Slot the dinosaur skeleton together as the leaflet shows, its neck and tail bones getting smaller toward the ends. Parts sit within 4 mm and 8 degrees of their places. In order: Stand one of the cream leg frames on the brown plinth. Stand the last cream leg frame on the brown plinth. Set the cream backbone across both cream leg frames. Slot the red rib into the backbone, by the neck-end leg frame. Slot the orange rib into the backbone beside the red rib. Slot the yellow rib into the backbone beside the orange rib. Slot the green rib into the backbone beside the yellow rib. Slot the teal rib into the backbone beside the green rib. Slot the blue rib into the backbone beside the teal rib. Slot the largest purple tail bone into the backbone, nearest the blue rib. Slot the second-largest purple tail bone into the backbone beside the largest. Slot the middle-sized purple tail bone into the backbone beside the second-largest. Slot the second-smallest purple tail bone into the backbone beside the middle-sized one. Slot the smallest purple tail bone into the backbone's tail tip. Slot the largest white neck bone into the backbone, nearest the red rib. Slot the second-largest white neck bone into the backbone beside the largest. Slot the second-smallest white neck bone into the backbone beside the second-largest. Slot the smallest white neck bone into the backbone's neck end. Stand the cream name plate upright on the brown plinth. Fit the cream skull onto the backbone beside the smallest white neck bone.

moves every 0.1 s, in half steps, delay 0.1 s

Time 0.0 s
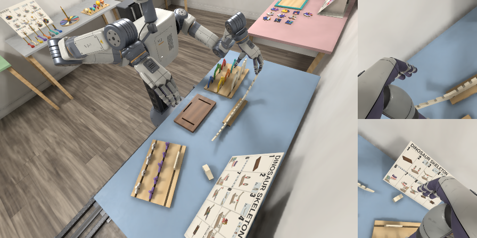C555 R473604350500600500579500438096t515488623i521606624m504606625r487607622l472604602e379578389 L569646423500600500421500562096t515512623i521394624m504394625r487393622l472396602e549659493

hold
Lm500502500
Li498500500m500519499r500511501l500502501
Li496500500m500544485r500542494l502524507
Li495500500m502555462r502563467l506554496
Lm502541456r503551448l507561468
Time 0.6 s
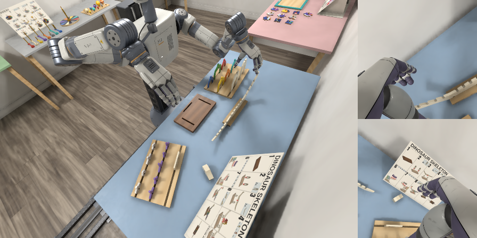C555 R473604350500600500579500438096t515488623i521606624m504606625r487607622l472604602e379578389 L569646423500600500421500562092t515512623i519394624m504416623r487409622l472402605e549659493

Li498500500m502518469l505539455
Ll501511465
Lm500501494l500499484
Lm500500495r500499495l500499494
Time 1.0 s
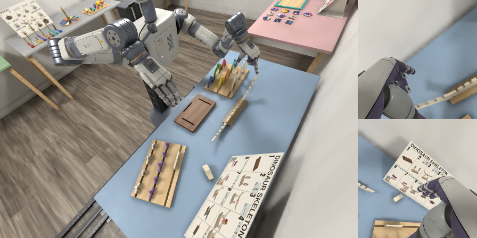C555 R473604350500600500579500438096t515488623i521606624m504606625r487607622l472604602e379578389 L569646423500600500421500562071t515512623i516395624m506457579r490460571l478462564e549659493

R500498500 L500498500l501500497
R500490500e500490500 L500490500e500490500
R500480500e500480500 L500480500r500500499e500480500
R500470500e500470500 L500470500e500470500
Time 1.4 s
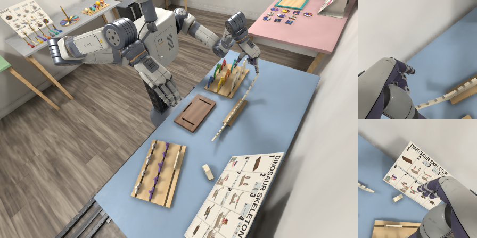C555 R474602350500600500579500438096t515488623i521606624m504606625r487607622l472604602e379578390 L569645423500600500421500562072t515512623i516394624m506456574r490459567l479461560e549659493

R500462500e500462500 L500462500e500462500
R500452500e500454500 L500452500e500454498
R500444500e502450502 L500444500e500448498
R500446500e502452502 L500446500e500450498
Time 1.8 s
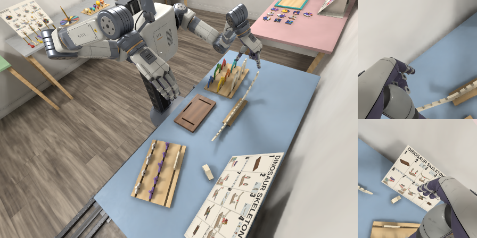C555 R474594350500600500579500438096t515488623i521606624m504606625r487607622l472604602e379570390 L569637423500600500421500562072t515512623i516394624m506456574r490460566l479461560e549651493

R500452500e502454500 L500452500e500452500
R500456500e500454500 L500456500e500456500
R500456500e500454500 L500456500e500456500
R500454500e500454500 L500454500e500454500
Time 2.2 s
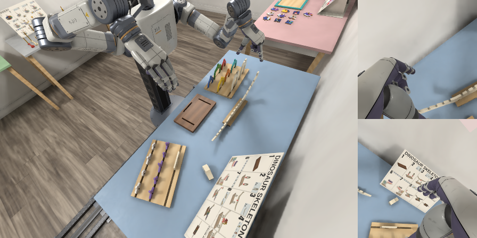C555 R473585350500600500579500438096t515488623i521606624m504606625r487607622l472604602e379561390 L569627423500600500421500562072t515512623i516394624m506456574r490460566l479461560e549642493

R500452500e500454500 L500452500e500452500
R500454500e500454500 L500454500e500454500
R500458500e500456500 L500458500e500458502
R500456500e500456500 L500456500e500456500
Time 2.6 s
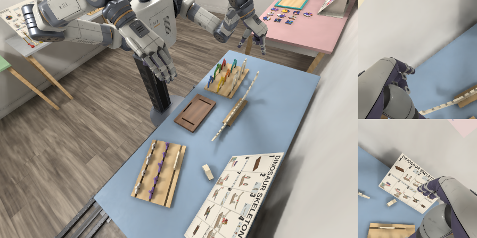C555 R473575350500600500579500438096t515488623i521606624m504606625r487607622l472604602e379552390 L569618423500600500421500562072t515512623i516394624m506456574r490460566l479461560e550632493

R500456500e500456500 L500456500e500456500
R500456500e500456500 L500456500e500456500
R500458500e500456500 L500458500e500458502
R500456500e500456500 L500456500e500456500
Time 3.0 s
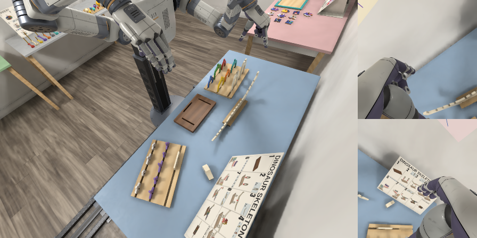C555 R473567350500600500579500438096t515488623i521606624m504606625r487607622l472604602e379543390 L569609423500600500421500562072t515512623i516394624m506456574r490460566l479461560e549624493

R500456500e500456500 L500458500e500456502
R500454500e500454500 L500456500e500454500
R500456500e500456500 L500456500e500456500
R500456500e500456500 L500454500e500456500
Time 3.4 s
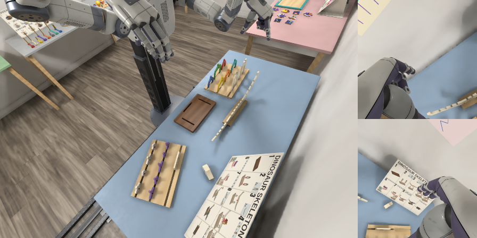C555 R473559350500600500579500438096t515488623i521606624m504606625r487607622l472604602e379535390 L569602423500600500421500562072t515512623i516394624m506456574r490460566l479461560e550615493

R500454500e500456500 L500454500e500454500
R500454500e500454500 L500454500e500454500
R500454500e500454500 L500454500e500454500
R500456500e500454500 L500456500e500456500
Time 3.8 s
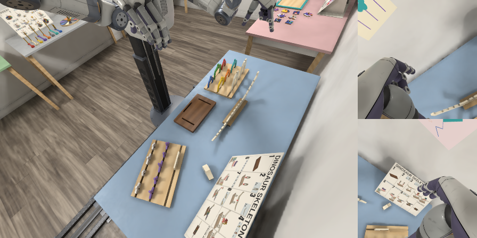C555 R473549350500600500579500438096t515488623i521606624m504606625r487607622l472604602e379526390 L569592423500600500421500562072t515512623i516394624m506456574r490460566l479461560e550606493

R500458500e500456500 L500458500e500458500
R500460500e498458500 L500460500e500460502
R500468500e496462497 L500468500e499464504
R500478500e496472497 L500478500e499474504
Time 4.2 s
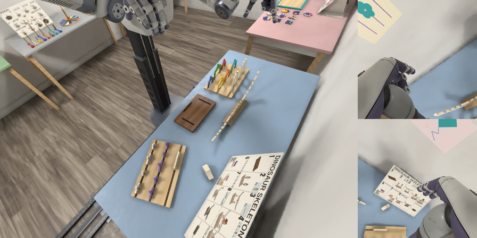C555 R473541350500600500579500438096t515488623i521606624m504606625r487607622l472604602e379517390 L569583423500600500421500562072t515512623i516394624m506456574r490460566l479461560e549598493

R500490500e498486498 L500490500
R500496500
hold
hold
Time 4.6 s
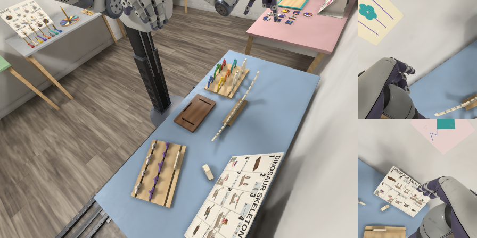C555 R473539350500600500579500438096t515488623i521606624m504606625r487607622l472604602e378514389 L569582423500600500421500562072t515512623i516394624m506456574r490460566l479461560e549595493

hold
hold
B500498500
B500488500
B500472500
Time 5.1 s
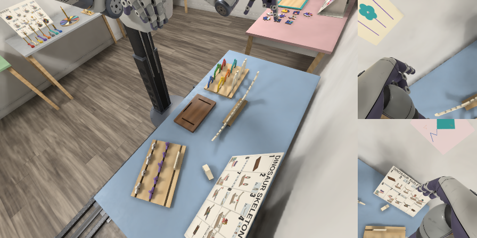C555 R473539350500600500579500438096t515488623i521606624m504606625r487607622l472604602e378514389 L569581423500600500421500562072t515512623i516394624m506456574r490460566l479461560e549595493

B501457500
B501450500
B500450500
B500457500
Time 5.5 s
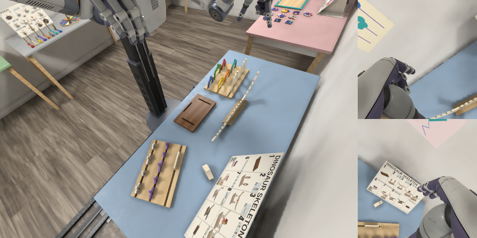C555 R462539335500600500579500438096t515488623i521606624m504606625r487607622l472604602e369513377 L558582408500600500421500562072t515512623i515394624m506456574r490460566l479461560e540595481

B501472500
B501489500
hold
hold
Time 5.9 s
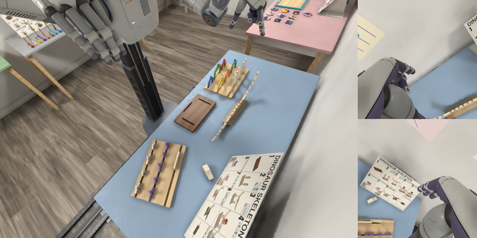C555 R455539326500600501579500438096t515488623i521606624m504606625r487607622l472604602e361514366 L551581399500600501421500562072t515512623i515394624m506456574r490460566l479461560e532594470

hold
hold
hold
hold
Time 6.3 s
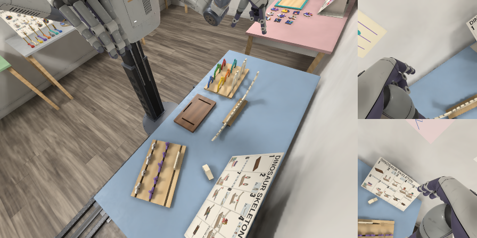C555 R456539328500600500579500438096t515488623i521606624m504606625r487607622l472604602e361513367 L552581401500600500421500562072t515512623i515394624m506456574r490460566l479461560e532595471

hold
hold
hold
hold
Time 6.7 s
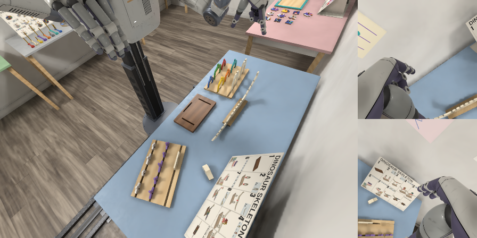C555 R456539328500600500579500438096t515488623i521606624m504606625r487607622l472604602e361514367 L552582401500600500421500562072t515512623i515394624m506456574r490460566l479461560e532595471

hold
R497504495
R493508494500498502500
R488516491500496502500e489506502
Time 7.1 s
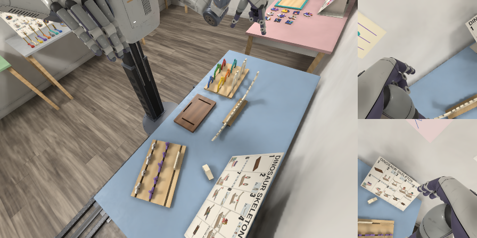C555 R456539327500600500579500438096t515488623i521606624m504606625r487607622l472604602e361514367 L552581401500600500421500562072t515512623i515394624m506456574r490460566l479461560e532595471

R479526485499494504500e485506505
R470536477499494504500e479510504
R463546472499492506500e475516503
R457558471499488506500e473520503
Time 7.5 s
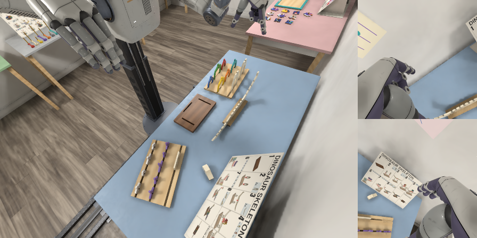C555 R452544325498600500581502441096t515488623i521606624m504606625r487607622l472604602e359515367 L552581401500600500421500562072t515512623i515394624m506456574r490460566l479461560e532595471

R453568472498486508500e469526504
R450576473501484506500e467528503
R448586475501482506500e467532501
R449596481503478507500e467536501
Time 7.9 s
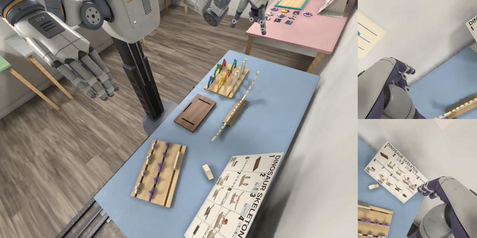C555 R443556319494600499585505448096t515488623i521606624m504606625r487607622l472604602e353520368 L552581401500600500421500562072t515512623i515394624m506456574r490460566l479461560e532595471

R450604486503476505500e467540501
R455608493504476503500e469542500
R459612502502474502500e469544500
R467614512502472502500e474546499
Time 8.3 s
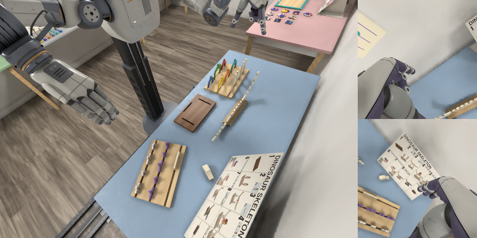C555 R432579316491600500593509464096t515488623i521606624m504606625r487607622l472604602e346528368 L552581401500600500421500562072t515512623i515394624m506456574r490460566l479461560e532595471

R471618521504470501500e478550496
R478616526504468499500
R485612532503468496500
R492606539503470495500e489544494
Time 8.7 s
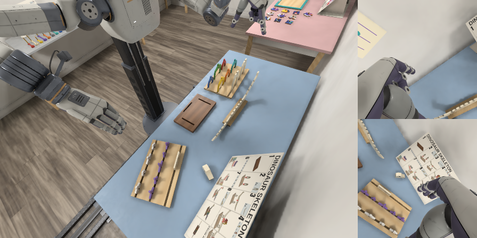C555 R427599320491600500598509481096t515488623i521606624m504606625r487607622l472604602e341537368 L552581401500600500421500562072t515512623i515394624m506456574r490460566l479461560e532595471

R497598544503472495500e493542493
R502588547503472495500e496544491
R505580546501472494500e498540491
R505568544501476494500e502532492
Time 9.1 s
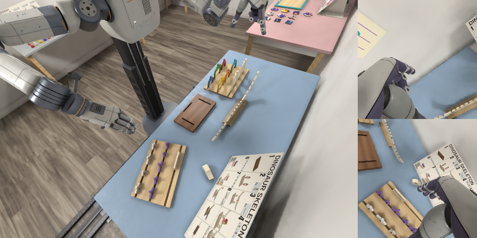C555 R427620329495600500600505504096t515488623i521606624m504606625r487607622l472604602e340545366 L552581401500600500421500562072t515512623i515394624m506456574r490460566l479461560e532595471

R506562542501478494500e502530492
R504550538501482496500e501524494
R508538532501484496500e501520494
R505530526501488496500
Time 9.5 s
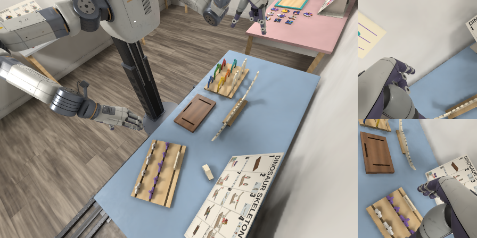C555 R428632337498600500598502518096t515488623i521606624m504606625r487607622l472604602e340551365 L552581401500600500421500562072t515512623i515394624m506456574r490460566l479461560e532594471

R505520517
R502512511500496498500
hold
hold
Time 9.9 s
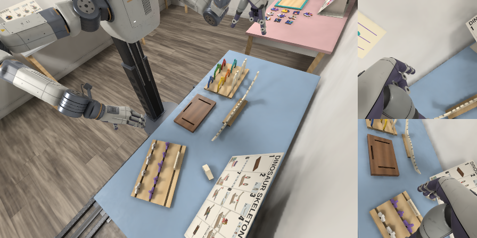C555 R429635340500600500597500523096t515488623i521606624m504606625r487607622l472604602e340553364 L552581401500600500421500562072t515512623i515394624m506456574r490460566l479461560e532594471

hold
L503512505500508502500e510504518
L508530510500518502500e522510543
L514562519499532504500e529526575
L519592526498544508500e519548588
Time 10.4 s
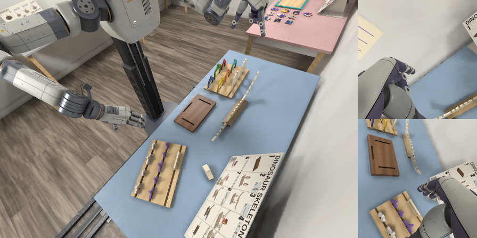C555 R429635340500600500597500523096t515488623i521606624m504606625r487607622l472604602e340553364 L552584401499600500425499566072t515512623i515394624m506456574r490460566l479461560e534595474

L521618535498552510500e503568593
L523628537498556510500t500499500i500501500
L524634542498558510500
R498500498 L525632548498558510500t500498501i500502501
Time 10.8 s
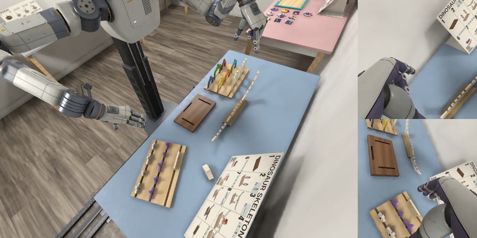C555 R429635340500600500597500523096t515488623i521606624m504606625r487607622l472604602e340553364 L556604407494600501450497587071t515512623i515395624m506456574r490460566l479461560e536606491

L524626560498558510500t500499500i499500500
L524620572496560509500t500499501i500501501
L523610584496562509500
L524602591498562510500
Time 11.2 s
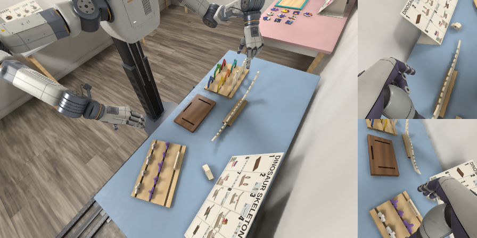C555 R429635340500600500597500523096t515488623i521606624m504606625r487607622l472604602e340553364 L561629418488599503488495599069t515510623i515396624m506456574r490460566l479461560e533615507

L525604589498562510500
L526610583498560510500
L523606568498554508500
L521594555499548506500
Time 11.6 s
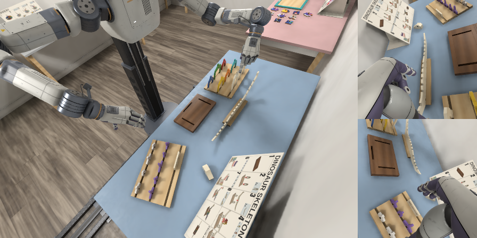C555 R429635340500600500597500523096t515488623i521606624m504606625r487607622l472604602e340553364 L565650436484598507529498596067t515510624i516399625m506456574r490460566l479461560e533617515

L513568537499538504500
L508542522500526502500
L502520509
L502506502500504500500
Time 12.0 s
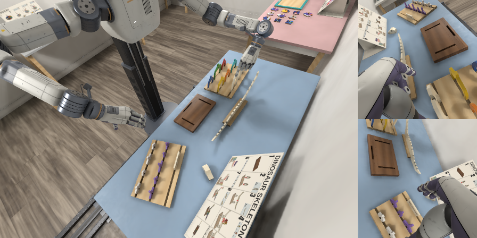C555 R429635340500600500597500523096t515488623i521606624m504606625r487607622l472604602e340553364 L569665444483598511554500584067t515510624i516399625m506456574r490460566l479461560e534615512

hold
hold
L496510501502500500500
L493522505
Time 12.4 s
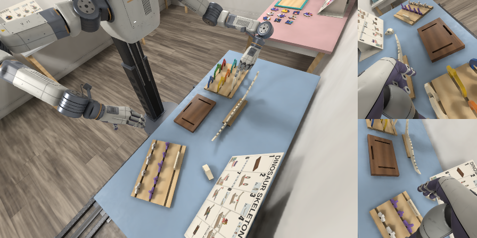C555 R429635340500600500597500523096t515488623i521606624m504606625r487607622l472604602e340553364 L569665445483598511555500583067t515510624i516399625m506456574r490460566l479461560e534615511

L491536506502502500500
L491544506
L491548506
L493544507t500493501i500504500
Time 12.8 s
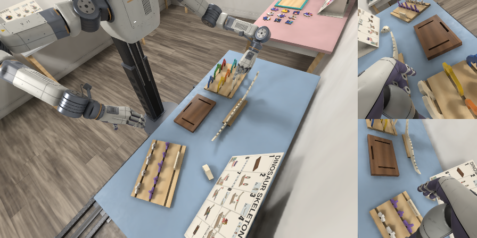C555 R429635340500600500597500523096t515488623i521606624m504606625r487607622l472604602e340553364 L567673446482598512556500583067t515510624i516399625m506456574r490460566l479461560e533616511

L495532505
L496520501
hold
Lt500499500i500494498
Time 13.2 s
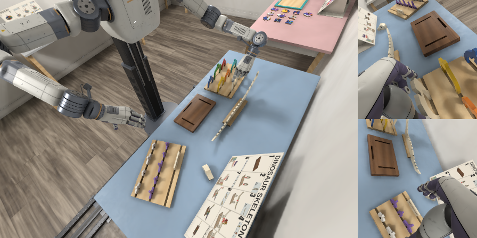C555 R429635340500600500597500523096t515488623i521606624m504606625r487607622l472604602e340553364 L566678446482598512556500583057t515503625i516406627m506456574r490460566l479461560e531618510

Lt500491501i500501500m500500498r500500498l500500498
Lt500490501i500503500m500500497r500500497l500500497
Lt500489501i500505501m500500497
Lt500489501i500505501m500500497r500500497l500500497
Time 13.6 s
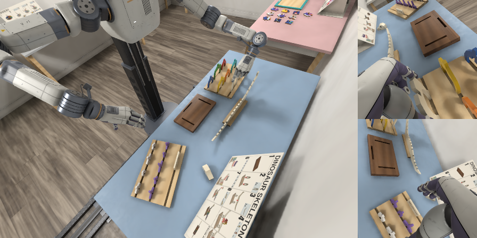C555 R429635340500600500597500523096t515488623i521606624m504606625r487607622l472604602e340553364 L566678446483598512556500583054t515501625i516408627m506456572r490460564l479461558e531618510

Lt500487501i500506501m500500497r500500497
Li500507501m500500497r500500497l501499498
Lt501486501i500509501m500500497r500499497l501499498
Lt501485501i500510501m500500497
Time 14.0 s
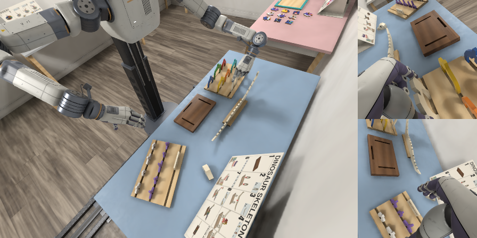C555 R429635340500600500597500523096t515488623i521606624m504606625r487607622l472604602e340553364 L566678446483598512556499583052t515500625i516408628m506456569r490460561l479461555e531618510

Lt501484501i500511501r500499498l500499498
L500500500t500483500i500513501m500499498r499499498
L500496500t500482500i500515501m500499498
L500486500500496500500t500481500i500516501r499499498l500499499
L497476495500490502500i501518501m500500498r500499498l500499499
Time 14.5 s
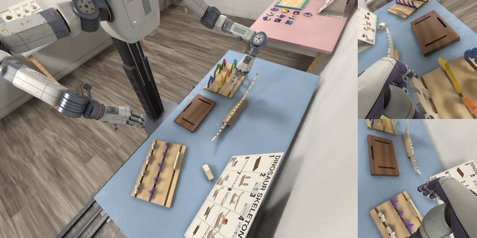C555 R429635340500600500597500523096t515488623i521606624m504606625r487607622l472604602e340553364 L566678446483598512556499583050t515497625i515408627m506455565r490458558l479459553e531618510

L482468480497476505500
L463462460496462509500
L442454437496450511500
L424450421495442513500
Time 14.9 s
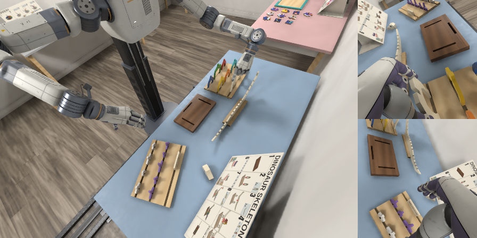C555 R429635340500600500597500523096t515488623i521606624m504606625r487607622l472604602e340553364 L564674444479597509547501588050t515497625i515408627m506455563r490458557l478458552e529621515

L410450412495440515500
L400452412495440515500
L395462415495440515500
L388472420495440513500
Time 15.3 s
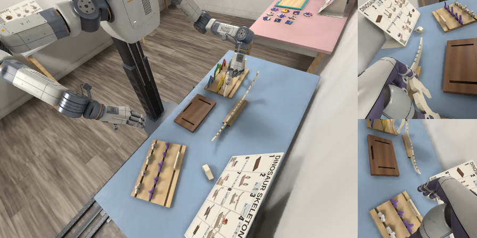C555 R429635340500600500597500523096t515488623i521606624m504606625r487607622l472604602e340553364 L546663426469595495506507600050t515497625i515408627m506455563r490458557l478458552e519629519

L385488423493440513500e405556486
L380500426493440515500e387558475
L382518429495440515500e391548475
L384532429495442513500e414532482
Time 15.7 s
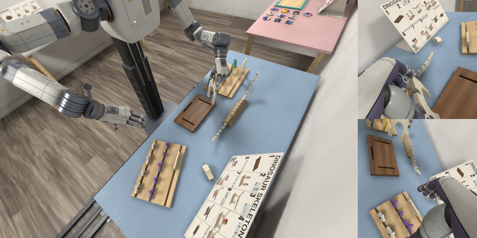C555 R429635340500600500597500523096t515488623i521606624m504606625r487607622l472604602e340553364 L523660411465591478465509593050t515497625i515409627m506455563r490458557l478458552e502640517

L390544430496446511500e430522482
L397548434496448511500e436516475
L414546443496456509500e444512472
L431540457496464507500e456508475
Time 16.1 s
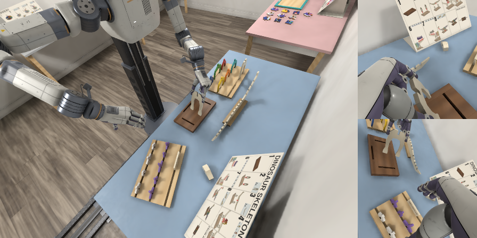C555 R429635340500600500597500523096t515488623i521606624m504606625r487607622l472604602e340553364 L501667397468588464433506574050t515497625i515409627m506455563r490458557l478458552e486645513

L460532475497478505500e477504485
L482526488499488504500e493500494
L496516497e500500498
L500506500500498500500e502500500
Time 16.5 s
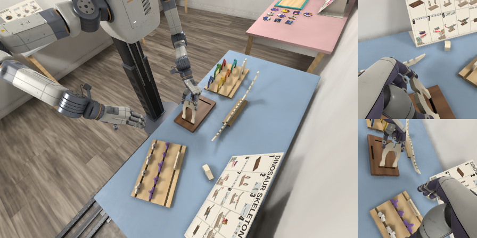C555 R429635340500600500597500523096t515488623i521606624m504606625r487607622l472604602e340553364 L492673391472586457421505561050t515497625i515409627m506455563r490458557l478458552e480646509

L500500500
hold
hold
hold
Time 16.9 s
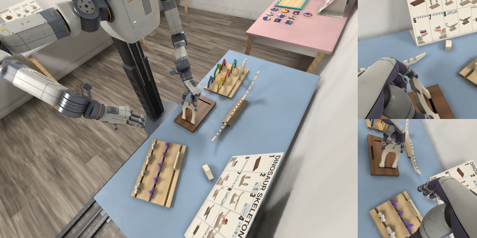C555 R429635340500600500597500523096t515488623i521606624m504606625r487607622l472604602e340553364 L492674390472585456420505560050t515497625i515409627m506455563r490458557l478458552e481646509

L502502500500502502500
L500504500
L500508500
L498508500
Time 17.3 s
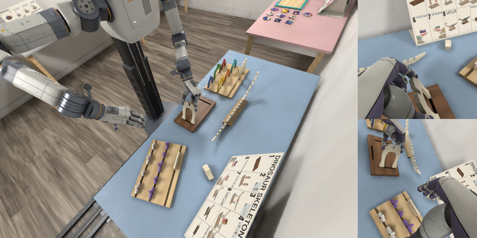C555 R429635340500600500597500523096t515488623i521606624m504606625r487607622l472604602e340553364 L492675390471585456421504561050t515497625i515409627m506455563r490458557l478458552e481646509

L500506500
L502502502
L503502505
L502502502502500498500t502481500r500499499l500500499
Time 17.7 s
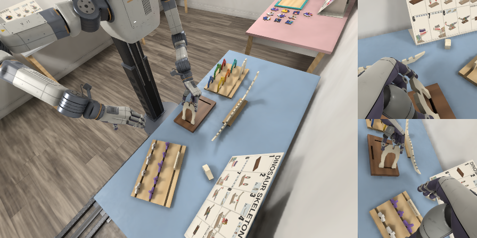C555 R429635340500600500597500523096t515488623i521606624m504606625r487607622l472604602e340553364 L492676390471585456421504561050t515497625i515409627m506455563r490458557l478458552e481646509

L496500497507500493500
L492498490510500492500
L488496487512500490500
L490498490512500492500
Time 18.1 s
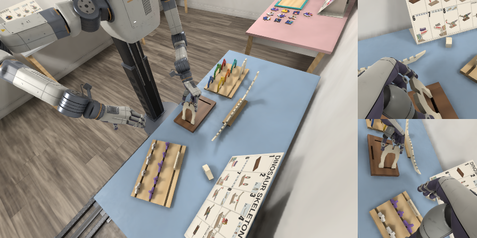C555 R429635340500600500597500523096t515488623i521606624m504606625r487607622l472604602e340553364 L491676390474588460421504561050t516497625i515409627m506455563r490457556l478458551e481646508

L490496490512500492500
L494498489513500495500
L495498487513500497500
L498500489511498498500
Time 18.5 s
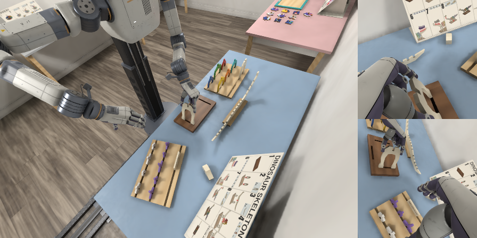C555 R429635340500600500597500523096t515488623i521606624m504606625r487607622l472604602e340553364 L490676389478591466421504561050t516497625i515409627m506455563r490457556l478458551e479646502

L498502491509496498500
L498504491509496496500e502496478
L496506489511498496500e509494475
L495506487511500496500e513492474
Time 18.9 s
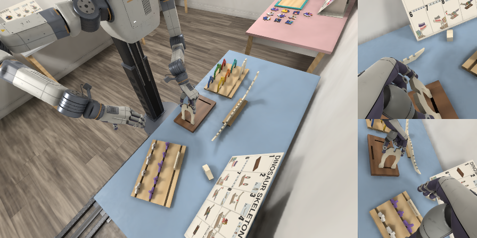C555 R429635340500600500597500523096t515488623i521606624m504606625r487607622l472604602e340553364 L489675387481594472420501560050t516497625i516409627m506455563r490457556l478458551e479645497

L502500502498500502500e497502505
L505502507
hold
L502502500500500500500
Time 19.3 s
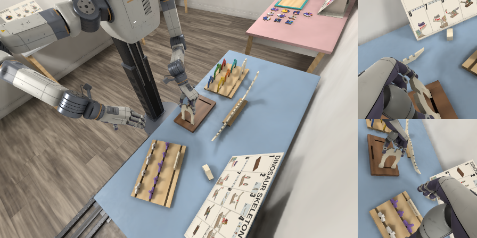C555 R429635340500600500597500523096t515488623i521606624m504606625r487607622l472604602e340553364 L489675386481594473420501560050t516498625i516409627m506455563r490457556l478458551e479645497

hold
hold
L500502500
L501502504498500500500
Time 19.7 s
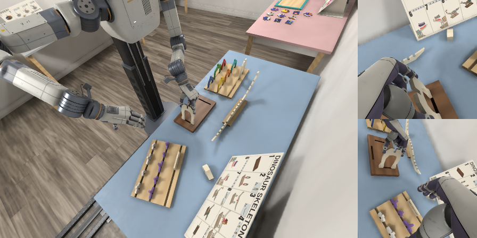C555 R429635340500600500597500523096t515488623i521606624m504606625r487607622l472604602e340553364 L489675386481594473420501560050t516498625i516409627m506455563r490457556l478458551e479645497

L502504509496500501500
hold
L500504502500498500500t500481500
L497504495507498497500e507496487
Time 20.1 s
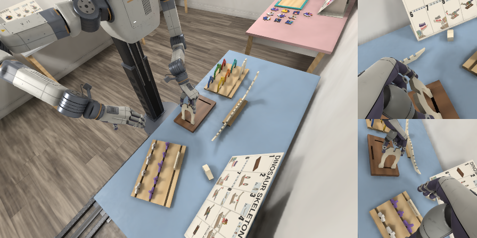C555 R429635340500600500597500523096t515488623i521606624m504606625r487607622l472604602e340553364 L489675387481594472420502560050t516497625i516409627m506455563r490457556l478458551e479645499

L494504489511498496500e517492477
L495504485513500495500e524488470
L495506487511502494500e523488470
L497510487511502496500e522488474
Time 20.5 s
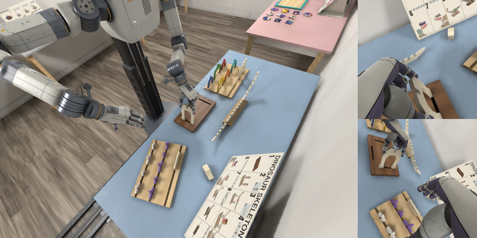C555 R429635340500600500597500523096t515488623i521606624m504606625r487607622l472604602e340553364 L489675386483596476420501559050t515497625i516409627m506455563r490457556l478458551e482644495

L502500500500500500500e500500500
hold
L503502505
hold
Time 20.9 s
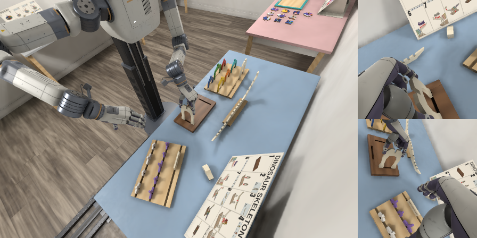C555 R429635340500600500597500523096t515488623i521606624m504606625r487607622l472604602e340553364 L488675385484596478420501560050t515498625i516409627m506455563r490457556l478458551e483643494

hold
hold
L500496498e508498500
L502492500498500502500e518496502
L508494510489500506500e531500527
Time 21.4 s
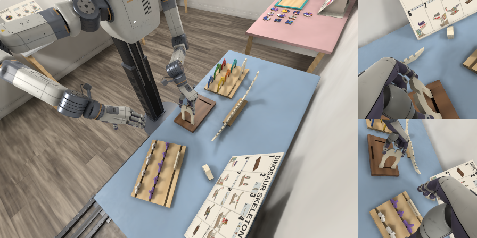C555 R429635340500600500597500523096t515488623i521606624m504606625r487607622l472604602e340553364 L488675385484596478420501560050t515498625i516409627m506455563r490457556l478458551e483643493

L512500521479502512500e531504555
L516506530472502515500
L514506530472502515500
L510504520480502510500
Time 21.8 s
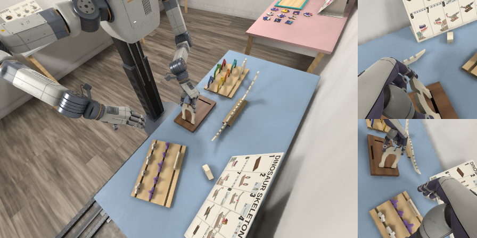C555 R429635340500600500597500523096t515488623i521606624m504606625r487607622l472604602e340553364 L490674388478592467420503560050t515497625i515409627m506455563r490457556l478458551e488644502

hold
hold
hold
hold
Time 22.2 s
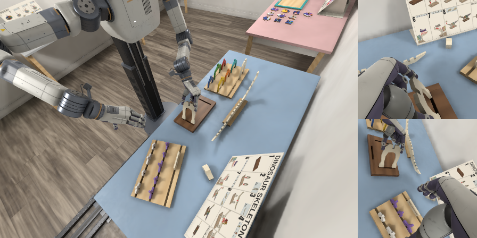C555 R429635340500600500597500523096t515488623i521606624m504606625r487607622l472604602e340553364 L491675390474587459421505561050t515497625i515409627m506455563r490457556l478458551e489644508

L502500500500500502500
L502502500497500504500
L502504500495500503500
L500506500
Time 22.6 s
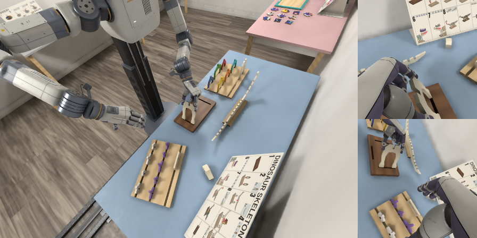C555 R429635340500600500597500523096t515488623i521606624m504606625r487607622l472604602e340553364 L492675390473587459421504561050t515497625i515409627m506455563r490457556l478458551e489644508

L500506500
hold
L502502502
L503500505
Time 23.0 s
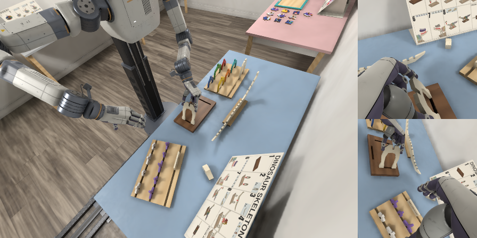C555 R429635340500600500597500523096t515488623i521606624m504606625r487607622l472604602e340553364 L491676390472586457421504561050t515497625i515409627m506455563r490457556l478458551e489644509

L501500504502500498500
L496500497507500495500
L492498490512500492500
L490498488512500490500
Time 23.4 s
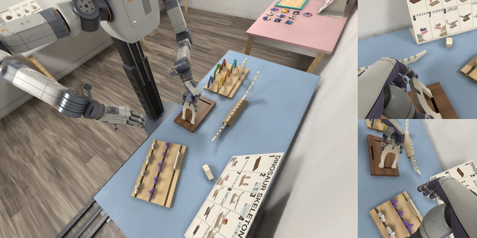C555 R429635340500600500597500523096t515488623i521606624m504606625r487607622l472604602e340553364 L492676391473587459421504561050t515497625i515409627m506455563r490457556l478458551e489644509

L488498489512500490500
L488498489512500492500
L492498488513500495500
L497500487513500497500
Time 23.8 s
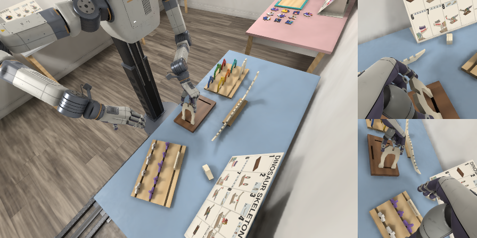C555 R429635340500600500597500523096t515488623i521606624m504606625r487607622l472604602e340553364 L490676389479592466421504561050t515497625i515409627m506455563r490457556l478458551e487644503

L498500489511498498500
L496500491509494498500
L496500491509496496500
L496500489509498496500
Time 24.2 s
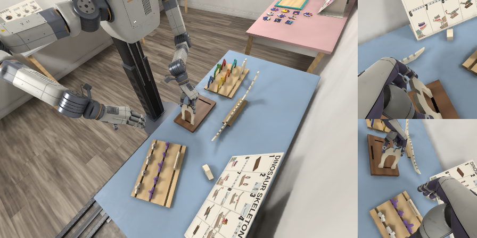C555 R429635340500600500597500523096t515488623i521606624m504606625r487607622l472604602e340553364 L489676387481594472420502560050t515497625i515409627m506455563r490457556l478458551e486643498

L496502489511500496500e506492473
L494504489511500496500e512490472
L495504487509502494500e516488473
L492504488509502494500e515488475
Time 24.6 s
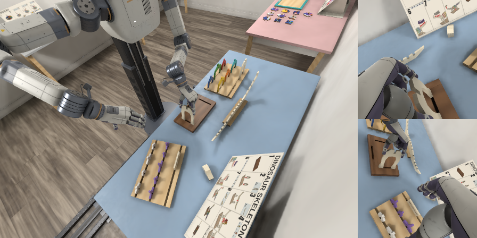C555 R429635340500600500597500523096t515488623i521606624m504606625r487607622l472604602e340553364 L488676385484596479420500559050t514497625i516409627m506455563r490457556l478458551e487642492

L494502489509502496500t503481500e513488474
L494504491507502495500e513488476
L496506491505502497500e514490482
L497506495e511494488
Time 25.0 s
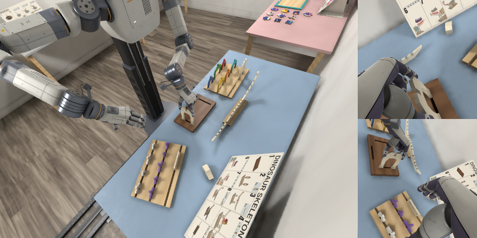C555 R429635340500600500597500523096t515488623i521606624m504606625r487607622l472604602e340553364 L487677383487598484420499560050t515497625i516409627m506455563r490457556l478458551e490640487

hold
hold
Lt500484500i500515501e507496497
L500500500t500493501i500506501
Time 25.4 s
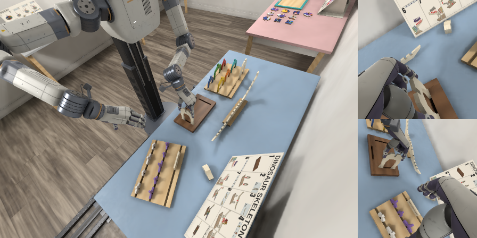C555 R429635340500600500597500523096t515488623i521606624m504606625r487607622l472604602e340553364 L487678382488598486421499561050t516497625i516409627m506455563r490457556l478458551e491639486

L500498500t500501500i500499500e517492495
L500496500t500503500i500498500e520492494
L504486503t500505500i500497499e521492498
L509476508500504500500
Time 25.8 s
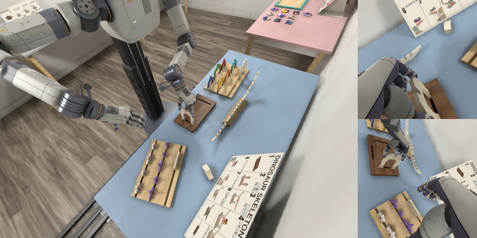C555 R429635340500600500597500523096t515488623i521606624m504606625r487607622l472604602e340553364 L487677382488598486421499561053t516499625i515406627m506455563r490457556l478458551e494638486

L522472521500514500500
L541474537500524500500t500501500i500496499m500500501
L568472559500534500500t500504499i500493498m500501505r500501502l500501501
L588470577500542500500t500505499i500491498m500500506r500502506l501502505
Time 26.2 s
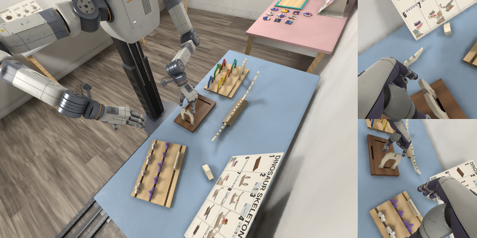C555 R429635340500600500597500523096t515488623i521606624m504606625r487607622l472604602e340553364 L491673386487598487426499567056t515503625i515408627m506455563r490457556l478458551e500637490

L602468590500548502500t500505499i500491498m500500506r500502504l500502504
L605470595500550502500m500500506r500502506l501502504
L607474596500548502500i500496499m500501505r500501505l501501505
L607480596500546502500l501500504
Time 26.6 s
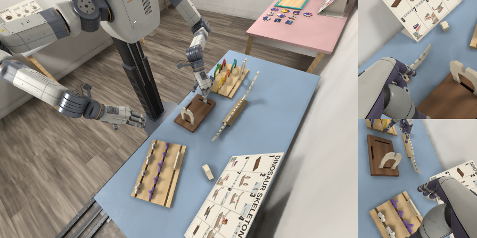C555 R429635340500600500597500523096t515488623i521606624m504606625r487607622l472604602e340553364 L509667402484598491449499586066t515509624i515400625m506456571r490459561l478461555e519630510

L607486596500546502500
L610492598500544502500r500500501
L610498598500544502500
L610504598500542502500
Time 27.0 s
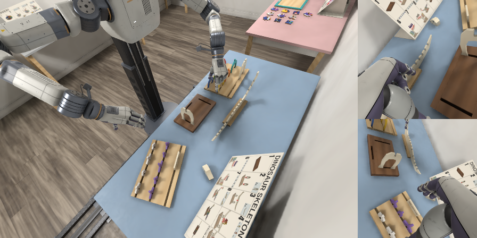C555 R429635340500600500597500523096t515488623i521606624m504606625r487607622l472604602e340553364 L527664418482598496475499597067t515509624i515397625m506457574r490460565l479461559e533615529

L608506598500542502500
L606506598500540502500
L605504597500540500500
L605502597500542500500
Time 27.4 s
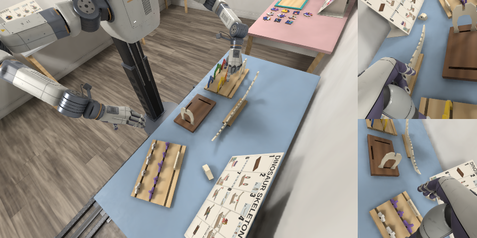C555 R429635340500600500597500523096t515488623i521606624m504606625r487607622l472604602e340553364 L551665440480598502506499600067t515509624i515397625m506457574r490460566l479461559e537605539

L606502598500544500500
L603502595500544502500
L596502589500542500500
L584500579500540500500
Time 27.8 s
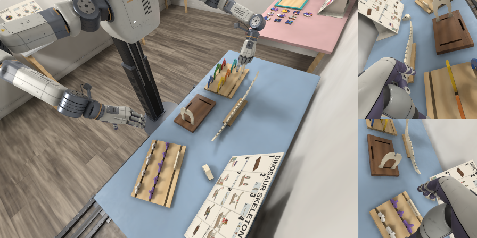C555 R429635340500600500597500523096t515488623i521606624m504606625r487607622l472604602e340553364 L572665459481598506533500594067t515509624i515397625m506457574r490460566l479461559e539602536

L560500555502532500500
L538502534502524500500
L517504516502514498500
hold
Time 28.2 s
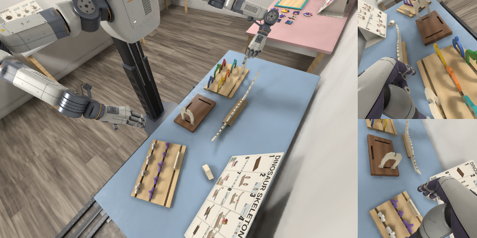C555 R429635340500600500597500523096t515488623i521606624m504606625r487607622l472604602e340553364 L585665471482598509552501585067t515509624i515397625m506457574r490460566l479461559e543599525

hold
L500500500
hold
L500506500502500500500
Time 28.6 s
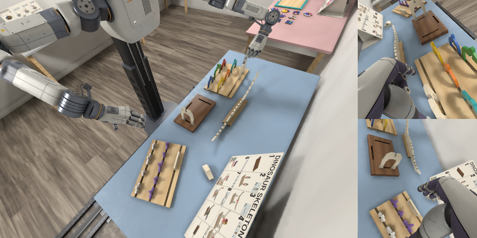C555 R429635340500600500597500523096t515488623i521606624m504606625r487607622l472604602e340553364 L586665472483598511555500584067t515509624i515397625m506457574r490460566l479461559e543599524

L500514502
L497528504502502500500
L493540505
L491548504
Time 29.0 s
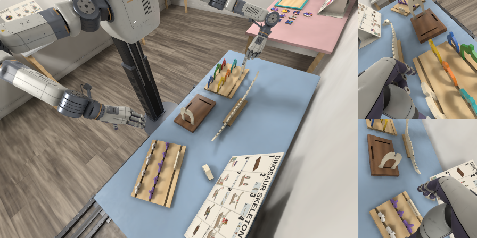C555 R429635340500600500597500523096t515488623i521606624m504606625r487607622l472604602e340553364 L586669473483598512555500583067t515509624i515397625m506457574r490460566l479461559e543600522

L493546507
L493538505t500494500i500505500
L495526503
L498514502t500498500i500503500
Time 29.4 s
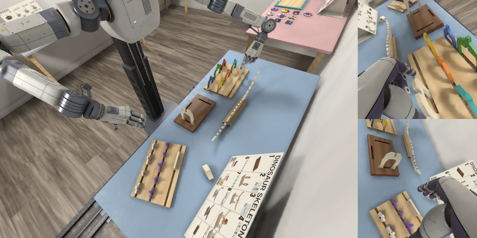C555 R429635340500600500597500523096t515488623i521606624m504606625r487607622l472604602e340553364 L584677474483598512556500583061t516506625i515401625m506457574r490460566l479461559e542603519

Lt500493501i500507501
Lt499500500i499501500
hold
Lt500498500i500504500
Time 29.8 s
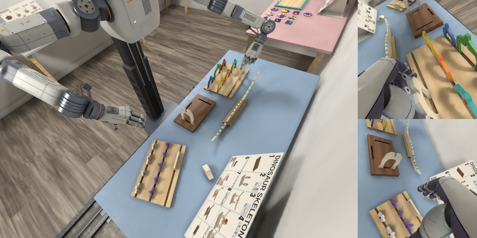C555 R429635340500600500597500523096t515488623i521606624m504606625r487607622l472604602e340553364 L584678474483598512555500583055t515501625i515405626m506457574r490460566l479461559e541603519

Lt500496500
hold
Lt500501500i500501500
Lt500493501i500508501m500500499r500500499
Lt501483501i501517500m500500497r500500497l500500497
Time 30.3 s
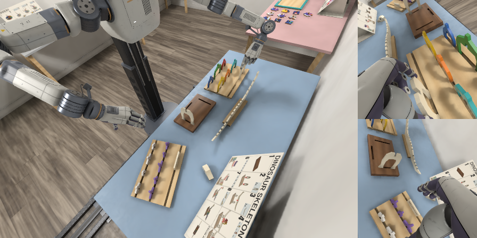C555 R429635340500600500597500523096t515488623i521606624m504606625r487607622l472604602e340553364 L584678474483598512556500583053t515501625i515408626m506457574r490460566l479461559e541603519

Lt501477500i501522499
Lm500500497r500500497
Lt501477499i501521499m500500497r500500497l501499498
Lm500500497l501499498
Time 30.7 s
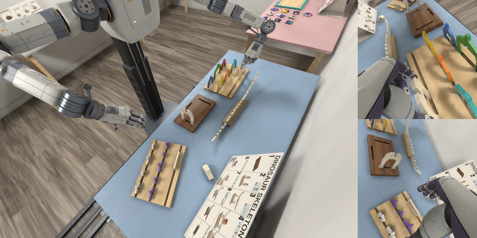C555 R429635340500600500597500523096t515488623i521606624m504606625r487607622l472604602e340553364 L584678474483598512556500583050t515499625i515411626m506457571r490460563l479461556e541603519

Lm500500497r500500497l501499498
Lm500500497l500500498
Lm500500497r500499497l500500498
hold
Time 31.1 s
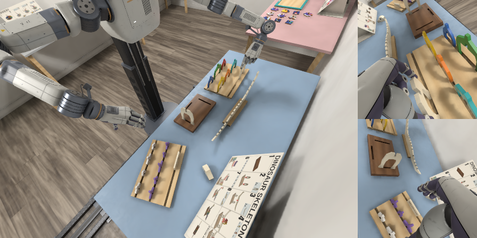C555 R429635340500600500597500523096t515488623i521606624m504606625r487607622l472604602e340553364 L584678474483598512555500583050t516499625i515411626m506457566r490460559l479460554e541603519

Lt500478500m500499498l500499498
L500496500r499499498
L498486498500496500500
L497472495500492502500m500499499r499499499l500499499
L483456484499480506500e498490557
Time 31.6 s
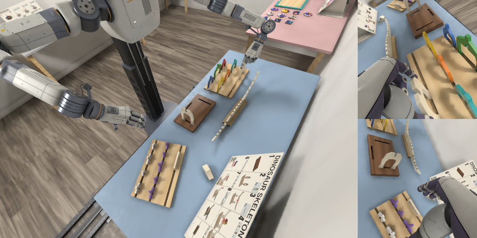C555 R429635340500600500597500523096t515488623i521606624m504606625r487607622l472604602e340553364 L584677473483598512555500584050t515499625i515411626m506456564r490458556l479459551e541603520

L468440469498470508500
L447424452496460509500
L429414438496452511500
L414414433495448513500
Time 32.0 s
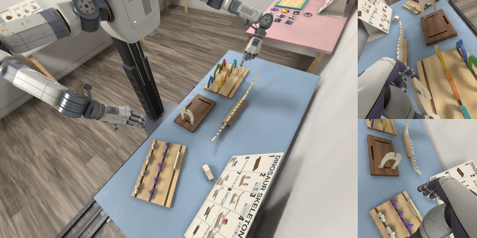C555 R429635340500600500597500523096t515488623i521606624m504606625r487607622l472604602e340553364 L578667468477597507539502592051t515499625i515411626m506455563r490458556l478458551e540602533

L404422433495448513500
L393442435493448513500
L384466437493446513500e477482561
L380500438493446513500e481490543
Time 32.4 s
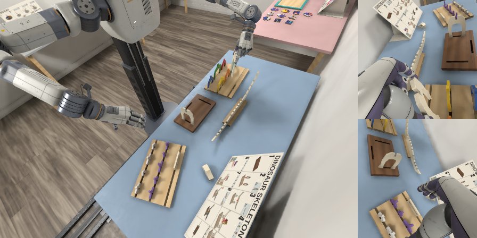C555 R429635340500600500597500523096t515488623i521606624m504606625r487607622l472604602e340553364 L560652455469595496505506600051t515499625i515411626m506455563r490458556l478458551e536599549

L382526437493446513500e481510523
L395548435493448513500
L406560432493450513500
L418566432493448513500e439610471
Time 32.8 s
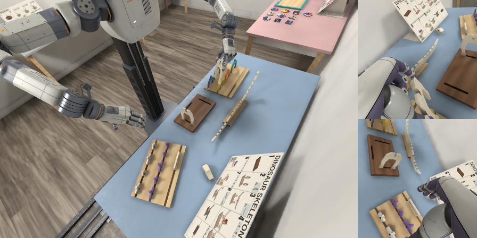C555 R429635340500600500597500523096t515488623i521606624m504606625r487607622l472604602e340553364 L539654444466592483474508596051t515499625i515411626m506455563r490458556l478458551e532600555

L424572433493442515500e399642463
L440566447495440513500e377640462
L459554463496442511500
L478542479498452510500
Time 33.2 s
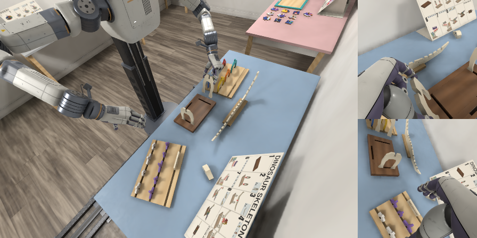C555 R429635340500600500597500523096t515488623i521606624m504606625r487607622l472604602e340553364 L522668429467587465437508578051t515499625i515411626m506455563r490458556l478458551e516623548

L493532493499468506500
L500522500501484504500
hold
L502504500500498500500
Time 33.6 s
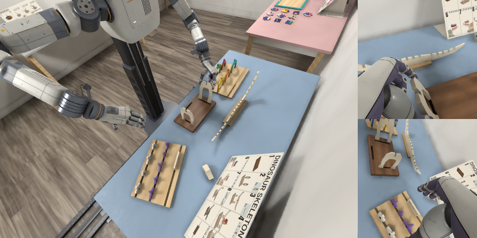C555 R429635340500600500597500523096t515488623i521606624m504606625r487607622l472604602e340553364 L519674426472585456421505561051t515499625i515411626m506455563r490458556l478458551e501634545

hold
hold
hold
L502502498498502502500
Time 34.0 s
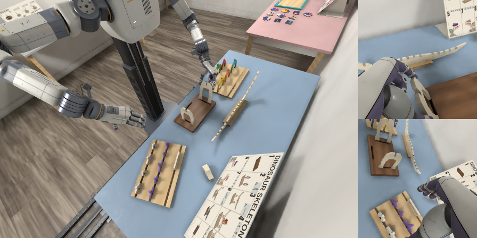C555 R429635340500600500597500523096t515488623i521606624m504606625r487607622l472604602e340553364 L519674426472585456420505560051t515499625i515411626m506455563r490458556l478458551e501635545

L505504497495502503500
L504506499
L502508500498500500500
hold
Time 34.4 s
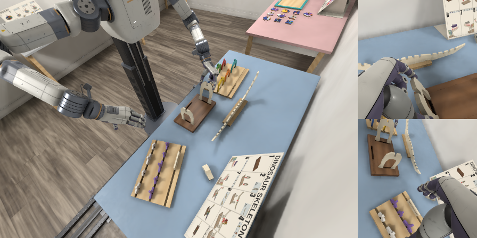C555 R429635340500600500597500523096t515488623i521606624m504606625r487607622l472604602e340553364 L520675426471584454421505560051t515499625i515411626m506455563r490458556l478458551e501634545

L500504500
L504502503
hold
L498500500505500497500
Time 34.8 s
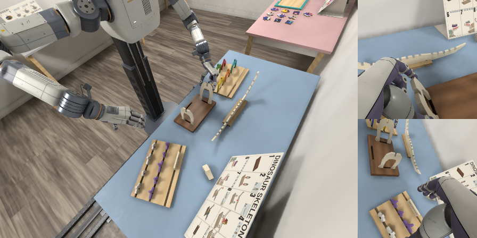C555 R429635340500600500597500523096t515488623i521606624m504606625r487607622l472604602e340553364 L520676426471584454421506560051t515499625i515411626m506455563r490458556l478458551e501634545

L493498494510500492500
L490496490512500490500
L490496490512500492500
L488498487512500492500
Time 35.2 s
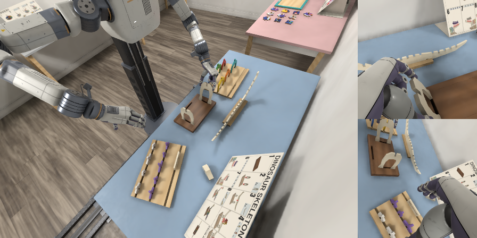C555 R429635340500600500597500523096t515488623i521606624m504606625r487607622l472604602e340553364 L519676426475587458421506561051t515499625i515411626m506455563r490458556l478458551e500635543

L492498488513502495500
L495500487513502497500
L496500489511498498500
L496500491509494498500
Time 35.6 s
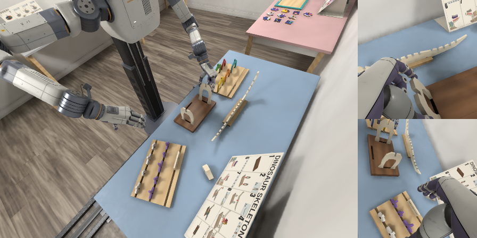C555 R429635340500600500597500523096t515488623i521606624m504606625r487607622l472604602e340553364 L518676424478591466421504562051t515499625i515411626m506455563r490458556l478458551e500637538

L496500491509494496500
L496502489509498496500
L497502487511500496500
L497502487511500496500t503477500r500499500
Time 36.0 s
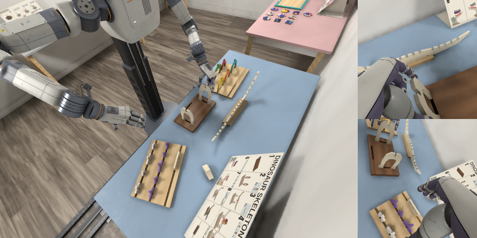C555 R429635340500600500597500523096t515488623i521606624m504606625r487607622l472604602e340553364 L517676422481594471420502560051t514499625i515411626m506455563r490458556l478458551e499639534

L494502489509500494500
L494504489509502494500
L494504489509502494500
L494506489507502495500
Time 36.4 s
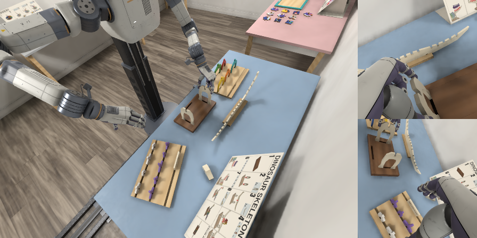C555 R429635340500600500597500523096t515488623i521606624m504606625r487607622l472604602e340553364 L516676420484596478420501560051t515499625i515411626m506455563r490457556l478458551e499640529

L494508491505500495500
L495506493505500497500
hold
L500502500
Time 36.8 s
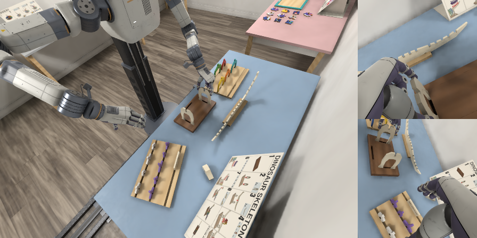C555 R429635340500600500597500523096t515488623i521606624m504606625r487607622l472604602e340553364 L515678418487597481421501561051t515499625i515411626m506455563r490457556l478458551e499641525

hold
hold
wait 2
Ri499500500m500493500r500499500
Ri497500500m500467494r500480501l501492504
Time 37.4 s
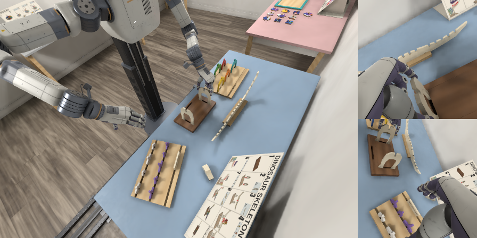C555 R429635340500600500597500523096t515488623i521606624m504606625r487607622l472604602e340553364 L515678418487598482421500561051t515499625i515411626m506455563r490457556l478458551e499641525

Ri495500500m501445473r501448487l503463506
Ri495500500m502449457r502437457l507439486
Rm502472461r502458447l506446460
Rm501491478r502486461l505473456
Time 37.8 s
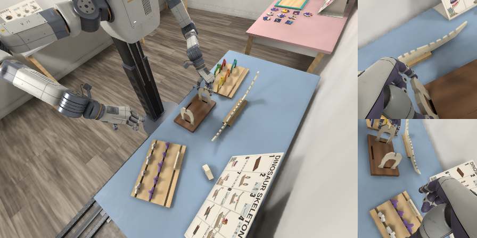C555 R429635340500600500597500523076t515488623i516605624m505552600r488554607l474565607e340553364 L515678418487598482421500561051t515499625i515411626m506455563r490457556l478458551e499641525

Rm500497492r501499487l501496474
Rm500500494r500500498l500500491
Rr500500498
Rr500500498l500500498
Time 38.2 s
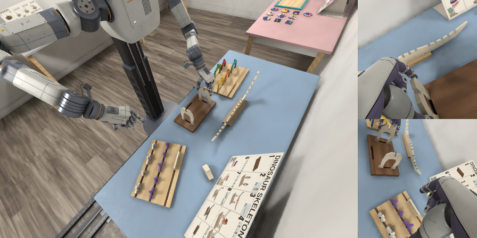C555 R429635340500600500597500523071t515488623i515605624m506543578r490540570l479539564e340553364 L515678418487598482421500561051t515499625i515411626m506455563r490457556l478458551e499641525

Rr500500498l500500498
Rr500500498
Rl500500498
Lt500477500
Rl500501499
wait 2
R516502503500502500500t500503501i500497501 L500500500t500483500i501516500
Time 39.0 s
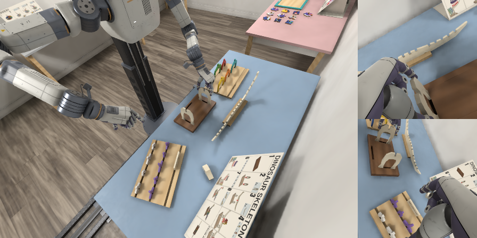C555 R429635340500600500597500523072t515488623i515605624m506544574r490540566l478539560e340553364 L515678418487598482421500561051t515499625i515411626m506455563r490457556l478458551e499641525

R533508509500504500500 Lt500494500i500505500
R562520515500506500500i500498501 L500498498t500501500i500499500
R585532522500506500500 L502496498t500503500i500497500
R609544527500508500500 L504488501t500505500i500496500
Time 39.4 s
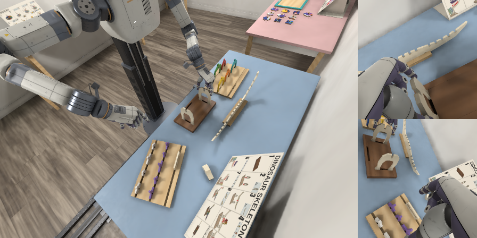C555 R437638342500600500598500520068t515490624i515603625m506544574r490540566l478539560e343557362 L515677418487598482421500561053t515500624i515409625m506455563r490457556l478458551e499641525

R620550531500510500500t500505501i500495501 L507480506t500511499i500489499m500501505r500501502l500502504
R628556534500512500500t500510503i500490503m500500499r500500499l501500499 L518478514502500498500t500508499m500500506r500502506l500501503
R628558534498514500500t500504500i500496500m501500500r500501500l501500500 L534484521505500497500m500500506r500501504l501502506e527484516
R626560534498516500500t500510499i500490499 L561490533505502495500m500500506r500501503l500500503e540476525
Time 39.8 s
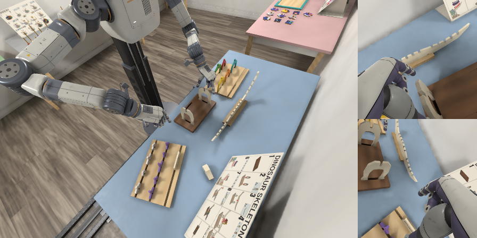C555 R457646347500600501599500515061t515495625i515598626m506544574r490540566l479539560e357574353 L516674419487598483421500561067t515510624i515399625m506456567r490459559l478460553e500640526

R626560534498520500500m500500501r500500501 L586494540507502495500t500492501i500507501m500501506r500501506l501501505e549470530
R625564538498526500500t500509499i500490499 L609500537507500493500t500485501i500515501m500501504r500501505e553468521
R623564540498530500500t500512500i500487500 L620506523509500494500
R619566539498534500500t500512500i500487500 L624512501509500494500t500490500i500511500
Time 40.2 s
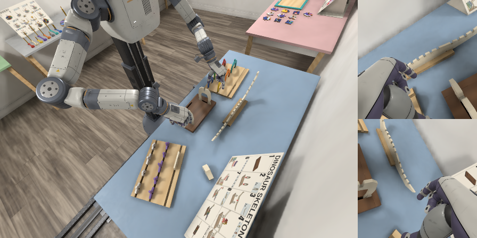C555 R485660354500600501600500499043t515507624i515586625m506544574r490540566l479539560e378593350 L535673427491599488421501561052t515499625i515408626m506456574r490460566l479461559e509635530

R621566539498538500500t500512500i500487500 L628518484509500494500t500490500i500511500
R621568539498540500500t500509500i500489500 L630524476510502492500t500488500i500511500
R621566539498542500500t500509500i500496500e624572560 L627528479508502491500t500490500i500511500
R621564539498542500500t500507500i500496500 L615528487507500493500t500491500i500512500
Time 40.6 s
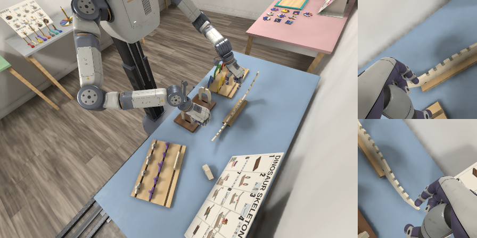C555 R508672362500600501597500474022t515520624i515570625m506544574r490540566l479539560e400610356 L560677424496600495422500562032t515486625i515422626m506456574r490460566l479461560e518630523

R620562541498544500500t500507498i501490498m500500499r500500499l500500499 L600528492505500495500t500491500i500506500
R610558539498542500500t500502500i500498500m500499500 L572522497505500495500t500491500i500506500
R595552534498538500500t501511497i501489497m500500499r500500499 L545518499505500495500t501497499i501507499
R569538522498528500500t500499501i499504501m500500501r500500501 L520510500t500497500i500503500
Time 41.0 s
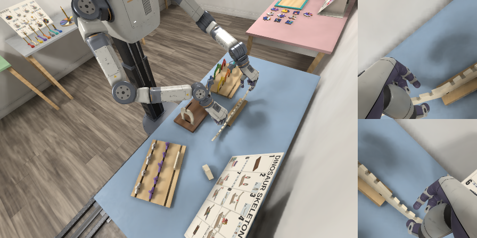C555 R531684369500600501586500448012t515527624i516564625m506543574r490540566l479539559e425620371 L578682422498600499422499562017t515476625i515431626m506457574r490460566l479461560e524626514

R542528513498520500500t501507498i501493498m500500499r500500499l500500499 Lt501493498i501507498m500500499r500500499
R520514504498512500500t499494502i499506502m500500501r500500501l500500501 Lt500498500i500499500m500499500r500500501
R506506501l500500501 Lm500500501r500500501
Rr500500501 Lm500500501
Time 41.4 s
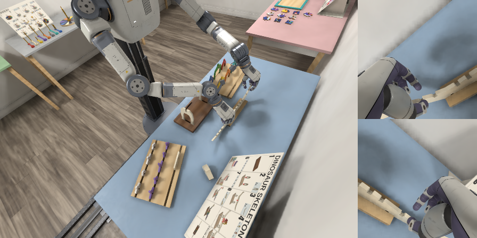C555 R539689372500600501579500438006t516532623i516561624m506543574r490540565l479539559e438622382 L580683422500600500422500562010t516471624i516436625m506456574r490460566l479461560e524625512

hold
Li499499500
R500512500 L500510498
R498528498 L500526498
R498542498 L498540498
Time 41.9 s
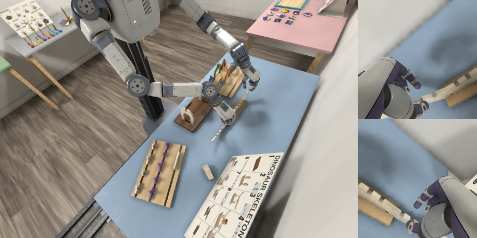C555 R539689371500600500578500438014t515526625i515567626m506543575r490540566l479539560e438622382 L580683422500600500421500562014t515473624i515433625m506456575r490460567l479461560e524625512

R500546498 L500544498
R500538500t500505499i500496499m500500499r500500499 L500538498t500497500i500502500r500500499
R500526500t501510498i501491498m500500498r500501498l500500498 L500526500500500498500t500490498i501509498m500500498r500500498l500500499
R500514500t500505499i500496499m500500499r500500499l500500499 L500514502t500496499i500503499m500500499r500500499l500501500
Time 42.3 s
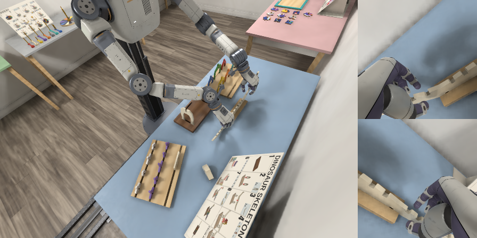C555 R539697371500600500579500438013t515527625i515566625m506544575r490540566l479539560e440623386 L580691422499600500422500562013t515473624i515433625m506456575r490460566l479461560e522627509

Rt501508498i501493498m500500498r500500498l500500498 Lt501490497i502510497m500500498r500499498l500500498
Rt499496501i499504501m500500501r500500501l500500501 Lt500500501i500500501m500500501r500500501l500500501
Lt501493499i501507499m500500498r500500499l500499499
Rt499500502i499501502 Lt499502502i499498502m500500501r500500501l500500501
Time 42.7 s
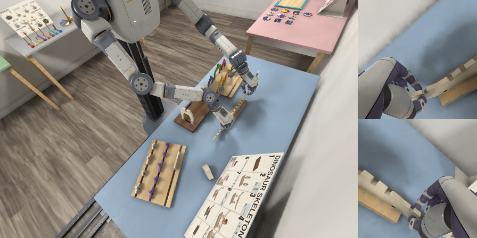C555 R539699371500600500579500438002t516535623i516559624m506543573r490540564l478539558e441623387 L580693422500600500422500562000t516464622i517442623m506457573r490460565l478461558e522627509

Ri500497501 Lt499499501i499500501m500500501r500500501
Rt500506500i500495500 Lt499501500i499499500r500500501
Rt500507500i501493500 Lt501489497i502510497m500500498r500500498l501500499
Rt500506500i501494500 Lt502482493i503518493m500500497r500500497l501500497
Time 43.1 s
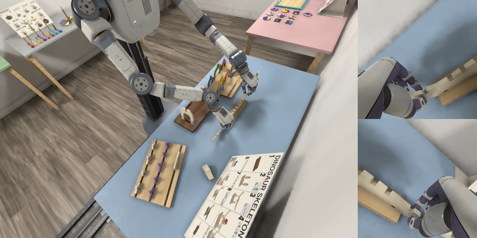C555 R539699371500600500579500438002t515534625i516560626m506543574r490540566l478539560e441623386 L580693422500600500422500562001t515464624i516441625m506457574r490460566l478461559e522627509

Rt500506500i501494500 Lt500502501i500497501m500500501r500500501l501500500
Rt501508497i501491497m500500499r500500499l501500499 Lt500495499i500504499m500500501r500500501
Rt502516493i503484493m500500497r500500497l501500497 Lt501487495i502512495m500500498r500499498l500499499
Rt503522490i504478489 Lt502482493i503517493r500500497l500500497
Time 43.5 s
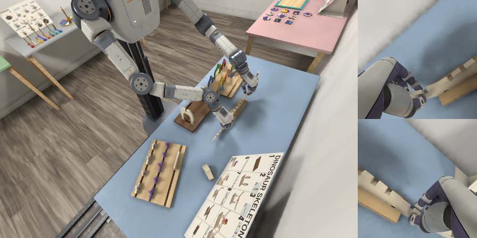C555 R539699371500600500579500438000t515537626i516557627m506543574r490540566l478539560e441623386 L580693422500600500422500562000t515463624i516442625m506457573r490460565l479461558e522627509

Rm500500497r500500497l501500497 Lm500500497r500500497
Rt502522491i503478490m500500497r500500497l501500498 Lt502483493i503518493m500500497r500500497l501499498
Rm500500497l500500498 Lm500500497l501499498
Rm500500497r500500497l500500498 Lm500500497r500500497l501499498
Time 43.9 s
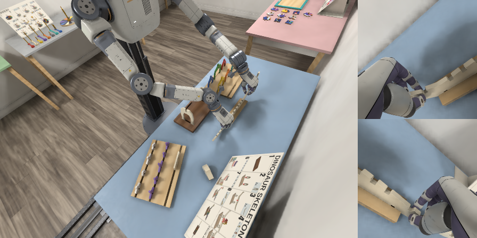C555 R539699371500600500578500438000t516539624i518556626m506544570r491540562l479539556e441623386 L580693422500600500421500562000t515461623i516443624m506456569r490460561l479460556e522627509

Lm500500497r500499497l500500498
Rm500500497r499500497l500501498
Lm500500497r500499498l500500498
Rt502522491m500500497r500501498l500501498
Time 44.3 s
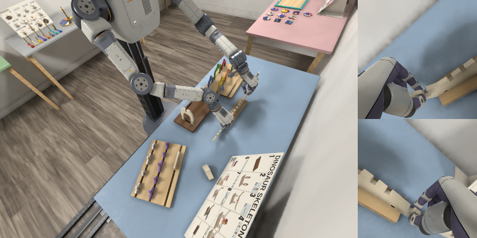C555 R539699371500600500578500438000t515539624i518556626m506544567r491540559l479539554e441623386 L580693422500600500421500562000t515461623i516444625m507456566r490459558l479460553e522627509

R500494502 L500496498
R500484502 L500486500m500499498r499499499l500499499
R498474502t503522491m500501499r499501499l500501499e494494480 L496474499
R489470502 L485470501
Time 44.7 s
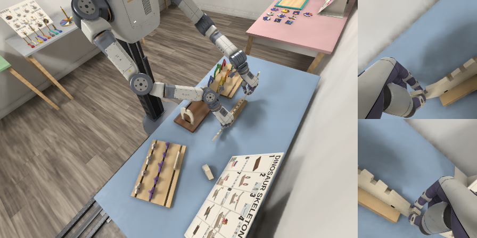C555 R539698371500600500578500438000t515539624i518556626m506544564r491541557l479541552e440623386 L580692422500600500422500562000t515461623i516444625m507456563r490458557l479459552e522627509

R475470503 L473468501
R454466505m500501499r500502499 L453464502e497504532
R438456504 L436456503
R427448505 L425450505
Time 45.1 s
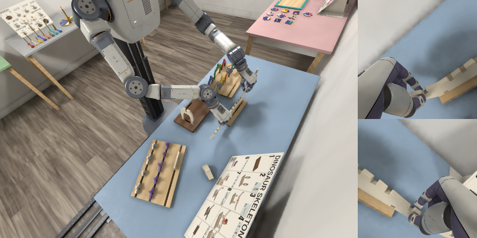C555 R536693371500600500578500438000t516539624i518556626m506545563r490542556l478541551e434624380 L576687422500600500421500562000t515461623i516444625m507455562r490458556l478459551e522627513

R423448505 L422448504
R423446505 L422446504
R424446501 L422444502
R427444499 L425444499
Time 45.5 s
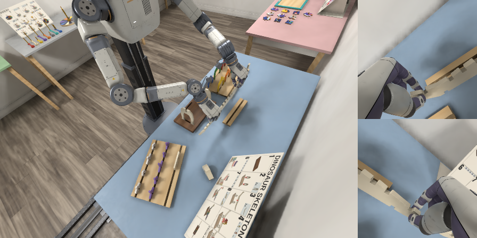C555 R520682372501600500578499438000t516539624i518556626m506545562r490543556l478542551e419624372 L561676424501600500421501562000t515461623i516444625m507455562r490458556l478459551e520629520

R427442499502498502500e436476462 L425442497
R427442497e438472463 L425442497
R427442497e438472465 L425442497
R425448499e435474470 L421448498500498502500
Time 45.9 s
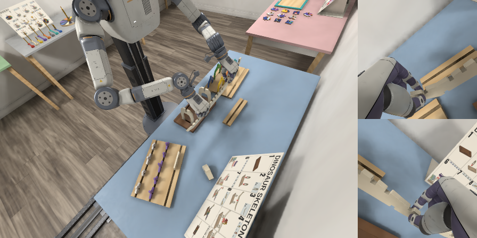C555 R506670372500600500579500438000t516539624i518556626m506545562r490543556l478542551e405621365 L546665424501600500421501562000t515461623i516444625m507455562r490458556l478459551e517630521

R420456502 L416456501
R417476507 L413474507
R420492510 L416494509502500500500
R436506511 L434508511
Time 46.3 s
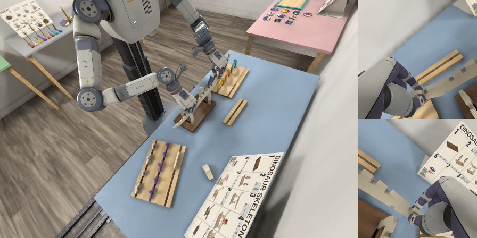C555 R491662373500600500579500439000t516539624i518556626m506545562r490543556l478542551e392616361 L531656425500600499421501561000t515461623i516444625m507455562r490458556l478459551e514633520

R457512510500498500500 L455514509
R480512506t504522491 L476512505
L492506500
R500502500 Le506496499
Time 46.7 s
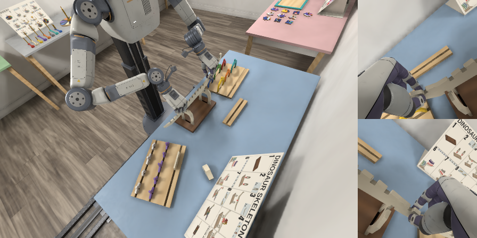C555 R481664375500600500579500439000t516539624i518556626m506545562r490543556l478542551e383614361 L521658427500600500421500561000t515461623i516444625m507455562r490458556l478459551e510636521

hold
hold
hold
R500502502498500498500 L498500500498500498500
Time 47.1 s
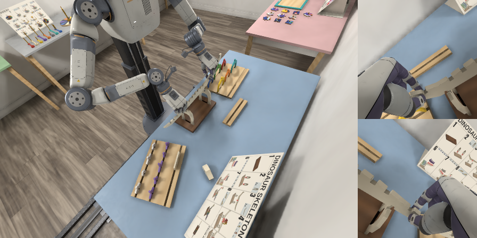C555 R481664375500600500579500439000t516539624i518556626m506545562r490543556l478542551e382614361 L521658426500600500421500561000t515461623i516444625m507455562r490458556l478459551e511635521

R497502504495502493500 L498500500495502493500
R495504503494502491500 L496502499494502491500
R497504504 L498504502
R498506502 L498504500
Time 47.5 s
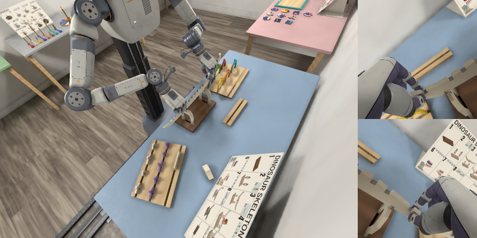C555 R481664375504600497579496438000t516539624i518556626m506545562r490543556l478542551e381615362 L521658426504600498421504561000t515461623i516444625m507455562r490458556l478459551e510635522

R502506500 L500506500
R502508500 L500510498
R500510500 L500512500
R500512500 L498512500
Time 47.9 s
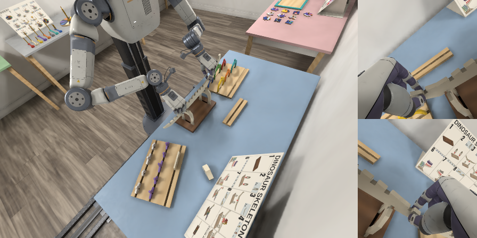C555 R481666375505600497579494438000t516539624i518556626m506545562r490543556l478542551e380615362 L521660426505600497421505562000t515461623i516444625m507455562r490458556l478459551e510636523

R500512500 L498512500
R500512502 L500512500
R500512502 L500514500
R500512500t505522491 L500514500
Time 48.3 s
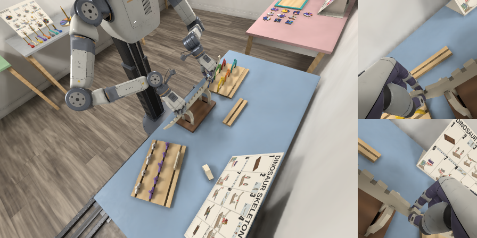C555 R480668375505600497579494438000t516539624i518556626m506545562r490543556l478542551e380616363 L521662426505600497421506562000t515461623i516444625m507455562r490458556l478459551e509636524

R500514500 L498512500
R500514500 L498512500
R502512502 L500512500
R502512500 L500512498
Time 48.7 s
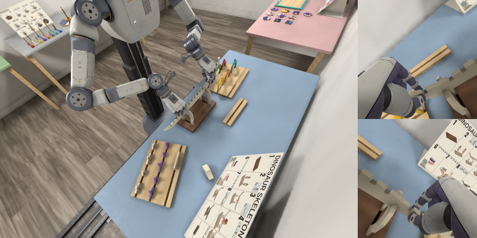C555 R480671375504600497579495438000t517539624i518556626m506545562r490543556l478542551e380617364 L520665426505600497421506561000t515461623i516444625m507455562r490458556l478459551e508636524

R502512500 L500512498
R500510500e502498498 L498510500
L498506500
hold
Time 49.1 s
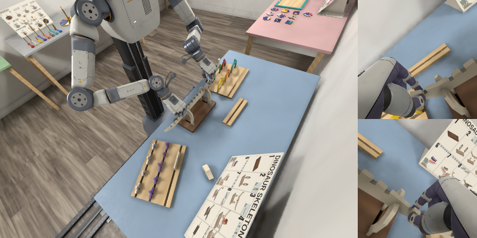C555 R481673375504600497579494438000t517539624i518556626m506545562r490543556l478542551e380617364 L521667426505600497421506561000t515461623i516444625m507455562r490458556l478459551e507637525

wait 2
Rt502512496i501487495 Lt502491497i502510496
R500498500t500501500i500499500 L498498500t500499500i500501500
Rt500498500i500502500 Lt500502500i500498500
R500496500t500496500i500504500 L500494500t500504500i499496500
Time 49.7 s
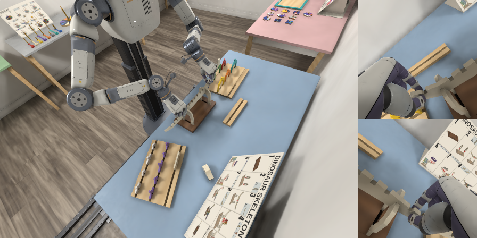C555 R481673375505600497579494438000t516538625i517556626m506545562r490543556l478542551e380617364 L521667426505600497421506561000t515462623i516443625m507455562r490458556l478459551e507637525

R498486500500498500500t500491499i499508499m500499502r500499502l500499501 L500480500500502500500t500509500i499492500m500500502r500501502l500501501
R496476497500492500500t500489499i499511499m500498506r500498504l500499503 L502460502500506500500t500510500i499491500m500501505l500501503
R489466485500478502500t499492500i498507500m500498507r500497505 L510434512500518500500t500508501i499494501m500501508r500501506
R477458473501462504500m500499507r500499506l501499505 L521414527500530500500i500498500m500501504r500501504l501501505e559458529
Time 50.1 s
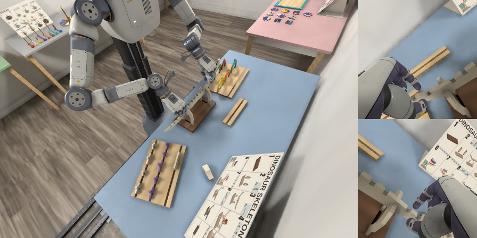C555 R480671375505600497580494440009t516530624i517564625m506544565r490542558l478541552e380615363 L520663426505600497422506563009t515470624i515435625m507456564r490459558l478459552e508636525

R460440449501448504500i499500500m500500506 L541404549502542500500m500500502
R445426431501440504500r500501504l500500503 L559406569502550500500m499500502r500500502l500500503
R435418421501442504500r500500502l500500502 L570422586504554501500r500500502l500500502
R430420424502448502500r500500502l500500502 L570446594504554501500m500500502r500500502l500500502
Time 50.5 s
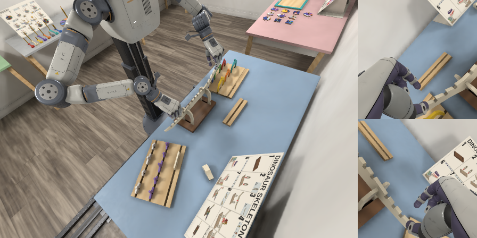C555 R472658364502600498596498473015t515526624i515568625m506543573r490541564l478540557e369597354 L529644437504600497445505583014t515474625i515433625m506457570r490460563l478460557e521625535

R419426428502456500500m500500501r500499501 L568478604502556502500m500500502r500500502
R402434429502462500500r500499501 L568506614502560502500m500500502r500500502
R391444437502468502500l501499501 L559536618502560502500m500500502
R385450442502474502500 L553560617502558502500m500500502
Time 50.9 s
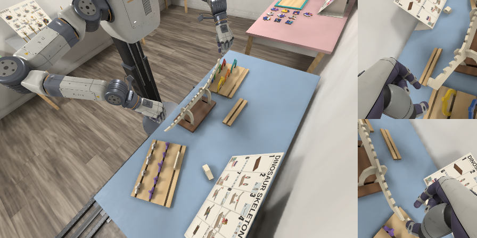C555 R455644351501600499600499501015t515526624i515568625m507543574r490540566l478540559e354573354 L542641457502600498481502598014t515474625i515433625m506457572r490460565l478460559e528601561

R390456449502476502500 L546578614502554502500
R399464455502478502500 L541590610502552500500
R425476468502480502500 L533594607500550500500
R448486477502484500500 L529598606502550500500
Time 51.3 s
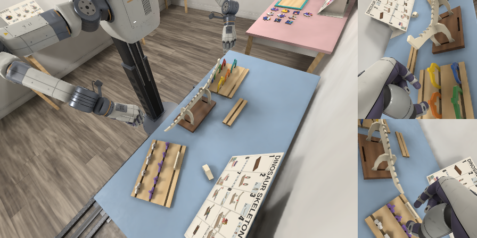C555 R434636342500600500599500517015t515526624i515568625m507543574r490540566l479539560e343556362 L551656479501600499517501599014t515474625i515433625m506457574r490460566l478460559e525585573

R473496490502490500500 L525594597502550500500
R489500496 L520586584502548500500
L514566562502540500500
L509542537502528500500
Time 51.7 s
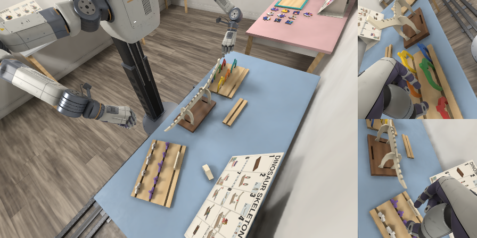C555 R429635340500600500597500523015t515526624i515568625m507543574r490540566l479539560e340552364 L556674497500600499547501588014t515474625i515433625m506457574r490460566l478460559e523590573

L505522517502516500500
hold
hold
hold
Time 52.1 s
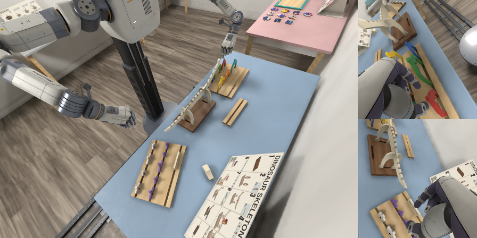C555 R429635340500600500597500523015t515526624i515568625m507543574r490540566l479539560e340552364 L556678500499600499555501583014t515474625i515433625m506457574r490460566l478460559e523595571

L500514500500500498500
L502528502
L500538502
L502536502t500495500i500503500
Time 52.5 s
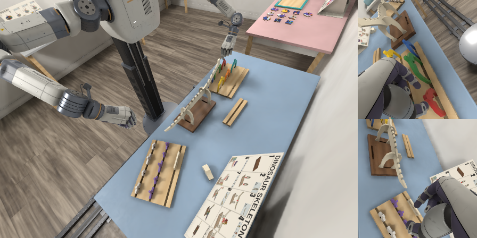C555 R429635340500600500597500523015t515526624i515568625m507543574r490540566l479539560e340552364 L557681501500600500555500583014t515474625i515433625m506457574r490460566l478460559e522596570

L500528500
L500518500i500503500
Lt500497499
Lt501493498i501506499m500500498r500500498l501500499
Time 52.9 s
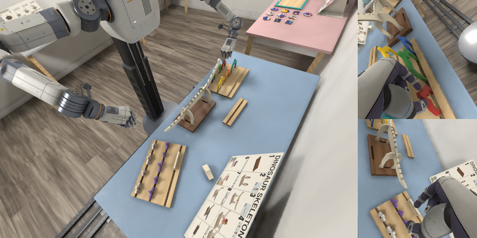C555 R429635340500600500597500523015t515526624i515568625m507543574r490540566l479539560e340552364 L557686501500600500555500583008t515469625i515436625m506457574r490460566l478460559e522600568

Lt500498500i500501500m500500501r500500501l501501500
Lt500496499i500504499m500500499r500500499l501500499
Lt500499501i500502501m500499502r500500501l500500501
Lt500498501l500500501
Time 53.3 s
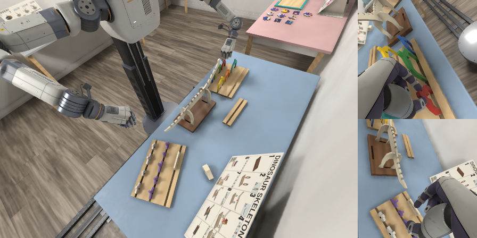C555 R429635340500600500597500523015t515526624i515568625m507543574r490540566l479539560e340552364 L557686501500600500555500583002t515465624i516439625m506457573r490460565l479461559e522600568

Lt500502500i500498500
Lt500497498i500503498m500500499l500500499
Lt501493497i501507497m500500497r500500497l500500497
Lt501488497i501511497l501500497
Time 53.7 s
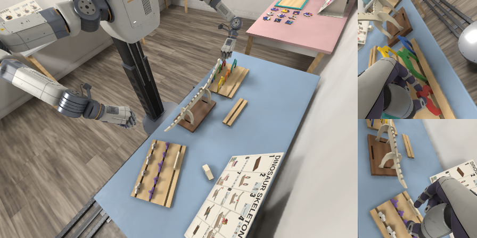C555 R429635340500600500597500523015t515526624i515568625m507543574r490540566l479539560e340552364 L557686501500600500555500583001t515464623i516440624m506456574r490460566l479461559e522600568

Lm500500497r500500497
L500498500m500500497r500500497l501499498
L500494500m500500497l501500498
L500482500m500500497r500500497l500500498
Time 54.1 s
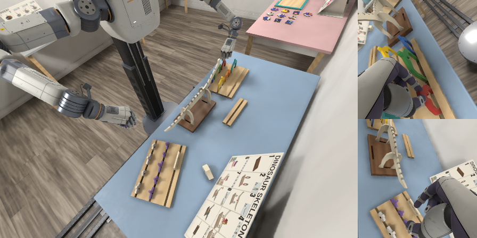C555 R429635340500600500597500523015t515526624i515568625m507543574r490540566l479539560e340552364 L557686501500600500555500583000t515461623i516443624m507456570r490460562l479460556e522600568

L500464498500498500500m500500497r500500497l500500498
L502440492500486500500
L502422482500470500500i501507498m500500497r500499497l500499498
L501400464500458500500m500500497l500499498
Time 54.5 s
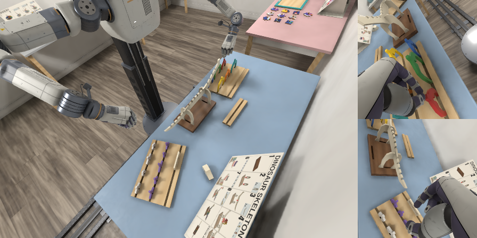C555 R429635340500600500597500523015t515526624i515568625m507543574r490540566l479539560e340552364 L557678500500600500550500586000t516458622i517446623m507456567r490460559l479460553e522596571

L499386445500456500500m500500497
L500504502500502500500t499501502i499499502m500501509r500500509l500501507
hold
Lt500500501i500501501
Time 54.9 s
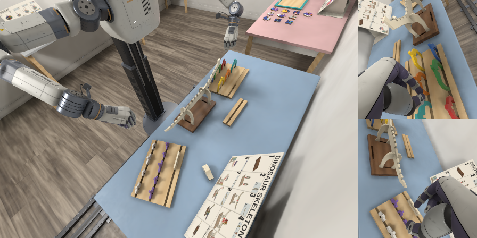C555 R428635340500600500597500523015t515526624i515568625m507543574r490540566l479539560e340552364 L557668496501600501539499592000t515459624i516445625m507457569r490460562l479460555e523585575

Li500504500r500500502
Lt501495498i501505498
Lt501491497i502509496m500500497r500500497l501500498
Lt501487496i502512495
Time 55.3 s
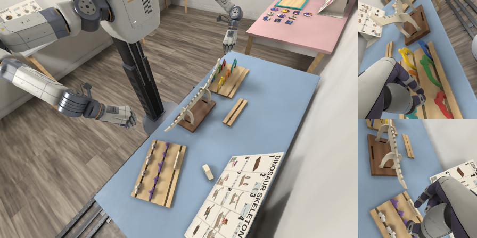C555 R429635340500600500597500523015t515526624i515568625m507543574r490540566l479539560e340552364 L557671498500600500542500591000t515459624i516447625m507457574r490460566l478461559e522589574

Li502511496m500500497r500500497l501500497
Lm500500497r500500497l501500498
Lm500500497r500500497l500500498
Lm500500497r500500497l500500498
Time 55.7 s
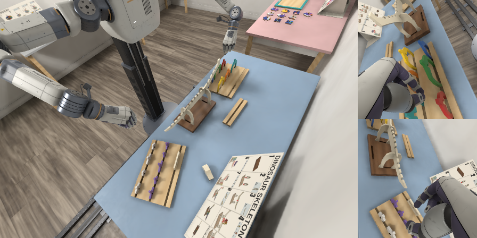C555 R429635340500600500597500523015t515526624i515568625m507543574r490540566l479539560e340552364 L557671498500600500542500591000t515457624i517447625m507457570r490460562l479460556e522589574

Lm500500497r500500497l500500498
Lm500500497l500499498
Lm500500497r500499497l500499498
Lm500500497l500499498
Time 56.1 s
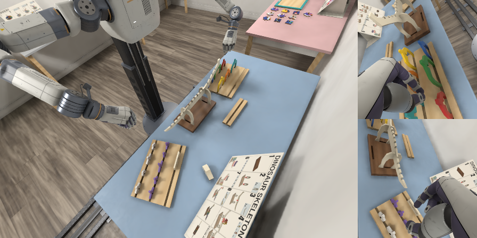C555 R429635340500600500597500523015t515526624i515568625m507543574r490540566l479539560e340552364 L557671498501600500542500591000t515457624i517447625m507456566r491460559l479460553e522589574

Lm500499498
Lr499499499
Lt501495498i501506498m500500501r499500501l500500501
L500498500t500507500i499495500m500500506r500502503l500500503
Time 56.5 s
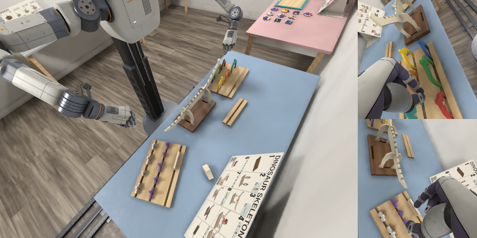C555 R429635340500600500597500523015t515526624i515568625m507543574r490540566l479539560e340552364 L557671498500600500542500591000t515457624i517447625m507456563r490459557l479459552e522589574

Lt500515500i498487500m500502508r500501506l501502507
L500496500t500515500i498486500m500501508l500501504
L500496500500502500500m499500505r500500504
L500496502500506500500l500500502
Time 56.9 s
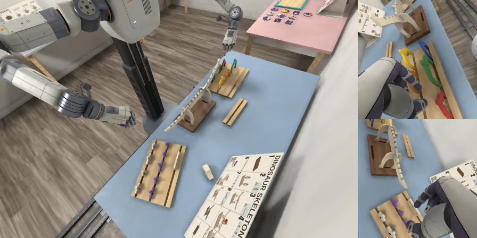C555 R429635340500600500597500523015t515526624i515568625m507543574r490540566l479539560e340552364 L557671498500600500542500591009t515471624i515435625m507457572r490460563l478461557e522589574

L499516506500514500500r500500502
L496538509500520502500m500500501r500500502
L496544511502520502500
L498530508502516502500
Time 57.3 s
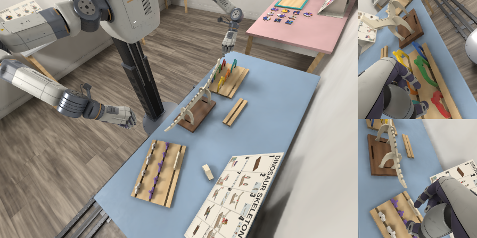C555 R429635340500600500597500523015t515526624i515568625m507543574r490540566l479539560e340552364 L556673499500600500549500587013t515473624i515433625m506457574r490460565l478461559e522592573

L499514504
L498506502500504500500l500500501
hold
hold
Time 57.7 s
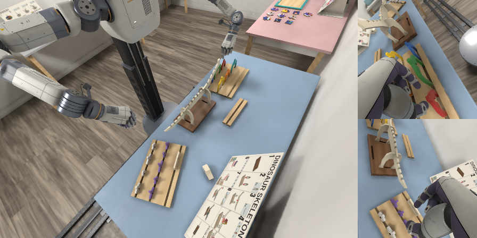C555 R429635340500600500597500523015t515526624i515568625m507543574r490540566l479539560e340552364 L556678500499600501555500583014t515473624i515432625m506457574r490460566l478461559e522596571

hold
L502516500
L502530502498498498500
L500538502
L500536502t500496500i500505500
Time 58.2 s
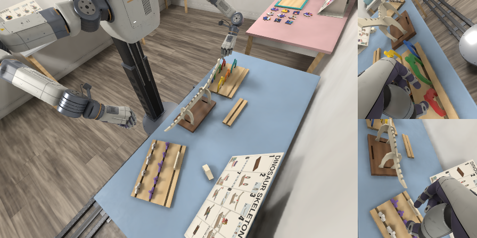C555 R429635340500600500597500523015t515526624i515568625m507543574r490540566l479539560e340552364 L556680500500600500555500584014t515473624i515432625m506457574r490460566l478461560e522597570

L500528500
L502518500
Lt500497500i500504499m500500499l501500499
L500502500t500499501i500501500m500499500l501500500
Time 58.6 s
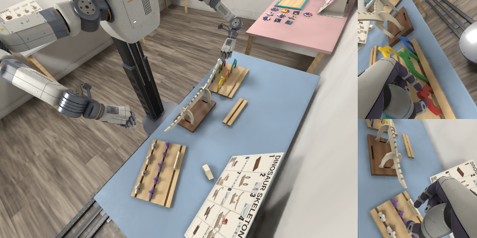C555 R429635340500600500597500523015t515526624i515568625m507543574r490540566l479539560e340552364 L556686500500600500554500584008t515470624i515437626m506457574r490460566l478461560e521601568

Lt500498500i500504499m500500499l500500499
Lt500497500i500503500m500500501l500501500
Lt500495500i500504500
Li500503501
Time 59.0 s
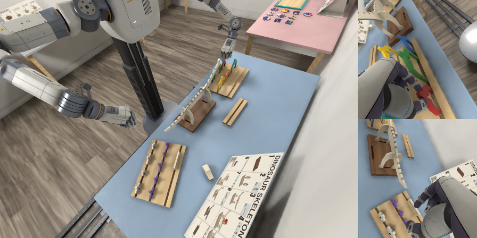C555 R429635340500600500597500523015t515526624i515568625m507543574r490540566l479539560e340552364 L556686500500600500555500584004t515468624i516440625m506457574r490460566l479461559e521601568

Lt499500500i500501500
Lt500496498i501504498m500500499l500499500
Lt501492497i502508497m500500497r500499498l500499498
Lt502488496i502510496r500500497l501500497
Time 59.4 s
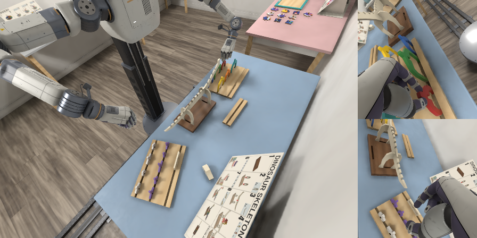C555 R429635340500600500597500523015t515526624i515568625m507543574r490540566l479539560e340552364 L556686500500600500554500584002t515466625i516442625m506457575r490460566l479461559e521601568

Lt501489497m500500497r500500497l501499497
Lm500500497r500500497l501499497
Lm500500497r500500497
Lm500500497r500500497l500500498
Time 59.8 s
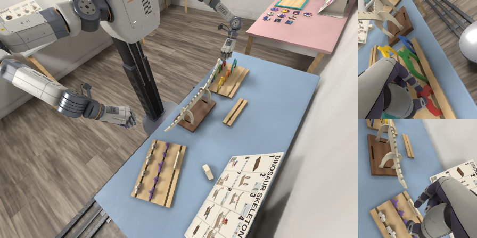C555 R429635340500600500597500523015t515526624i515568625m507543574r490540566l479539560e340552364 L556686500500600500554500584000t515465624i516442625m506456571r490460562l479460556e521601568

Lm500500497r500500497l500500498
hold
Lt501490497m500500497r500499498l500499498
hold
L500494500m500500497r500499498l500499498
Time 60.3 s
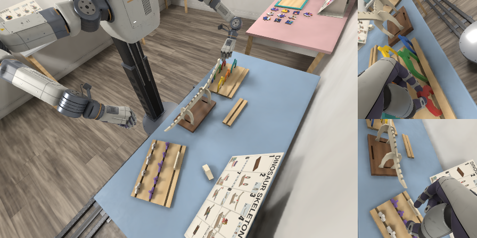C555 R429635340500600500597500523015t515526624i515568625m507543574r490540566l479539560e340552364 L556686500500600500554500584000t515465624i516442625m506456567r490460558l479460553e521601568

L500480500
L500464498
L497442495500492502500m500499499r499499499
L495420493500482502500
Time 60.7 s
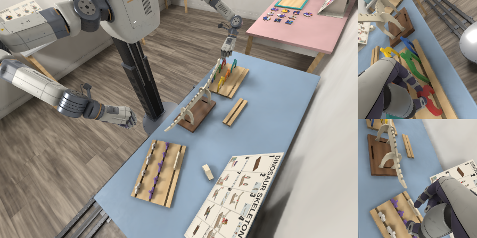C555 R429635340500600500597500523015t515526624i515568625m507543574r490540566l479539560e340552364 L556683500501600500554500584000t515465624i516442625m506456564r491459557l478459551e521599570

L488400479500472500500e506410538
L479386463500466500500t502490497r500498500
L470378447500464500500
L464380437500466502500
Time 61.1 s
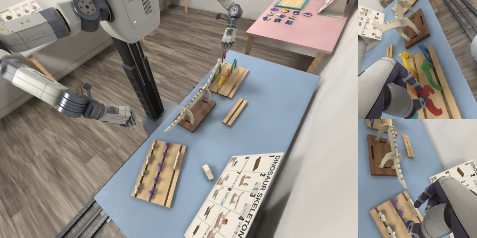C555 R429635340500600500597500523015t515526624i515568625m507543574r490540566l479539560e340552364 L554664496501600500540500592001t515465624i516442625m506455563r490458556l478459551e523583576

L462384429498468502500
L458388424498468502500
L456392417498468500500
L453402411500468500500
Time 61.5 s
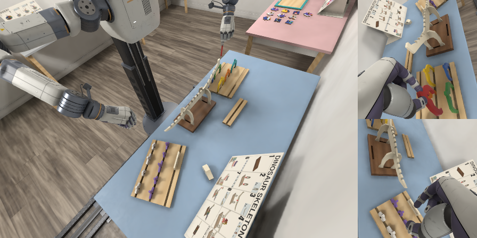C555 R429635340500600500597500523015t515526624i515568625m507543574r490540566l479539560e340552364 L547641483500600500519500598001t516465624i516442625m506455563r490457556l478459551e524570578

L449418400500466502500
L447436389500462502500
L445464380500460502500
L442490374500458500500
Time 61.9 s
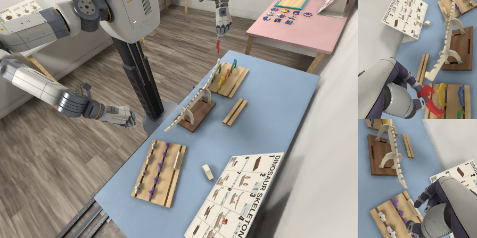C555 R429635340500600500597500523015t515526624i515568625m507543574r490540566l479539560e340552364 L538626467500600500500500600001t516465624i516442625m506455563r490457556l478459551e528586569

L440516373500458500500
L438536375498456500500
L439554381498456500500
L441568388500454500500
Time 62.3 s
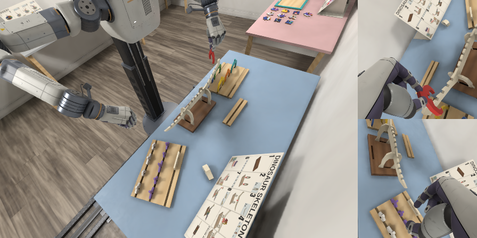C555 R429635340500600500597500523015t515526624i515568625m507543574r490540566l479539560e340552364 L525626440500600500469500595001t516465624i516443625m506455563r490457556l478459551e534610539

L446582397500450498500
L452594408500448498500
L463602431500448500500
L474600456500452500500
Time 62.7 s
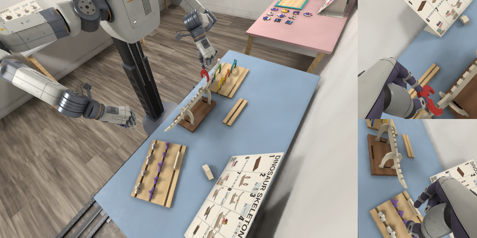C555 R429635340500600500597500523015t515526624i515568625m507543574r490540566l479539560e340552364 L514640419500600499440501580001t516465624i516443625m506455563r490457556l478459551e524625512

L488582481500464500500
L495560495500480498500
L500534502500492500500
L500516502500498500500
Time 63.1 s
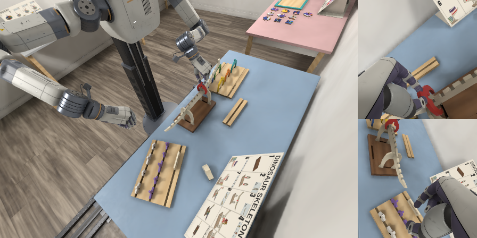C555 R429635340500600500597500523015t515526624i515568625m507543574r490540566l479539560e340552364 L511656413501600499422501562001t516465624i516443625m506455563r490457556l478459551e514633506

hold
hold
hold
L500502500502500500500
L502504500504500499500
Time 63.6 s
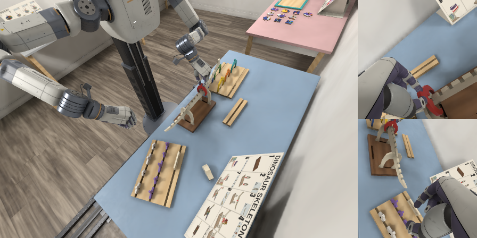C555 R429635340500600500597500523015t515526624i515568625m507543574r490540566l479539560e340552364 L511658414501600499421501561001t516465624i516443625m506455563r490457556l478459551e513634506

L502506498504498499500
L502508498e505496495
L500510500
L500510500
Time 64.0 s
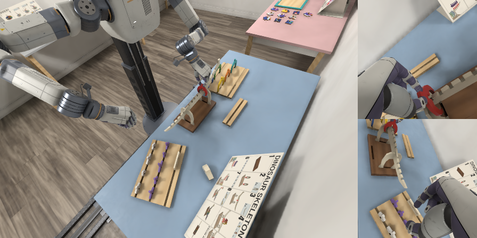C555 R429635340500600500597500523015t515526624i515568625m507543574r490540566l479539560e340552364 L511658414501600501421500561001t516465624i516443625m506455563r490457556l478459551e513633505

L500512500
L500512500
L500512502
L498510500
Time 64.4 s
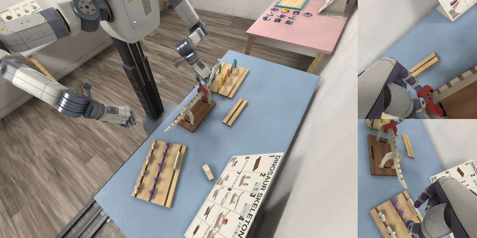C555 R429635340500600500597500523015t515526624i515568625m507543574r490540566l479539560e340552364 L511661413501600501420500561001t516465624i516443625m506455563r490457556l478459551e513633506

L500510500
L500510500
L500512500
L500512500
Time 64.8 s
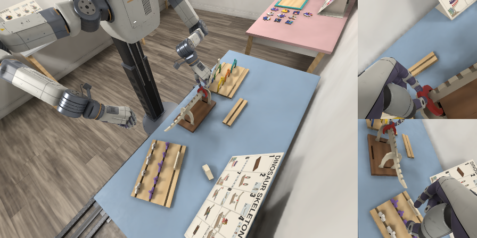C555 R429635340500600500597500523015t515526624i515568625m507543574r490540566l479539560e340552364 L511663414501600501421500561001t516465624i516443625m506455563r490457556l478459551e513634507

L500508500
hold
hold
Lt501492497i500506498
Lt500497499i500502499
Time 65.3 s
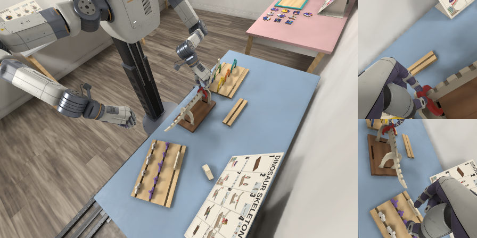C555 R429635340500600500597500523015t515526624i515568625m507543574r490540566l479539560e340552364 L511664414501600501421500561001t516465624i517443625m506455563r490457556l478459551e512634507

L500498500t500501500i500499500
L500496500500502500500t500504500i500497500
L502486500500504500500t500505500i500495500
L508476502500510500500t500508500i500492500m500502503r500502503l500500503
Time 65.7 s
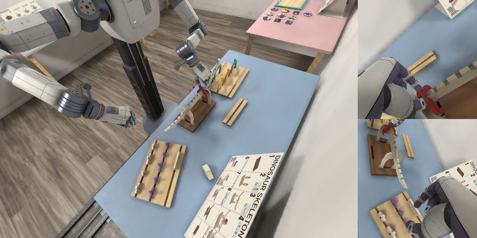C555 R429635340500600500597500523015t515526624i515568625m507543574r490540566l479539560e340552364 L511664414501600501421500561004t516467624i516441625m507455563r490457556l478459551e512634507

L529466506500524500500t499506500i499494500m500503505r500501503l500501503
L554462515500540500500m500500506r500502506l501502506
L587458532502552500500m500500506r500501503
L609452547500560502500m500499505l500500503
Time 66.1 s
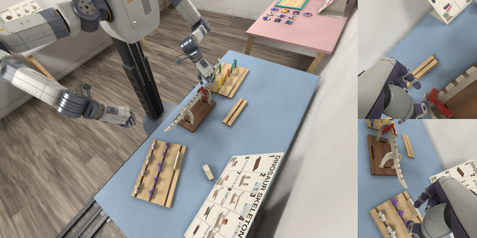C555 R429635340500600500597500523015t515526624i515568625m507543574r490540566l479539560e340552364 L514659414501600501428500569013t515473624i516434625m507458567r490458559l478459554e519630511

L617454565500564502500m500500505r500500502l500500502e581404611
L610464580500566502500m500500502l500500502
L594482599500566502500m500500502r500500502
L579500614498568502500r500500502
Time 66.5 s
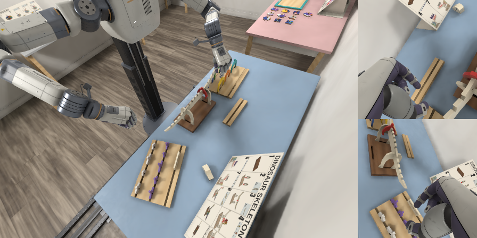C555 R429635340500600500597500523015t515526624i515568625m507543574r490540566l479539560e340552364 L534651424502600502461499592014t515474624i515433625m507457573r490459563l478460558e534614530

L560526623498564502500
L550548625498562502500
L541570617500560502500r500501501
L539584606500558502500
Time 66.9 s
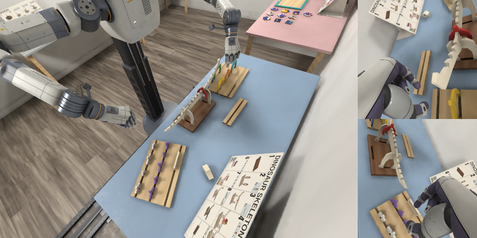C555 R429635340500600500597500523015t515526624i515568625m507543574r490540566l479539560e340552364 L550654448502600500509500600014t515474624i515433625m507457574r490459565l479461559e535599551

L535590589502556502500
L529582569500550502500
L519560545500540500500
L511534525500528500500
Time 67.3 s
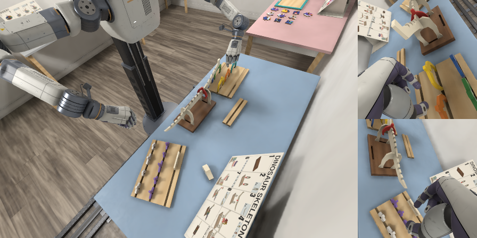C555 R429635340500600500597500523015t515526624i515568625m507543574r490540566l479539560e340552364 L557668465501600500541500591014t515474624i515433625m507457574r490460566l479461559e533600554

L504514509
hold
hold
hold
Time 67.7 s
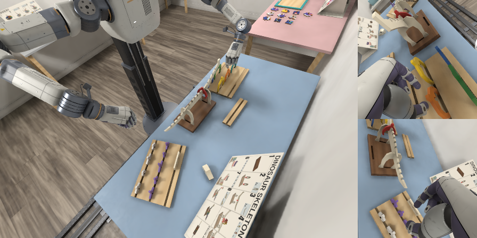C555 R429635340500600500597500523015t515526624i515568625m507543574r490540566l479539560e340552364 L559675470500600499555500583014t515474624i515433625m507457574r490460566l479461559e533602552

L498514498502502500500
L498528498
L498538498
L500534500t500496500i500503500
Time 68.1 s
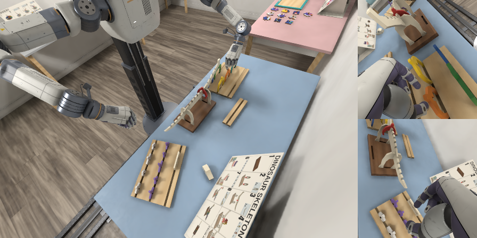C555 R429635340500600500597500523015t515526624i515568625m507543574r490540566l479539560e340552364 L558678469500600500556500583014t515474624i515433625m507457574r490460566l479461559e533603551

L500526500
L500518502500500498500
Lt501500500i500499500
Lt500496499i500504499m500499499r500500499l500500499
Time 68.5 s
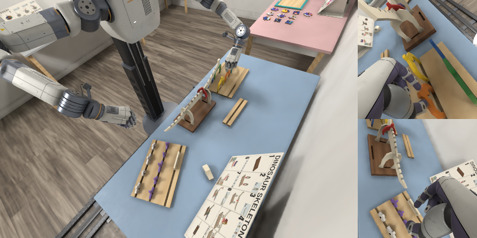C555 R429635340500600500597500523015t515526624i515568625m507543574r490540566l479539560e340552364 L558683469500600501556499583009t515470624i515435625m507457574r490460566l479461559e532606549

Lt500501500i500500501m500499500r500499500l500501500
Lt500496499i500504499m500500499r500500499l500500499
Lt500498501i500502501m499500501r500500501l501500501
Li500504500
Lt499498501
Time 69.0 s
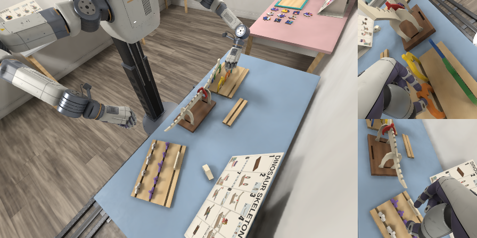C555 R429635340500600500597500523015t515526624i515568625m507543574r490540566l479539560e340552364 L558683469501600501556499583006t515468623i515438625m507456574r490460565l478461559e532606549

Lt500496500i501505500
Lt500495500
Lt500497500i500501500
Lt500496498i500504498m500500499r500500499
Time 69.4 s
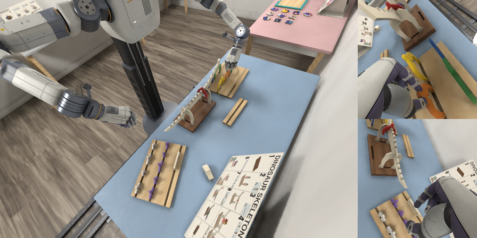C555 R429635340500600500597500523015t515526624i515568625m507543574r490540566l479539560e340552364 L558683469501600501556499583002t515465625i516441626m506456575r490460566l479461560e532606549

Lt501492497i501508497m500500497r500500497l500500498
Lt501489496i502511496
Lm500500497r500500497l501500497
Lm500500497r500500497
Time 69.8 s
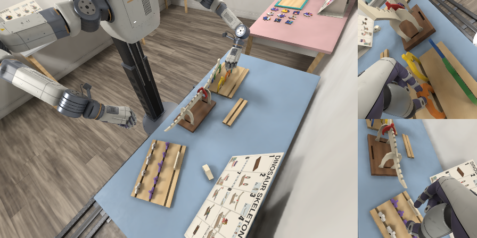C555 R429635340500600500597500523015t515526624i515568625m507543574r490540566l479539560e340552364 L558683469501600501556499583000t515464624i516442625m506456572r490460564l479461558e532606549

Lm500500497r500500497l501500498
Lm500500497r500500497l500500498
L500490500
L500474500m500500497r500500497l500500498
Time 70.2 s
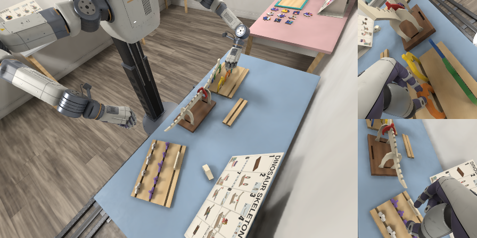C555 R429635340500600500597500523015t515526624i515568625m507543574r490540566l479539560e340552364 L558683469501600501556499583000t515464624i516442625m506456569r491460560l479461555e532606549

L500454498500496500500
L501438496500488500500m500500497r500499498l500499498
L498422481500476500500
L496406458500462500500m500500497r499499499l500499498
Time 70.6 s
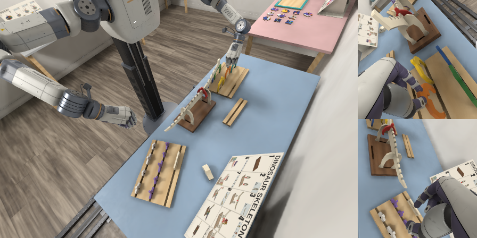C555 R429635340500600500597500523015t515526624i515568625m507543574r490540566l479539560e340552364 L558675469501600501553499585000t515464624i516442625m506456566r491460558l479460553e532602552

L491396435500454502500
L486396420498454502500m500499498r499499499l500499499
L480398410498456500500
L472402406500458500500
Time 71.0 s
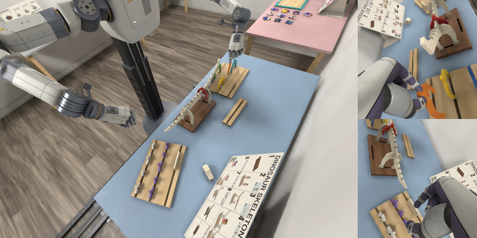C555 R429635340500600500597500523015t515526624i515568625m507543574r490540566l479539560e340552364 L556654456500600500525500597001t515464624i516442625m506455563r490459557l478459551e534597554

L460406406500458500500r500498499
L446414407500458502500
L426428411498458500500
L411444418498458500500
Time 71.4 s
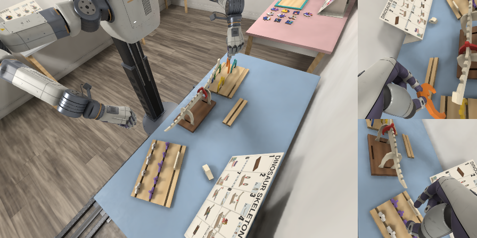C555 R429635340500600500597500523015t515526624i515568625m507543574r490540566l479539560e340552364 L548636438500600501497499600001t515464624i516442625m506455563r490457556l478459551e539597545

L397466424500458500500e510532410
L390486428500456502500
L390508430500454500500
L392528429498452500500
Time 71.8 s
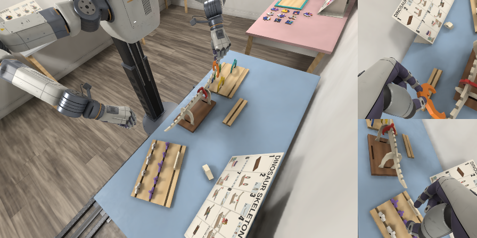C555 R429635340500600500597500523015t515526624i515568625m507543574r490540566l479539560e340552364 L527631424500600500469500595001t515464624i516442625m506455563r490457556l478459551e541603527

L404548431498448500500
L421570437500444500500
L445586452500442500500
L467594471500446500500e437554448
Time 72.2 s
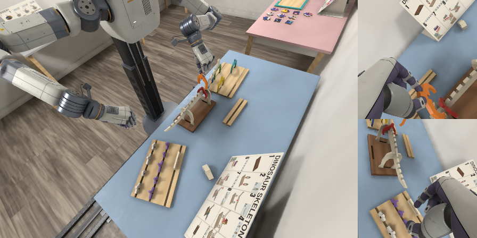C555 R429635340500600500597500523015t515526624i515568625m507543574r490540566l479539560e340552364 L510641411500600500438500578001t515464624i516442625m506455563r490457556l478459551e532617505

L484586487500460500500t502489497e454540476
L496564497500478498500e473524494
L500540500
hold
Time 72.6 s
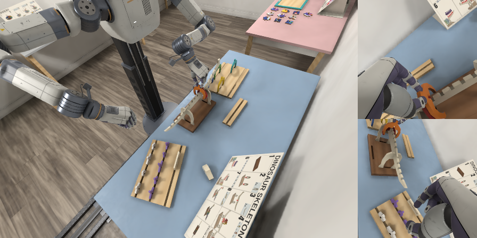C555 R429635340500600500597500523015t515526624i515568625m507543574r490540566l479539560e340552364 L507656408501600500421501561001t515464624i516442625m506455563r490457556l478459551e522625498

hold
L500500500
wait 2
L500502498500498500500
L500502498500496500500
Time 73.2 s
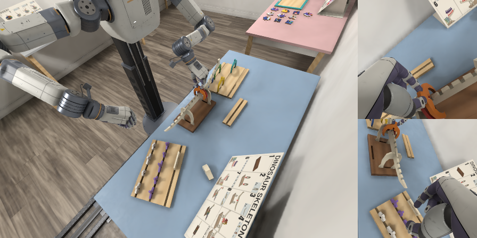C555 R429635340500600500597500523015t515526624i515568625m507543574r490540566l479539560e340552364 L507657408501600500421501562001t515464624i516442625m506455563r490457556l478459551e521626498

L500506498
L500508500
L500510500
L500510500
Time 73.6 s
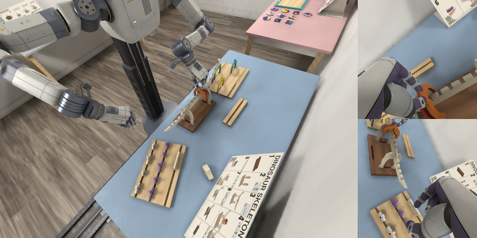C555 R429635340500600500597500523015t515526624i515568625m507543574r490540566l479539560e340552364 L507658408501600500420501560001t515464624i516442625m506455563r490457556l478459551e521626498

L500512500
L500512500
L500510500
L500510500
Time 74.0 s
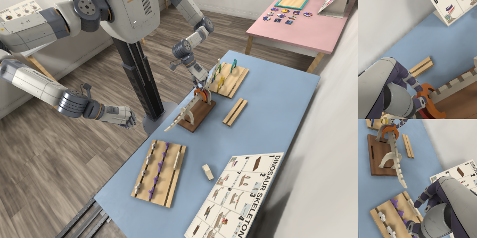C555 R429635340500600500597500523015t515526624i515568625m507543574r490540566l479539560e340552364 L507660408501600500420501560001t515464624i516442625m506455563r490457556l478459551e520627499

L500512500
L500512500
L500510500
L500510500
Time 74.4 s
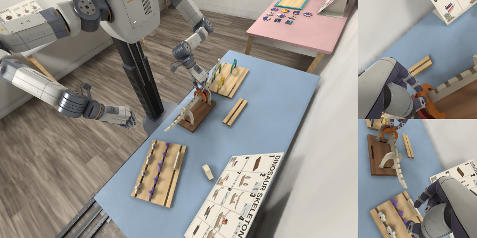C555 R429635340500600500597500523015t515526624i515568625m507543574r490540566l479539560e340552364 L507663408501600500420501560001t515464624i516442625m506455563r490457556l478459551e520628499

hold
hold
hold
Lt501495498i500505498
L500500500t500501500i500501500
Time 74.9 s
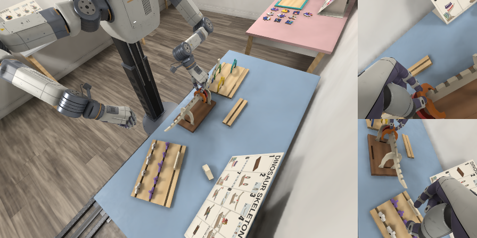C555 R429635340500600500597500523015t515526624i515568625m507543574r490540566l479539560e340552364 L507663408501600500420501560001t515464624i516442625m506455563r490457556l478459551e519628500

L500498500t500502500i500498500
L500496500t500504500i500496500
L500486500500502500500t500508500i499491500m500500502r500501502l500501502
L502478500500508500500m500502506r500500504l500501504
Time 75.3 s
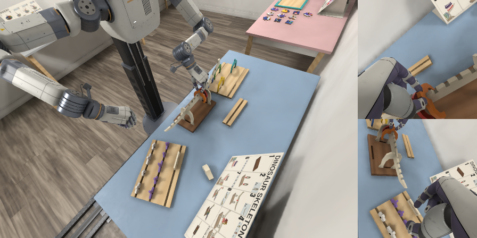C555 R429635340500600500597500523015t515526624i515568625m507543574r490540566l479539560e340552364 L507663408501600500420501560004t515467624i516440625m506455563r490457556l478459551e519628500

L511474504499522504500i499495500m500501504r500501504l500501503
L524478511498538508500m500501507l501501505e546466542
L548474524500552510500m500500505r500503504
L568472536500560512500m500500505r500502504l501501504
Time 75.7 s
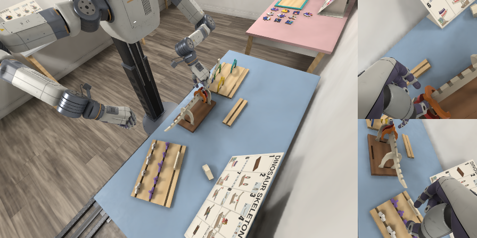C555 R429635340500600500597500523015t515526624i515568625m507543574r490540566l479539560e340552364 L509659409499600500429499570014t515474624i515432625m506456568r490458560l478460555e524625503

L582474548497564514500r500501504l500500502
L587484553497566516500m500500502r500500502
L586498559497564516500m500500502r500500502l500500501
L579514561497564516500
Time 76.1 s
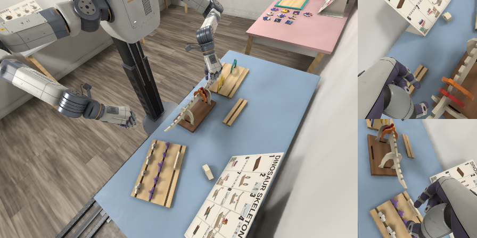C555 R429635340500600500597500523015t515526624i515568625m507543574r490540566l479539560e340552364 L522655417491600502464495593014t515474624i515432625m506457573r490460565l478461559e536612520

L572530568497564514500
L569544573497564514500
L561554580497562514500
L555558581497562514500
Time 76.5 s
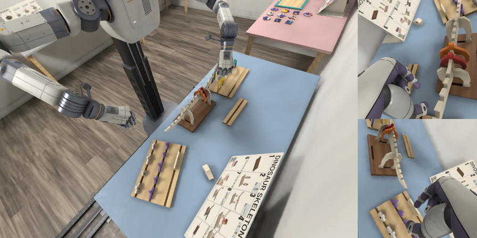C555 R429635340500600500597500523015t515526624i515568625m507543574r490540566l479539560e340552364 L535658428484599506502494600014t515474624i515432625m506457574r490460566l478461560e540602532

L540554572497558514500
L529544557498552512500
L515530536498540508500
L509516518499528506500
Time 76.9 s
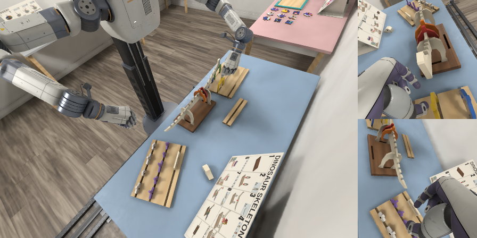C555 R429635340500600500597500523015t515526624i515568625m507543574r490540566l479539560e340552364 L545670444478597512544499590014t515474624i515432625m506457574r490460566l478461560e539604531

L501506504
hold
hold
L498514502500502498500
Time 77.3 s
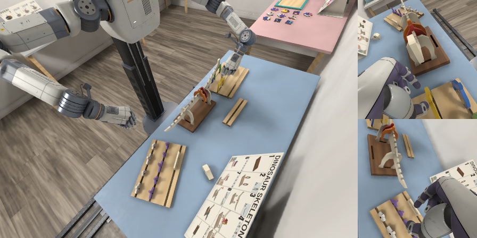C555 R429635340500600500597500523015t515526624i515568625m507543574r490540566l479539560e340552364 L547672447477596515555500584014t515474624i515432625m506457574r490460566l478461560e539605528

L495530505502502498500
L493538507502502500500
L493534505t500495500i500504500
L495526503
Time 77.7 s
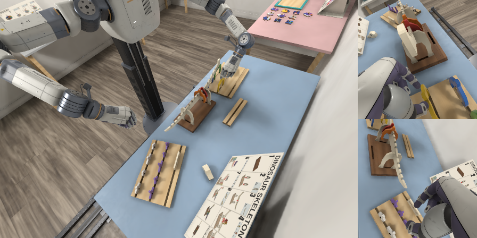C555 R429635340500600500597500523015t515526624i515568625m507543574r490540566l479539560e340552364 L546677448477596516556500583014t515474624i515432625m506457574r490460566l478461560e539607527

L495518503i500504500
L498508502t500497499i500503499
Lt500493498i501507498m500500498r500499498l500500498
Lt500499500i500501500m500499500r500499500l501500500
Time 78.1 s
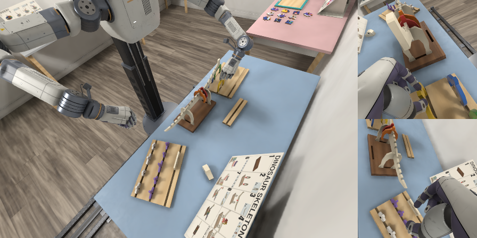C555 R429635340500600500597500523015t515526624i515568625m507543574r490540566l479539560e340552364 L545680448477596516556500583006t515468624i515437625m506457574r490460566l478461560e538609527

Lt500496499i500504499m500500498r500500499l501500499
Lt500500501i500500501m500500501r500500501l500500501
Lt500498501i500502501
Lt500502501i500498501r500500501
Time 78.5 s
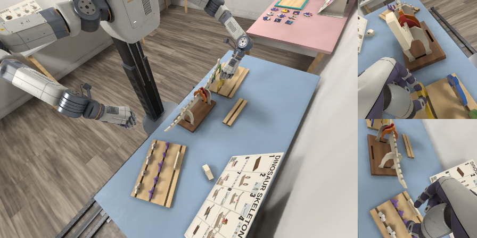C555 R429635340500600500597500523015t515526624i515568625m507543574r490540566l479539560e340552364 L545680448477596516556500583002t515466624i516439625m506457573r490460565l479461559e538609527

Lt500497499i500503499m500500499r500500499l501500499
Lt501493497i501507497m500500497r500500497l501500497
Lt501488497i502511497
Lt501489497m500500497r500500497l501500497
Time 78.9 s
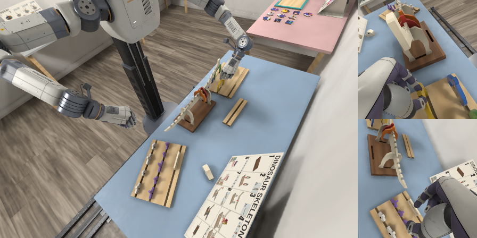C555 R429635340500600500597500523015t515526624i515568625m507543574r490540566l479539560e340552364 L545680448477596516556500583001t515464623i516441624m506456572r490460564l479461558e538609527

L500498500m500500497r500500497l501500498
L500496500m500500497l501500498
L500486500500498500500m500500497r500500497l500500498
L499474496500492500500m500500497l500500498
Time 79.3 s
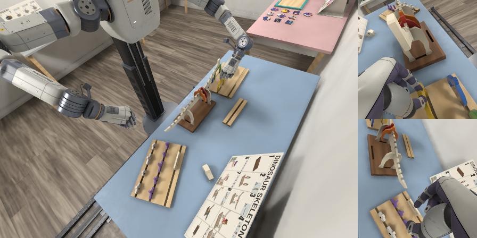C555 R429635340500600500597500523015t515526624i515568625m507543574r490540566l479539560e340552364 L545680448477596516556500583000t515464624i516441625m507456568r490460561l479461555e538608527

L500454482500480500500
L497438463500466500500m500500497r500499498l500499498e510476518
L496418440500458500500e516468511
L490404429500454500500
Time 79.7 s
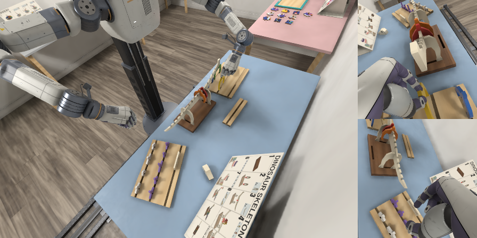C555 R429635340500600500597500523015t515526624i515568625m507543574r490540566l479539560e340552364 L544670443475596512542499591000t515464624i516441625m507456565r490459558l479460553e539606530

L484396421500456500500m500499498r499499498l500499499
L477396422500456500500
L464396425500456500500
L449400432500458502500r500498499l500499499
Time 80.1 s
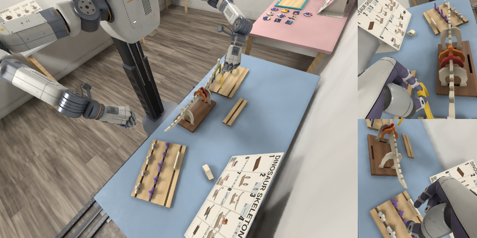C555 R429635340500600500597500523015t515526624i515568625m507543574r490540566l479539560e340552364 L541650428473596504513499599000t515464624i516441625m507455563r490458556l478459551e542599530

L428412444498458502500
L411430455500458500500
L394454458500454500500
L389476455500448500500
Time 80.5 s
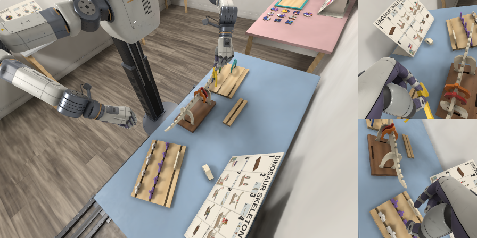C555 R429635340500600500597500523015t515526624i515568625m507543574r490540566l479539560e340552364 L526634417473596497485499599000t515464624i516441625m507455563r490457556l478458551e545596526

L400502451500442502500
L418522450500440502500
L440552455500438502500
L458572465498438500500
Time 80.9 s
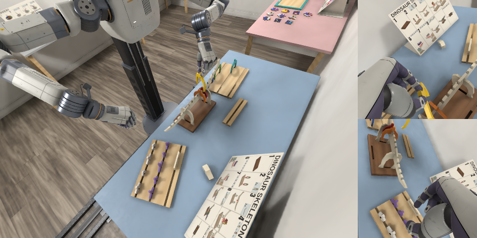C555 R429635340500600500597500523015t515526624i515568625m507543574r490540566l479539560e340552364 L508635408476596487449499586000t515463624i517441625m507455563r490457556l478458551e541604513

L476588479500444500500
L486590491500454500500e450558477
L496576497500472498500e467538493
L500552500500488498500e484520501
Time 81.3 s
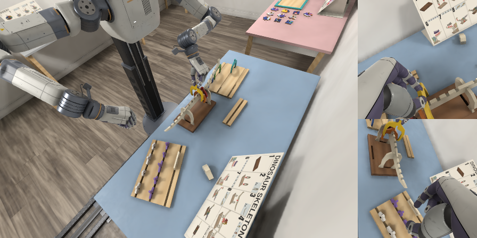C555 R429635340500600500597500523015t515526624i515568625m507543574r490540566l479539560e340552364 L503650404481596479425499566000t515463624i517441625m507455563r490457556l478458551e531618504

L502528500
hold
hold
hold
L498502502498498498500
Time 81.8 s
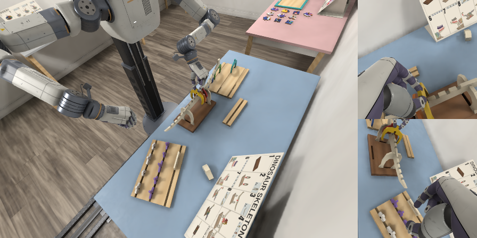C555 R429635340500600500597500523015t515526624i515568625m507543574r490540566l479539560e340552364 L503656404483596479421500562000t515463624i517441625m507455563r490457556l478458551e529620504

L498502502495494495500t502491497i501510496
L497506504495494495500
L498506502
L500510500
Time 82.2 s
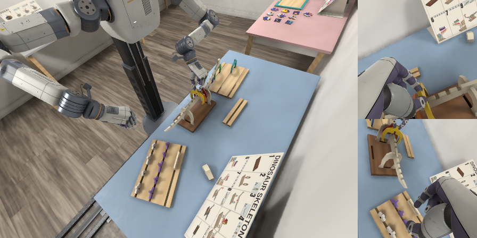C555 R429635340500600500597500523015t515526624i515568625m507543574r490540566l479539560e340552364 L503657404486596476420503559000t516464624i516442625m507455563r490457556l478458551e528621505

L500510500
L500512500
L500510500
L500510500
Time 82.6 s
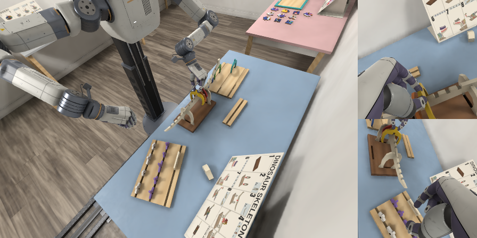C555 R429635340500600500597500523015t515526624i515568625m507543574r490540566l479539560e340552364 L503659404486596476419503559000t516464624i516442625m507455563r490457556l478458551e527622505

L500510500
L500512500
L500512500
L500512500
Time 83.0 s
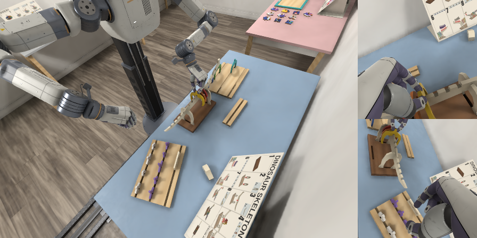C555 R429635340500600500597500523015t515526624i515568625m507543574r490540566l479539560e340552364 L503661404486596476419503559000t516464624i516442625m507455563r490457556l478458551e526623506

L500512500
L500508500
L500504500
hold
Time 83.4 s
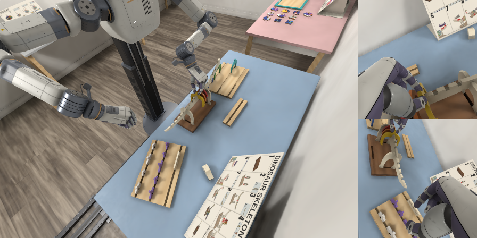C555 R429635340500600500597500523015t515526624i515568625m507543574r490540566l479539560e340552364 L503663404486596476419503559000t516464624i516442625m507455563r490457556l478458551e526624506

hold
Lt501495499i501504499
L500498500t500501500i500501500
Lt500502500i500498500
L502494502t500504500i500496500
L503480505t500507500i499493500m500500502r500501502l500501501
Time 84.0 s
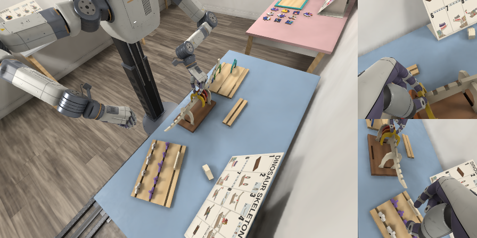C555 R429635340500600500597500523015t515526624i515568625m507543574r490540566l479539560e340552364 L503663404486596476419503559003t516466624i516441625m507455563r490457556l478458551e526624506

L506462509t499507500m500503504r500504504l501503503
L509434516m500500505r500501505l500501504e525474505
L515412526500504498500i500498500m500500504r500501503l500501503e537460510
L529392537501514496500m499498505r500499505l501501506e550442525
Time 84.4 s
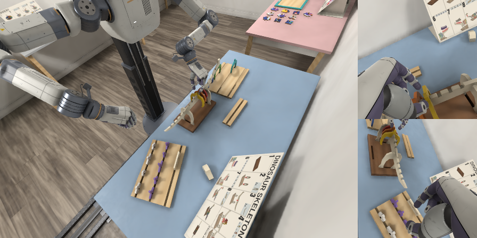C555 R429635340500600500597500523015t515526624i515568625m507543574r490540566l479539560e340552364 L504658405486596476419503559011t515472624i515434625m507457566r490459558l478460553e528621507

L543386548503526496500m500500506
L563390562504538493500
L577406573504548491500m500501503r500500502
L590432588504556491500
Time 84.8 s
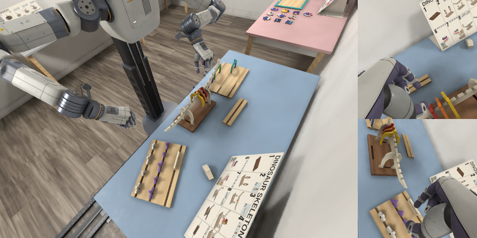C555 R429635340500600500597500523015t515526624i515568625m507543574r490540566l479539560e340552364 L510637413486596478427505568014t515473624i515433625m506456572r490459564l479461559e539608515

L592460597504560491500r500501501
L590492606504560489500r500501501
L579520610502560488500
L563550611502558490500
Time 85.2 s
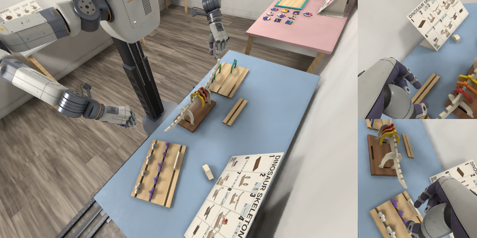C555 R429635340500600500597500523015t515526624i515568625m507543574r490540566l479539560e340552364 L527626430486598486457507590014t515473624i516433625m506457574r490459565l479461559e543590543

L549574610502556490500
L533590605502556490500
L523600599504556489500
L515608595504558489500
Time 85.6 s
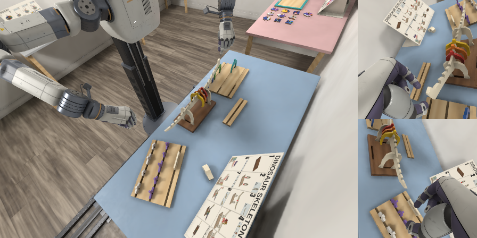C555 R429635340500600500597500523015t515526624i515568625m507543574r490540566l479539560e340552364 L539636452489599492495507600014t515473624i516433625m506457574r490460566l479461559e536581562

L508610588504558489500
L506604581502556488500
L502596570502550490500
L500572551502538492500
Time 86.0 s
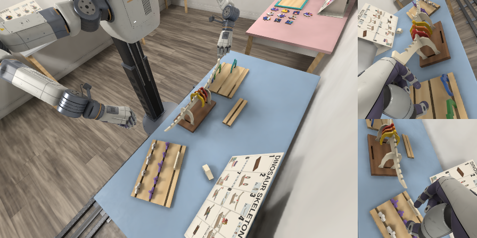C555 R429635340500600500597500523015t515526624i515568625m507543574r490540566l479539560e340552364 L542659472496600498537503593014t515473624i516433625m506457574r490460566l479461559e532582566

L498548530501528494500e504510493
L499524514
hold
hold
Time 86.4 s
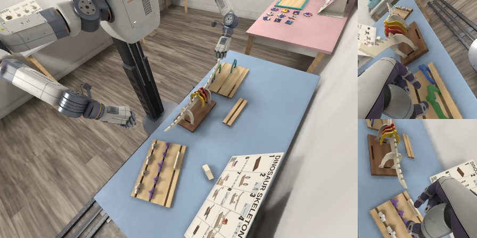C555 R429635340500600500597500523015t515526624i515568625m507543574r490540566l479539560e340552364 L542670479500600499555501584014t515473624i516433625m506457574r490460566l479461559e532585565

hold
L500514502502502498500
L502528502
L500538500
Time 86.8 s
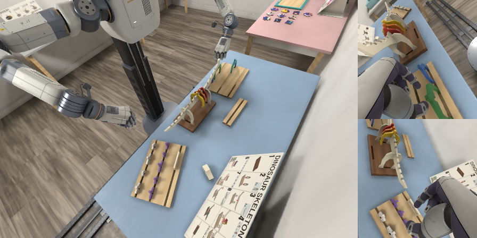C555 R429635340500600500597500523015t515526624i515568625m507543574r490540566l479539560e340552364 L543672480500600500555500583014t515473624i516433625m506457574r490460566l479461559e532585565

L500534498t500496500i499503500
L500528500
L500518502i500503500
hold
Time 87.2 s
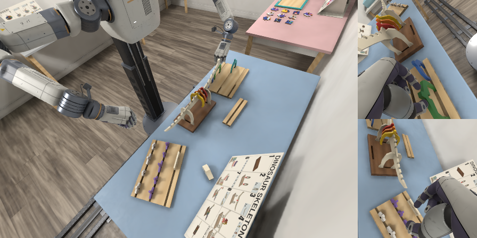C555 R429635340500600500597500523015t515526624i515568625m507543574r490540566l479539560e340552364 L543678479500600500556500583010t515471624i515434625m506457574r490460566l479461559e533589563

L500502500t501495499i501506499m500500499r500500498l500499499
Lt500499500i500501500m500499500r499500500l500499500
Lt500496499i500504499m500500499r500500499l500500499
Lt500498501i500502501m500500501r500500501l500500501
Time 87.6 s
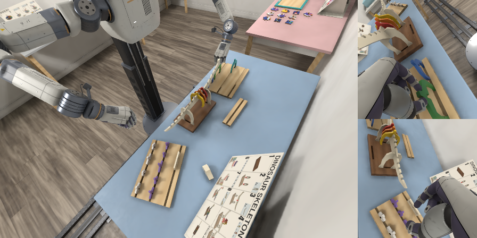C555 R429635340500600500597500523015t515526624i515568625m507543574r490540566l479539560e340552364 L543679480500600500556500583005t515467624i516438625m506456573r490460565l479461559e532589562

hold
Lt500498501i500502501
Lt500495500i501505500
Lt500498499i500502499
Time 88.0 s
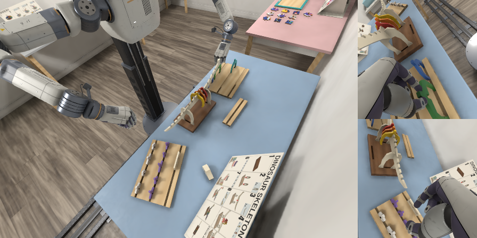C555 R429635340500600500597500523015t515526624i515568625m507543574r490540566l479539560e340552364 L543679480500600500556500583002t515465625i516440626m506457574r490460566l479461560e532589562

Lt500494498i501506498m500500499r500500499l500500499
Lt500490496i501510496m500500497r500500497l500500497
Lt501488496i502512496l501500497
Lm500500497r500500497
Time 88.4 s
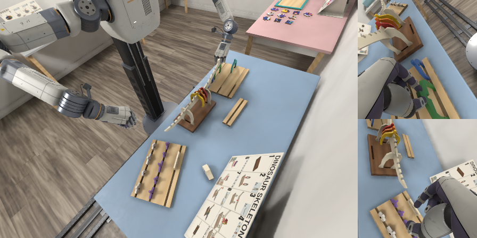C555 R429635340500600500597500523015t515526624i515568625m507543574r490540566l479539560e340552364 L543679480500600500556500583000t515464624i516441625m506457573r490460565l478461558e533589562

Lm500500497r500500497l501499498
Lm500500497l501499498
Lm500500497r500500497l500500498
Lm500500497l500500498
Lm500500497r500499497l500500498
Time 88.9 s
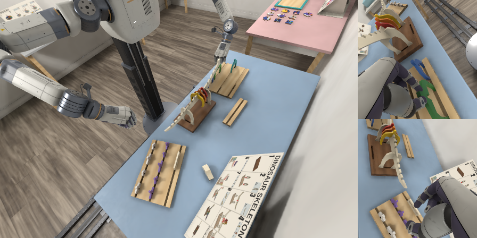C555 R429635340500600500597500523015t515526624i515568625m507543574r490540566l479539560e340552364 L543679480500600500556500583000t515464624i516442625m507456568r490460560l479460554e533589562

hold
L500498500m500500497r500499498l500499498
L500496500
L500484500500498500500
L500470498500490500500m500499498r499499499l500499499
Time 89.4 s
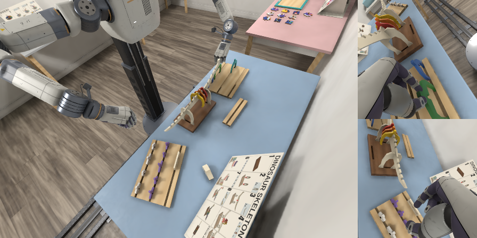C555 R429635340500600500597500523015t515526624i515568625m507543574r490540566l479539560e340552364 L543678480500600500556500583000t515464624i516442625m507456564r490459557l478459552e532589563

L496452489500476500500
L488436477500460500500
L476416458500454500500
L463404439500456500500
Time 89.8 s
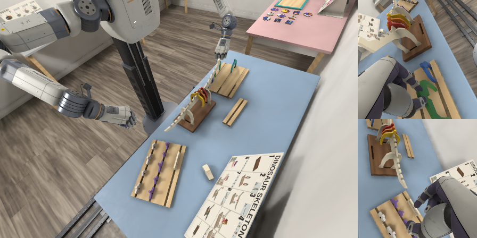C555 R429635340500600500597500523015t515526624i515568625m507543574r490540566l479539560e340552364 L542670478500600501543499590000t515464624i516442625m507455562r490458556l478458551e532584566

L453398421500460500500
L444404413500466502500
L435408407500468502500
L429416408500466502500
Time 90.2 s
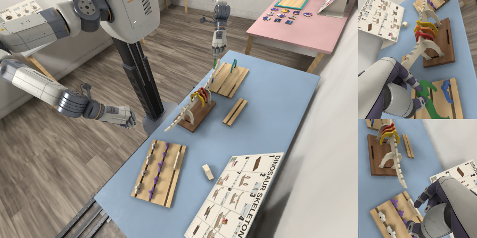C555 R429635340500600500597500523015t515526624i515568625m507543574r490540566l479539560e340552364 L533651464500600501517499598000t515464624i516442625m507455562r490458556l478458551e533581565

L423424407500462500500
L420434404500460500500e540560384
L419446396500456500500e537570348
L421458386500450500500e528574314
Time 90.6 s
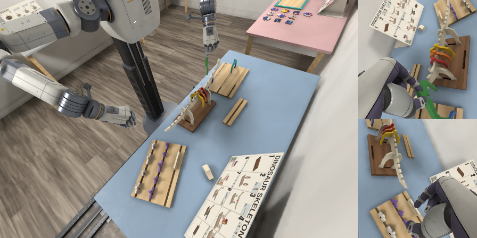C555 R429635340500600500597500523015t515526624i515568625m507543574r490540566l479539560e340552364 L518636446500600501494499600000t515464624i516442625m507455562r490458556l478458551e540590550

L431474378500446500500
L443488370500442500500
L455510370500440500500
L467530375500440500500
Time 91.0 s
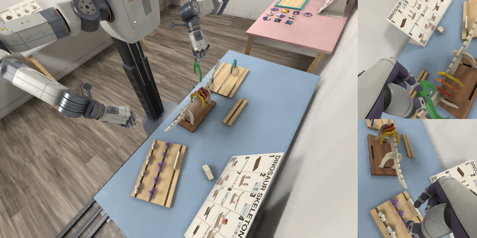C555 R429635340500600500597500523015t515526624i515568625m507543574r490540566l479539560e340552364 L505630423499600500460499591000t515464624i516442625m507455562r490458556l478458551e541604511

L478558397500446500500
L488578420500454500500e442536416
L496596452500464498500e452536457
L499602475500474498500e462536486
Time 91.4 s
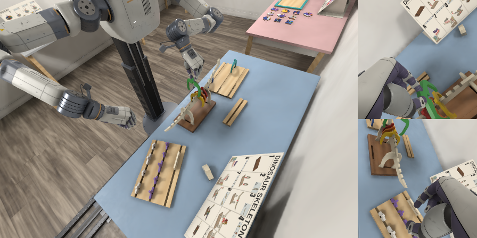C555 R429635340500600500597500523015t515526624i515568625m507543574r490540566l479539560e340552364 L499639402499600500429499571000t515464624i516442625m507455562r490458556l478458551e529612485

L502588492500486500500e474530505
L502564500t502489497r500499499
L502532502
hold
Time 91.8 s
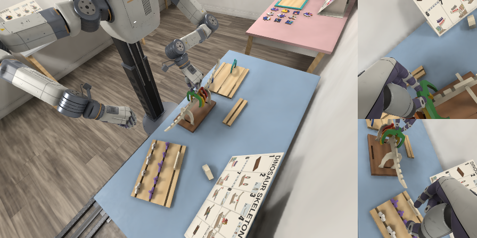C555 R429635340500600500597500523015t515526624i515568625m507543574r490540566l479539560e340552364 L499655398499600500421500562000t515464624i516442625m507455562r490458556l478458551e524618484

hold
hold
L500502500500498498500
L498502500501498496500
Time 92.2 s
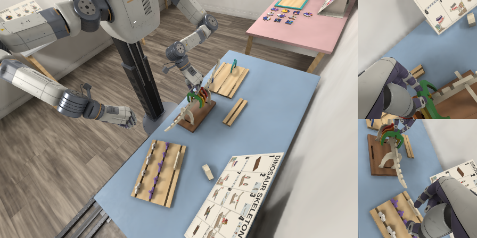C555 R429635340500600500597500523015t515526624i515568625m507543574r490540566l479539560e340552364 L499656398499600500421500562000t516464624i516442625m507455562r490457556l478458551e523619484

L498504500501498496500
L500508500
L500510500
L500512500
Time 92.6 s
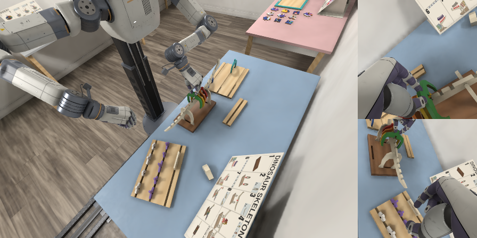C555 R429635340500600500597500523015t515526624i515568625m507543574r490540566l479539560e340552364 L499657398502600500421501561000t516464624i516442625m507455562r490457556l478458551e523619484

L500512500
L500512500
L500512500
L500510500
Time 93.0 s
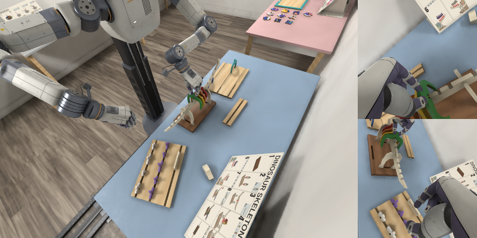C555 R429635340500600500597500523015t515526624i515568625m507543574r490540566l479539560e340552364 L499659398502600500421501561000t516464624i516442625m507455562r490457556l478458551e522620484

L500510500
L500510500
L500512500
L502512500
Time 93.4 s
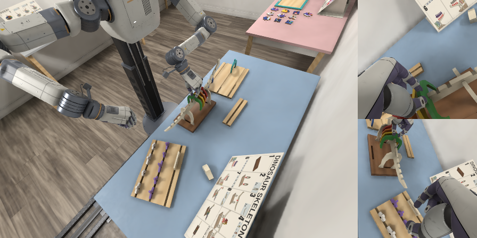C555 R429635340500600500597500523015t515526624i515568625m507543574r490540566l479539560e340552364 L499662398501600500421501561000t516464624i516442625m507455562r490457556l478458551e522620485

L502508500
L500504500
hold
hold
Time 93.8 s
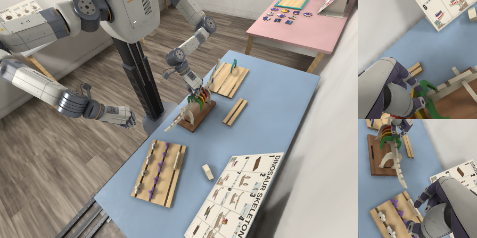C555 R429635340500600500597500523015t515526624i515568625m507543574r490540566l479539560e340552364 L499663398502600500421501561000t516464624i516442625m507455562r490457556l478458551e521621485

hold
L500500500t502492497i501508497
Lt500497499i500503499
L500498500t500501500i500499500
L500494500t500503500i500497500
L500480500t500505500i500495500
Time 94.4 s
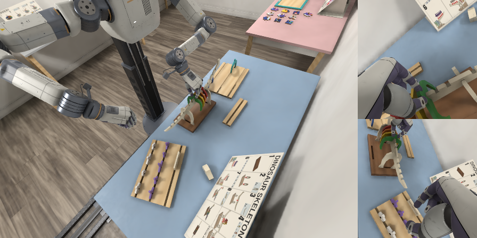C555 R429635340500600500597500523015t515526624i515568625m507543574r490540566l479539560e340552364 L499663398501600500421501561002t516465624i516441625m507455562r490457556l478458551e521621485

L502462500t500510500i500491500m500501505r500502504l500502504
L507434506500504500500t499507500i499494500m500501504r500501504l500501503e524474495
L518414514500512500500m500501508r500502507l501502506e538462504
L539398530500524500500m500501507l501500503e559450531
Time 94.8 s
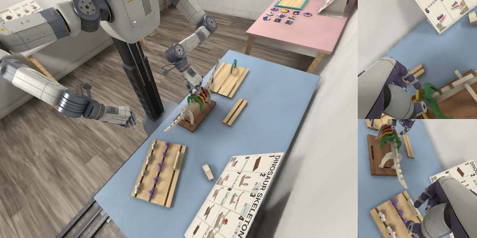C555 R429635340500600500597500523015t515526624i515568625m507543574r490540566l479539560e340552364 L499658398501600500421501561012t516472624i516434625m507456565r490459558l478459553e523619484

L557396549500534500500m500500506r500500504l500500503e571442562
L576404565500542500500m500500502r500500502l500500502
L589418575502546500500m499499502r500500502
L597438583502550500500r500500502
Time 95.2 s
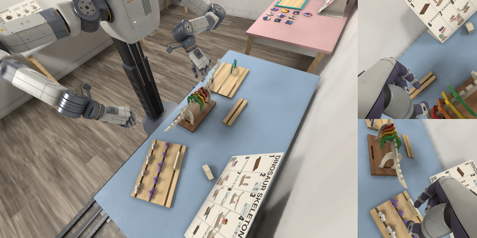C555 R429635340500600500597500523015t515526624i515568625m507543574r490540566l479539560e340552364 L509637406502600500435502576014t515474624i515432625m507457573r490459564l478460557e536608495

L601456586500552502500l501500501
L604480591500552502500m500500501r500500501
L605500597500550502500
L598528600500548500500l500501501e487444642
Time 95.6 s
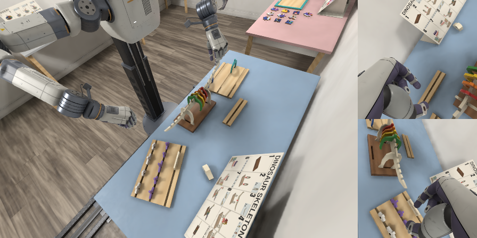C555 R429635340500600500597500523015t515526624i515568625m507543574r490540566l479539560e340552364 L529627423501600500465501594014t515474624i515432625m506456574r490459566l479460559e545596524

L590548598500544500500e477454620
L582566599500542500500
L574574597500540502500
L567580600500538500500
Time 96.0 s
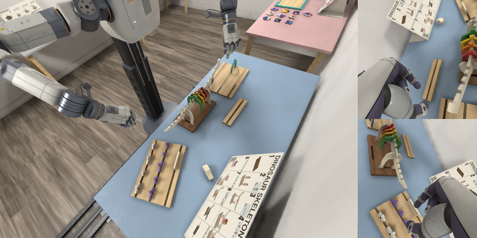C555 R429635340500600500597500523015t515526624i515568625m507543574r490540566l479539560e340552364 L547635442501600499495501600014t515474624i515432625m506457574r490460566l479461560e541587548

L561580600500536500500
L556582605502536500500
L554582605502536500500
L552582607500538500500
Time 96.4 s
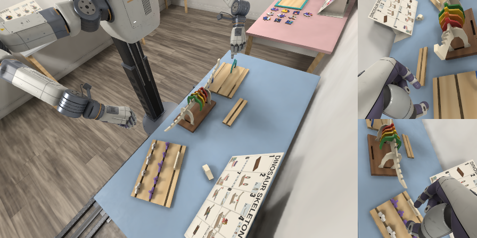C555 R429635340500600500597500523015t515526624i515568625m507543574r490540566l479539560e340552364 L558648459501600499516501599014t515474624i515432625m506457574r490460566l479461560e536585559

L548580604500538500500
L543574599500536500500
L535566587500532500500
L526548564500528498500
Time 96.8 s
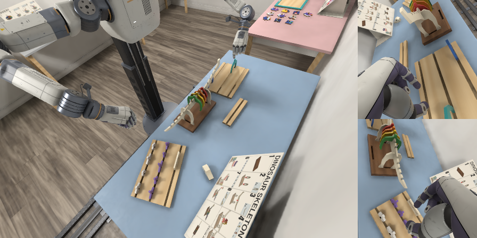C555 R429635340500600500597500523015t515526624i515568625m507543574r490540566l479539560e340552364 L569666482500600499542501591014t515474624i515432625m506457574r490460566l479461560e534589560

L516532540502520498500
L509516518502512498500
L503506507
hold
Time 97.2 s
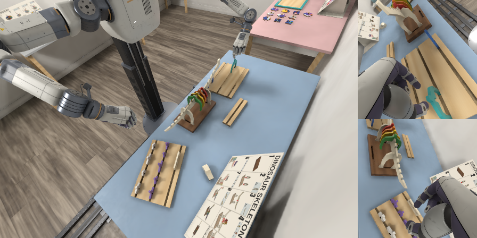C555 R429635340500600500597500523015t515526624i515568625m507543574r490540566l479539560e340552364 L573673491500600500555500584014t515474624i515432625m506457574r490460566l479461560e534592558

L500500500500500500500
L500500500
hold
L500508500
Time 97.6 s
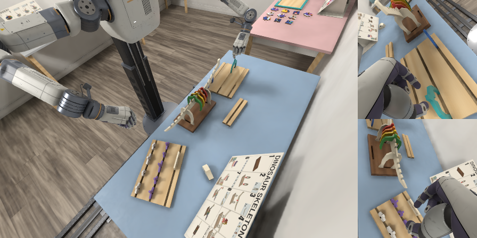C555 R429635340500600500597500523015t515526624i515568625m507543574r490540566l479539560e340552364 L573673491500600500555500583014t515474624i515432625m506457574r490460566l479461560e534592558

L500522500
L500532500500500502500
L500536500
L500532500t500495500i500505500e503510486
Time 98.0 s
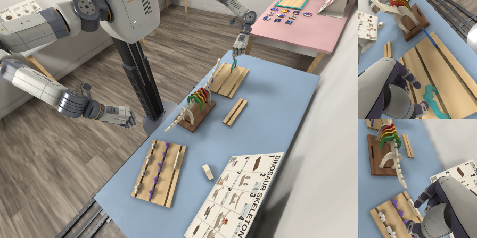C555 R429635340500600500597500523015t515526624i515568625m507543574r490540566l479539560e340552364 L573677491500600500555500583014t515474624i515432625m506457574r490460566l479461560e534594557

L500522500
L500512500t500499500i500501500
Lt501495499i501505499m500500499r500500499l500500499
Lt500501500i500501500m500499500r501500500l501500500
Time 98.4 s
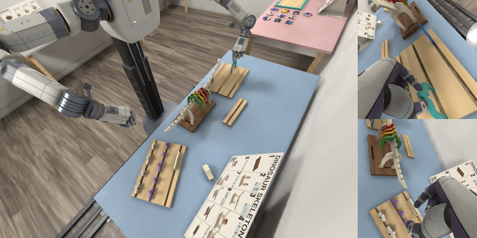C555 R429635340500600500597500523015t515526624i515568625m507543574r490540566l479539560e340552364 L573681491499600499555501583008t515470624i515436625m506457574r490460566l479461560e534596555

Lt500496499i500505499m500500499r500500499l500500499
Lt500498500i500503500m500500501r500500501l501500500
Lt500497500i500504500
Lt500498501
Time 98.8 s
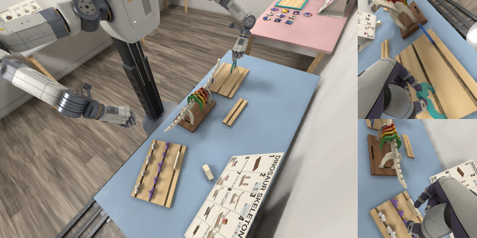C555 R429635340500600500597500523015t515526624i515568625m507543574r490540566l479539560e340552364 L573682491500600499555501583004t515467624i516440625m506456574r490460566l479461559e534596555

Lt500497501i501504501
Lt500501500i500499500
Lt500496498i500504498m500500499r500500499
Lt501492497i501508496m500500497r500500497l500500498
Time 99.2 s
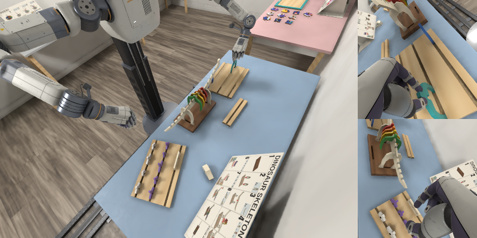C555 R429635340500600500597500523015t515526624i515568625m507543574r490540566l479539560e340552364 L573682491500600499555501583002t515466625i516441626m506456574r490460566l479461559e534596555

Lt501489496i502511496l500500497
Lt501490497i502509497m500500497r500500497
Lm500500497r500500497l501500497
L500498500i501509497m500500497r500500497
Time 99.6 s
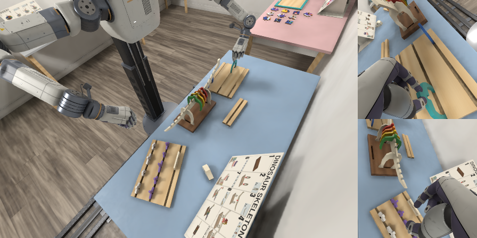C555 R429635340500600500597500523015t515526624i515568625m507543574r490540566l479539560e340552364 L573682491500600499555501583001t515465624i516443625m506456572r490460563l479461557e534596555

L500494500m500500497r500500497l501499498
L500486498500498500500m500500497r500500497l500500498
L495476495500494500500
L477464485500486500500m500500497r500499497l500500498
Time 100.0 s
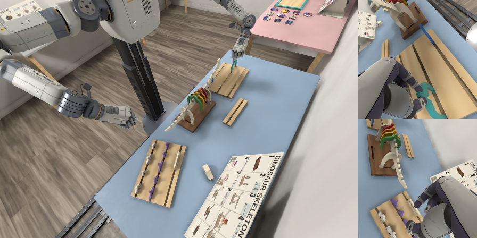C555 R429635340500600500597500523015t515526624i515568625m507543574r490540566l479539560e340552364 L573681491499600499555501583001t515465624i516443625m506456568r490460560l480461554e534595555

L453454470500478500500
L429444451500472500500m500500497l500499499
L413436437500472500500
L402432429500474500500m500499498r499499499l500499499
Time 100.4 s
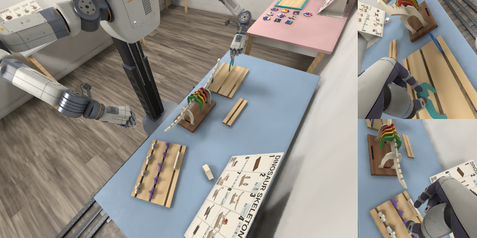C555 R429635340500600500597500523015t515526624i515568625m507543574r490540566l479539560e340552364 L565672486500600500543500590001t515465624i516443625m506456565r490459557l479460552e532589562

L403432425500476500500
L402432421500478502500
L405432417498478502500r500498499l500499500
L406436413498476502500
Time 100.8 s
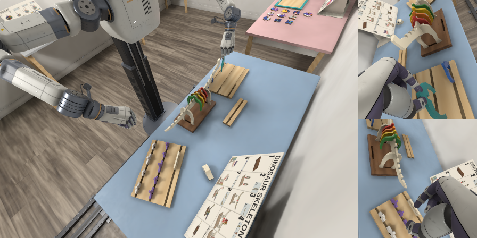C555 R429635340500600500597500523015t515526624i515568625m507543574r490540566l479539560e340552364 L546659472500600500528499596001t515465624i516443625m506455563r490458557l478459551e531583567

L408438410500474502500
L413442405500472502500e529538439
L417444399500470500500
L422450394500468500500
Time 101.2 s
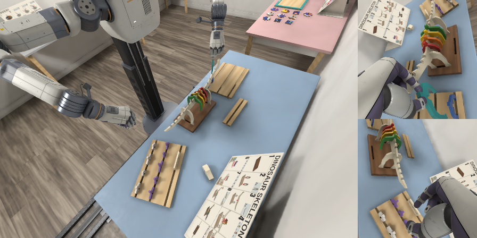C555 R429635340500600500597500523015t515526624i515568625m507543574r490540566l479539560e340552364 L528647455500600500512500599001t515465624i516443625m506455563r490457556l478459551e535588560

L427454389500464500500
L432460384500458500500
L433464378500454500500
L438474375500450500500
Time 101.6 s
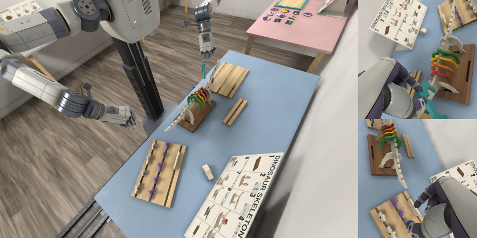C555 R429635340500600500597500523015t515526624i515568625m507543574r490540566l479539560e340552364 L515639437500600500492500600001t515465624i516443625m506455563r490457556l478459551e540602535

L441484371500446500500
L446500375500442500500e448538316
L452518384500440500500e434528337
L462542406500442498500e429528377
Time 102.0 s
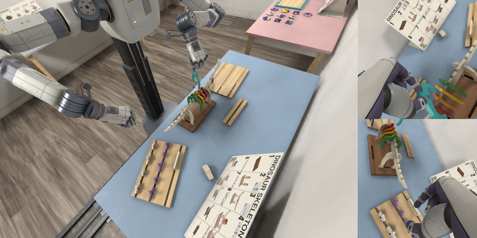C555 R429635340500600500597500523015t515526624i515568625m507543574r490540566l479539560e340552364 L501634409499600500454500589001t515465624i516443625m506455563r490457556l478459551e533613498

L472562429500448498500e430530414
L484584458500458500500e440534455
L494592478500468500500e454534484
L499580494500482500500
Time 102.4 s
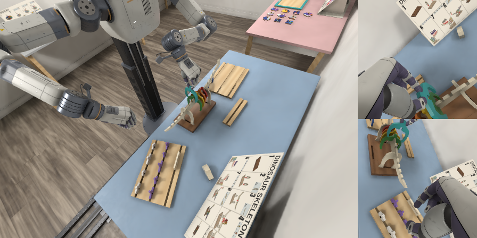C555 R429635340500600500597500523015t515526624i515568625m507543574r490540566l479539560e340552364 L495642395500600500429500570001t515465624i516443625m506455563r490457556l478459551e520618479

L500558498
L500530500
hold
hold
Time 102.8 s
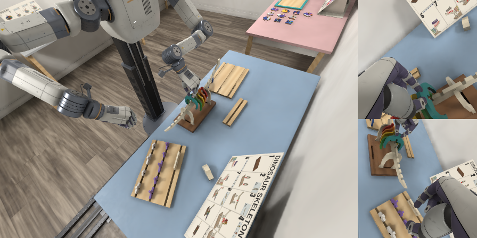C555 R429635340500600500597500523015t515526624i515568625m507543574r490540566l479539560e340552364 L495657393500600500421500562001t515465624i516443625m506455563r490457556l478459551e516623480

hold
L500502500498498498500
L500504500499496496500
L500508500499496496500
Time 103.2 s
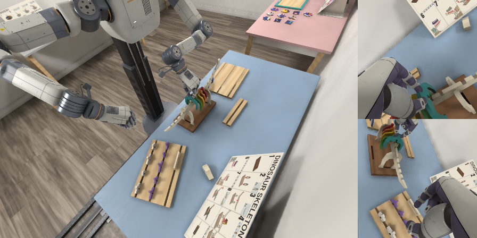C555 R429635340500600500597500523015t515526624i515568625m507543574r490540566l479539560e340552364 L495657393501600499421501561001t515465624i516443625m506455563r490457556l478459551e516623480

L500510498
L500510500
L500510500
L500510500
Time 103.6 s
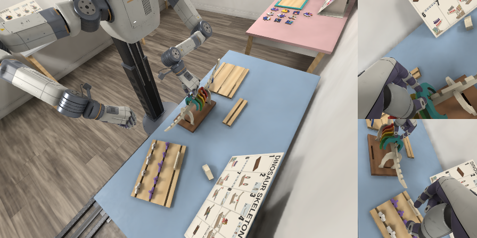C555 R429635340500600500597500523015t515526624i515568625m507543574r490540566l479539560e340552364 L495659393502600499420502560001t515465624i516443625m506455563r490457556l478459551e515624480

L500512500
L500512500
L500512500
L500510500
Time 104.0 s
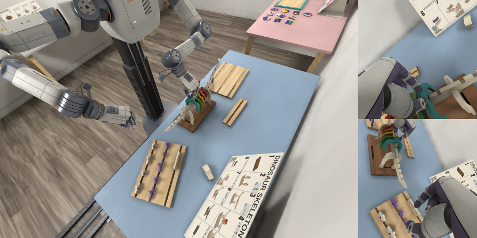C555 R429635340500600500597500523015t515526624i515568625m507543574r490540566l479539560e340552364 L495661393502600499420502560001t515465624i516443625m507455563r490457556l478459551e515624481

L500510500
L500510500
L500512500
L500508500
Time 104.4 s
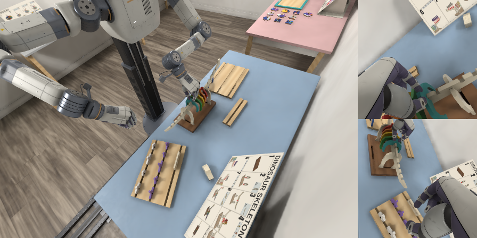C555 R429635340500600500597500523015t515526624i515568625m507543574r490540566l479539560e340552364 L495663393502600499420502560001t515465624i516443625m506455563r490457556l478459551e514625481

hold
hold
R510500510498494500500 Lt501495499i501504499
R521502525498488498500 L500500500t500501500i500501500
R539510549496480497500 Lt500502500i500498500
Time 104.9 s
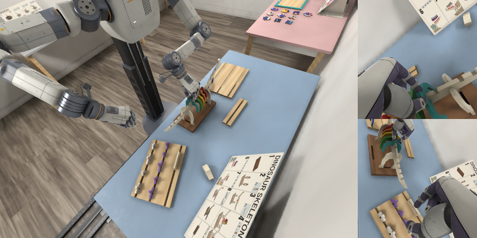C555 R429635340500600500597500524015t515526624i515568625m507543574r490540566l479539560e340552364 L495664393502600499420502560001t515465624i516443625m506455563r490457556l478459551e514625481

R553518568496474497500 L502496500t500504500i499496500
R568526587495470497500 L502486502500502500500t500506500i499492500m500500502r500501502l500501501
R575532599496470497500 L505476505500506500500t500506500i499492500m500499504r500500504l500501504
R578534606495470497500 L514470521500514500500m500500505r500501504l500501503e534484525
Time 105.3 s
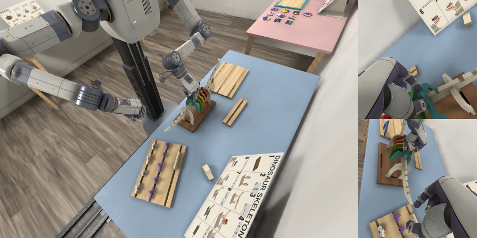C555 R437637350502600498593499537015t515526624i515568625m507543574r490540566l479539560e344559360 L495663393502600499420502560006t515468624i516440625m507455563r490457556l478459551e514625482

R575534609495470497500 L528470543500524500500m500502508r500503504l501501506e553480552
R573536613495470495500 L548466573500534500500m500503505r500503504l501501504e574472589
R570536615496472497500 L560460594502540502500m500501504r500501504l501501504e582462619
R570534617496474497500 L569454610502542502500m500500502r500499503e583446642
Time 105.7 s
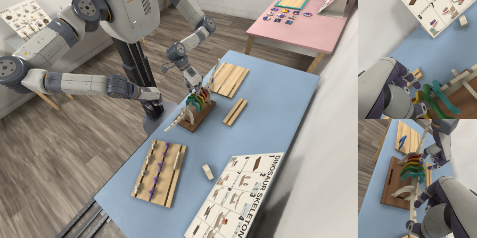C555 R454645373505600495582499557015t515526624i515568625m507543574r490540566l479539560e355575354 L500657400502600499430502571013t515473624i515432625m507457571r490460562l479461557e523621490

R566534616496476497500 L570456615502544502500r500500502e570434653
R564536617496476497500 L569460618500546502500m500499502r500500502e558420665
R562536615496478497500 L568462618500546502500
R564534615496480497500 L567466622502544502500
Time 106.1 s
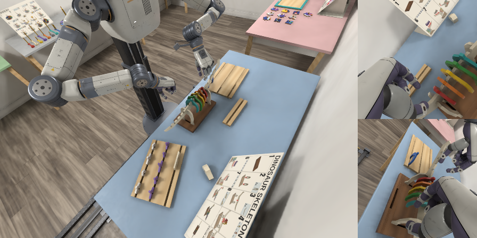C555 R468652396507600494571499570015t515526624i515568625m507543574r490540566l479539560e373593351 L514648422501600499454501589014t515474624i515432625m507457573r490460565l479461559e538609519

R564534613496484497500 L564470624502542502500
R571536613496486497500 L564476627502538502500
R575536609498488498500e616570551 L563480629500534502500
R581534602498490498500e615558556 L564482627500526502500
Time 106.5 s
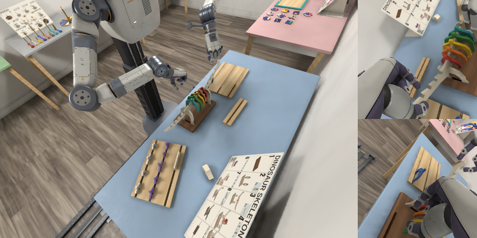C555 R481659418510599493562500578015t515526624i515568625m507543574r490540566l479539560e395611357 L526643446500600500481500598014t515474624i515432625m507456574r490460566l479461559e539590551

R588534598498492498500 L566484626500520500500
R593536593498494498500 L568484624500514500500
R598536590500494498500 L570484625500510500500
R601536584 L568486624500506502500
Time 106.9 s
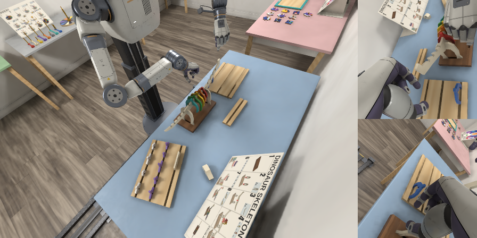C555 R496665435511599492558500582015t515526624i515568625m507543574r490540566l479539560e418622369 L537640467500600500495500600014t515474624i515432625m507456574r490460566l479461559e528570573

R604534581500498498500 L569486622500506502500
R594530570 L563486611
R582528560500498498500 L556488595
R559522539 L541494570
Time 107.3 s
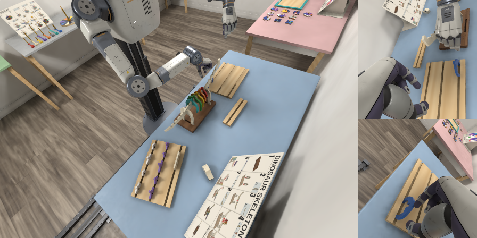C555 R518673453511599492556500583015t515526624i515568625m507543574r490540566l479539560e437625385 L553636494500600499499501600014t515474624i515432625m507456574r490460566l479461559e517558584

R540516525 L527498546
L512500521
R506502501
R500500498
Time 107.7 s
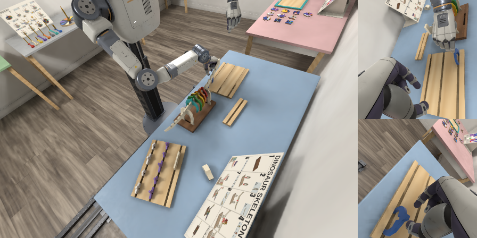C555 R527676459511599493555500583015t515526624i515568625m507543574r490540566l479539560e445625393 L559635504499600499499501600014t515474624i515432625m507456574r490460566l479461559e514555586

hold
L500500500
R502508498
R505522497
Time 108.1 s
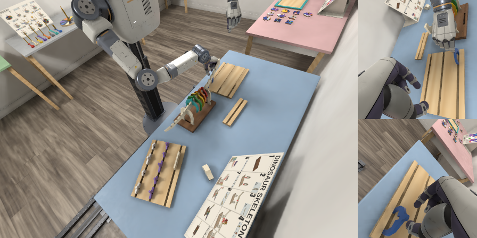C555 R527676459512599493555500583015t515526624i515568625m507543574r490540566l479539560e444625393 L559635504499600499499501600014t515474624i515432625m507456574r490460566l479461559e514555586

R505534495
R505538497498500500500
R503534496t500505500i500496500
R502522498
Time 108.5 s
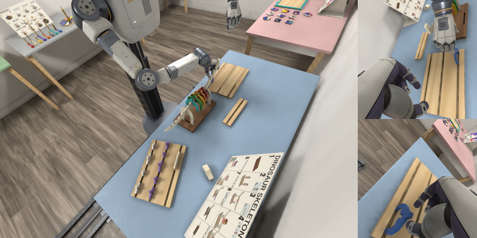C555 R528682458512599492555500583015t515526624i515568625m507543574r490540566l479539560e444626394 L559635504499600499499501600014t515474624i515432625m507456574r490460566l479461559e514555586

R500512498t500501500i500499500
Rt500505499i500495499m500500499r500500499l500500499
R500502500t500500499i499500500m500501500r500501500l500501500
Rt500504499i500496499
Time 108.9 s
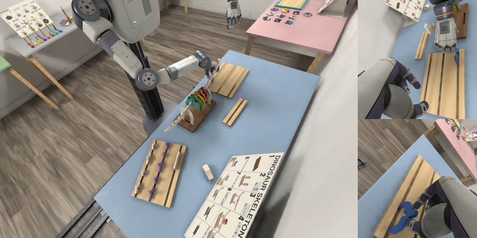C555 R528685458512599492555500583010t515529624i516565625m507543574r490540566l479539560e444626395 L559635504499600499499501600014t515474624i515432625m507456574r490460566l479461559e514555586

Rt500502501i500497501m500500501r500500501l500500501
Rt500502501
Rt500502501i501496501
Rt500505500i501494500
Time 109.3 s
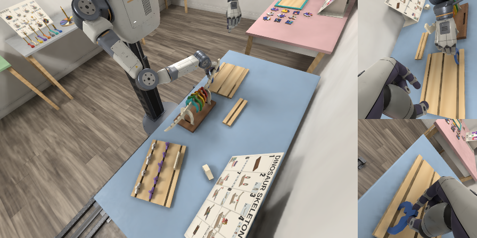C555 R528685458512599492555500583004t515533625i515560626m507543575r490540567l479539560e444626395 L559635504499600499499501600014t515474624i515432625m507456574r490460566l479461559e514555586

Rt500506500i501497500
Rt500504499i500495498r500500499l500500499
Rt500508497i501491496m500500498r500500498l500500498
Rt501511496i502486495m500500497r500500497l501500497
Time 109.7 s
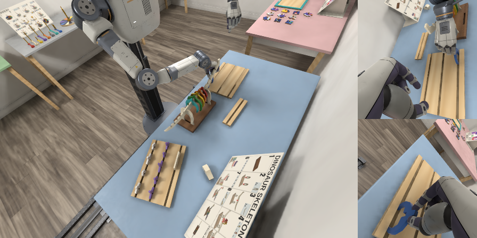C555 R528685458512599492555500583002t515535625i516559627m507543575r490540566l479539560e444626395 L559635504499600499499501600014t515474624i515432625m507456574r490460566l479461559e514555586

Rt501512496m500500497r500500497
Rt501513496m500500497r500500497l501501497
Rm500500497r500500497
Rm500500497r500500497l500500498
Rm500500497r500500497l500500498
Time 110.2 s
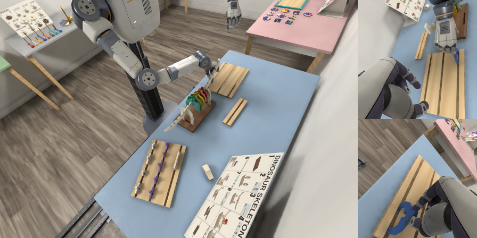C555 R528685458512599492555500583001t515535625i516557626m507544570r490540562l479540556e444626395 L559635504499600499499501600014t515474624i515432625m507456574r490460566l479461559e514555586

hold
R500498500m500500497r500501497l500501498
R500496500
R500486500m500500497l500501498
R498476500500502500500m500500497r499501498
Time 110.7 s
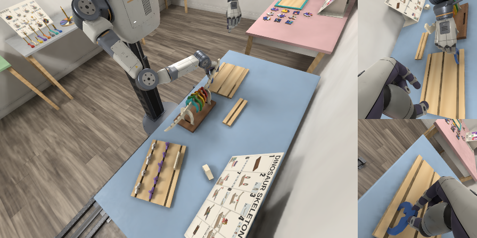C555 R528685458512599492555500583001t515535625i516557626m507544566r490541558l479540553e444626395 L559635504499600499499501600014t515474624i515432625m507456574r490460566l479461559e514555586

R486470499500508500500
R468466497500516500500
R444452493500530500500t502513496m500501499r500502499l500501499
R430436483502542500500
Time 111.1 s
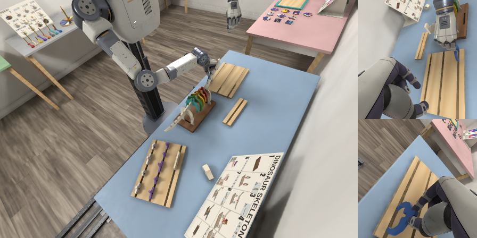C555 R526679458512599491560500580001t515535625i516557626m507544563r490541556l478541551e442627393 L559635504499600499499501600014t515474624i515432625m507456574r490460566l479461559e514555586

R423420466502552500500
R431412447500556502500
R448406426500558502500
R467408412500554502500 L500500500
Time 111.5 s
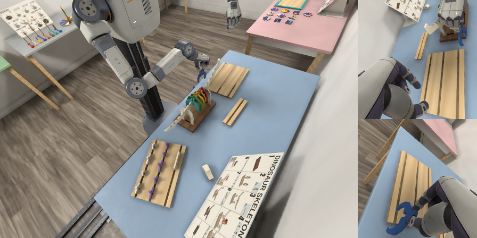C555 R512665452509599489582499558001t515535625i516557626m507545563r490543556l478542551e429631388 L559635504499600499499501600014t515474624i515432625m507456574r490460566l479461559e514555586

R480412398498552502500
R486418391498550502500
R487428385500550502500e486478460
R486438381500550502500e482476458
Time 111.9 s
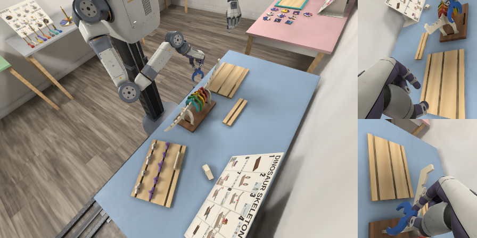C555 R506647433504599487597499525001t515535625i516557626m507545563r490543556l478542551e423630382 L559635504499600499499501600014t515474624i515432625m507456574r490460566l479461559e514555586

R479452375500554502500
R471466375498558502500
R461490380498560500500
R455510391498562500500
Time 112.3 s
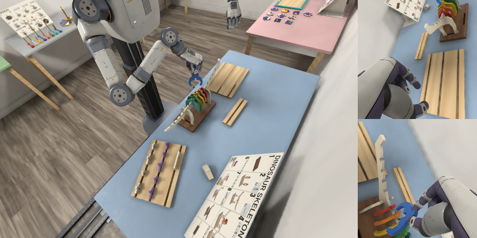C555 R501637410499599487599500490001t515535625i516557626m507545563r490543556l478542551e418627375 L559635504499600499499501600014t515474624i515432625m507456574r490460566l479461559e514555586

R455538409500558502500
R465556432500554502500
R477576454500544502500
R487584473500536500500
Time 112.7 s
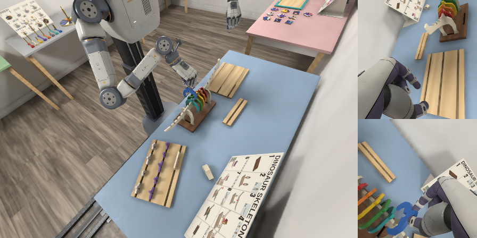C555 R493643392494599488588500453001t515535625i516557626m507545563r490543556l478542551e407628374 L559635504500600499499501600014t515474624i515432625m507456574r490460566l479461559e514555586

R494572489498520500500e478516516
R498552498e486508507
R500526500
R500510500500500500500
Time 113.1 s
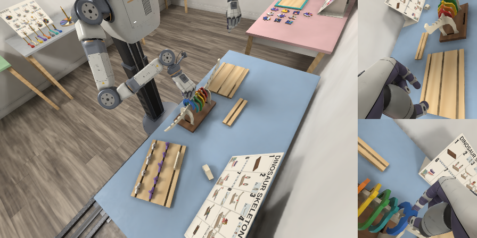C555 R491656388492599489579499439001t515535625i516557626m507545563r490543556l478542551e401632377 L559635505499600499499501600014t515474624i515432625m507456574r490460566l479461559e514555586

hold
hold
R500502500500502500500
R500504500498502500500
R498506500498502500500
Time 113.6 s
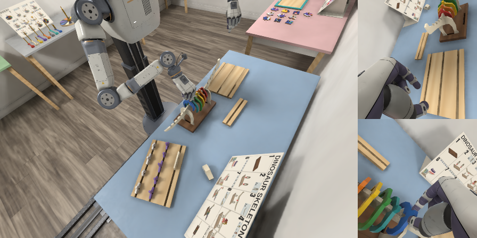C555 R491658388492599489579499438001t515535625i516557626m507545563r490543556l478542551e401632377 L559635504499600499499501600014t515474624i515432625m507456574r490460566l479461559e514555586

R498508500
R500510500
R500512500
R500510500
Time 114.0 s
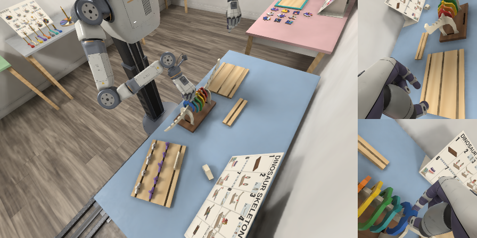C555 R491659388492599488578499438001t515535625i516557626m507545563r490543556l478542551e400632378 L559635504499600499499501600014t515474624i515432625m507456574r490460566l479461559e514555586

R500510500
R500510500
R500512500
R500512500
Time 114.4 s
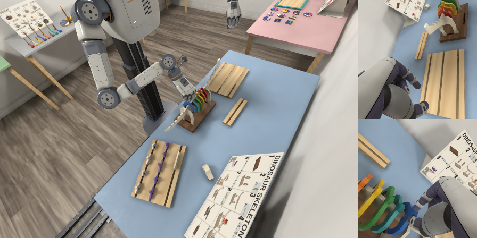C555 R491661388492599488578499438001t515535625i516557626m507545563r490543556l478542551e400633378 L559635504499600499499501600014t515474624i515432625m507456574r490460566l479461559e514555586

R500512500
R500510500
R500510500
R500508500
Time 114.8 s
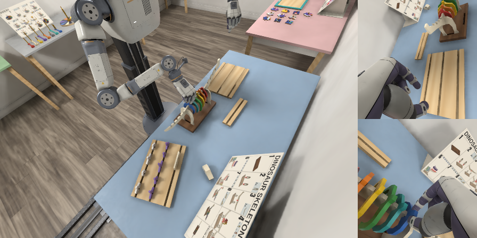C555 R491663388492599488578499438001t515535625i516557626m507545563r490543556l478542551e399633379 L559635504499600499499501600014t515474624i515432625m507456574r490460566l479461559e514555586

R500506500
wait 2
R500500500t501507498i501494498
R500498500t500499500i500499500
Rt500498500i500502500
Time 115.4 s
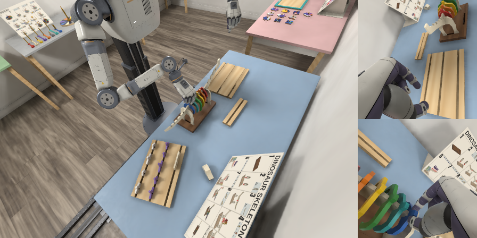C555 R491665388492599488578499438001t515535625i516557626m507545563r490543556l478542551e399633379 L559635504499600499499501600014t515474624i515432625m507456574r490460566l479461559e514555586

R500496500500502500500t500496500i500504500
R500486500500504500500t500491499i499510499m500500502r500499502l500499501
R499476496500508500500m500497504r500497503l501497503
R487476475500520498500t500496500i499506500m500500505r500498506l500499504
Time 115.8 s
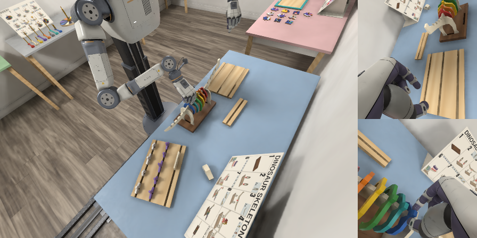C555 R491664388492599488577499437008t515530625i516562626m507545563r490543556l478542551e399633379 L559635504499600499499501600014t515474624i515432625m507456574r490460566l479461559e514555586

R472480447501532496500i500501500m500500504r500499504l500499503
R453486413503542495500m500500503l501499506e459486481
R443488388503544495500t500501500m499500506r500500502e448478473
R438496375503548495500i500499500e444476474
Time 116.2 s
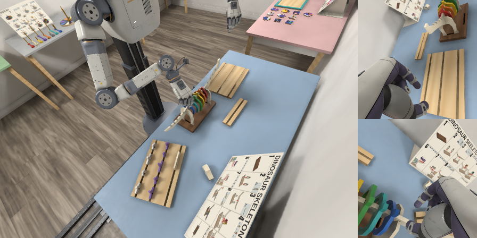C555 R488660382492599490567498426015t515526625i515568625m507544568r490541561l478540555e396632378 L559635505499600499499501600014t515474624i515432625m507456574r490460566l479461559e514555586

R438504373501548496500t500502500m499500504r500500504e447480479
R440516373501550496500t500501500i500499500m500500502r500500502e454482484
R440526373501550494500r500500502
R438536377503550495500r500500501
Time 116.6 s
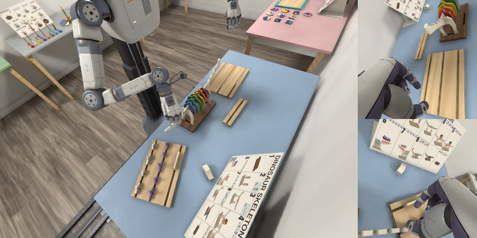C555 R474660355494600495537498407013t515527624i515567625m506543574r490540565l479539559e386628374 L559635504499600499499501600014t515474624i515432625m507456574r490460566l479461559e514555586

R436544383503548495500
R434554386501546494500
R434558394501542496500e480494500
R437562407501540496500e490498500 Le498506502
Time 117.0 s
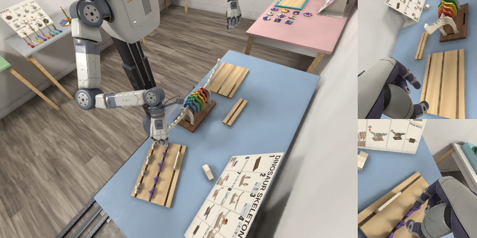C555 R461668332497600499504499400013t515527625i515567625m506543574r490540566l479539559e380627374 L559635504500600499499501600014t515474624i515432625m507456574r490460566l479461559e514555586

R446560424501538496500e502504502
R465552452499532496500e511510508
R483536474498524498500
R494520491
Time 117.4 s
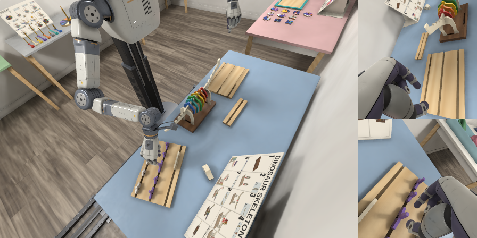C555 R451680317499600501479501402013t515527624i515567625m506543574r490540566l479539559e379627374 L559635504500600499499501600014t515474624i515432625m507456574r490460566l479461559e514555586

hold
R500502500500500500500
R500500500
hold
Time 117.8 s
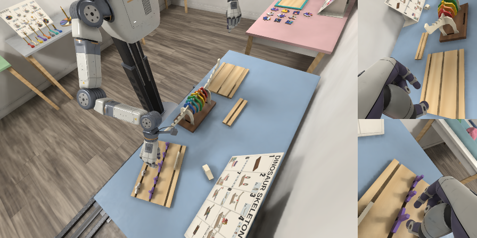C555 R450682315500600500474500404013t515527624i515567625m506543574r490540566l479539559e381628375 L559635504499600499499501600014t515474624i515432625m507456574r490460566l479461559e514555586

R500506500
R500520500
R500532502
R502538502
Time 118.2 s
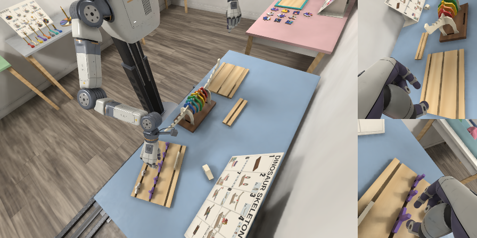C555 R450685315500600500474500404013t515527624i515567625m506543574r490540566l479539559e381628375 L559635504499600499499501600014t515474624i515432625m507456574r490460566l479461559e514555586

R500532500t500505500i500495500
R500522500
R500512500t500502500i500497500
Rt500505499i500495499m500500499
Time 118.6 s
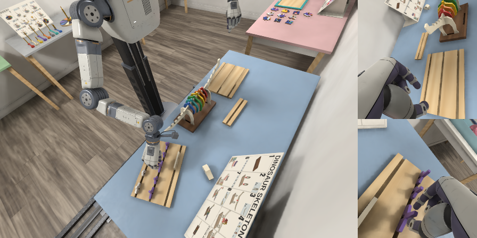C555 R450690315500600500474500404007t515531625i515563626m506543574r490540566l479539559e382630377 L559635504499600499499501600014t515474624i515432625m507456574r490460566l479461559e514555586

Rt500501500i500499500m500501500
Rt500505499i500495499m500500499
Rt500503500i500497500m500500501
Rt500504500i501496500
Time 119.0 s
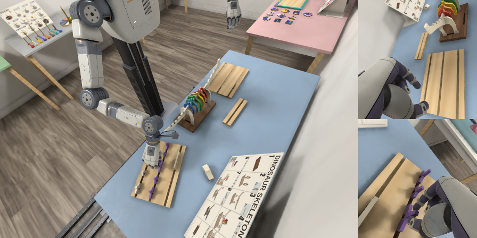C555 R450691315500600500474500404002t515535624i516560625m506544574r490540566l479539559e382630377 L559635504499600499499501600014t515474624i515432625m507456574r490460566l479461559e514555586

Ri500497501
Rt500499500i500501500
Rt500503499i500496499m500500499
Rt500508497i501492496m500500497r500500498l500501498
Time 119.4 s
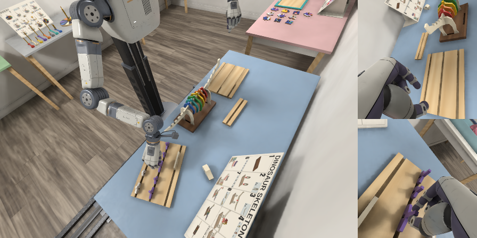C555 R450691315500600500474500404000t515536624i516558626m506544574r490540566l479539559e382630377 L559635504499600499499501600014t515474624i515432625m507456574r490460566l479461559e514555586

Rt501511496i502490496r500500497l501500497
Rm500500497l501500497
Rt501510497m500500497r500500497l501500497
Ri501490497m500500497r500500497
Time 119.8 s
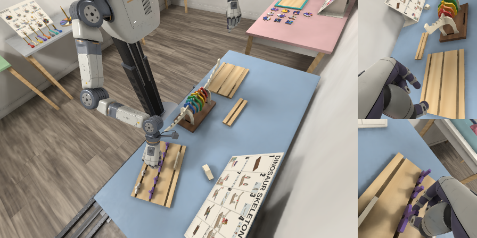C555 R450691315500600500474500404000t515538623i516557625m506544571r490540563l479539556e382630377 L559635504499600499499501600014t515474624i515432625m507456574r490460566l479461559e514555586

Rm500500497l500500498
Rm500500497r500500497l500500498
hold
Rm500500497r500501497l500501498
R500498500
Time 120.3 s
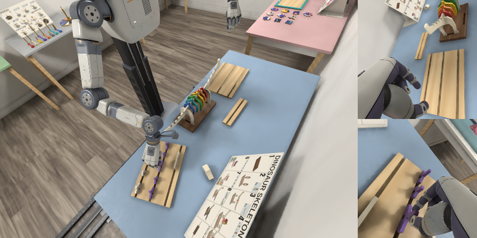C555 R450691315500600500474500404000t515537624i516557625m507544567r490540559l479539553e382630377 L559635504499600499499501600014t515474624i515432625m507456574r490460566l479461559e514555586

R500494500m500500497
R500482500500496500500r499501499l500501499
R502468502500492500500
R509448516500480500500m500501499r499501499l500501499
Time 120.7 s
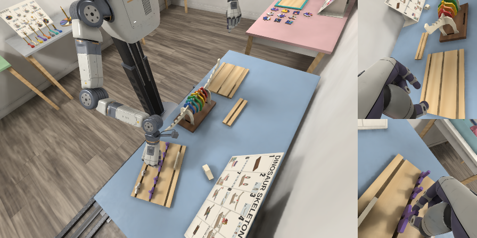C555 R450689316500600500475500403000t515537624i516557625m507544564r490541557l479541552e382629377 L559635504499600499499501600014t515474624i515432625m507456574r490460566l479461559e514555586

R519430535500466500500
R537418561500458500500e465476483
R551416578500454500500e479478481
R568422587500454500500e501488484
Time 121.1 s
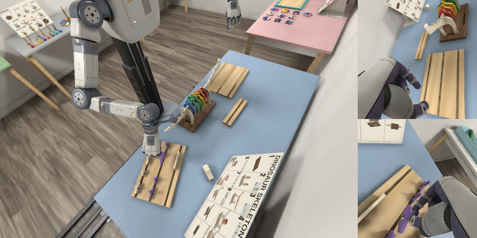C555 R455675324500600500497500400000t515537624i516557625m507545563r490542556l478541551e376626374 L559635504499600499499501600014t515474624i515432625m507456574r490460566l479461559e514555586

R578430590500452500500
R585442593502452498500
R583450595502452498500
R574456607500452500500
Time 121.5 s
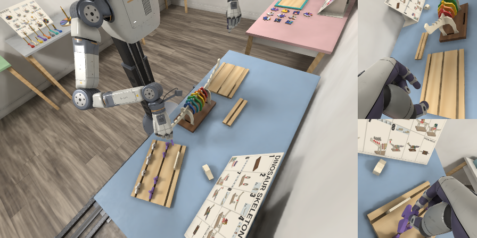C555 R470662341500600500529500404000t515537624i516557625m507545563r490542556l478541551e379625372 L559635504499600499499501600014t515474624i515432625m507456574r490460566l479461559e514555586

R560460615500454500500e537506499
R542466623500454500500
R528472622500454500500
R515488605500454500500
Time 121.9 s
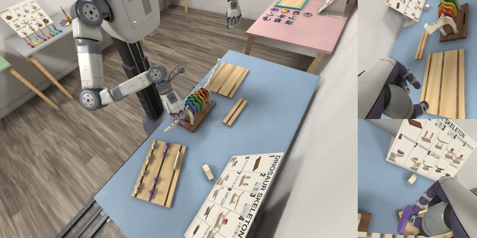C555 R481654364500600499557499418000t515537624i516557625m507545563r490542556l478541551e386626372 L559635504499600499499501600014t515474624i515432625m507456574r490460566l479461559e514555586

R509504577502458498500
R501516543502466498500
R500518520502476500500
R499512506
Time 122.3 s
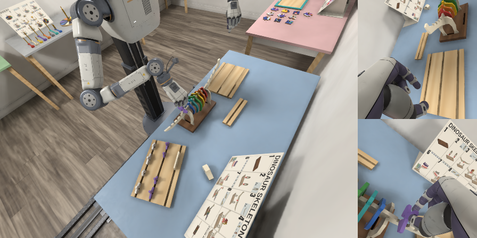C555 R483655377501600499577499436000t515537624i516557625m507545563r490542556l478541551e386627373 L559635505499600499499501600014t515474624i515432625m507456574r490460566l479461559e514555586

R500506500500496500500
hold
hold
hold
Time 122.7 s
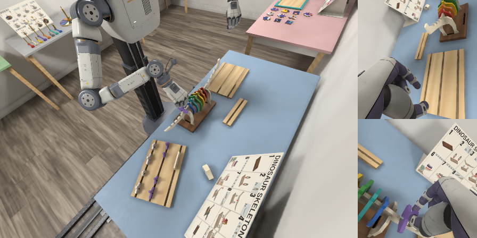C555 R483656378501600499579499439000t515537624i516557625m507545563r490542556l478541551e384627372 L559635504499600499499501600014t515474624i515432625m507456574r490460566l479461559e514555586

R500500500500502498500
R500502500499504496500
R500504502
R498508502498502498500
R500510500t502509497r500501500
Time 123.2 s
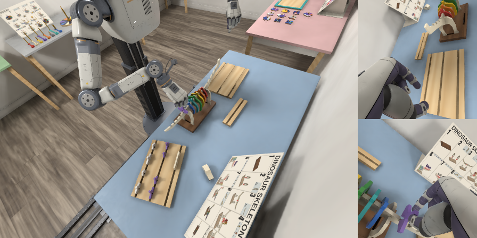C555 R483656378502600499578498437000t515537624i516557625m507545563r490542556l478541551e383627373 L559635504499600499499501600014t515474624i515432625m507456574r490460566l479461559e514555586

R500512498
R500512498
R500514500
R500514502
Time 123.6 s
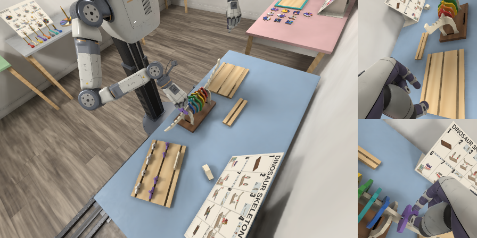C555 R483658378503600499578497437000t516537624i516557625m507545563r490543556l478541551e383627374 L559635504499600499499501600014t515474624i515432625m507456574r490460566l479461559e514555586

R500512502
R500512500
R500512500
R500514500
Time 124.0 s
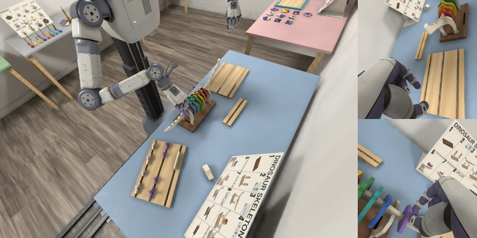C555 R483661378503600499578497437000t516537624i516557625m507545563r490543556l478541551e382628375 L559635504499600499499501600014t515474624i515432625m507456574r490460566l479461559e514555586

R500512500
R500510500
hold
hold
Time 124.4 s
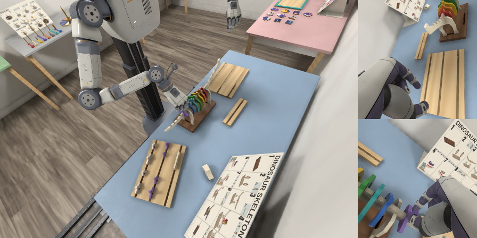C555 R483663378503600499578497437000t516537624i516557625m507545563r490543556l478541551e382628375 L559635504499600499499501600014t515474624i515432625m507456574r490460566l479461559e514555586

hold
Rt501505499i501495499
R500498500t500501500i500499500
Rt500498500i500502500
R500496498t500496500i499504500
R498486498500502500500t500492500i499508500m500500502r500499502l500499501
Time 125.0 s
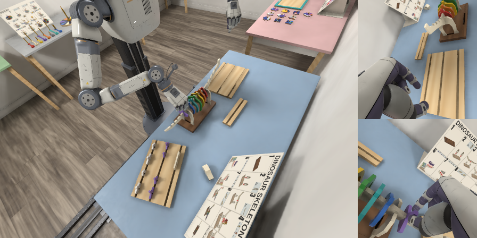C555 R483663378503600499578497437000t515536624i516558626m507545563r490543556l478541551e382628375 L559635504499600499499501600014t515474624i515432625m507456574r490460566l479461559e514555586

R495476493500506500500t500492500i499508500m500501504r500499504l501497503
R485478472500518500500i500505500m500499504l501498505e496492489
R475490444500528500500i500502500m500498507r500499506l500499503
R462502408500536500500m500499506r500499505l500500502
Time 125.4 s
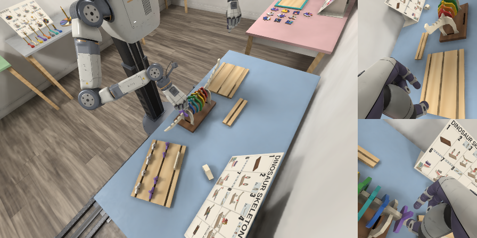C555 R482660376503600499575497433013t515528624i515566625m507545566r490542560l479539554e382628374 L559635504499600499499501600014t515474624i515432625m507456574r490460566l479461559e514555586

R454512384502538500500m499501504r500499505l500501503
R453518370502538500500m499500502r500500502
R456524364500538502500m500500502r500500502l500500503e477476483
R465530364500540502500e493484484
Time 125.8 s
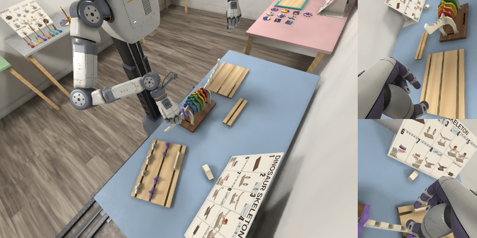C555 R474662356503600499556498417013t515527624i515566625m506544572r490540565l478540558e375624372 L559635504499600499499501600014t515474624i515432625m507456574r490460566l479461559e514555586

R471534361500542500500e511492488
R475538362500542500500m500500501l501500501e524500493
R475540364500542500500e532502492
R466542368500542502500
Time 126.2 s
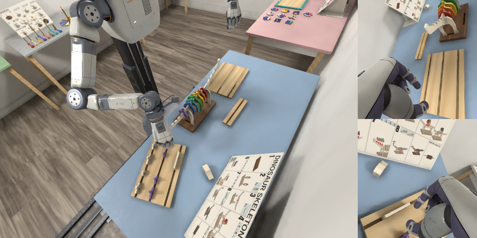C555 R467668329502600499531499405013t515527624i515566625m507544574r490540566l478539559e376622369 L559635504500600499499501600014t515474624i515432625m507456574r490460566l479461559e514555586

R453542372500544502500
R437540379500544500500
R428538385500544500500
R423534396500540502500
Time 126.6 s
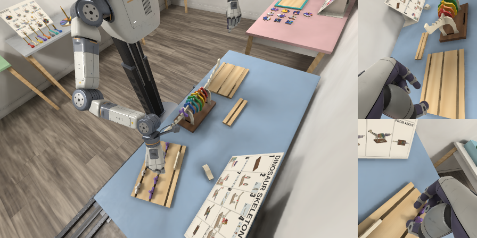C555 R458676304501600500503500400013t515527624i515566625m507544574r490540567l479539560e383622367 L559635504499600499499501600014t515474624i515432625m507456574r490460566l479461559e514555586

R430530416498536502500
R445524438498528500500
R463518462500518500500
R483508482500510502500
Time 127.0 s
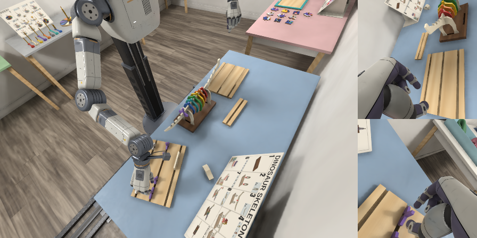C555 R445682287500600500480500402013t515527624i515566625m507544574r490540567l479539560e387621366 L559635504500600499499501600014t515474624i515432625m507456574r490460566l479461559e514555586

hold
R500500500
hold
hold
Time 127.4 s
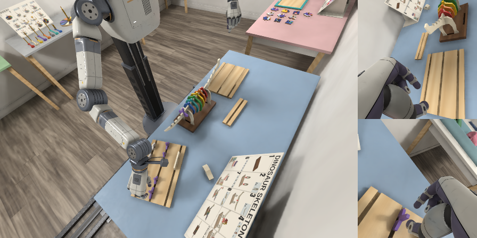C555 R441683284500600500474500404013t515527624i515566625m507544574r490540567l479539560e388621365 L559635504499600499499501600014t515474624i515432625m507456574r490460566l479461559e514555586

R500516500e500498500
R500530500498498498500
R500538500
R500534500t500504500i500495500
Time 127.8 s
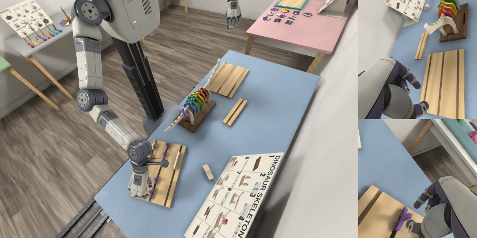C555 R441687284501600500474500403013t515527624i515566625m507544574r490540567l479539560e389621365 L559635504499600499499501600014t515474624i515432625m507456574r490460566l479461559e514555586

R500526500
R500516500
R500508500i501497499r500500499
Rt500506499i501493498m500500498r500500498l500500498
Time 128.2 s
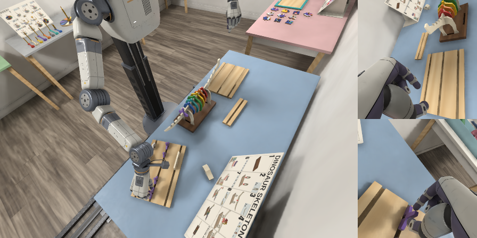C555 R441691284501600500474500403007t516531624i515562626m507544574r490540566l479539560e390622366 L559635504499600499499501600014t515474624i515432625m507456574r490460566l479461559e514555586

R500500500t499500500i500498500m499500500r500500499l500500499
Rt500503499i500496499m500500499r500500499l500500499
Rt500502501i500499501m500500501r500500501l500500501
Ri500498501
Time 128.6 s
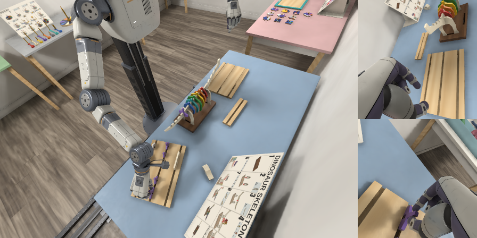C555 R441692284501600499474500403002t515533623i516557624m506544573r490540565l479539559e391622366 L559635504499600499499501600014t515474624i515432625m507456574r490460566l479461559e514555586

Ri500498501
Rt500503500i500502500
Rt500505498i501496498
Rt500509497i501491497m500500497r500500497l501500498
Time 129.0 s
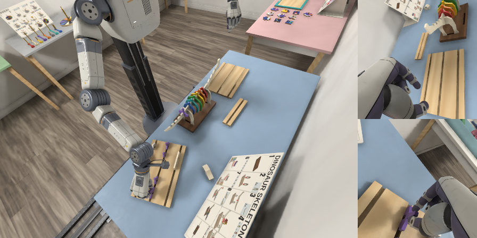C555 R441692284501600499474500403000t515535625i516558626m506544574r490540566l478539559e391622366 L559635504499600499499501600014t515474624i515432625m507456574r490460566l479461559e514555586

Rt501510497i502487496
Rt501510497m500500497r500500497l501500497
Rm500500497r500500497
Rt501511496m500500497r500500497l501500498
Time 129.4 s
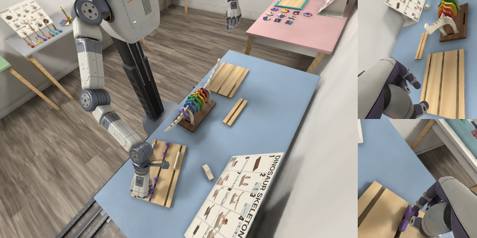C555 R441692284501600499474500403000t515536624i516555625m506544571r490540563l479539557e391622366 L559635504499600499499501600014t515474624i515432625m507456574r490460566l479461559e514555586

R500498500m500500497r500500497l500500498
R500490500
R500476500500498500500m500500497r500501497l500500498
R504456509500490500500
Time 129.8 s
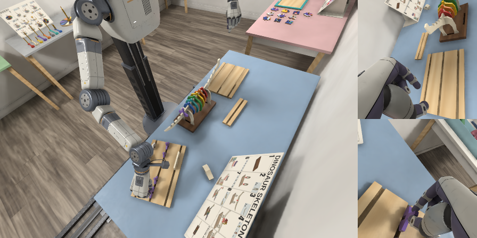C555 R441690284501600499474500403000t515536624i516556625m506544568r490540560l479539554e390622366 L559635504499600499499501600014t515474624i515432625m507456574r490460566l479461559e514555586

R514438523500480500500m500500497r500501497l500501498
R521424545500472502500
R532412564500466502500m500501497r500501498l500501498
R540412582502464500500e444474493
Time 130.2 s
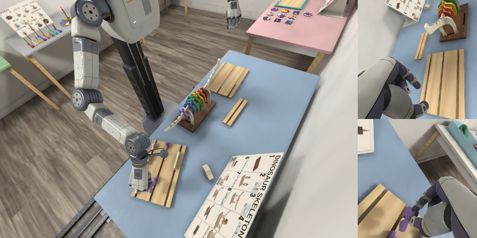C555 R444678290500600499488499401000t515536624i516556625m507544565r490541557l478540552e383620366 L559635504499600499499501600014t515474624i515432625m507456574r490460566l479461559e514555586

R545418591502464500500
R545426599502464500500r499502499l500501499
R545434607502464500500
R544444611502462500500
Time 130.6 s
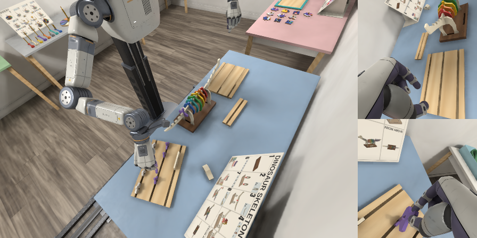C555 R453662307500600499512499401000t515536624i516556625m507545563r490543556l478541551e373616365 L559635504499600499499501600014t515474624i515432625m507456574r490460566l479461559e514555586

R545456618502462500500
R547468620502462500500
R546478622502462500500e504506503
R547486626502462500500e511512504
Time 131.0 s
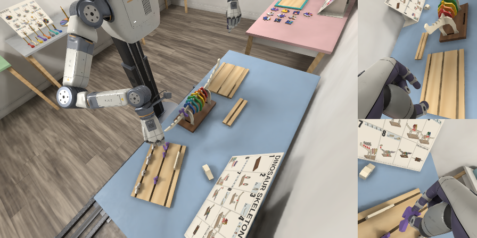C555 R461654327500600499534499406000t515536624i516556625m507545563r490543555l478542550e370615366 L559635504499600499499501600014t515474624i515432625m507456574r490460566l479461559e514555586

R546492626502464500500e521520508
R548498624502466500500e530528514
R548504622502464500500
R546512612500464500500
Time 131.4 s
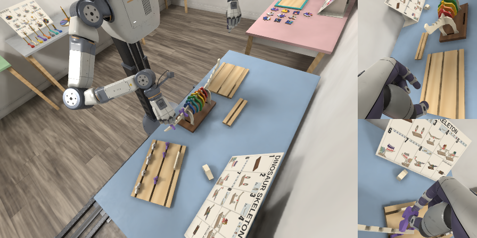C555 R471652355500600499558500419000t515536624i516556625m507545563r490543555l478542550e374619367 L559635504500600499499501600014t515474624i515432625m507456574r490460566l479461559e514555586

R537520596500464500500
R529524569500468500500
R516524540502474500500t502511497
R507518516502484500500
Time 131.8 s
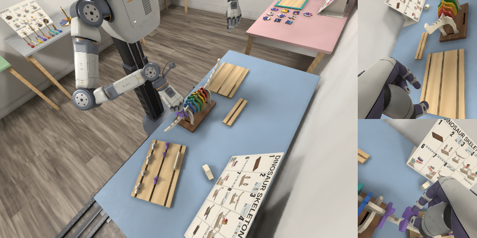C555 R479656372499600499575500434000t515536624i516556625m507545563r490543555l478542550e380624371 L559635505499600499499501600014t515474624i515432625m507456574r490460566l479461559e514555586

R499510504502492498500
hold
hold
R502498500500500500500
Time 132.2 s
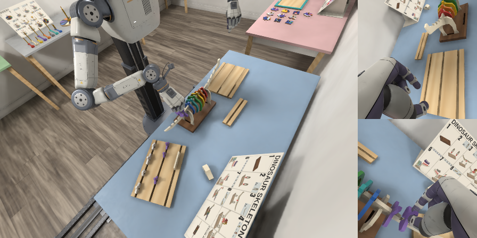C555 R479658373500600500579500438000t515536624i516556625m507545563r490543555l478542550e379624371 L559635504499600499499501600014t515474624i515432625m507456574r490460566l479461559e514555586

hold
hold
hold
R500500500499502496500
R500498500498502491500
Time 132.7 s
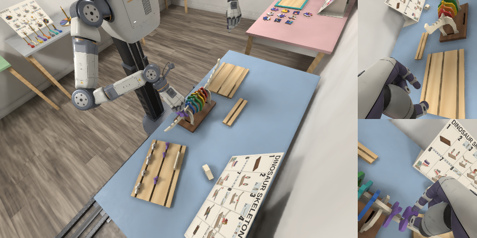C555 R479658373500600500579500438000t515536624i516556625m507545563r490543555l478542550e379624371 L559635504499600499499501600014t515474624i515432625m507456574r490460566l479461559e514555586

R500500500497502493500
R498502498
R500508498
R500510500
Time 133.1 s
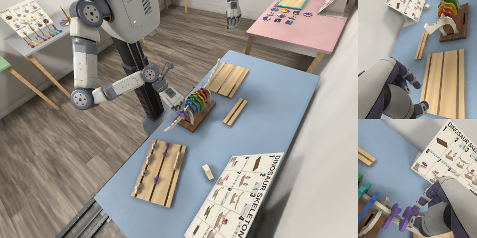C555 R479658373504600498578496437000t515536624i516556625m507545563r490543555l478542550e377624372 L559635504499600499499501600014t515474624i515432625m507456574r490460566l479461559e514555586

R500512500
R500512500
R500512500
R500512500
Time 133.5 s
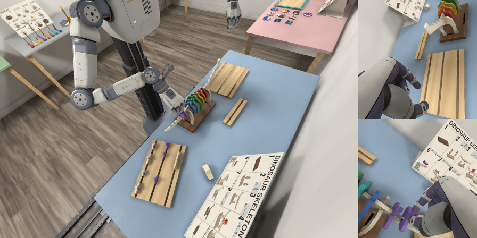C555 R479660372503600498578496437000t515536624i516556625m507545563r490543555l478542550e377624372 L559635504499600499499501600014t515474624i515432625m507456574r490460566l479461559e514555586

R500514500
R500514500
R500512500
R500512500
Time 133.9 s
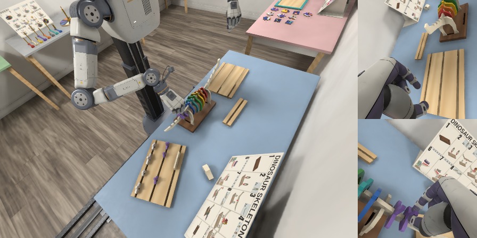C555 R479662372504600498578496437000t515536624i516556625m507545563r490543555l478542550e377625373 L559635504499600499499501600014t515474624i515432625m507456574r490460566l479461559e514555586

R500512500
R500512500
R500508500
hold
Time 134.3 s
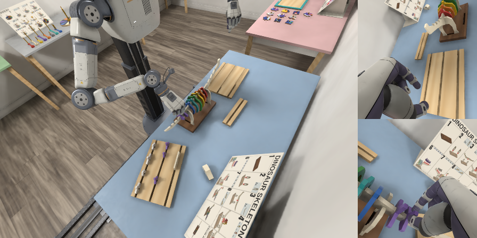C555 R479665372504600498578496437000t515536624i516556625m507545563r490543555l478542550e376625374 L559635504499600499499501600014t515474624i515432625m507456574r490460566l479461559e514555586

hold
hold
Rt501505498i501495498
R500498500t501500500i500499500
Rt500498500i500502500
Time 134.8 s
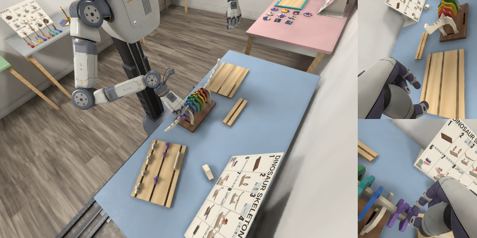C555 R479665372504600498578496437000t515536624i516556625m507545563r490543555l478542550e376626374 L559635504499600499499501600014t515474624i515432625m507456574r490460566l479461559e514555586

R500494500t500496500i500504500
R500486500500502498500t500491500i499510500m500500502r500499502l500499501
R498478500500508498500t500492500m500497504r501496504l501498505
R491476492503520496500t500496500i499506500m500500505r500499505l501499504
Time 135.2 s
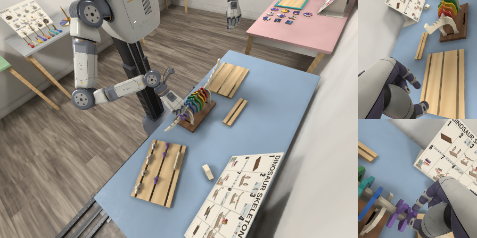C555 R479664373504600498578496437006t516531624i516560625m507545563r490543556l478541551e376625374 L559635504499600499499501600014t515474624i515432625m507456574r490460566l479461559e514555586

R479478481504532493500m500498505r500499503l501498504e489504506
R456480458504546489500m500500507r500500506l500499504e464494505
R432478435505554487500l500499504e444482505
R417488418507558487500m500501504r500500504l500501503e431474508
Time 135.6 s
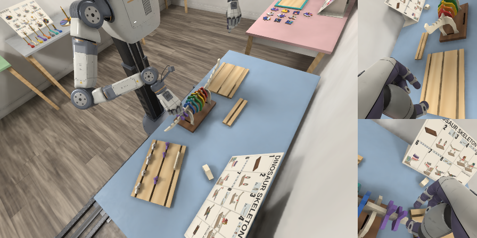C555 R475660369508600499564494423013t516527624i515567626m507543570r490541561l478539556e373626375 L559636505499600499499501600014t515474624i515432625m507456574r490460566l479461559e514556586

R416504413507558487500r500500502l501500502e432476513
R424528423506558489500e446490524
R437548438506558489500
R456570454506558489500
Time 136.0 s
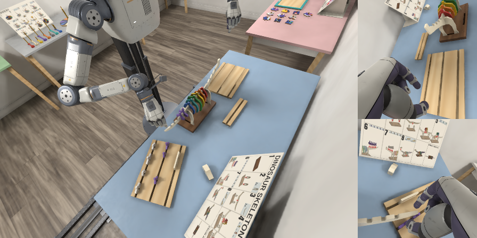C555 R461659355516599499533494406013t516527624i515567626m507544574r490540566l479539559e361621377 L559635504500600499499501600014t515474624i515432625m507456574r490460566l479461559e514555586

R474584468506556489500
R490590480504552489500
R502584488504544491500e540550551
R509566494504534493500e539538537
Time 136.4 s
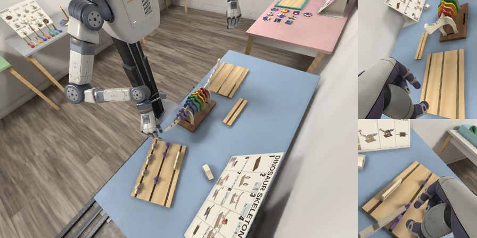C555 R453672346523597496495497400013t516527624i515567626m507544574r490540566l479539560e361629388 L559635504500600499499501600014t515474624i515432625m507456574r490460566l479461559e514555586

R511544496501524496500e532526523
R506522499
hold
R500502500500500500500
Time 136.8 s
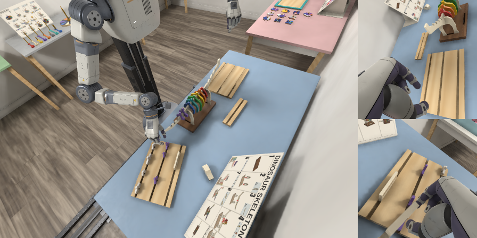C555 R455684345527596493474500403013t516527624i515567626m507544574r490540566l479539560e368635393 L559635504499600499499501600014t515474624i515432625m507456574r490460566l479461559e514555586

hold
hold
R504514499
R507528497
R511536498
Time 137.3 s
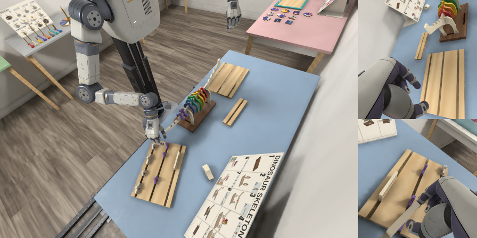C555 R455685345526596492474500404013t516527624i515567626m507544574r490540566l479539560e368635393 L559635504499600499499501600014t515474624i515432625m507456574r490460566l479461559e514555586

R509534498502500500500t499505500i500495500
R507526497t500504499i500495499l500500499
R505516497t500504500i500496500l500501500
Rt500503499i500497499
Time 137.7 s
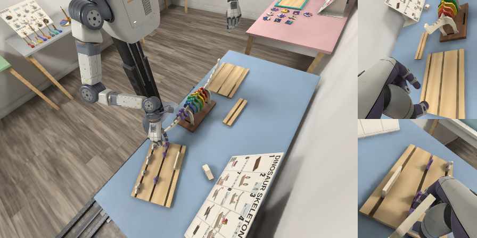C555 R457692344526596493474501404008t515531624i515563625m507544574r490540566l479539560e371637395 L559635504499600499499501600014t515474624i515432625m507456574r490460566l479461559e514555586

R500502500t500501500i500499500
Rt500502499i500497499
Rt500502501i500497501l500499500
hold
Rt499502501i500497501
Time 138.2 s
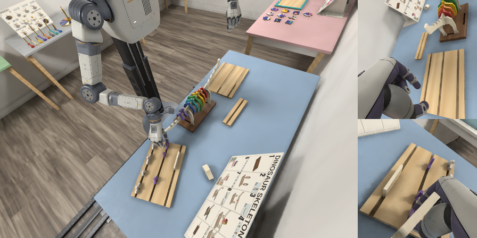C555 R457693344526596493474501404003t515534624i516559625m507544574r490540566l479539560e371637395 L559635504499600499499501600014t515474624i515432625m507456574r490460566l479461559e514555586

Rt500504500i501494500
Rt500505500i501493500
Rt500503499i501496498
Rt500507498i501492497m500500499r500500499l500501499
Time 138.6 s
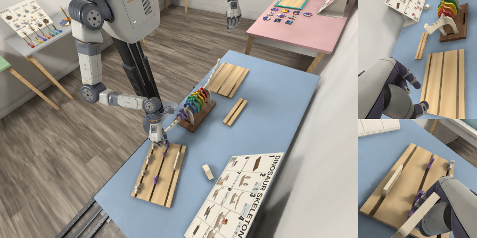C555 R457693344526596493474500404000t515535625i516557627m507544574r490540566l479539560e371637395 L559635504499600499499501600014t515474624i515432625m507456574r490460566l479461559e514555586

Rt501512496i502489495m500500497r500500497l501500497
Rt501513495i502488495
Rt501513496i502487496m500500497r500500497l501501497
Ri502487496m500500497r500500497l501500497
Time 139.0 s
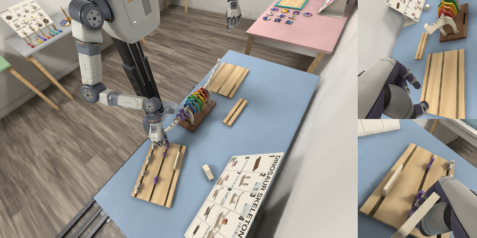C555 R457693344526596493474501404000t515536624i516556626m507544571r490540564l479539557e371637395 L559635504499600499499501600014t515474624i515432625m507456574r490460566l479461559e514555586

Rm500500497l500500498
Rm500500497r500500497l500500498
hold
Rm500500497r500501497l500501498
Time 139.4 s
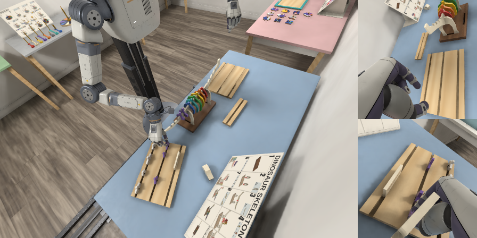C555 R457693344526596493474500404000t515536625i516555626m507544567r490540560l479539554e371637395 L559635504499600499499501600014t515474624i515432625m507456574r490460566l479461559e514555586

R500496500500498500500
R500486500500496500500t502513496m500500497l500501498
R499474504500492500500m500501498r499501498
R492462517500480500500
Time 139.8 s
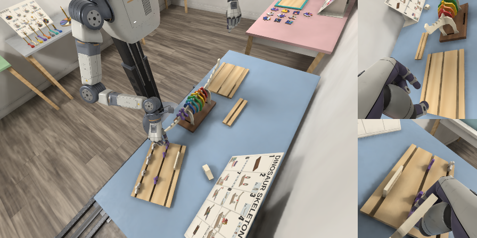C555 R457692344526596494475500403000t515536625i516555626m507544565r491541558l479540552e371637395 L559635504499600499499501600014t515474624i515432625m507456574r490460566l479461559e514555586

R484450536500466500500e440462475
R478432559500456500500m500500499r500502499l500501499e421446469
R478416575500450498500e421436465
R494408576500446498500e438434456
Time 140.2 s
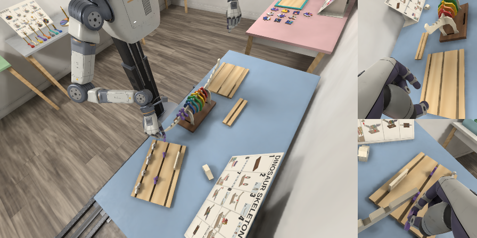C555 R454680352527596500498500400000t515536625i516556626m507545563r490543556l478541551e361630391 L559635504499600499499501600014t515474624i515432625m507456574r490460566l479461559e514555586

R516406569500442500500
R545412550502442500500
R566424534502440500500
R582444519502438500500
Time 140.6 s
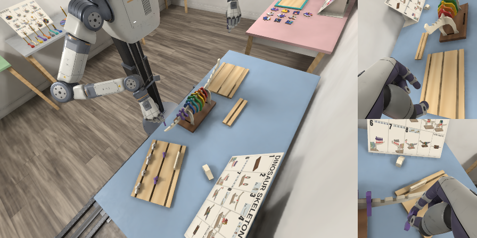C555 R459662365526596510536500407000t515536625i516556626m507545563r490543556l478542551e353619381 L559635505500600499499501600014t515474624i515432625m507456574r490460566l479461559e514555586

R586464510500438500500
R569486500500444498500
R547506498500452498500
R525516497502464498500
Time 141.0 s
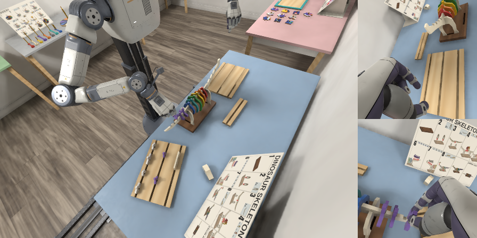C555 R473657367519596519569500428000t515536625i516556626m507545563r490543556l478542551e362616370 L559635504499600499499501600014t515474624i515432625m507456574r490460566l479461559e514555586

R513516497500474498500
hold
R500504500500496500500
hold
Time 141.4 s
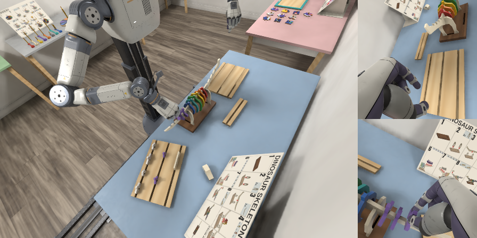C555 R475659367517596522579500439000t515536625i516556626m507545563r490543556l478542551e364613367 L559635504499600499499501600014t515474624i515432625m507456574r490460566l479461559e514555586

hold
hold
R500502500498502498500
R498502500497504495500
R498504500497506495500
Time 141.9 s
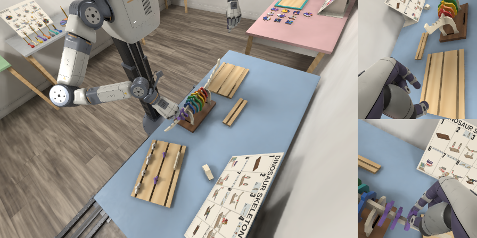C555 R475659367517596521579499438000t515536625i516556626m507545563r490543556l478542551e364613367 L559635504499600499499501600014t515474624i515432625m507456574r490460566l479461559e514555586

R498508500
R500512500
R500512500
R500512500
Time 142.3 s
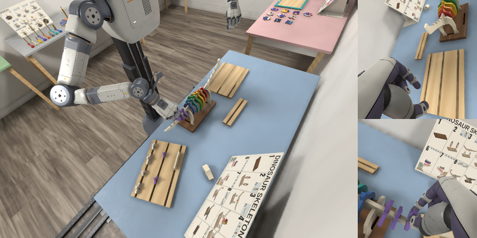C555 R475661367519596520577497436000t515536625i516556626m507545563r490543556l478542551e363614369 L559635504499600499499501600014t515474624i515432625m507456574r490460566l479461559e514555586

R500512500
R500512500
R500512500
R500512500
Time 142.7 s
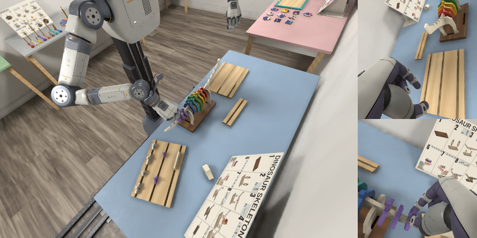C555 R475663367520596520577497436000t515536625i516556626m507545563r490543556l478542551e363615369 L559635504499600499499501600014t515474624i515432625m507456574r490460566l479461559e514555586

R500514500
R500514500
R500514500
R500510500
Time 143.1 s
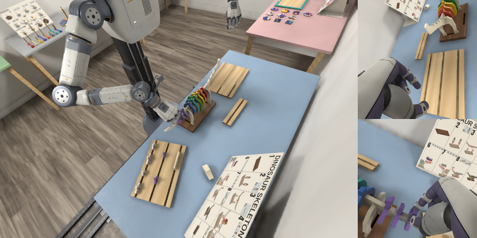C555 R475666367519596520577497436000t515536625i516556626m507545563r490543556l478542551e363616370 L559635504499600499499501600014t515474624i515432625m507456574r490460566l479461559e514555586

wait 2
R500500500t502509497i502490497
R500498500t501503499i501497499
Rt500499500i500501500
R500496498t500497500i499503500
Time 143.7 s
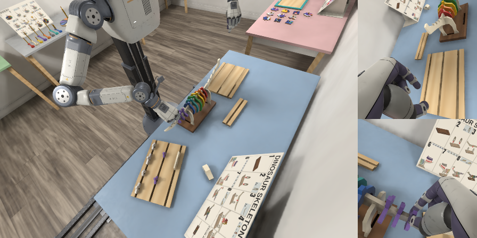C555 R475666367519596520577497437000t515536625i516556626m507545563r490543556l478542551e363617371 L559635504499600499499501600014t515474624i515432625m507456574r490460566l479461559e514555586

R496486497500502500500t500495500i499505500
R495478493500506502500t500489500i499512499m500499505r500498504l500498504e498488491
R493476482499518504500t500493500i499509499m500499504l500499503e503496495
R493482464498532508500t500497499m499499508r500498507l501498506
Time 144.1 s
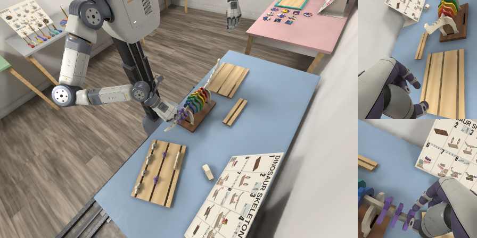C555 R474664366519596519576498435008t515530625i516562626m507544564r490543556l478541551e362615370 L559635504499600499499501600014t515474624i515432625m507456574r490460566l479461559e514555586

R489494432498544512500t500501500i500501500r500500504l501499503
R486506401497550514500t500501500i500499500m500501504r500500504l500500502
R477522383495548513500m500500502r500500502l500500502
R472532380496546511500m500500502r500500502l501499502
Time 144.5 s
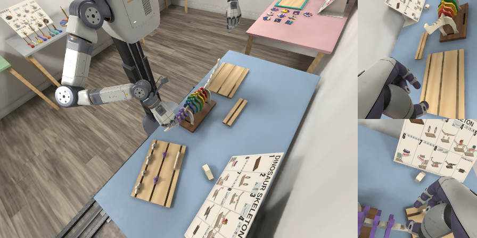C555 R472663354517598513557501418014t515527624i515568626m506543571r490541563l478539556e366618370 L559635505499600499499501600014t515474624i515432625m507456574r490460566l479461559e514555586

R461540384496548511500m500500502r500500502l501499503
R451544392498548512500m500500502e518508500
R442548396497550514500r500499501e516506499
R437548397495550513500
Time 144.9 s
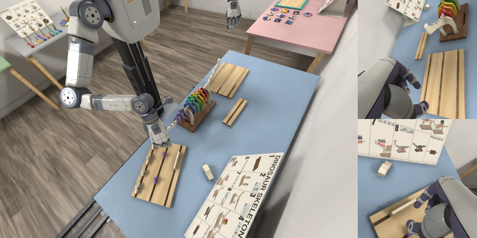C555 R464670332513599507528503404013t515527625i515567625m506543573r490541566l479539559e369620370 L559635504500600499499501600014t515474624i515432625m507456574r490460566l479461559e514555586

R437550397495548513500
R441548398495544513500
R452542406496540511500
R461536421498536510500
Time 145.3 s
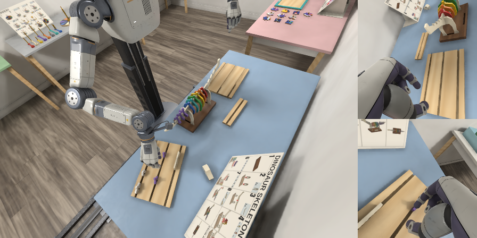C555 R452679311505600502496502400013t515527625i515567625m506543574r490540566l479539560e374622370 L559635504500600499499501600014t515474624i515432625m507456574r490460566l479461559e514555586

R473526441498528508500
R485516464497520505500
R495508485497512504500
hold
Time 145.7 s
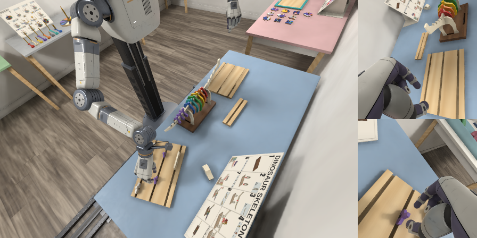C555 R445685299500600501476501403013t515527625i515567625m506543574r490540566l479539560e382623369 L559635504499600499499501600014t515474624i515432625m507456574r490460566l479461559e514555586

hold
hold
R500514502
R500528502
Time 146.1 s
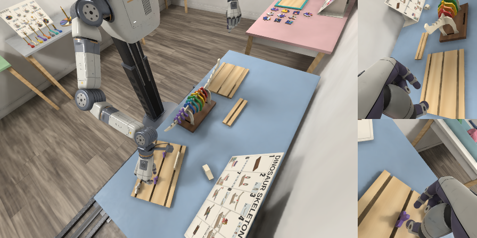C555 R445685298500600500473500404013t515527625i515567625m506543574r490540566l479539560e384624369 L559635504499600499499501600014t515474624i515432625m507456574r490460566l479461559e514555586

R500538502
R500536500t500505500i500495500
R500528500t500504499i500496499
R500516500t500504500i500496500
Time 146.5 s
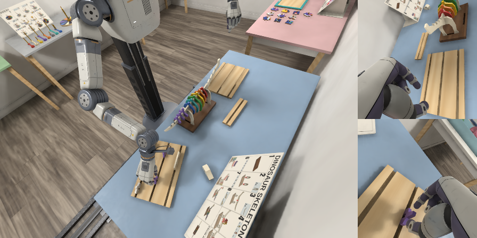C555 R445692299500600500474500404010t515529625i515564626m506543574r490540566l479539560e385625370 L559635504499600499499501600014t515474624i515432625m507456574r490460566l479461559e514555586

R500506500t500503499i500497499
Rt500501500i500499500
Rt500503499i501497499
Rt499502501i500498501
Rt500503501
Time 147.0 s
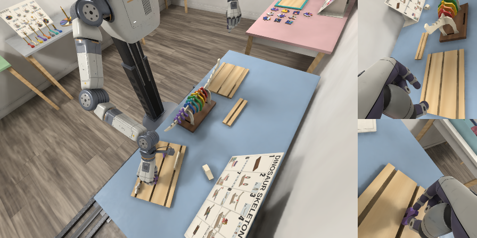C555 R445693299500600500473500404004t515533624i516560625m506543574r490540566l479539560e386626371 L559635504499600499499501600014t515474624i515432625m507456574r490460566l479461559e514555586

Rt500503501i500497501
Rt500505500i501494500
Rt500506500i501494500
Rt500503499i500496499
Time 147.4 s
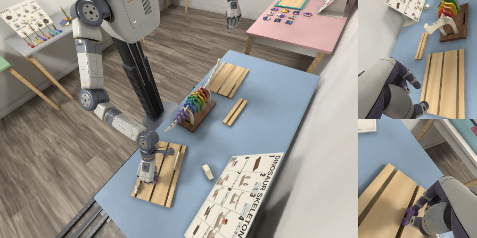C555 R445693299500600500473500404000t515536625i516558626m506543574r490540566l479539560e386626371 L559635504499600499499501600014t515474624i515432625m507456574r490460566l479461559e514555586

R500502500t501507497i501492497m500500499r500500499l500501499
Rt501511495i502488495m500500497r500500497l500500497
Rt501513495l501500497
Rm500500497r500500497l501500497
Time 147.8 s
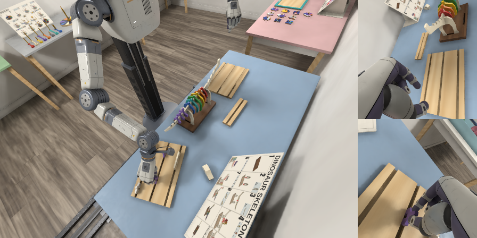C555 R445694299500600500473500404000t515537624i516556626m506543572r490540564l479539558e386626371 L559635504499600499499501600014t515474624i515432625m507456574r490460566l479461559e514555586

Rm500500497r500500497l501501497
Rm500500497
Rm500500497r500500497l500500498
Rm500500497r500500497l500500498
R500498500
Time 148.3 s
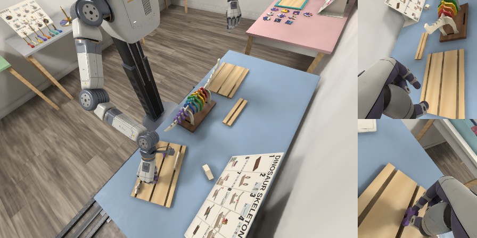C555 R445694299500600500473500404000t515537624i516557626m506544568r490540560l479540554e386626371 L559635504499600499499501600014t515474624i515432625m507456574r490460566l479461559e514555586

R500496500500498500500m500500497r500501498l500501498e495494493
R500486500500496500500
R503474505500492500500
R510460522500480500500t502512497m500501498r499501499l500501499
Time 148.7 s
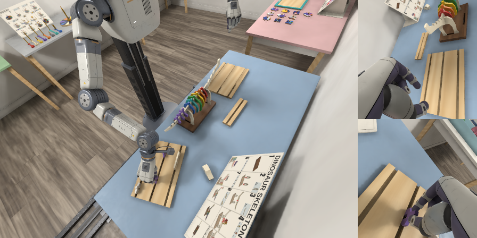C555 R445693299500600500475500403000t515537624i516557626m507544565r491541558l479540552e385625370 L559635504499600499499501600014t515474624i515432625m507456574r490460566l479461559e514555586

R519450547500468500500
R530436572500460500500
R541428588500456500500t502512496r500501499
R552422596500454500500e463476490
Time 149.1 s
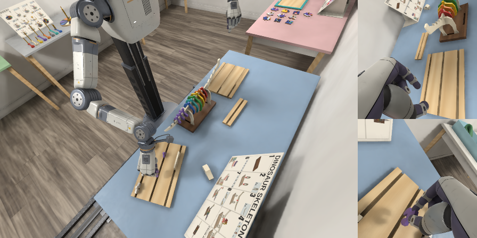C555 R448685304500600500489500401000t515537625i516557626m507545563r490541557l478541551e377622370 L559635504499600499499501600014t515474624i515432625m507456574r490460566l479461559e514555586

R556422597502454500500e477476485
R560424594502454500500e493480484
R564428597502452498500
R561434602502452498500
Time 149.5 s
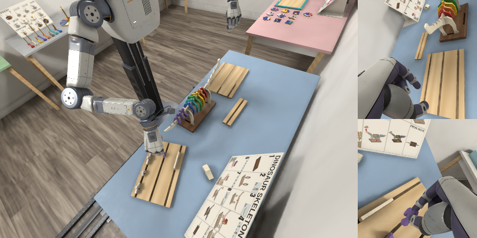C555 R459668325500600499523499403000t515538624i516557626m507545563r490542556l478541551e372618368 L559635504499600499499501600014t515474624i515432625m507456574r490460566l479461559e514555586

R550444612502450500500
R535458617500450500500
R521474617500450500500
R510494600502452500500
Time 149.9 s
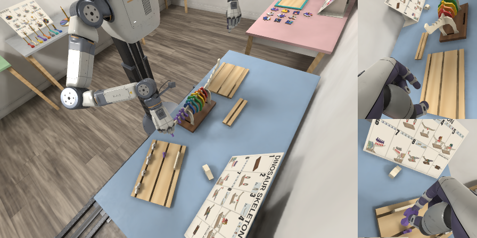C555 R470657346500600499553499415000t515538624i516557626m507545563r490542556l478541551e373617367 L559635504499600499499501600014t515474624i515432625m507456574r490460566l479461559e514555586

R503510574502456500500
R500522541502466498500e479484494
R500522518500476498500
hold
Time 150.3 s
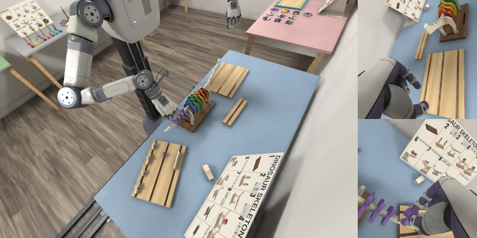C555 R471658362500600499576500434000t515538624i516557626m507545563r490542556l478541551e370616367 L559635505499600499499501600014t515474624i515432625m507456574r490460566l479461559e514555586

hold
R500500500502498500500
hold
R500500500500500500500
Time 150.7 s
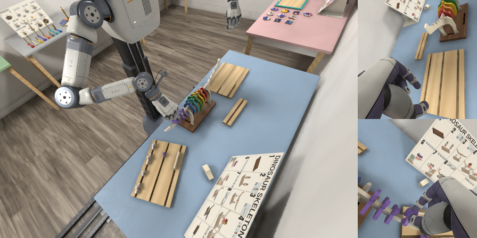C555 R471659362500600500579500439000t515538624i516557626m507545563r490542556l478541551e368615366 L559635504499600499499501600014t515474624i515432625m507456574r490460566l479461559e514555586

R500502500498502498500
R498504502497502495500
R498506502497502495500
R498508502
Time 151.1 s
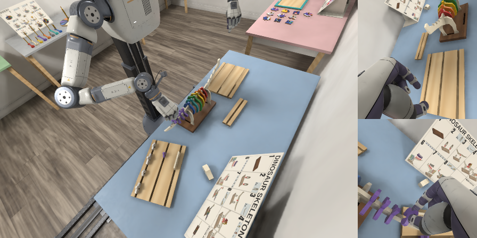C555 R471660362502600499579498439000t515538624i516557626m507545563r490542556l478541551e368615366 L559635504499600499499501600014t515474624i515432625m507456574r490460566l479461559e514555586

R500510500
R500512500
R500514500
R500512500
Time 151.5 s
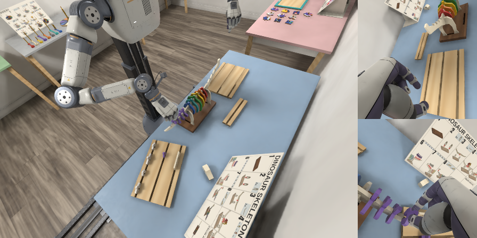C555 R471661362503600498578497438000t515538624i516557626m507545563r490542556l478541551e367616367 L559635504499600499499501600014t515474624i515432625m507456574r490460566l479461559e514555586

R500512500
R500512500
R500514500
R500514500
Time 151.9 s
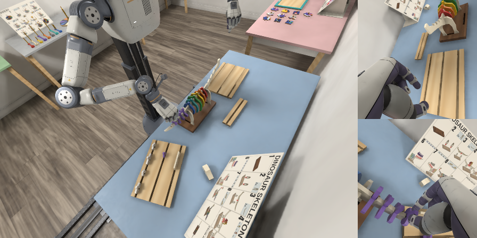C555 R471664362503600498578497438000t515538624i516557626m507545563r490542556l478541551e367617368 L559635504499600499499501600014t515474624i515432625m507456574r490460566l479461559e514555586

R500514500
R500512500
R500510500
hold
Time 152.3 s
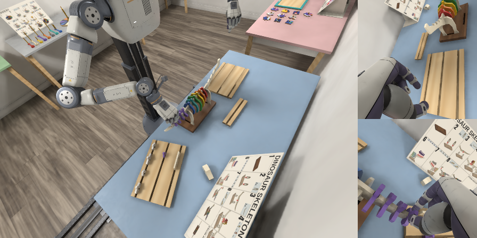C555 R471667362503600498578497438000t515538624i516557626m507545563r490542556l478541551e367617369 L559635504499600499499501600014t515474624i515432625m507456574r490460566l479461559e514555586

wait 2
R500500500t501506498i501494498
R500498500t500499500i500499500
Rt500498500i500502500
R500496500500502500500t500496500i499504500
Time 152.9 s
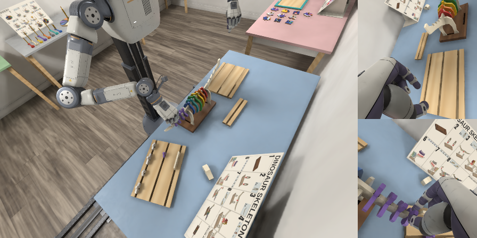C555 R471667363503600498578497438000t515537625i516558626m507545563r490542556l478541551e367617369 L559635504499600499499501600014t515474624i515432625m507456574r490460566l479461559e514555586

R498488500t500491499i499510499m500500502r500499502l500499501
R498478500500506498500t500491500m500499505r500497503l501497503
R495474497501518496500t500494500i500505500m500499504r500499506l500498505
R489474492504534493500t500498500m500499507r500499504
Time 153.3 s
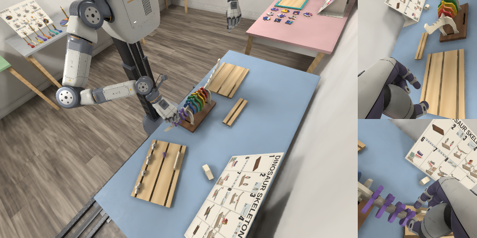C555 R471664362503600498577496436013t515528624i515567625m507544566r490540559l479539553e367617369 L559635504499600499499501600014t515474624i515432625m507456574r490460566l479461559e514555586

R474476476506546491500i500499500r500500503l500500502
R459482461506554489500m500500505r500500502l501500502
R441496441505558487500r500500502e458488514
R431514427507560487500m500500502r500500502
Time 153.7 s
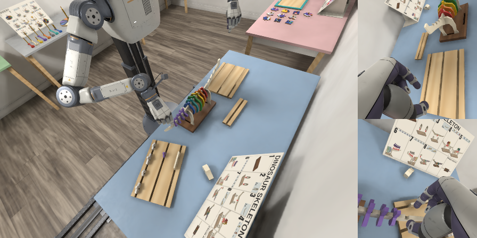C555 R465660357510599500552495415013t515527624i515567625m507543572r490540563l479539557e364619372 L559635505499600499499501600014t515474624i515432625m507456574r490460566l479461559e514555586

R431538416507560487500r500500502l500500502
R440560416507558487500r500500502
R458580424505558487500
R475590434505558487500l500500501
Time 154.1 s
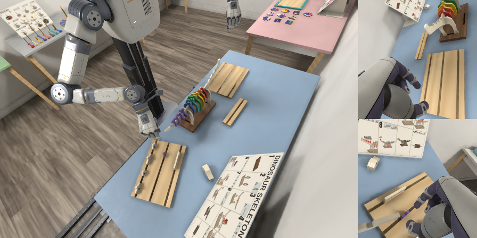C555 R452668341519598499515496401013t515527624i515567625m507543574r490540565l479539559e357618376 L559635504500600499499501600014t515474624i515432625m507456574r490460566l479461559e514555586

R492586451504552489500e542558543
R501574465504546491500e548550536
R506552481501534494500
R506534493501522496500
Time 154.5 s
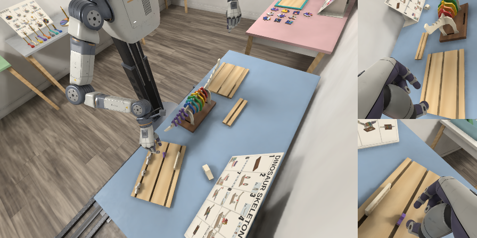C555 R451684332526597494480500402013t515527624i515567625m507543574r490540566l478539559e363628384 L559635504500600499499501600014t515474624i515432625m507456574r490460566l479461559e514555586

R504514499500510498500
hold
hold
hold
R504514499
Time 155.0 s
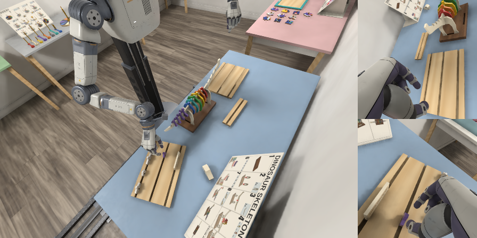C555 R451687332526596493474500404013t515527624i515567625m507543574r490540566l478539559e367631387 L559635504499600499499501600014t515474624i515432625m507456574r490460566l479461559e514555586

R509528498498500500500
R511538498
R511534498t500504500i500495500
R507526497
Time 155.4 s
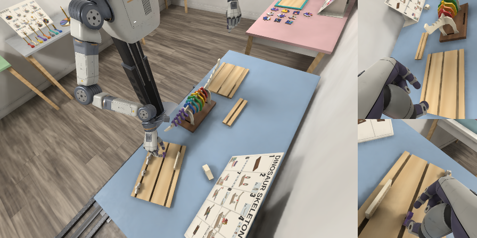C555 R453692331526596492474500404013t515527624i515566625m507543574r490540566l478539559e369633388 L559635504499600499499501600014t515474624i515432625m507456574r490460566l479461559e514555586

R504516499t500504500
R502508500i500497499
Rt500507498i501493498m500500498r500501498l501501498
Rt500501500i500498500m499500500r500501500l501500500
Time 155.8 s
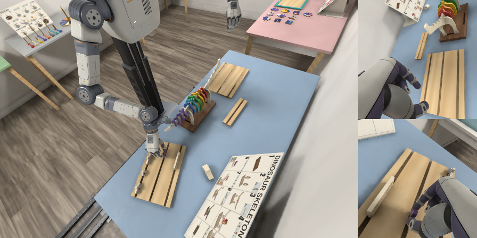C555 R454695331526596492474500404006t515531624i516561625m507543574r490540566l478539559e371634389 L559635504499600499499501600014t515474624i515432625m507456574r490460566l479461559e514555586

Rt500503499i500496499m500500499r500500499l500500499
Rt500498501i500503501m500500501r500500501l500500501
Rt500503499i500497499
Rt501507498i501493498m500500497r500500497l500501498
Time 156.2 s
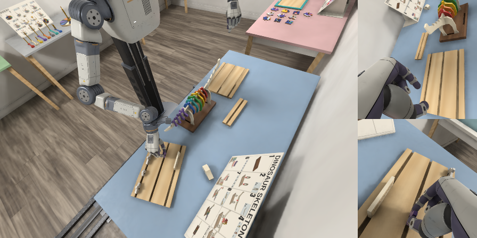C555 R454695331526596492474499404003t515534624i516559625m507543573r490540565l479539559e371634389 L559635504499600499499501600014t515474624i515432625m507456574r490460566l479461559e514555586

Rt501510497i502491497r500500497l501500497
Ri501493498r500500497l501500497
Rm500500497r500500497l501501498
Ri501493498m500500497l500500498
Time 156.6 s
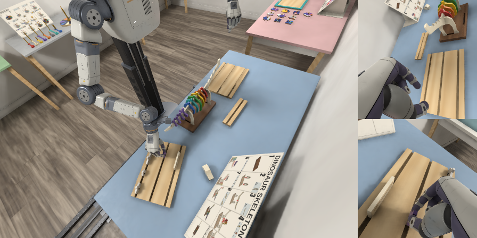C555 R454695331526596492474499404000t515536623i516557624m507543570r490540562l479540556e371634389 L559635504499600499499501600014t515474624i515432625m507456574r490460566l479461559e514555586

Ri501492497m500500497r500500497l500500498
Rm500500497r500500497l500500498
hold
R500498500m500500497r500501498l500501498
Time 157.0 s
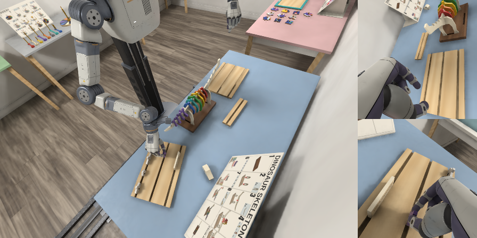C555 R454695331526596492474499404000t515536623i516556624m507543566r490540559l479540553e371634389 L559635504499600499499501600014t515474624i515432625m507456574r490460566l479461559e514555586

R500490500
R500480500500496500500
R499462506500486500500m500501499r499501499l500501499e475480481
R497440516500472500500e453462470
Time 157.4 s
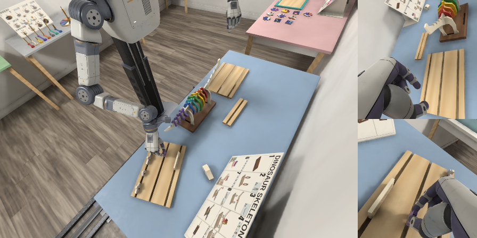C555 R454692331527596493475499403000t515536623i516556624m507543564r491541557l479541552e370634389 L559635504499600499499501600014t515474624i515432625m507456574r490460566l479461559e514555586

R493420535500460500500e432444464
R486406558500450500500m500501499r500501499e418428461
R486402579502442500500
R490404588502438500500
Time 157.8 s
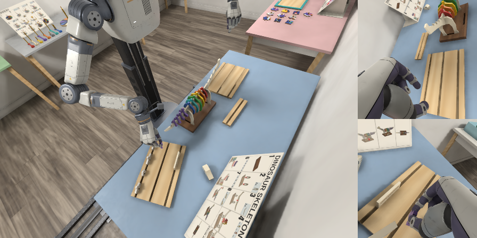C555 R452676339527596500503499400000t515536623i516556624m507545563r490542556l478542551e359624383 L559635504499600499499501600014t515474624i515432625m507456574r490460566l479461559e514555586

R503416582502440500500
R521430566502444500500
R544446546502444498500
R564460525502442498500
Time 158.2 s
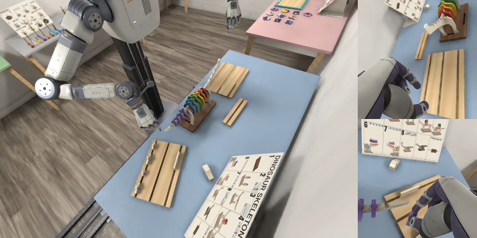C555 R454661355525596511541500409000t515536623i516556624m507545563r490543556l478542551e348608374 L559635505500600499499501600014t515474624i515432625m507456574r490460566l479461559e514555586

R567478512500442498500
R559496500500446500500
R539510498500456500500
R521516496500468498500
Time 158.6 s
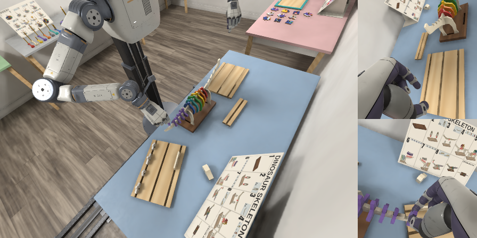C555 R465657357519596519571500430000t515536623i516556624m507545563r490543556l478542551e354604366 L559635504499600499499501600014t515474624i515432625m507456574r490460566l479461559e514555586

R507514497500482498500
hold
hold
hold
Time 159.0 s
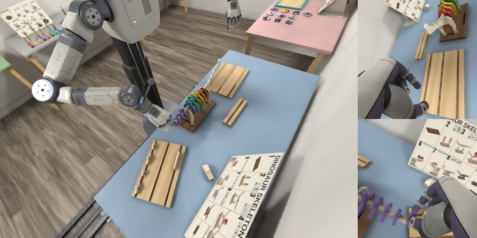C555 R467659357517596521579500438000t515536623i516556624m507545563r490543556l478542551e356602364 L559635504499600499499501600014t515474624i515432625m507456574r490460566l479461559e514555586

R500502498
R500504498501502496500
R500506500
R500508500
R502510500
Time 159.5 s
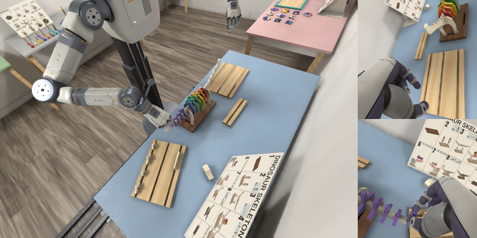C555 R467660357519596521578498438000t515536623i516556624m507545563r490543556l478542551e356603364 L559635504499600499499501600014t515474624i515432625m507456574r490460566l479461559e514555586

R502512500500502500500
R500512500
R498512500
R498514500
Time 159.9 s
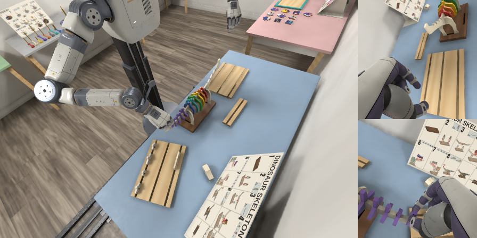C555 R467662357519596521578498437000t515536623i516556624m507545563r490543556l478542551e356604365 L559635504499600499499501600014t515474624i515432625m507456574r490460566l479461559e514555586

R500514500
R502512500
R502512500
R500512500
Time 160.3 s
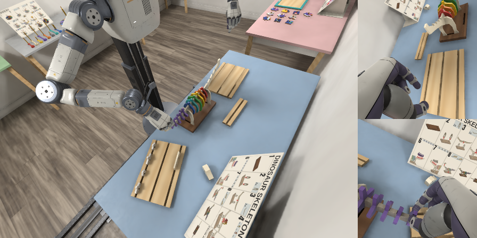C555 R467665357519596521578498437000t515536623i516556624m507545563r490543556l478542551e356605366 L559635504499600499499501600014t515474624i515432625m507456574r490460566l479461559e514555586

R500514500
R500510500
hold
hold
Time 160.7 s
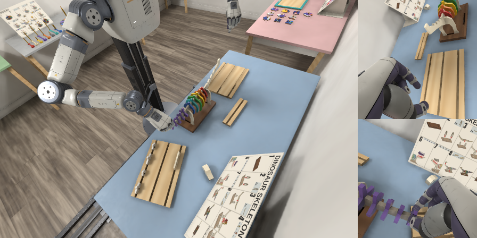C555 R467667357520596521578498437000t515536623i516556624m507545563r490543556l478542551e357607366 L559635504499600499499501600014t515474624i515432625m507456574r490460566l479461559e514555586

Rt501506498i501495498
R498500500t500502500i500498500
R498498500t500499500i500501500
R498496498t500497500i500503500
R499488496500504500500t500495500i500504500
R495478493500510500500
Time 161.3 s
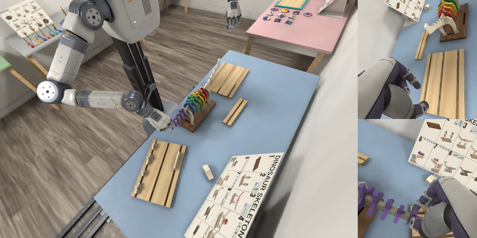C555 R467667357519596521578498437002t515535624i516557625m507545563r490543556l478542551e356606366 L559635504499600499499501600014t515474624i515432625m507456574r490460566l479461559e514555586

R485474485499524504500i499504500m500500502r500498502l500499501e489492502
R473478474499540506500t500497501i499504501m500499507r500498506l500500503e486498507
R449492451498554508500i499504501m500499505r500500505l500499504
R429510428498564508500t500497501i500504501m499499507r500500503
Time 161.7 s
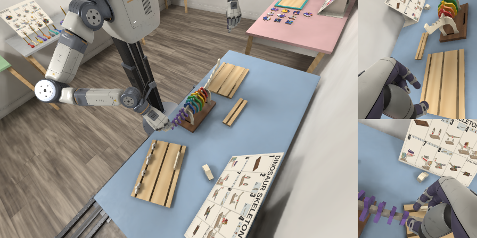C555 R464663353520596518567500426009t515530624i515563625m507545565r490541558l478541552e355605367 L559635504499600499499501600014t515474624i515432625m507456574r490460566l479461559e514555586

R415536417498568510500t500498500m499499505r500500502l501497504
R412558421498568510500m499500505r500500502l501498503
R413578429498568512500m500500502r500500502l501499503
R417584436498568512500m500500502r500500502
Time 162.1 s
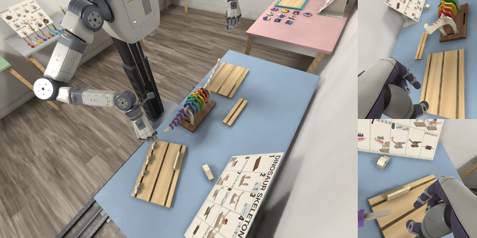C555 R449668339521597508529502404013t515527624i516567626m506543572r490541563l479539557e350607372 L559635504499600499499501600014t515474624i515432625m507456574r490460566l479461559e514555586

R429580449498564510500r500500502l500500502
R445566460496556507500r500500502e526550534
R466546475496542507500
R484526487499528506500r500499501
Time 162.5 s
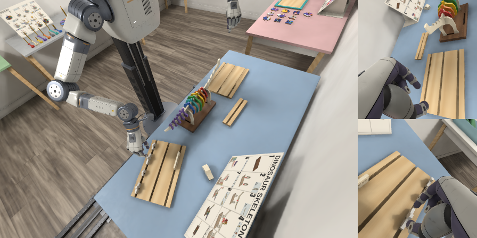C555 R435681329517599500491502400013t515527624i516567626m506543574r490541565l479539559e352617380 L559635504500600499499501600014t515474624i515432625m507456574r490460566l479461559e514555586

hold
R498504500500506502500
hold
hold
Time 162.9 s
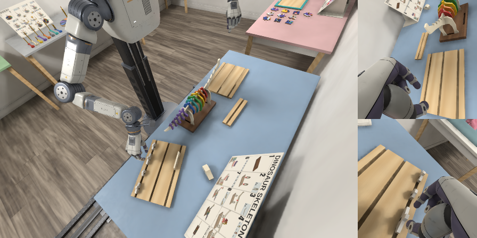C555 R432686326514599496474500403013t515527624i516567626m506543574r490540566l479539560e355621382 L559635504499600499499501600014t515474624i515432625m507456574r490460566l479461559e514555586

hold
R504514501
R506528501
R506536501
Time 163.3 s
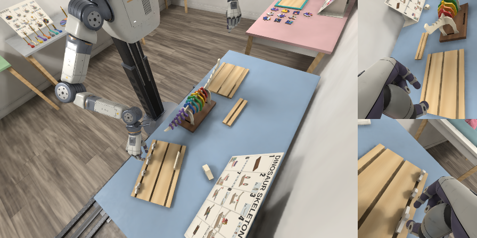C555 R432688326513599496474500403013t515527624i516567626m506543574r490540566l479539560e356622382 L559635504499600499499501600014t515474624i515432625m507456574r490460566l479461559e514555586

R504534499t500504500i500496499
R504526499i500494499m500500499l500500499
R502518498i500496500m500501500l501500500
Rt500502499i500497499
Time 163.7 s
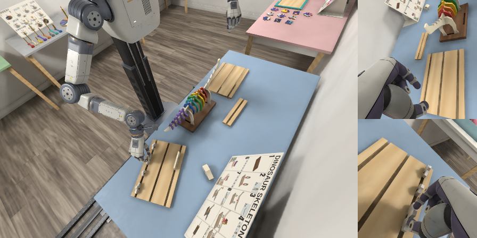C555 R433694326513599496474500403008t515530624i516563625m506543574r490540566l479539559e358625384 L559635504499600499499501600014t515474624i515432625m507456574r490460566l479461559e514555586

Rt500499500i500501500m500500501
Rt500503499i500496499m500500499r500500499l500500499
Rt500502501i500498501m500499500r500501500l499500500
Rt500503501m500500501
Rt500502501i500497501m500500501r500500501l500500501
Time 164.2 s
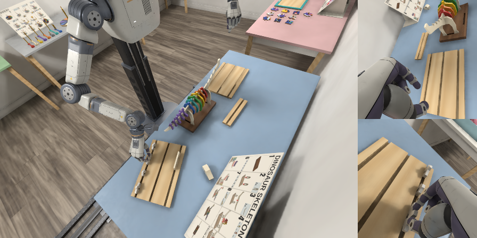C555 R433694326513599496474500403005t515532624i516560625m506543574r490540566l479539559e359625384 L559635504499600499499501600014t515474624i515432625m507456574r490460566l479461559e514555586

Rt500505500i501495500
Rt500506500i501494500
Rt500503499i500496499
Rt501507497i501492497m500500498r500500498l500501498
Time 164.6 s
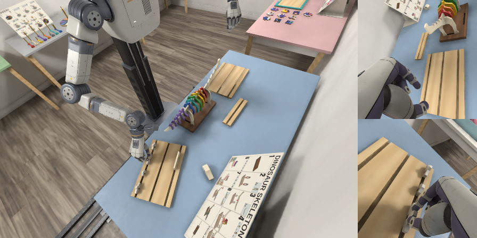C555 R433694326513599496474500403002t515534625i516558626m506543575r490540567l479539560e359625384 L559635504499600499499501600014t515474624i515432625m507456574r490460566l479461559e514555586

Rt501511496i502488495m500500497r500500497l501500497
Rt501513496m500500497l501500497
Rm500500497r500500497l501501497
Rm500500497r500500497l501500497
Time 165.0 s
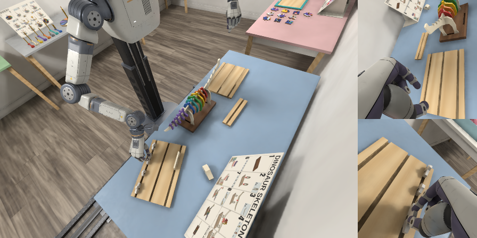C555 R433694326513599496474500403000t515535624i516557626m506544572r490540564l479539557e359625384 L559635504499600499499501600014t515474624i515432625m507456574r490460566l479461559e514555586

Rt501512496m500500497r500500497l500500498
Rm500500497r500500497l500500498
hold
R500498500m500500497r500501497l500501498
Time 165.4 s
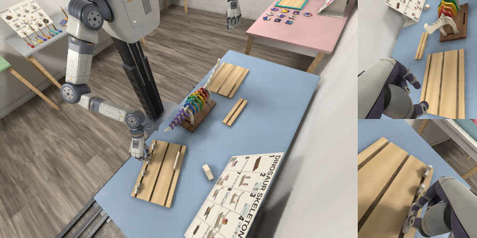C555 R433694326513599496474500403000t515535624i516557626m506544568r490540560l479540554e359625384 L559635504499600499499501600014t515474624i515432625m507456574r490460566l479461559e514555586

R500496500
R500484502500498500500m500500497l500501498
R503472505500494500500i501488496m500500497r499501498
R512458519500486500500
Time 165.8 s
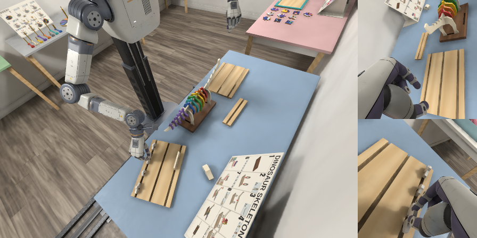C555 R433692326513599497475500403000t515535624i516557626m506544565r491541558l479541552e358625384 L559635504499600499499501600014t515474624i515432625m507456574r490460566l479461559e514555586

R525452538500480500500e480478486
R540442565500474500500m500501499r500502499l500501499e484482487
R554432585500470500500e492488488
R562430596500468500500
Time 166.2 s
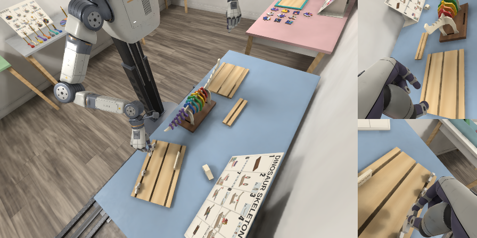C555 R439682335514599498489500401000t515535624i516557626m506544563r490542556l478541551e355621382 L559635504499600499499501600014t515474624i515432625m507456574r490460566l479461559e514555586

R565428601500468500500
R566432606502466500500
R566436606502466500500e537520497
R566444604502468498500e547526499
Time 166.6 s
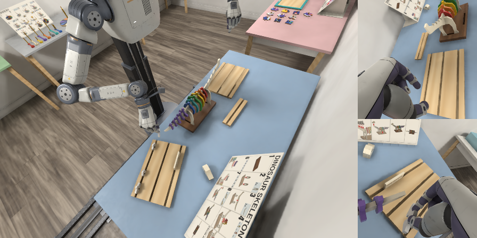C555 R452668355514599501511500401001t515536624i516557626m506545563r490543556l478542551e358622381 L559635504499600499499501600014t515474624i515432625m507456574r490460566l479461559e514555586

R566446606500468498500e557532502
R568450608500466500500e568538508
R571454611500464500500e580540510
R577460612502462500500
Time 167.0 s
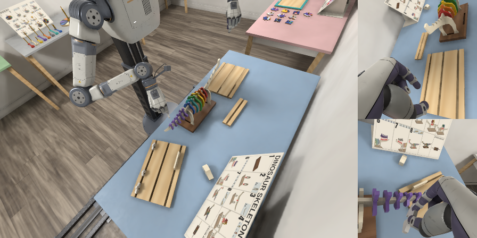C555 R465658376513599504533499405001t515536624i516557626m506545563r490543556l478542551e368628381 L559635504499600499499501600014t515474624i515432625m507456574r490460566l479461559e514555586

R581466611502462500500
R588470606502464500500
R593476603502464500500e615526526
R601480596500466500500e619516527
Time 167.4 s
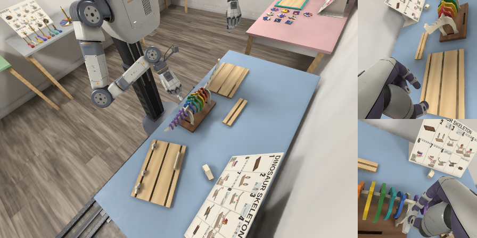C555 R481651397512599508555500416001t515536624i516557626m506545563r490543556l478542551e388636386 L559635504500600500499500600014t515474624i515432625m507456574r490460566l479461559e514555586

R608486590500468498500e618508531
R614492583500472498500e615502536
R611500576502476498500e605494536
R601508564502478500500
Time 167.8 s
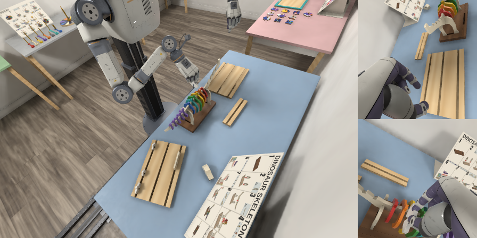C555 R500649412510599509570500428000t515536624i516557626m506545563r490543556l478542551e411639391 L559635504500600500499500600014t515474624i515432625m507456574r490460566l479461559e514555586

R586518550500482500500
R557524532500488498500
R531526517500494498500
R511520504502498498500
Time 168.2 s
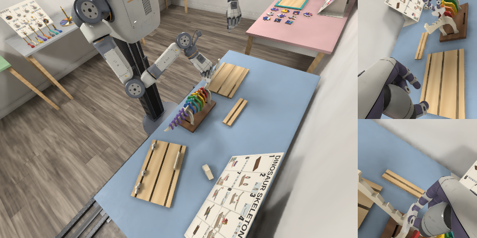C555 R518652424508599511578500438000t515536624i516557626m506545563r490543556l478542551e426637397 L559635505499600499499501600014t515474624i515432625m507456574r490460566l479461559e514555586

hold
hold
hold
hold
R500500498498500498500
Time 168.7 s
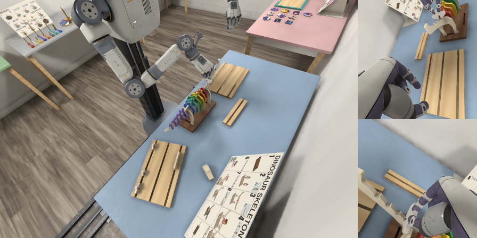C555 R519654424509599512579500438000t515536624i516557626m506545563r490543556l478542551e426637398 L559635504499600499499501600014t515474624i515432625m507456574r490460566l479461559e514555586

R500502498497502495500
R498504498497502495500
R498508498
R500510498
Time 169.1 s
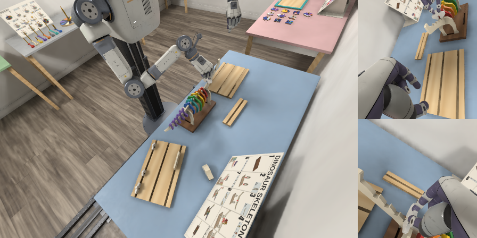C555 R519655423511599510578497438000t515536624i516557626m506545563r490543556l478542551e425637398 L559635504499600499499501600014t515474624i515432625m507456574r490460566l479461559e514555586

R502512500
R500512500
R500512500
R500514500
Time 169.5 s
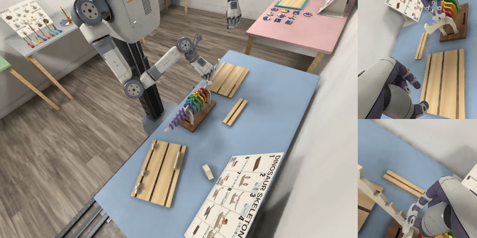C555 R519657423511599510578497438000t515536624i516557626m506545563r490543556l478542551e424638398 L559635504499600499499501600014t515474624i515432625m507456574r490460566l479461559e514555586

R500514500
R500514500
R500512500
R500512500
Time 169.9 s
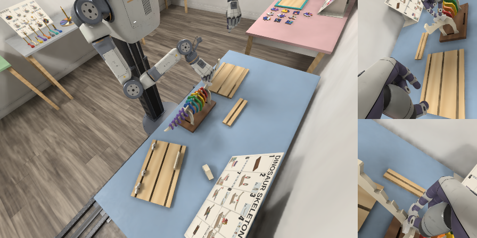C555 R519660423511599510578497438000t515536624i516557626m506545563r490543556l478542551e423638398 L559635504499600499499501600014t515474624i515432625m507456574r490460566l479461559e514555586

R500512500
R500512500
hold
hold
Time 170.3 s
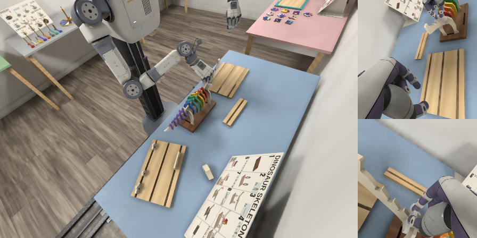C555 R519662423511599510578497438000t515536624i516557626m506545563r490543556l478542551e422639398 L559635504499600499499501600014t515474624i515432625m507456574r490460566l479461559e514555586

hold
Rt501507498i501493497
R500498500t500501500i500499500
Rt500498500i500502500
R500494500t500496500i500504500
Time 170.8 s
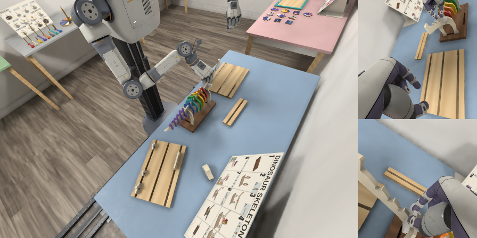C555 R519662423511599510578497438002t515535625i516558626m506545563r490543556l478542551e422639398 L559635504499600499499501600014t515474624i515432625m507456574r490460566l479461559e514555586

R496486497500502500500t500492499i499508499m500500502r500499501l500499501
R493478493500504500500t500491500i499509500r500499502
R482476476500510500500t500495500i499506500m500499507r500498506l500499504e493498486
R469480455500518500500m500499504r500499504l501497505e480498479
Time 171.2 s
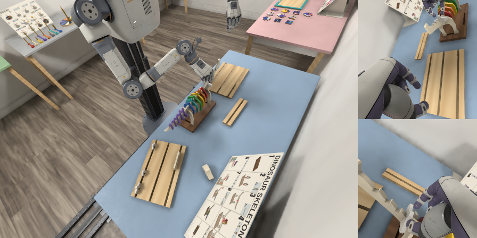C555 R518659422511599510577497436014t515526624i515567626m507545564r490542557l478541551e422639398 L559635504499600499499501600014t515474624i515432625m507456574r490460566l479461559e514555586

R449484428500524500500m500499507r500497504l501499506e457500471
R435484409500528500500m500500505r500499505e440500465
R422486394500530500500m500500505l500501503e429498459
R419486387500530502500t500499500i500501500r500501503l500500502e423492456
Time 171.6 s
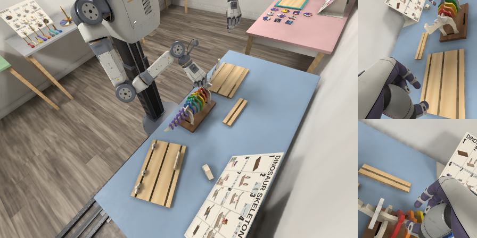C555 R508655408513599508565497424015t515526624i515568626m507543572r490540564l479540558e415639393 L559635504499600499499501600014t515474624i515432625m507456574r490460566l479461559e514555586

R418490385500530502500e419488457
R419492385500530502500t500495500i500504500r500500501e417482458
R419496387500530500500i500504500e414478460
R419500385502528500500t500495500i500505500
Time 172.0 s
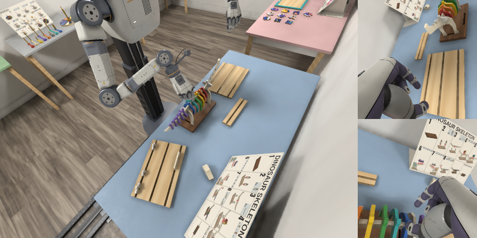C555 R491654386514599505549498413019t515523624i515570626m507543574r490540566l478539559e399636385 L559635504499600499499501600014t515474624i515432625m507456574r490460566l479461559e514555586

R416506383502528502500t500495500i500506500
R418512385500528502500t500495500
R419520387500528502500t500493500i500507500e419466477
R419528387500528500500t500495500i500504500e422462480
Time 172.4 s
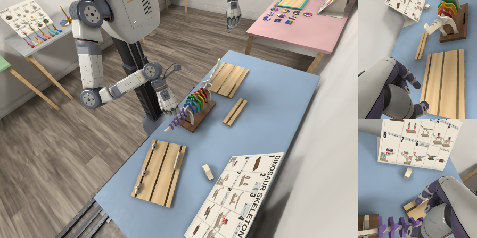C555 R475655363514599503531499405028t515517624i515577626m507543574r490540566l478539559e382631379 L559635504499600499499501600014t515474624i515432625m507456574r490460566l479461559e514555586

R423532390500528500500t500493500i500507500e429462485
R426536395500526500500i500504500
R427538397500524502500t500495500i500504500
R430540402500522502500
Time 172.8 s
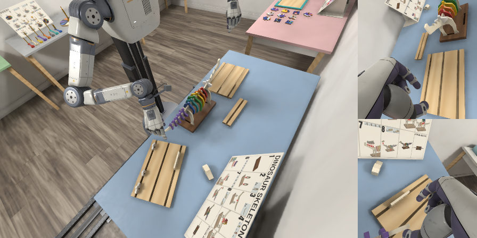C555 R460661342515599501514499401039t515510624i515584626m507543574r490540566l478539559e367624376 L559635504500600499499501600014t515474624i515432625m507456574r490460566l479461559e514555586

R430544402500522500500
R425548397498524500500e470478496
R424550394498524502500
R424552394500524502500
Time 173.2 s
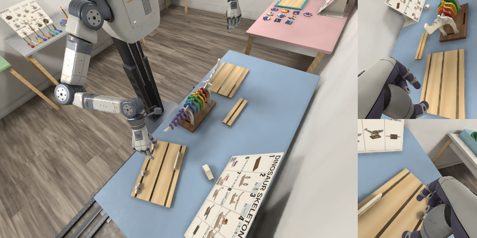C555 R445670322514599499498499400041t515508624i515585626m507543574r490540566l478539559e360619376 L559635504499600499499501600014t515474624i515432625m507456574r490460566l479461559e514555586

R424554394500524500500
R424554394500524500500
R432550404500522500500e515500489
R441546418500518500500
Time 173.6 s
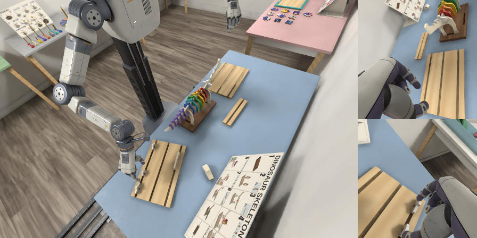C555 R430681301514599498482500402041t515508624i515585626m507543574r490540566l478539559e359618375 L559635504499600499499501600014t515474624i515432625m507456574r490460566l479461559e514555586

R458536438498514502500
R474524460498510502500
R490512482
R495504495
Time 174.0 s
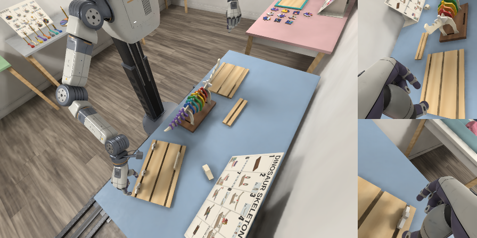C555 R422687291513599496474500403041t515508624i515585626m507543574r490540566l478539559e363619373 L559635504499600499499501600014t515474624i515432625m507456574r490460566l479461559e514555586

hold
hold
hold
R504510501
R506520501500500498500
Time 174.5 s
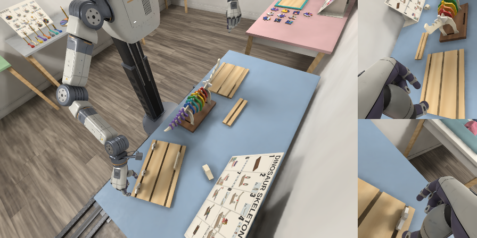C555 R421687290513599496474499404041t515508624i515585626m507543574r490540566l478539559e363619373 L559635504499600499499501600014t515474624i515432625m507456574r490460566l479461559e514555586

R506532501
R504538499
R507538497
R506536499t500504500i500497500
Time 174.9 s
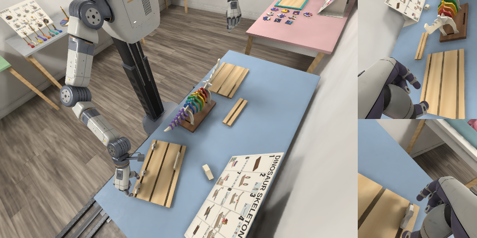C555 R422693290514599496474500404041t515508624i515585626m507543574r490540566l478539559e366621373 L559635504499600499499501600014t515474624i515432625m507456574r490460566l479461559e514555586

R504526499t500506500r500500499
R502518500t500503500r499500500
R500508500t500504500i500497500r500500499
Rt500499500i500500499r500500501
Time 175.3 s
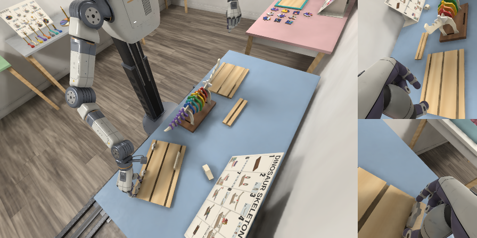C555 R423698290514599496474500404036t515512624i515582626m507543574r490540566l478539559e370624374 L559635504499600499499501600014t515474624i515432625m507456574r490460566l479461559e514555586

hold
Rt500504500i500495500
hold
hold
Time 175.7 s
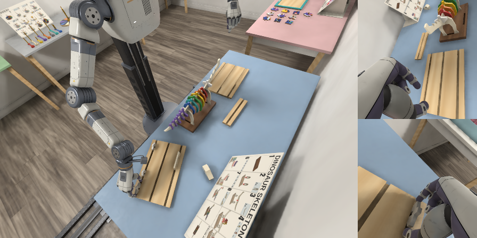C555 R423699290514599496474500404032t515514624i515579625m507543574r490540566l478539559e370624374 L559635504499600499499501600014t515474624i515432625m507456574r490460566l479461559e514555586

Rt500501500i500499500
Rt501505499i501495499m500500499r500500499l501500499
Rt501509499i501490499m500500497r500500497l501500497
Rt501511499i501489499
Rm500500497r500500497
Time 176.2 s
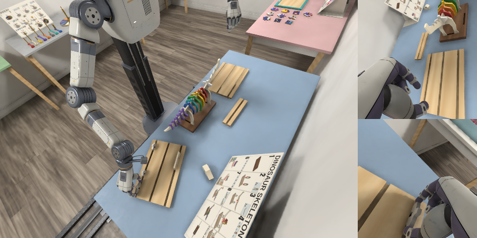C555 R423699290514599496474500404029t515516624i515577625m507544573r490540565l479539558e370624374 L559635504499600499499501600014t515474624i515432625m507456574r490460566l479461559e514555586

Rt501513498i501488498m500500497r500500497l500500498
Rm500500497r500500497l501500498
Rm500500497r500500497l501501498
Rm500500497r500500497l500501498
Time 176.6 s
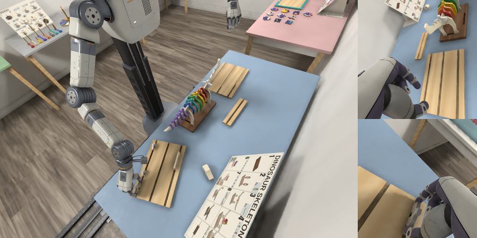C555 R423699290514599496474500404029t515517624i515576625m507544569r490540562l479539555e370624374 L559635504499600499499501600014t515474624i515432625m507456574r490460566l479461559e514555586

hold
R500498500t500512498m500500497r500501497l500500498
R500492500500498500500
R502480500500496500500m500501498l500501498
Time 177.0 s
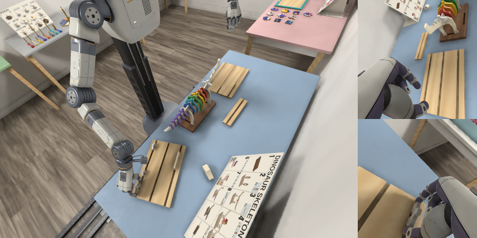C555 R423699290514599496474500404029t515517624i515576625m507544565r490540558l479540553e370624374 L559635504499600499499501600014t515474624i515432625m507456574r490460566l479461559e514555586

R511470508502492500500
R524466523502488500500m500501499r499501499
R544462542500482500500e478486498
R563458562500478500500
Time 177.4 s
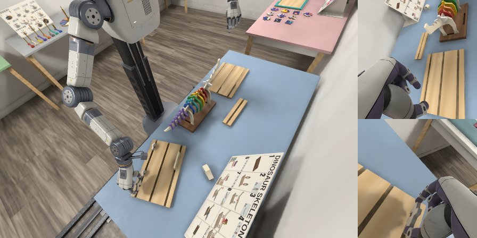C555 R426693293514599497480500402029t515516624i515576625m507545563r490541557l478541551e367622374 L559635504499600499499501600014t515474624i515432625m507456574r490460566l479461559e514555586

R580452578500476500500r500502499
R588452588500476500500
R593452593502476500500
R593454593502478500500e520512502
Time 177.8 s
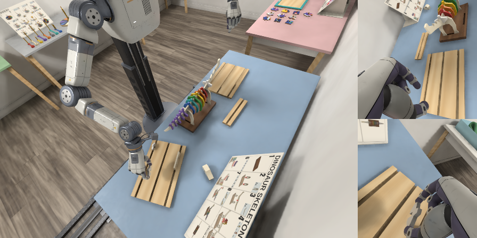C555 R442684308514599499495500400029t515516624i515576625m507545563r490543556l478541551e365621375 L559635504499600499499501600014t515474624i515432625m507456574r490460566l479461559e514555586

R593454593502478500500e527512499
R591456594500478500500
R588456596500476500500
R588456598500476500500
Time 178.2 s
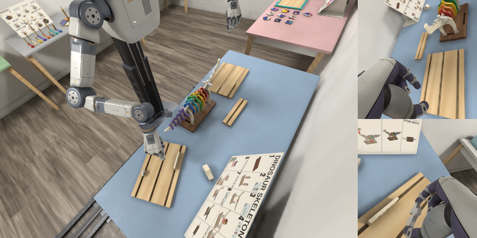C555 R460675326514599501510500401029t515516624i515576625m507545563r490543556l478541551e370624375 L559635504499600499499501600014t515474624i515432625m507456574r490460566l479461559e514555586

R585458601502476500500
R583460603502476500500e556520505
R581462604502474498500e558518506
R578462606500474498500e563520511
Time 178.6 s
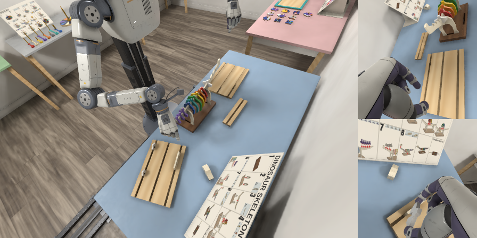C555 R477666346513599504526500404029t515516624i515576625m507545563r490543556l478541551e380629377 L559635504499600499499501600014t515474624i515432625m507456574r490460566l479461559e514555586

R575464609500476500500e568522516
R573466613500476500500e574520519
R570470617502476500500e575518524
R568474618502474500500
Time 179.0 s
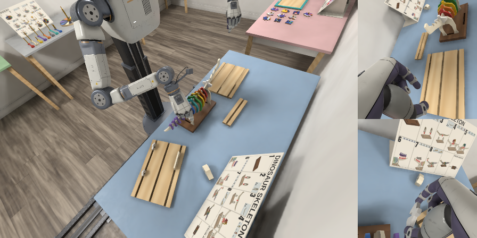C555 R492660368512599506542500409029t515516624i515576625m507545563r490543556l478541551e393633379 L559635504499600499499500600014t515474624i515432625m507456574r490460566l479461559e514555586

R565474620500476500500
R563476621500476500500
R562478625502476500500e579510541
R560484623502476500500e579504543
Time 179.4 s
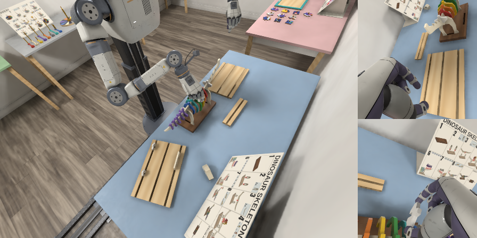C555 R505655391511599508557500418029t515516624i515576625m507545563r490543556l478541551e408636386 L559635504500600499499500600014t515474624i515432625m507456574r490460566l479461559e514555586

R559488620500476500500e574502546
R558490622500476500500e571500551
R552496615500476500500e562498547
R544504601502476500500
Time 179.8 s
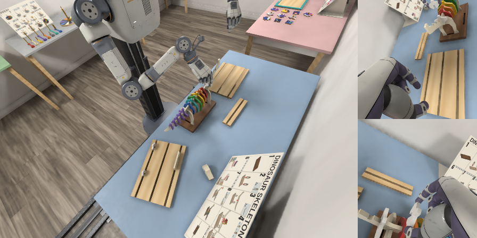C555 R517652415509599510569501428029t515516624i515576625m507545563r490543556l478541551e423637395 L559635504499600499499501600014t515474624i515432625m507456574r490460566l479461559e514555586

R532514574502478498500
R519518545502482498500
R508518522500488498500
hold
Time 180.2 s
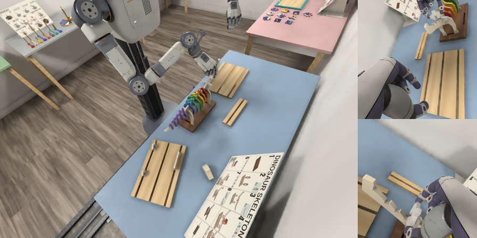C555 R523655428508599511578501438029t515516624i515576625m507545563r490543556l478541551e430637401 L559635505499600499499501600014t515474624i515432625m507456574r490460566l479461559e514555586

hold
hold
hold
R502502500
R502502500500502500500t502512498
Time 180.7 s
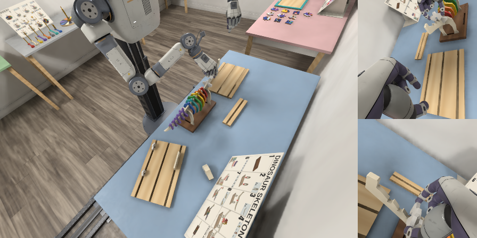C555 R523656429508599511579500439029t515516624i515576625m507545563r490543556l478541551e430637401 L559635504499600499499501600014t515474624i515432625m507456574r490460566l479461559e514555586

R502504500498502500500
R500506500498502500500
R500510500
R500512500
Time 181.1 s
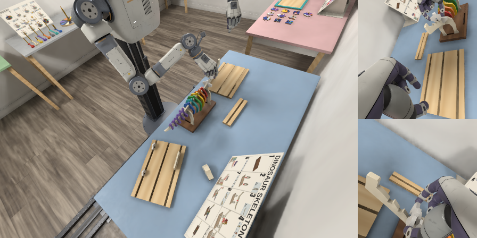C555 R523657429509599511578500438029t516516624i515576625m507545563r490543556l478541551e430637402 L559635504499600499499501600014t515474624i515432625m507456574r490460566l479461559e514555586

R500514500
R500514500
R500512500
R500512500
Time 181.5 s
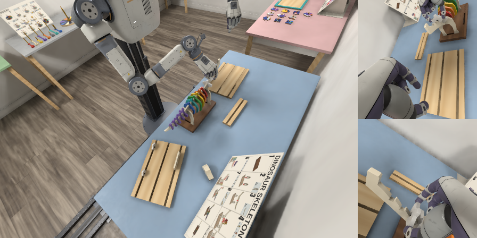C555 R523659429509599510578500438029t516516624i515576625m507545563r490543556l478541551e429637402 L559635504499600499499501600014t515474624i515432625m507456574r490460566l479461559e514555586

R500512500
R500512500
R500512500t500512499
R500514500
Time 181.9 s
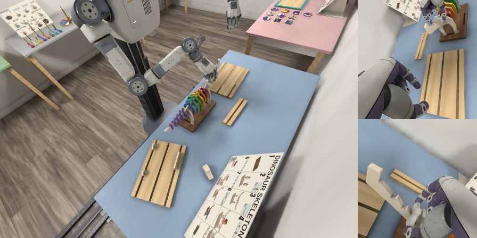C555 R523661429509599510578500438029t516516624i515576625m507545563r490543556l478541551e428638402 L559635504499600499499501600014t515474624i515432625m507456574r490460566l479461559e514555586

R500512500
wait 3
Rt500508499i501493499
R500498500t500501500i500499500
Rt500498500i500502500
R500494498t500496500i500503500
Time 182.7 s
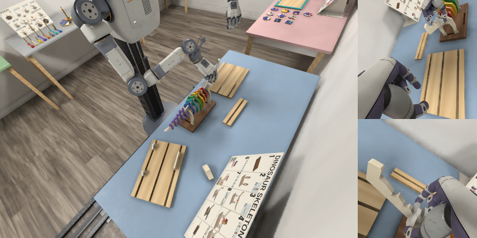C555 R523663429509599510578500438030t515516625i515577625m507545563r490543556l478541551e427638402 L559635504499600499499501600014t515474624i515432625m507456574r490460566l479461559e514555586

R498486498500502500500t500492500i500507500m500500502r500499501l500499501
R493478493500506500500i500507500m500499505r500499502l501498503
R475476481500512500500t500496500m500500506r500498506l501498505e490500488
R455480462500520500500m500500506r500499504l500499503
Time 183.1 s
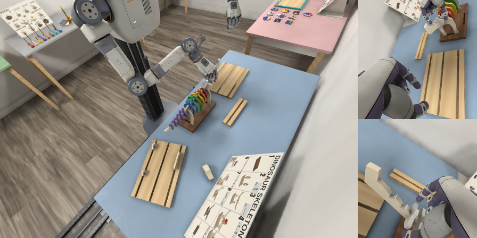C555 R523661428509599510577500437040t515509625i515583625m507544565r490542557l478540552e428638402 L559635504499600499499501600014t515474624i515432625m507456574r490460566l479461559e514555586

R429482440500524500500m500500506l500500502
R409482424500526500500r500498503l500500502
R399482414500526500500e413506456
R398486410500526500500i500499500m500500501r500500505l501500504e408500452
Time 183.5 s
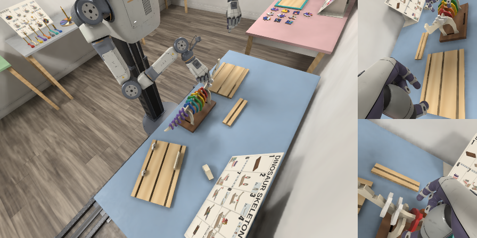C555 R513657420511599509569500427042t515508625i515585625m507544572r490541561l478539556e418640398 L559635505499600499499501600014t515474624i515432625m507456574r490460566l479461559e514555586

R397490405500528502500t500505500i500494500r500501502l501500502e403494455
R397496403500530502500t500503500i500497500r500501502l500500502e399490463
R398504401500534502500t500503500i500496500e395484466
R400514400500536500500t500502500i500499500e394480470
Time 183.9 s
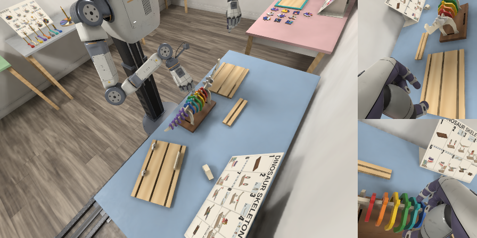C555 R490655400512599507552500415037t515511625i515581625m507544574r490540565l479539559e399639390 L559635504499600499499501600014t515474624i515432625m507456574r490460566l479461559e514555586

R406524399500538500500t500503500i500495500e399476477
R410534400500540502500t500502500i500499500e403472484
R414544403500540502500t500503500i500496500e410470492
R417552407500538502500t500500499i500502500e415468497
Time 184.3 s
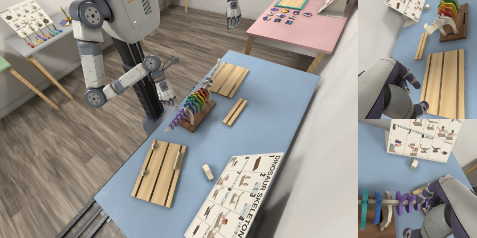C555 R471659381514599504529500404033t515513625i515578625m507544574r490540566l478539560e379634385 L559635504499600499499501600014t515474624i515432625m507456574r490460566l479461559e514555586

R419560410500536500500t500499500e420468500
R418564412498534500500t500499500e428468502
R414570413498534500500e436470503
R417570416498534500500
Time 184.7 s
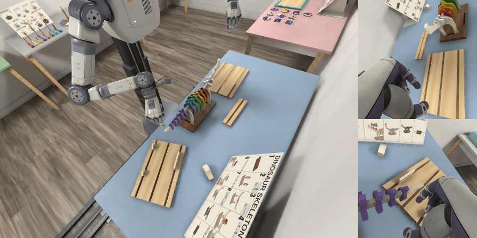C555 R455670363514599501505500400034t515513624i515580625m507544574r490540566l478539560e363628385 L559635504499600499499501600014t515474624i515432625m507456574r490460566l479461559e514555586

R426568423500532500500
R440564436500530500500
R458552457500526502500
R477536475500520502500
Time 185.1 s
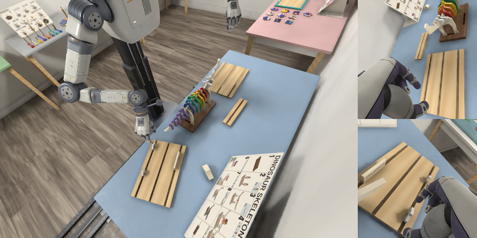C555 R440683348514599498483501401034t515513624i515580625m507544574r490540566l478539560e355625387 L559635504500600499499501600014t515474624i515432625m507456574r490460566l479461559e514555586

R490520490500512500500
hold
hold
hold
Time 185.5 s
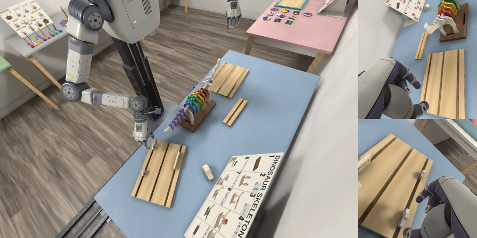C555 R437688344514599497474501403034t515513624i515580625m507544574r490540566l478539560e356627389 L559635504499600499499501600014t515474624i515432625m507456574r490460566l479461559e514555586

R504518501498500502500
R506536499e515512505
R506548499e517514506
R507544497t500501500
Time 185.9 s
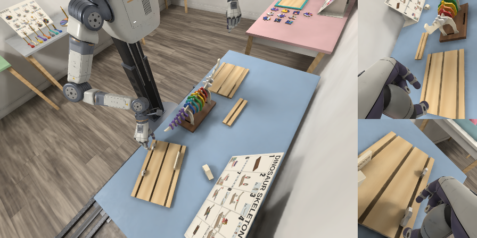C555 R437692344513599496474500404034t515513624i515580625m507544574r490540566l478539560e357628390 L559635504500600499499501600014t515474624i515432625m507456574r490460566l479461559e514555586

R504534499t500505500i500495500r500500499l501500499
R502522500t500503500i500497500r499500500l501500500
R500510500t500505500i500496500r500500499
Rt500501500i500499500r500500501
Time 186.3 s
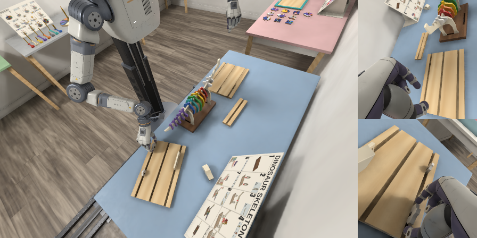C555 R438699344513599496474499404029t515516624i515577625m507544574r490540566l479539559e360630391 L559635504499600499499501600014t515474624i515432625m507456574r490460566l479461559e514555586

Ri499500500
Rt500504500i500495500
hold
Rt500505500i500494500
Rt500501500i500498500
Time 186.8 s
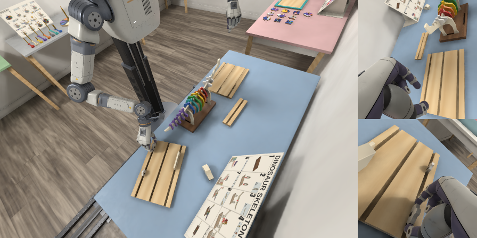C555 R438699344513599496474499404024t515520624i515573626m507544574r490540566l479539560e360630391 L559635504499600499499501600014t515474624i515432625m507456574r490460566l479461559e514555586

Rt500505499i501494499r500500499l500500499
Rt500509498i501490498m500500497r500500497l500500497
Rt501512498i502488498
Rm500500497r500500497l501500497
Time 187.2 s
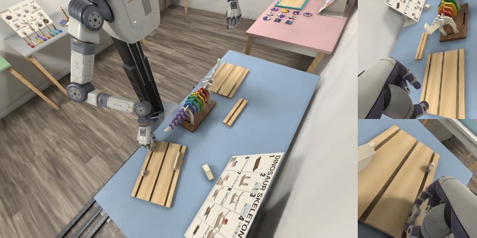C555 R438699344513599496474499404022t515521624i515572625m507544573r490540565l479539559e360630391 L559635504499600499499501600014t515474624i515432625m507456574r490460566l479461559e514555586

Rt501512498i501488498m500500497r500500497l501501497
Ri501488497m500500497r500500497
Rm500500497r500500497l500500498
Rm500500497r500500497l500500498
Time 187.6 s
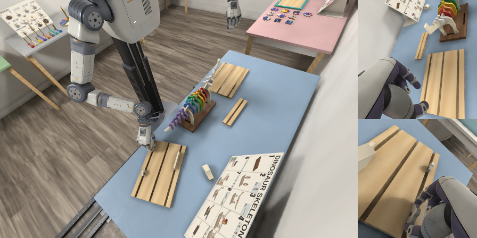C555 R438699344513599496474499404022t515521624i515571626m507544569r490540561l479540555e360630391 L559635504499600499499501600014t515474624i515432625m507456574r490460566l479461559e514555586

hold
R500498500m500500497r500501498l500501498
R502490500
R502478502500498500500
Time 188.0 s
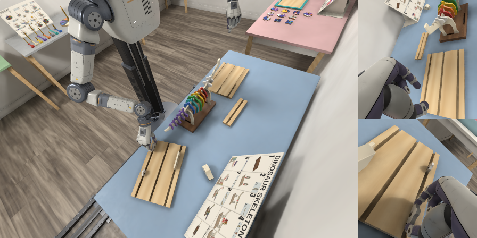C555 R438699344513599496474499404022t515521624i515571625m507544565r490540558l479540552e360630391 L559635504499600499499501600014t515474624i515432625m507456574r490460566l479461559e514555586

R508468510500492500500m500501498r499501499l500501499
R518460522500484500500
R532448541500476500500
R549430559500470500500r500501499e500488482
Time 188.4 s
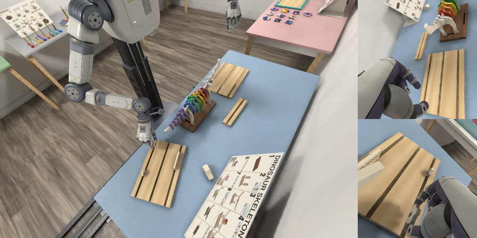C555 R440693346514599496479499402022t515521624i515571625m507545563r490541557l478541551e358629390 L559635504499600499499501600014t515474624i515432625m507456574r490460566l479461559e514555586

R561418572500464500500
R570414578502462500500
R570418578502462500500
R572420578502462500500e546514483
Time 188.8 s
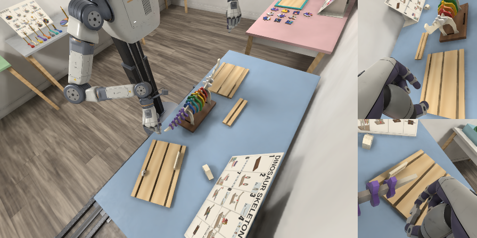C555 R451679359514599499501499400022t515521624i515571625m507545563r490542556l478542551e360627387 L559635504499600499499501600014t515474624i515432625m507456574r490460566l479461559e514555586

R572426576500464500500e557518483
R576428575500462500500
R586430579502460500500
R592432580502460500500
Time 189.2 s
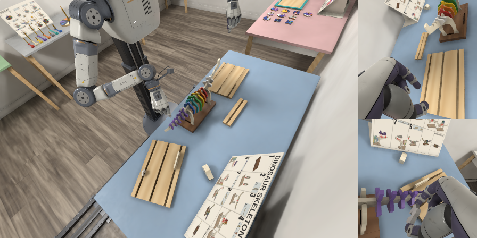C555 R467662376513599503529499404022t515521624i515571625m507545563r490542556l478542551e370631384 L559635504499600499499501600014t515474624i515432625m507456574r490460566l479461559e514555586

R597442583502462500500e612522501
R599452584500462500500e618516504
R603462587500464500500e620512512
R602472588502466500500e618510524
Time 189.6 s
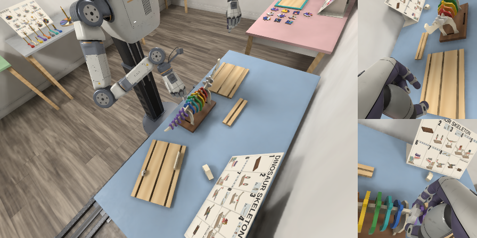C555 R486651392511599507553500415022t515521624i515571625m507545563r490542556l478542551e392636384 L559635504500600499499501600014t515474624i515432625m507456574r490460566l479461559e514555586

R603484593502470500500e613506536
R601494596502474498500e606502542
R597502602500478498500e598500549
R593506603500482498500t502512498i501489498r500501499e591496555
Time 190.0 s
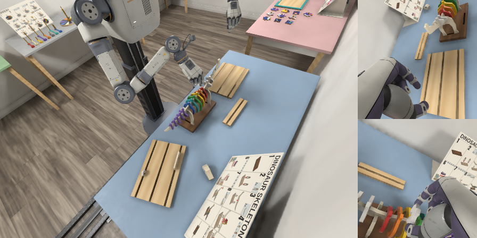C555 R506648410509599510569501427022t515521624i515571625m507545563r490542556l478542551e415637390 L559635504499600500499500600014t515474624i515432625m507456574r490460566l479461559e514555586

R586512599500484500500e582492558
R575514591500486498500e569490553
R559516571500488498500
R539512549502490498500
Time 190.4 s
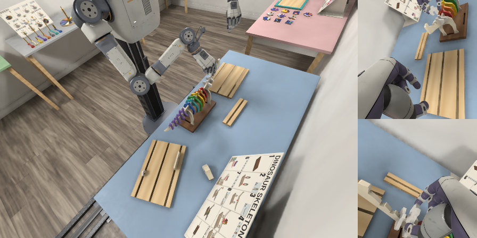C555 R521650427508599510575501434022t516521624i515571625m507545563r490543556l478542551e432635400 L559635504500600499499501600014t515474624i515432625m507456574r490460566l479461559e514555586

R521510527
R508504512500496500500
hold
R500500500500500498500
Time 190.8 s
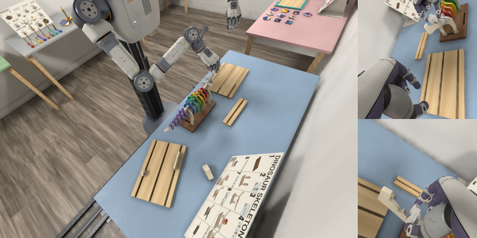C555 R527652434508599511579501438022t516521624i515571625m507545563r490543556l478542551e436635404 L559635504499600499499501600014t515474624i515432625m507456574r490460566l479461559e514555586

hold
hold
hold
R500502498500498500500
R498504498498496500500
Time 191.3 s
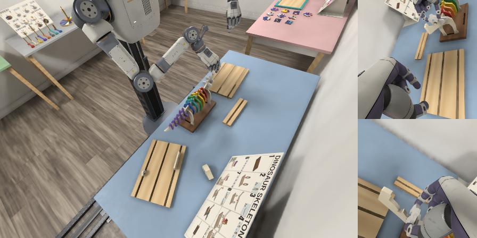C555 R527652434509599511579500438022t516521624i515571625m507545563r490543556l478542551e436635404 L559635504499600499499501600014t515474624i515432625m507456574r490460566l479461559e514555586

R498508498
R498510498
R500512500
R500512500
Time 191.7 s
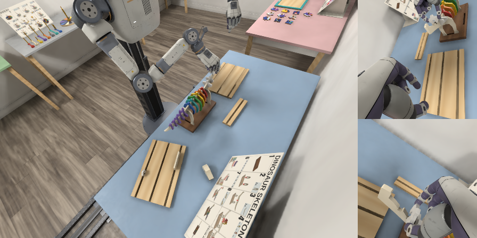C555 R527653434509599511580499440022t516521624i515571625m507545563r490543556l478542551e435635404 L559635504499600499499501600014t515474624i515432625m507456574r490460566l479461559e514555586

R500512500
R500514500
R500514500t500512498
R500514500
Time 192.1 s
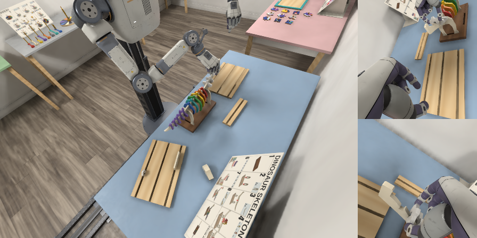C555 R527655434509599511580499440022t516521624i515571625m507545563r490543556l478542551e434636404 L559635504499600499499501600014t515474624i515432625m507456574r490460566l479461559e514555586

R500512500
R500512500
R500512500
R500512500
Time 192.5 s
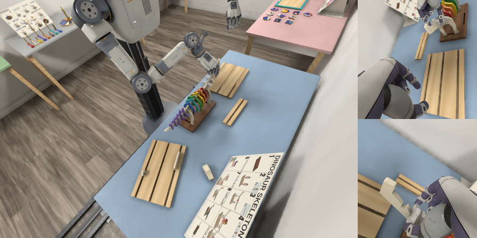C555 R527658434509599511580500440022t516521624i515571625m507545563r490543556l478542551e433636404 L559635504499600499499501600014t515474624i515432625m507456574r490460566l479461559e514555586

R500508500
R500504500
hold
hold
Rt500507499i501493499
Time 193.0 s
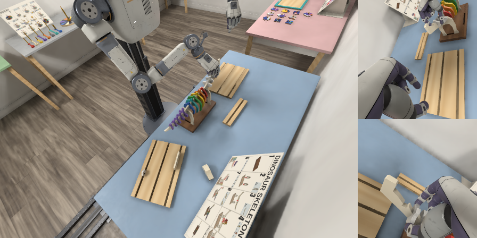C555 R527660434509599511580499440022t516521625i515572626m507545563r490543556l478542551e433636404 L559635504499600499499501600014t515474624i515432625m507456574r490460566l479461559e514555586

R500498500t500501500i500499500
R500496500t500498500i500502500
R500494500t500496500i500504500
R498486498t500493500i500508500m500499502r500499501l500499501
R495480493500502500500t500493500m500499505r500499502
R486480481500506500500t500496500m500500506r500498506l501498505
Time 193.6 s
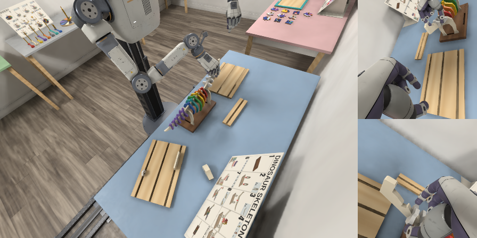C555 R527659433509599511580499440029t516517625i515576626m507545563r490543556l478541551e433636404 L559635504499600499499501600014t515474624i515432625m507456574r490460566l479461559e514555586

R473484464500510500500i500501500m500500506r500499504l501499504
R451486439500516500500m499500506l501498504e460506465
R435488417500522500500r500500502l501499503e444506454
R421490400500526500500m500499503e429506449
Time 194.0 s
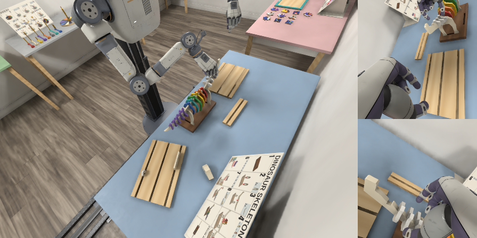C555 R522655427510599510576499435034t515513625i515580626m506544571r490541561l479539556e429637401 L559635505499600499499501600014t515474624i515432625m507456574r490460566l479461559e514555586

R416492391500526500500r500500502l500500502e419506449
R413494388500526502500m500500501r500500502e412500449
R412498390500528502500i500499500r500499503l500501502e410496453
R414502390500528500500t500505499i501495499r500500502l500501501e407490456
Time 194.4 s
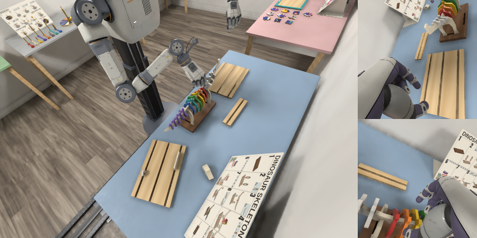C555 R505653406511599508563499422034t515513625i515580626m506543574r490541563l479539558e413638391 L559635504499600499499501600014t515474624i515432625m507456574r490460566l479461559e514555586

R414506390500528500500t500503500i500498500r500500502l500500501e405486458
R413510388500526502500t500505500i500496500r500500501e402478461
R411516388500528502500t500499500i499500500e399474467
R412522390500528500500t500504499i500495499r500500499l500500499e400470471
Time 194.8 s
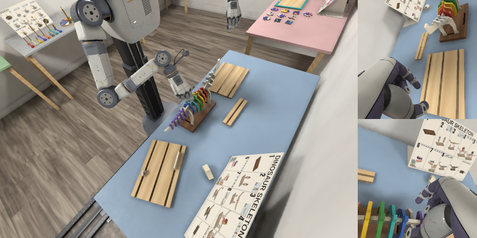C555 R490654388513599507549499413030t516516624i515578625m506544574r490540566l479539560e394635382 L559635504499600499499501600014t515474624i515432625m507456574r490460566l479461559e514555586

R414528390500528500500t499500500i500499500r499500500l501500500e401466475
R416532391500528500500t500505500i501495500m500500499r500500499l500500499e408462481
R417536395500526502500t499500500i500500501m500500501r500500501l501500500e417460487
R424540405500524502500i500501500m500500501e428464491
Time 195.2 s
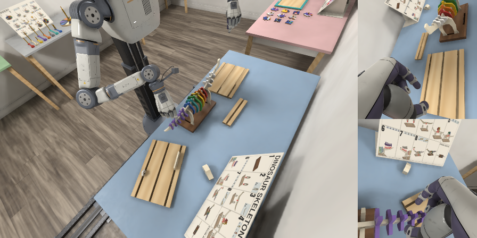C555 R471659364514599504530500405026t515519624i515574625m506544574r490540566l479539559e375629378 L559635504499600499499501600014t515474624i515432625m507456574r490460566l479461559e514555586

R431540410498524500500t500498500m500500501l500500501e440468494
R431544410498526500500
R426546405500526500500
R422552402500526500500
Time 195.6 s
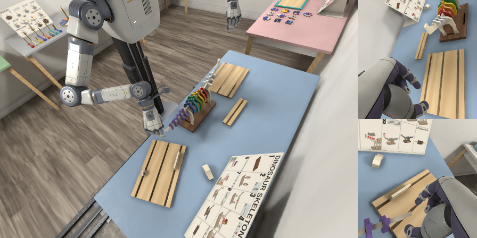C555 R456667345514599502514500401026t515518624i515575625m506544575r490540566l479539560e362622377 L559635504499600499499501600014t515474624i515432625m507456574r490460566l479461559e514555586

R419556398500528500500
R421560400500530500500e481488502
R424558403500530500500e492492498
R429554410498530502500e502500500
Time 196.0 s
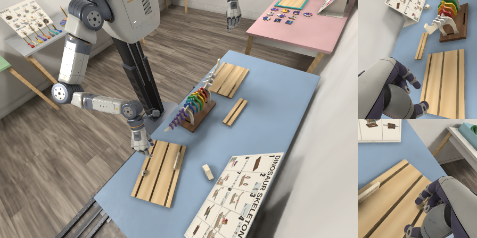C555 R443676328514599500498501400026t515518624i515575625m506544575r490540566l478539560e356618377 L559635504499600499499501600014t515474624i515432625m507456574r490460566l479461559e514555586

R438548422498526502500e508508502
R458538446498522500500e512510502
R474526466500516500500e512510502
R489512483
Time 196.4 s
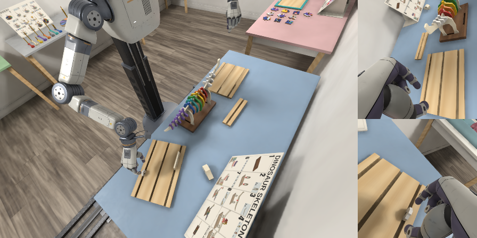C555 R428688310514599497478500403026t515518624i515575625m506544575r490540566l478539560e357619377 L559635504499600499499501600014t515474624i515432625m507456574r490460566l479461559e514555586

hold
hold
hold
R502516500498502502500
R504534499
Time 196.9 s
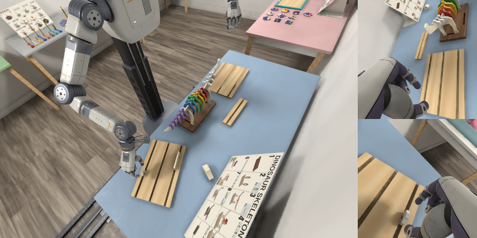C555 R427689308514599497474500403026t515518624i515575625m506544575r490540566l478539560e358620377 L559635504499600499499501600014t515474624i515432625m507456574r490460566l479461559e514555586

R506544499
R505540497t500503500i500496500
R502530498t500504500m500500499r500500499l500500499
R502520498t500503500m500500499
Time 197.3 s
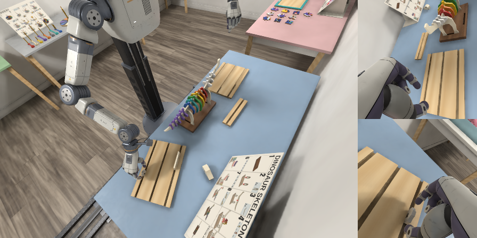C555 R428696308513599496473499404026t515519624i515575625m506544575r490540566l478539560e362623379 L559635504499600499499501600014t515474624i515432625m507456574r490460566l479461559e514555586

Rt500503500i500497500
Rt500499500i499500500m500500501l501500500
R500500500t500504499i500496499m501500500
Rt500504500i500496500m500500501r500500501
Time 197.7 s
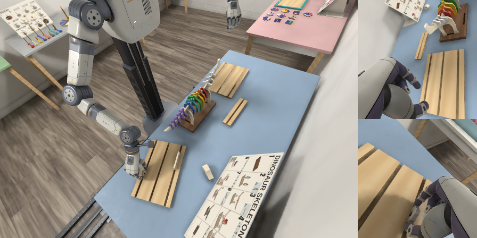C555 R428699308513599496473499404021t515522624i515571625m506543574r490540566l479539559e363625379 L559635504499600499499501600014t515474624i515432625m507456574r490460566l479461559e514555586

Ri500496500
Ri500497501
Rt500499500i500499500
Rt500504499i500495499m500500499r500500499
Rt500509498i501491497m500500497r500500497l500500498
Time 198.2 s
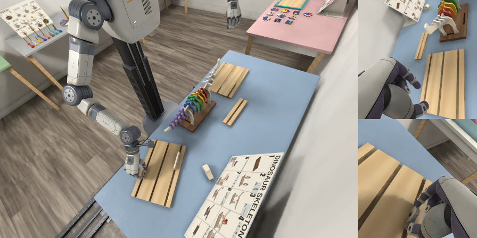C555 R428699308513599496473499404016t515525624i515568626m506543574r490540566l479539559e363625379 L559635504499600499499501600014t515474624i515432625m507456574r490460566l479461559e514555586

Rt500511497i501490497
Rm500500497r500500497l501500497
Rt501511498i501490498m500500497r500500497
Rm500500497r500500497l501501497
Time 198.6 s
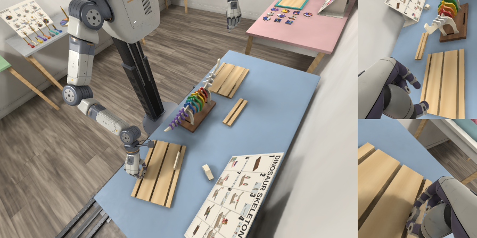C555 R428699308513599496473499404014t515526624i515566625m506544571r490540563l479539557e363625379 L559635504499600499499501600014t515474624i515432625m507456574r490460566l479461559e514555586

Rm500500497r500500497
hold
Rm500500497r500500497l500500498
hold
R500498500m500500497r500501498l500500498
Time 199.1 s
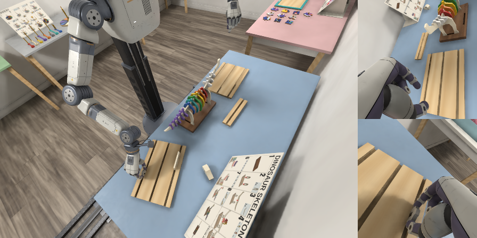C555 R428699308513599496473499404014t515526624i515567625m506544567r490540560l479540554e363625379 L559635504499600499499501600014t515474624i515432625m507456574r490460566l479461559e514555586

R500496500
R500486502500498500500
R501478506500496500500m500501498r499501499l500501499
R508472520500492500500
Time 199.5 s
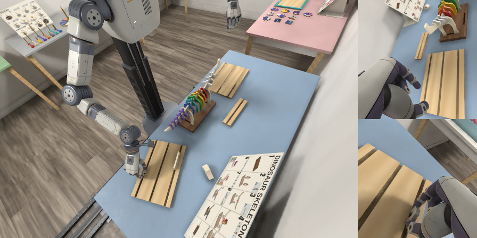C555 R428698308513599496474499403014t515526624i515567625m506544564r491541558l479540552e363624379 L559635504499600499499501600014t515474624i515432625m507456574r490460566l479461559e514555586

R518472541500486500500
R529466567500482500500r500501499l500501499e471486504
R539460590500478500500e470486506
R547454608502476500500e476490509
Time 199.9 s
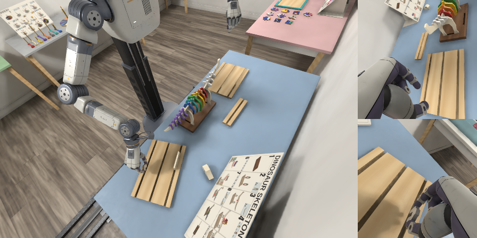C555 R430693313513599496480499402014t515526624i515567625m506545563r490541557l479541551e358622380 L559635504499600499499501600014t515474624i515432625m507456574r490460566l479461559e514555586

R552454615502476500500e483498513
R554452615502476500500e493504513
R555454618502476500500e501512513
R558452616500474500500e510516512
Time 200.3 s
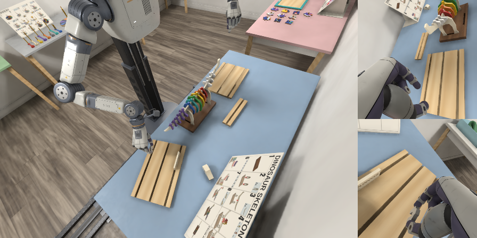C555 R440684334513599499496499400014t515527624i515567625m506545563r490542556l478542551e355621382 L559635504500600499499501600014t515474624i515432625m507456574r490460566l479461559e514555586

R560454616500472498500e520522512
R564452613502470498500e531526510
R567454610502468500500e543532509
R572454607500468500500e555536509
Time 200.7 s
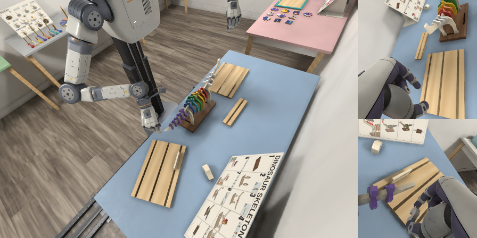C555 R453673359514599502516499401014t515527624i515567625m506545563r490542556l478542551e358625384 L559635504499600499499501600014t515474624i515432625m507456574r490460566l479461559e514555586

R576456606500466500500e567540512
R583458601502466500500e581542513
R588460598502468500500e593540515
R590462596502470500500e602538519
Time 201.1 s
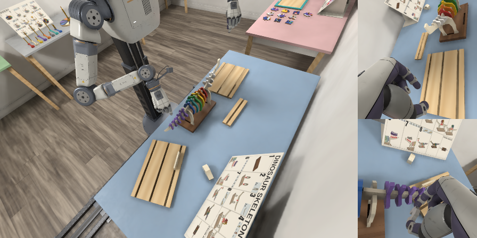C555 R468665380513599504538499407014t515527624i515567625m506545563r490542556l478542551e371633386 L559635504499600499499501600014t515474624i515432625m507456574r490460566l479461559e514555586

R593462595502472500500e610532523
R595464593500472500500e617528528
R596466591500474500500e618520532
R595466593500476500500e617512536
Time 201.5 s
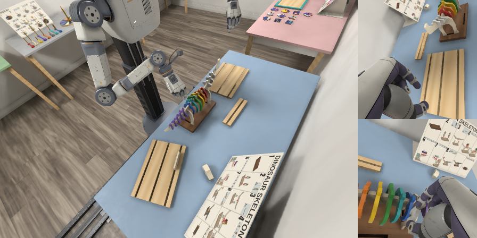C555 R484658396511599507553500415014t515527624i515567625m506545563r490542556l478542551e393639391 L559635504500600500499500600014t515474624i515432625m507456574r490460566l479461559e514555586

R598466592502478498500e617502538
R598468592502478498500e614494542
R599470592502480500500e611488545
R600474590500480500500
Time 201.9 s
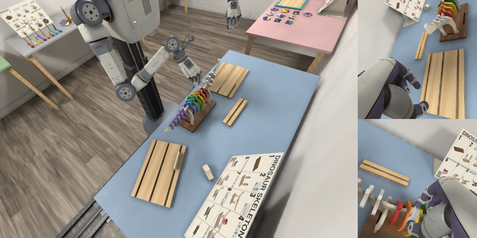C555 R505651416510599509567500426014t515527624i515567625m506545563r490542556l478542551e416640398 L559635504500600500499500600014t515474624i515432625m507456574r490460566l479461559e514555586

R596478587500480498500e601470535
R584486579500482498500e590460510
R569492563500488498500e577454491
R547504540500492498500e552464486
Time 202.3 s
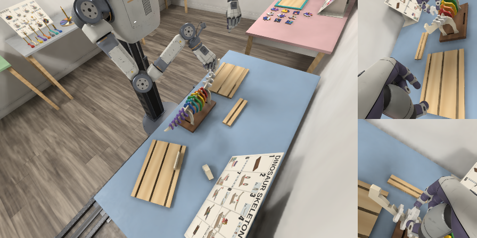C555 R522647431509599510576500434014t515527624i515567625m506545563r490542556l478542551e436635405 L559635505499600499499501600014t515474624i515432625m507456574r490460566l479461559e514555586

R526510522e527478489
R510510510502498500500e509492494
hold
hold
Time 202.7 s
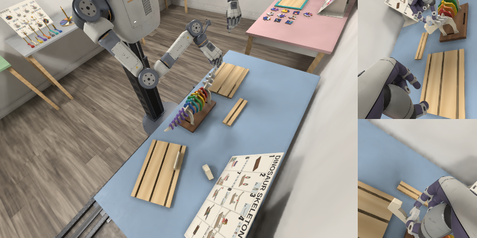C555 R531648439509599510579500438014t515527624i515567625m506545563r490542556l478542551e444629403 L559635504499600499499501600014t515474624i515432625m507456574r490460566l479461559e514555586

hold
hold
R500502498500500498500e498498491
R500504498e499494484
R500508498500500498500e500492480
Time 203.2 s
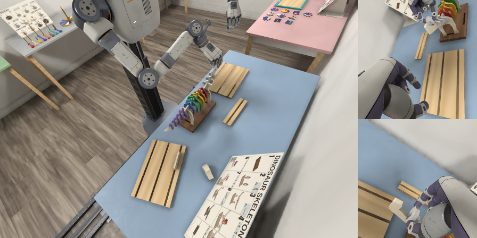C555 R531648439509599511579500438014t515527624i515567625m506545563r490542556l478542551e444629402 L559635504499600499499501600014t515474624i515432625m507456574r490460566l479461559e514555586

R500510498e501492484
R498512498e498496489
R500512500
R500512500
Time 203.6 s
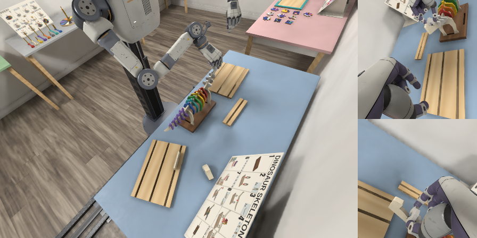C555 R531650439510599511579499438014t515527624i515567625m506545563r490542556l478542551e444628399 L559635504499600499499501600014t515474624i515432625m507456574r490460566l479461559e514555586

R500512500
R500512500
R500514500
R500514500
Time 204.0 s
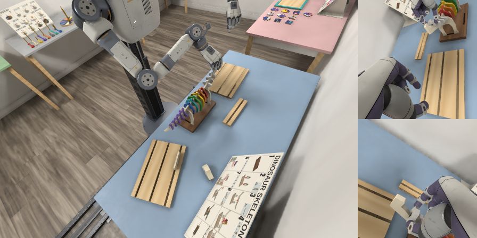C555 R531652439509599511579499438014t515527624i515567625m506545563r490542556l478542551e443629399 L559635504499600499499501600014t515474624i515432625m507456574r490460566l479461559e514555586

R500514500
R500512500
R500512500
hold
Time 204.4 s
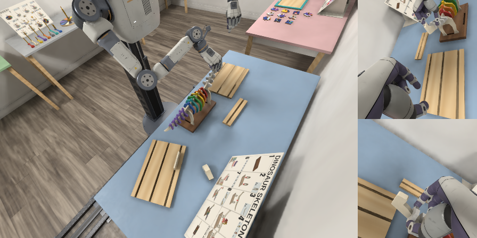C555 R531655439509599511579499438014t515527624i515567625m506545563r490542556l478542551e442629400 L559635504499600499499501600014t515474624i515432625m507456574r490460566l479461559e514555586

R500504500
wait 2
Rt500506499i501494499r500501500
R498498500t500501500i500499500r500501500
Rt500498500i500502500r500499500
R500496498t500496500i500504500r500499500
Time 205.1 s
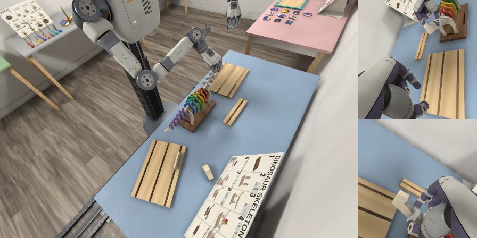C555 R531655439510599511579499438016t515526624i515568626m506545563r490543556l478542551e442630400 L559635504499600499499501600014t515474624i515432625m507456574r490460566l479461559e514555586

R499482496t500493500i500507500m500500502r500499501l500499501
R495464493i500507500m500499506r500498503l500499503
R488440479498496498500i500504500r500499506l500499503
R479424463496490499500m500500506l501499506e503478456
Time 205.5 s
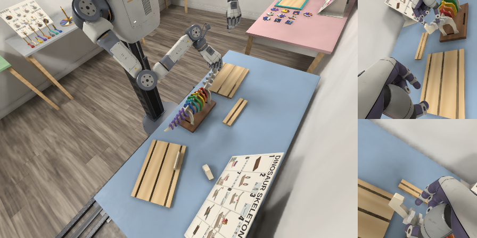C555 R530652438510599511579499438024t515520624i515574626m506544565r490541557l478541552e442629399 L559635504499600499499501600014t515474624i515432625m507456574r490460566l479461559e514555586

R469406443492484498500m500500506r500500503l500500504e497470434
R462400429490480498500r500500502l500500502e491464425
R456398417489476496500m500500503r500500502l500500502e481454406
R453402411487474495500r500500502e472436390
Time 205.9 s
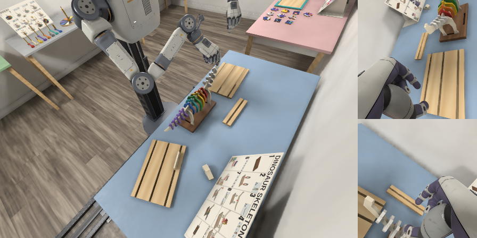C555 R524633426511599507585495448026t515518624i515575626m506544573r490540563l478540557e442624388 L559635504499600499499501600014t515474624i515432625m507456574r490460566l479461559e514555586

R452408406487472495500m500500501r500500502e459432391
R451414402484468497500t500494500i500506500r500500502l500500501
R448424397482464496500
R445436391481460494500
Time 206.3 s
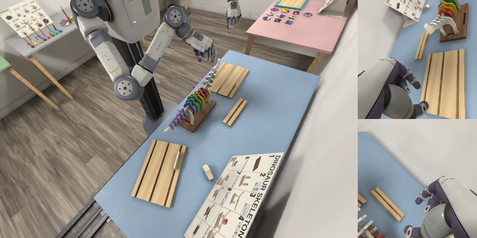C555 R514615408513599499593487467030t515516624i515578626m506544574r490540565l478540559e434612368 L559635504499600499499501600014t515474624i515432625m507456574r490460566l479461559e514555586

R443454382479456494500t500489500i500510500l501499501
R441474380477452493500t500495500i500505500
R440498375475448491500t500485500i500515500
R440520377475446491500t500495500i500505500
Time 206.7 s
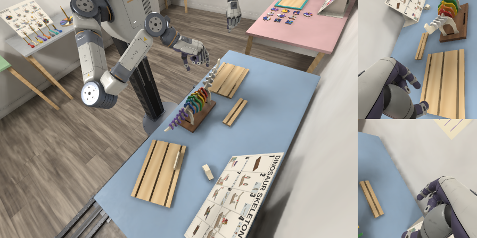C555 R505607388518598491598481494043t515507624i515587626m506544574r490540566l479539560e410603353 L559635504499600499499501600014t515474624i515432625m507456574r490460566l479461559e514555586

R440542384475448491500t500485499i500514498
R441556388475450491500t500492500i500507499
R443566392475452491500t500489498i500511498
R443570398477454491500
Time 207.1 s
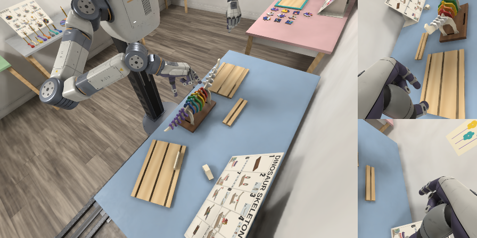C555 R493614365528594482592478532064t515493624i515601625m506544574r490540566l479539560e379594350 L559635504500600499499501600014t515474624i515432625m507456574r490460566l479461559e514555586

R441576400477454491500
R439580402477454491500
R440588406477454493500
R441594412477452493500
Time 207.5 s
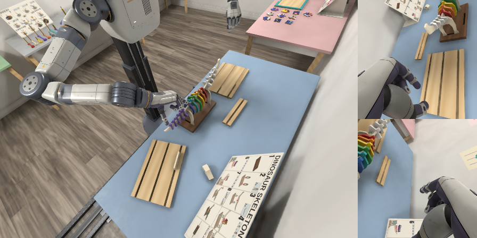C555 R480630342541589479574481564072t515488623i515606623m506544574r490540566l479539560e365588352 L559635504499600499499501600014t515474624i515432625m507456574r490460566l479461559e514555586

R445602419475450493500
R451608429475448491500
R460608445475450491500
R471604461477454493500
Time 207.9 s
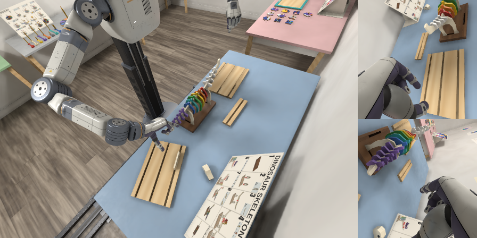C555 R469650327553583481548490587072t515488623i515606623m506544574r490540566l479539560e366596355 L559635504500600499499501600014t515474624i515432625m507456574r490460566l479461559e514555586

R484580478480464496500
R495556493486474497500
R498528498492486498500
R500510500
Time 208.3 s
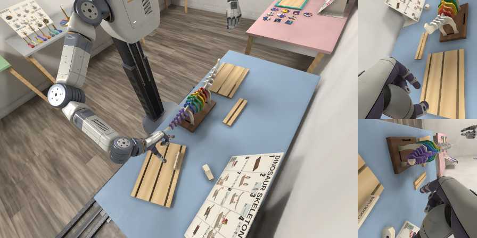C555 R467664324560579484527499596072t515488623i515606623m506544574r490540566l479539560e374605356 L559635504499600499499501600014t515474624i515432625m507456574r490460566l479461559e514555586

hold
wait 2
R500504500 L500504500
R500516500e499508496 L500516500e500516500
R500532500e499526496 L500532500e500534500
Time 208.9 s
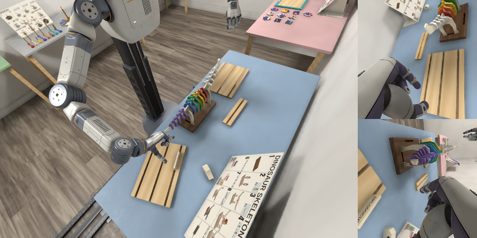C555 R467665323560579484526499596072t515488623i515606623m506544574r490540566l479539560e375605357 L559635504500600499499501600014t515474624i515432625m507456574r490460566l479461559e514555586

R500548500e500544498 L500548500e500548500
R500558500e504552503 L500558500e502550498
R500554500e502548502 L500552500e502546498
R500548500e502546500 L500548500e502546498
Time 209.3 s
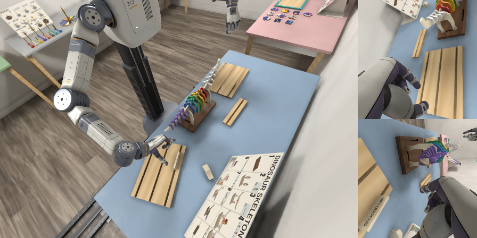C555 R467672323560579484526499596072t515488623i515606623m506544574r490540566l479539560e375612356 L559642504499600499499501600014t515474624i515432625m507456574r490460566l479461559e514563586

R500542500e500544500 L500542500e500544500
R500540500e498544500 L500542500e500544500
R500532500e495540497 L500532500e496542501
hold
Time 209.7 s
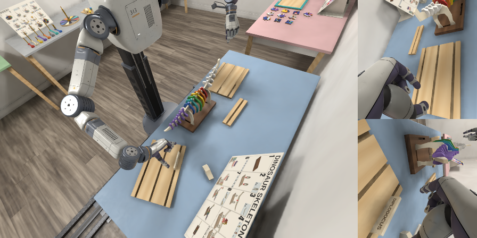C555 R467681323560579484526499596072t515488623i515606623m506544574r490540566l479539560e376621356 L559652504499600499499501600014t515474624i515432625m507456574r490460566l479461559e514572586

R500504500
L500498500500500498500
hold
hold
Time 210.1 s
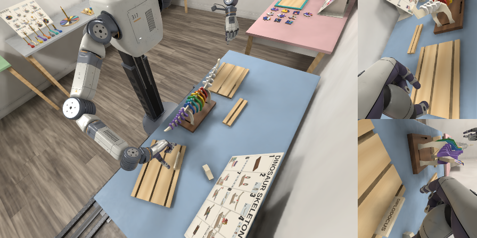C555 R467684323560579484526499596072t515488623i515606623m506544574r490540566l479539560e375624356 L559655505500600499499501600014t515474624i515432625m507456574r490460566l479461559e514575586

hold
hold
R500500500
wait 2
R500516500498500500500
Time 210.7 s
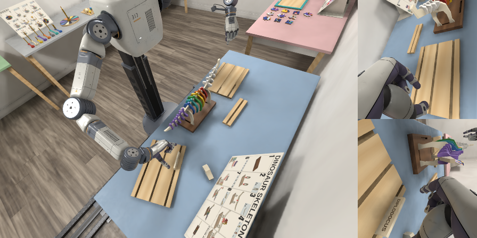C555 R467684324560579484526499596072t515488623i515606623m506544574r490540566l479539560e375624356 L559655504500600500500500600014t515474624i515432625m507456574r490460566l479461559e514575586

R500530500
R500540500
R502534500
R502524500
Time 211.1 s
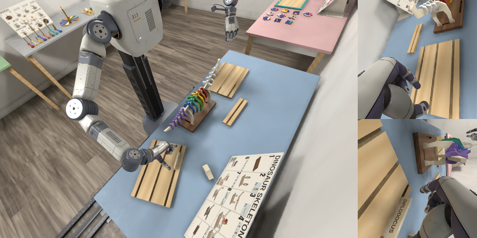C555 R467690323560578484526500596072t515488623i515606623m506544574r490540566l479539560e376626357 L559655504500600500499500600014t515474624i515432625m507456574r490460566l479461559e514575586

hold
hold
hold
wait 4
R507510495
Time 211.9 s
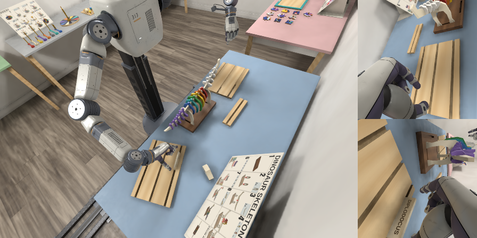C555 R467692323560578484526500596072t515488623i515606623m506544574r490540566l479539560e378628357 L559655504500600500499500600014t515474624i515432625m507456574r490460566l479461559e514575586

R516520493
R522528492
R522528494500500502500 L502500500
R515522495
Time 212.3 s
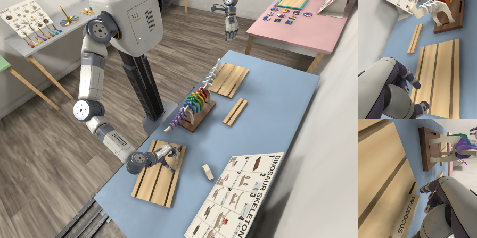C555 R470696322560578484526500596072t515488623i515606623m506544574r490540566l479539560e382630358 L559655504500600500499500600014t515474624i515432625m507456574r490460566l479461559e514575586

R511514498
hold
hold
hold
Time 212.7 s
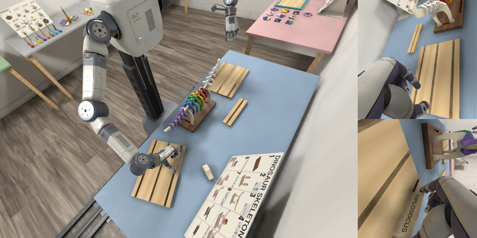C555 R472698322559579484526500596072t515488623i515606623m506544574r490540566l479539560e386631358 L559655505500600500499500600014t515474624i515432625m507456574r490460566l479461559e514575586

hold
R498502500t500511502i500495502
R498502500500500498500
Rt500510501
Rt500504501i500497501
Rt500507501i500492502m500500498r500500499l500500498
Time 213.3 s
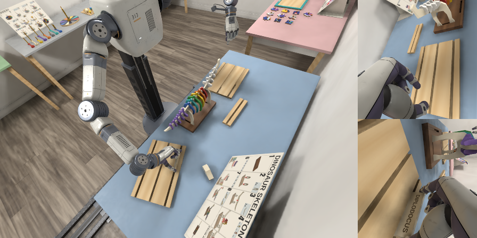C555 R471698322560578483526500596063t515495624i515603624m506544574r490540566l479539560e386631358 L559655505500600500499500600014t515474624i515432625m507456574r490460566l479461559e514575586

Rt500510502i500488503m500500497r500500497
Rt501510502i500490503m500500497l501500497
Rt500505501i500497501m500500499r500500499l501500500
Rt500500499i500501500m500500502r500500502l500500502
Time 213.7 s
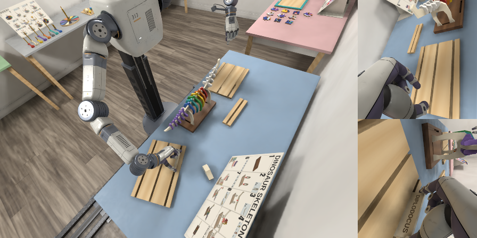C555 R472698322560578484526500596063t515495624i515602625m506544571r490540563l479539557e386631358 L559655505500600500499500600014t515474624i515432625m507456574r490460566l479461559e514575586

R500502500t500498500i500503499l500500502
Rt500496500i500505498
Rt500494499m500500501
Rt500494498i500502499
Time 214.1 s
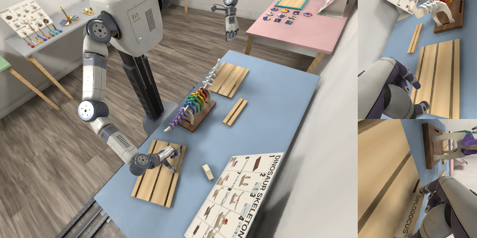C555 R472699322560578484526500596069t514491624i515604624m506544573r490540565l479539559e386631358 L559655505500600500499500600014t515474624i515432625m507456574r490460566l479461559e514575586

Rt501496499
Rt500499500
hold
Rt500502501
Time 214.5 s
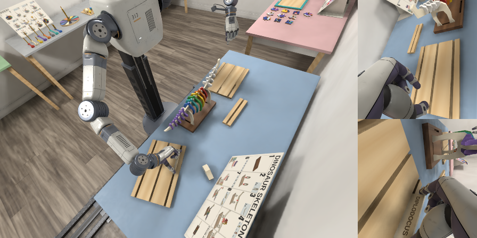C555 R472699322560578484526500596072t515486622i515602625m506543574r490540565l479539559e386631358 L559655505500600500499500600014t515474624i515432625m507456574r490460566l479461559e514575586

R500500502499500496500
R498500502498500489500
R493502503497500485500
R491502502495500483500
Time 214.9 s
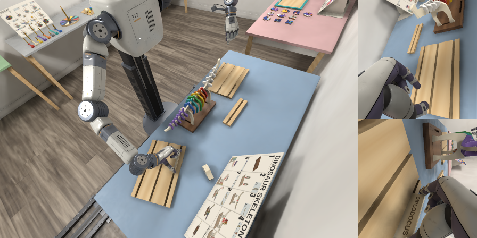C555 R471698322563575483526500596070t515488623i515602625m506543574r490540565l479539559e385632359 L559655505500600500499500600014t515474624i515432625m507456574r490460566l479461559e514575586

R493502503495500485500
hold
hold
hold
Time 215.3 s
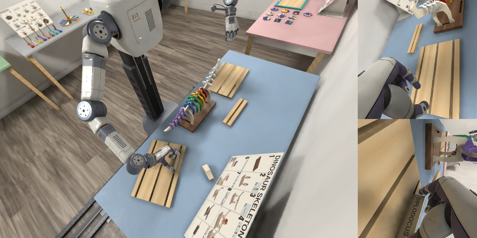C555 R471699322569570481526500596070t515488623i515602625m506543574r490540565l479539559e382634361 L559655505500600500499500600014t515474624i515432625m507456574r490460566l479461559e514575586

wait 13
R498500498
R499500496t500509501i500495500
R499500496
Rt500508501i500497500
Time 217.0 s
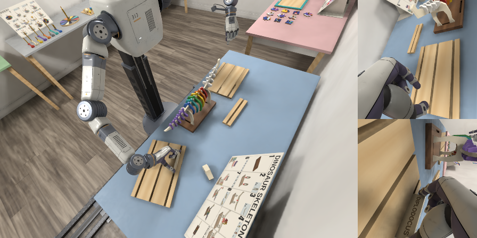C555 R471698322569570481526500596064t515492624i515598626m506543574r490540565l479539559e382634361 L559655505500600500499500600014t515474624i515432625m507456574r490460566l479461559e514575586

Rt500504502i500501500
Rt500508502i500497501m500500498r500500498l500500499
Rt500511502i500495501m500500497r500500497l500500497
Rm500500497
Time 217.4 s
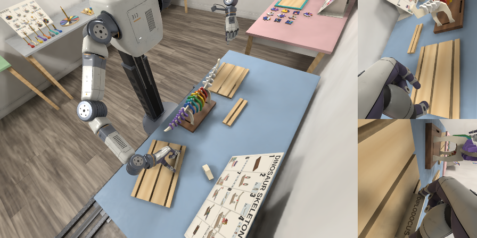C555 R470698322569570481526500596062t515494625i515598626m506544573r490540565l479539559e382634361 L559655505500600500499500600014t515474624i515432625m507456574r490460566l479461559e514575586

Rt500507501i500493501m500500497r500500497l501501497
Ri500492502m500500497r500500497l501501498
Rm500500497l501501498
Rm500500497r500500497l500500498
hold
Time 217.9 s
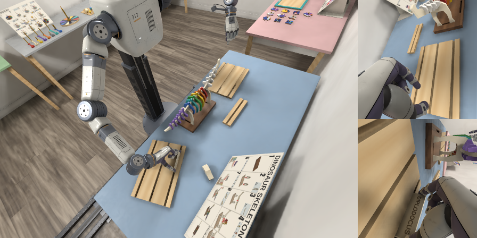C555 R470699322569570481526500596061t515496625i515599626m506544569r491540561l479540555e382634361 L559655505500600500499500600014t515474624i515432625m507456574r490460566l479461559e514575586

R500502500499500496500m500500497r499501497l500500498
R498502500498500489500
R494502501497500483500
R494502501496500481500t501508501i500494501m500501498r500501499l500501499
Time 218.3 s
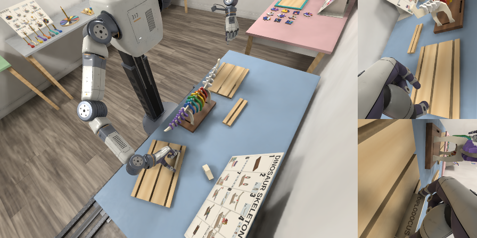C555 R470699322571568481526500596061t515495624i515598626m506544565r490541557l479540552e382634361 L559655505500600500499500600014t515474624i515432625m507456574r490460566l479461559e514575586

R496500501495500485500
hold
R500494502t500510502r500501499l500501499
R500490500
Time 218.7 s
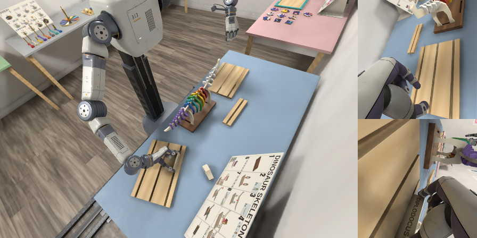C555 R470698322577560479526500597062t515493624i515596626m506545563r490541557l478541551e380636363 L559655505500600500499500600014t515474624i515432625m507456574r490460566l479461559e514575586

R500486500
R500482500e489486494
R500476500
R498472500
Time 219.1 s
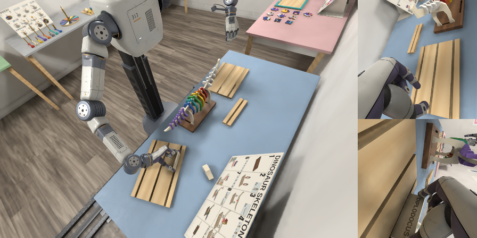C555 R470696322577560479526500597063t515493624i515596626m506545563r490542556l478542551e378635363 L559655505500600500499500600014t515474624i515432625m507456574r490460566l479461559e514575586

R500476500
hold
R500496500
hold
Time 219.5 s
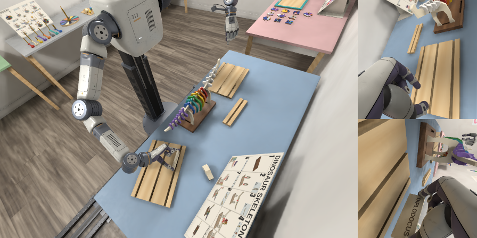C555 R470692322577560479526500596063t515493624i515596626m506545563r490542556l478542551e376633362 L559655505500600500499500600014t515474624i515432625m507456574r490460566l479461559e514575586

hold
R503488505500506500500
R509474508502512502500
R516458513502514502500
R523448517502514502500
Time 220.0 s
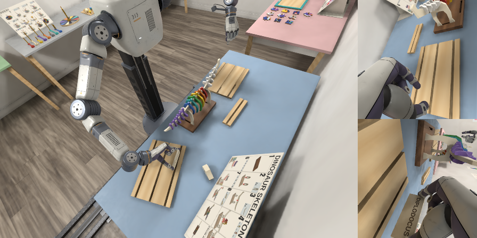C555 R470689323576560476530500595062t515493624i515596626m506545563r490542556l478542551e374632362 L559655504500600500500500600014t515474624i515432625m507456574r490460566l479461559e514575586

R531438529502514502500
R537432538500514502500e470466488
R541426549500514500500e475462485
R545422558502514500500e481458482
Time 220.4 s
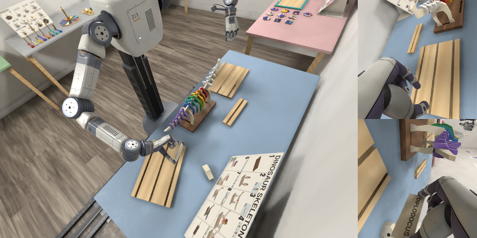C555 R475680326573562470538500593062t515493624i515596626m506545563r490542556l478542551e368627361 L559655505500600500499500600014t515474624i515432625m507456574r490460566l479461559e514575586

R544422566502512500500
R542424574502510502500
R532432580502510502500
R525438587502510500500
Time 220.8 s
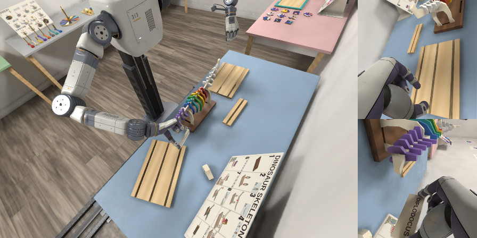C555 R483665337569563464546500589062t515493624i515596626m506545563r490542556l478542551e365619357 L559655505500600500499500600014t515474624i515432625m507456574r490460566l479461559e514575586

R511450596500508500500
R501458602500506500500
R492470607502506500500
R486480607502506500500
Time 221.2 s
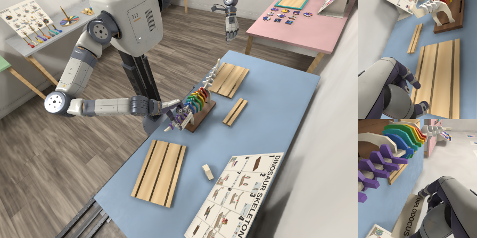C555 R487653357566563460552501586062t515493624i515596626m506545563r490542556l478542551e364613355 L559655505500600500500500600014t515474624i515432625m507456574r490460566l479461559e514575586

R479494610502506500500
R476506607502506500500
R476516605502506500500
R479526604
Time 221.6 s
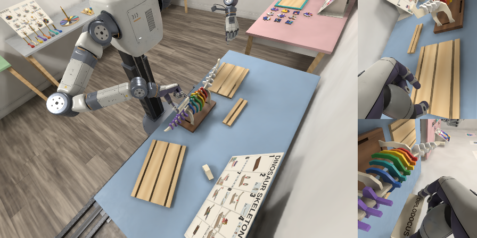C555 R484651378564564458555500584062t515493624i515596626m506545563r490542556l478542551e362618358 L559655505500600500499500600014t515474624i515432625m507456574r490460566l479461559e514575586

R485538601500506502500
R493552593500506502500
R506566581500506502500
R514580570500506500500
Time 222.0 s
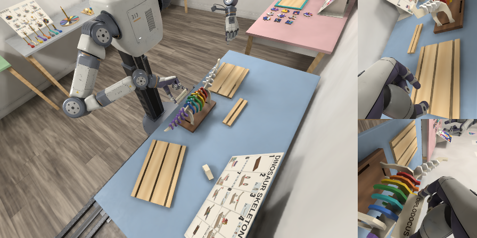C555 R481657396562565456558500582062t515493624i515596626m506545563r490542556l478542551e363635369 L559655505500600500499500600014t515474624i515432625m507456574r490460566l479461559e514575586

R521592557
R524596544500504500500
R519590526i500497501r499501500e506540558
R513582517
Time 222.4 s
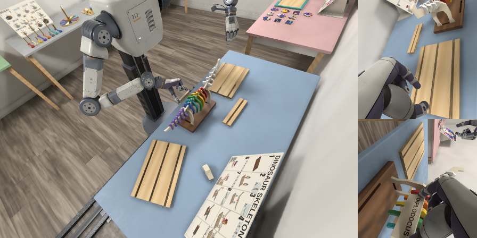C555 R485675410560565453561500579062t515493624i515596626m506545563r490542556l478542551e366649384 L559655505500600500499500600014t515474624i515432625m507456574r490460566l479461559e514575586

R505570507
R502558502
R500542500
R500530500
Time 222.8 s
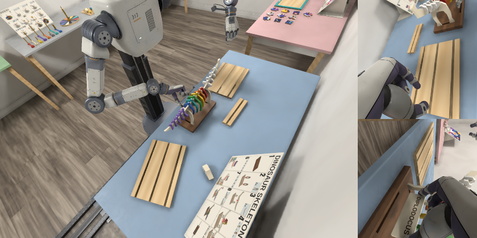C555 R487689412560565453561500579061t515495625i515598626m506545563r489543556l478542551e366653391 L559655505500600500500500600014t515474624i515432625m507456574r490460566l479461559e514575586

R500516500
R500508500
hold
hold
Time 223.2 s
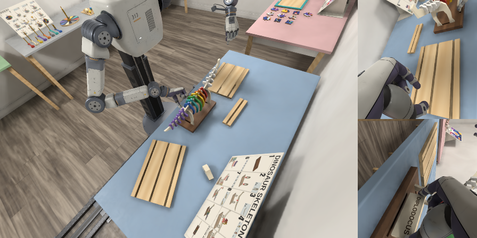C555 R487693412560565453561500579061t515495625i515598626m506545563r489543556l478542551e366653392 L559655505500600500499500600014t515474624i515432625m507456574r490460566l479461559e514575586

hold
R500500502495502495500
R496502501486500487500t499508501i500494501
R493506505478498479500
R491508502475498474500
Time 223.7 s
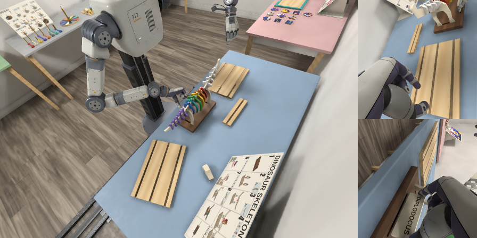C555 R487693412561563452562501579061t515495625i515598626m506545563r489543556l478542551e364654395 L559655504500600500499500600014t515474624i515432625m507456574r490460566l479461559e514575586

R493508505473498472500
R493508503473498472500
R493508503478498479500
R496510501
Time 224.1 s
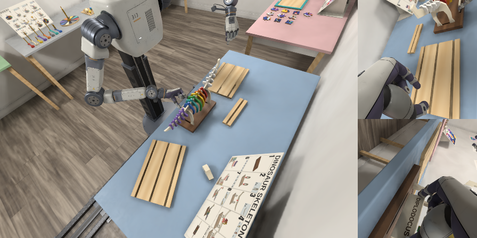C555 R486694412572539443561504579062t515494624i515596626m506545563r489543556l478542551e358655408 L559655505500600500499500600014t515474624i515432625m507456574r490460566l479461559e514575586

R498510500
R500506500t501510502i500497501
R498502502
R497500504
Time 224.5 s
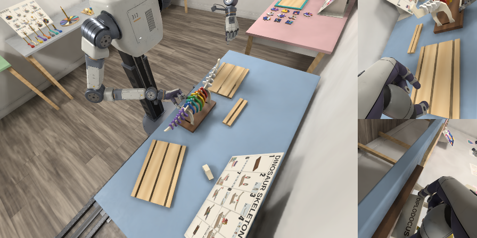C555 R485695412574533441561506579062t515494624i515596626m506545563r489543556l478542551e357656414 L559655505500600500499500600014t515474624i515432625m507456574r490460566l479461559e514575586

R497500504502500502500
R500500502506500509500
R502500500511500515500t500507501i500493501
R506500499513500517500
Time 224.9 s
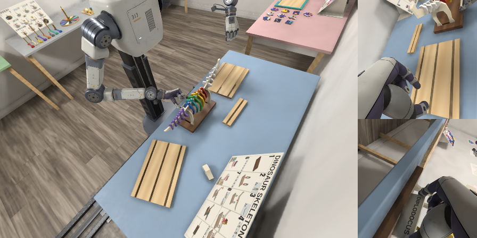C555 R484696413573536442561506579061t515496625i515598626m506545563r489543556l478542551e357655412 L559655505500600500499500600014t515474624i515432625m507456574r490460566l479461559e514575586

R504500499514500513500
R505500497512498509500t500506501
R502500498511500506500
R500500502496500499500t500502500
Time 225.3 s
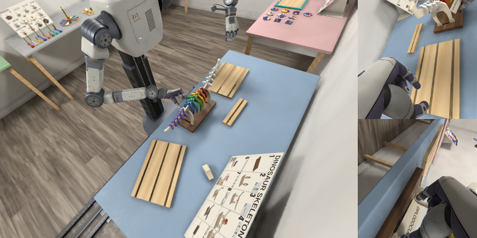C555 R485696413570547446560504580049t515502626i515587628m506545563r489543556l478542551e360655403 L559655505500600500500500600014t515474624i515432625m507456574r490460566l479461559e514575586

R497500504
hold
Rt500501500
Ri500504499
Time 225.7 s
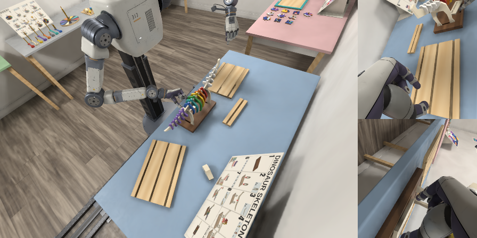C555 R485696413570546445560505580046t515504626i515587628m506545563r489543556l478542551e359655404 L559655505500600500500500600014t515474624i515432625m507456574r490460566l479461559e514575586

Rt500497498i500511497m500499511r501497510l501497509
Ri500511497
Rt500499499
Rt500505500i500506498
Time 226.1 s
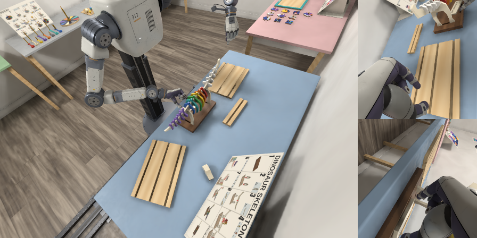C555 R485696413570546445560505580050t516503624i515591627m507543571r490540563l479539557e359655404 L559655504500600500499500600014t515474624i515432625m507456574r490460566l479461559e514575586

hold
Rt500505500i500504498
Rt499504500i500509498
Rt499504500
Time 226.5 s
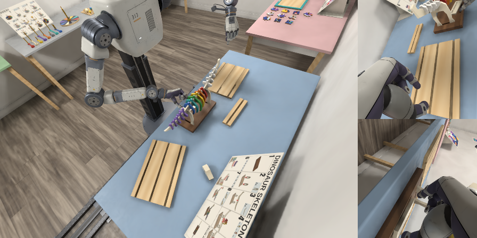C555 R485696413570546445560505580047t516507624i515593627m506544574r490540566l479539560e359655404 L559655505500600500499500600014t515474624i515432625m507456574r490460566l479461559e514575586

Rt500504500
Rt500504500
Rt500503500
Rt500503500
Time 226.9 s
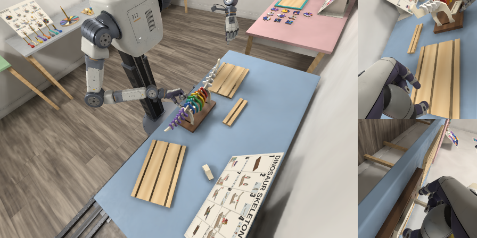C555 R485696413570546445560505580045t515513624i515601625m506544574r490540566l479539560e359655404 L559655505500600500499500600014t515474624i515432625m507456574r490460566l479461559e514575586

Rt500499500i500499500
Rt500503500i500494502m500500499r500500499l500500499
Rt500502500i500497500m500500501r499500500l500501500
Rl500500501
Rt500502500i500500499m500500501r500500501l500500501
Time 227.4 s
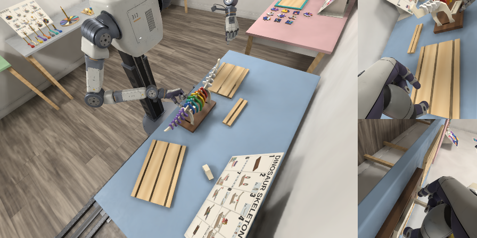C555 R485696413570546445560505580040t515515624i515596627m506544574r490540565l479539559e359655404 L559655505500600500499500600014t515474624i515432625m507456574r490460566l479461559e514575586

Ri500497499
Ri500496500
Rt500501500i500496500
Rt500501500i500495500
hold
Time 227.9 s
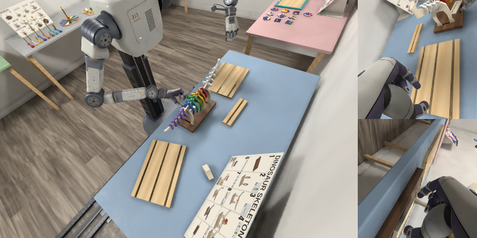C555 R485696413570546445560505580036t515517624i515593626m506544575r490540566l479539560e359655404 L559655505500600500499500600014t515474624i515432625m507456574r490460566l479461559e514575586

Rt500496500i500495500
Rt500496500i500495500
Ri500495500
Ri500495500
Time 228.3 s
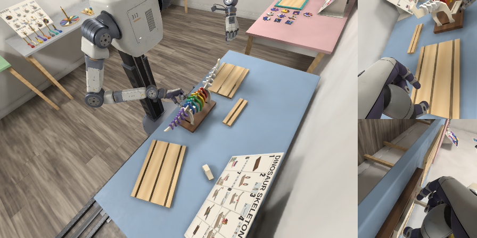C555 R485696413570546445560505580035t515514625i515585625m506544575r490540566l479539560e359655404 L559655505500600500499500600014t515474624i515432625m507456574r490460566l479461559e514575586

Rt500499500i500495500
Ri500495500
Ri500495500
Ri499495500
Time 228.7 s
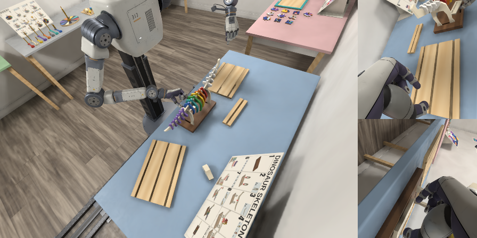C555 R485696413570546445560505580034t515513625i515579625m506544575r490540566l479539560e359655404 L559655505500600500499500600014t515474624i515432625m507456574r490460566l479461559e514575586

Ri499495500
Ri500495500
Ri500495500
Ri500495500
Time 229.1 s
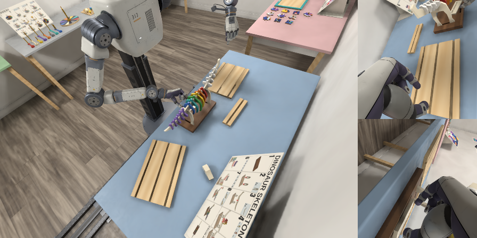C555 R485696413570546445560505580031t515513625i515573625m506544575r490540566l479539560e359655404 L559655505500600500499500600014t515474624i515432625m507456574r490460566l479461559e514575586

Ri500495500
Ri500494500
Ri500494500
Ri500494500
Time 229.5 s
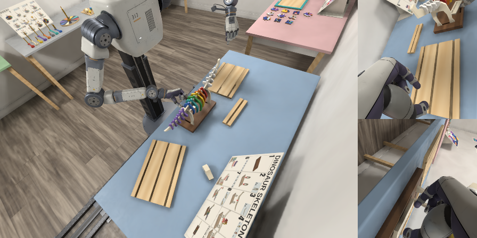C555 R485696413570546445560505580028t515513625i515568626m507544575r490540566l479539560e359655404 L559655505500600500499500600014t515474624i515432625m507456574r490460566l479461559e514575586

Ri500494500
Ri501494500
Ri501494500
Ri501494500
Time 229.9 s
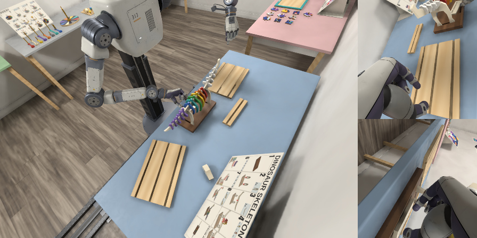C555 R485696413570546445560505580024t515513625i516560626m507544575r490540566l479539560e359655404 L559655505500600500499500600014t515474624i515432625m507456574r490460566l479461559e514575586

Ri500494500
Ri500494500
Rt500507500i500496499m500500499l500500499
Rt500505500i500499500
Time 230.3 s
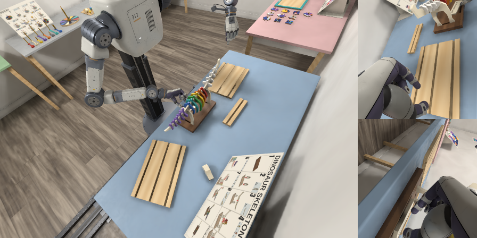C555 R485696413570546445560505580021t515513625i516553626m506544575r490540566l479539560e359655404 L559655505500600500499500600014t515474624i515432625m507456574r490460566l479461559e514575586

Rt500509500i500499500
Rt500508500
Rt500508500l501500500
Rt500507500m500500501
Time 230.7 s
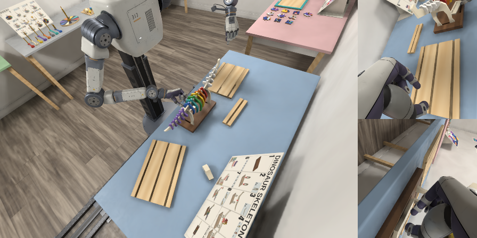C555 R485696413570546445560505580009t515523625i517551625m507544574r490540566l478539559e359655404 L559655505500600500499500600014t515474624i515432625m507456574r490460566l479461559e514575586

Rt500507500
Rt500507500
Rt500507500
Rt500502500i499505501
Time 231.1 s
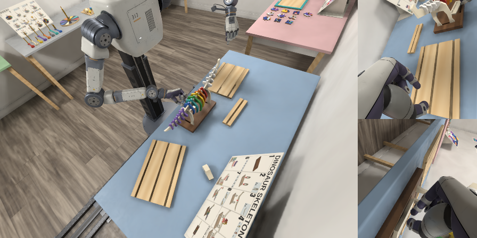C555 R485696413570546445560505580002t515530625i517551625m507544575r490540566l479539559e359655404 L559655505500600500499500600014t515474624i515432625m507456574r490460566l479461559e514575586

R502498500502506500500t500488500i498526501
R506496501504512501500t500475500i499530501
R510496502508520502500t500466500i499539499
R512496502511526504500t500468499i500533497
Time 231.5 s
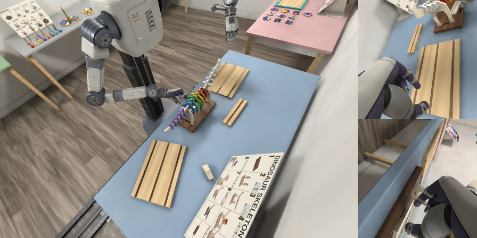C555 R486696413567547442564504577028t515517625i515576627m507544575r490540566l479539559e359656407 L559655504500600500499500600014t515474624i515432625m507456574r490460566l479461559e514575586

R514498501513530505500t500477498i500524497
R514500501511532504500
R512502500509526504500
R508502502507520504500
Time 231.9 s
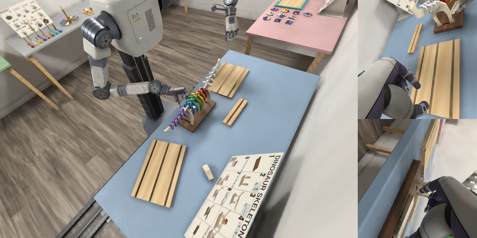C555 R488696413553554435578500563071t515489623i515606624m507544575r490540566l479539559e362660422 L559655505500600500499500600014t515474624i515432625m507456574r490460566l479461559e514575586

hold
hold
hold
hold
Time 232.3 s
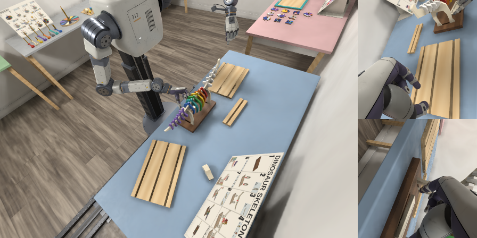C555 R488696413548556433581500558072t515488623i515606624m507544575r490540566l479539559e365661430 L559655505500600500499500600014t515474624i515432625m507456574r490460566l479461559e514575586

hold
R505506495
R510514490498500500500
R511516486
R508514489
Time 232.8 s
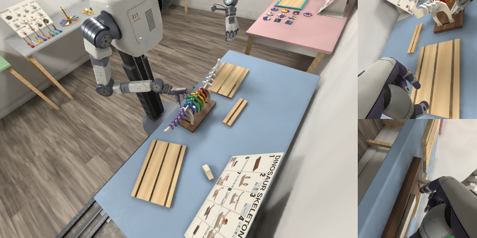C555 R489697412548556432581500558072t515488623i515606624m507544575r490540566l479539559e366661430 L559655505500600500499500600014t515474624i515432625m507456574r490460566l479461559e514575586

R506510493
R503508496
hold
hold
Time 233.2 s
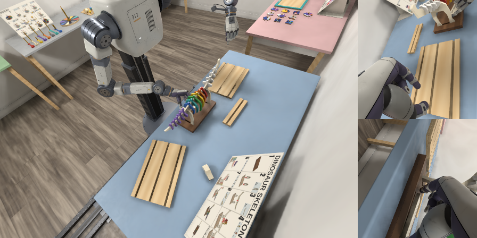C555 R490699410548555432581500558072t515488623i515606624m507544575r490540566l479539559e367662429 L559655505500600500499500600014t515474624i515432625m507456574r490460566l479461559e514575586

hold
Rt500509501i500495501
hold
Rt500508501i500491501
Rt500506500i500492501
Rt500502501i500497501
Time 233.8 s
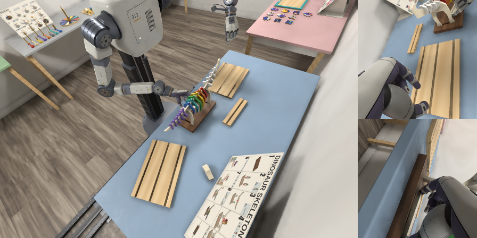C555 R490699410548555432581500558060t515496624i515600625m507544575r490540566l479539559e367662429 L559655505500600500499500600014t515474624i515432625m507456574r490460566l479461559e514575586

Rt500508501i500494501m500500498r500500498l500500499
Rt500510502i500492502m500500497r500500497l500500497
Rm500500497
Rm500500497r500500497l501500497
Rm500500497r500500497
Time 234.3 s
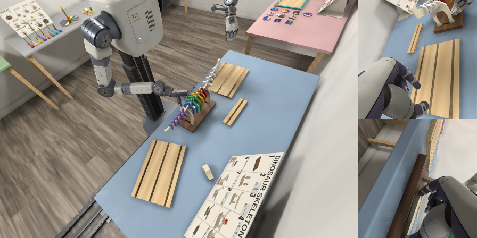C555 R490699410548555432581500558058t515498625i515598625m507544572r490540564l479539557e367662429 L559655505500600500499500600014t515474624i515432625m507456574r490460566l479461559e514575586

Rm500500497r500500497l500501498
hold
Rm500500497r500501498l500501498
hold
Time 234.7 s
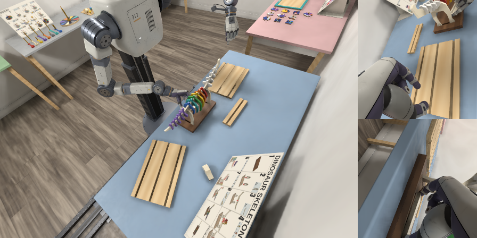C555 R490699410548555432581500558058t515498625i515598625m507544568r490540560l479540554e367662429 L559655505500600500499500600014t515474624i515432625m507456574r490460566l479461559e514575586

Re501500476
Rm500501498r499501498l500501499e503500447
Re507498428
Re510496422
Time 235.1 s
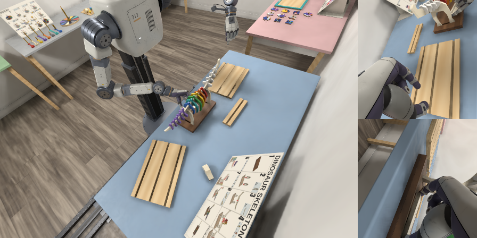C555 R490699410548555432581500558059t515498625i515598625m507544566r490541558l479541553e367662424 L559655505500600500499500600014t515474624i515432625m507456574r490460566l479461559e514575586

Re514494421
Re519490418
Re523488417
Re530484416
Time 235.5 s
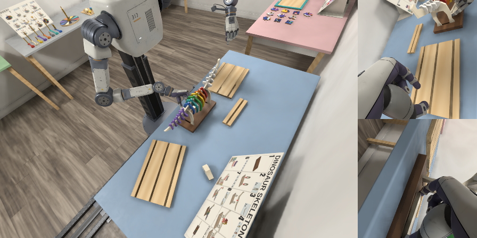C555 R490699410548555432582500558059t515498625i515598625m507545565r490541558l478541552e369661409 L559655505500600500500500600014t515474624i515432625m507456574r490460566l479461559e514575586

Re533482417
Re539480420
Re542478425
Re548474428
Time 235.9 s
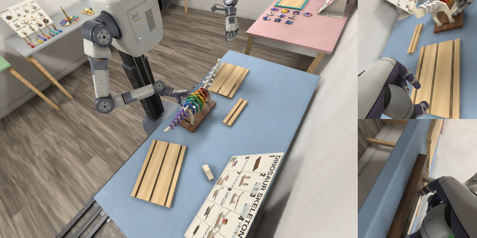C555 R490699410548555432582500558059t515498625i515598625m507545565r490541558l478541552e375657393 L559655505500600500499500600014t515474624i515432625m507456574r490460566l479461559e514575586

Re551472431
Re546474444
R500500500500504502500
R498498502500508502500
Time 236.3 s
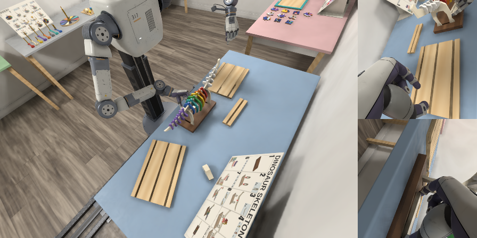C555 R490699410549555432582500558059t515498625i515598625m507545565r490541558l478541552e384652380 L559655505500600500500500600014t515474624i515432625m507456574r490460566l479461559e514575586

R497498504502514502500
R495498503500522500500
R495500503500528500500
R495500503500534500500e513528546
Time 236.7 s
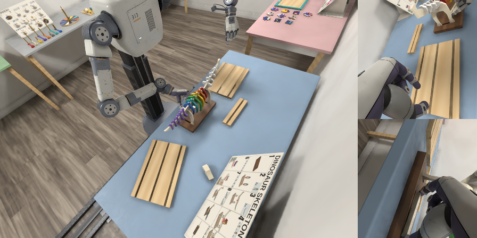C555 R489699410540556427588500548058t515498625i515598625m507545565r490541558l478541552e385654382 L559655505500600500499500600014t515474624i515432625m507456574r490460566l479461559e514575586

R495500503500536500500
R495500503500538500500
R493500503500540500500t499507500i501491501r500501499
R493500503500540500500
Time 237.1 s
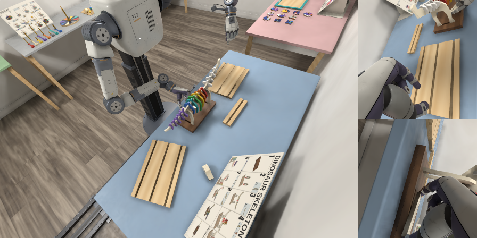C555 R488699410522556420597500526058t515499625i515598625m507545565r490541558l478541552e388659392 L559655505500600500499500600014t515474624i515432625m507456574r490460566l479461559e514575586

R494500501500540500500
R494500501500538502500
R496500499500538502500
R496502499500534500500
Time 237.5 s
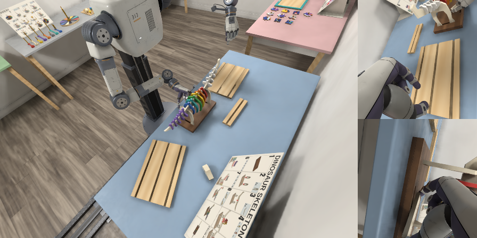C555 R486699410502556417600500503059t514497624i515598625m507545565r490542557l478541552e392664404 L559655505500600500499500600014t515474624i515432625m507456574r490460566l479461559e514575586

R496502499500528500500t501508501
R496502499500522500500
R498502498500516502500e517502516
hold
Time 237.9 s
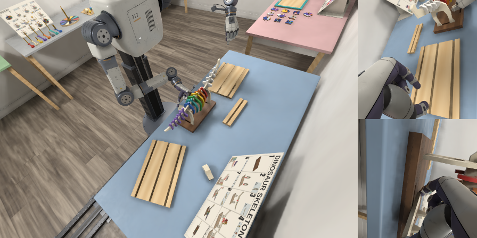C555 R484699410486556419598500483059t514497624i515598625m507545565r490542557l478541552e396666412 L559655505500600500499500600014t515474624i515432625m507456574r490460566l479461559e514575586

R500502500500504500500
hold
hold
hold
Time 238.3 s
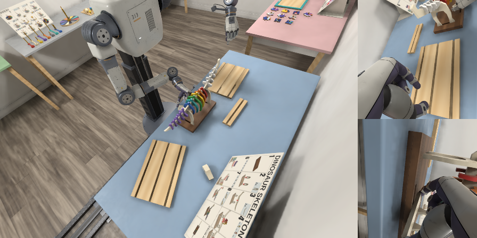C555 R484699411482556419598499478059t514497624i515598625m507545565r490542557l478541552e397666413 L559655505500600500499500600014t515474624i515432625m507456574r490460566l479461559e514575586

R501500496
R501500494t500507501i500494501
Rt500502500i500498500
Rt500499500i500501500
Rt500497500i500503500
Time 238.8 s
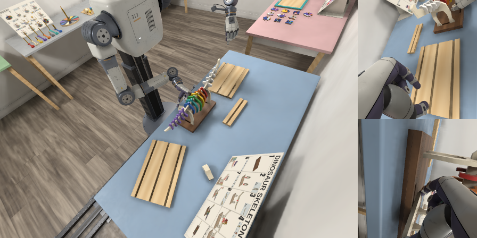C555 R484699410482556419598500479060t514497624i515598625m507545565r490542557l478541552e397666413 L559655505500600500499500600014t515474624i515432625m507456574r490460566l479461559e514575586

Rt500495500i500505500
R502500500t501491499i501507499m500499504r500499504l500499502
Rt501494499m500499507l501497503
Ri501502499m500499507l501498504
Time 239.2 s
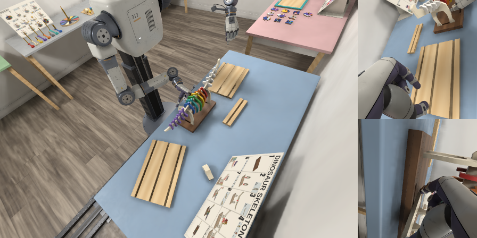C555 R484700410482556419598500478071t515489623i515605624m507544567r490541559l478541553e397666413 L559655505500600500500500600014t515474624i515432625m507456574r490460566l479461559e514575586

Rm500500505r500500502l501498503
Ri500501500r500500502l500500502
R500498502r500500502l500500502
R501492506m500500501r500500502
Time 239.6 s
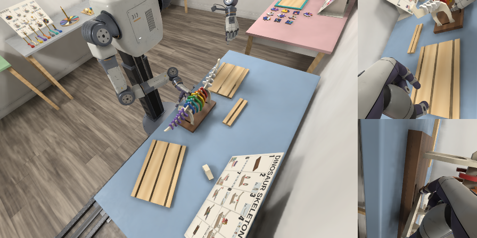C555 R484699410482556419598500478071t515488623i516604624m507544573r490541563l479539557e398666413 L559655505500600500499500600014t515474624i515432625m507456574r490460566l479461559e514575586

R501484513r500500502l500500502
R505478524r500500502
R508476532
R508478538
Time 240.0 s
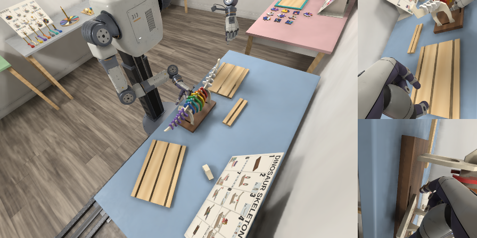C555 R485697412482556419598500478072t515488623i515606624m507544574r490541565l478539559e398666414 L559655505500600500499500600014t515474624i515432625m507456574r490460566l479461559e514575586

R506480538
R505488526r500499501
hold
R500500500
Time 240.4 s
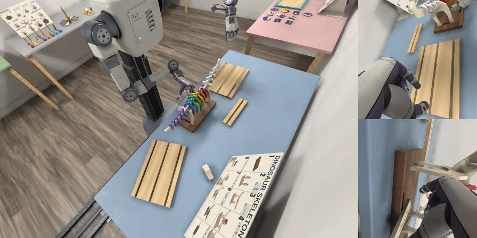C555 R486693419482556419598500478072t515488623i515606624m507544574r490540566l478539559e401667419 L559655505500600500499500600014t515474624i515432625m507456574r490460566l479461559e514575586

hold
hold
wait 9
R495496505503508495500t500512501i500484501
R490490508506516491500i500483500
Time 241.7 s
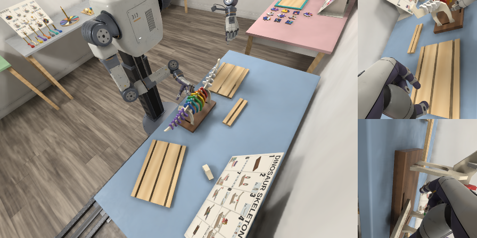C555 R486693419482556419598500478072t515488623i515606624m507544574r490540566l478539559e401667419 L559655505500600500499500600014t515474624i515432625m507456574r490460566l479461559e514575586

R488488510509520488500t500513501i500486496
R487490505507520487500t500509496i500487482
R487492503506520489500t500511490i500489484
R487492503506520489500t501513483i500497492
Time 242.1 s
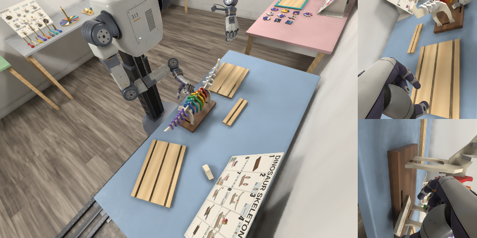C555 R484691421478561424594494467046t515503624i515584619m507544574r490540566l478539559e401667423 L559655505500600500499500600014t515474624i515432625m507456574r490460566l479461559e514575586

R487492501509518488500t500508487i500499497e500502510
R488494500509518488500t500504492
R488496498508518489500t499500501i500498499r500500499
R488496498508520489500t500503500i501496498m500500497r500500497l501501498
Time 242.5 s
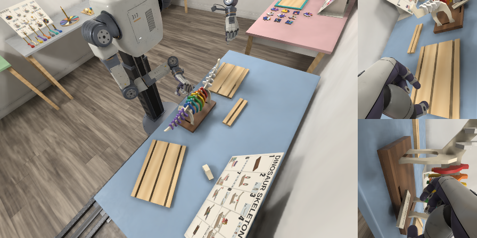C555 R481690421474567431589489455031t516515608i516578608m507544574r490540566l478539559e400667425 L559655505500600500499500600014t515474624i515432625m507456574r490460566l479461559e514575586

R488496498506520489500t500501499i500500499m499500500r500501500l501500500
R489496496507520487500i500501500m500500501r500500501l500500501
R489498496507518487500m500500502
R489498494509518488500
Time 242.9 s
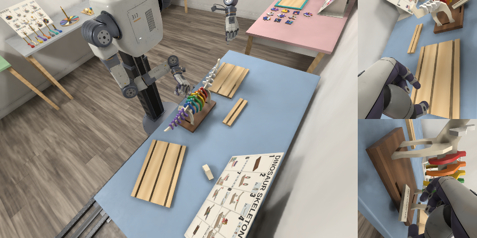C555 R479690421470573438581484443029t516517607i516577607m506544574r490540566l479539559e399667428 L559655505500600500499500600014t515474624i515432625m507456574r490460566l479461559e514575586

R491498494508518489500
R491498492508520489500
R491498492506520489500
R492498490507520487500
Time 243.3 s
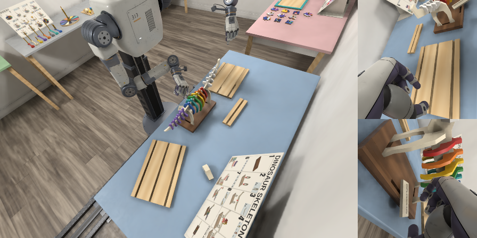C555 R477690420469578446572482433029t516516607i516578608m506544574r490540566l478539560e398667431 L559655505500600500499500600014t515474624i515432625m507456574r490460566l479461559e514575586

R494500491507518487500
R494500489508518489500
R496500491508518489500
R496500491508520489500
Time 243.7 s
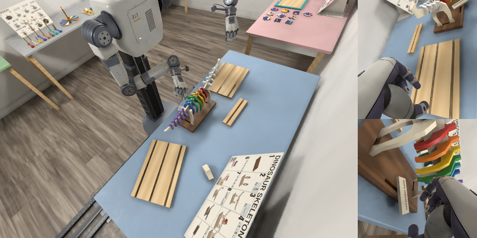C555 R476690419469583453562480424029t516516607i516578608m506544574r490540566l478539560e397667433 L559655505500600500499500600014t515474624i515432625m507456574r490460566l479461559e514575586

R496500489507520487500
R497500487507520487500
R496500489507518487500e502500500
R496502489508518489500e506500489
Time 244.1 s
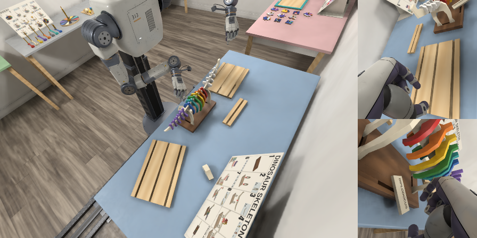C555 R475690416471588462548479415029t516516607i516578608m506544574r490540566l478539560e397667435 L559655505500600500499500600014t515474624i515432625m507456574r490460566l479461559e514575586

R499502487508518489500e509500488
R500502488508518489500e509500488
R500500488507520487500e507500493
R500500488507520487500e507500497
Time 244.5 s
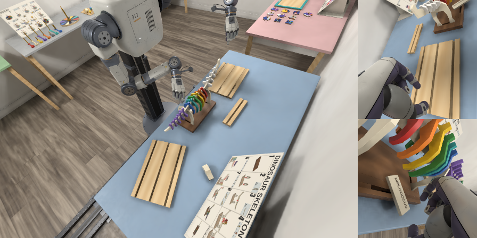C555 R474690415474592471536481408029t516516607i516578608m506544574r490540566l478539560e399667433 L559655504500600500499500600014t515474624i515432625m507456574r490460566l479461559e514575586

R500502488508518489500e507500495
R502504488508518489500e507500493
R503504486507518487500e508500489
R503504486507520487500e505500495
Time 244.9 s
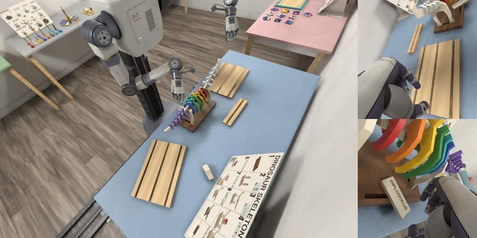C555 R475691413478595479522484404029t516516607i516578608m506544574r490540566l478539560e400667432 L559655505500600500499500600014t515474624i515432625m507456574r490460566l479461559e514575586

R503504486509520488500e506500499
R504504489508520489500e507500495
R504504491508518489500e507500493
R504504489506518489500e506500489
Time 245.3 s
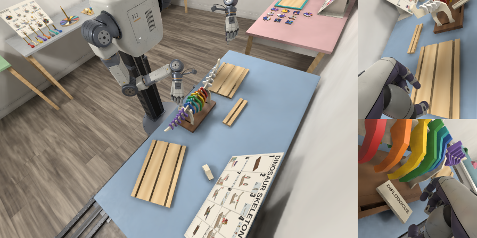C555 R476692410484598487508488401029t516516607i516578608m506544574r490540566l478539560e401667431 L559655505500600500499500600014t515474624i515432625m507456574r490460566l479461559e514575586

R504506491509518488500e506500493
R504506491509518488500e506500491
R504506491509520488500e505500495
R506506491506520489500e506500493
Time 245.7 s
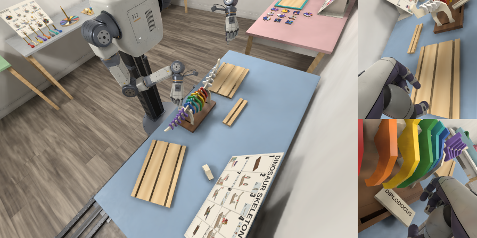C555 R477693409490599493496492400029t516516607i516578608m506544574r490540566l478539560e402667430 L559655505500600500499500600014t515474624i515432625m507456574r490460566l479461559e514575586

R506508491506520489500e504500499
R506508491506518489500
R503506495506512491500
hold
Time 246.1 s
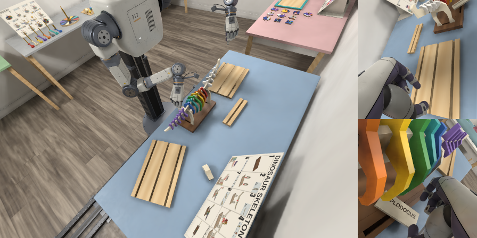C555 R478694407498600499481498402029t516516607i516578608m506544574r490540566l478539560e403667429 L559655505500600500499500600014t515474624i515432625m507456574r490460566l479461559e514575586

hold
R502510502e501500494
R503520505500502500500e500500490
R505528503e500500492
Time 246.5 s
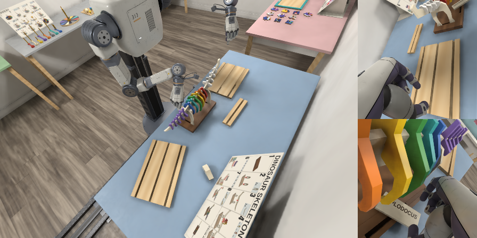C555 R478695407500600500478500402029t516516607i516578608m506544574r490540566l478539560e403667430 L559655505500600500499500600014t515474624i515432625m507456574r490460566l479461559e514575586

R504528501
R504524499
R502520498
R502514498
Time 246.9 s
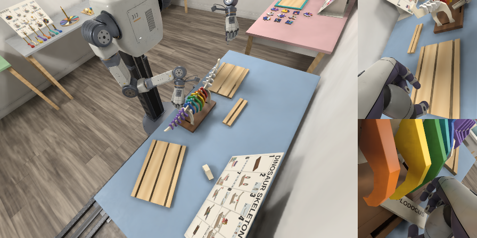C555 R479700407500600500478500403029t516516607i516578608m506544574r490540566l478539560e403667429 L559655505500600500499500600014t515474624i515432625m507456574r490460566l479461559e514575586

R500508500
hold
hold
R500500500
hold
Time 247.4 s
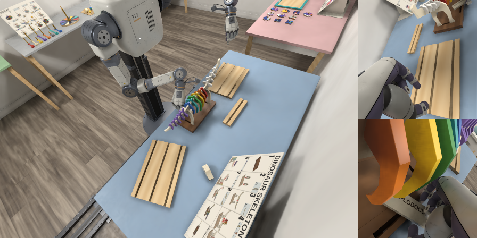C555 R479702407500600500478500403029t516516607i516578608m506544574r490540566l478539560e403667429 L559655505500600500499500600014t515474624i515432625m507456574r490460566l479461559e514575586

R500502500
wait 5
Rt501506499i501495500
hold
Ri501495500
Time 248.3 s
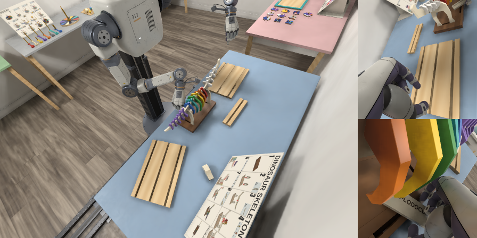C555 R479703407500600500478500403028t516517607i516577608m506544574r490540566l478539560e403667429 L559655505500600500499500600014t515474624i515432625m507456574r490460566l479461559e514575586

Ri500495500
Rt500501500i500495500
Rt500499500i500495500
R500502500i500499499m500500499r500500499
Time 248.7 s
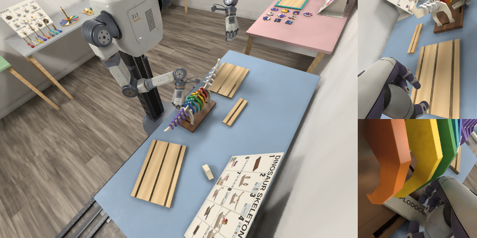C555 R479703407500600500478500403020t517522606i517570608m506544574r490540566l478539560e403667429 L559655505500600500499500600014t515474624i515432625m507456574r490460566l479461559e514575586

Rt500502499i501498498m500500497r500500497l501500497
hold
Rt500504499i500496499m500500497r500500497
Rm500500497r500500497l501500497
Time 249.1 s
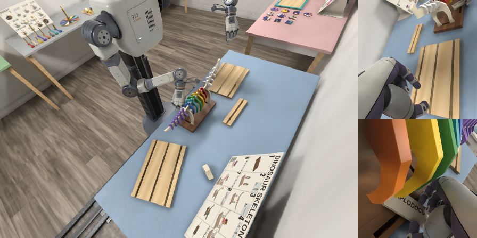C555 R479703407500600500478500403019t517522606i517569607m506544572r490540564l479539557e403667429 L559655505500600500499500600014t515474624i515432625m507456574r490460566l479461559e514575586

Rm500500497r500500497
R500502500m500500497r500500497
Rm500500497l500501498
hold
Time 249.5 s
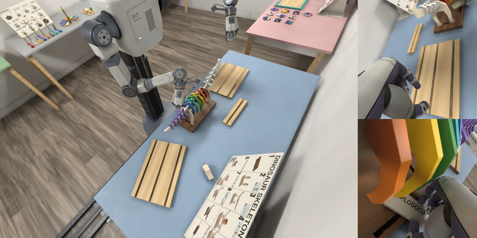C555 R479703407500600500478500403019t517523606i517570607m506544568r490540560l479539555e403667429 L559655505500600500499500600014t515474624i515432625m507456574r490460566l479461559e514575586

Rm500500497r500501498
hold
Rm500501498r500501499l500501499
hold
Rr499501499
hold
Rt500503499i501495499r500501499
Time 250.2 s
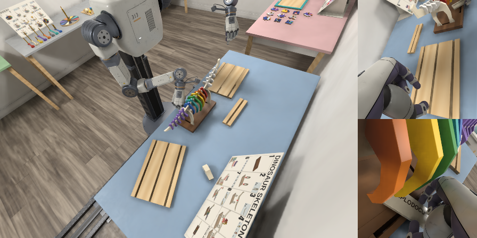C555 R479703407500600500478500403019t517523606i517570607m506545564r490541558l479541552e403667429 L559655505500600500499500600014t515474624i515432625m507456574r490460566l479461559e514575586

R500498500t500504499i501494499r500501499l500501499
R500496500m500500499
R500492500r500501499
R498488500i501494498
R498484502
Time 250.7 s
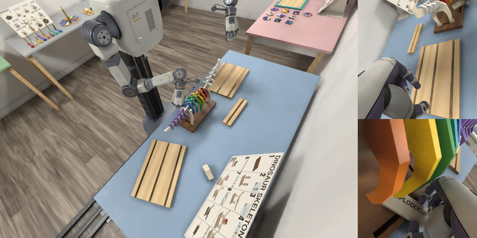C555 R479702407500600500478500403019t517523607i517569608m506545563r490542557l478542552e403667429 L559655505500600500500500600014t515474624i515432625m507456574r490460566l479461559e514575586

R496486501
R498492502
R498496500
hold
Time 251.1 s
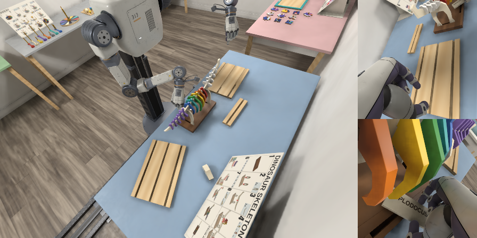C555 R479700408500600500478500403019t517523607i517569608m506545563r490543556l478542551e403667429 L559655505500600500499500600014t515474624i515432625m507456574r490460566l479461559e514575586

hold
hold
R502506500503500496500
R502510498507500493500
R503512496507500493500
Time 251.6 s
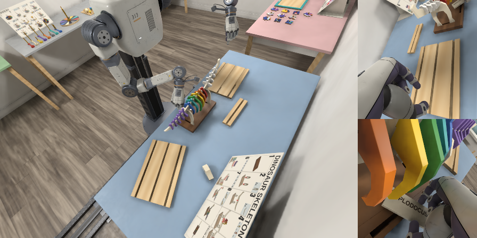C555 R479700408501600501478501403019t517523607i517569608m506545563r490543556l478542551e402667429 L559655505500600500499500600014t515474624i515432625m507456574r490460566l479461559e514575586

R501512496505502495500
R500510498503502496500
R500506500502500498500
R500502500
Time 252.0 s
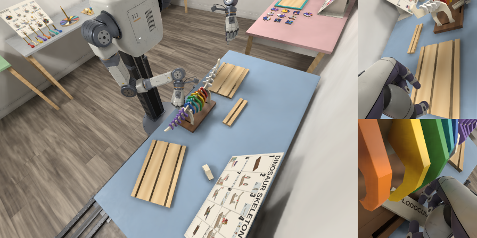C555 R479702407505600505477506403019t517523607i517569608m506545563r490543556l478542551e401667430 L559655505500600500499500600014t515474624i515432625m507456574r490460566l479461559e514575586

Ri500496498
Rt500501500i500499500
Rt500499500i500501500
Rt500496500i500503500
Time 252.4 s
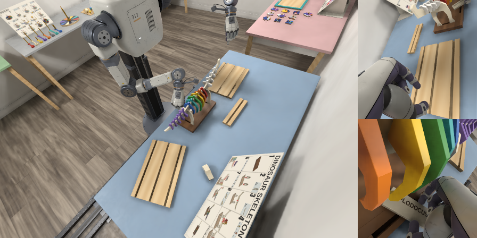C555 R479702407505600505477506403019t517523607i517569608m506545563r490543556l478542551e401667430 L559655505500600500499500600014t515474624i515432625m507456574r490460566l479461559e514575586

Rt499494500i500505500
Rt499494500i499508499m500499505r500499502l500498503
Rt499497500i499506500m500498507r500498506l500499503
Ri499503500m500498507r500500505l500498505
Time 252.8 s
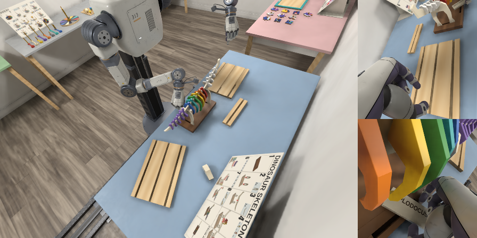C555 R479702407505600505477506403029t516516607i516576608m506544566r490542558l478541553e400667430 L559655505500600500499500600014t515474624i515432625m507456574r490460566l479461559e514575586

Rm500500506r500499503l500500503
R500502500495500503500m500501504r500500502l500500503
R500504502491498504500m500501503r500500502
R502506502489496506500r500500502
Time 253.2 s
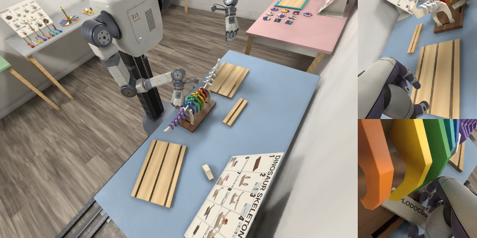C555 R479702407503600503477504403030t516516607i516578608m506543573r490541563l478540557e401667430 L559655505500600500499500600014t515474624i515432625m507456574r490460566l479461559e514575586

R502506502491498506500r500500502l501500501
R500504500495498505500
Rr500500502
R500502500500500502500r500499501l500499501
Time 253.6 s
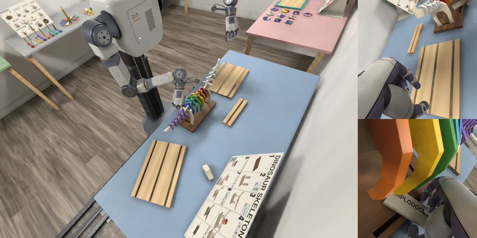C555 R479703407500600498479498402030t516516607i516578608m506544574r490541565l479540558e402667429 L559655505500600500499500600014t515474624i515432625m507456574r490460566l479461559e514575586

Rr500499501
hold
Rt501504499i501495500
hold
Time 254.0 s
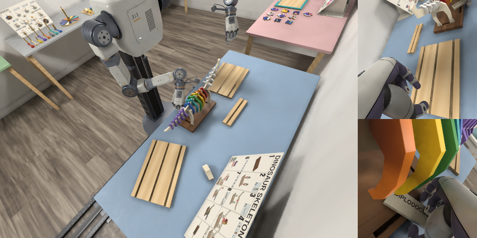C555 R479703407499600497479497402030t516516607i516578608m506544574r490540566l478539559e402667429 L559655505500600500499500600014t515474624i515432625m507456574r490460566l479461559e514575586

Rt501506499i501495500
Ri500495500
Ri500495500
R500500500i500495500
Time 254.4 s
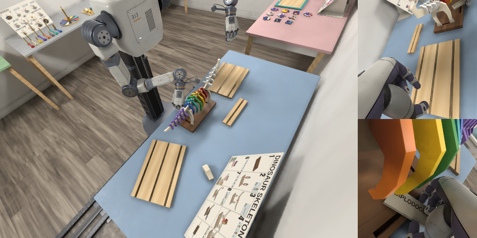C555 R479703407499600498479498402021t517522606i517571607m506544574r490540566l478539559e402667429 L559655505500600500499500600014t515474624i515432625m507456574r490460566l479461559e514575586

Rt500498500i500499500
Rt500501500i501498499m500500498r500501498l501500498
Ri500498499m500500497r500500497
Rt500505499i500496499m500500497l501500497
Ri500496499m500500497r500500497
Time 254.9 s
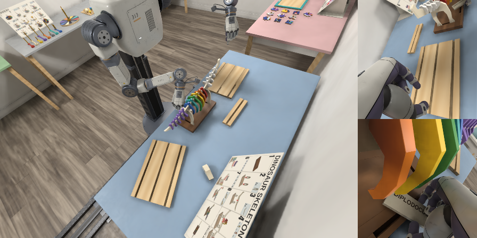C555 R479703407499600498479498402020t517521606i517570607m506544573r490540565l479539558e402667429 L559655505500600500499500600014t515474624i515432625m507456574r490460566l479461559e514575586

Rm500500497r500500497l500500498
Rm500500497r500500497l500500498
Rt500504499i501495499m500500497r500500497l500500498
R500498500t500505499i501494499m500500497r500500497l500501498
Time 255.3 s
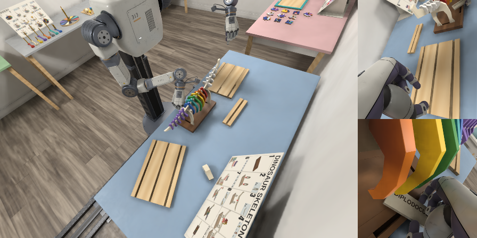C555 R479703407499600498479498402019t517523606i517570607m506544569r491540561l479539555e402667429 L559655505500600500499500600014t515474624i515432625m507456574r490460566l479461559e514575586

R500494500i501494498m500500497l500501498
R500490500m500500497r499501498l500501498
R498486500m500501498
R498484502
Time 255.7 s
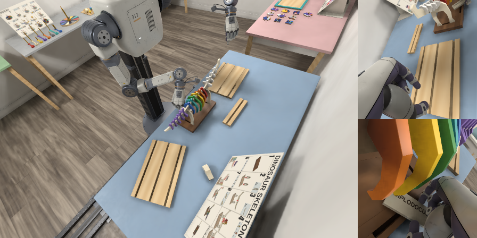C555 R479703407499600498479498402019t517523607i517569608m506544565r491540558l479540553e402667429 L559655505500600500499500600014t515474624i515432625m507456574r490460566l479461559e514575586

R496484501m500501499r500501499l500501499
R498490502
R498496502
Rr500502499
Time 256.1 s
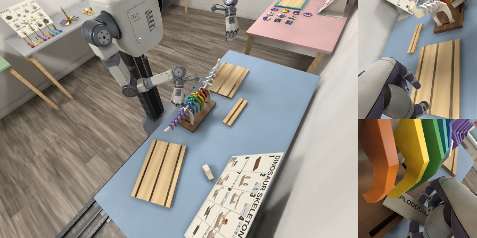C555 R478699407499600498479498402020t517523607i517569608m506545563r490541557l478541551e402667430 L559655505500600500499500600014t515474624i515432625m507456574r490460566l479461559e514575586

hold
hold
R487494505 L498494489498502500500t500503500i500497500
R471488512500498498500e470502498 L496486479t500507500i500494500
R459482520501492494500e450502494 L493478464496504499500
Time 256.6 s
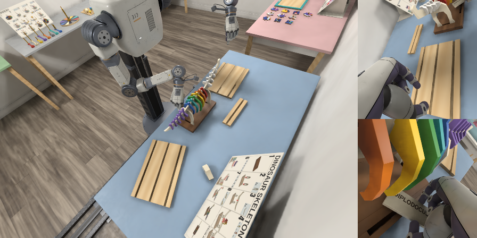C555 R477699408499600498479498402020t517523607i517569608m506545563r490543556l478542551e402667430 L559654503500600499500501600016t515475624i515431625m507456574r490460566l479461559e514575586

R461476521500486488500 L491474453495506497500t500506500i500494500
R476468519502478482500 L488472440491510496500t500505500i500495500
R494462517503472476500 L489470432491510496500t500506500i500494500
R511450517503468474500 L490470429491510496500
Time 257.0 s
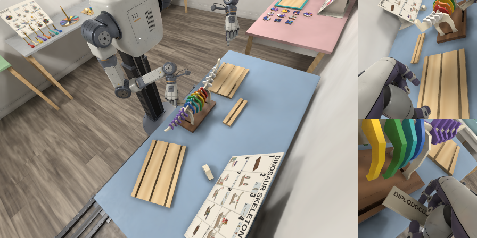C555 R471693412509600499490500401020t517523607i517569608m506545563r490543556l478542551e391667428 L557649494502600495505505600028t515483624i515423625m507456574r490460566l479461559e516577584

R521438517503466474500 L488470428489512496500t500506500i500495500
R534424515501466474500e495498466 L486470428487512495500i500495500
R542416515501466474500e510498463 L486472428487514495500t500505500i500495500
R549408512504468472500e525500466 L486472428487514495500t500505500i500495500
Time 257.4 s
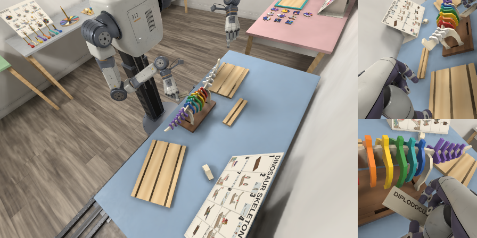C555 R476683415524597504510501401020t517523607i517569608m506545563r490543556l478542551e385666423 L555644481504599488512512599036t515488624i515418625m507456574r490460566l479461559e521581580

R551406511503468474500e535502470 L488472428485516495500t500505500i500496500
R554406507503468474500e545502470 L486474430483516494500t500506500i500495500
R556406503503468474500e550498467 L486474430481518494500
R556408497503468474500e548496463 L486474430481520494500t500506500i500494500
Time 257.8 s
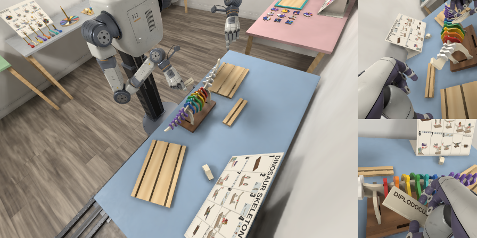C555 R486664418539591512532499405020t517523607i517569608m506545563r490543556l478542551e392667417 L552638467505597478523521595045t515494624i515412625m507456574r490460566l479461559e528587575

R553412492504468472500e546490444 L486476432481520494500i500496500
R548418485504466472500e535486432 L484480438479520492500t500506500i500494500
R543424478504466472500e523482429 L485480442479520492500
R538430475504466472500 L484482448479522492500t500506500i500494500
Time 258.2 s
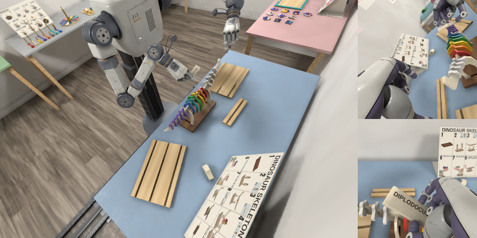C555 R498645416552582525553492416020t517523607i517569608m506545563r490543556l478542551e401665407 L549633451506593463538533587056t515501624i515405625m507456574r490460566l479461559e533592568

R536436475504466472500 L484482450479522494500
R532444472504466472500 L485484454479522494500t500506500i500495500
R531448468504468472500 L485482454479520494500i500496500
R532454466504468472500 L483484456479520492500t500505499i500495499
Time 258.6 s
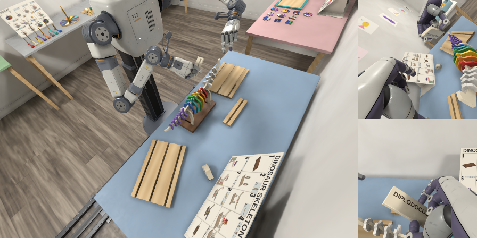C555 R505632412558571540569483430020t517523607i517569608m506545563r490543556l478542551e402661395 L546629441503586449552542575066t515508624i515398625m507456574r490460566l479461559e537597561

R532458466504466472500 L482484458479520492500
R529462467504466472500 L482484459481522492500
R529464467504468472500 L483484462481522494500e514524464
R530468472503468474500 L481484461479522494500
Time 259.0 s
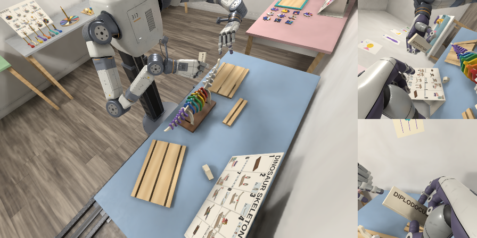C555 R511623406559560554579470447020t517523607i517569608m506545563r490543556l478542551e399655383 L542626433500578438564548560071t515512623i515395624m507456574r490460566l479461559e539603555

R534472474504468472500 L481484463479520494500
R533478478504466472500 L481484465479520492500
R533482480504468472500t501505498i501495499 L483486466479520492500
R530486482503468474500 L484488470481522492500
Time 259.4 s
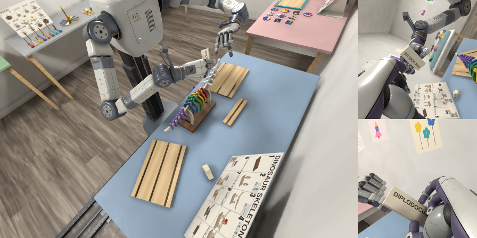C555 R517618402556549567582458462020t517523607i517569608m506545563r490543556l478542551e399647372 L538623426495570429572552546072t515512623i515395624m507456574r490460566l479461559e541608547

R532492484503468474500 L483488472481522494500
R529498488504466472500 L485486472479522494500
R526504491504466472500 L485488474479520494500
R522508494504466472500 L488490477479520492500
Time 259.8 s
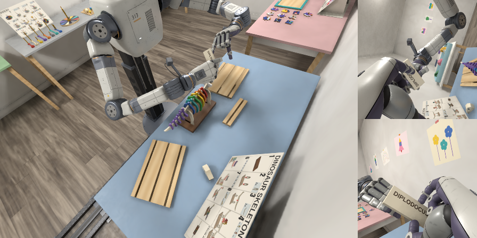C555 R523616399546538580579442481019t517523607i517570608m506545563r490543556l478542551e406645370 L534619419486559421581553525072t515512623i515395624m507456574r490460566l479461559e542614539

R519514496504466472500 L490494482481520492500e502516462
R517520495504466472500 L491494484481522494500e502514462
R515524495504466472500 L491494484479522494500
R513528497501468474500 L493496486479522492500
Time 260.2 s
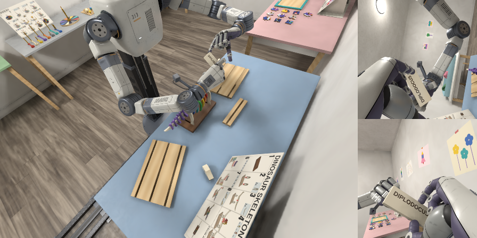C555 R526618399535529589571430495019t517523607i517570608m506545563r490543556l478542551e420648378 L532618416478550416585551508072t515512623i515395624m507456574r490460566l479461559e542618532

R511530498501468474500 L496498489481520492500
R508530500501470476500 L498498491483518492500
R506528499502472480500 L497500493485516495500
R504524499501478484500 L494504489489512496500
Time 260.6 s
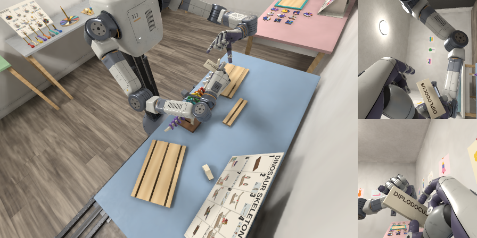C555 R527623398519523595557418508019t517523607i517570608m506545563r490543556l478542551e433645382 L531617413468540414588547489072t515512623i515395624m507456574r490460566l479461559e542621524

R502518500500484488500 L493506482492508498500
R502510500 L493506484
R500504500 L497502493498502500500
hold
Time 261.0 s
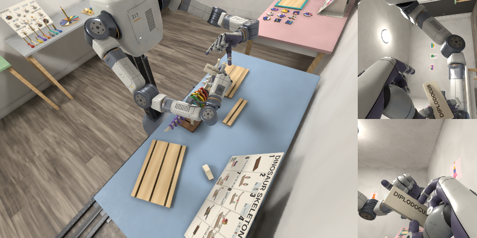C555 R528627398510521597548413513019t517523607i517570608m506545563r490543556l478542551e441640383 L529617411463535414587545481072t515512623i515395624m507456574r490460566l479461559e542623519

L500500502
hold
L499504494
R500500500 L495508483
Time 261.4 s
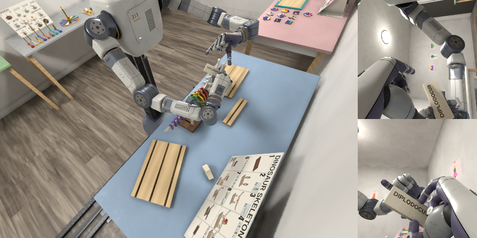C555 R527627398510521597548413513019t517523607i517570608m506545563r490543556l478542551e441640383 L529617411463535414588544481072t515512623i515395624m507456574r490460566l479461559e541623519

L492512472498500502500
L487514465e498506471
L485516462
L485514464
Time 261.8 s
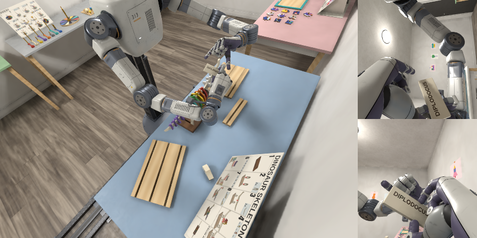C555 R527627398510521597548414514019t517523607i517570608m506545563r490543556l478542551e441640382 L528619406463534414587545480072t515512623i515395624m507456574r490460566l479461559e541624515

L486512469
L491510476
L493506482
L496504489
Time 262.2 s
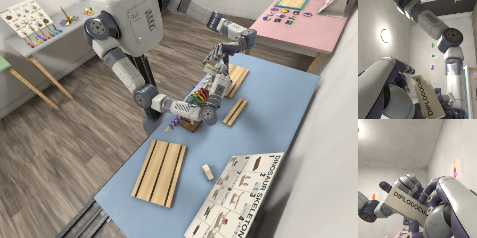C555 R527627398510521597548414513019t517523607i517570608m506545563r490543556l478542551e441640382 L525622400463534414587545480072t515512623i515395624m507456574r490460566l479461559e540626510

L497502493
hold
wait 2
Lt500496501i500509501
hold
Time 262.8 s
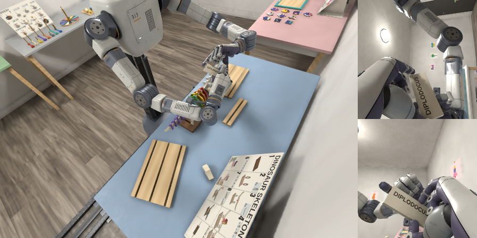C555 R527627398510521597548414513019t517523607i517570608m506545563r490543556l478542551e441640382 L525622398463534413587545480072t515512623i515395624m507456574r490460566l479461559e540626508

Lt500494501i500509501
Lt500493501i500502501
Lt500494500
Lt500497501i500507501
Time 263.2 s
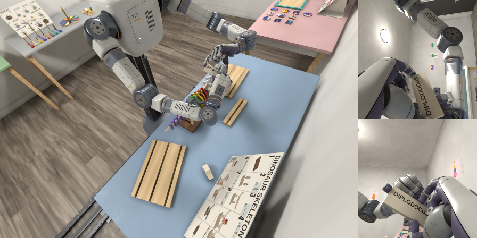C555 R527627398510521597548414513019t517523607i517570608m506545563r490543556l478542551e441640382 L524622398463534413587545480062t515506624i515402625m507456574r490460566l479461559e540626508

Lt500495501i500513501m500500498r500500498l500500499
Lt500493502i500514501m500500497r500500497l501500497
Lt500491502m500500497
Lt500490502i501510501m500500497r500500497
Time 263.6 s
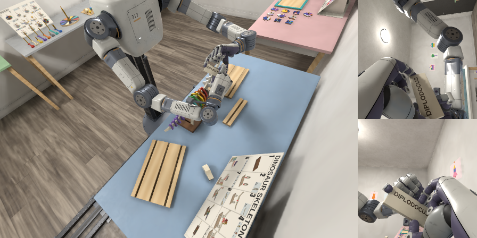C555 R528627398510521597548414513019t517523607i517570608m506545563r490543556l478542551e441640382 L524622398463534413587545480061t515506624i514405625m507456573r490460564l479461558e540626508

Lm500500497r500500497l500500497
Lm500500497
Lm500500497r500500497
Rt500503499i500495499 Lt500491501m500500497r500499497l500499498
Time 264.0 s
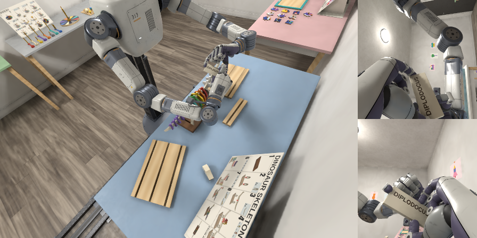C555 R528627398510521597548414513019t517523606i517570608m506545563r490543556l478542551e441640383 L525622398463534413587545480060t515505625i515404625m507456569r490460561l479461555e540626508

Rt500501500i500498500
Rt500499500i500501500 Lm500500497r500499498l500499498
Rt500496500i500503499
Rt499495500i500505499 Lm500500497r499499498l500499499
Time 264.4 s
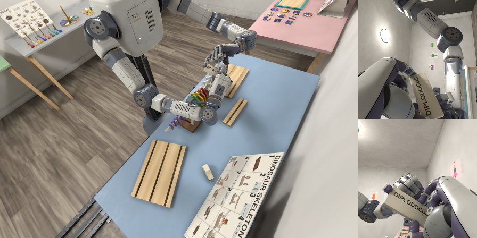C555 R527627398510521597548414513020t517523607i517570609m506545563r490543556l478542551e441640382 L525622398463534413587545480060t515505624i515404625m507456566r490459558l479460553e540626508

Rt498493500i499508499m500499505r500498504l500499504
Rt499496500i499505500m500498507r500499503l500499503
Rm500498508r500498507l501498506 Lm500499500r500498499l500499499
Rt501500500m500500506r500500504l500500503
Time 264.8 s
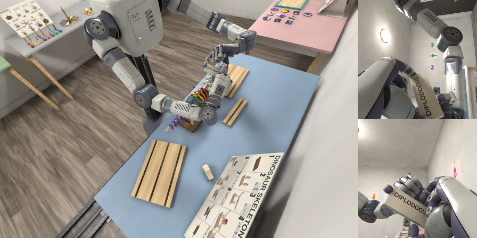C555 R527627398510521597548414513030t515516607i516578608m506544567r490542559l478541554e441640382 L525622398463534413587545480060t515505624i515404625m507456563r490458556l478459551e540626508

R500500498r500500504l500500503
R499500496m500501502r500500502l500500502
R499496487r500500502
R499494477m500500501
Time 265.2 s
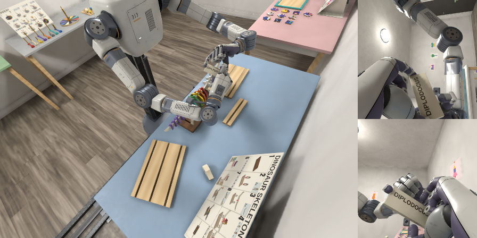C555 R527627398510521597548414513030t516516607i516578608m506544573r490541564l478540558e441640382 L525622398463534413587545480061t515505624i515405625m507455563r490457556l478458550e540626508

R497492463r500499501l501500501
R496490450r500499501
R494488442l500499501
R493486443r500500501
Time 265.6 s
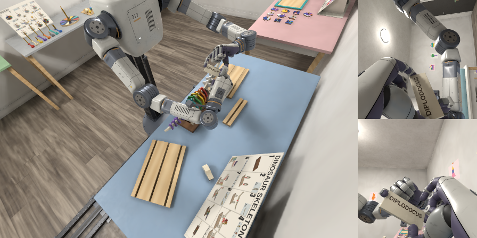C555 R527626391510521597548414513030t516516607i516578608m506544574r490540565l479540559e443636380 L525622398463534413587545480061t515505624i515405625m507455563r490457556l478458550e540626508

R496492462
Lt501491502
R500500498
Rl501500500
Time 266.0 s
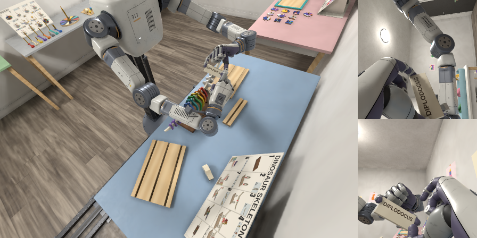C555 R526624384510521597548414513030t516516607i516578608m506544574r490540566l478539560e445631376 L525622398463534413587545480061t515506624i515405625m507455563r490457556l478458550e540626508

hold
R499500496500502502500 L498500500502500498500
R499500487497506505500 L496500501505498497500
R494504478494512509500 L492500500507496495500
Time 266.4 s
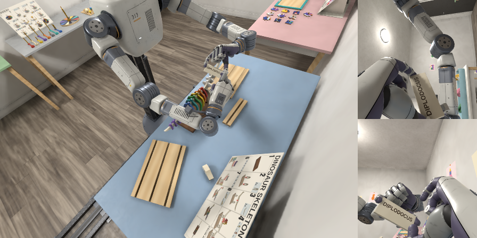C555 R526624383511521597549414513030t516516607i516578608m506544574r490540566l479539560e445631376 L525622398463534414587545480061t515506625i515405625m507455563r490457556l478458550e540626508

R493508472493518515500 L487500501509494494500
R490516467490524520500 L481500502512490490500
R489520463489528522500 L479500502515488487500e515476526
R488524461487530524500 L475500503517488485500e518470524
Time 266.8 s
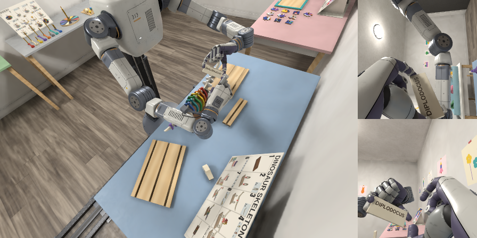C555 R525625378519527594558419512030t516516607i516578608m506544574r490540566l479539560e438635373 L523623399468541414590542487061t516506625i515405625m507455563r490457556l478458550e541624511

R488526459487530526500 L473500503517486485500e518466522
R488528457487530526500 L467504503520486484500
R489530455487530526500e438504475 L465506503520486482500
R491530455487530526500e440500475 L460508504520486482500
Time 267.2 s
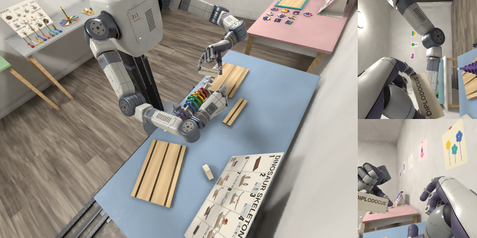C555 R523631370531539587573431505030t516516607i516578608m506544574r490540566l479539560e425638369 L518624399481554418594533500061t516506625i515405625m507455563r490457556l478458550e544618515

R491530455487530526500 L458508504518486481500
R490530457487532526500 L454510505516486481500
R488530457487532526500 L452514504514484480500
R488532457487530526500 L450518506515484479500
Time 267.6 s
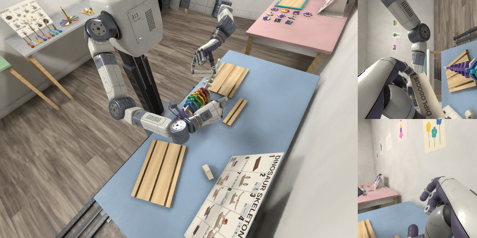C555 R522637361539553575584445495030t516516607i516578608m506544574r490540566l479539560e414638365 L510626400497565424597519512061t516506625i515405625m507455563r490457556l478458550e547610516

R491532455487530524500 L449522508513484478500
R492534458485530525500 L447528508510484480500
R492532458485530525500 L445534509508482479500
R490530457487530526500 L447538509504482478500
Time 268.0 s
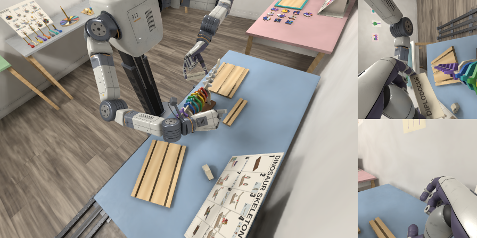C555 R520644352543566561589460481030t516516607i516578608m506544574r490540566l479539560e406636361 L501631402515571431597503524061t516506625i515405625m507455563r490457556l478458550e550603513

R490532457487530524500 L449544512501480478500
R493534456487530526500 L451552512496478479500
R493536456485530525500 L454560513494478480500
R493534454485532525500 L463564513489478483500
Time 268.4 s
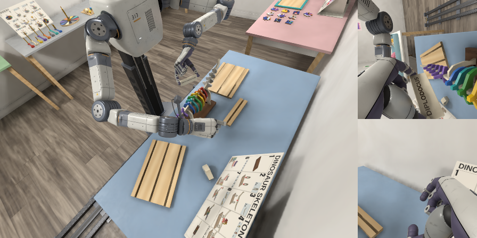C555 R518651343541578546590473466030t516516607i516578608m506544574r490540566l479539560e401632358 L491639404534568435592489537061t516506625i515405625m507455563r490457556l478458550e548608507

R493536456487532526500 L469566512484478487500
R493536456487530526500 L473568513482478488500
R493536454487530526500 L479568512480478490500
R494538452487530526500 L485570511480478490500
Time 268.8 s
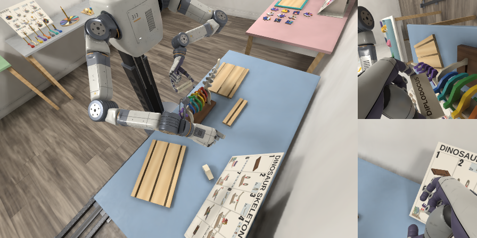C555 R516659333535589531585484449030t516516607i516578608m506544574r490540566l479539560e400629355 L485652407549558435585485551061t516506625i515405625m507455563r490457556l478458550e539626507

R496538452485530525500 L489572512479478492500e437578546
R494540452484530527500 L494574511479480494500e434570552
R494538452484530527500 L496574509478480496500e431564555
R495536454487532526500 L500574508478480498500e428560554
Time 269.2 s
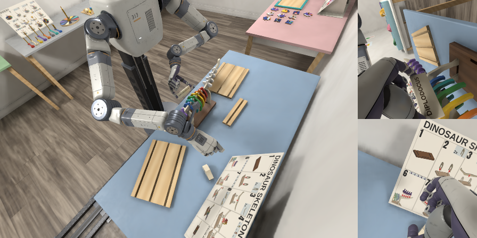C555 R514667323523596516575493434030t516516607i516578608m506544574r490540566l479539560e405628355 L483665409561547437575489565061t516506625i515405625m507455563r490457556l478458550e527642515

R495536456487530526500 L503572507476480497500t499491501e426552550
R496534458487530526500 L503574507478482499500e430544543
R497532463487530526500 L503570505482484500500e438536532
R499528467487528526500 L505562503488488500500e453524519
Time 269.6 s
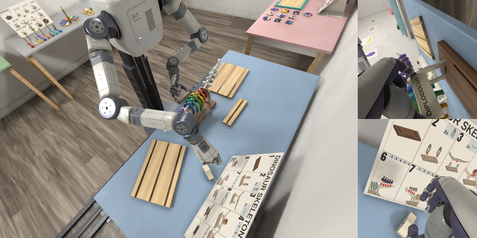C555 R512674314508600504560499420030t516516607i516578608m506544574r490540566l479539560e414627356 L484679411570537439566499575061t515505624i515405625m507455563r490457556l478458550e513653525

R499526473487526524500 L505554503
R500518482488522520500 L506544501
R500512492491516514500 L504532501498500500500
R501504496494512509500 L502522500
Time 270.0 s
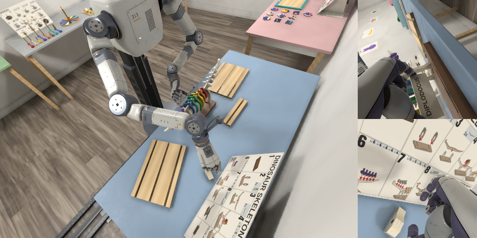C555 R511678308494600497547500412030t516516607i516578608m506544574r490540566l479539560e425626359 L485689411573534441562503579061t515505624i515405625m507455563r490457556l478458550e506657528

hold
R500500500
hold
hold
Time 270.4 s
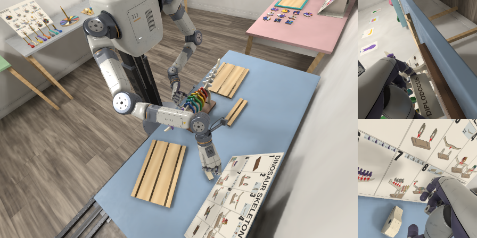C555 R511679308488599494540500409030t516516607i516578608m506544574r490540566l479539560e428625360 L485693411573534441562504579061t515506624i515405625m507455563r490457556l478458550e505657528

L502500500
L502504500
L500506500
L500508500498500498500
L500508500
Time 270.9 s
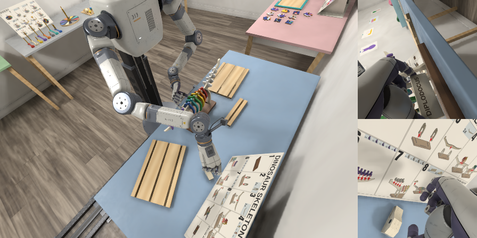C555 R511679308488599494541500409030t516516607i516578608m506544574r490540566l479539560e428625360 L485694411573534441562503579061t515506624i515405625m507455563r490457556l478458550e505657528

L500506500t501491502
L500504500
hold
L502502502502500500500
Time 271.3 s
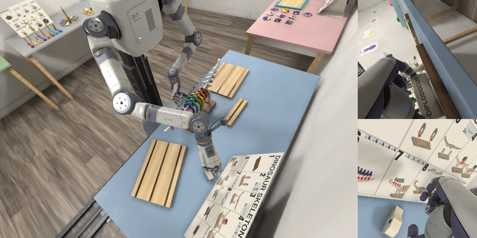C555 R511679308488599494541500409030t516516607i516578608m506544574r490540566l479539560e428625360 L485695411574532441562503579061t515506624i515405625m507455563r490457556l478458550e504657528

L502502502502500498500
L500502500505498497500
hold
hold
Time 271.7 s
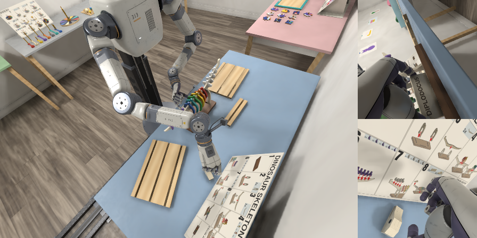C555 R511679308488599494541500409030t516516607i516578608m506544574r490540566l479539560e428625360 L486695411574533442561502579061t515506625i515405625m507455563r490457556l478458550e504657528

L500502500
hold
hold
L500500500
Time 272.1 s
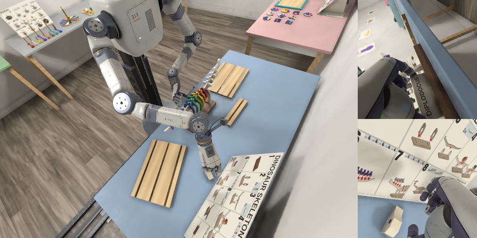C555 R511679308488599494541500409030t516516607i516578608m506544574r490540566l479539560e428625360 L486695411575533442561501579061t515506625i515405625m507455563r490457556l478458550e504658528

hold
hold
L498500500502498498500
L496500501
hold
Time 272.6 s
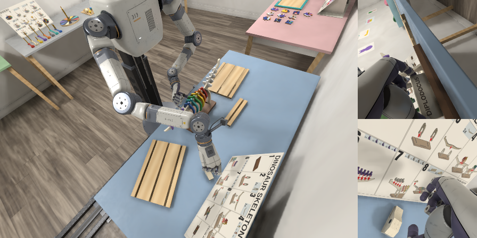C555 R511679308488599494541500409030t516516607i516578608m506544574r490540566l479539560e428625360 L485695411575533443561500580061t515506625i515405625m507455563r490457556l478458550e504658527

L498500502502500502500
L500500500503500505500
L505500497508500512500
L505500495511500517500
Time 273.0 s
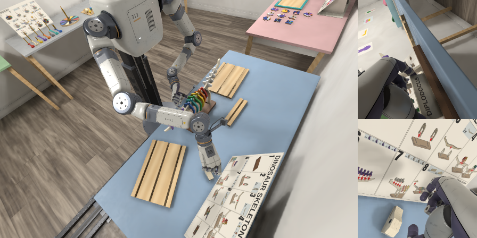C555 R511679308488599494541500409030t516516607i516578608m506544574r490540566l479539560e428625360 L485696412575535444560499580061t516506625i515405625m507455563r490457556l478458550e504658527

L507500495514500519500
L505500495515500517500
L505500497511500515500
hold
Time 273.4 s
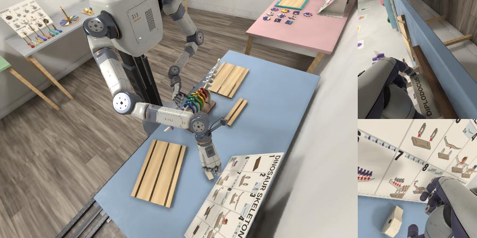C555 R511679308488599494541500409030t516516607i516578608m506544574r490540566l479539560e428625360 L486696411570549448560499580061t515506625i515405625m507455563r490457556l478458550e507656525

hold
hold
hold
L502500498505500507500
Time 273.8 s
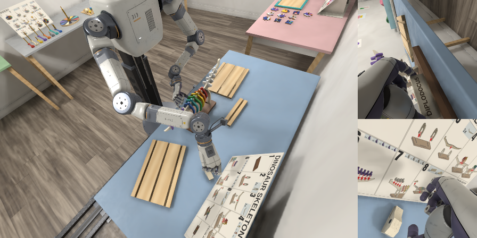C555 R511679308488599494541500409030t516516607i516578608m506544574r490540566l479539560e428625360 L486696411569551448560500580061t516506625i515405625m507455563r490457556l478458550e508656525

L505500497510500512500
L505502497509500514500
L502504498508500512500
L502506498505500507500
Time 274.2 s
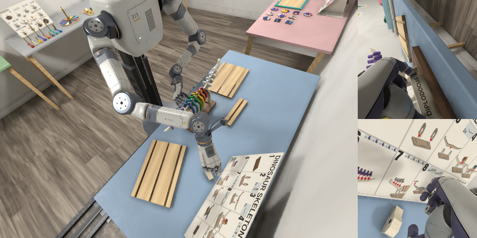C555 R511679308488599494541500409030t516516607i516578608m506544574r490540566l479539560e428625360 L487697410565558451560500580061t516506625i515405625m507455563r490457556l478458550e511654523

hold
L500504500t499491501
hold
hold
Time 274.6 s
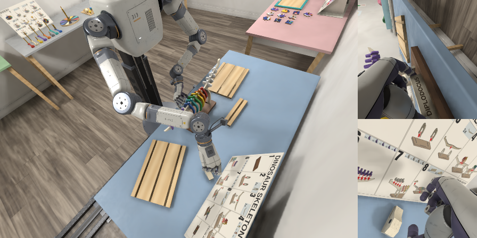C555 R511679308488599494541500409030t516516607i516578608m506544574r490540566l479539560e428625360 L487698410564561452560500580061t515506624i515405625m507455563r490457556l478458550e512654522

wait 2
Rt500499503i499502505
Rt501492512i498511514
Rt500482516i499521515
Rt497476512i501523509
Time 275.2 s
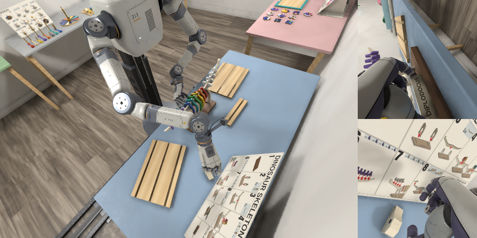C555 R511679308488599494541500409034t517514611i515582615m506544574r490540566l479539560e428625360 L487698410564561452560500580061t515505624i515405625m507455563r490457556l478458550e512654523

Rt499481505
Rt500489500i501506500
Rt500496499
Lt501491502
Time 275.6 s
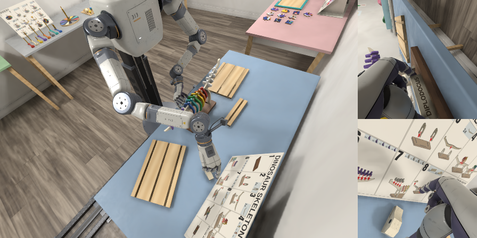C555 R511679308488599494541500409070t516489624i515606624m506544574r490540566l479539560e428625360 L487698410564561452560500580061t515505624i515405625m507455563r490457556l478458550e512654523

hold
R500502500t500505501i500495501 Lt501493502i500508501
R500512500500500502500 Lt500497500i500503500
R500524500t500507501i500495501 Lt499501500i500499500
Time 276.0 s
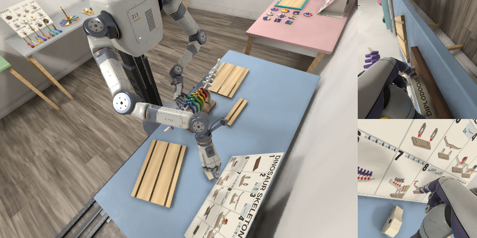C555 R511679308488599494541500409070t515489623i515604624m506544574r490540566l479539560e428625360 L487698410564560452560500580061t515506624i515405625m507455563r490457556l478458550e512654523

R500540500t500506501i500494501 L500498502t499503500i500497500
R502550500t500509502i500490502m500500498r500500498l500501498 L497496504t500504499i500495500
R500546500t500501500i500498500m500500501r499500500l500501500 L490488510502500502500t500505498i500490498m500501505r500502504l500502504e506498501
R500532500m500500501 L484478517501498504500t500503499i500493498m500501506l500501503e507496506
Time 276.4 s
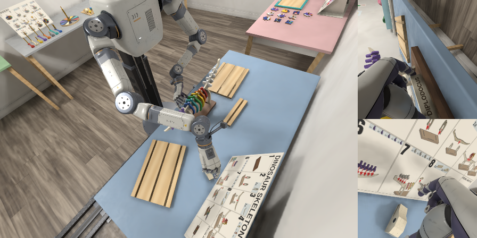C555 R511686308487599495541500409057t515498625i515595626m506544574r490540566l479539559e430627362 L486697411564560452560500580067t515510624i515401625m507455563r490457556l478458550e512654523

R498516500500500502500m500500501r500500501l500500501 L494464531504494511500i500496499m500500506r500502507l501502506
L511450547505488517500m499500506r500501504l501501502
L540436563509482526500m499501505r500500504l500500502
R500500500 L562428578510478533500r500500502l500500502
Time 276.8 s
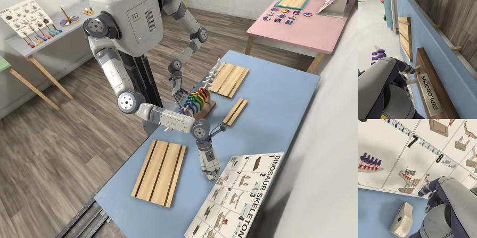C555 R511691307486599494541500409059t515497624i515597625m506544574r490540566l479540560e431628364 L485691416561566456557502582072t515512623i515393623m507456570r490459562l478460556e514652526

L581426584511476535500m500500502r500500502
L588428588513474535500i500501500r500500502
L594428587513474535500l500500502e562388586
L596432589513476535500r500501501e552372592
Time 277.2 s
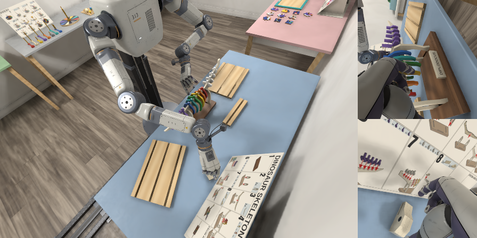C555 R511691307486599494541500409059t515497624i515597625m506544574r490540566l479540560e431628364 L499678433550581470543507590072t515513623i515394623m506456574r490459565l478460558e525639541

L596438587511476535500l501500501e536366595
L592444588510478533500e516364593
L592444588510480529500
L593444595510480529500
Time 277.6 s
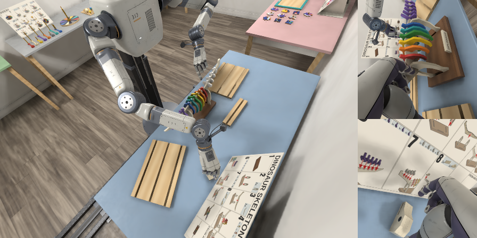C555 R511691308486599494541500409059t515497624i515597625m506544574r490540566l479540560e431628364 L517666450534593483527508596072t515513623i515395623m506456574r490460566l479460559e533613559

L590444598509482526500
R500500500 L588444600507484524500
L583442601506486522500
L581440602506486520500
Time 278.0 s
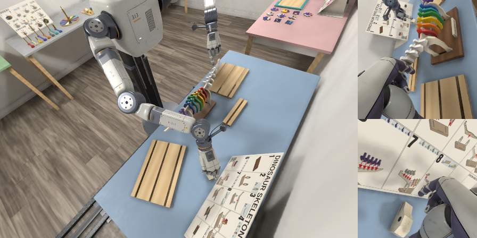C555 R511691307486599494541500409059t515497624i515597625m506544574r490540566l479540560e431628363 L534655469519598492514505599072t515513623i515395623m506456574r490460566l479460559e526589576

L576438606506488520500
L573438603507490518500
L566444597505490515500
L558452585503492513500
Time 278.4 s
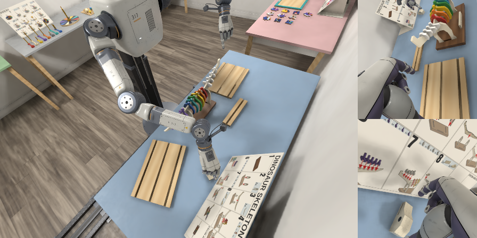C555 R511691307486599494541500409059t515497624i515597625m506544574r490540566l479540560e431628364 L549643490507600498505502600072t515513623i515395623m506456574r490460566l479460559e515574585

L542464566502494511500
L528478544503496507500
L514490521
hold
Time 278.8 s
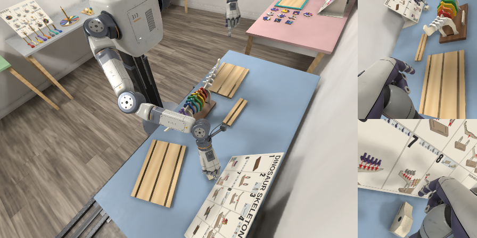C555 R511691308486599494541500409059t515497624i515597625m506544574r490540566l479540560e431628364 L558636503500600499500501600072t515513623i515395623m506456574r490460566l479460559e509569588

hold
L500502500
hold
hold
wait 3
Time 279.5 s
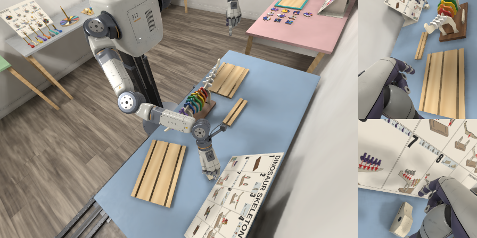C555 R511691307486599494541500409059t515497624i515597625m506544574r490540566l479540560e431628364 L559635504500600500500500600072t515513623i515395623m506456574r490460566l479460559e509569588

R500510500500500498500
R498520500
R496534499500500498500
R496540497
R495542497
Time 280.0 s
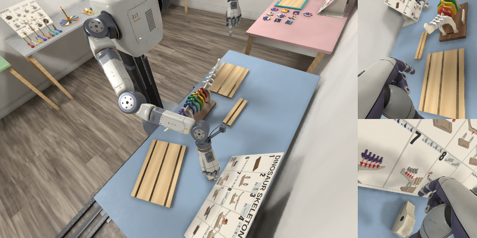C555 R511694307487599495541500409059t515497624i515597625m506544574r490540566l479540560e431629364 L559635504500600500500500600072t515513623i515395623m506456574r490460566l479460559e509569588

R496538497t500505500i500495500
R496528499t500505501i500494501m500500499r500500499
R498518500t500504500i500497500m499500500r500499500
R498508500t500504500i500495500m500500499r500500499
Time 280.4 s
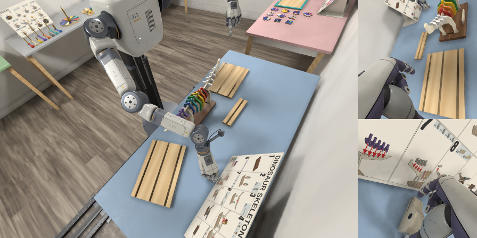C555 R510701307488599495541500409053t516500625i515593625m506544574r490540566l479540560e433631367 L559635504500600500500500600072t515513623i515395623m506456574r490460566l479460559e509570588

Rt499500500i499500500m500500501r500500501
Rt499499500
Rt500503500i500496500
Rt500503500i500497500
Ri500497500
Rt500499500r500500499
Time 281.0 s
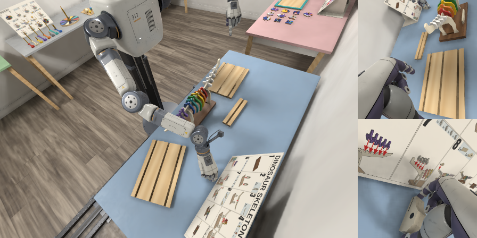C555 R510702307488599495541500409048t515503625i515589626m506544575r490540567l479540560e433631367 L559635504500600500500500600072t515513623i515395623m506456574r490460566l479460559e509570588

Rt500505500i500494500m500500498l500500499
Rt500511500i501488500m500500497r500500497l500500497
Rt500515500i501486500m500500497r500500497l501500497
Rm500500497r500500497
Rt501515499i501486499m500500497r500500497l501501498
Rm500500497r500500497l500500498
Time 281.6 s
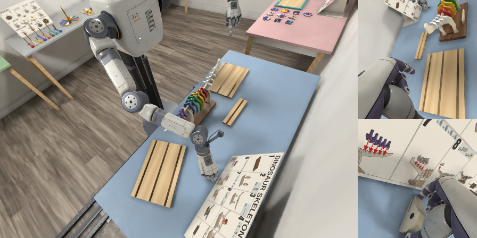C555 R510702307488599495541500409045t515505625i515586626m506544571r490540563l479540557e433631367 L559635504500600500500500600072t515513623i515395623m506456574r490460566l479460559e509570588

Rm500500497r500500497l500500498
Rt501514500m500500497r500500497l500500498
hold
Rm500500497r500501497l500501498
hold
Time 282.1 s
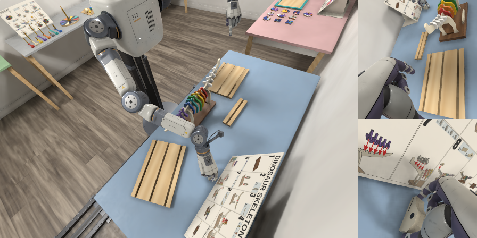C555 R510702307488599495541500409045t515505624i515586625m506544567r490540559l479540554e433631367 L559635504500600500500500600072t515513623i515395623m506456574r490460566l479460559e509570588

hold
Rm500501498r499501499l500501498
hold
hold
Rr500502499
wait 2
R500498500
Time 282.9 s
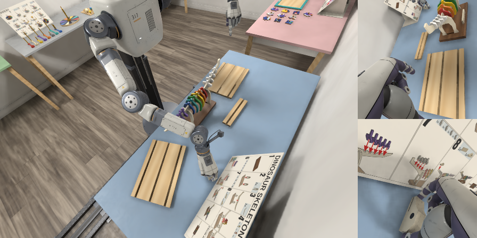C555 R510702307488599495541500409045t515505625i515586625m506545563r490543556l478542550e433631367 L559635504500600500500500600072t515513623i515395623m506456574r490460566l479460559e509570588

R500496500
R500486502
R501476506500496500500e482494486
R506470522502488498500e471496482
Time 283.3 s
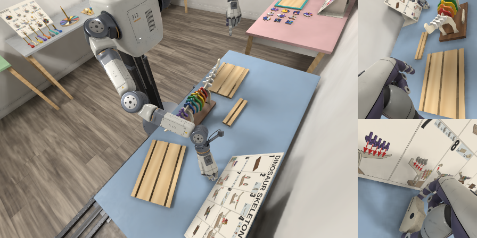C555 R510701307488599495541500409045t515505625i515586625m506545563r490543556l478542550e433631367 L559635504500600500500500600072t515513623i515395623m506456574r490460566l479460559e509570588

R510466541504476499500
R516460573508466500500
R519452596508458500500
R524444611511452498500
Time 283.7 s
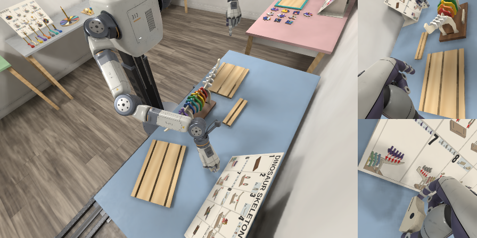C555 R512694317489599496556502417045t515505625i515586625m506545563r490543556l478542550e426631363 L559635504500600500500500600072t515513623i515395623m506456574r490460566l479460559e509569588

R525440615511450498500
R529436618512450500500e485488485
R529438618512450500500e497484487
R531436619512450500500
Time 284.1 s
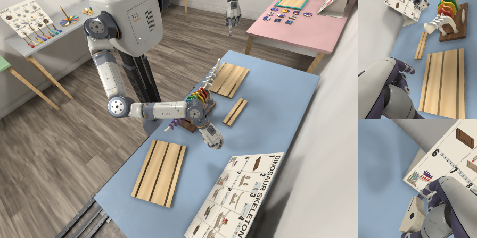C555 R517684337491600498577506437045t515505625i515586625m506545563r490543556l478542550e419631361 L559635504500600500500500600072t515513623i515395623m506456574r490460566l479460559e509569588

R529432616511450498500
R531430617511448498500
R531428615511448498500
R533430615512448500500
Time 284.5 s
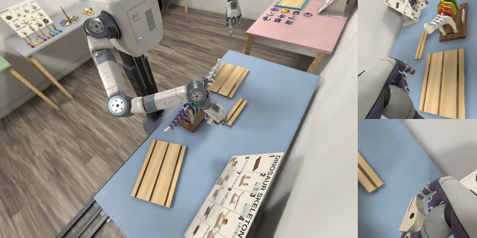C555 R524669362492600502595508471045t515505625i515586625m506545563r490543556l478542550e421628360 L559635504500600500500500600072t515513623i515395623m506456574r490460566l479460559e509569588

R533430617512450500500 L500500500
R531432617512450500500
R529436618511450498500
R528440620511448498500
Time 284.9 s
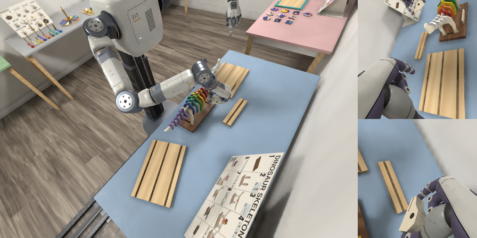C555 R530656385490599506599509505045t515505625i515586625m506545563r490543556l478542550e431625361 L559635504500600500500500600072t515513623i515395623m506456574r490460566l479460559e509569588

R526446622513450499500e565478530
R525452626512450500500
R522458629510450500500
R522464631511450498500
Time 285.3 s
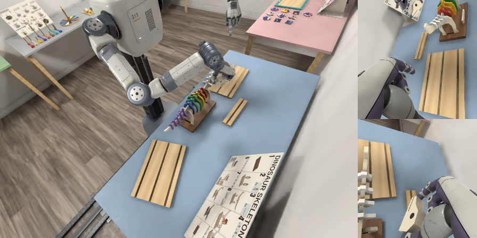C555 R535646409488599510592507539045t515505625i515586625m506545563r490543556l478542550e444621367 L559635504500600500500500600072t515513623i515395623m506456574r490460566l479460559e509569588

R520466633511452498500
R518472630511454498500
R516476622508456500500
R512484600508464500500e550470547
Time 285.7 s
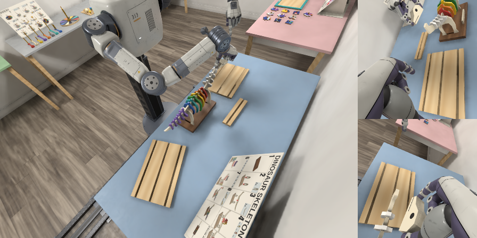C555 R539639435486598512574502567045t515505625i515586625m506545563r490543556l478542550e457618379 L559635504500600500500500600072t515513623i515395623m506456574r490460566l479460559e509569588

R509492575506474499500e536460524
R505502544504486499500e519468506
R502510519502494498500e510484502
R501508506
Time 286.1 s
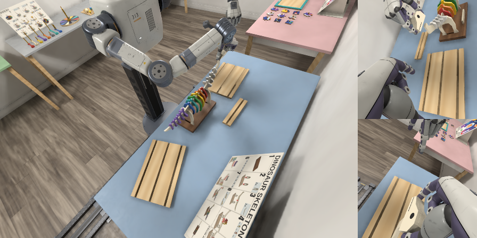C555 R541638448484598512563500578045t515505625i515586625m506545563r490543556l478542550e465612385 L559635505500600500500500600072t515513623i515395623m506456574r490460566l479460559e509569588

hold
hold
hold
hold
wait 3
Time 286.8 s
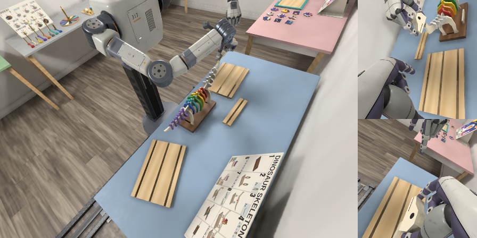C555 R541639449484598513562499578045t515505625i515586625m506545563r490543556l478542550e465612385 L559635504500600500500500600072t515513623i515395623m506456574r490460566l479460559e509569588

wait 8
R500502500
R500504500500498500500
R500508502498498498500e499496496
R500510502e500490492
R500508502498500498500e500486490
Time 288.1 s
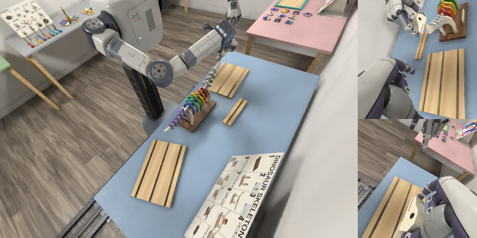C555 R541640449485598512561499579045t515505625i515586625m506545563r490543556l478542550e465612385 L559635504500600500500500600072t515513623i515395623m506456574r490460566l479460559e509569588

R500506500e500488492
R500504500e500488492
Re500486492
R498502502
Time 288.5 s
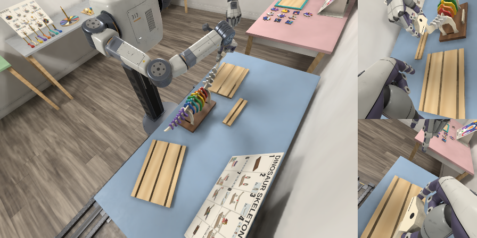C555 R541641449486598512561499579045t515505625i515586625m506545563r490543556l478542550e465609383 L559635504500600500500500600072t515513623i515395623m506456574r490460566l479460559e509569588

R495500503498500498500e500488492
R493500505497500495500
R493500505494500491500
R493502505489500485500
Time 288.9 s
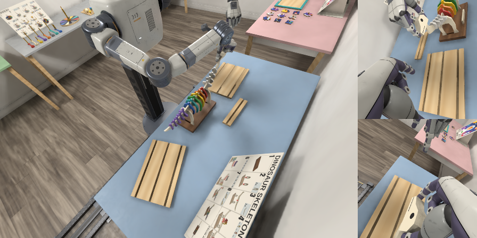C555 R540641450487599511561499579045t515505625i515586625m506545563r490543556l478542550e465607382 L559635504500600500500500600072t515513623i515395623m506456574r490460566l479460559e509569588

R495502505484500480500
R495502505482500476500
R495504505482500476500
R495506503484500478500
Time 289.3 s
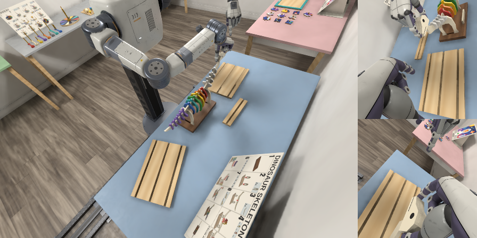C555 R540642450499600501561499579045t515505625i515586625m506545563r490543556l478542550e464606379 L559635504500600500500500600072t515513623i515395623m506456574r490460566l479460559e509569588

R498504502487500485500
hold
R500500500498500498500
hold
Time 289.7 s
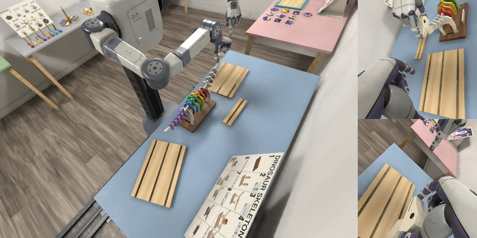C555 R540643450510599493561500579045t515505625i515586625m506545563r490543556l478542550e463605378 L559635504500600500500500600072t515513623i515395623m506456574r490460566l479460559e509569588

hold
hold
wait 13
R500504502497500495500
R497506504495498493500
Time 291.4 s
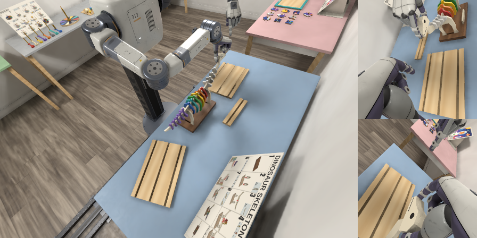C555 R539643450510599493561499579045t515505625i515586625m506545563r490543556l478542550e463605378 L559635504500600500500500600072t515513623i515395623m506456574r490460566l479460559e509569588

R498508502495498493500
R500508500
R500510500
R500510500
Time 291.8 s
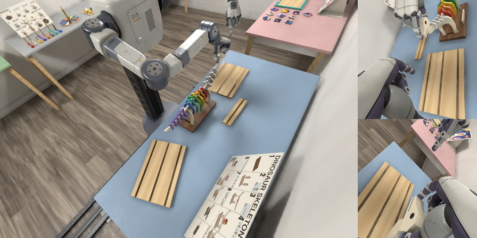C555 R539644451514599490561499579045t515505625i515586625m506545563r490543556l478542550e462606377 L559635504500600500500500600072t515513623i515395623m506456574r490460566l479460559e509569588

R500508500
R500506500
hold
hold
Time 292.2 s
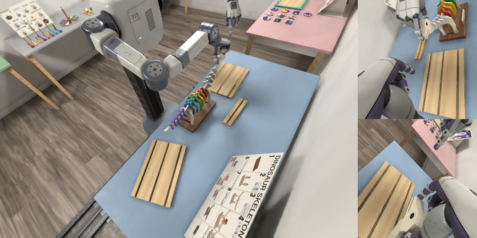C555 R539646451514599490561499579045t515505625i515586625m506545563r490543556l478542550e462607377 L559635504500600500500500600072t515513623i515395623m506456574r490460566l479460559e509569588

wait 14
Rt501510500i501490500
R500498500t500503500i500497500
Rt500499500i500501500
R500496500t500497500i500503500
R498486500500502500500t500495500i500506500m500500501
R494474499t500490500i500511500m500499505r500499502l500499501
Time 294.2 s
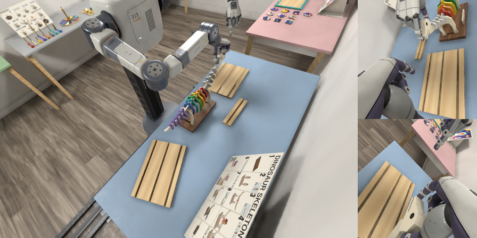C555 R539646451514599490561499579048t515504624i515588625m506545563r490543556l478542550e462607377 L559635504500600500500500600072t515513623i515395623m506456574r490460566l479460559e509569588

R484464489502506500500t500494500i500508500m500500506r500498506l501498505
R473458474502508502500m500500506r500498504l500498504e482478468
R453448451502512502500m500500506r500499506l501499506e466472448
R436440436502512502500i500499500m500499505r500499505e449468432
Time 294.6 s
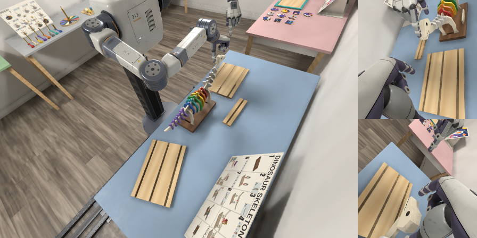C555 R537639449513599491563499577061t515496625i515598625m506544569r490541560l478540554e461604374 L559635505500600500500500600072t515513623i515395623m506456574r490460566l479460559e509569588

R422434421504514503500r500499505l501500504
R419436416504512503500r500500502l500500502
R425438417504510503500r500500501
R437446430502508502500
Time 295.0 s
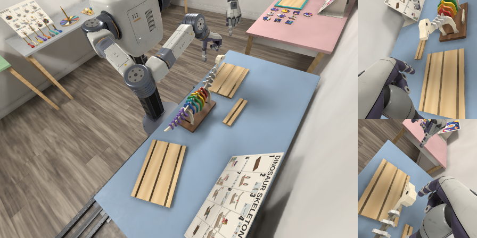C555 R525629437512599491569498572059t515496625i515597625m506543574r490540565l479539559e448598361 L559635504500600500500500600072t515513623i515395623m506456574r490460566l479460559e509569588

R454460448499506504500
R470476465500504502500
R485490483
R495498493502502502500
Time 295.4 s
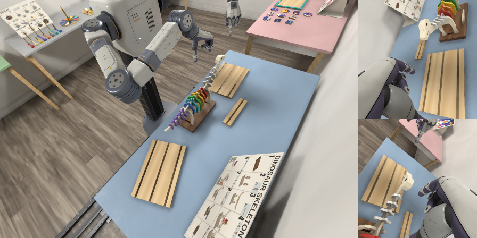C555 R513619424511599491573498568059t515496625i515597625m506543574r490540566l478539559e437595353 L559635504500600500500500600072t515513623i515395623m506456574r490460566l479460559e509569588

hold
hold
hold
hold
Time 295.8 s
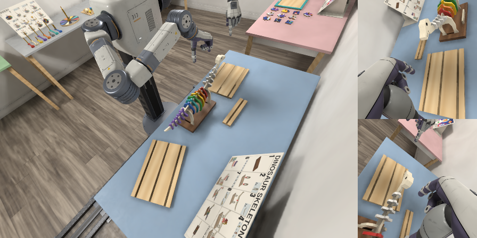C555 R512619423510599492574498567059t515496625i515597625m506543574r490540566l478539559e436595352 L559635504500600500500500600072t515513623i515395623m506456574r490460566l479460559e509569588

hold
hold
hold
hold
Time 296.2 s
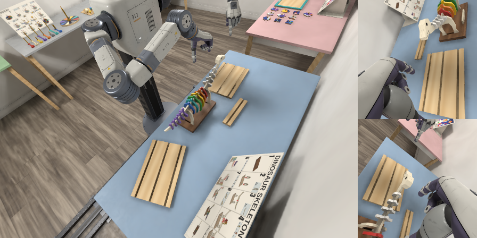C555 R512619423509599492574498567059t515496625i515597625m506543574r490540566l478539559e436595352 L559635504500600500500500600072t515513623i515395623m506456574r490460566l479460559e509569588

hold
hold
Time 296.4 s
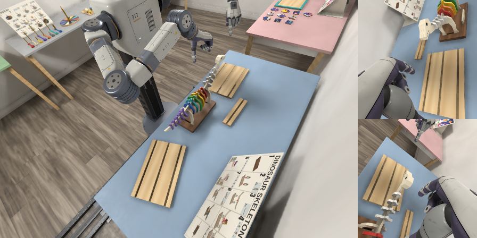C555 R512619423509599492574498567059t515496625i515597625m506543574r490540566l478539559e436595352 L559635504500600500500500600072t515513623i515395623m506456574r490460566l479460559e509569588

hold
hold
hold
hold
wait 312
done
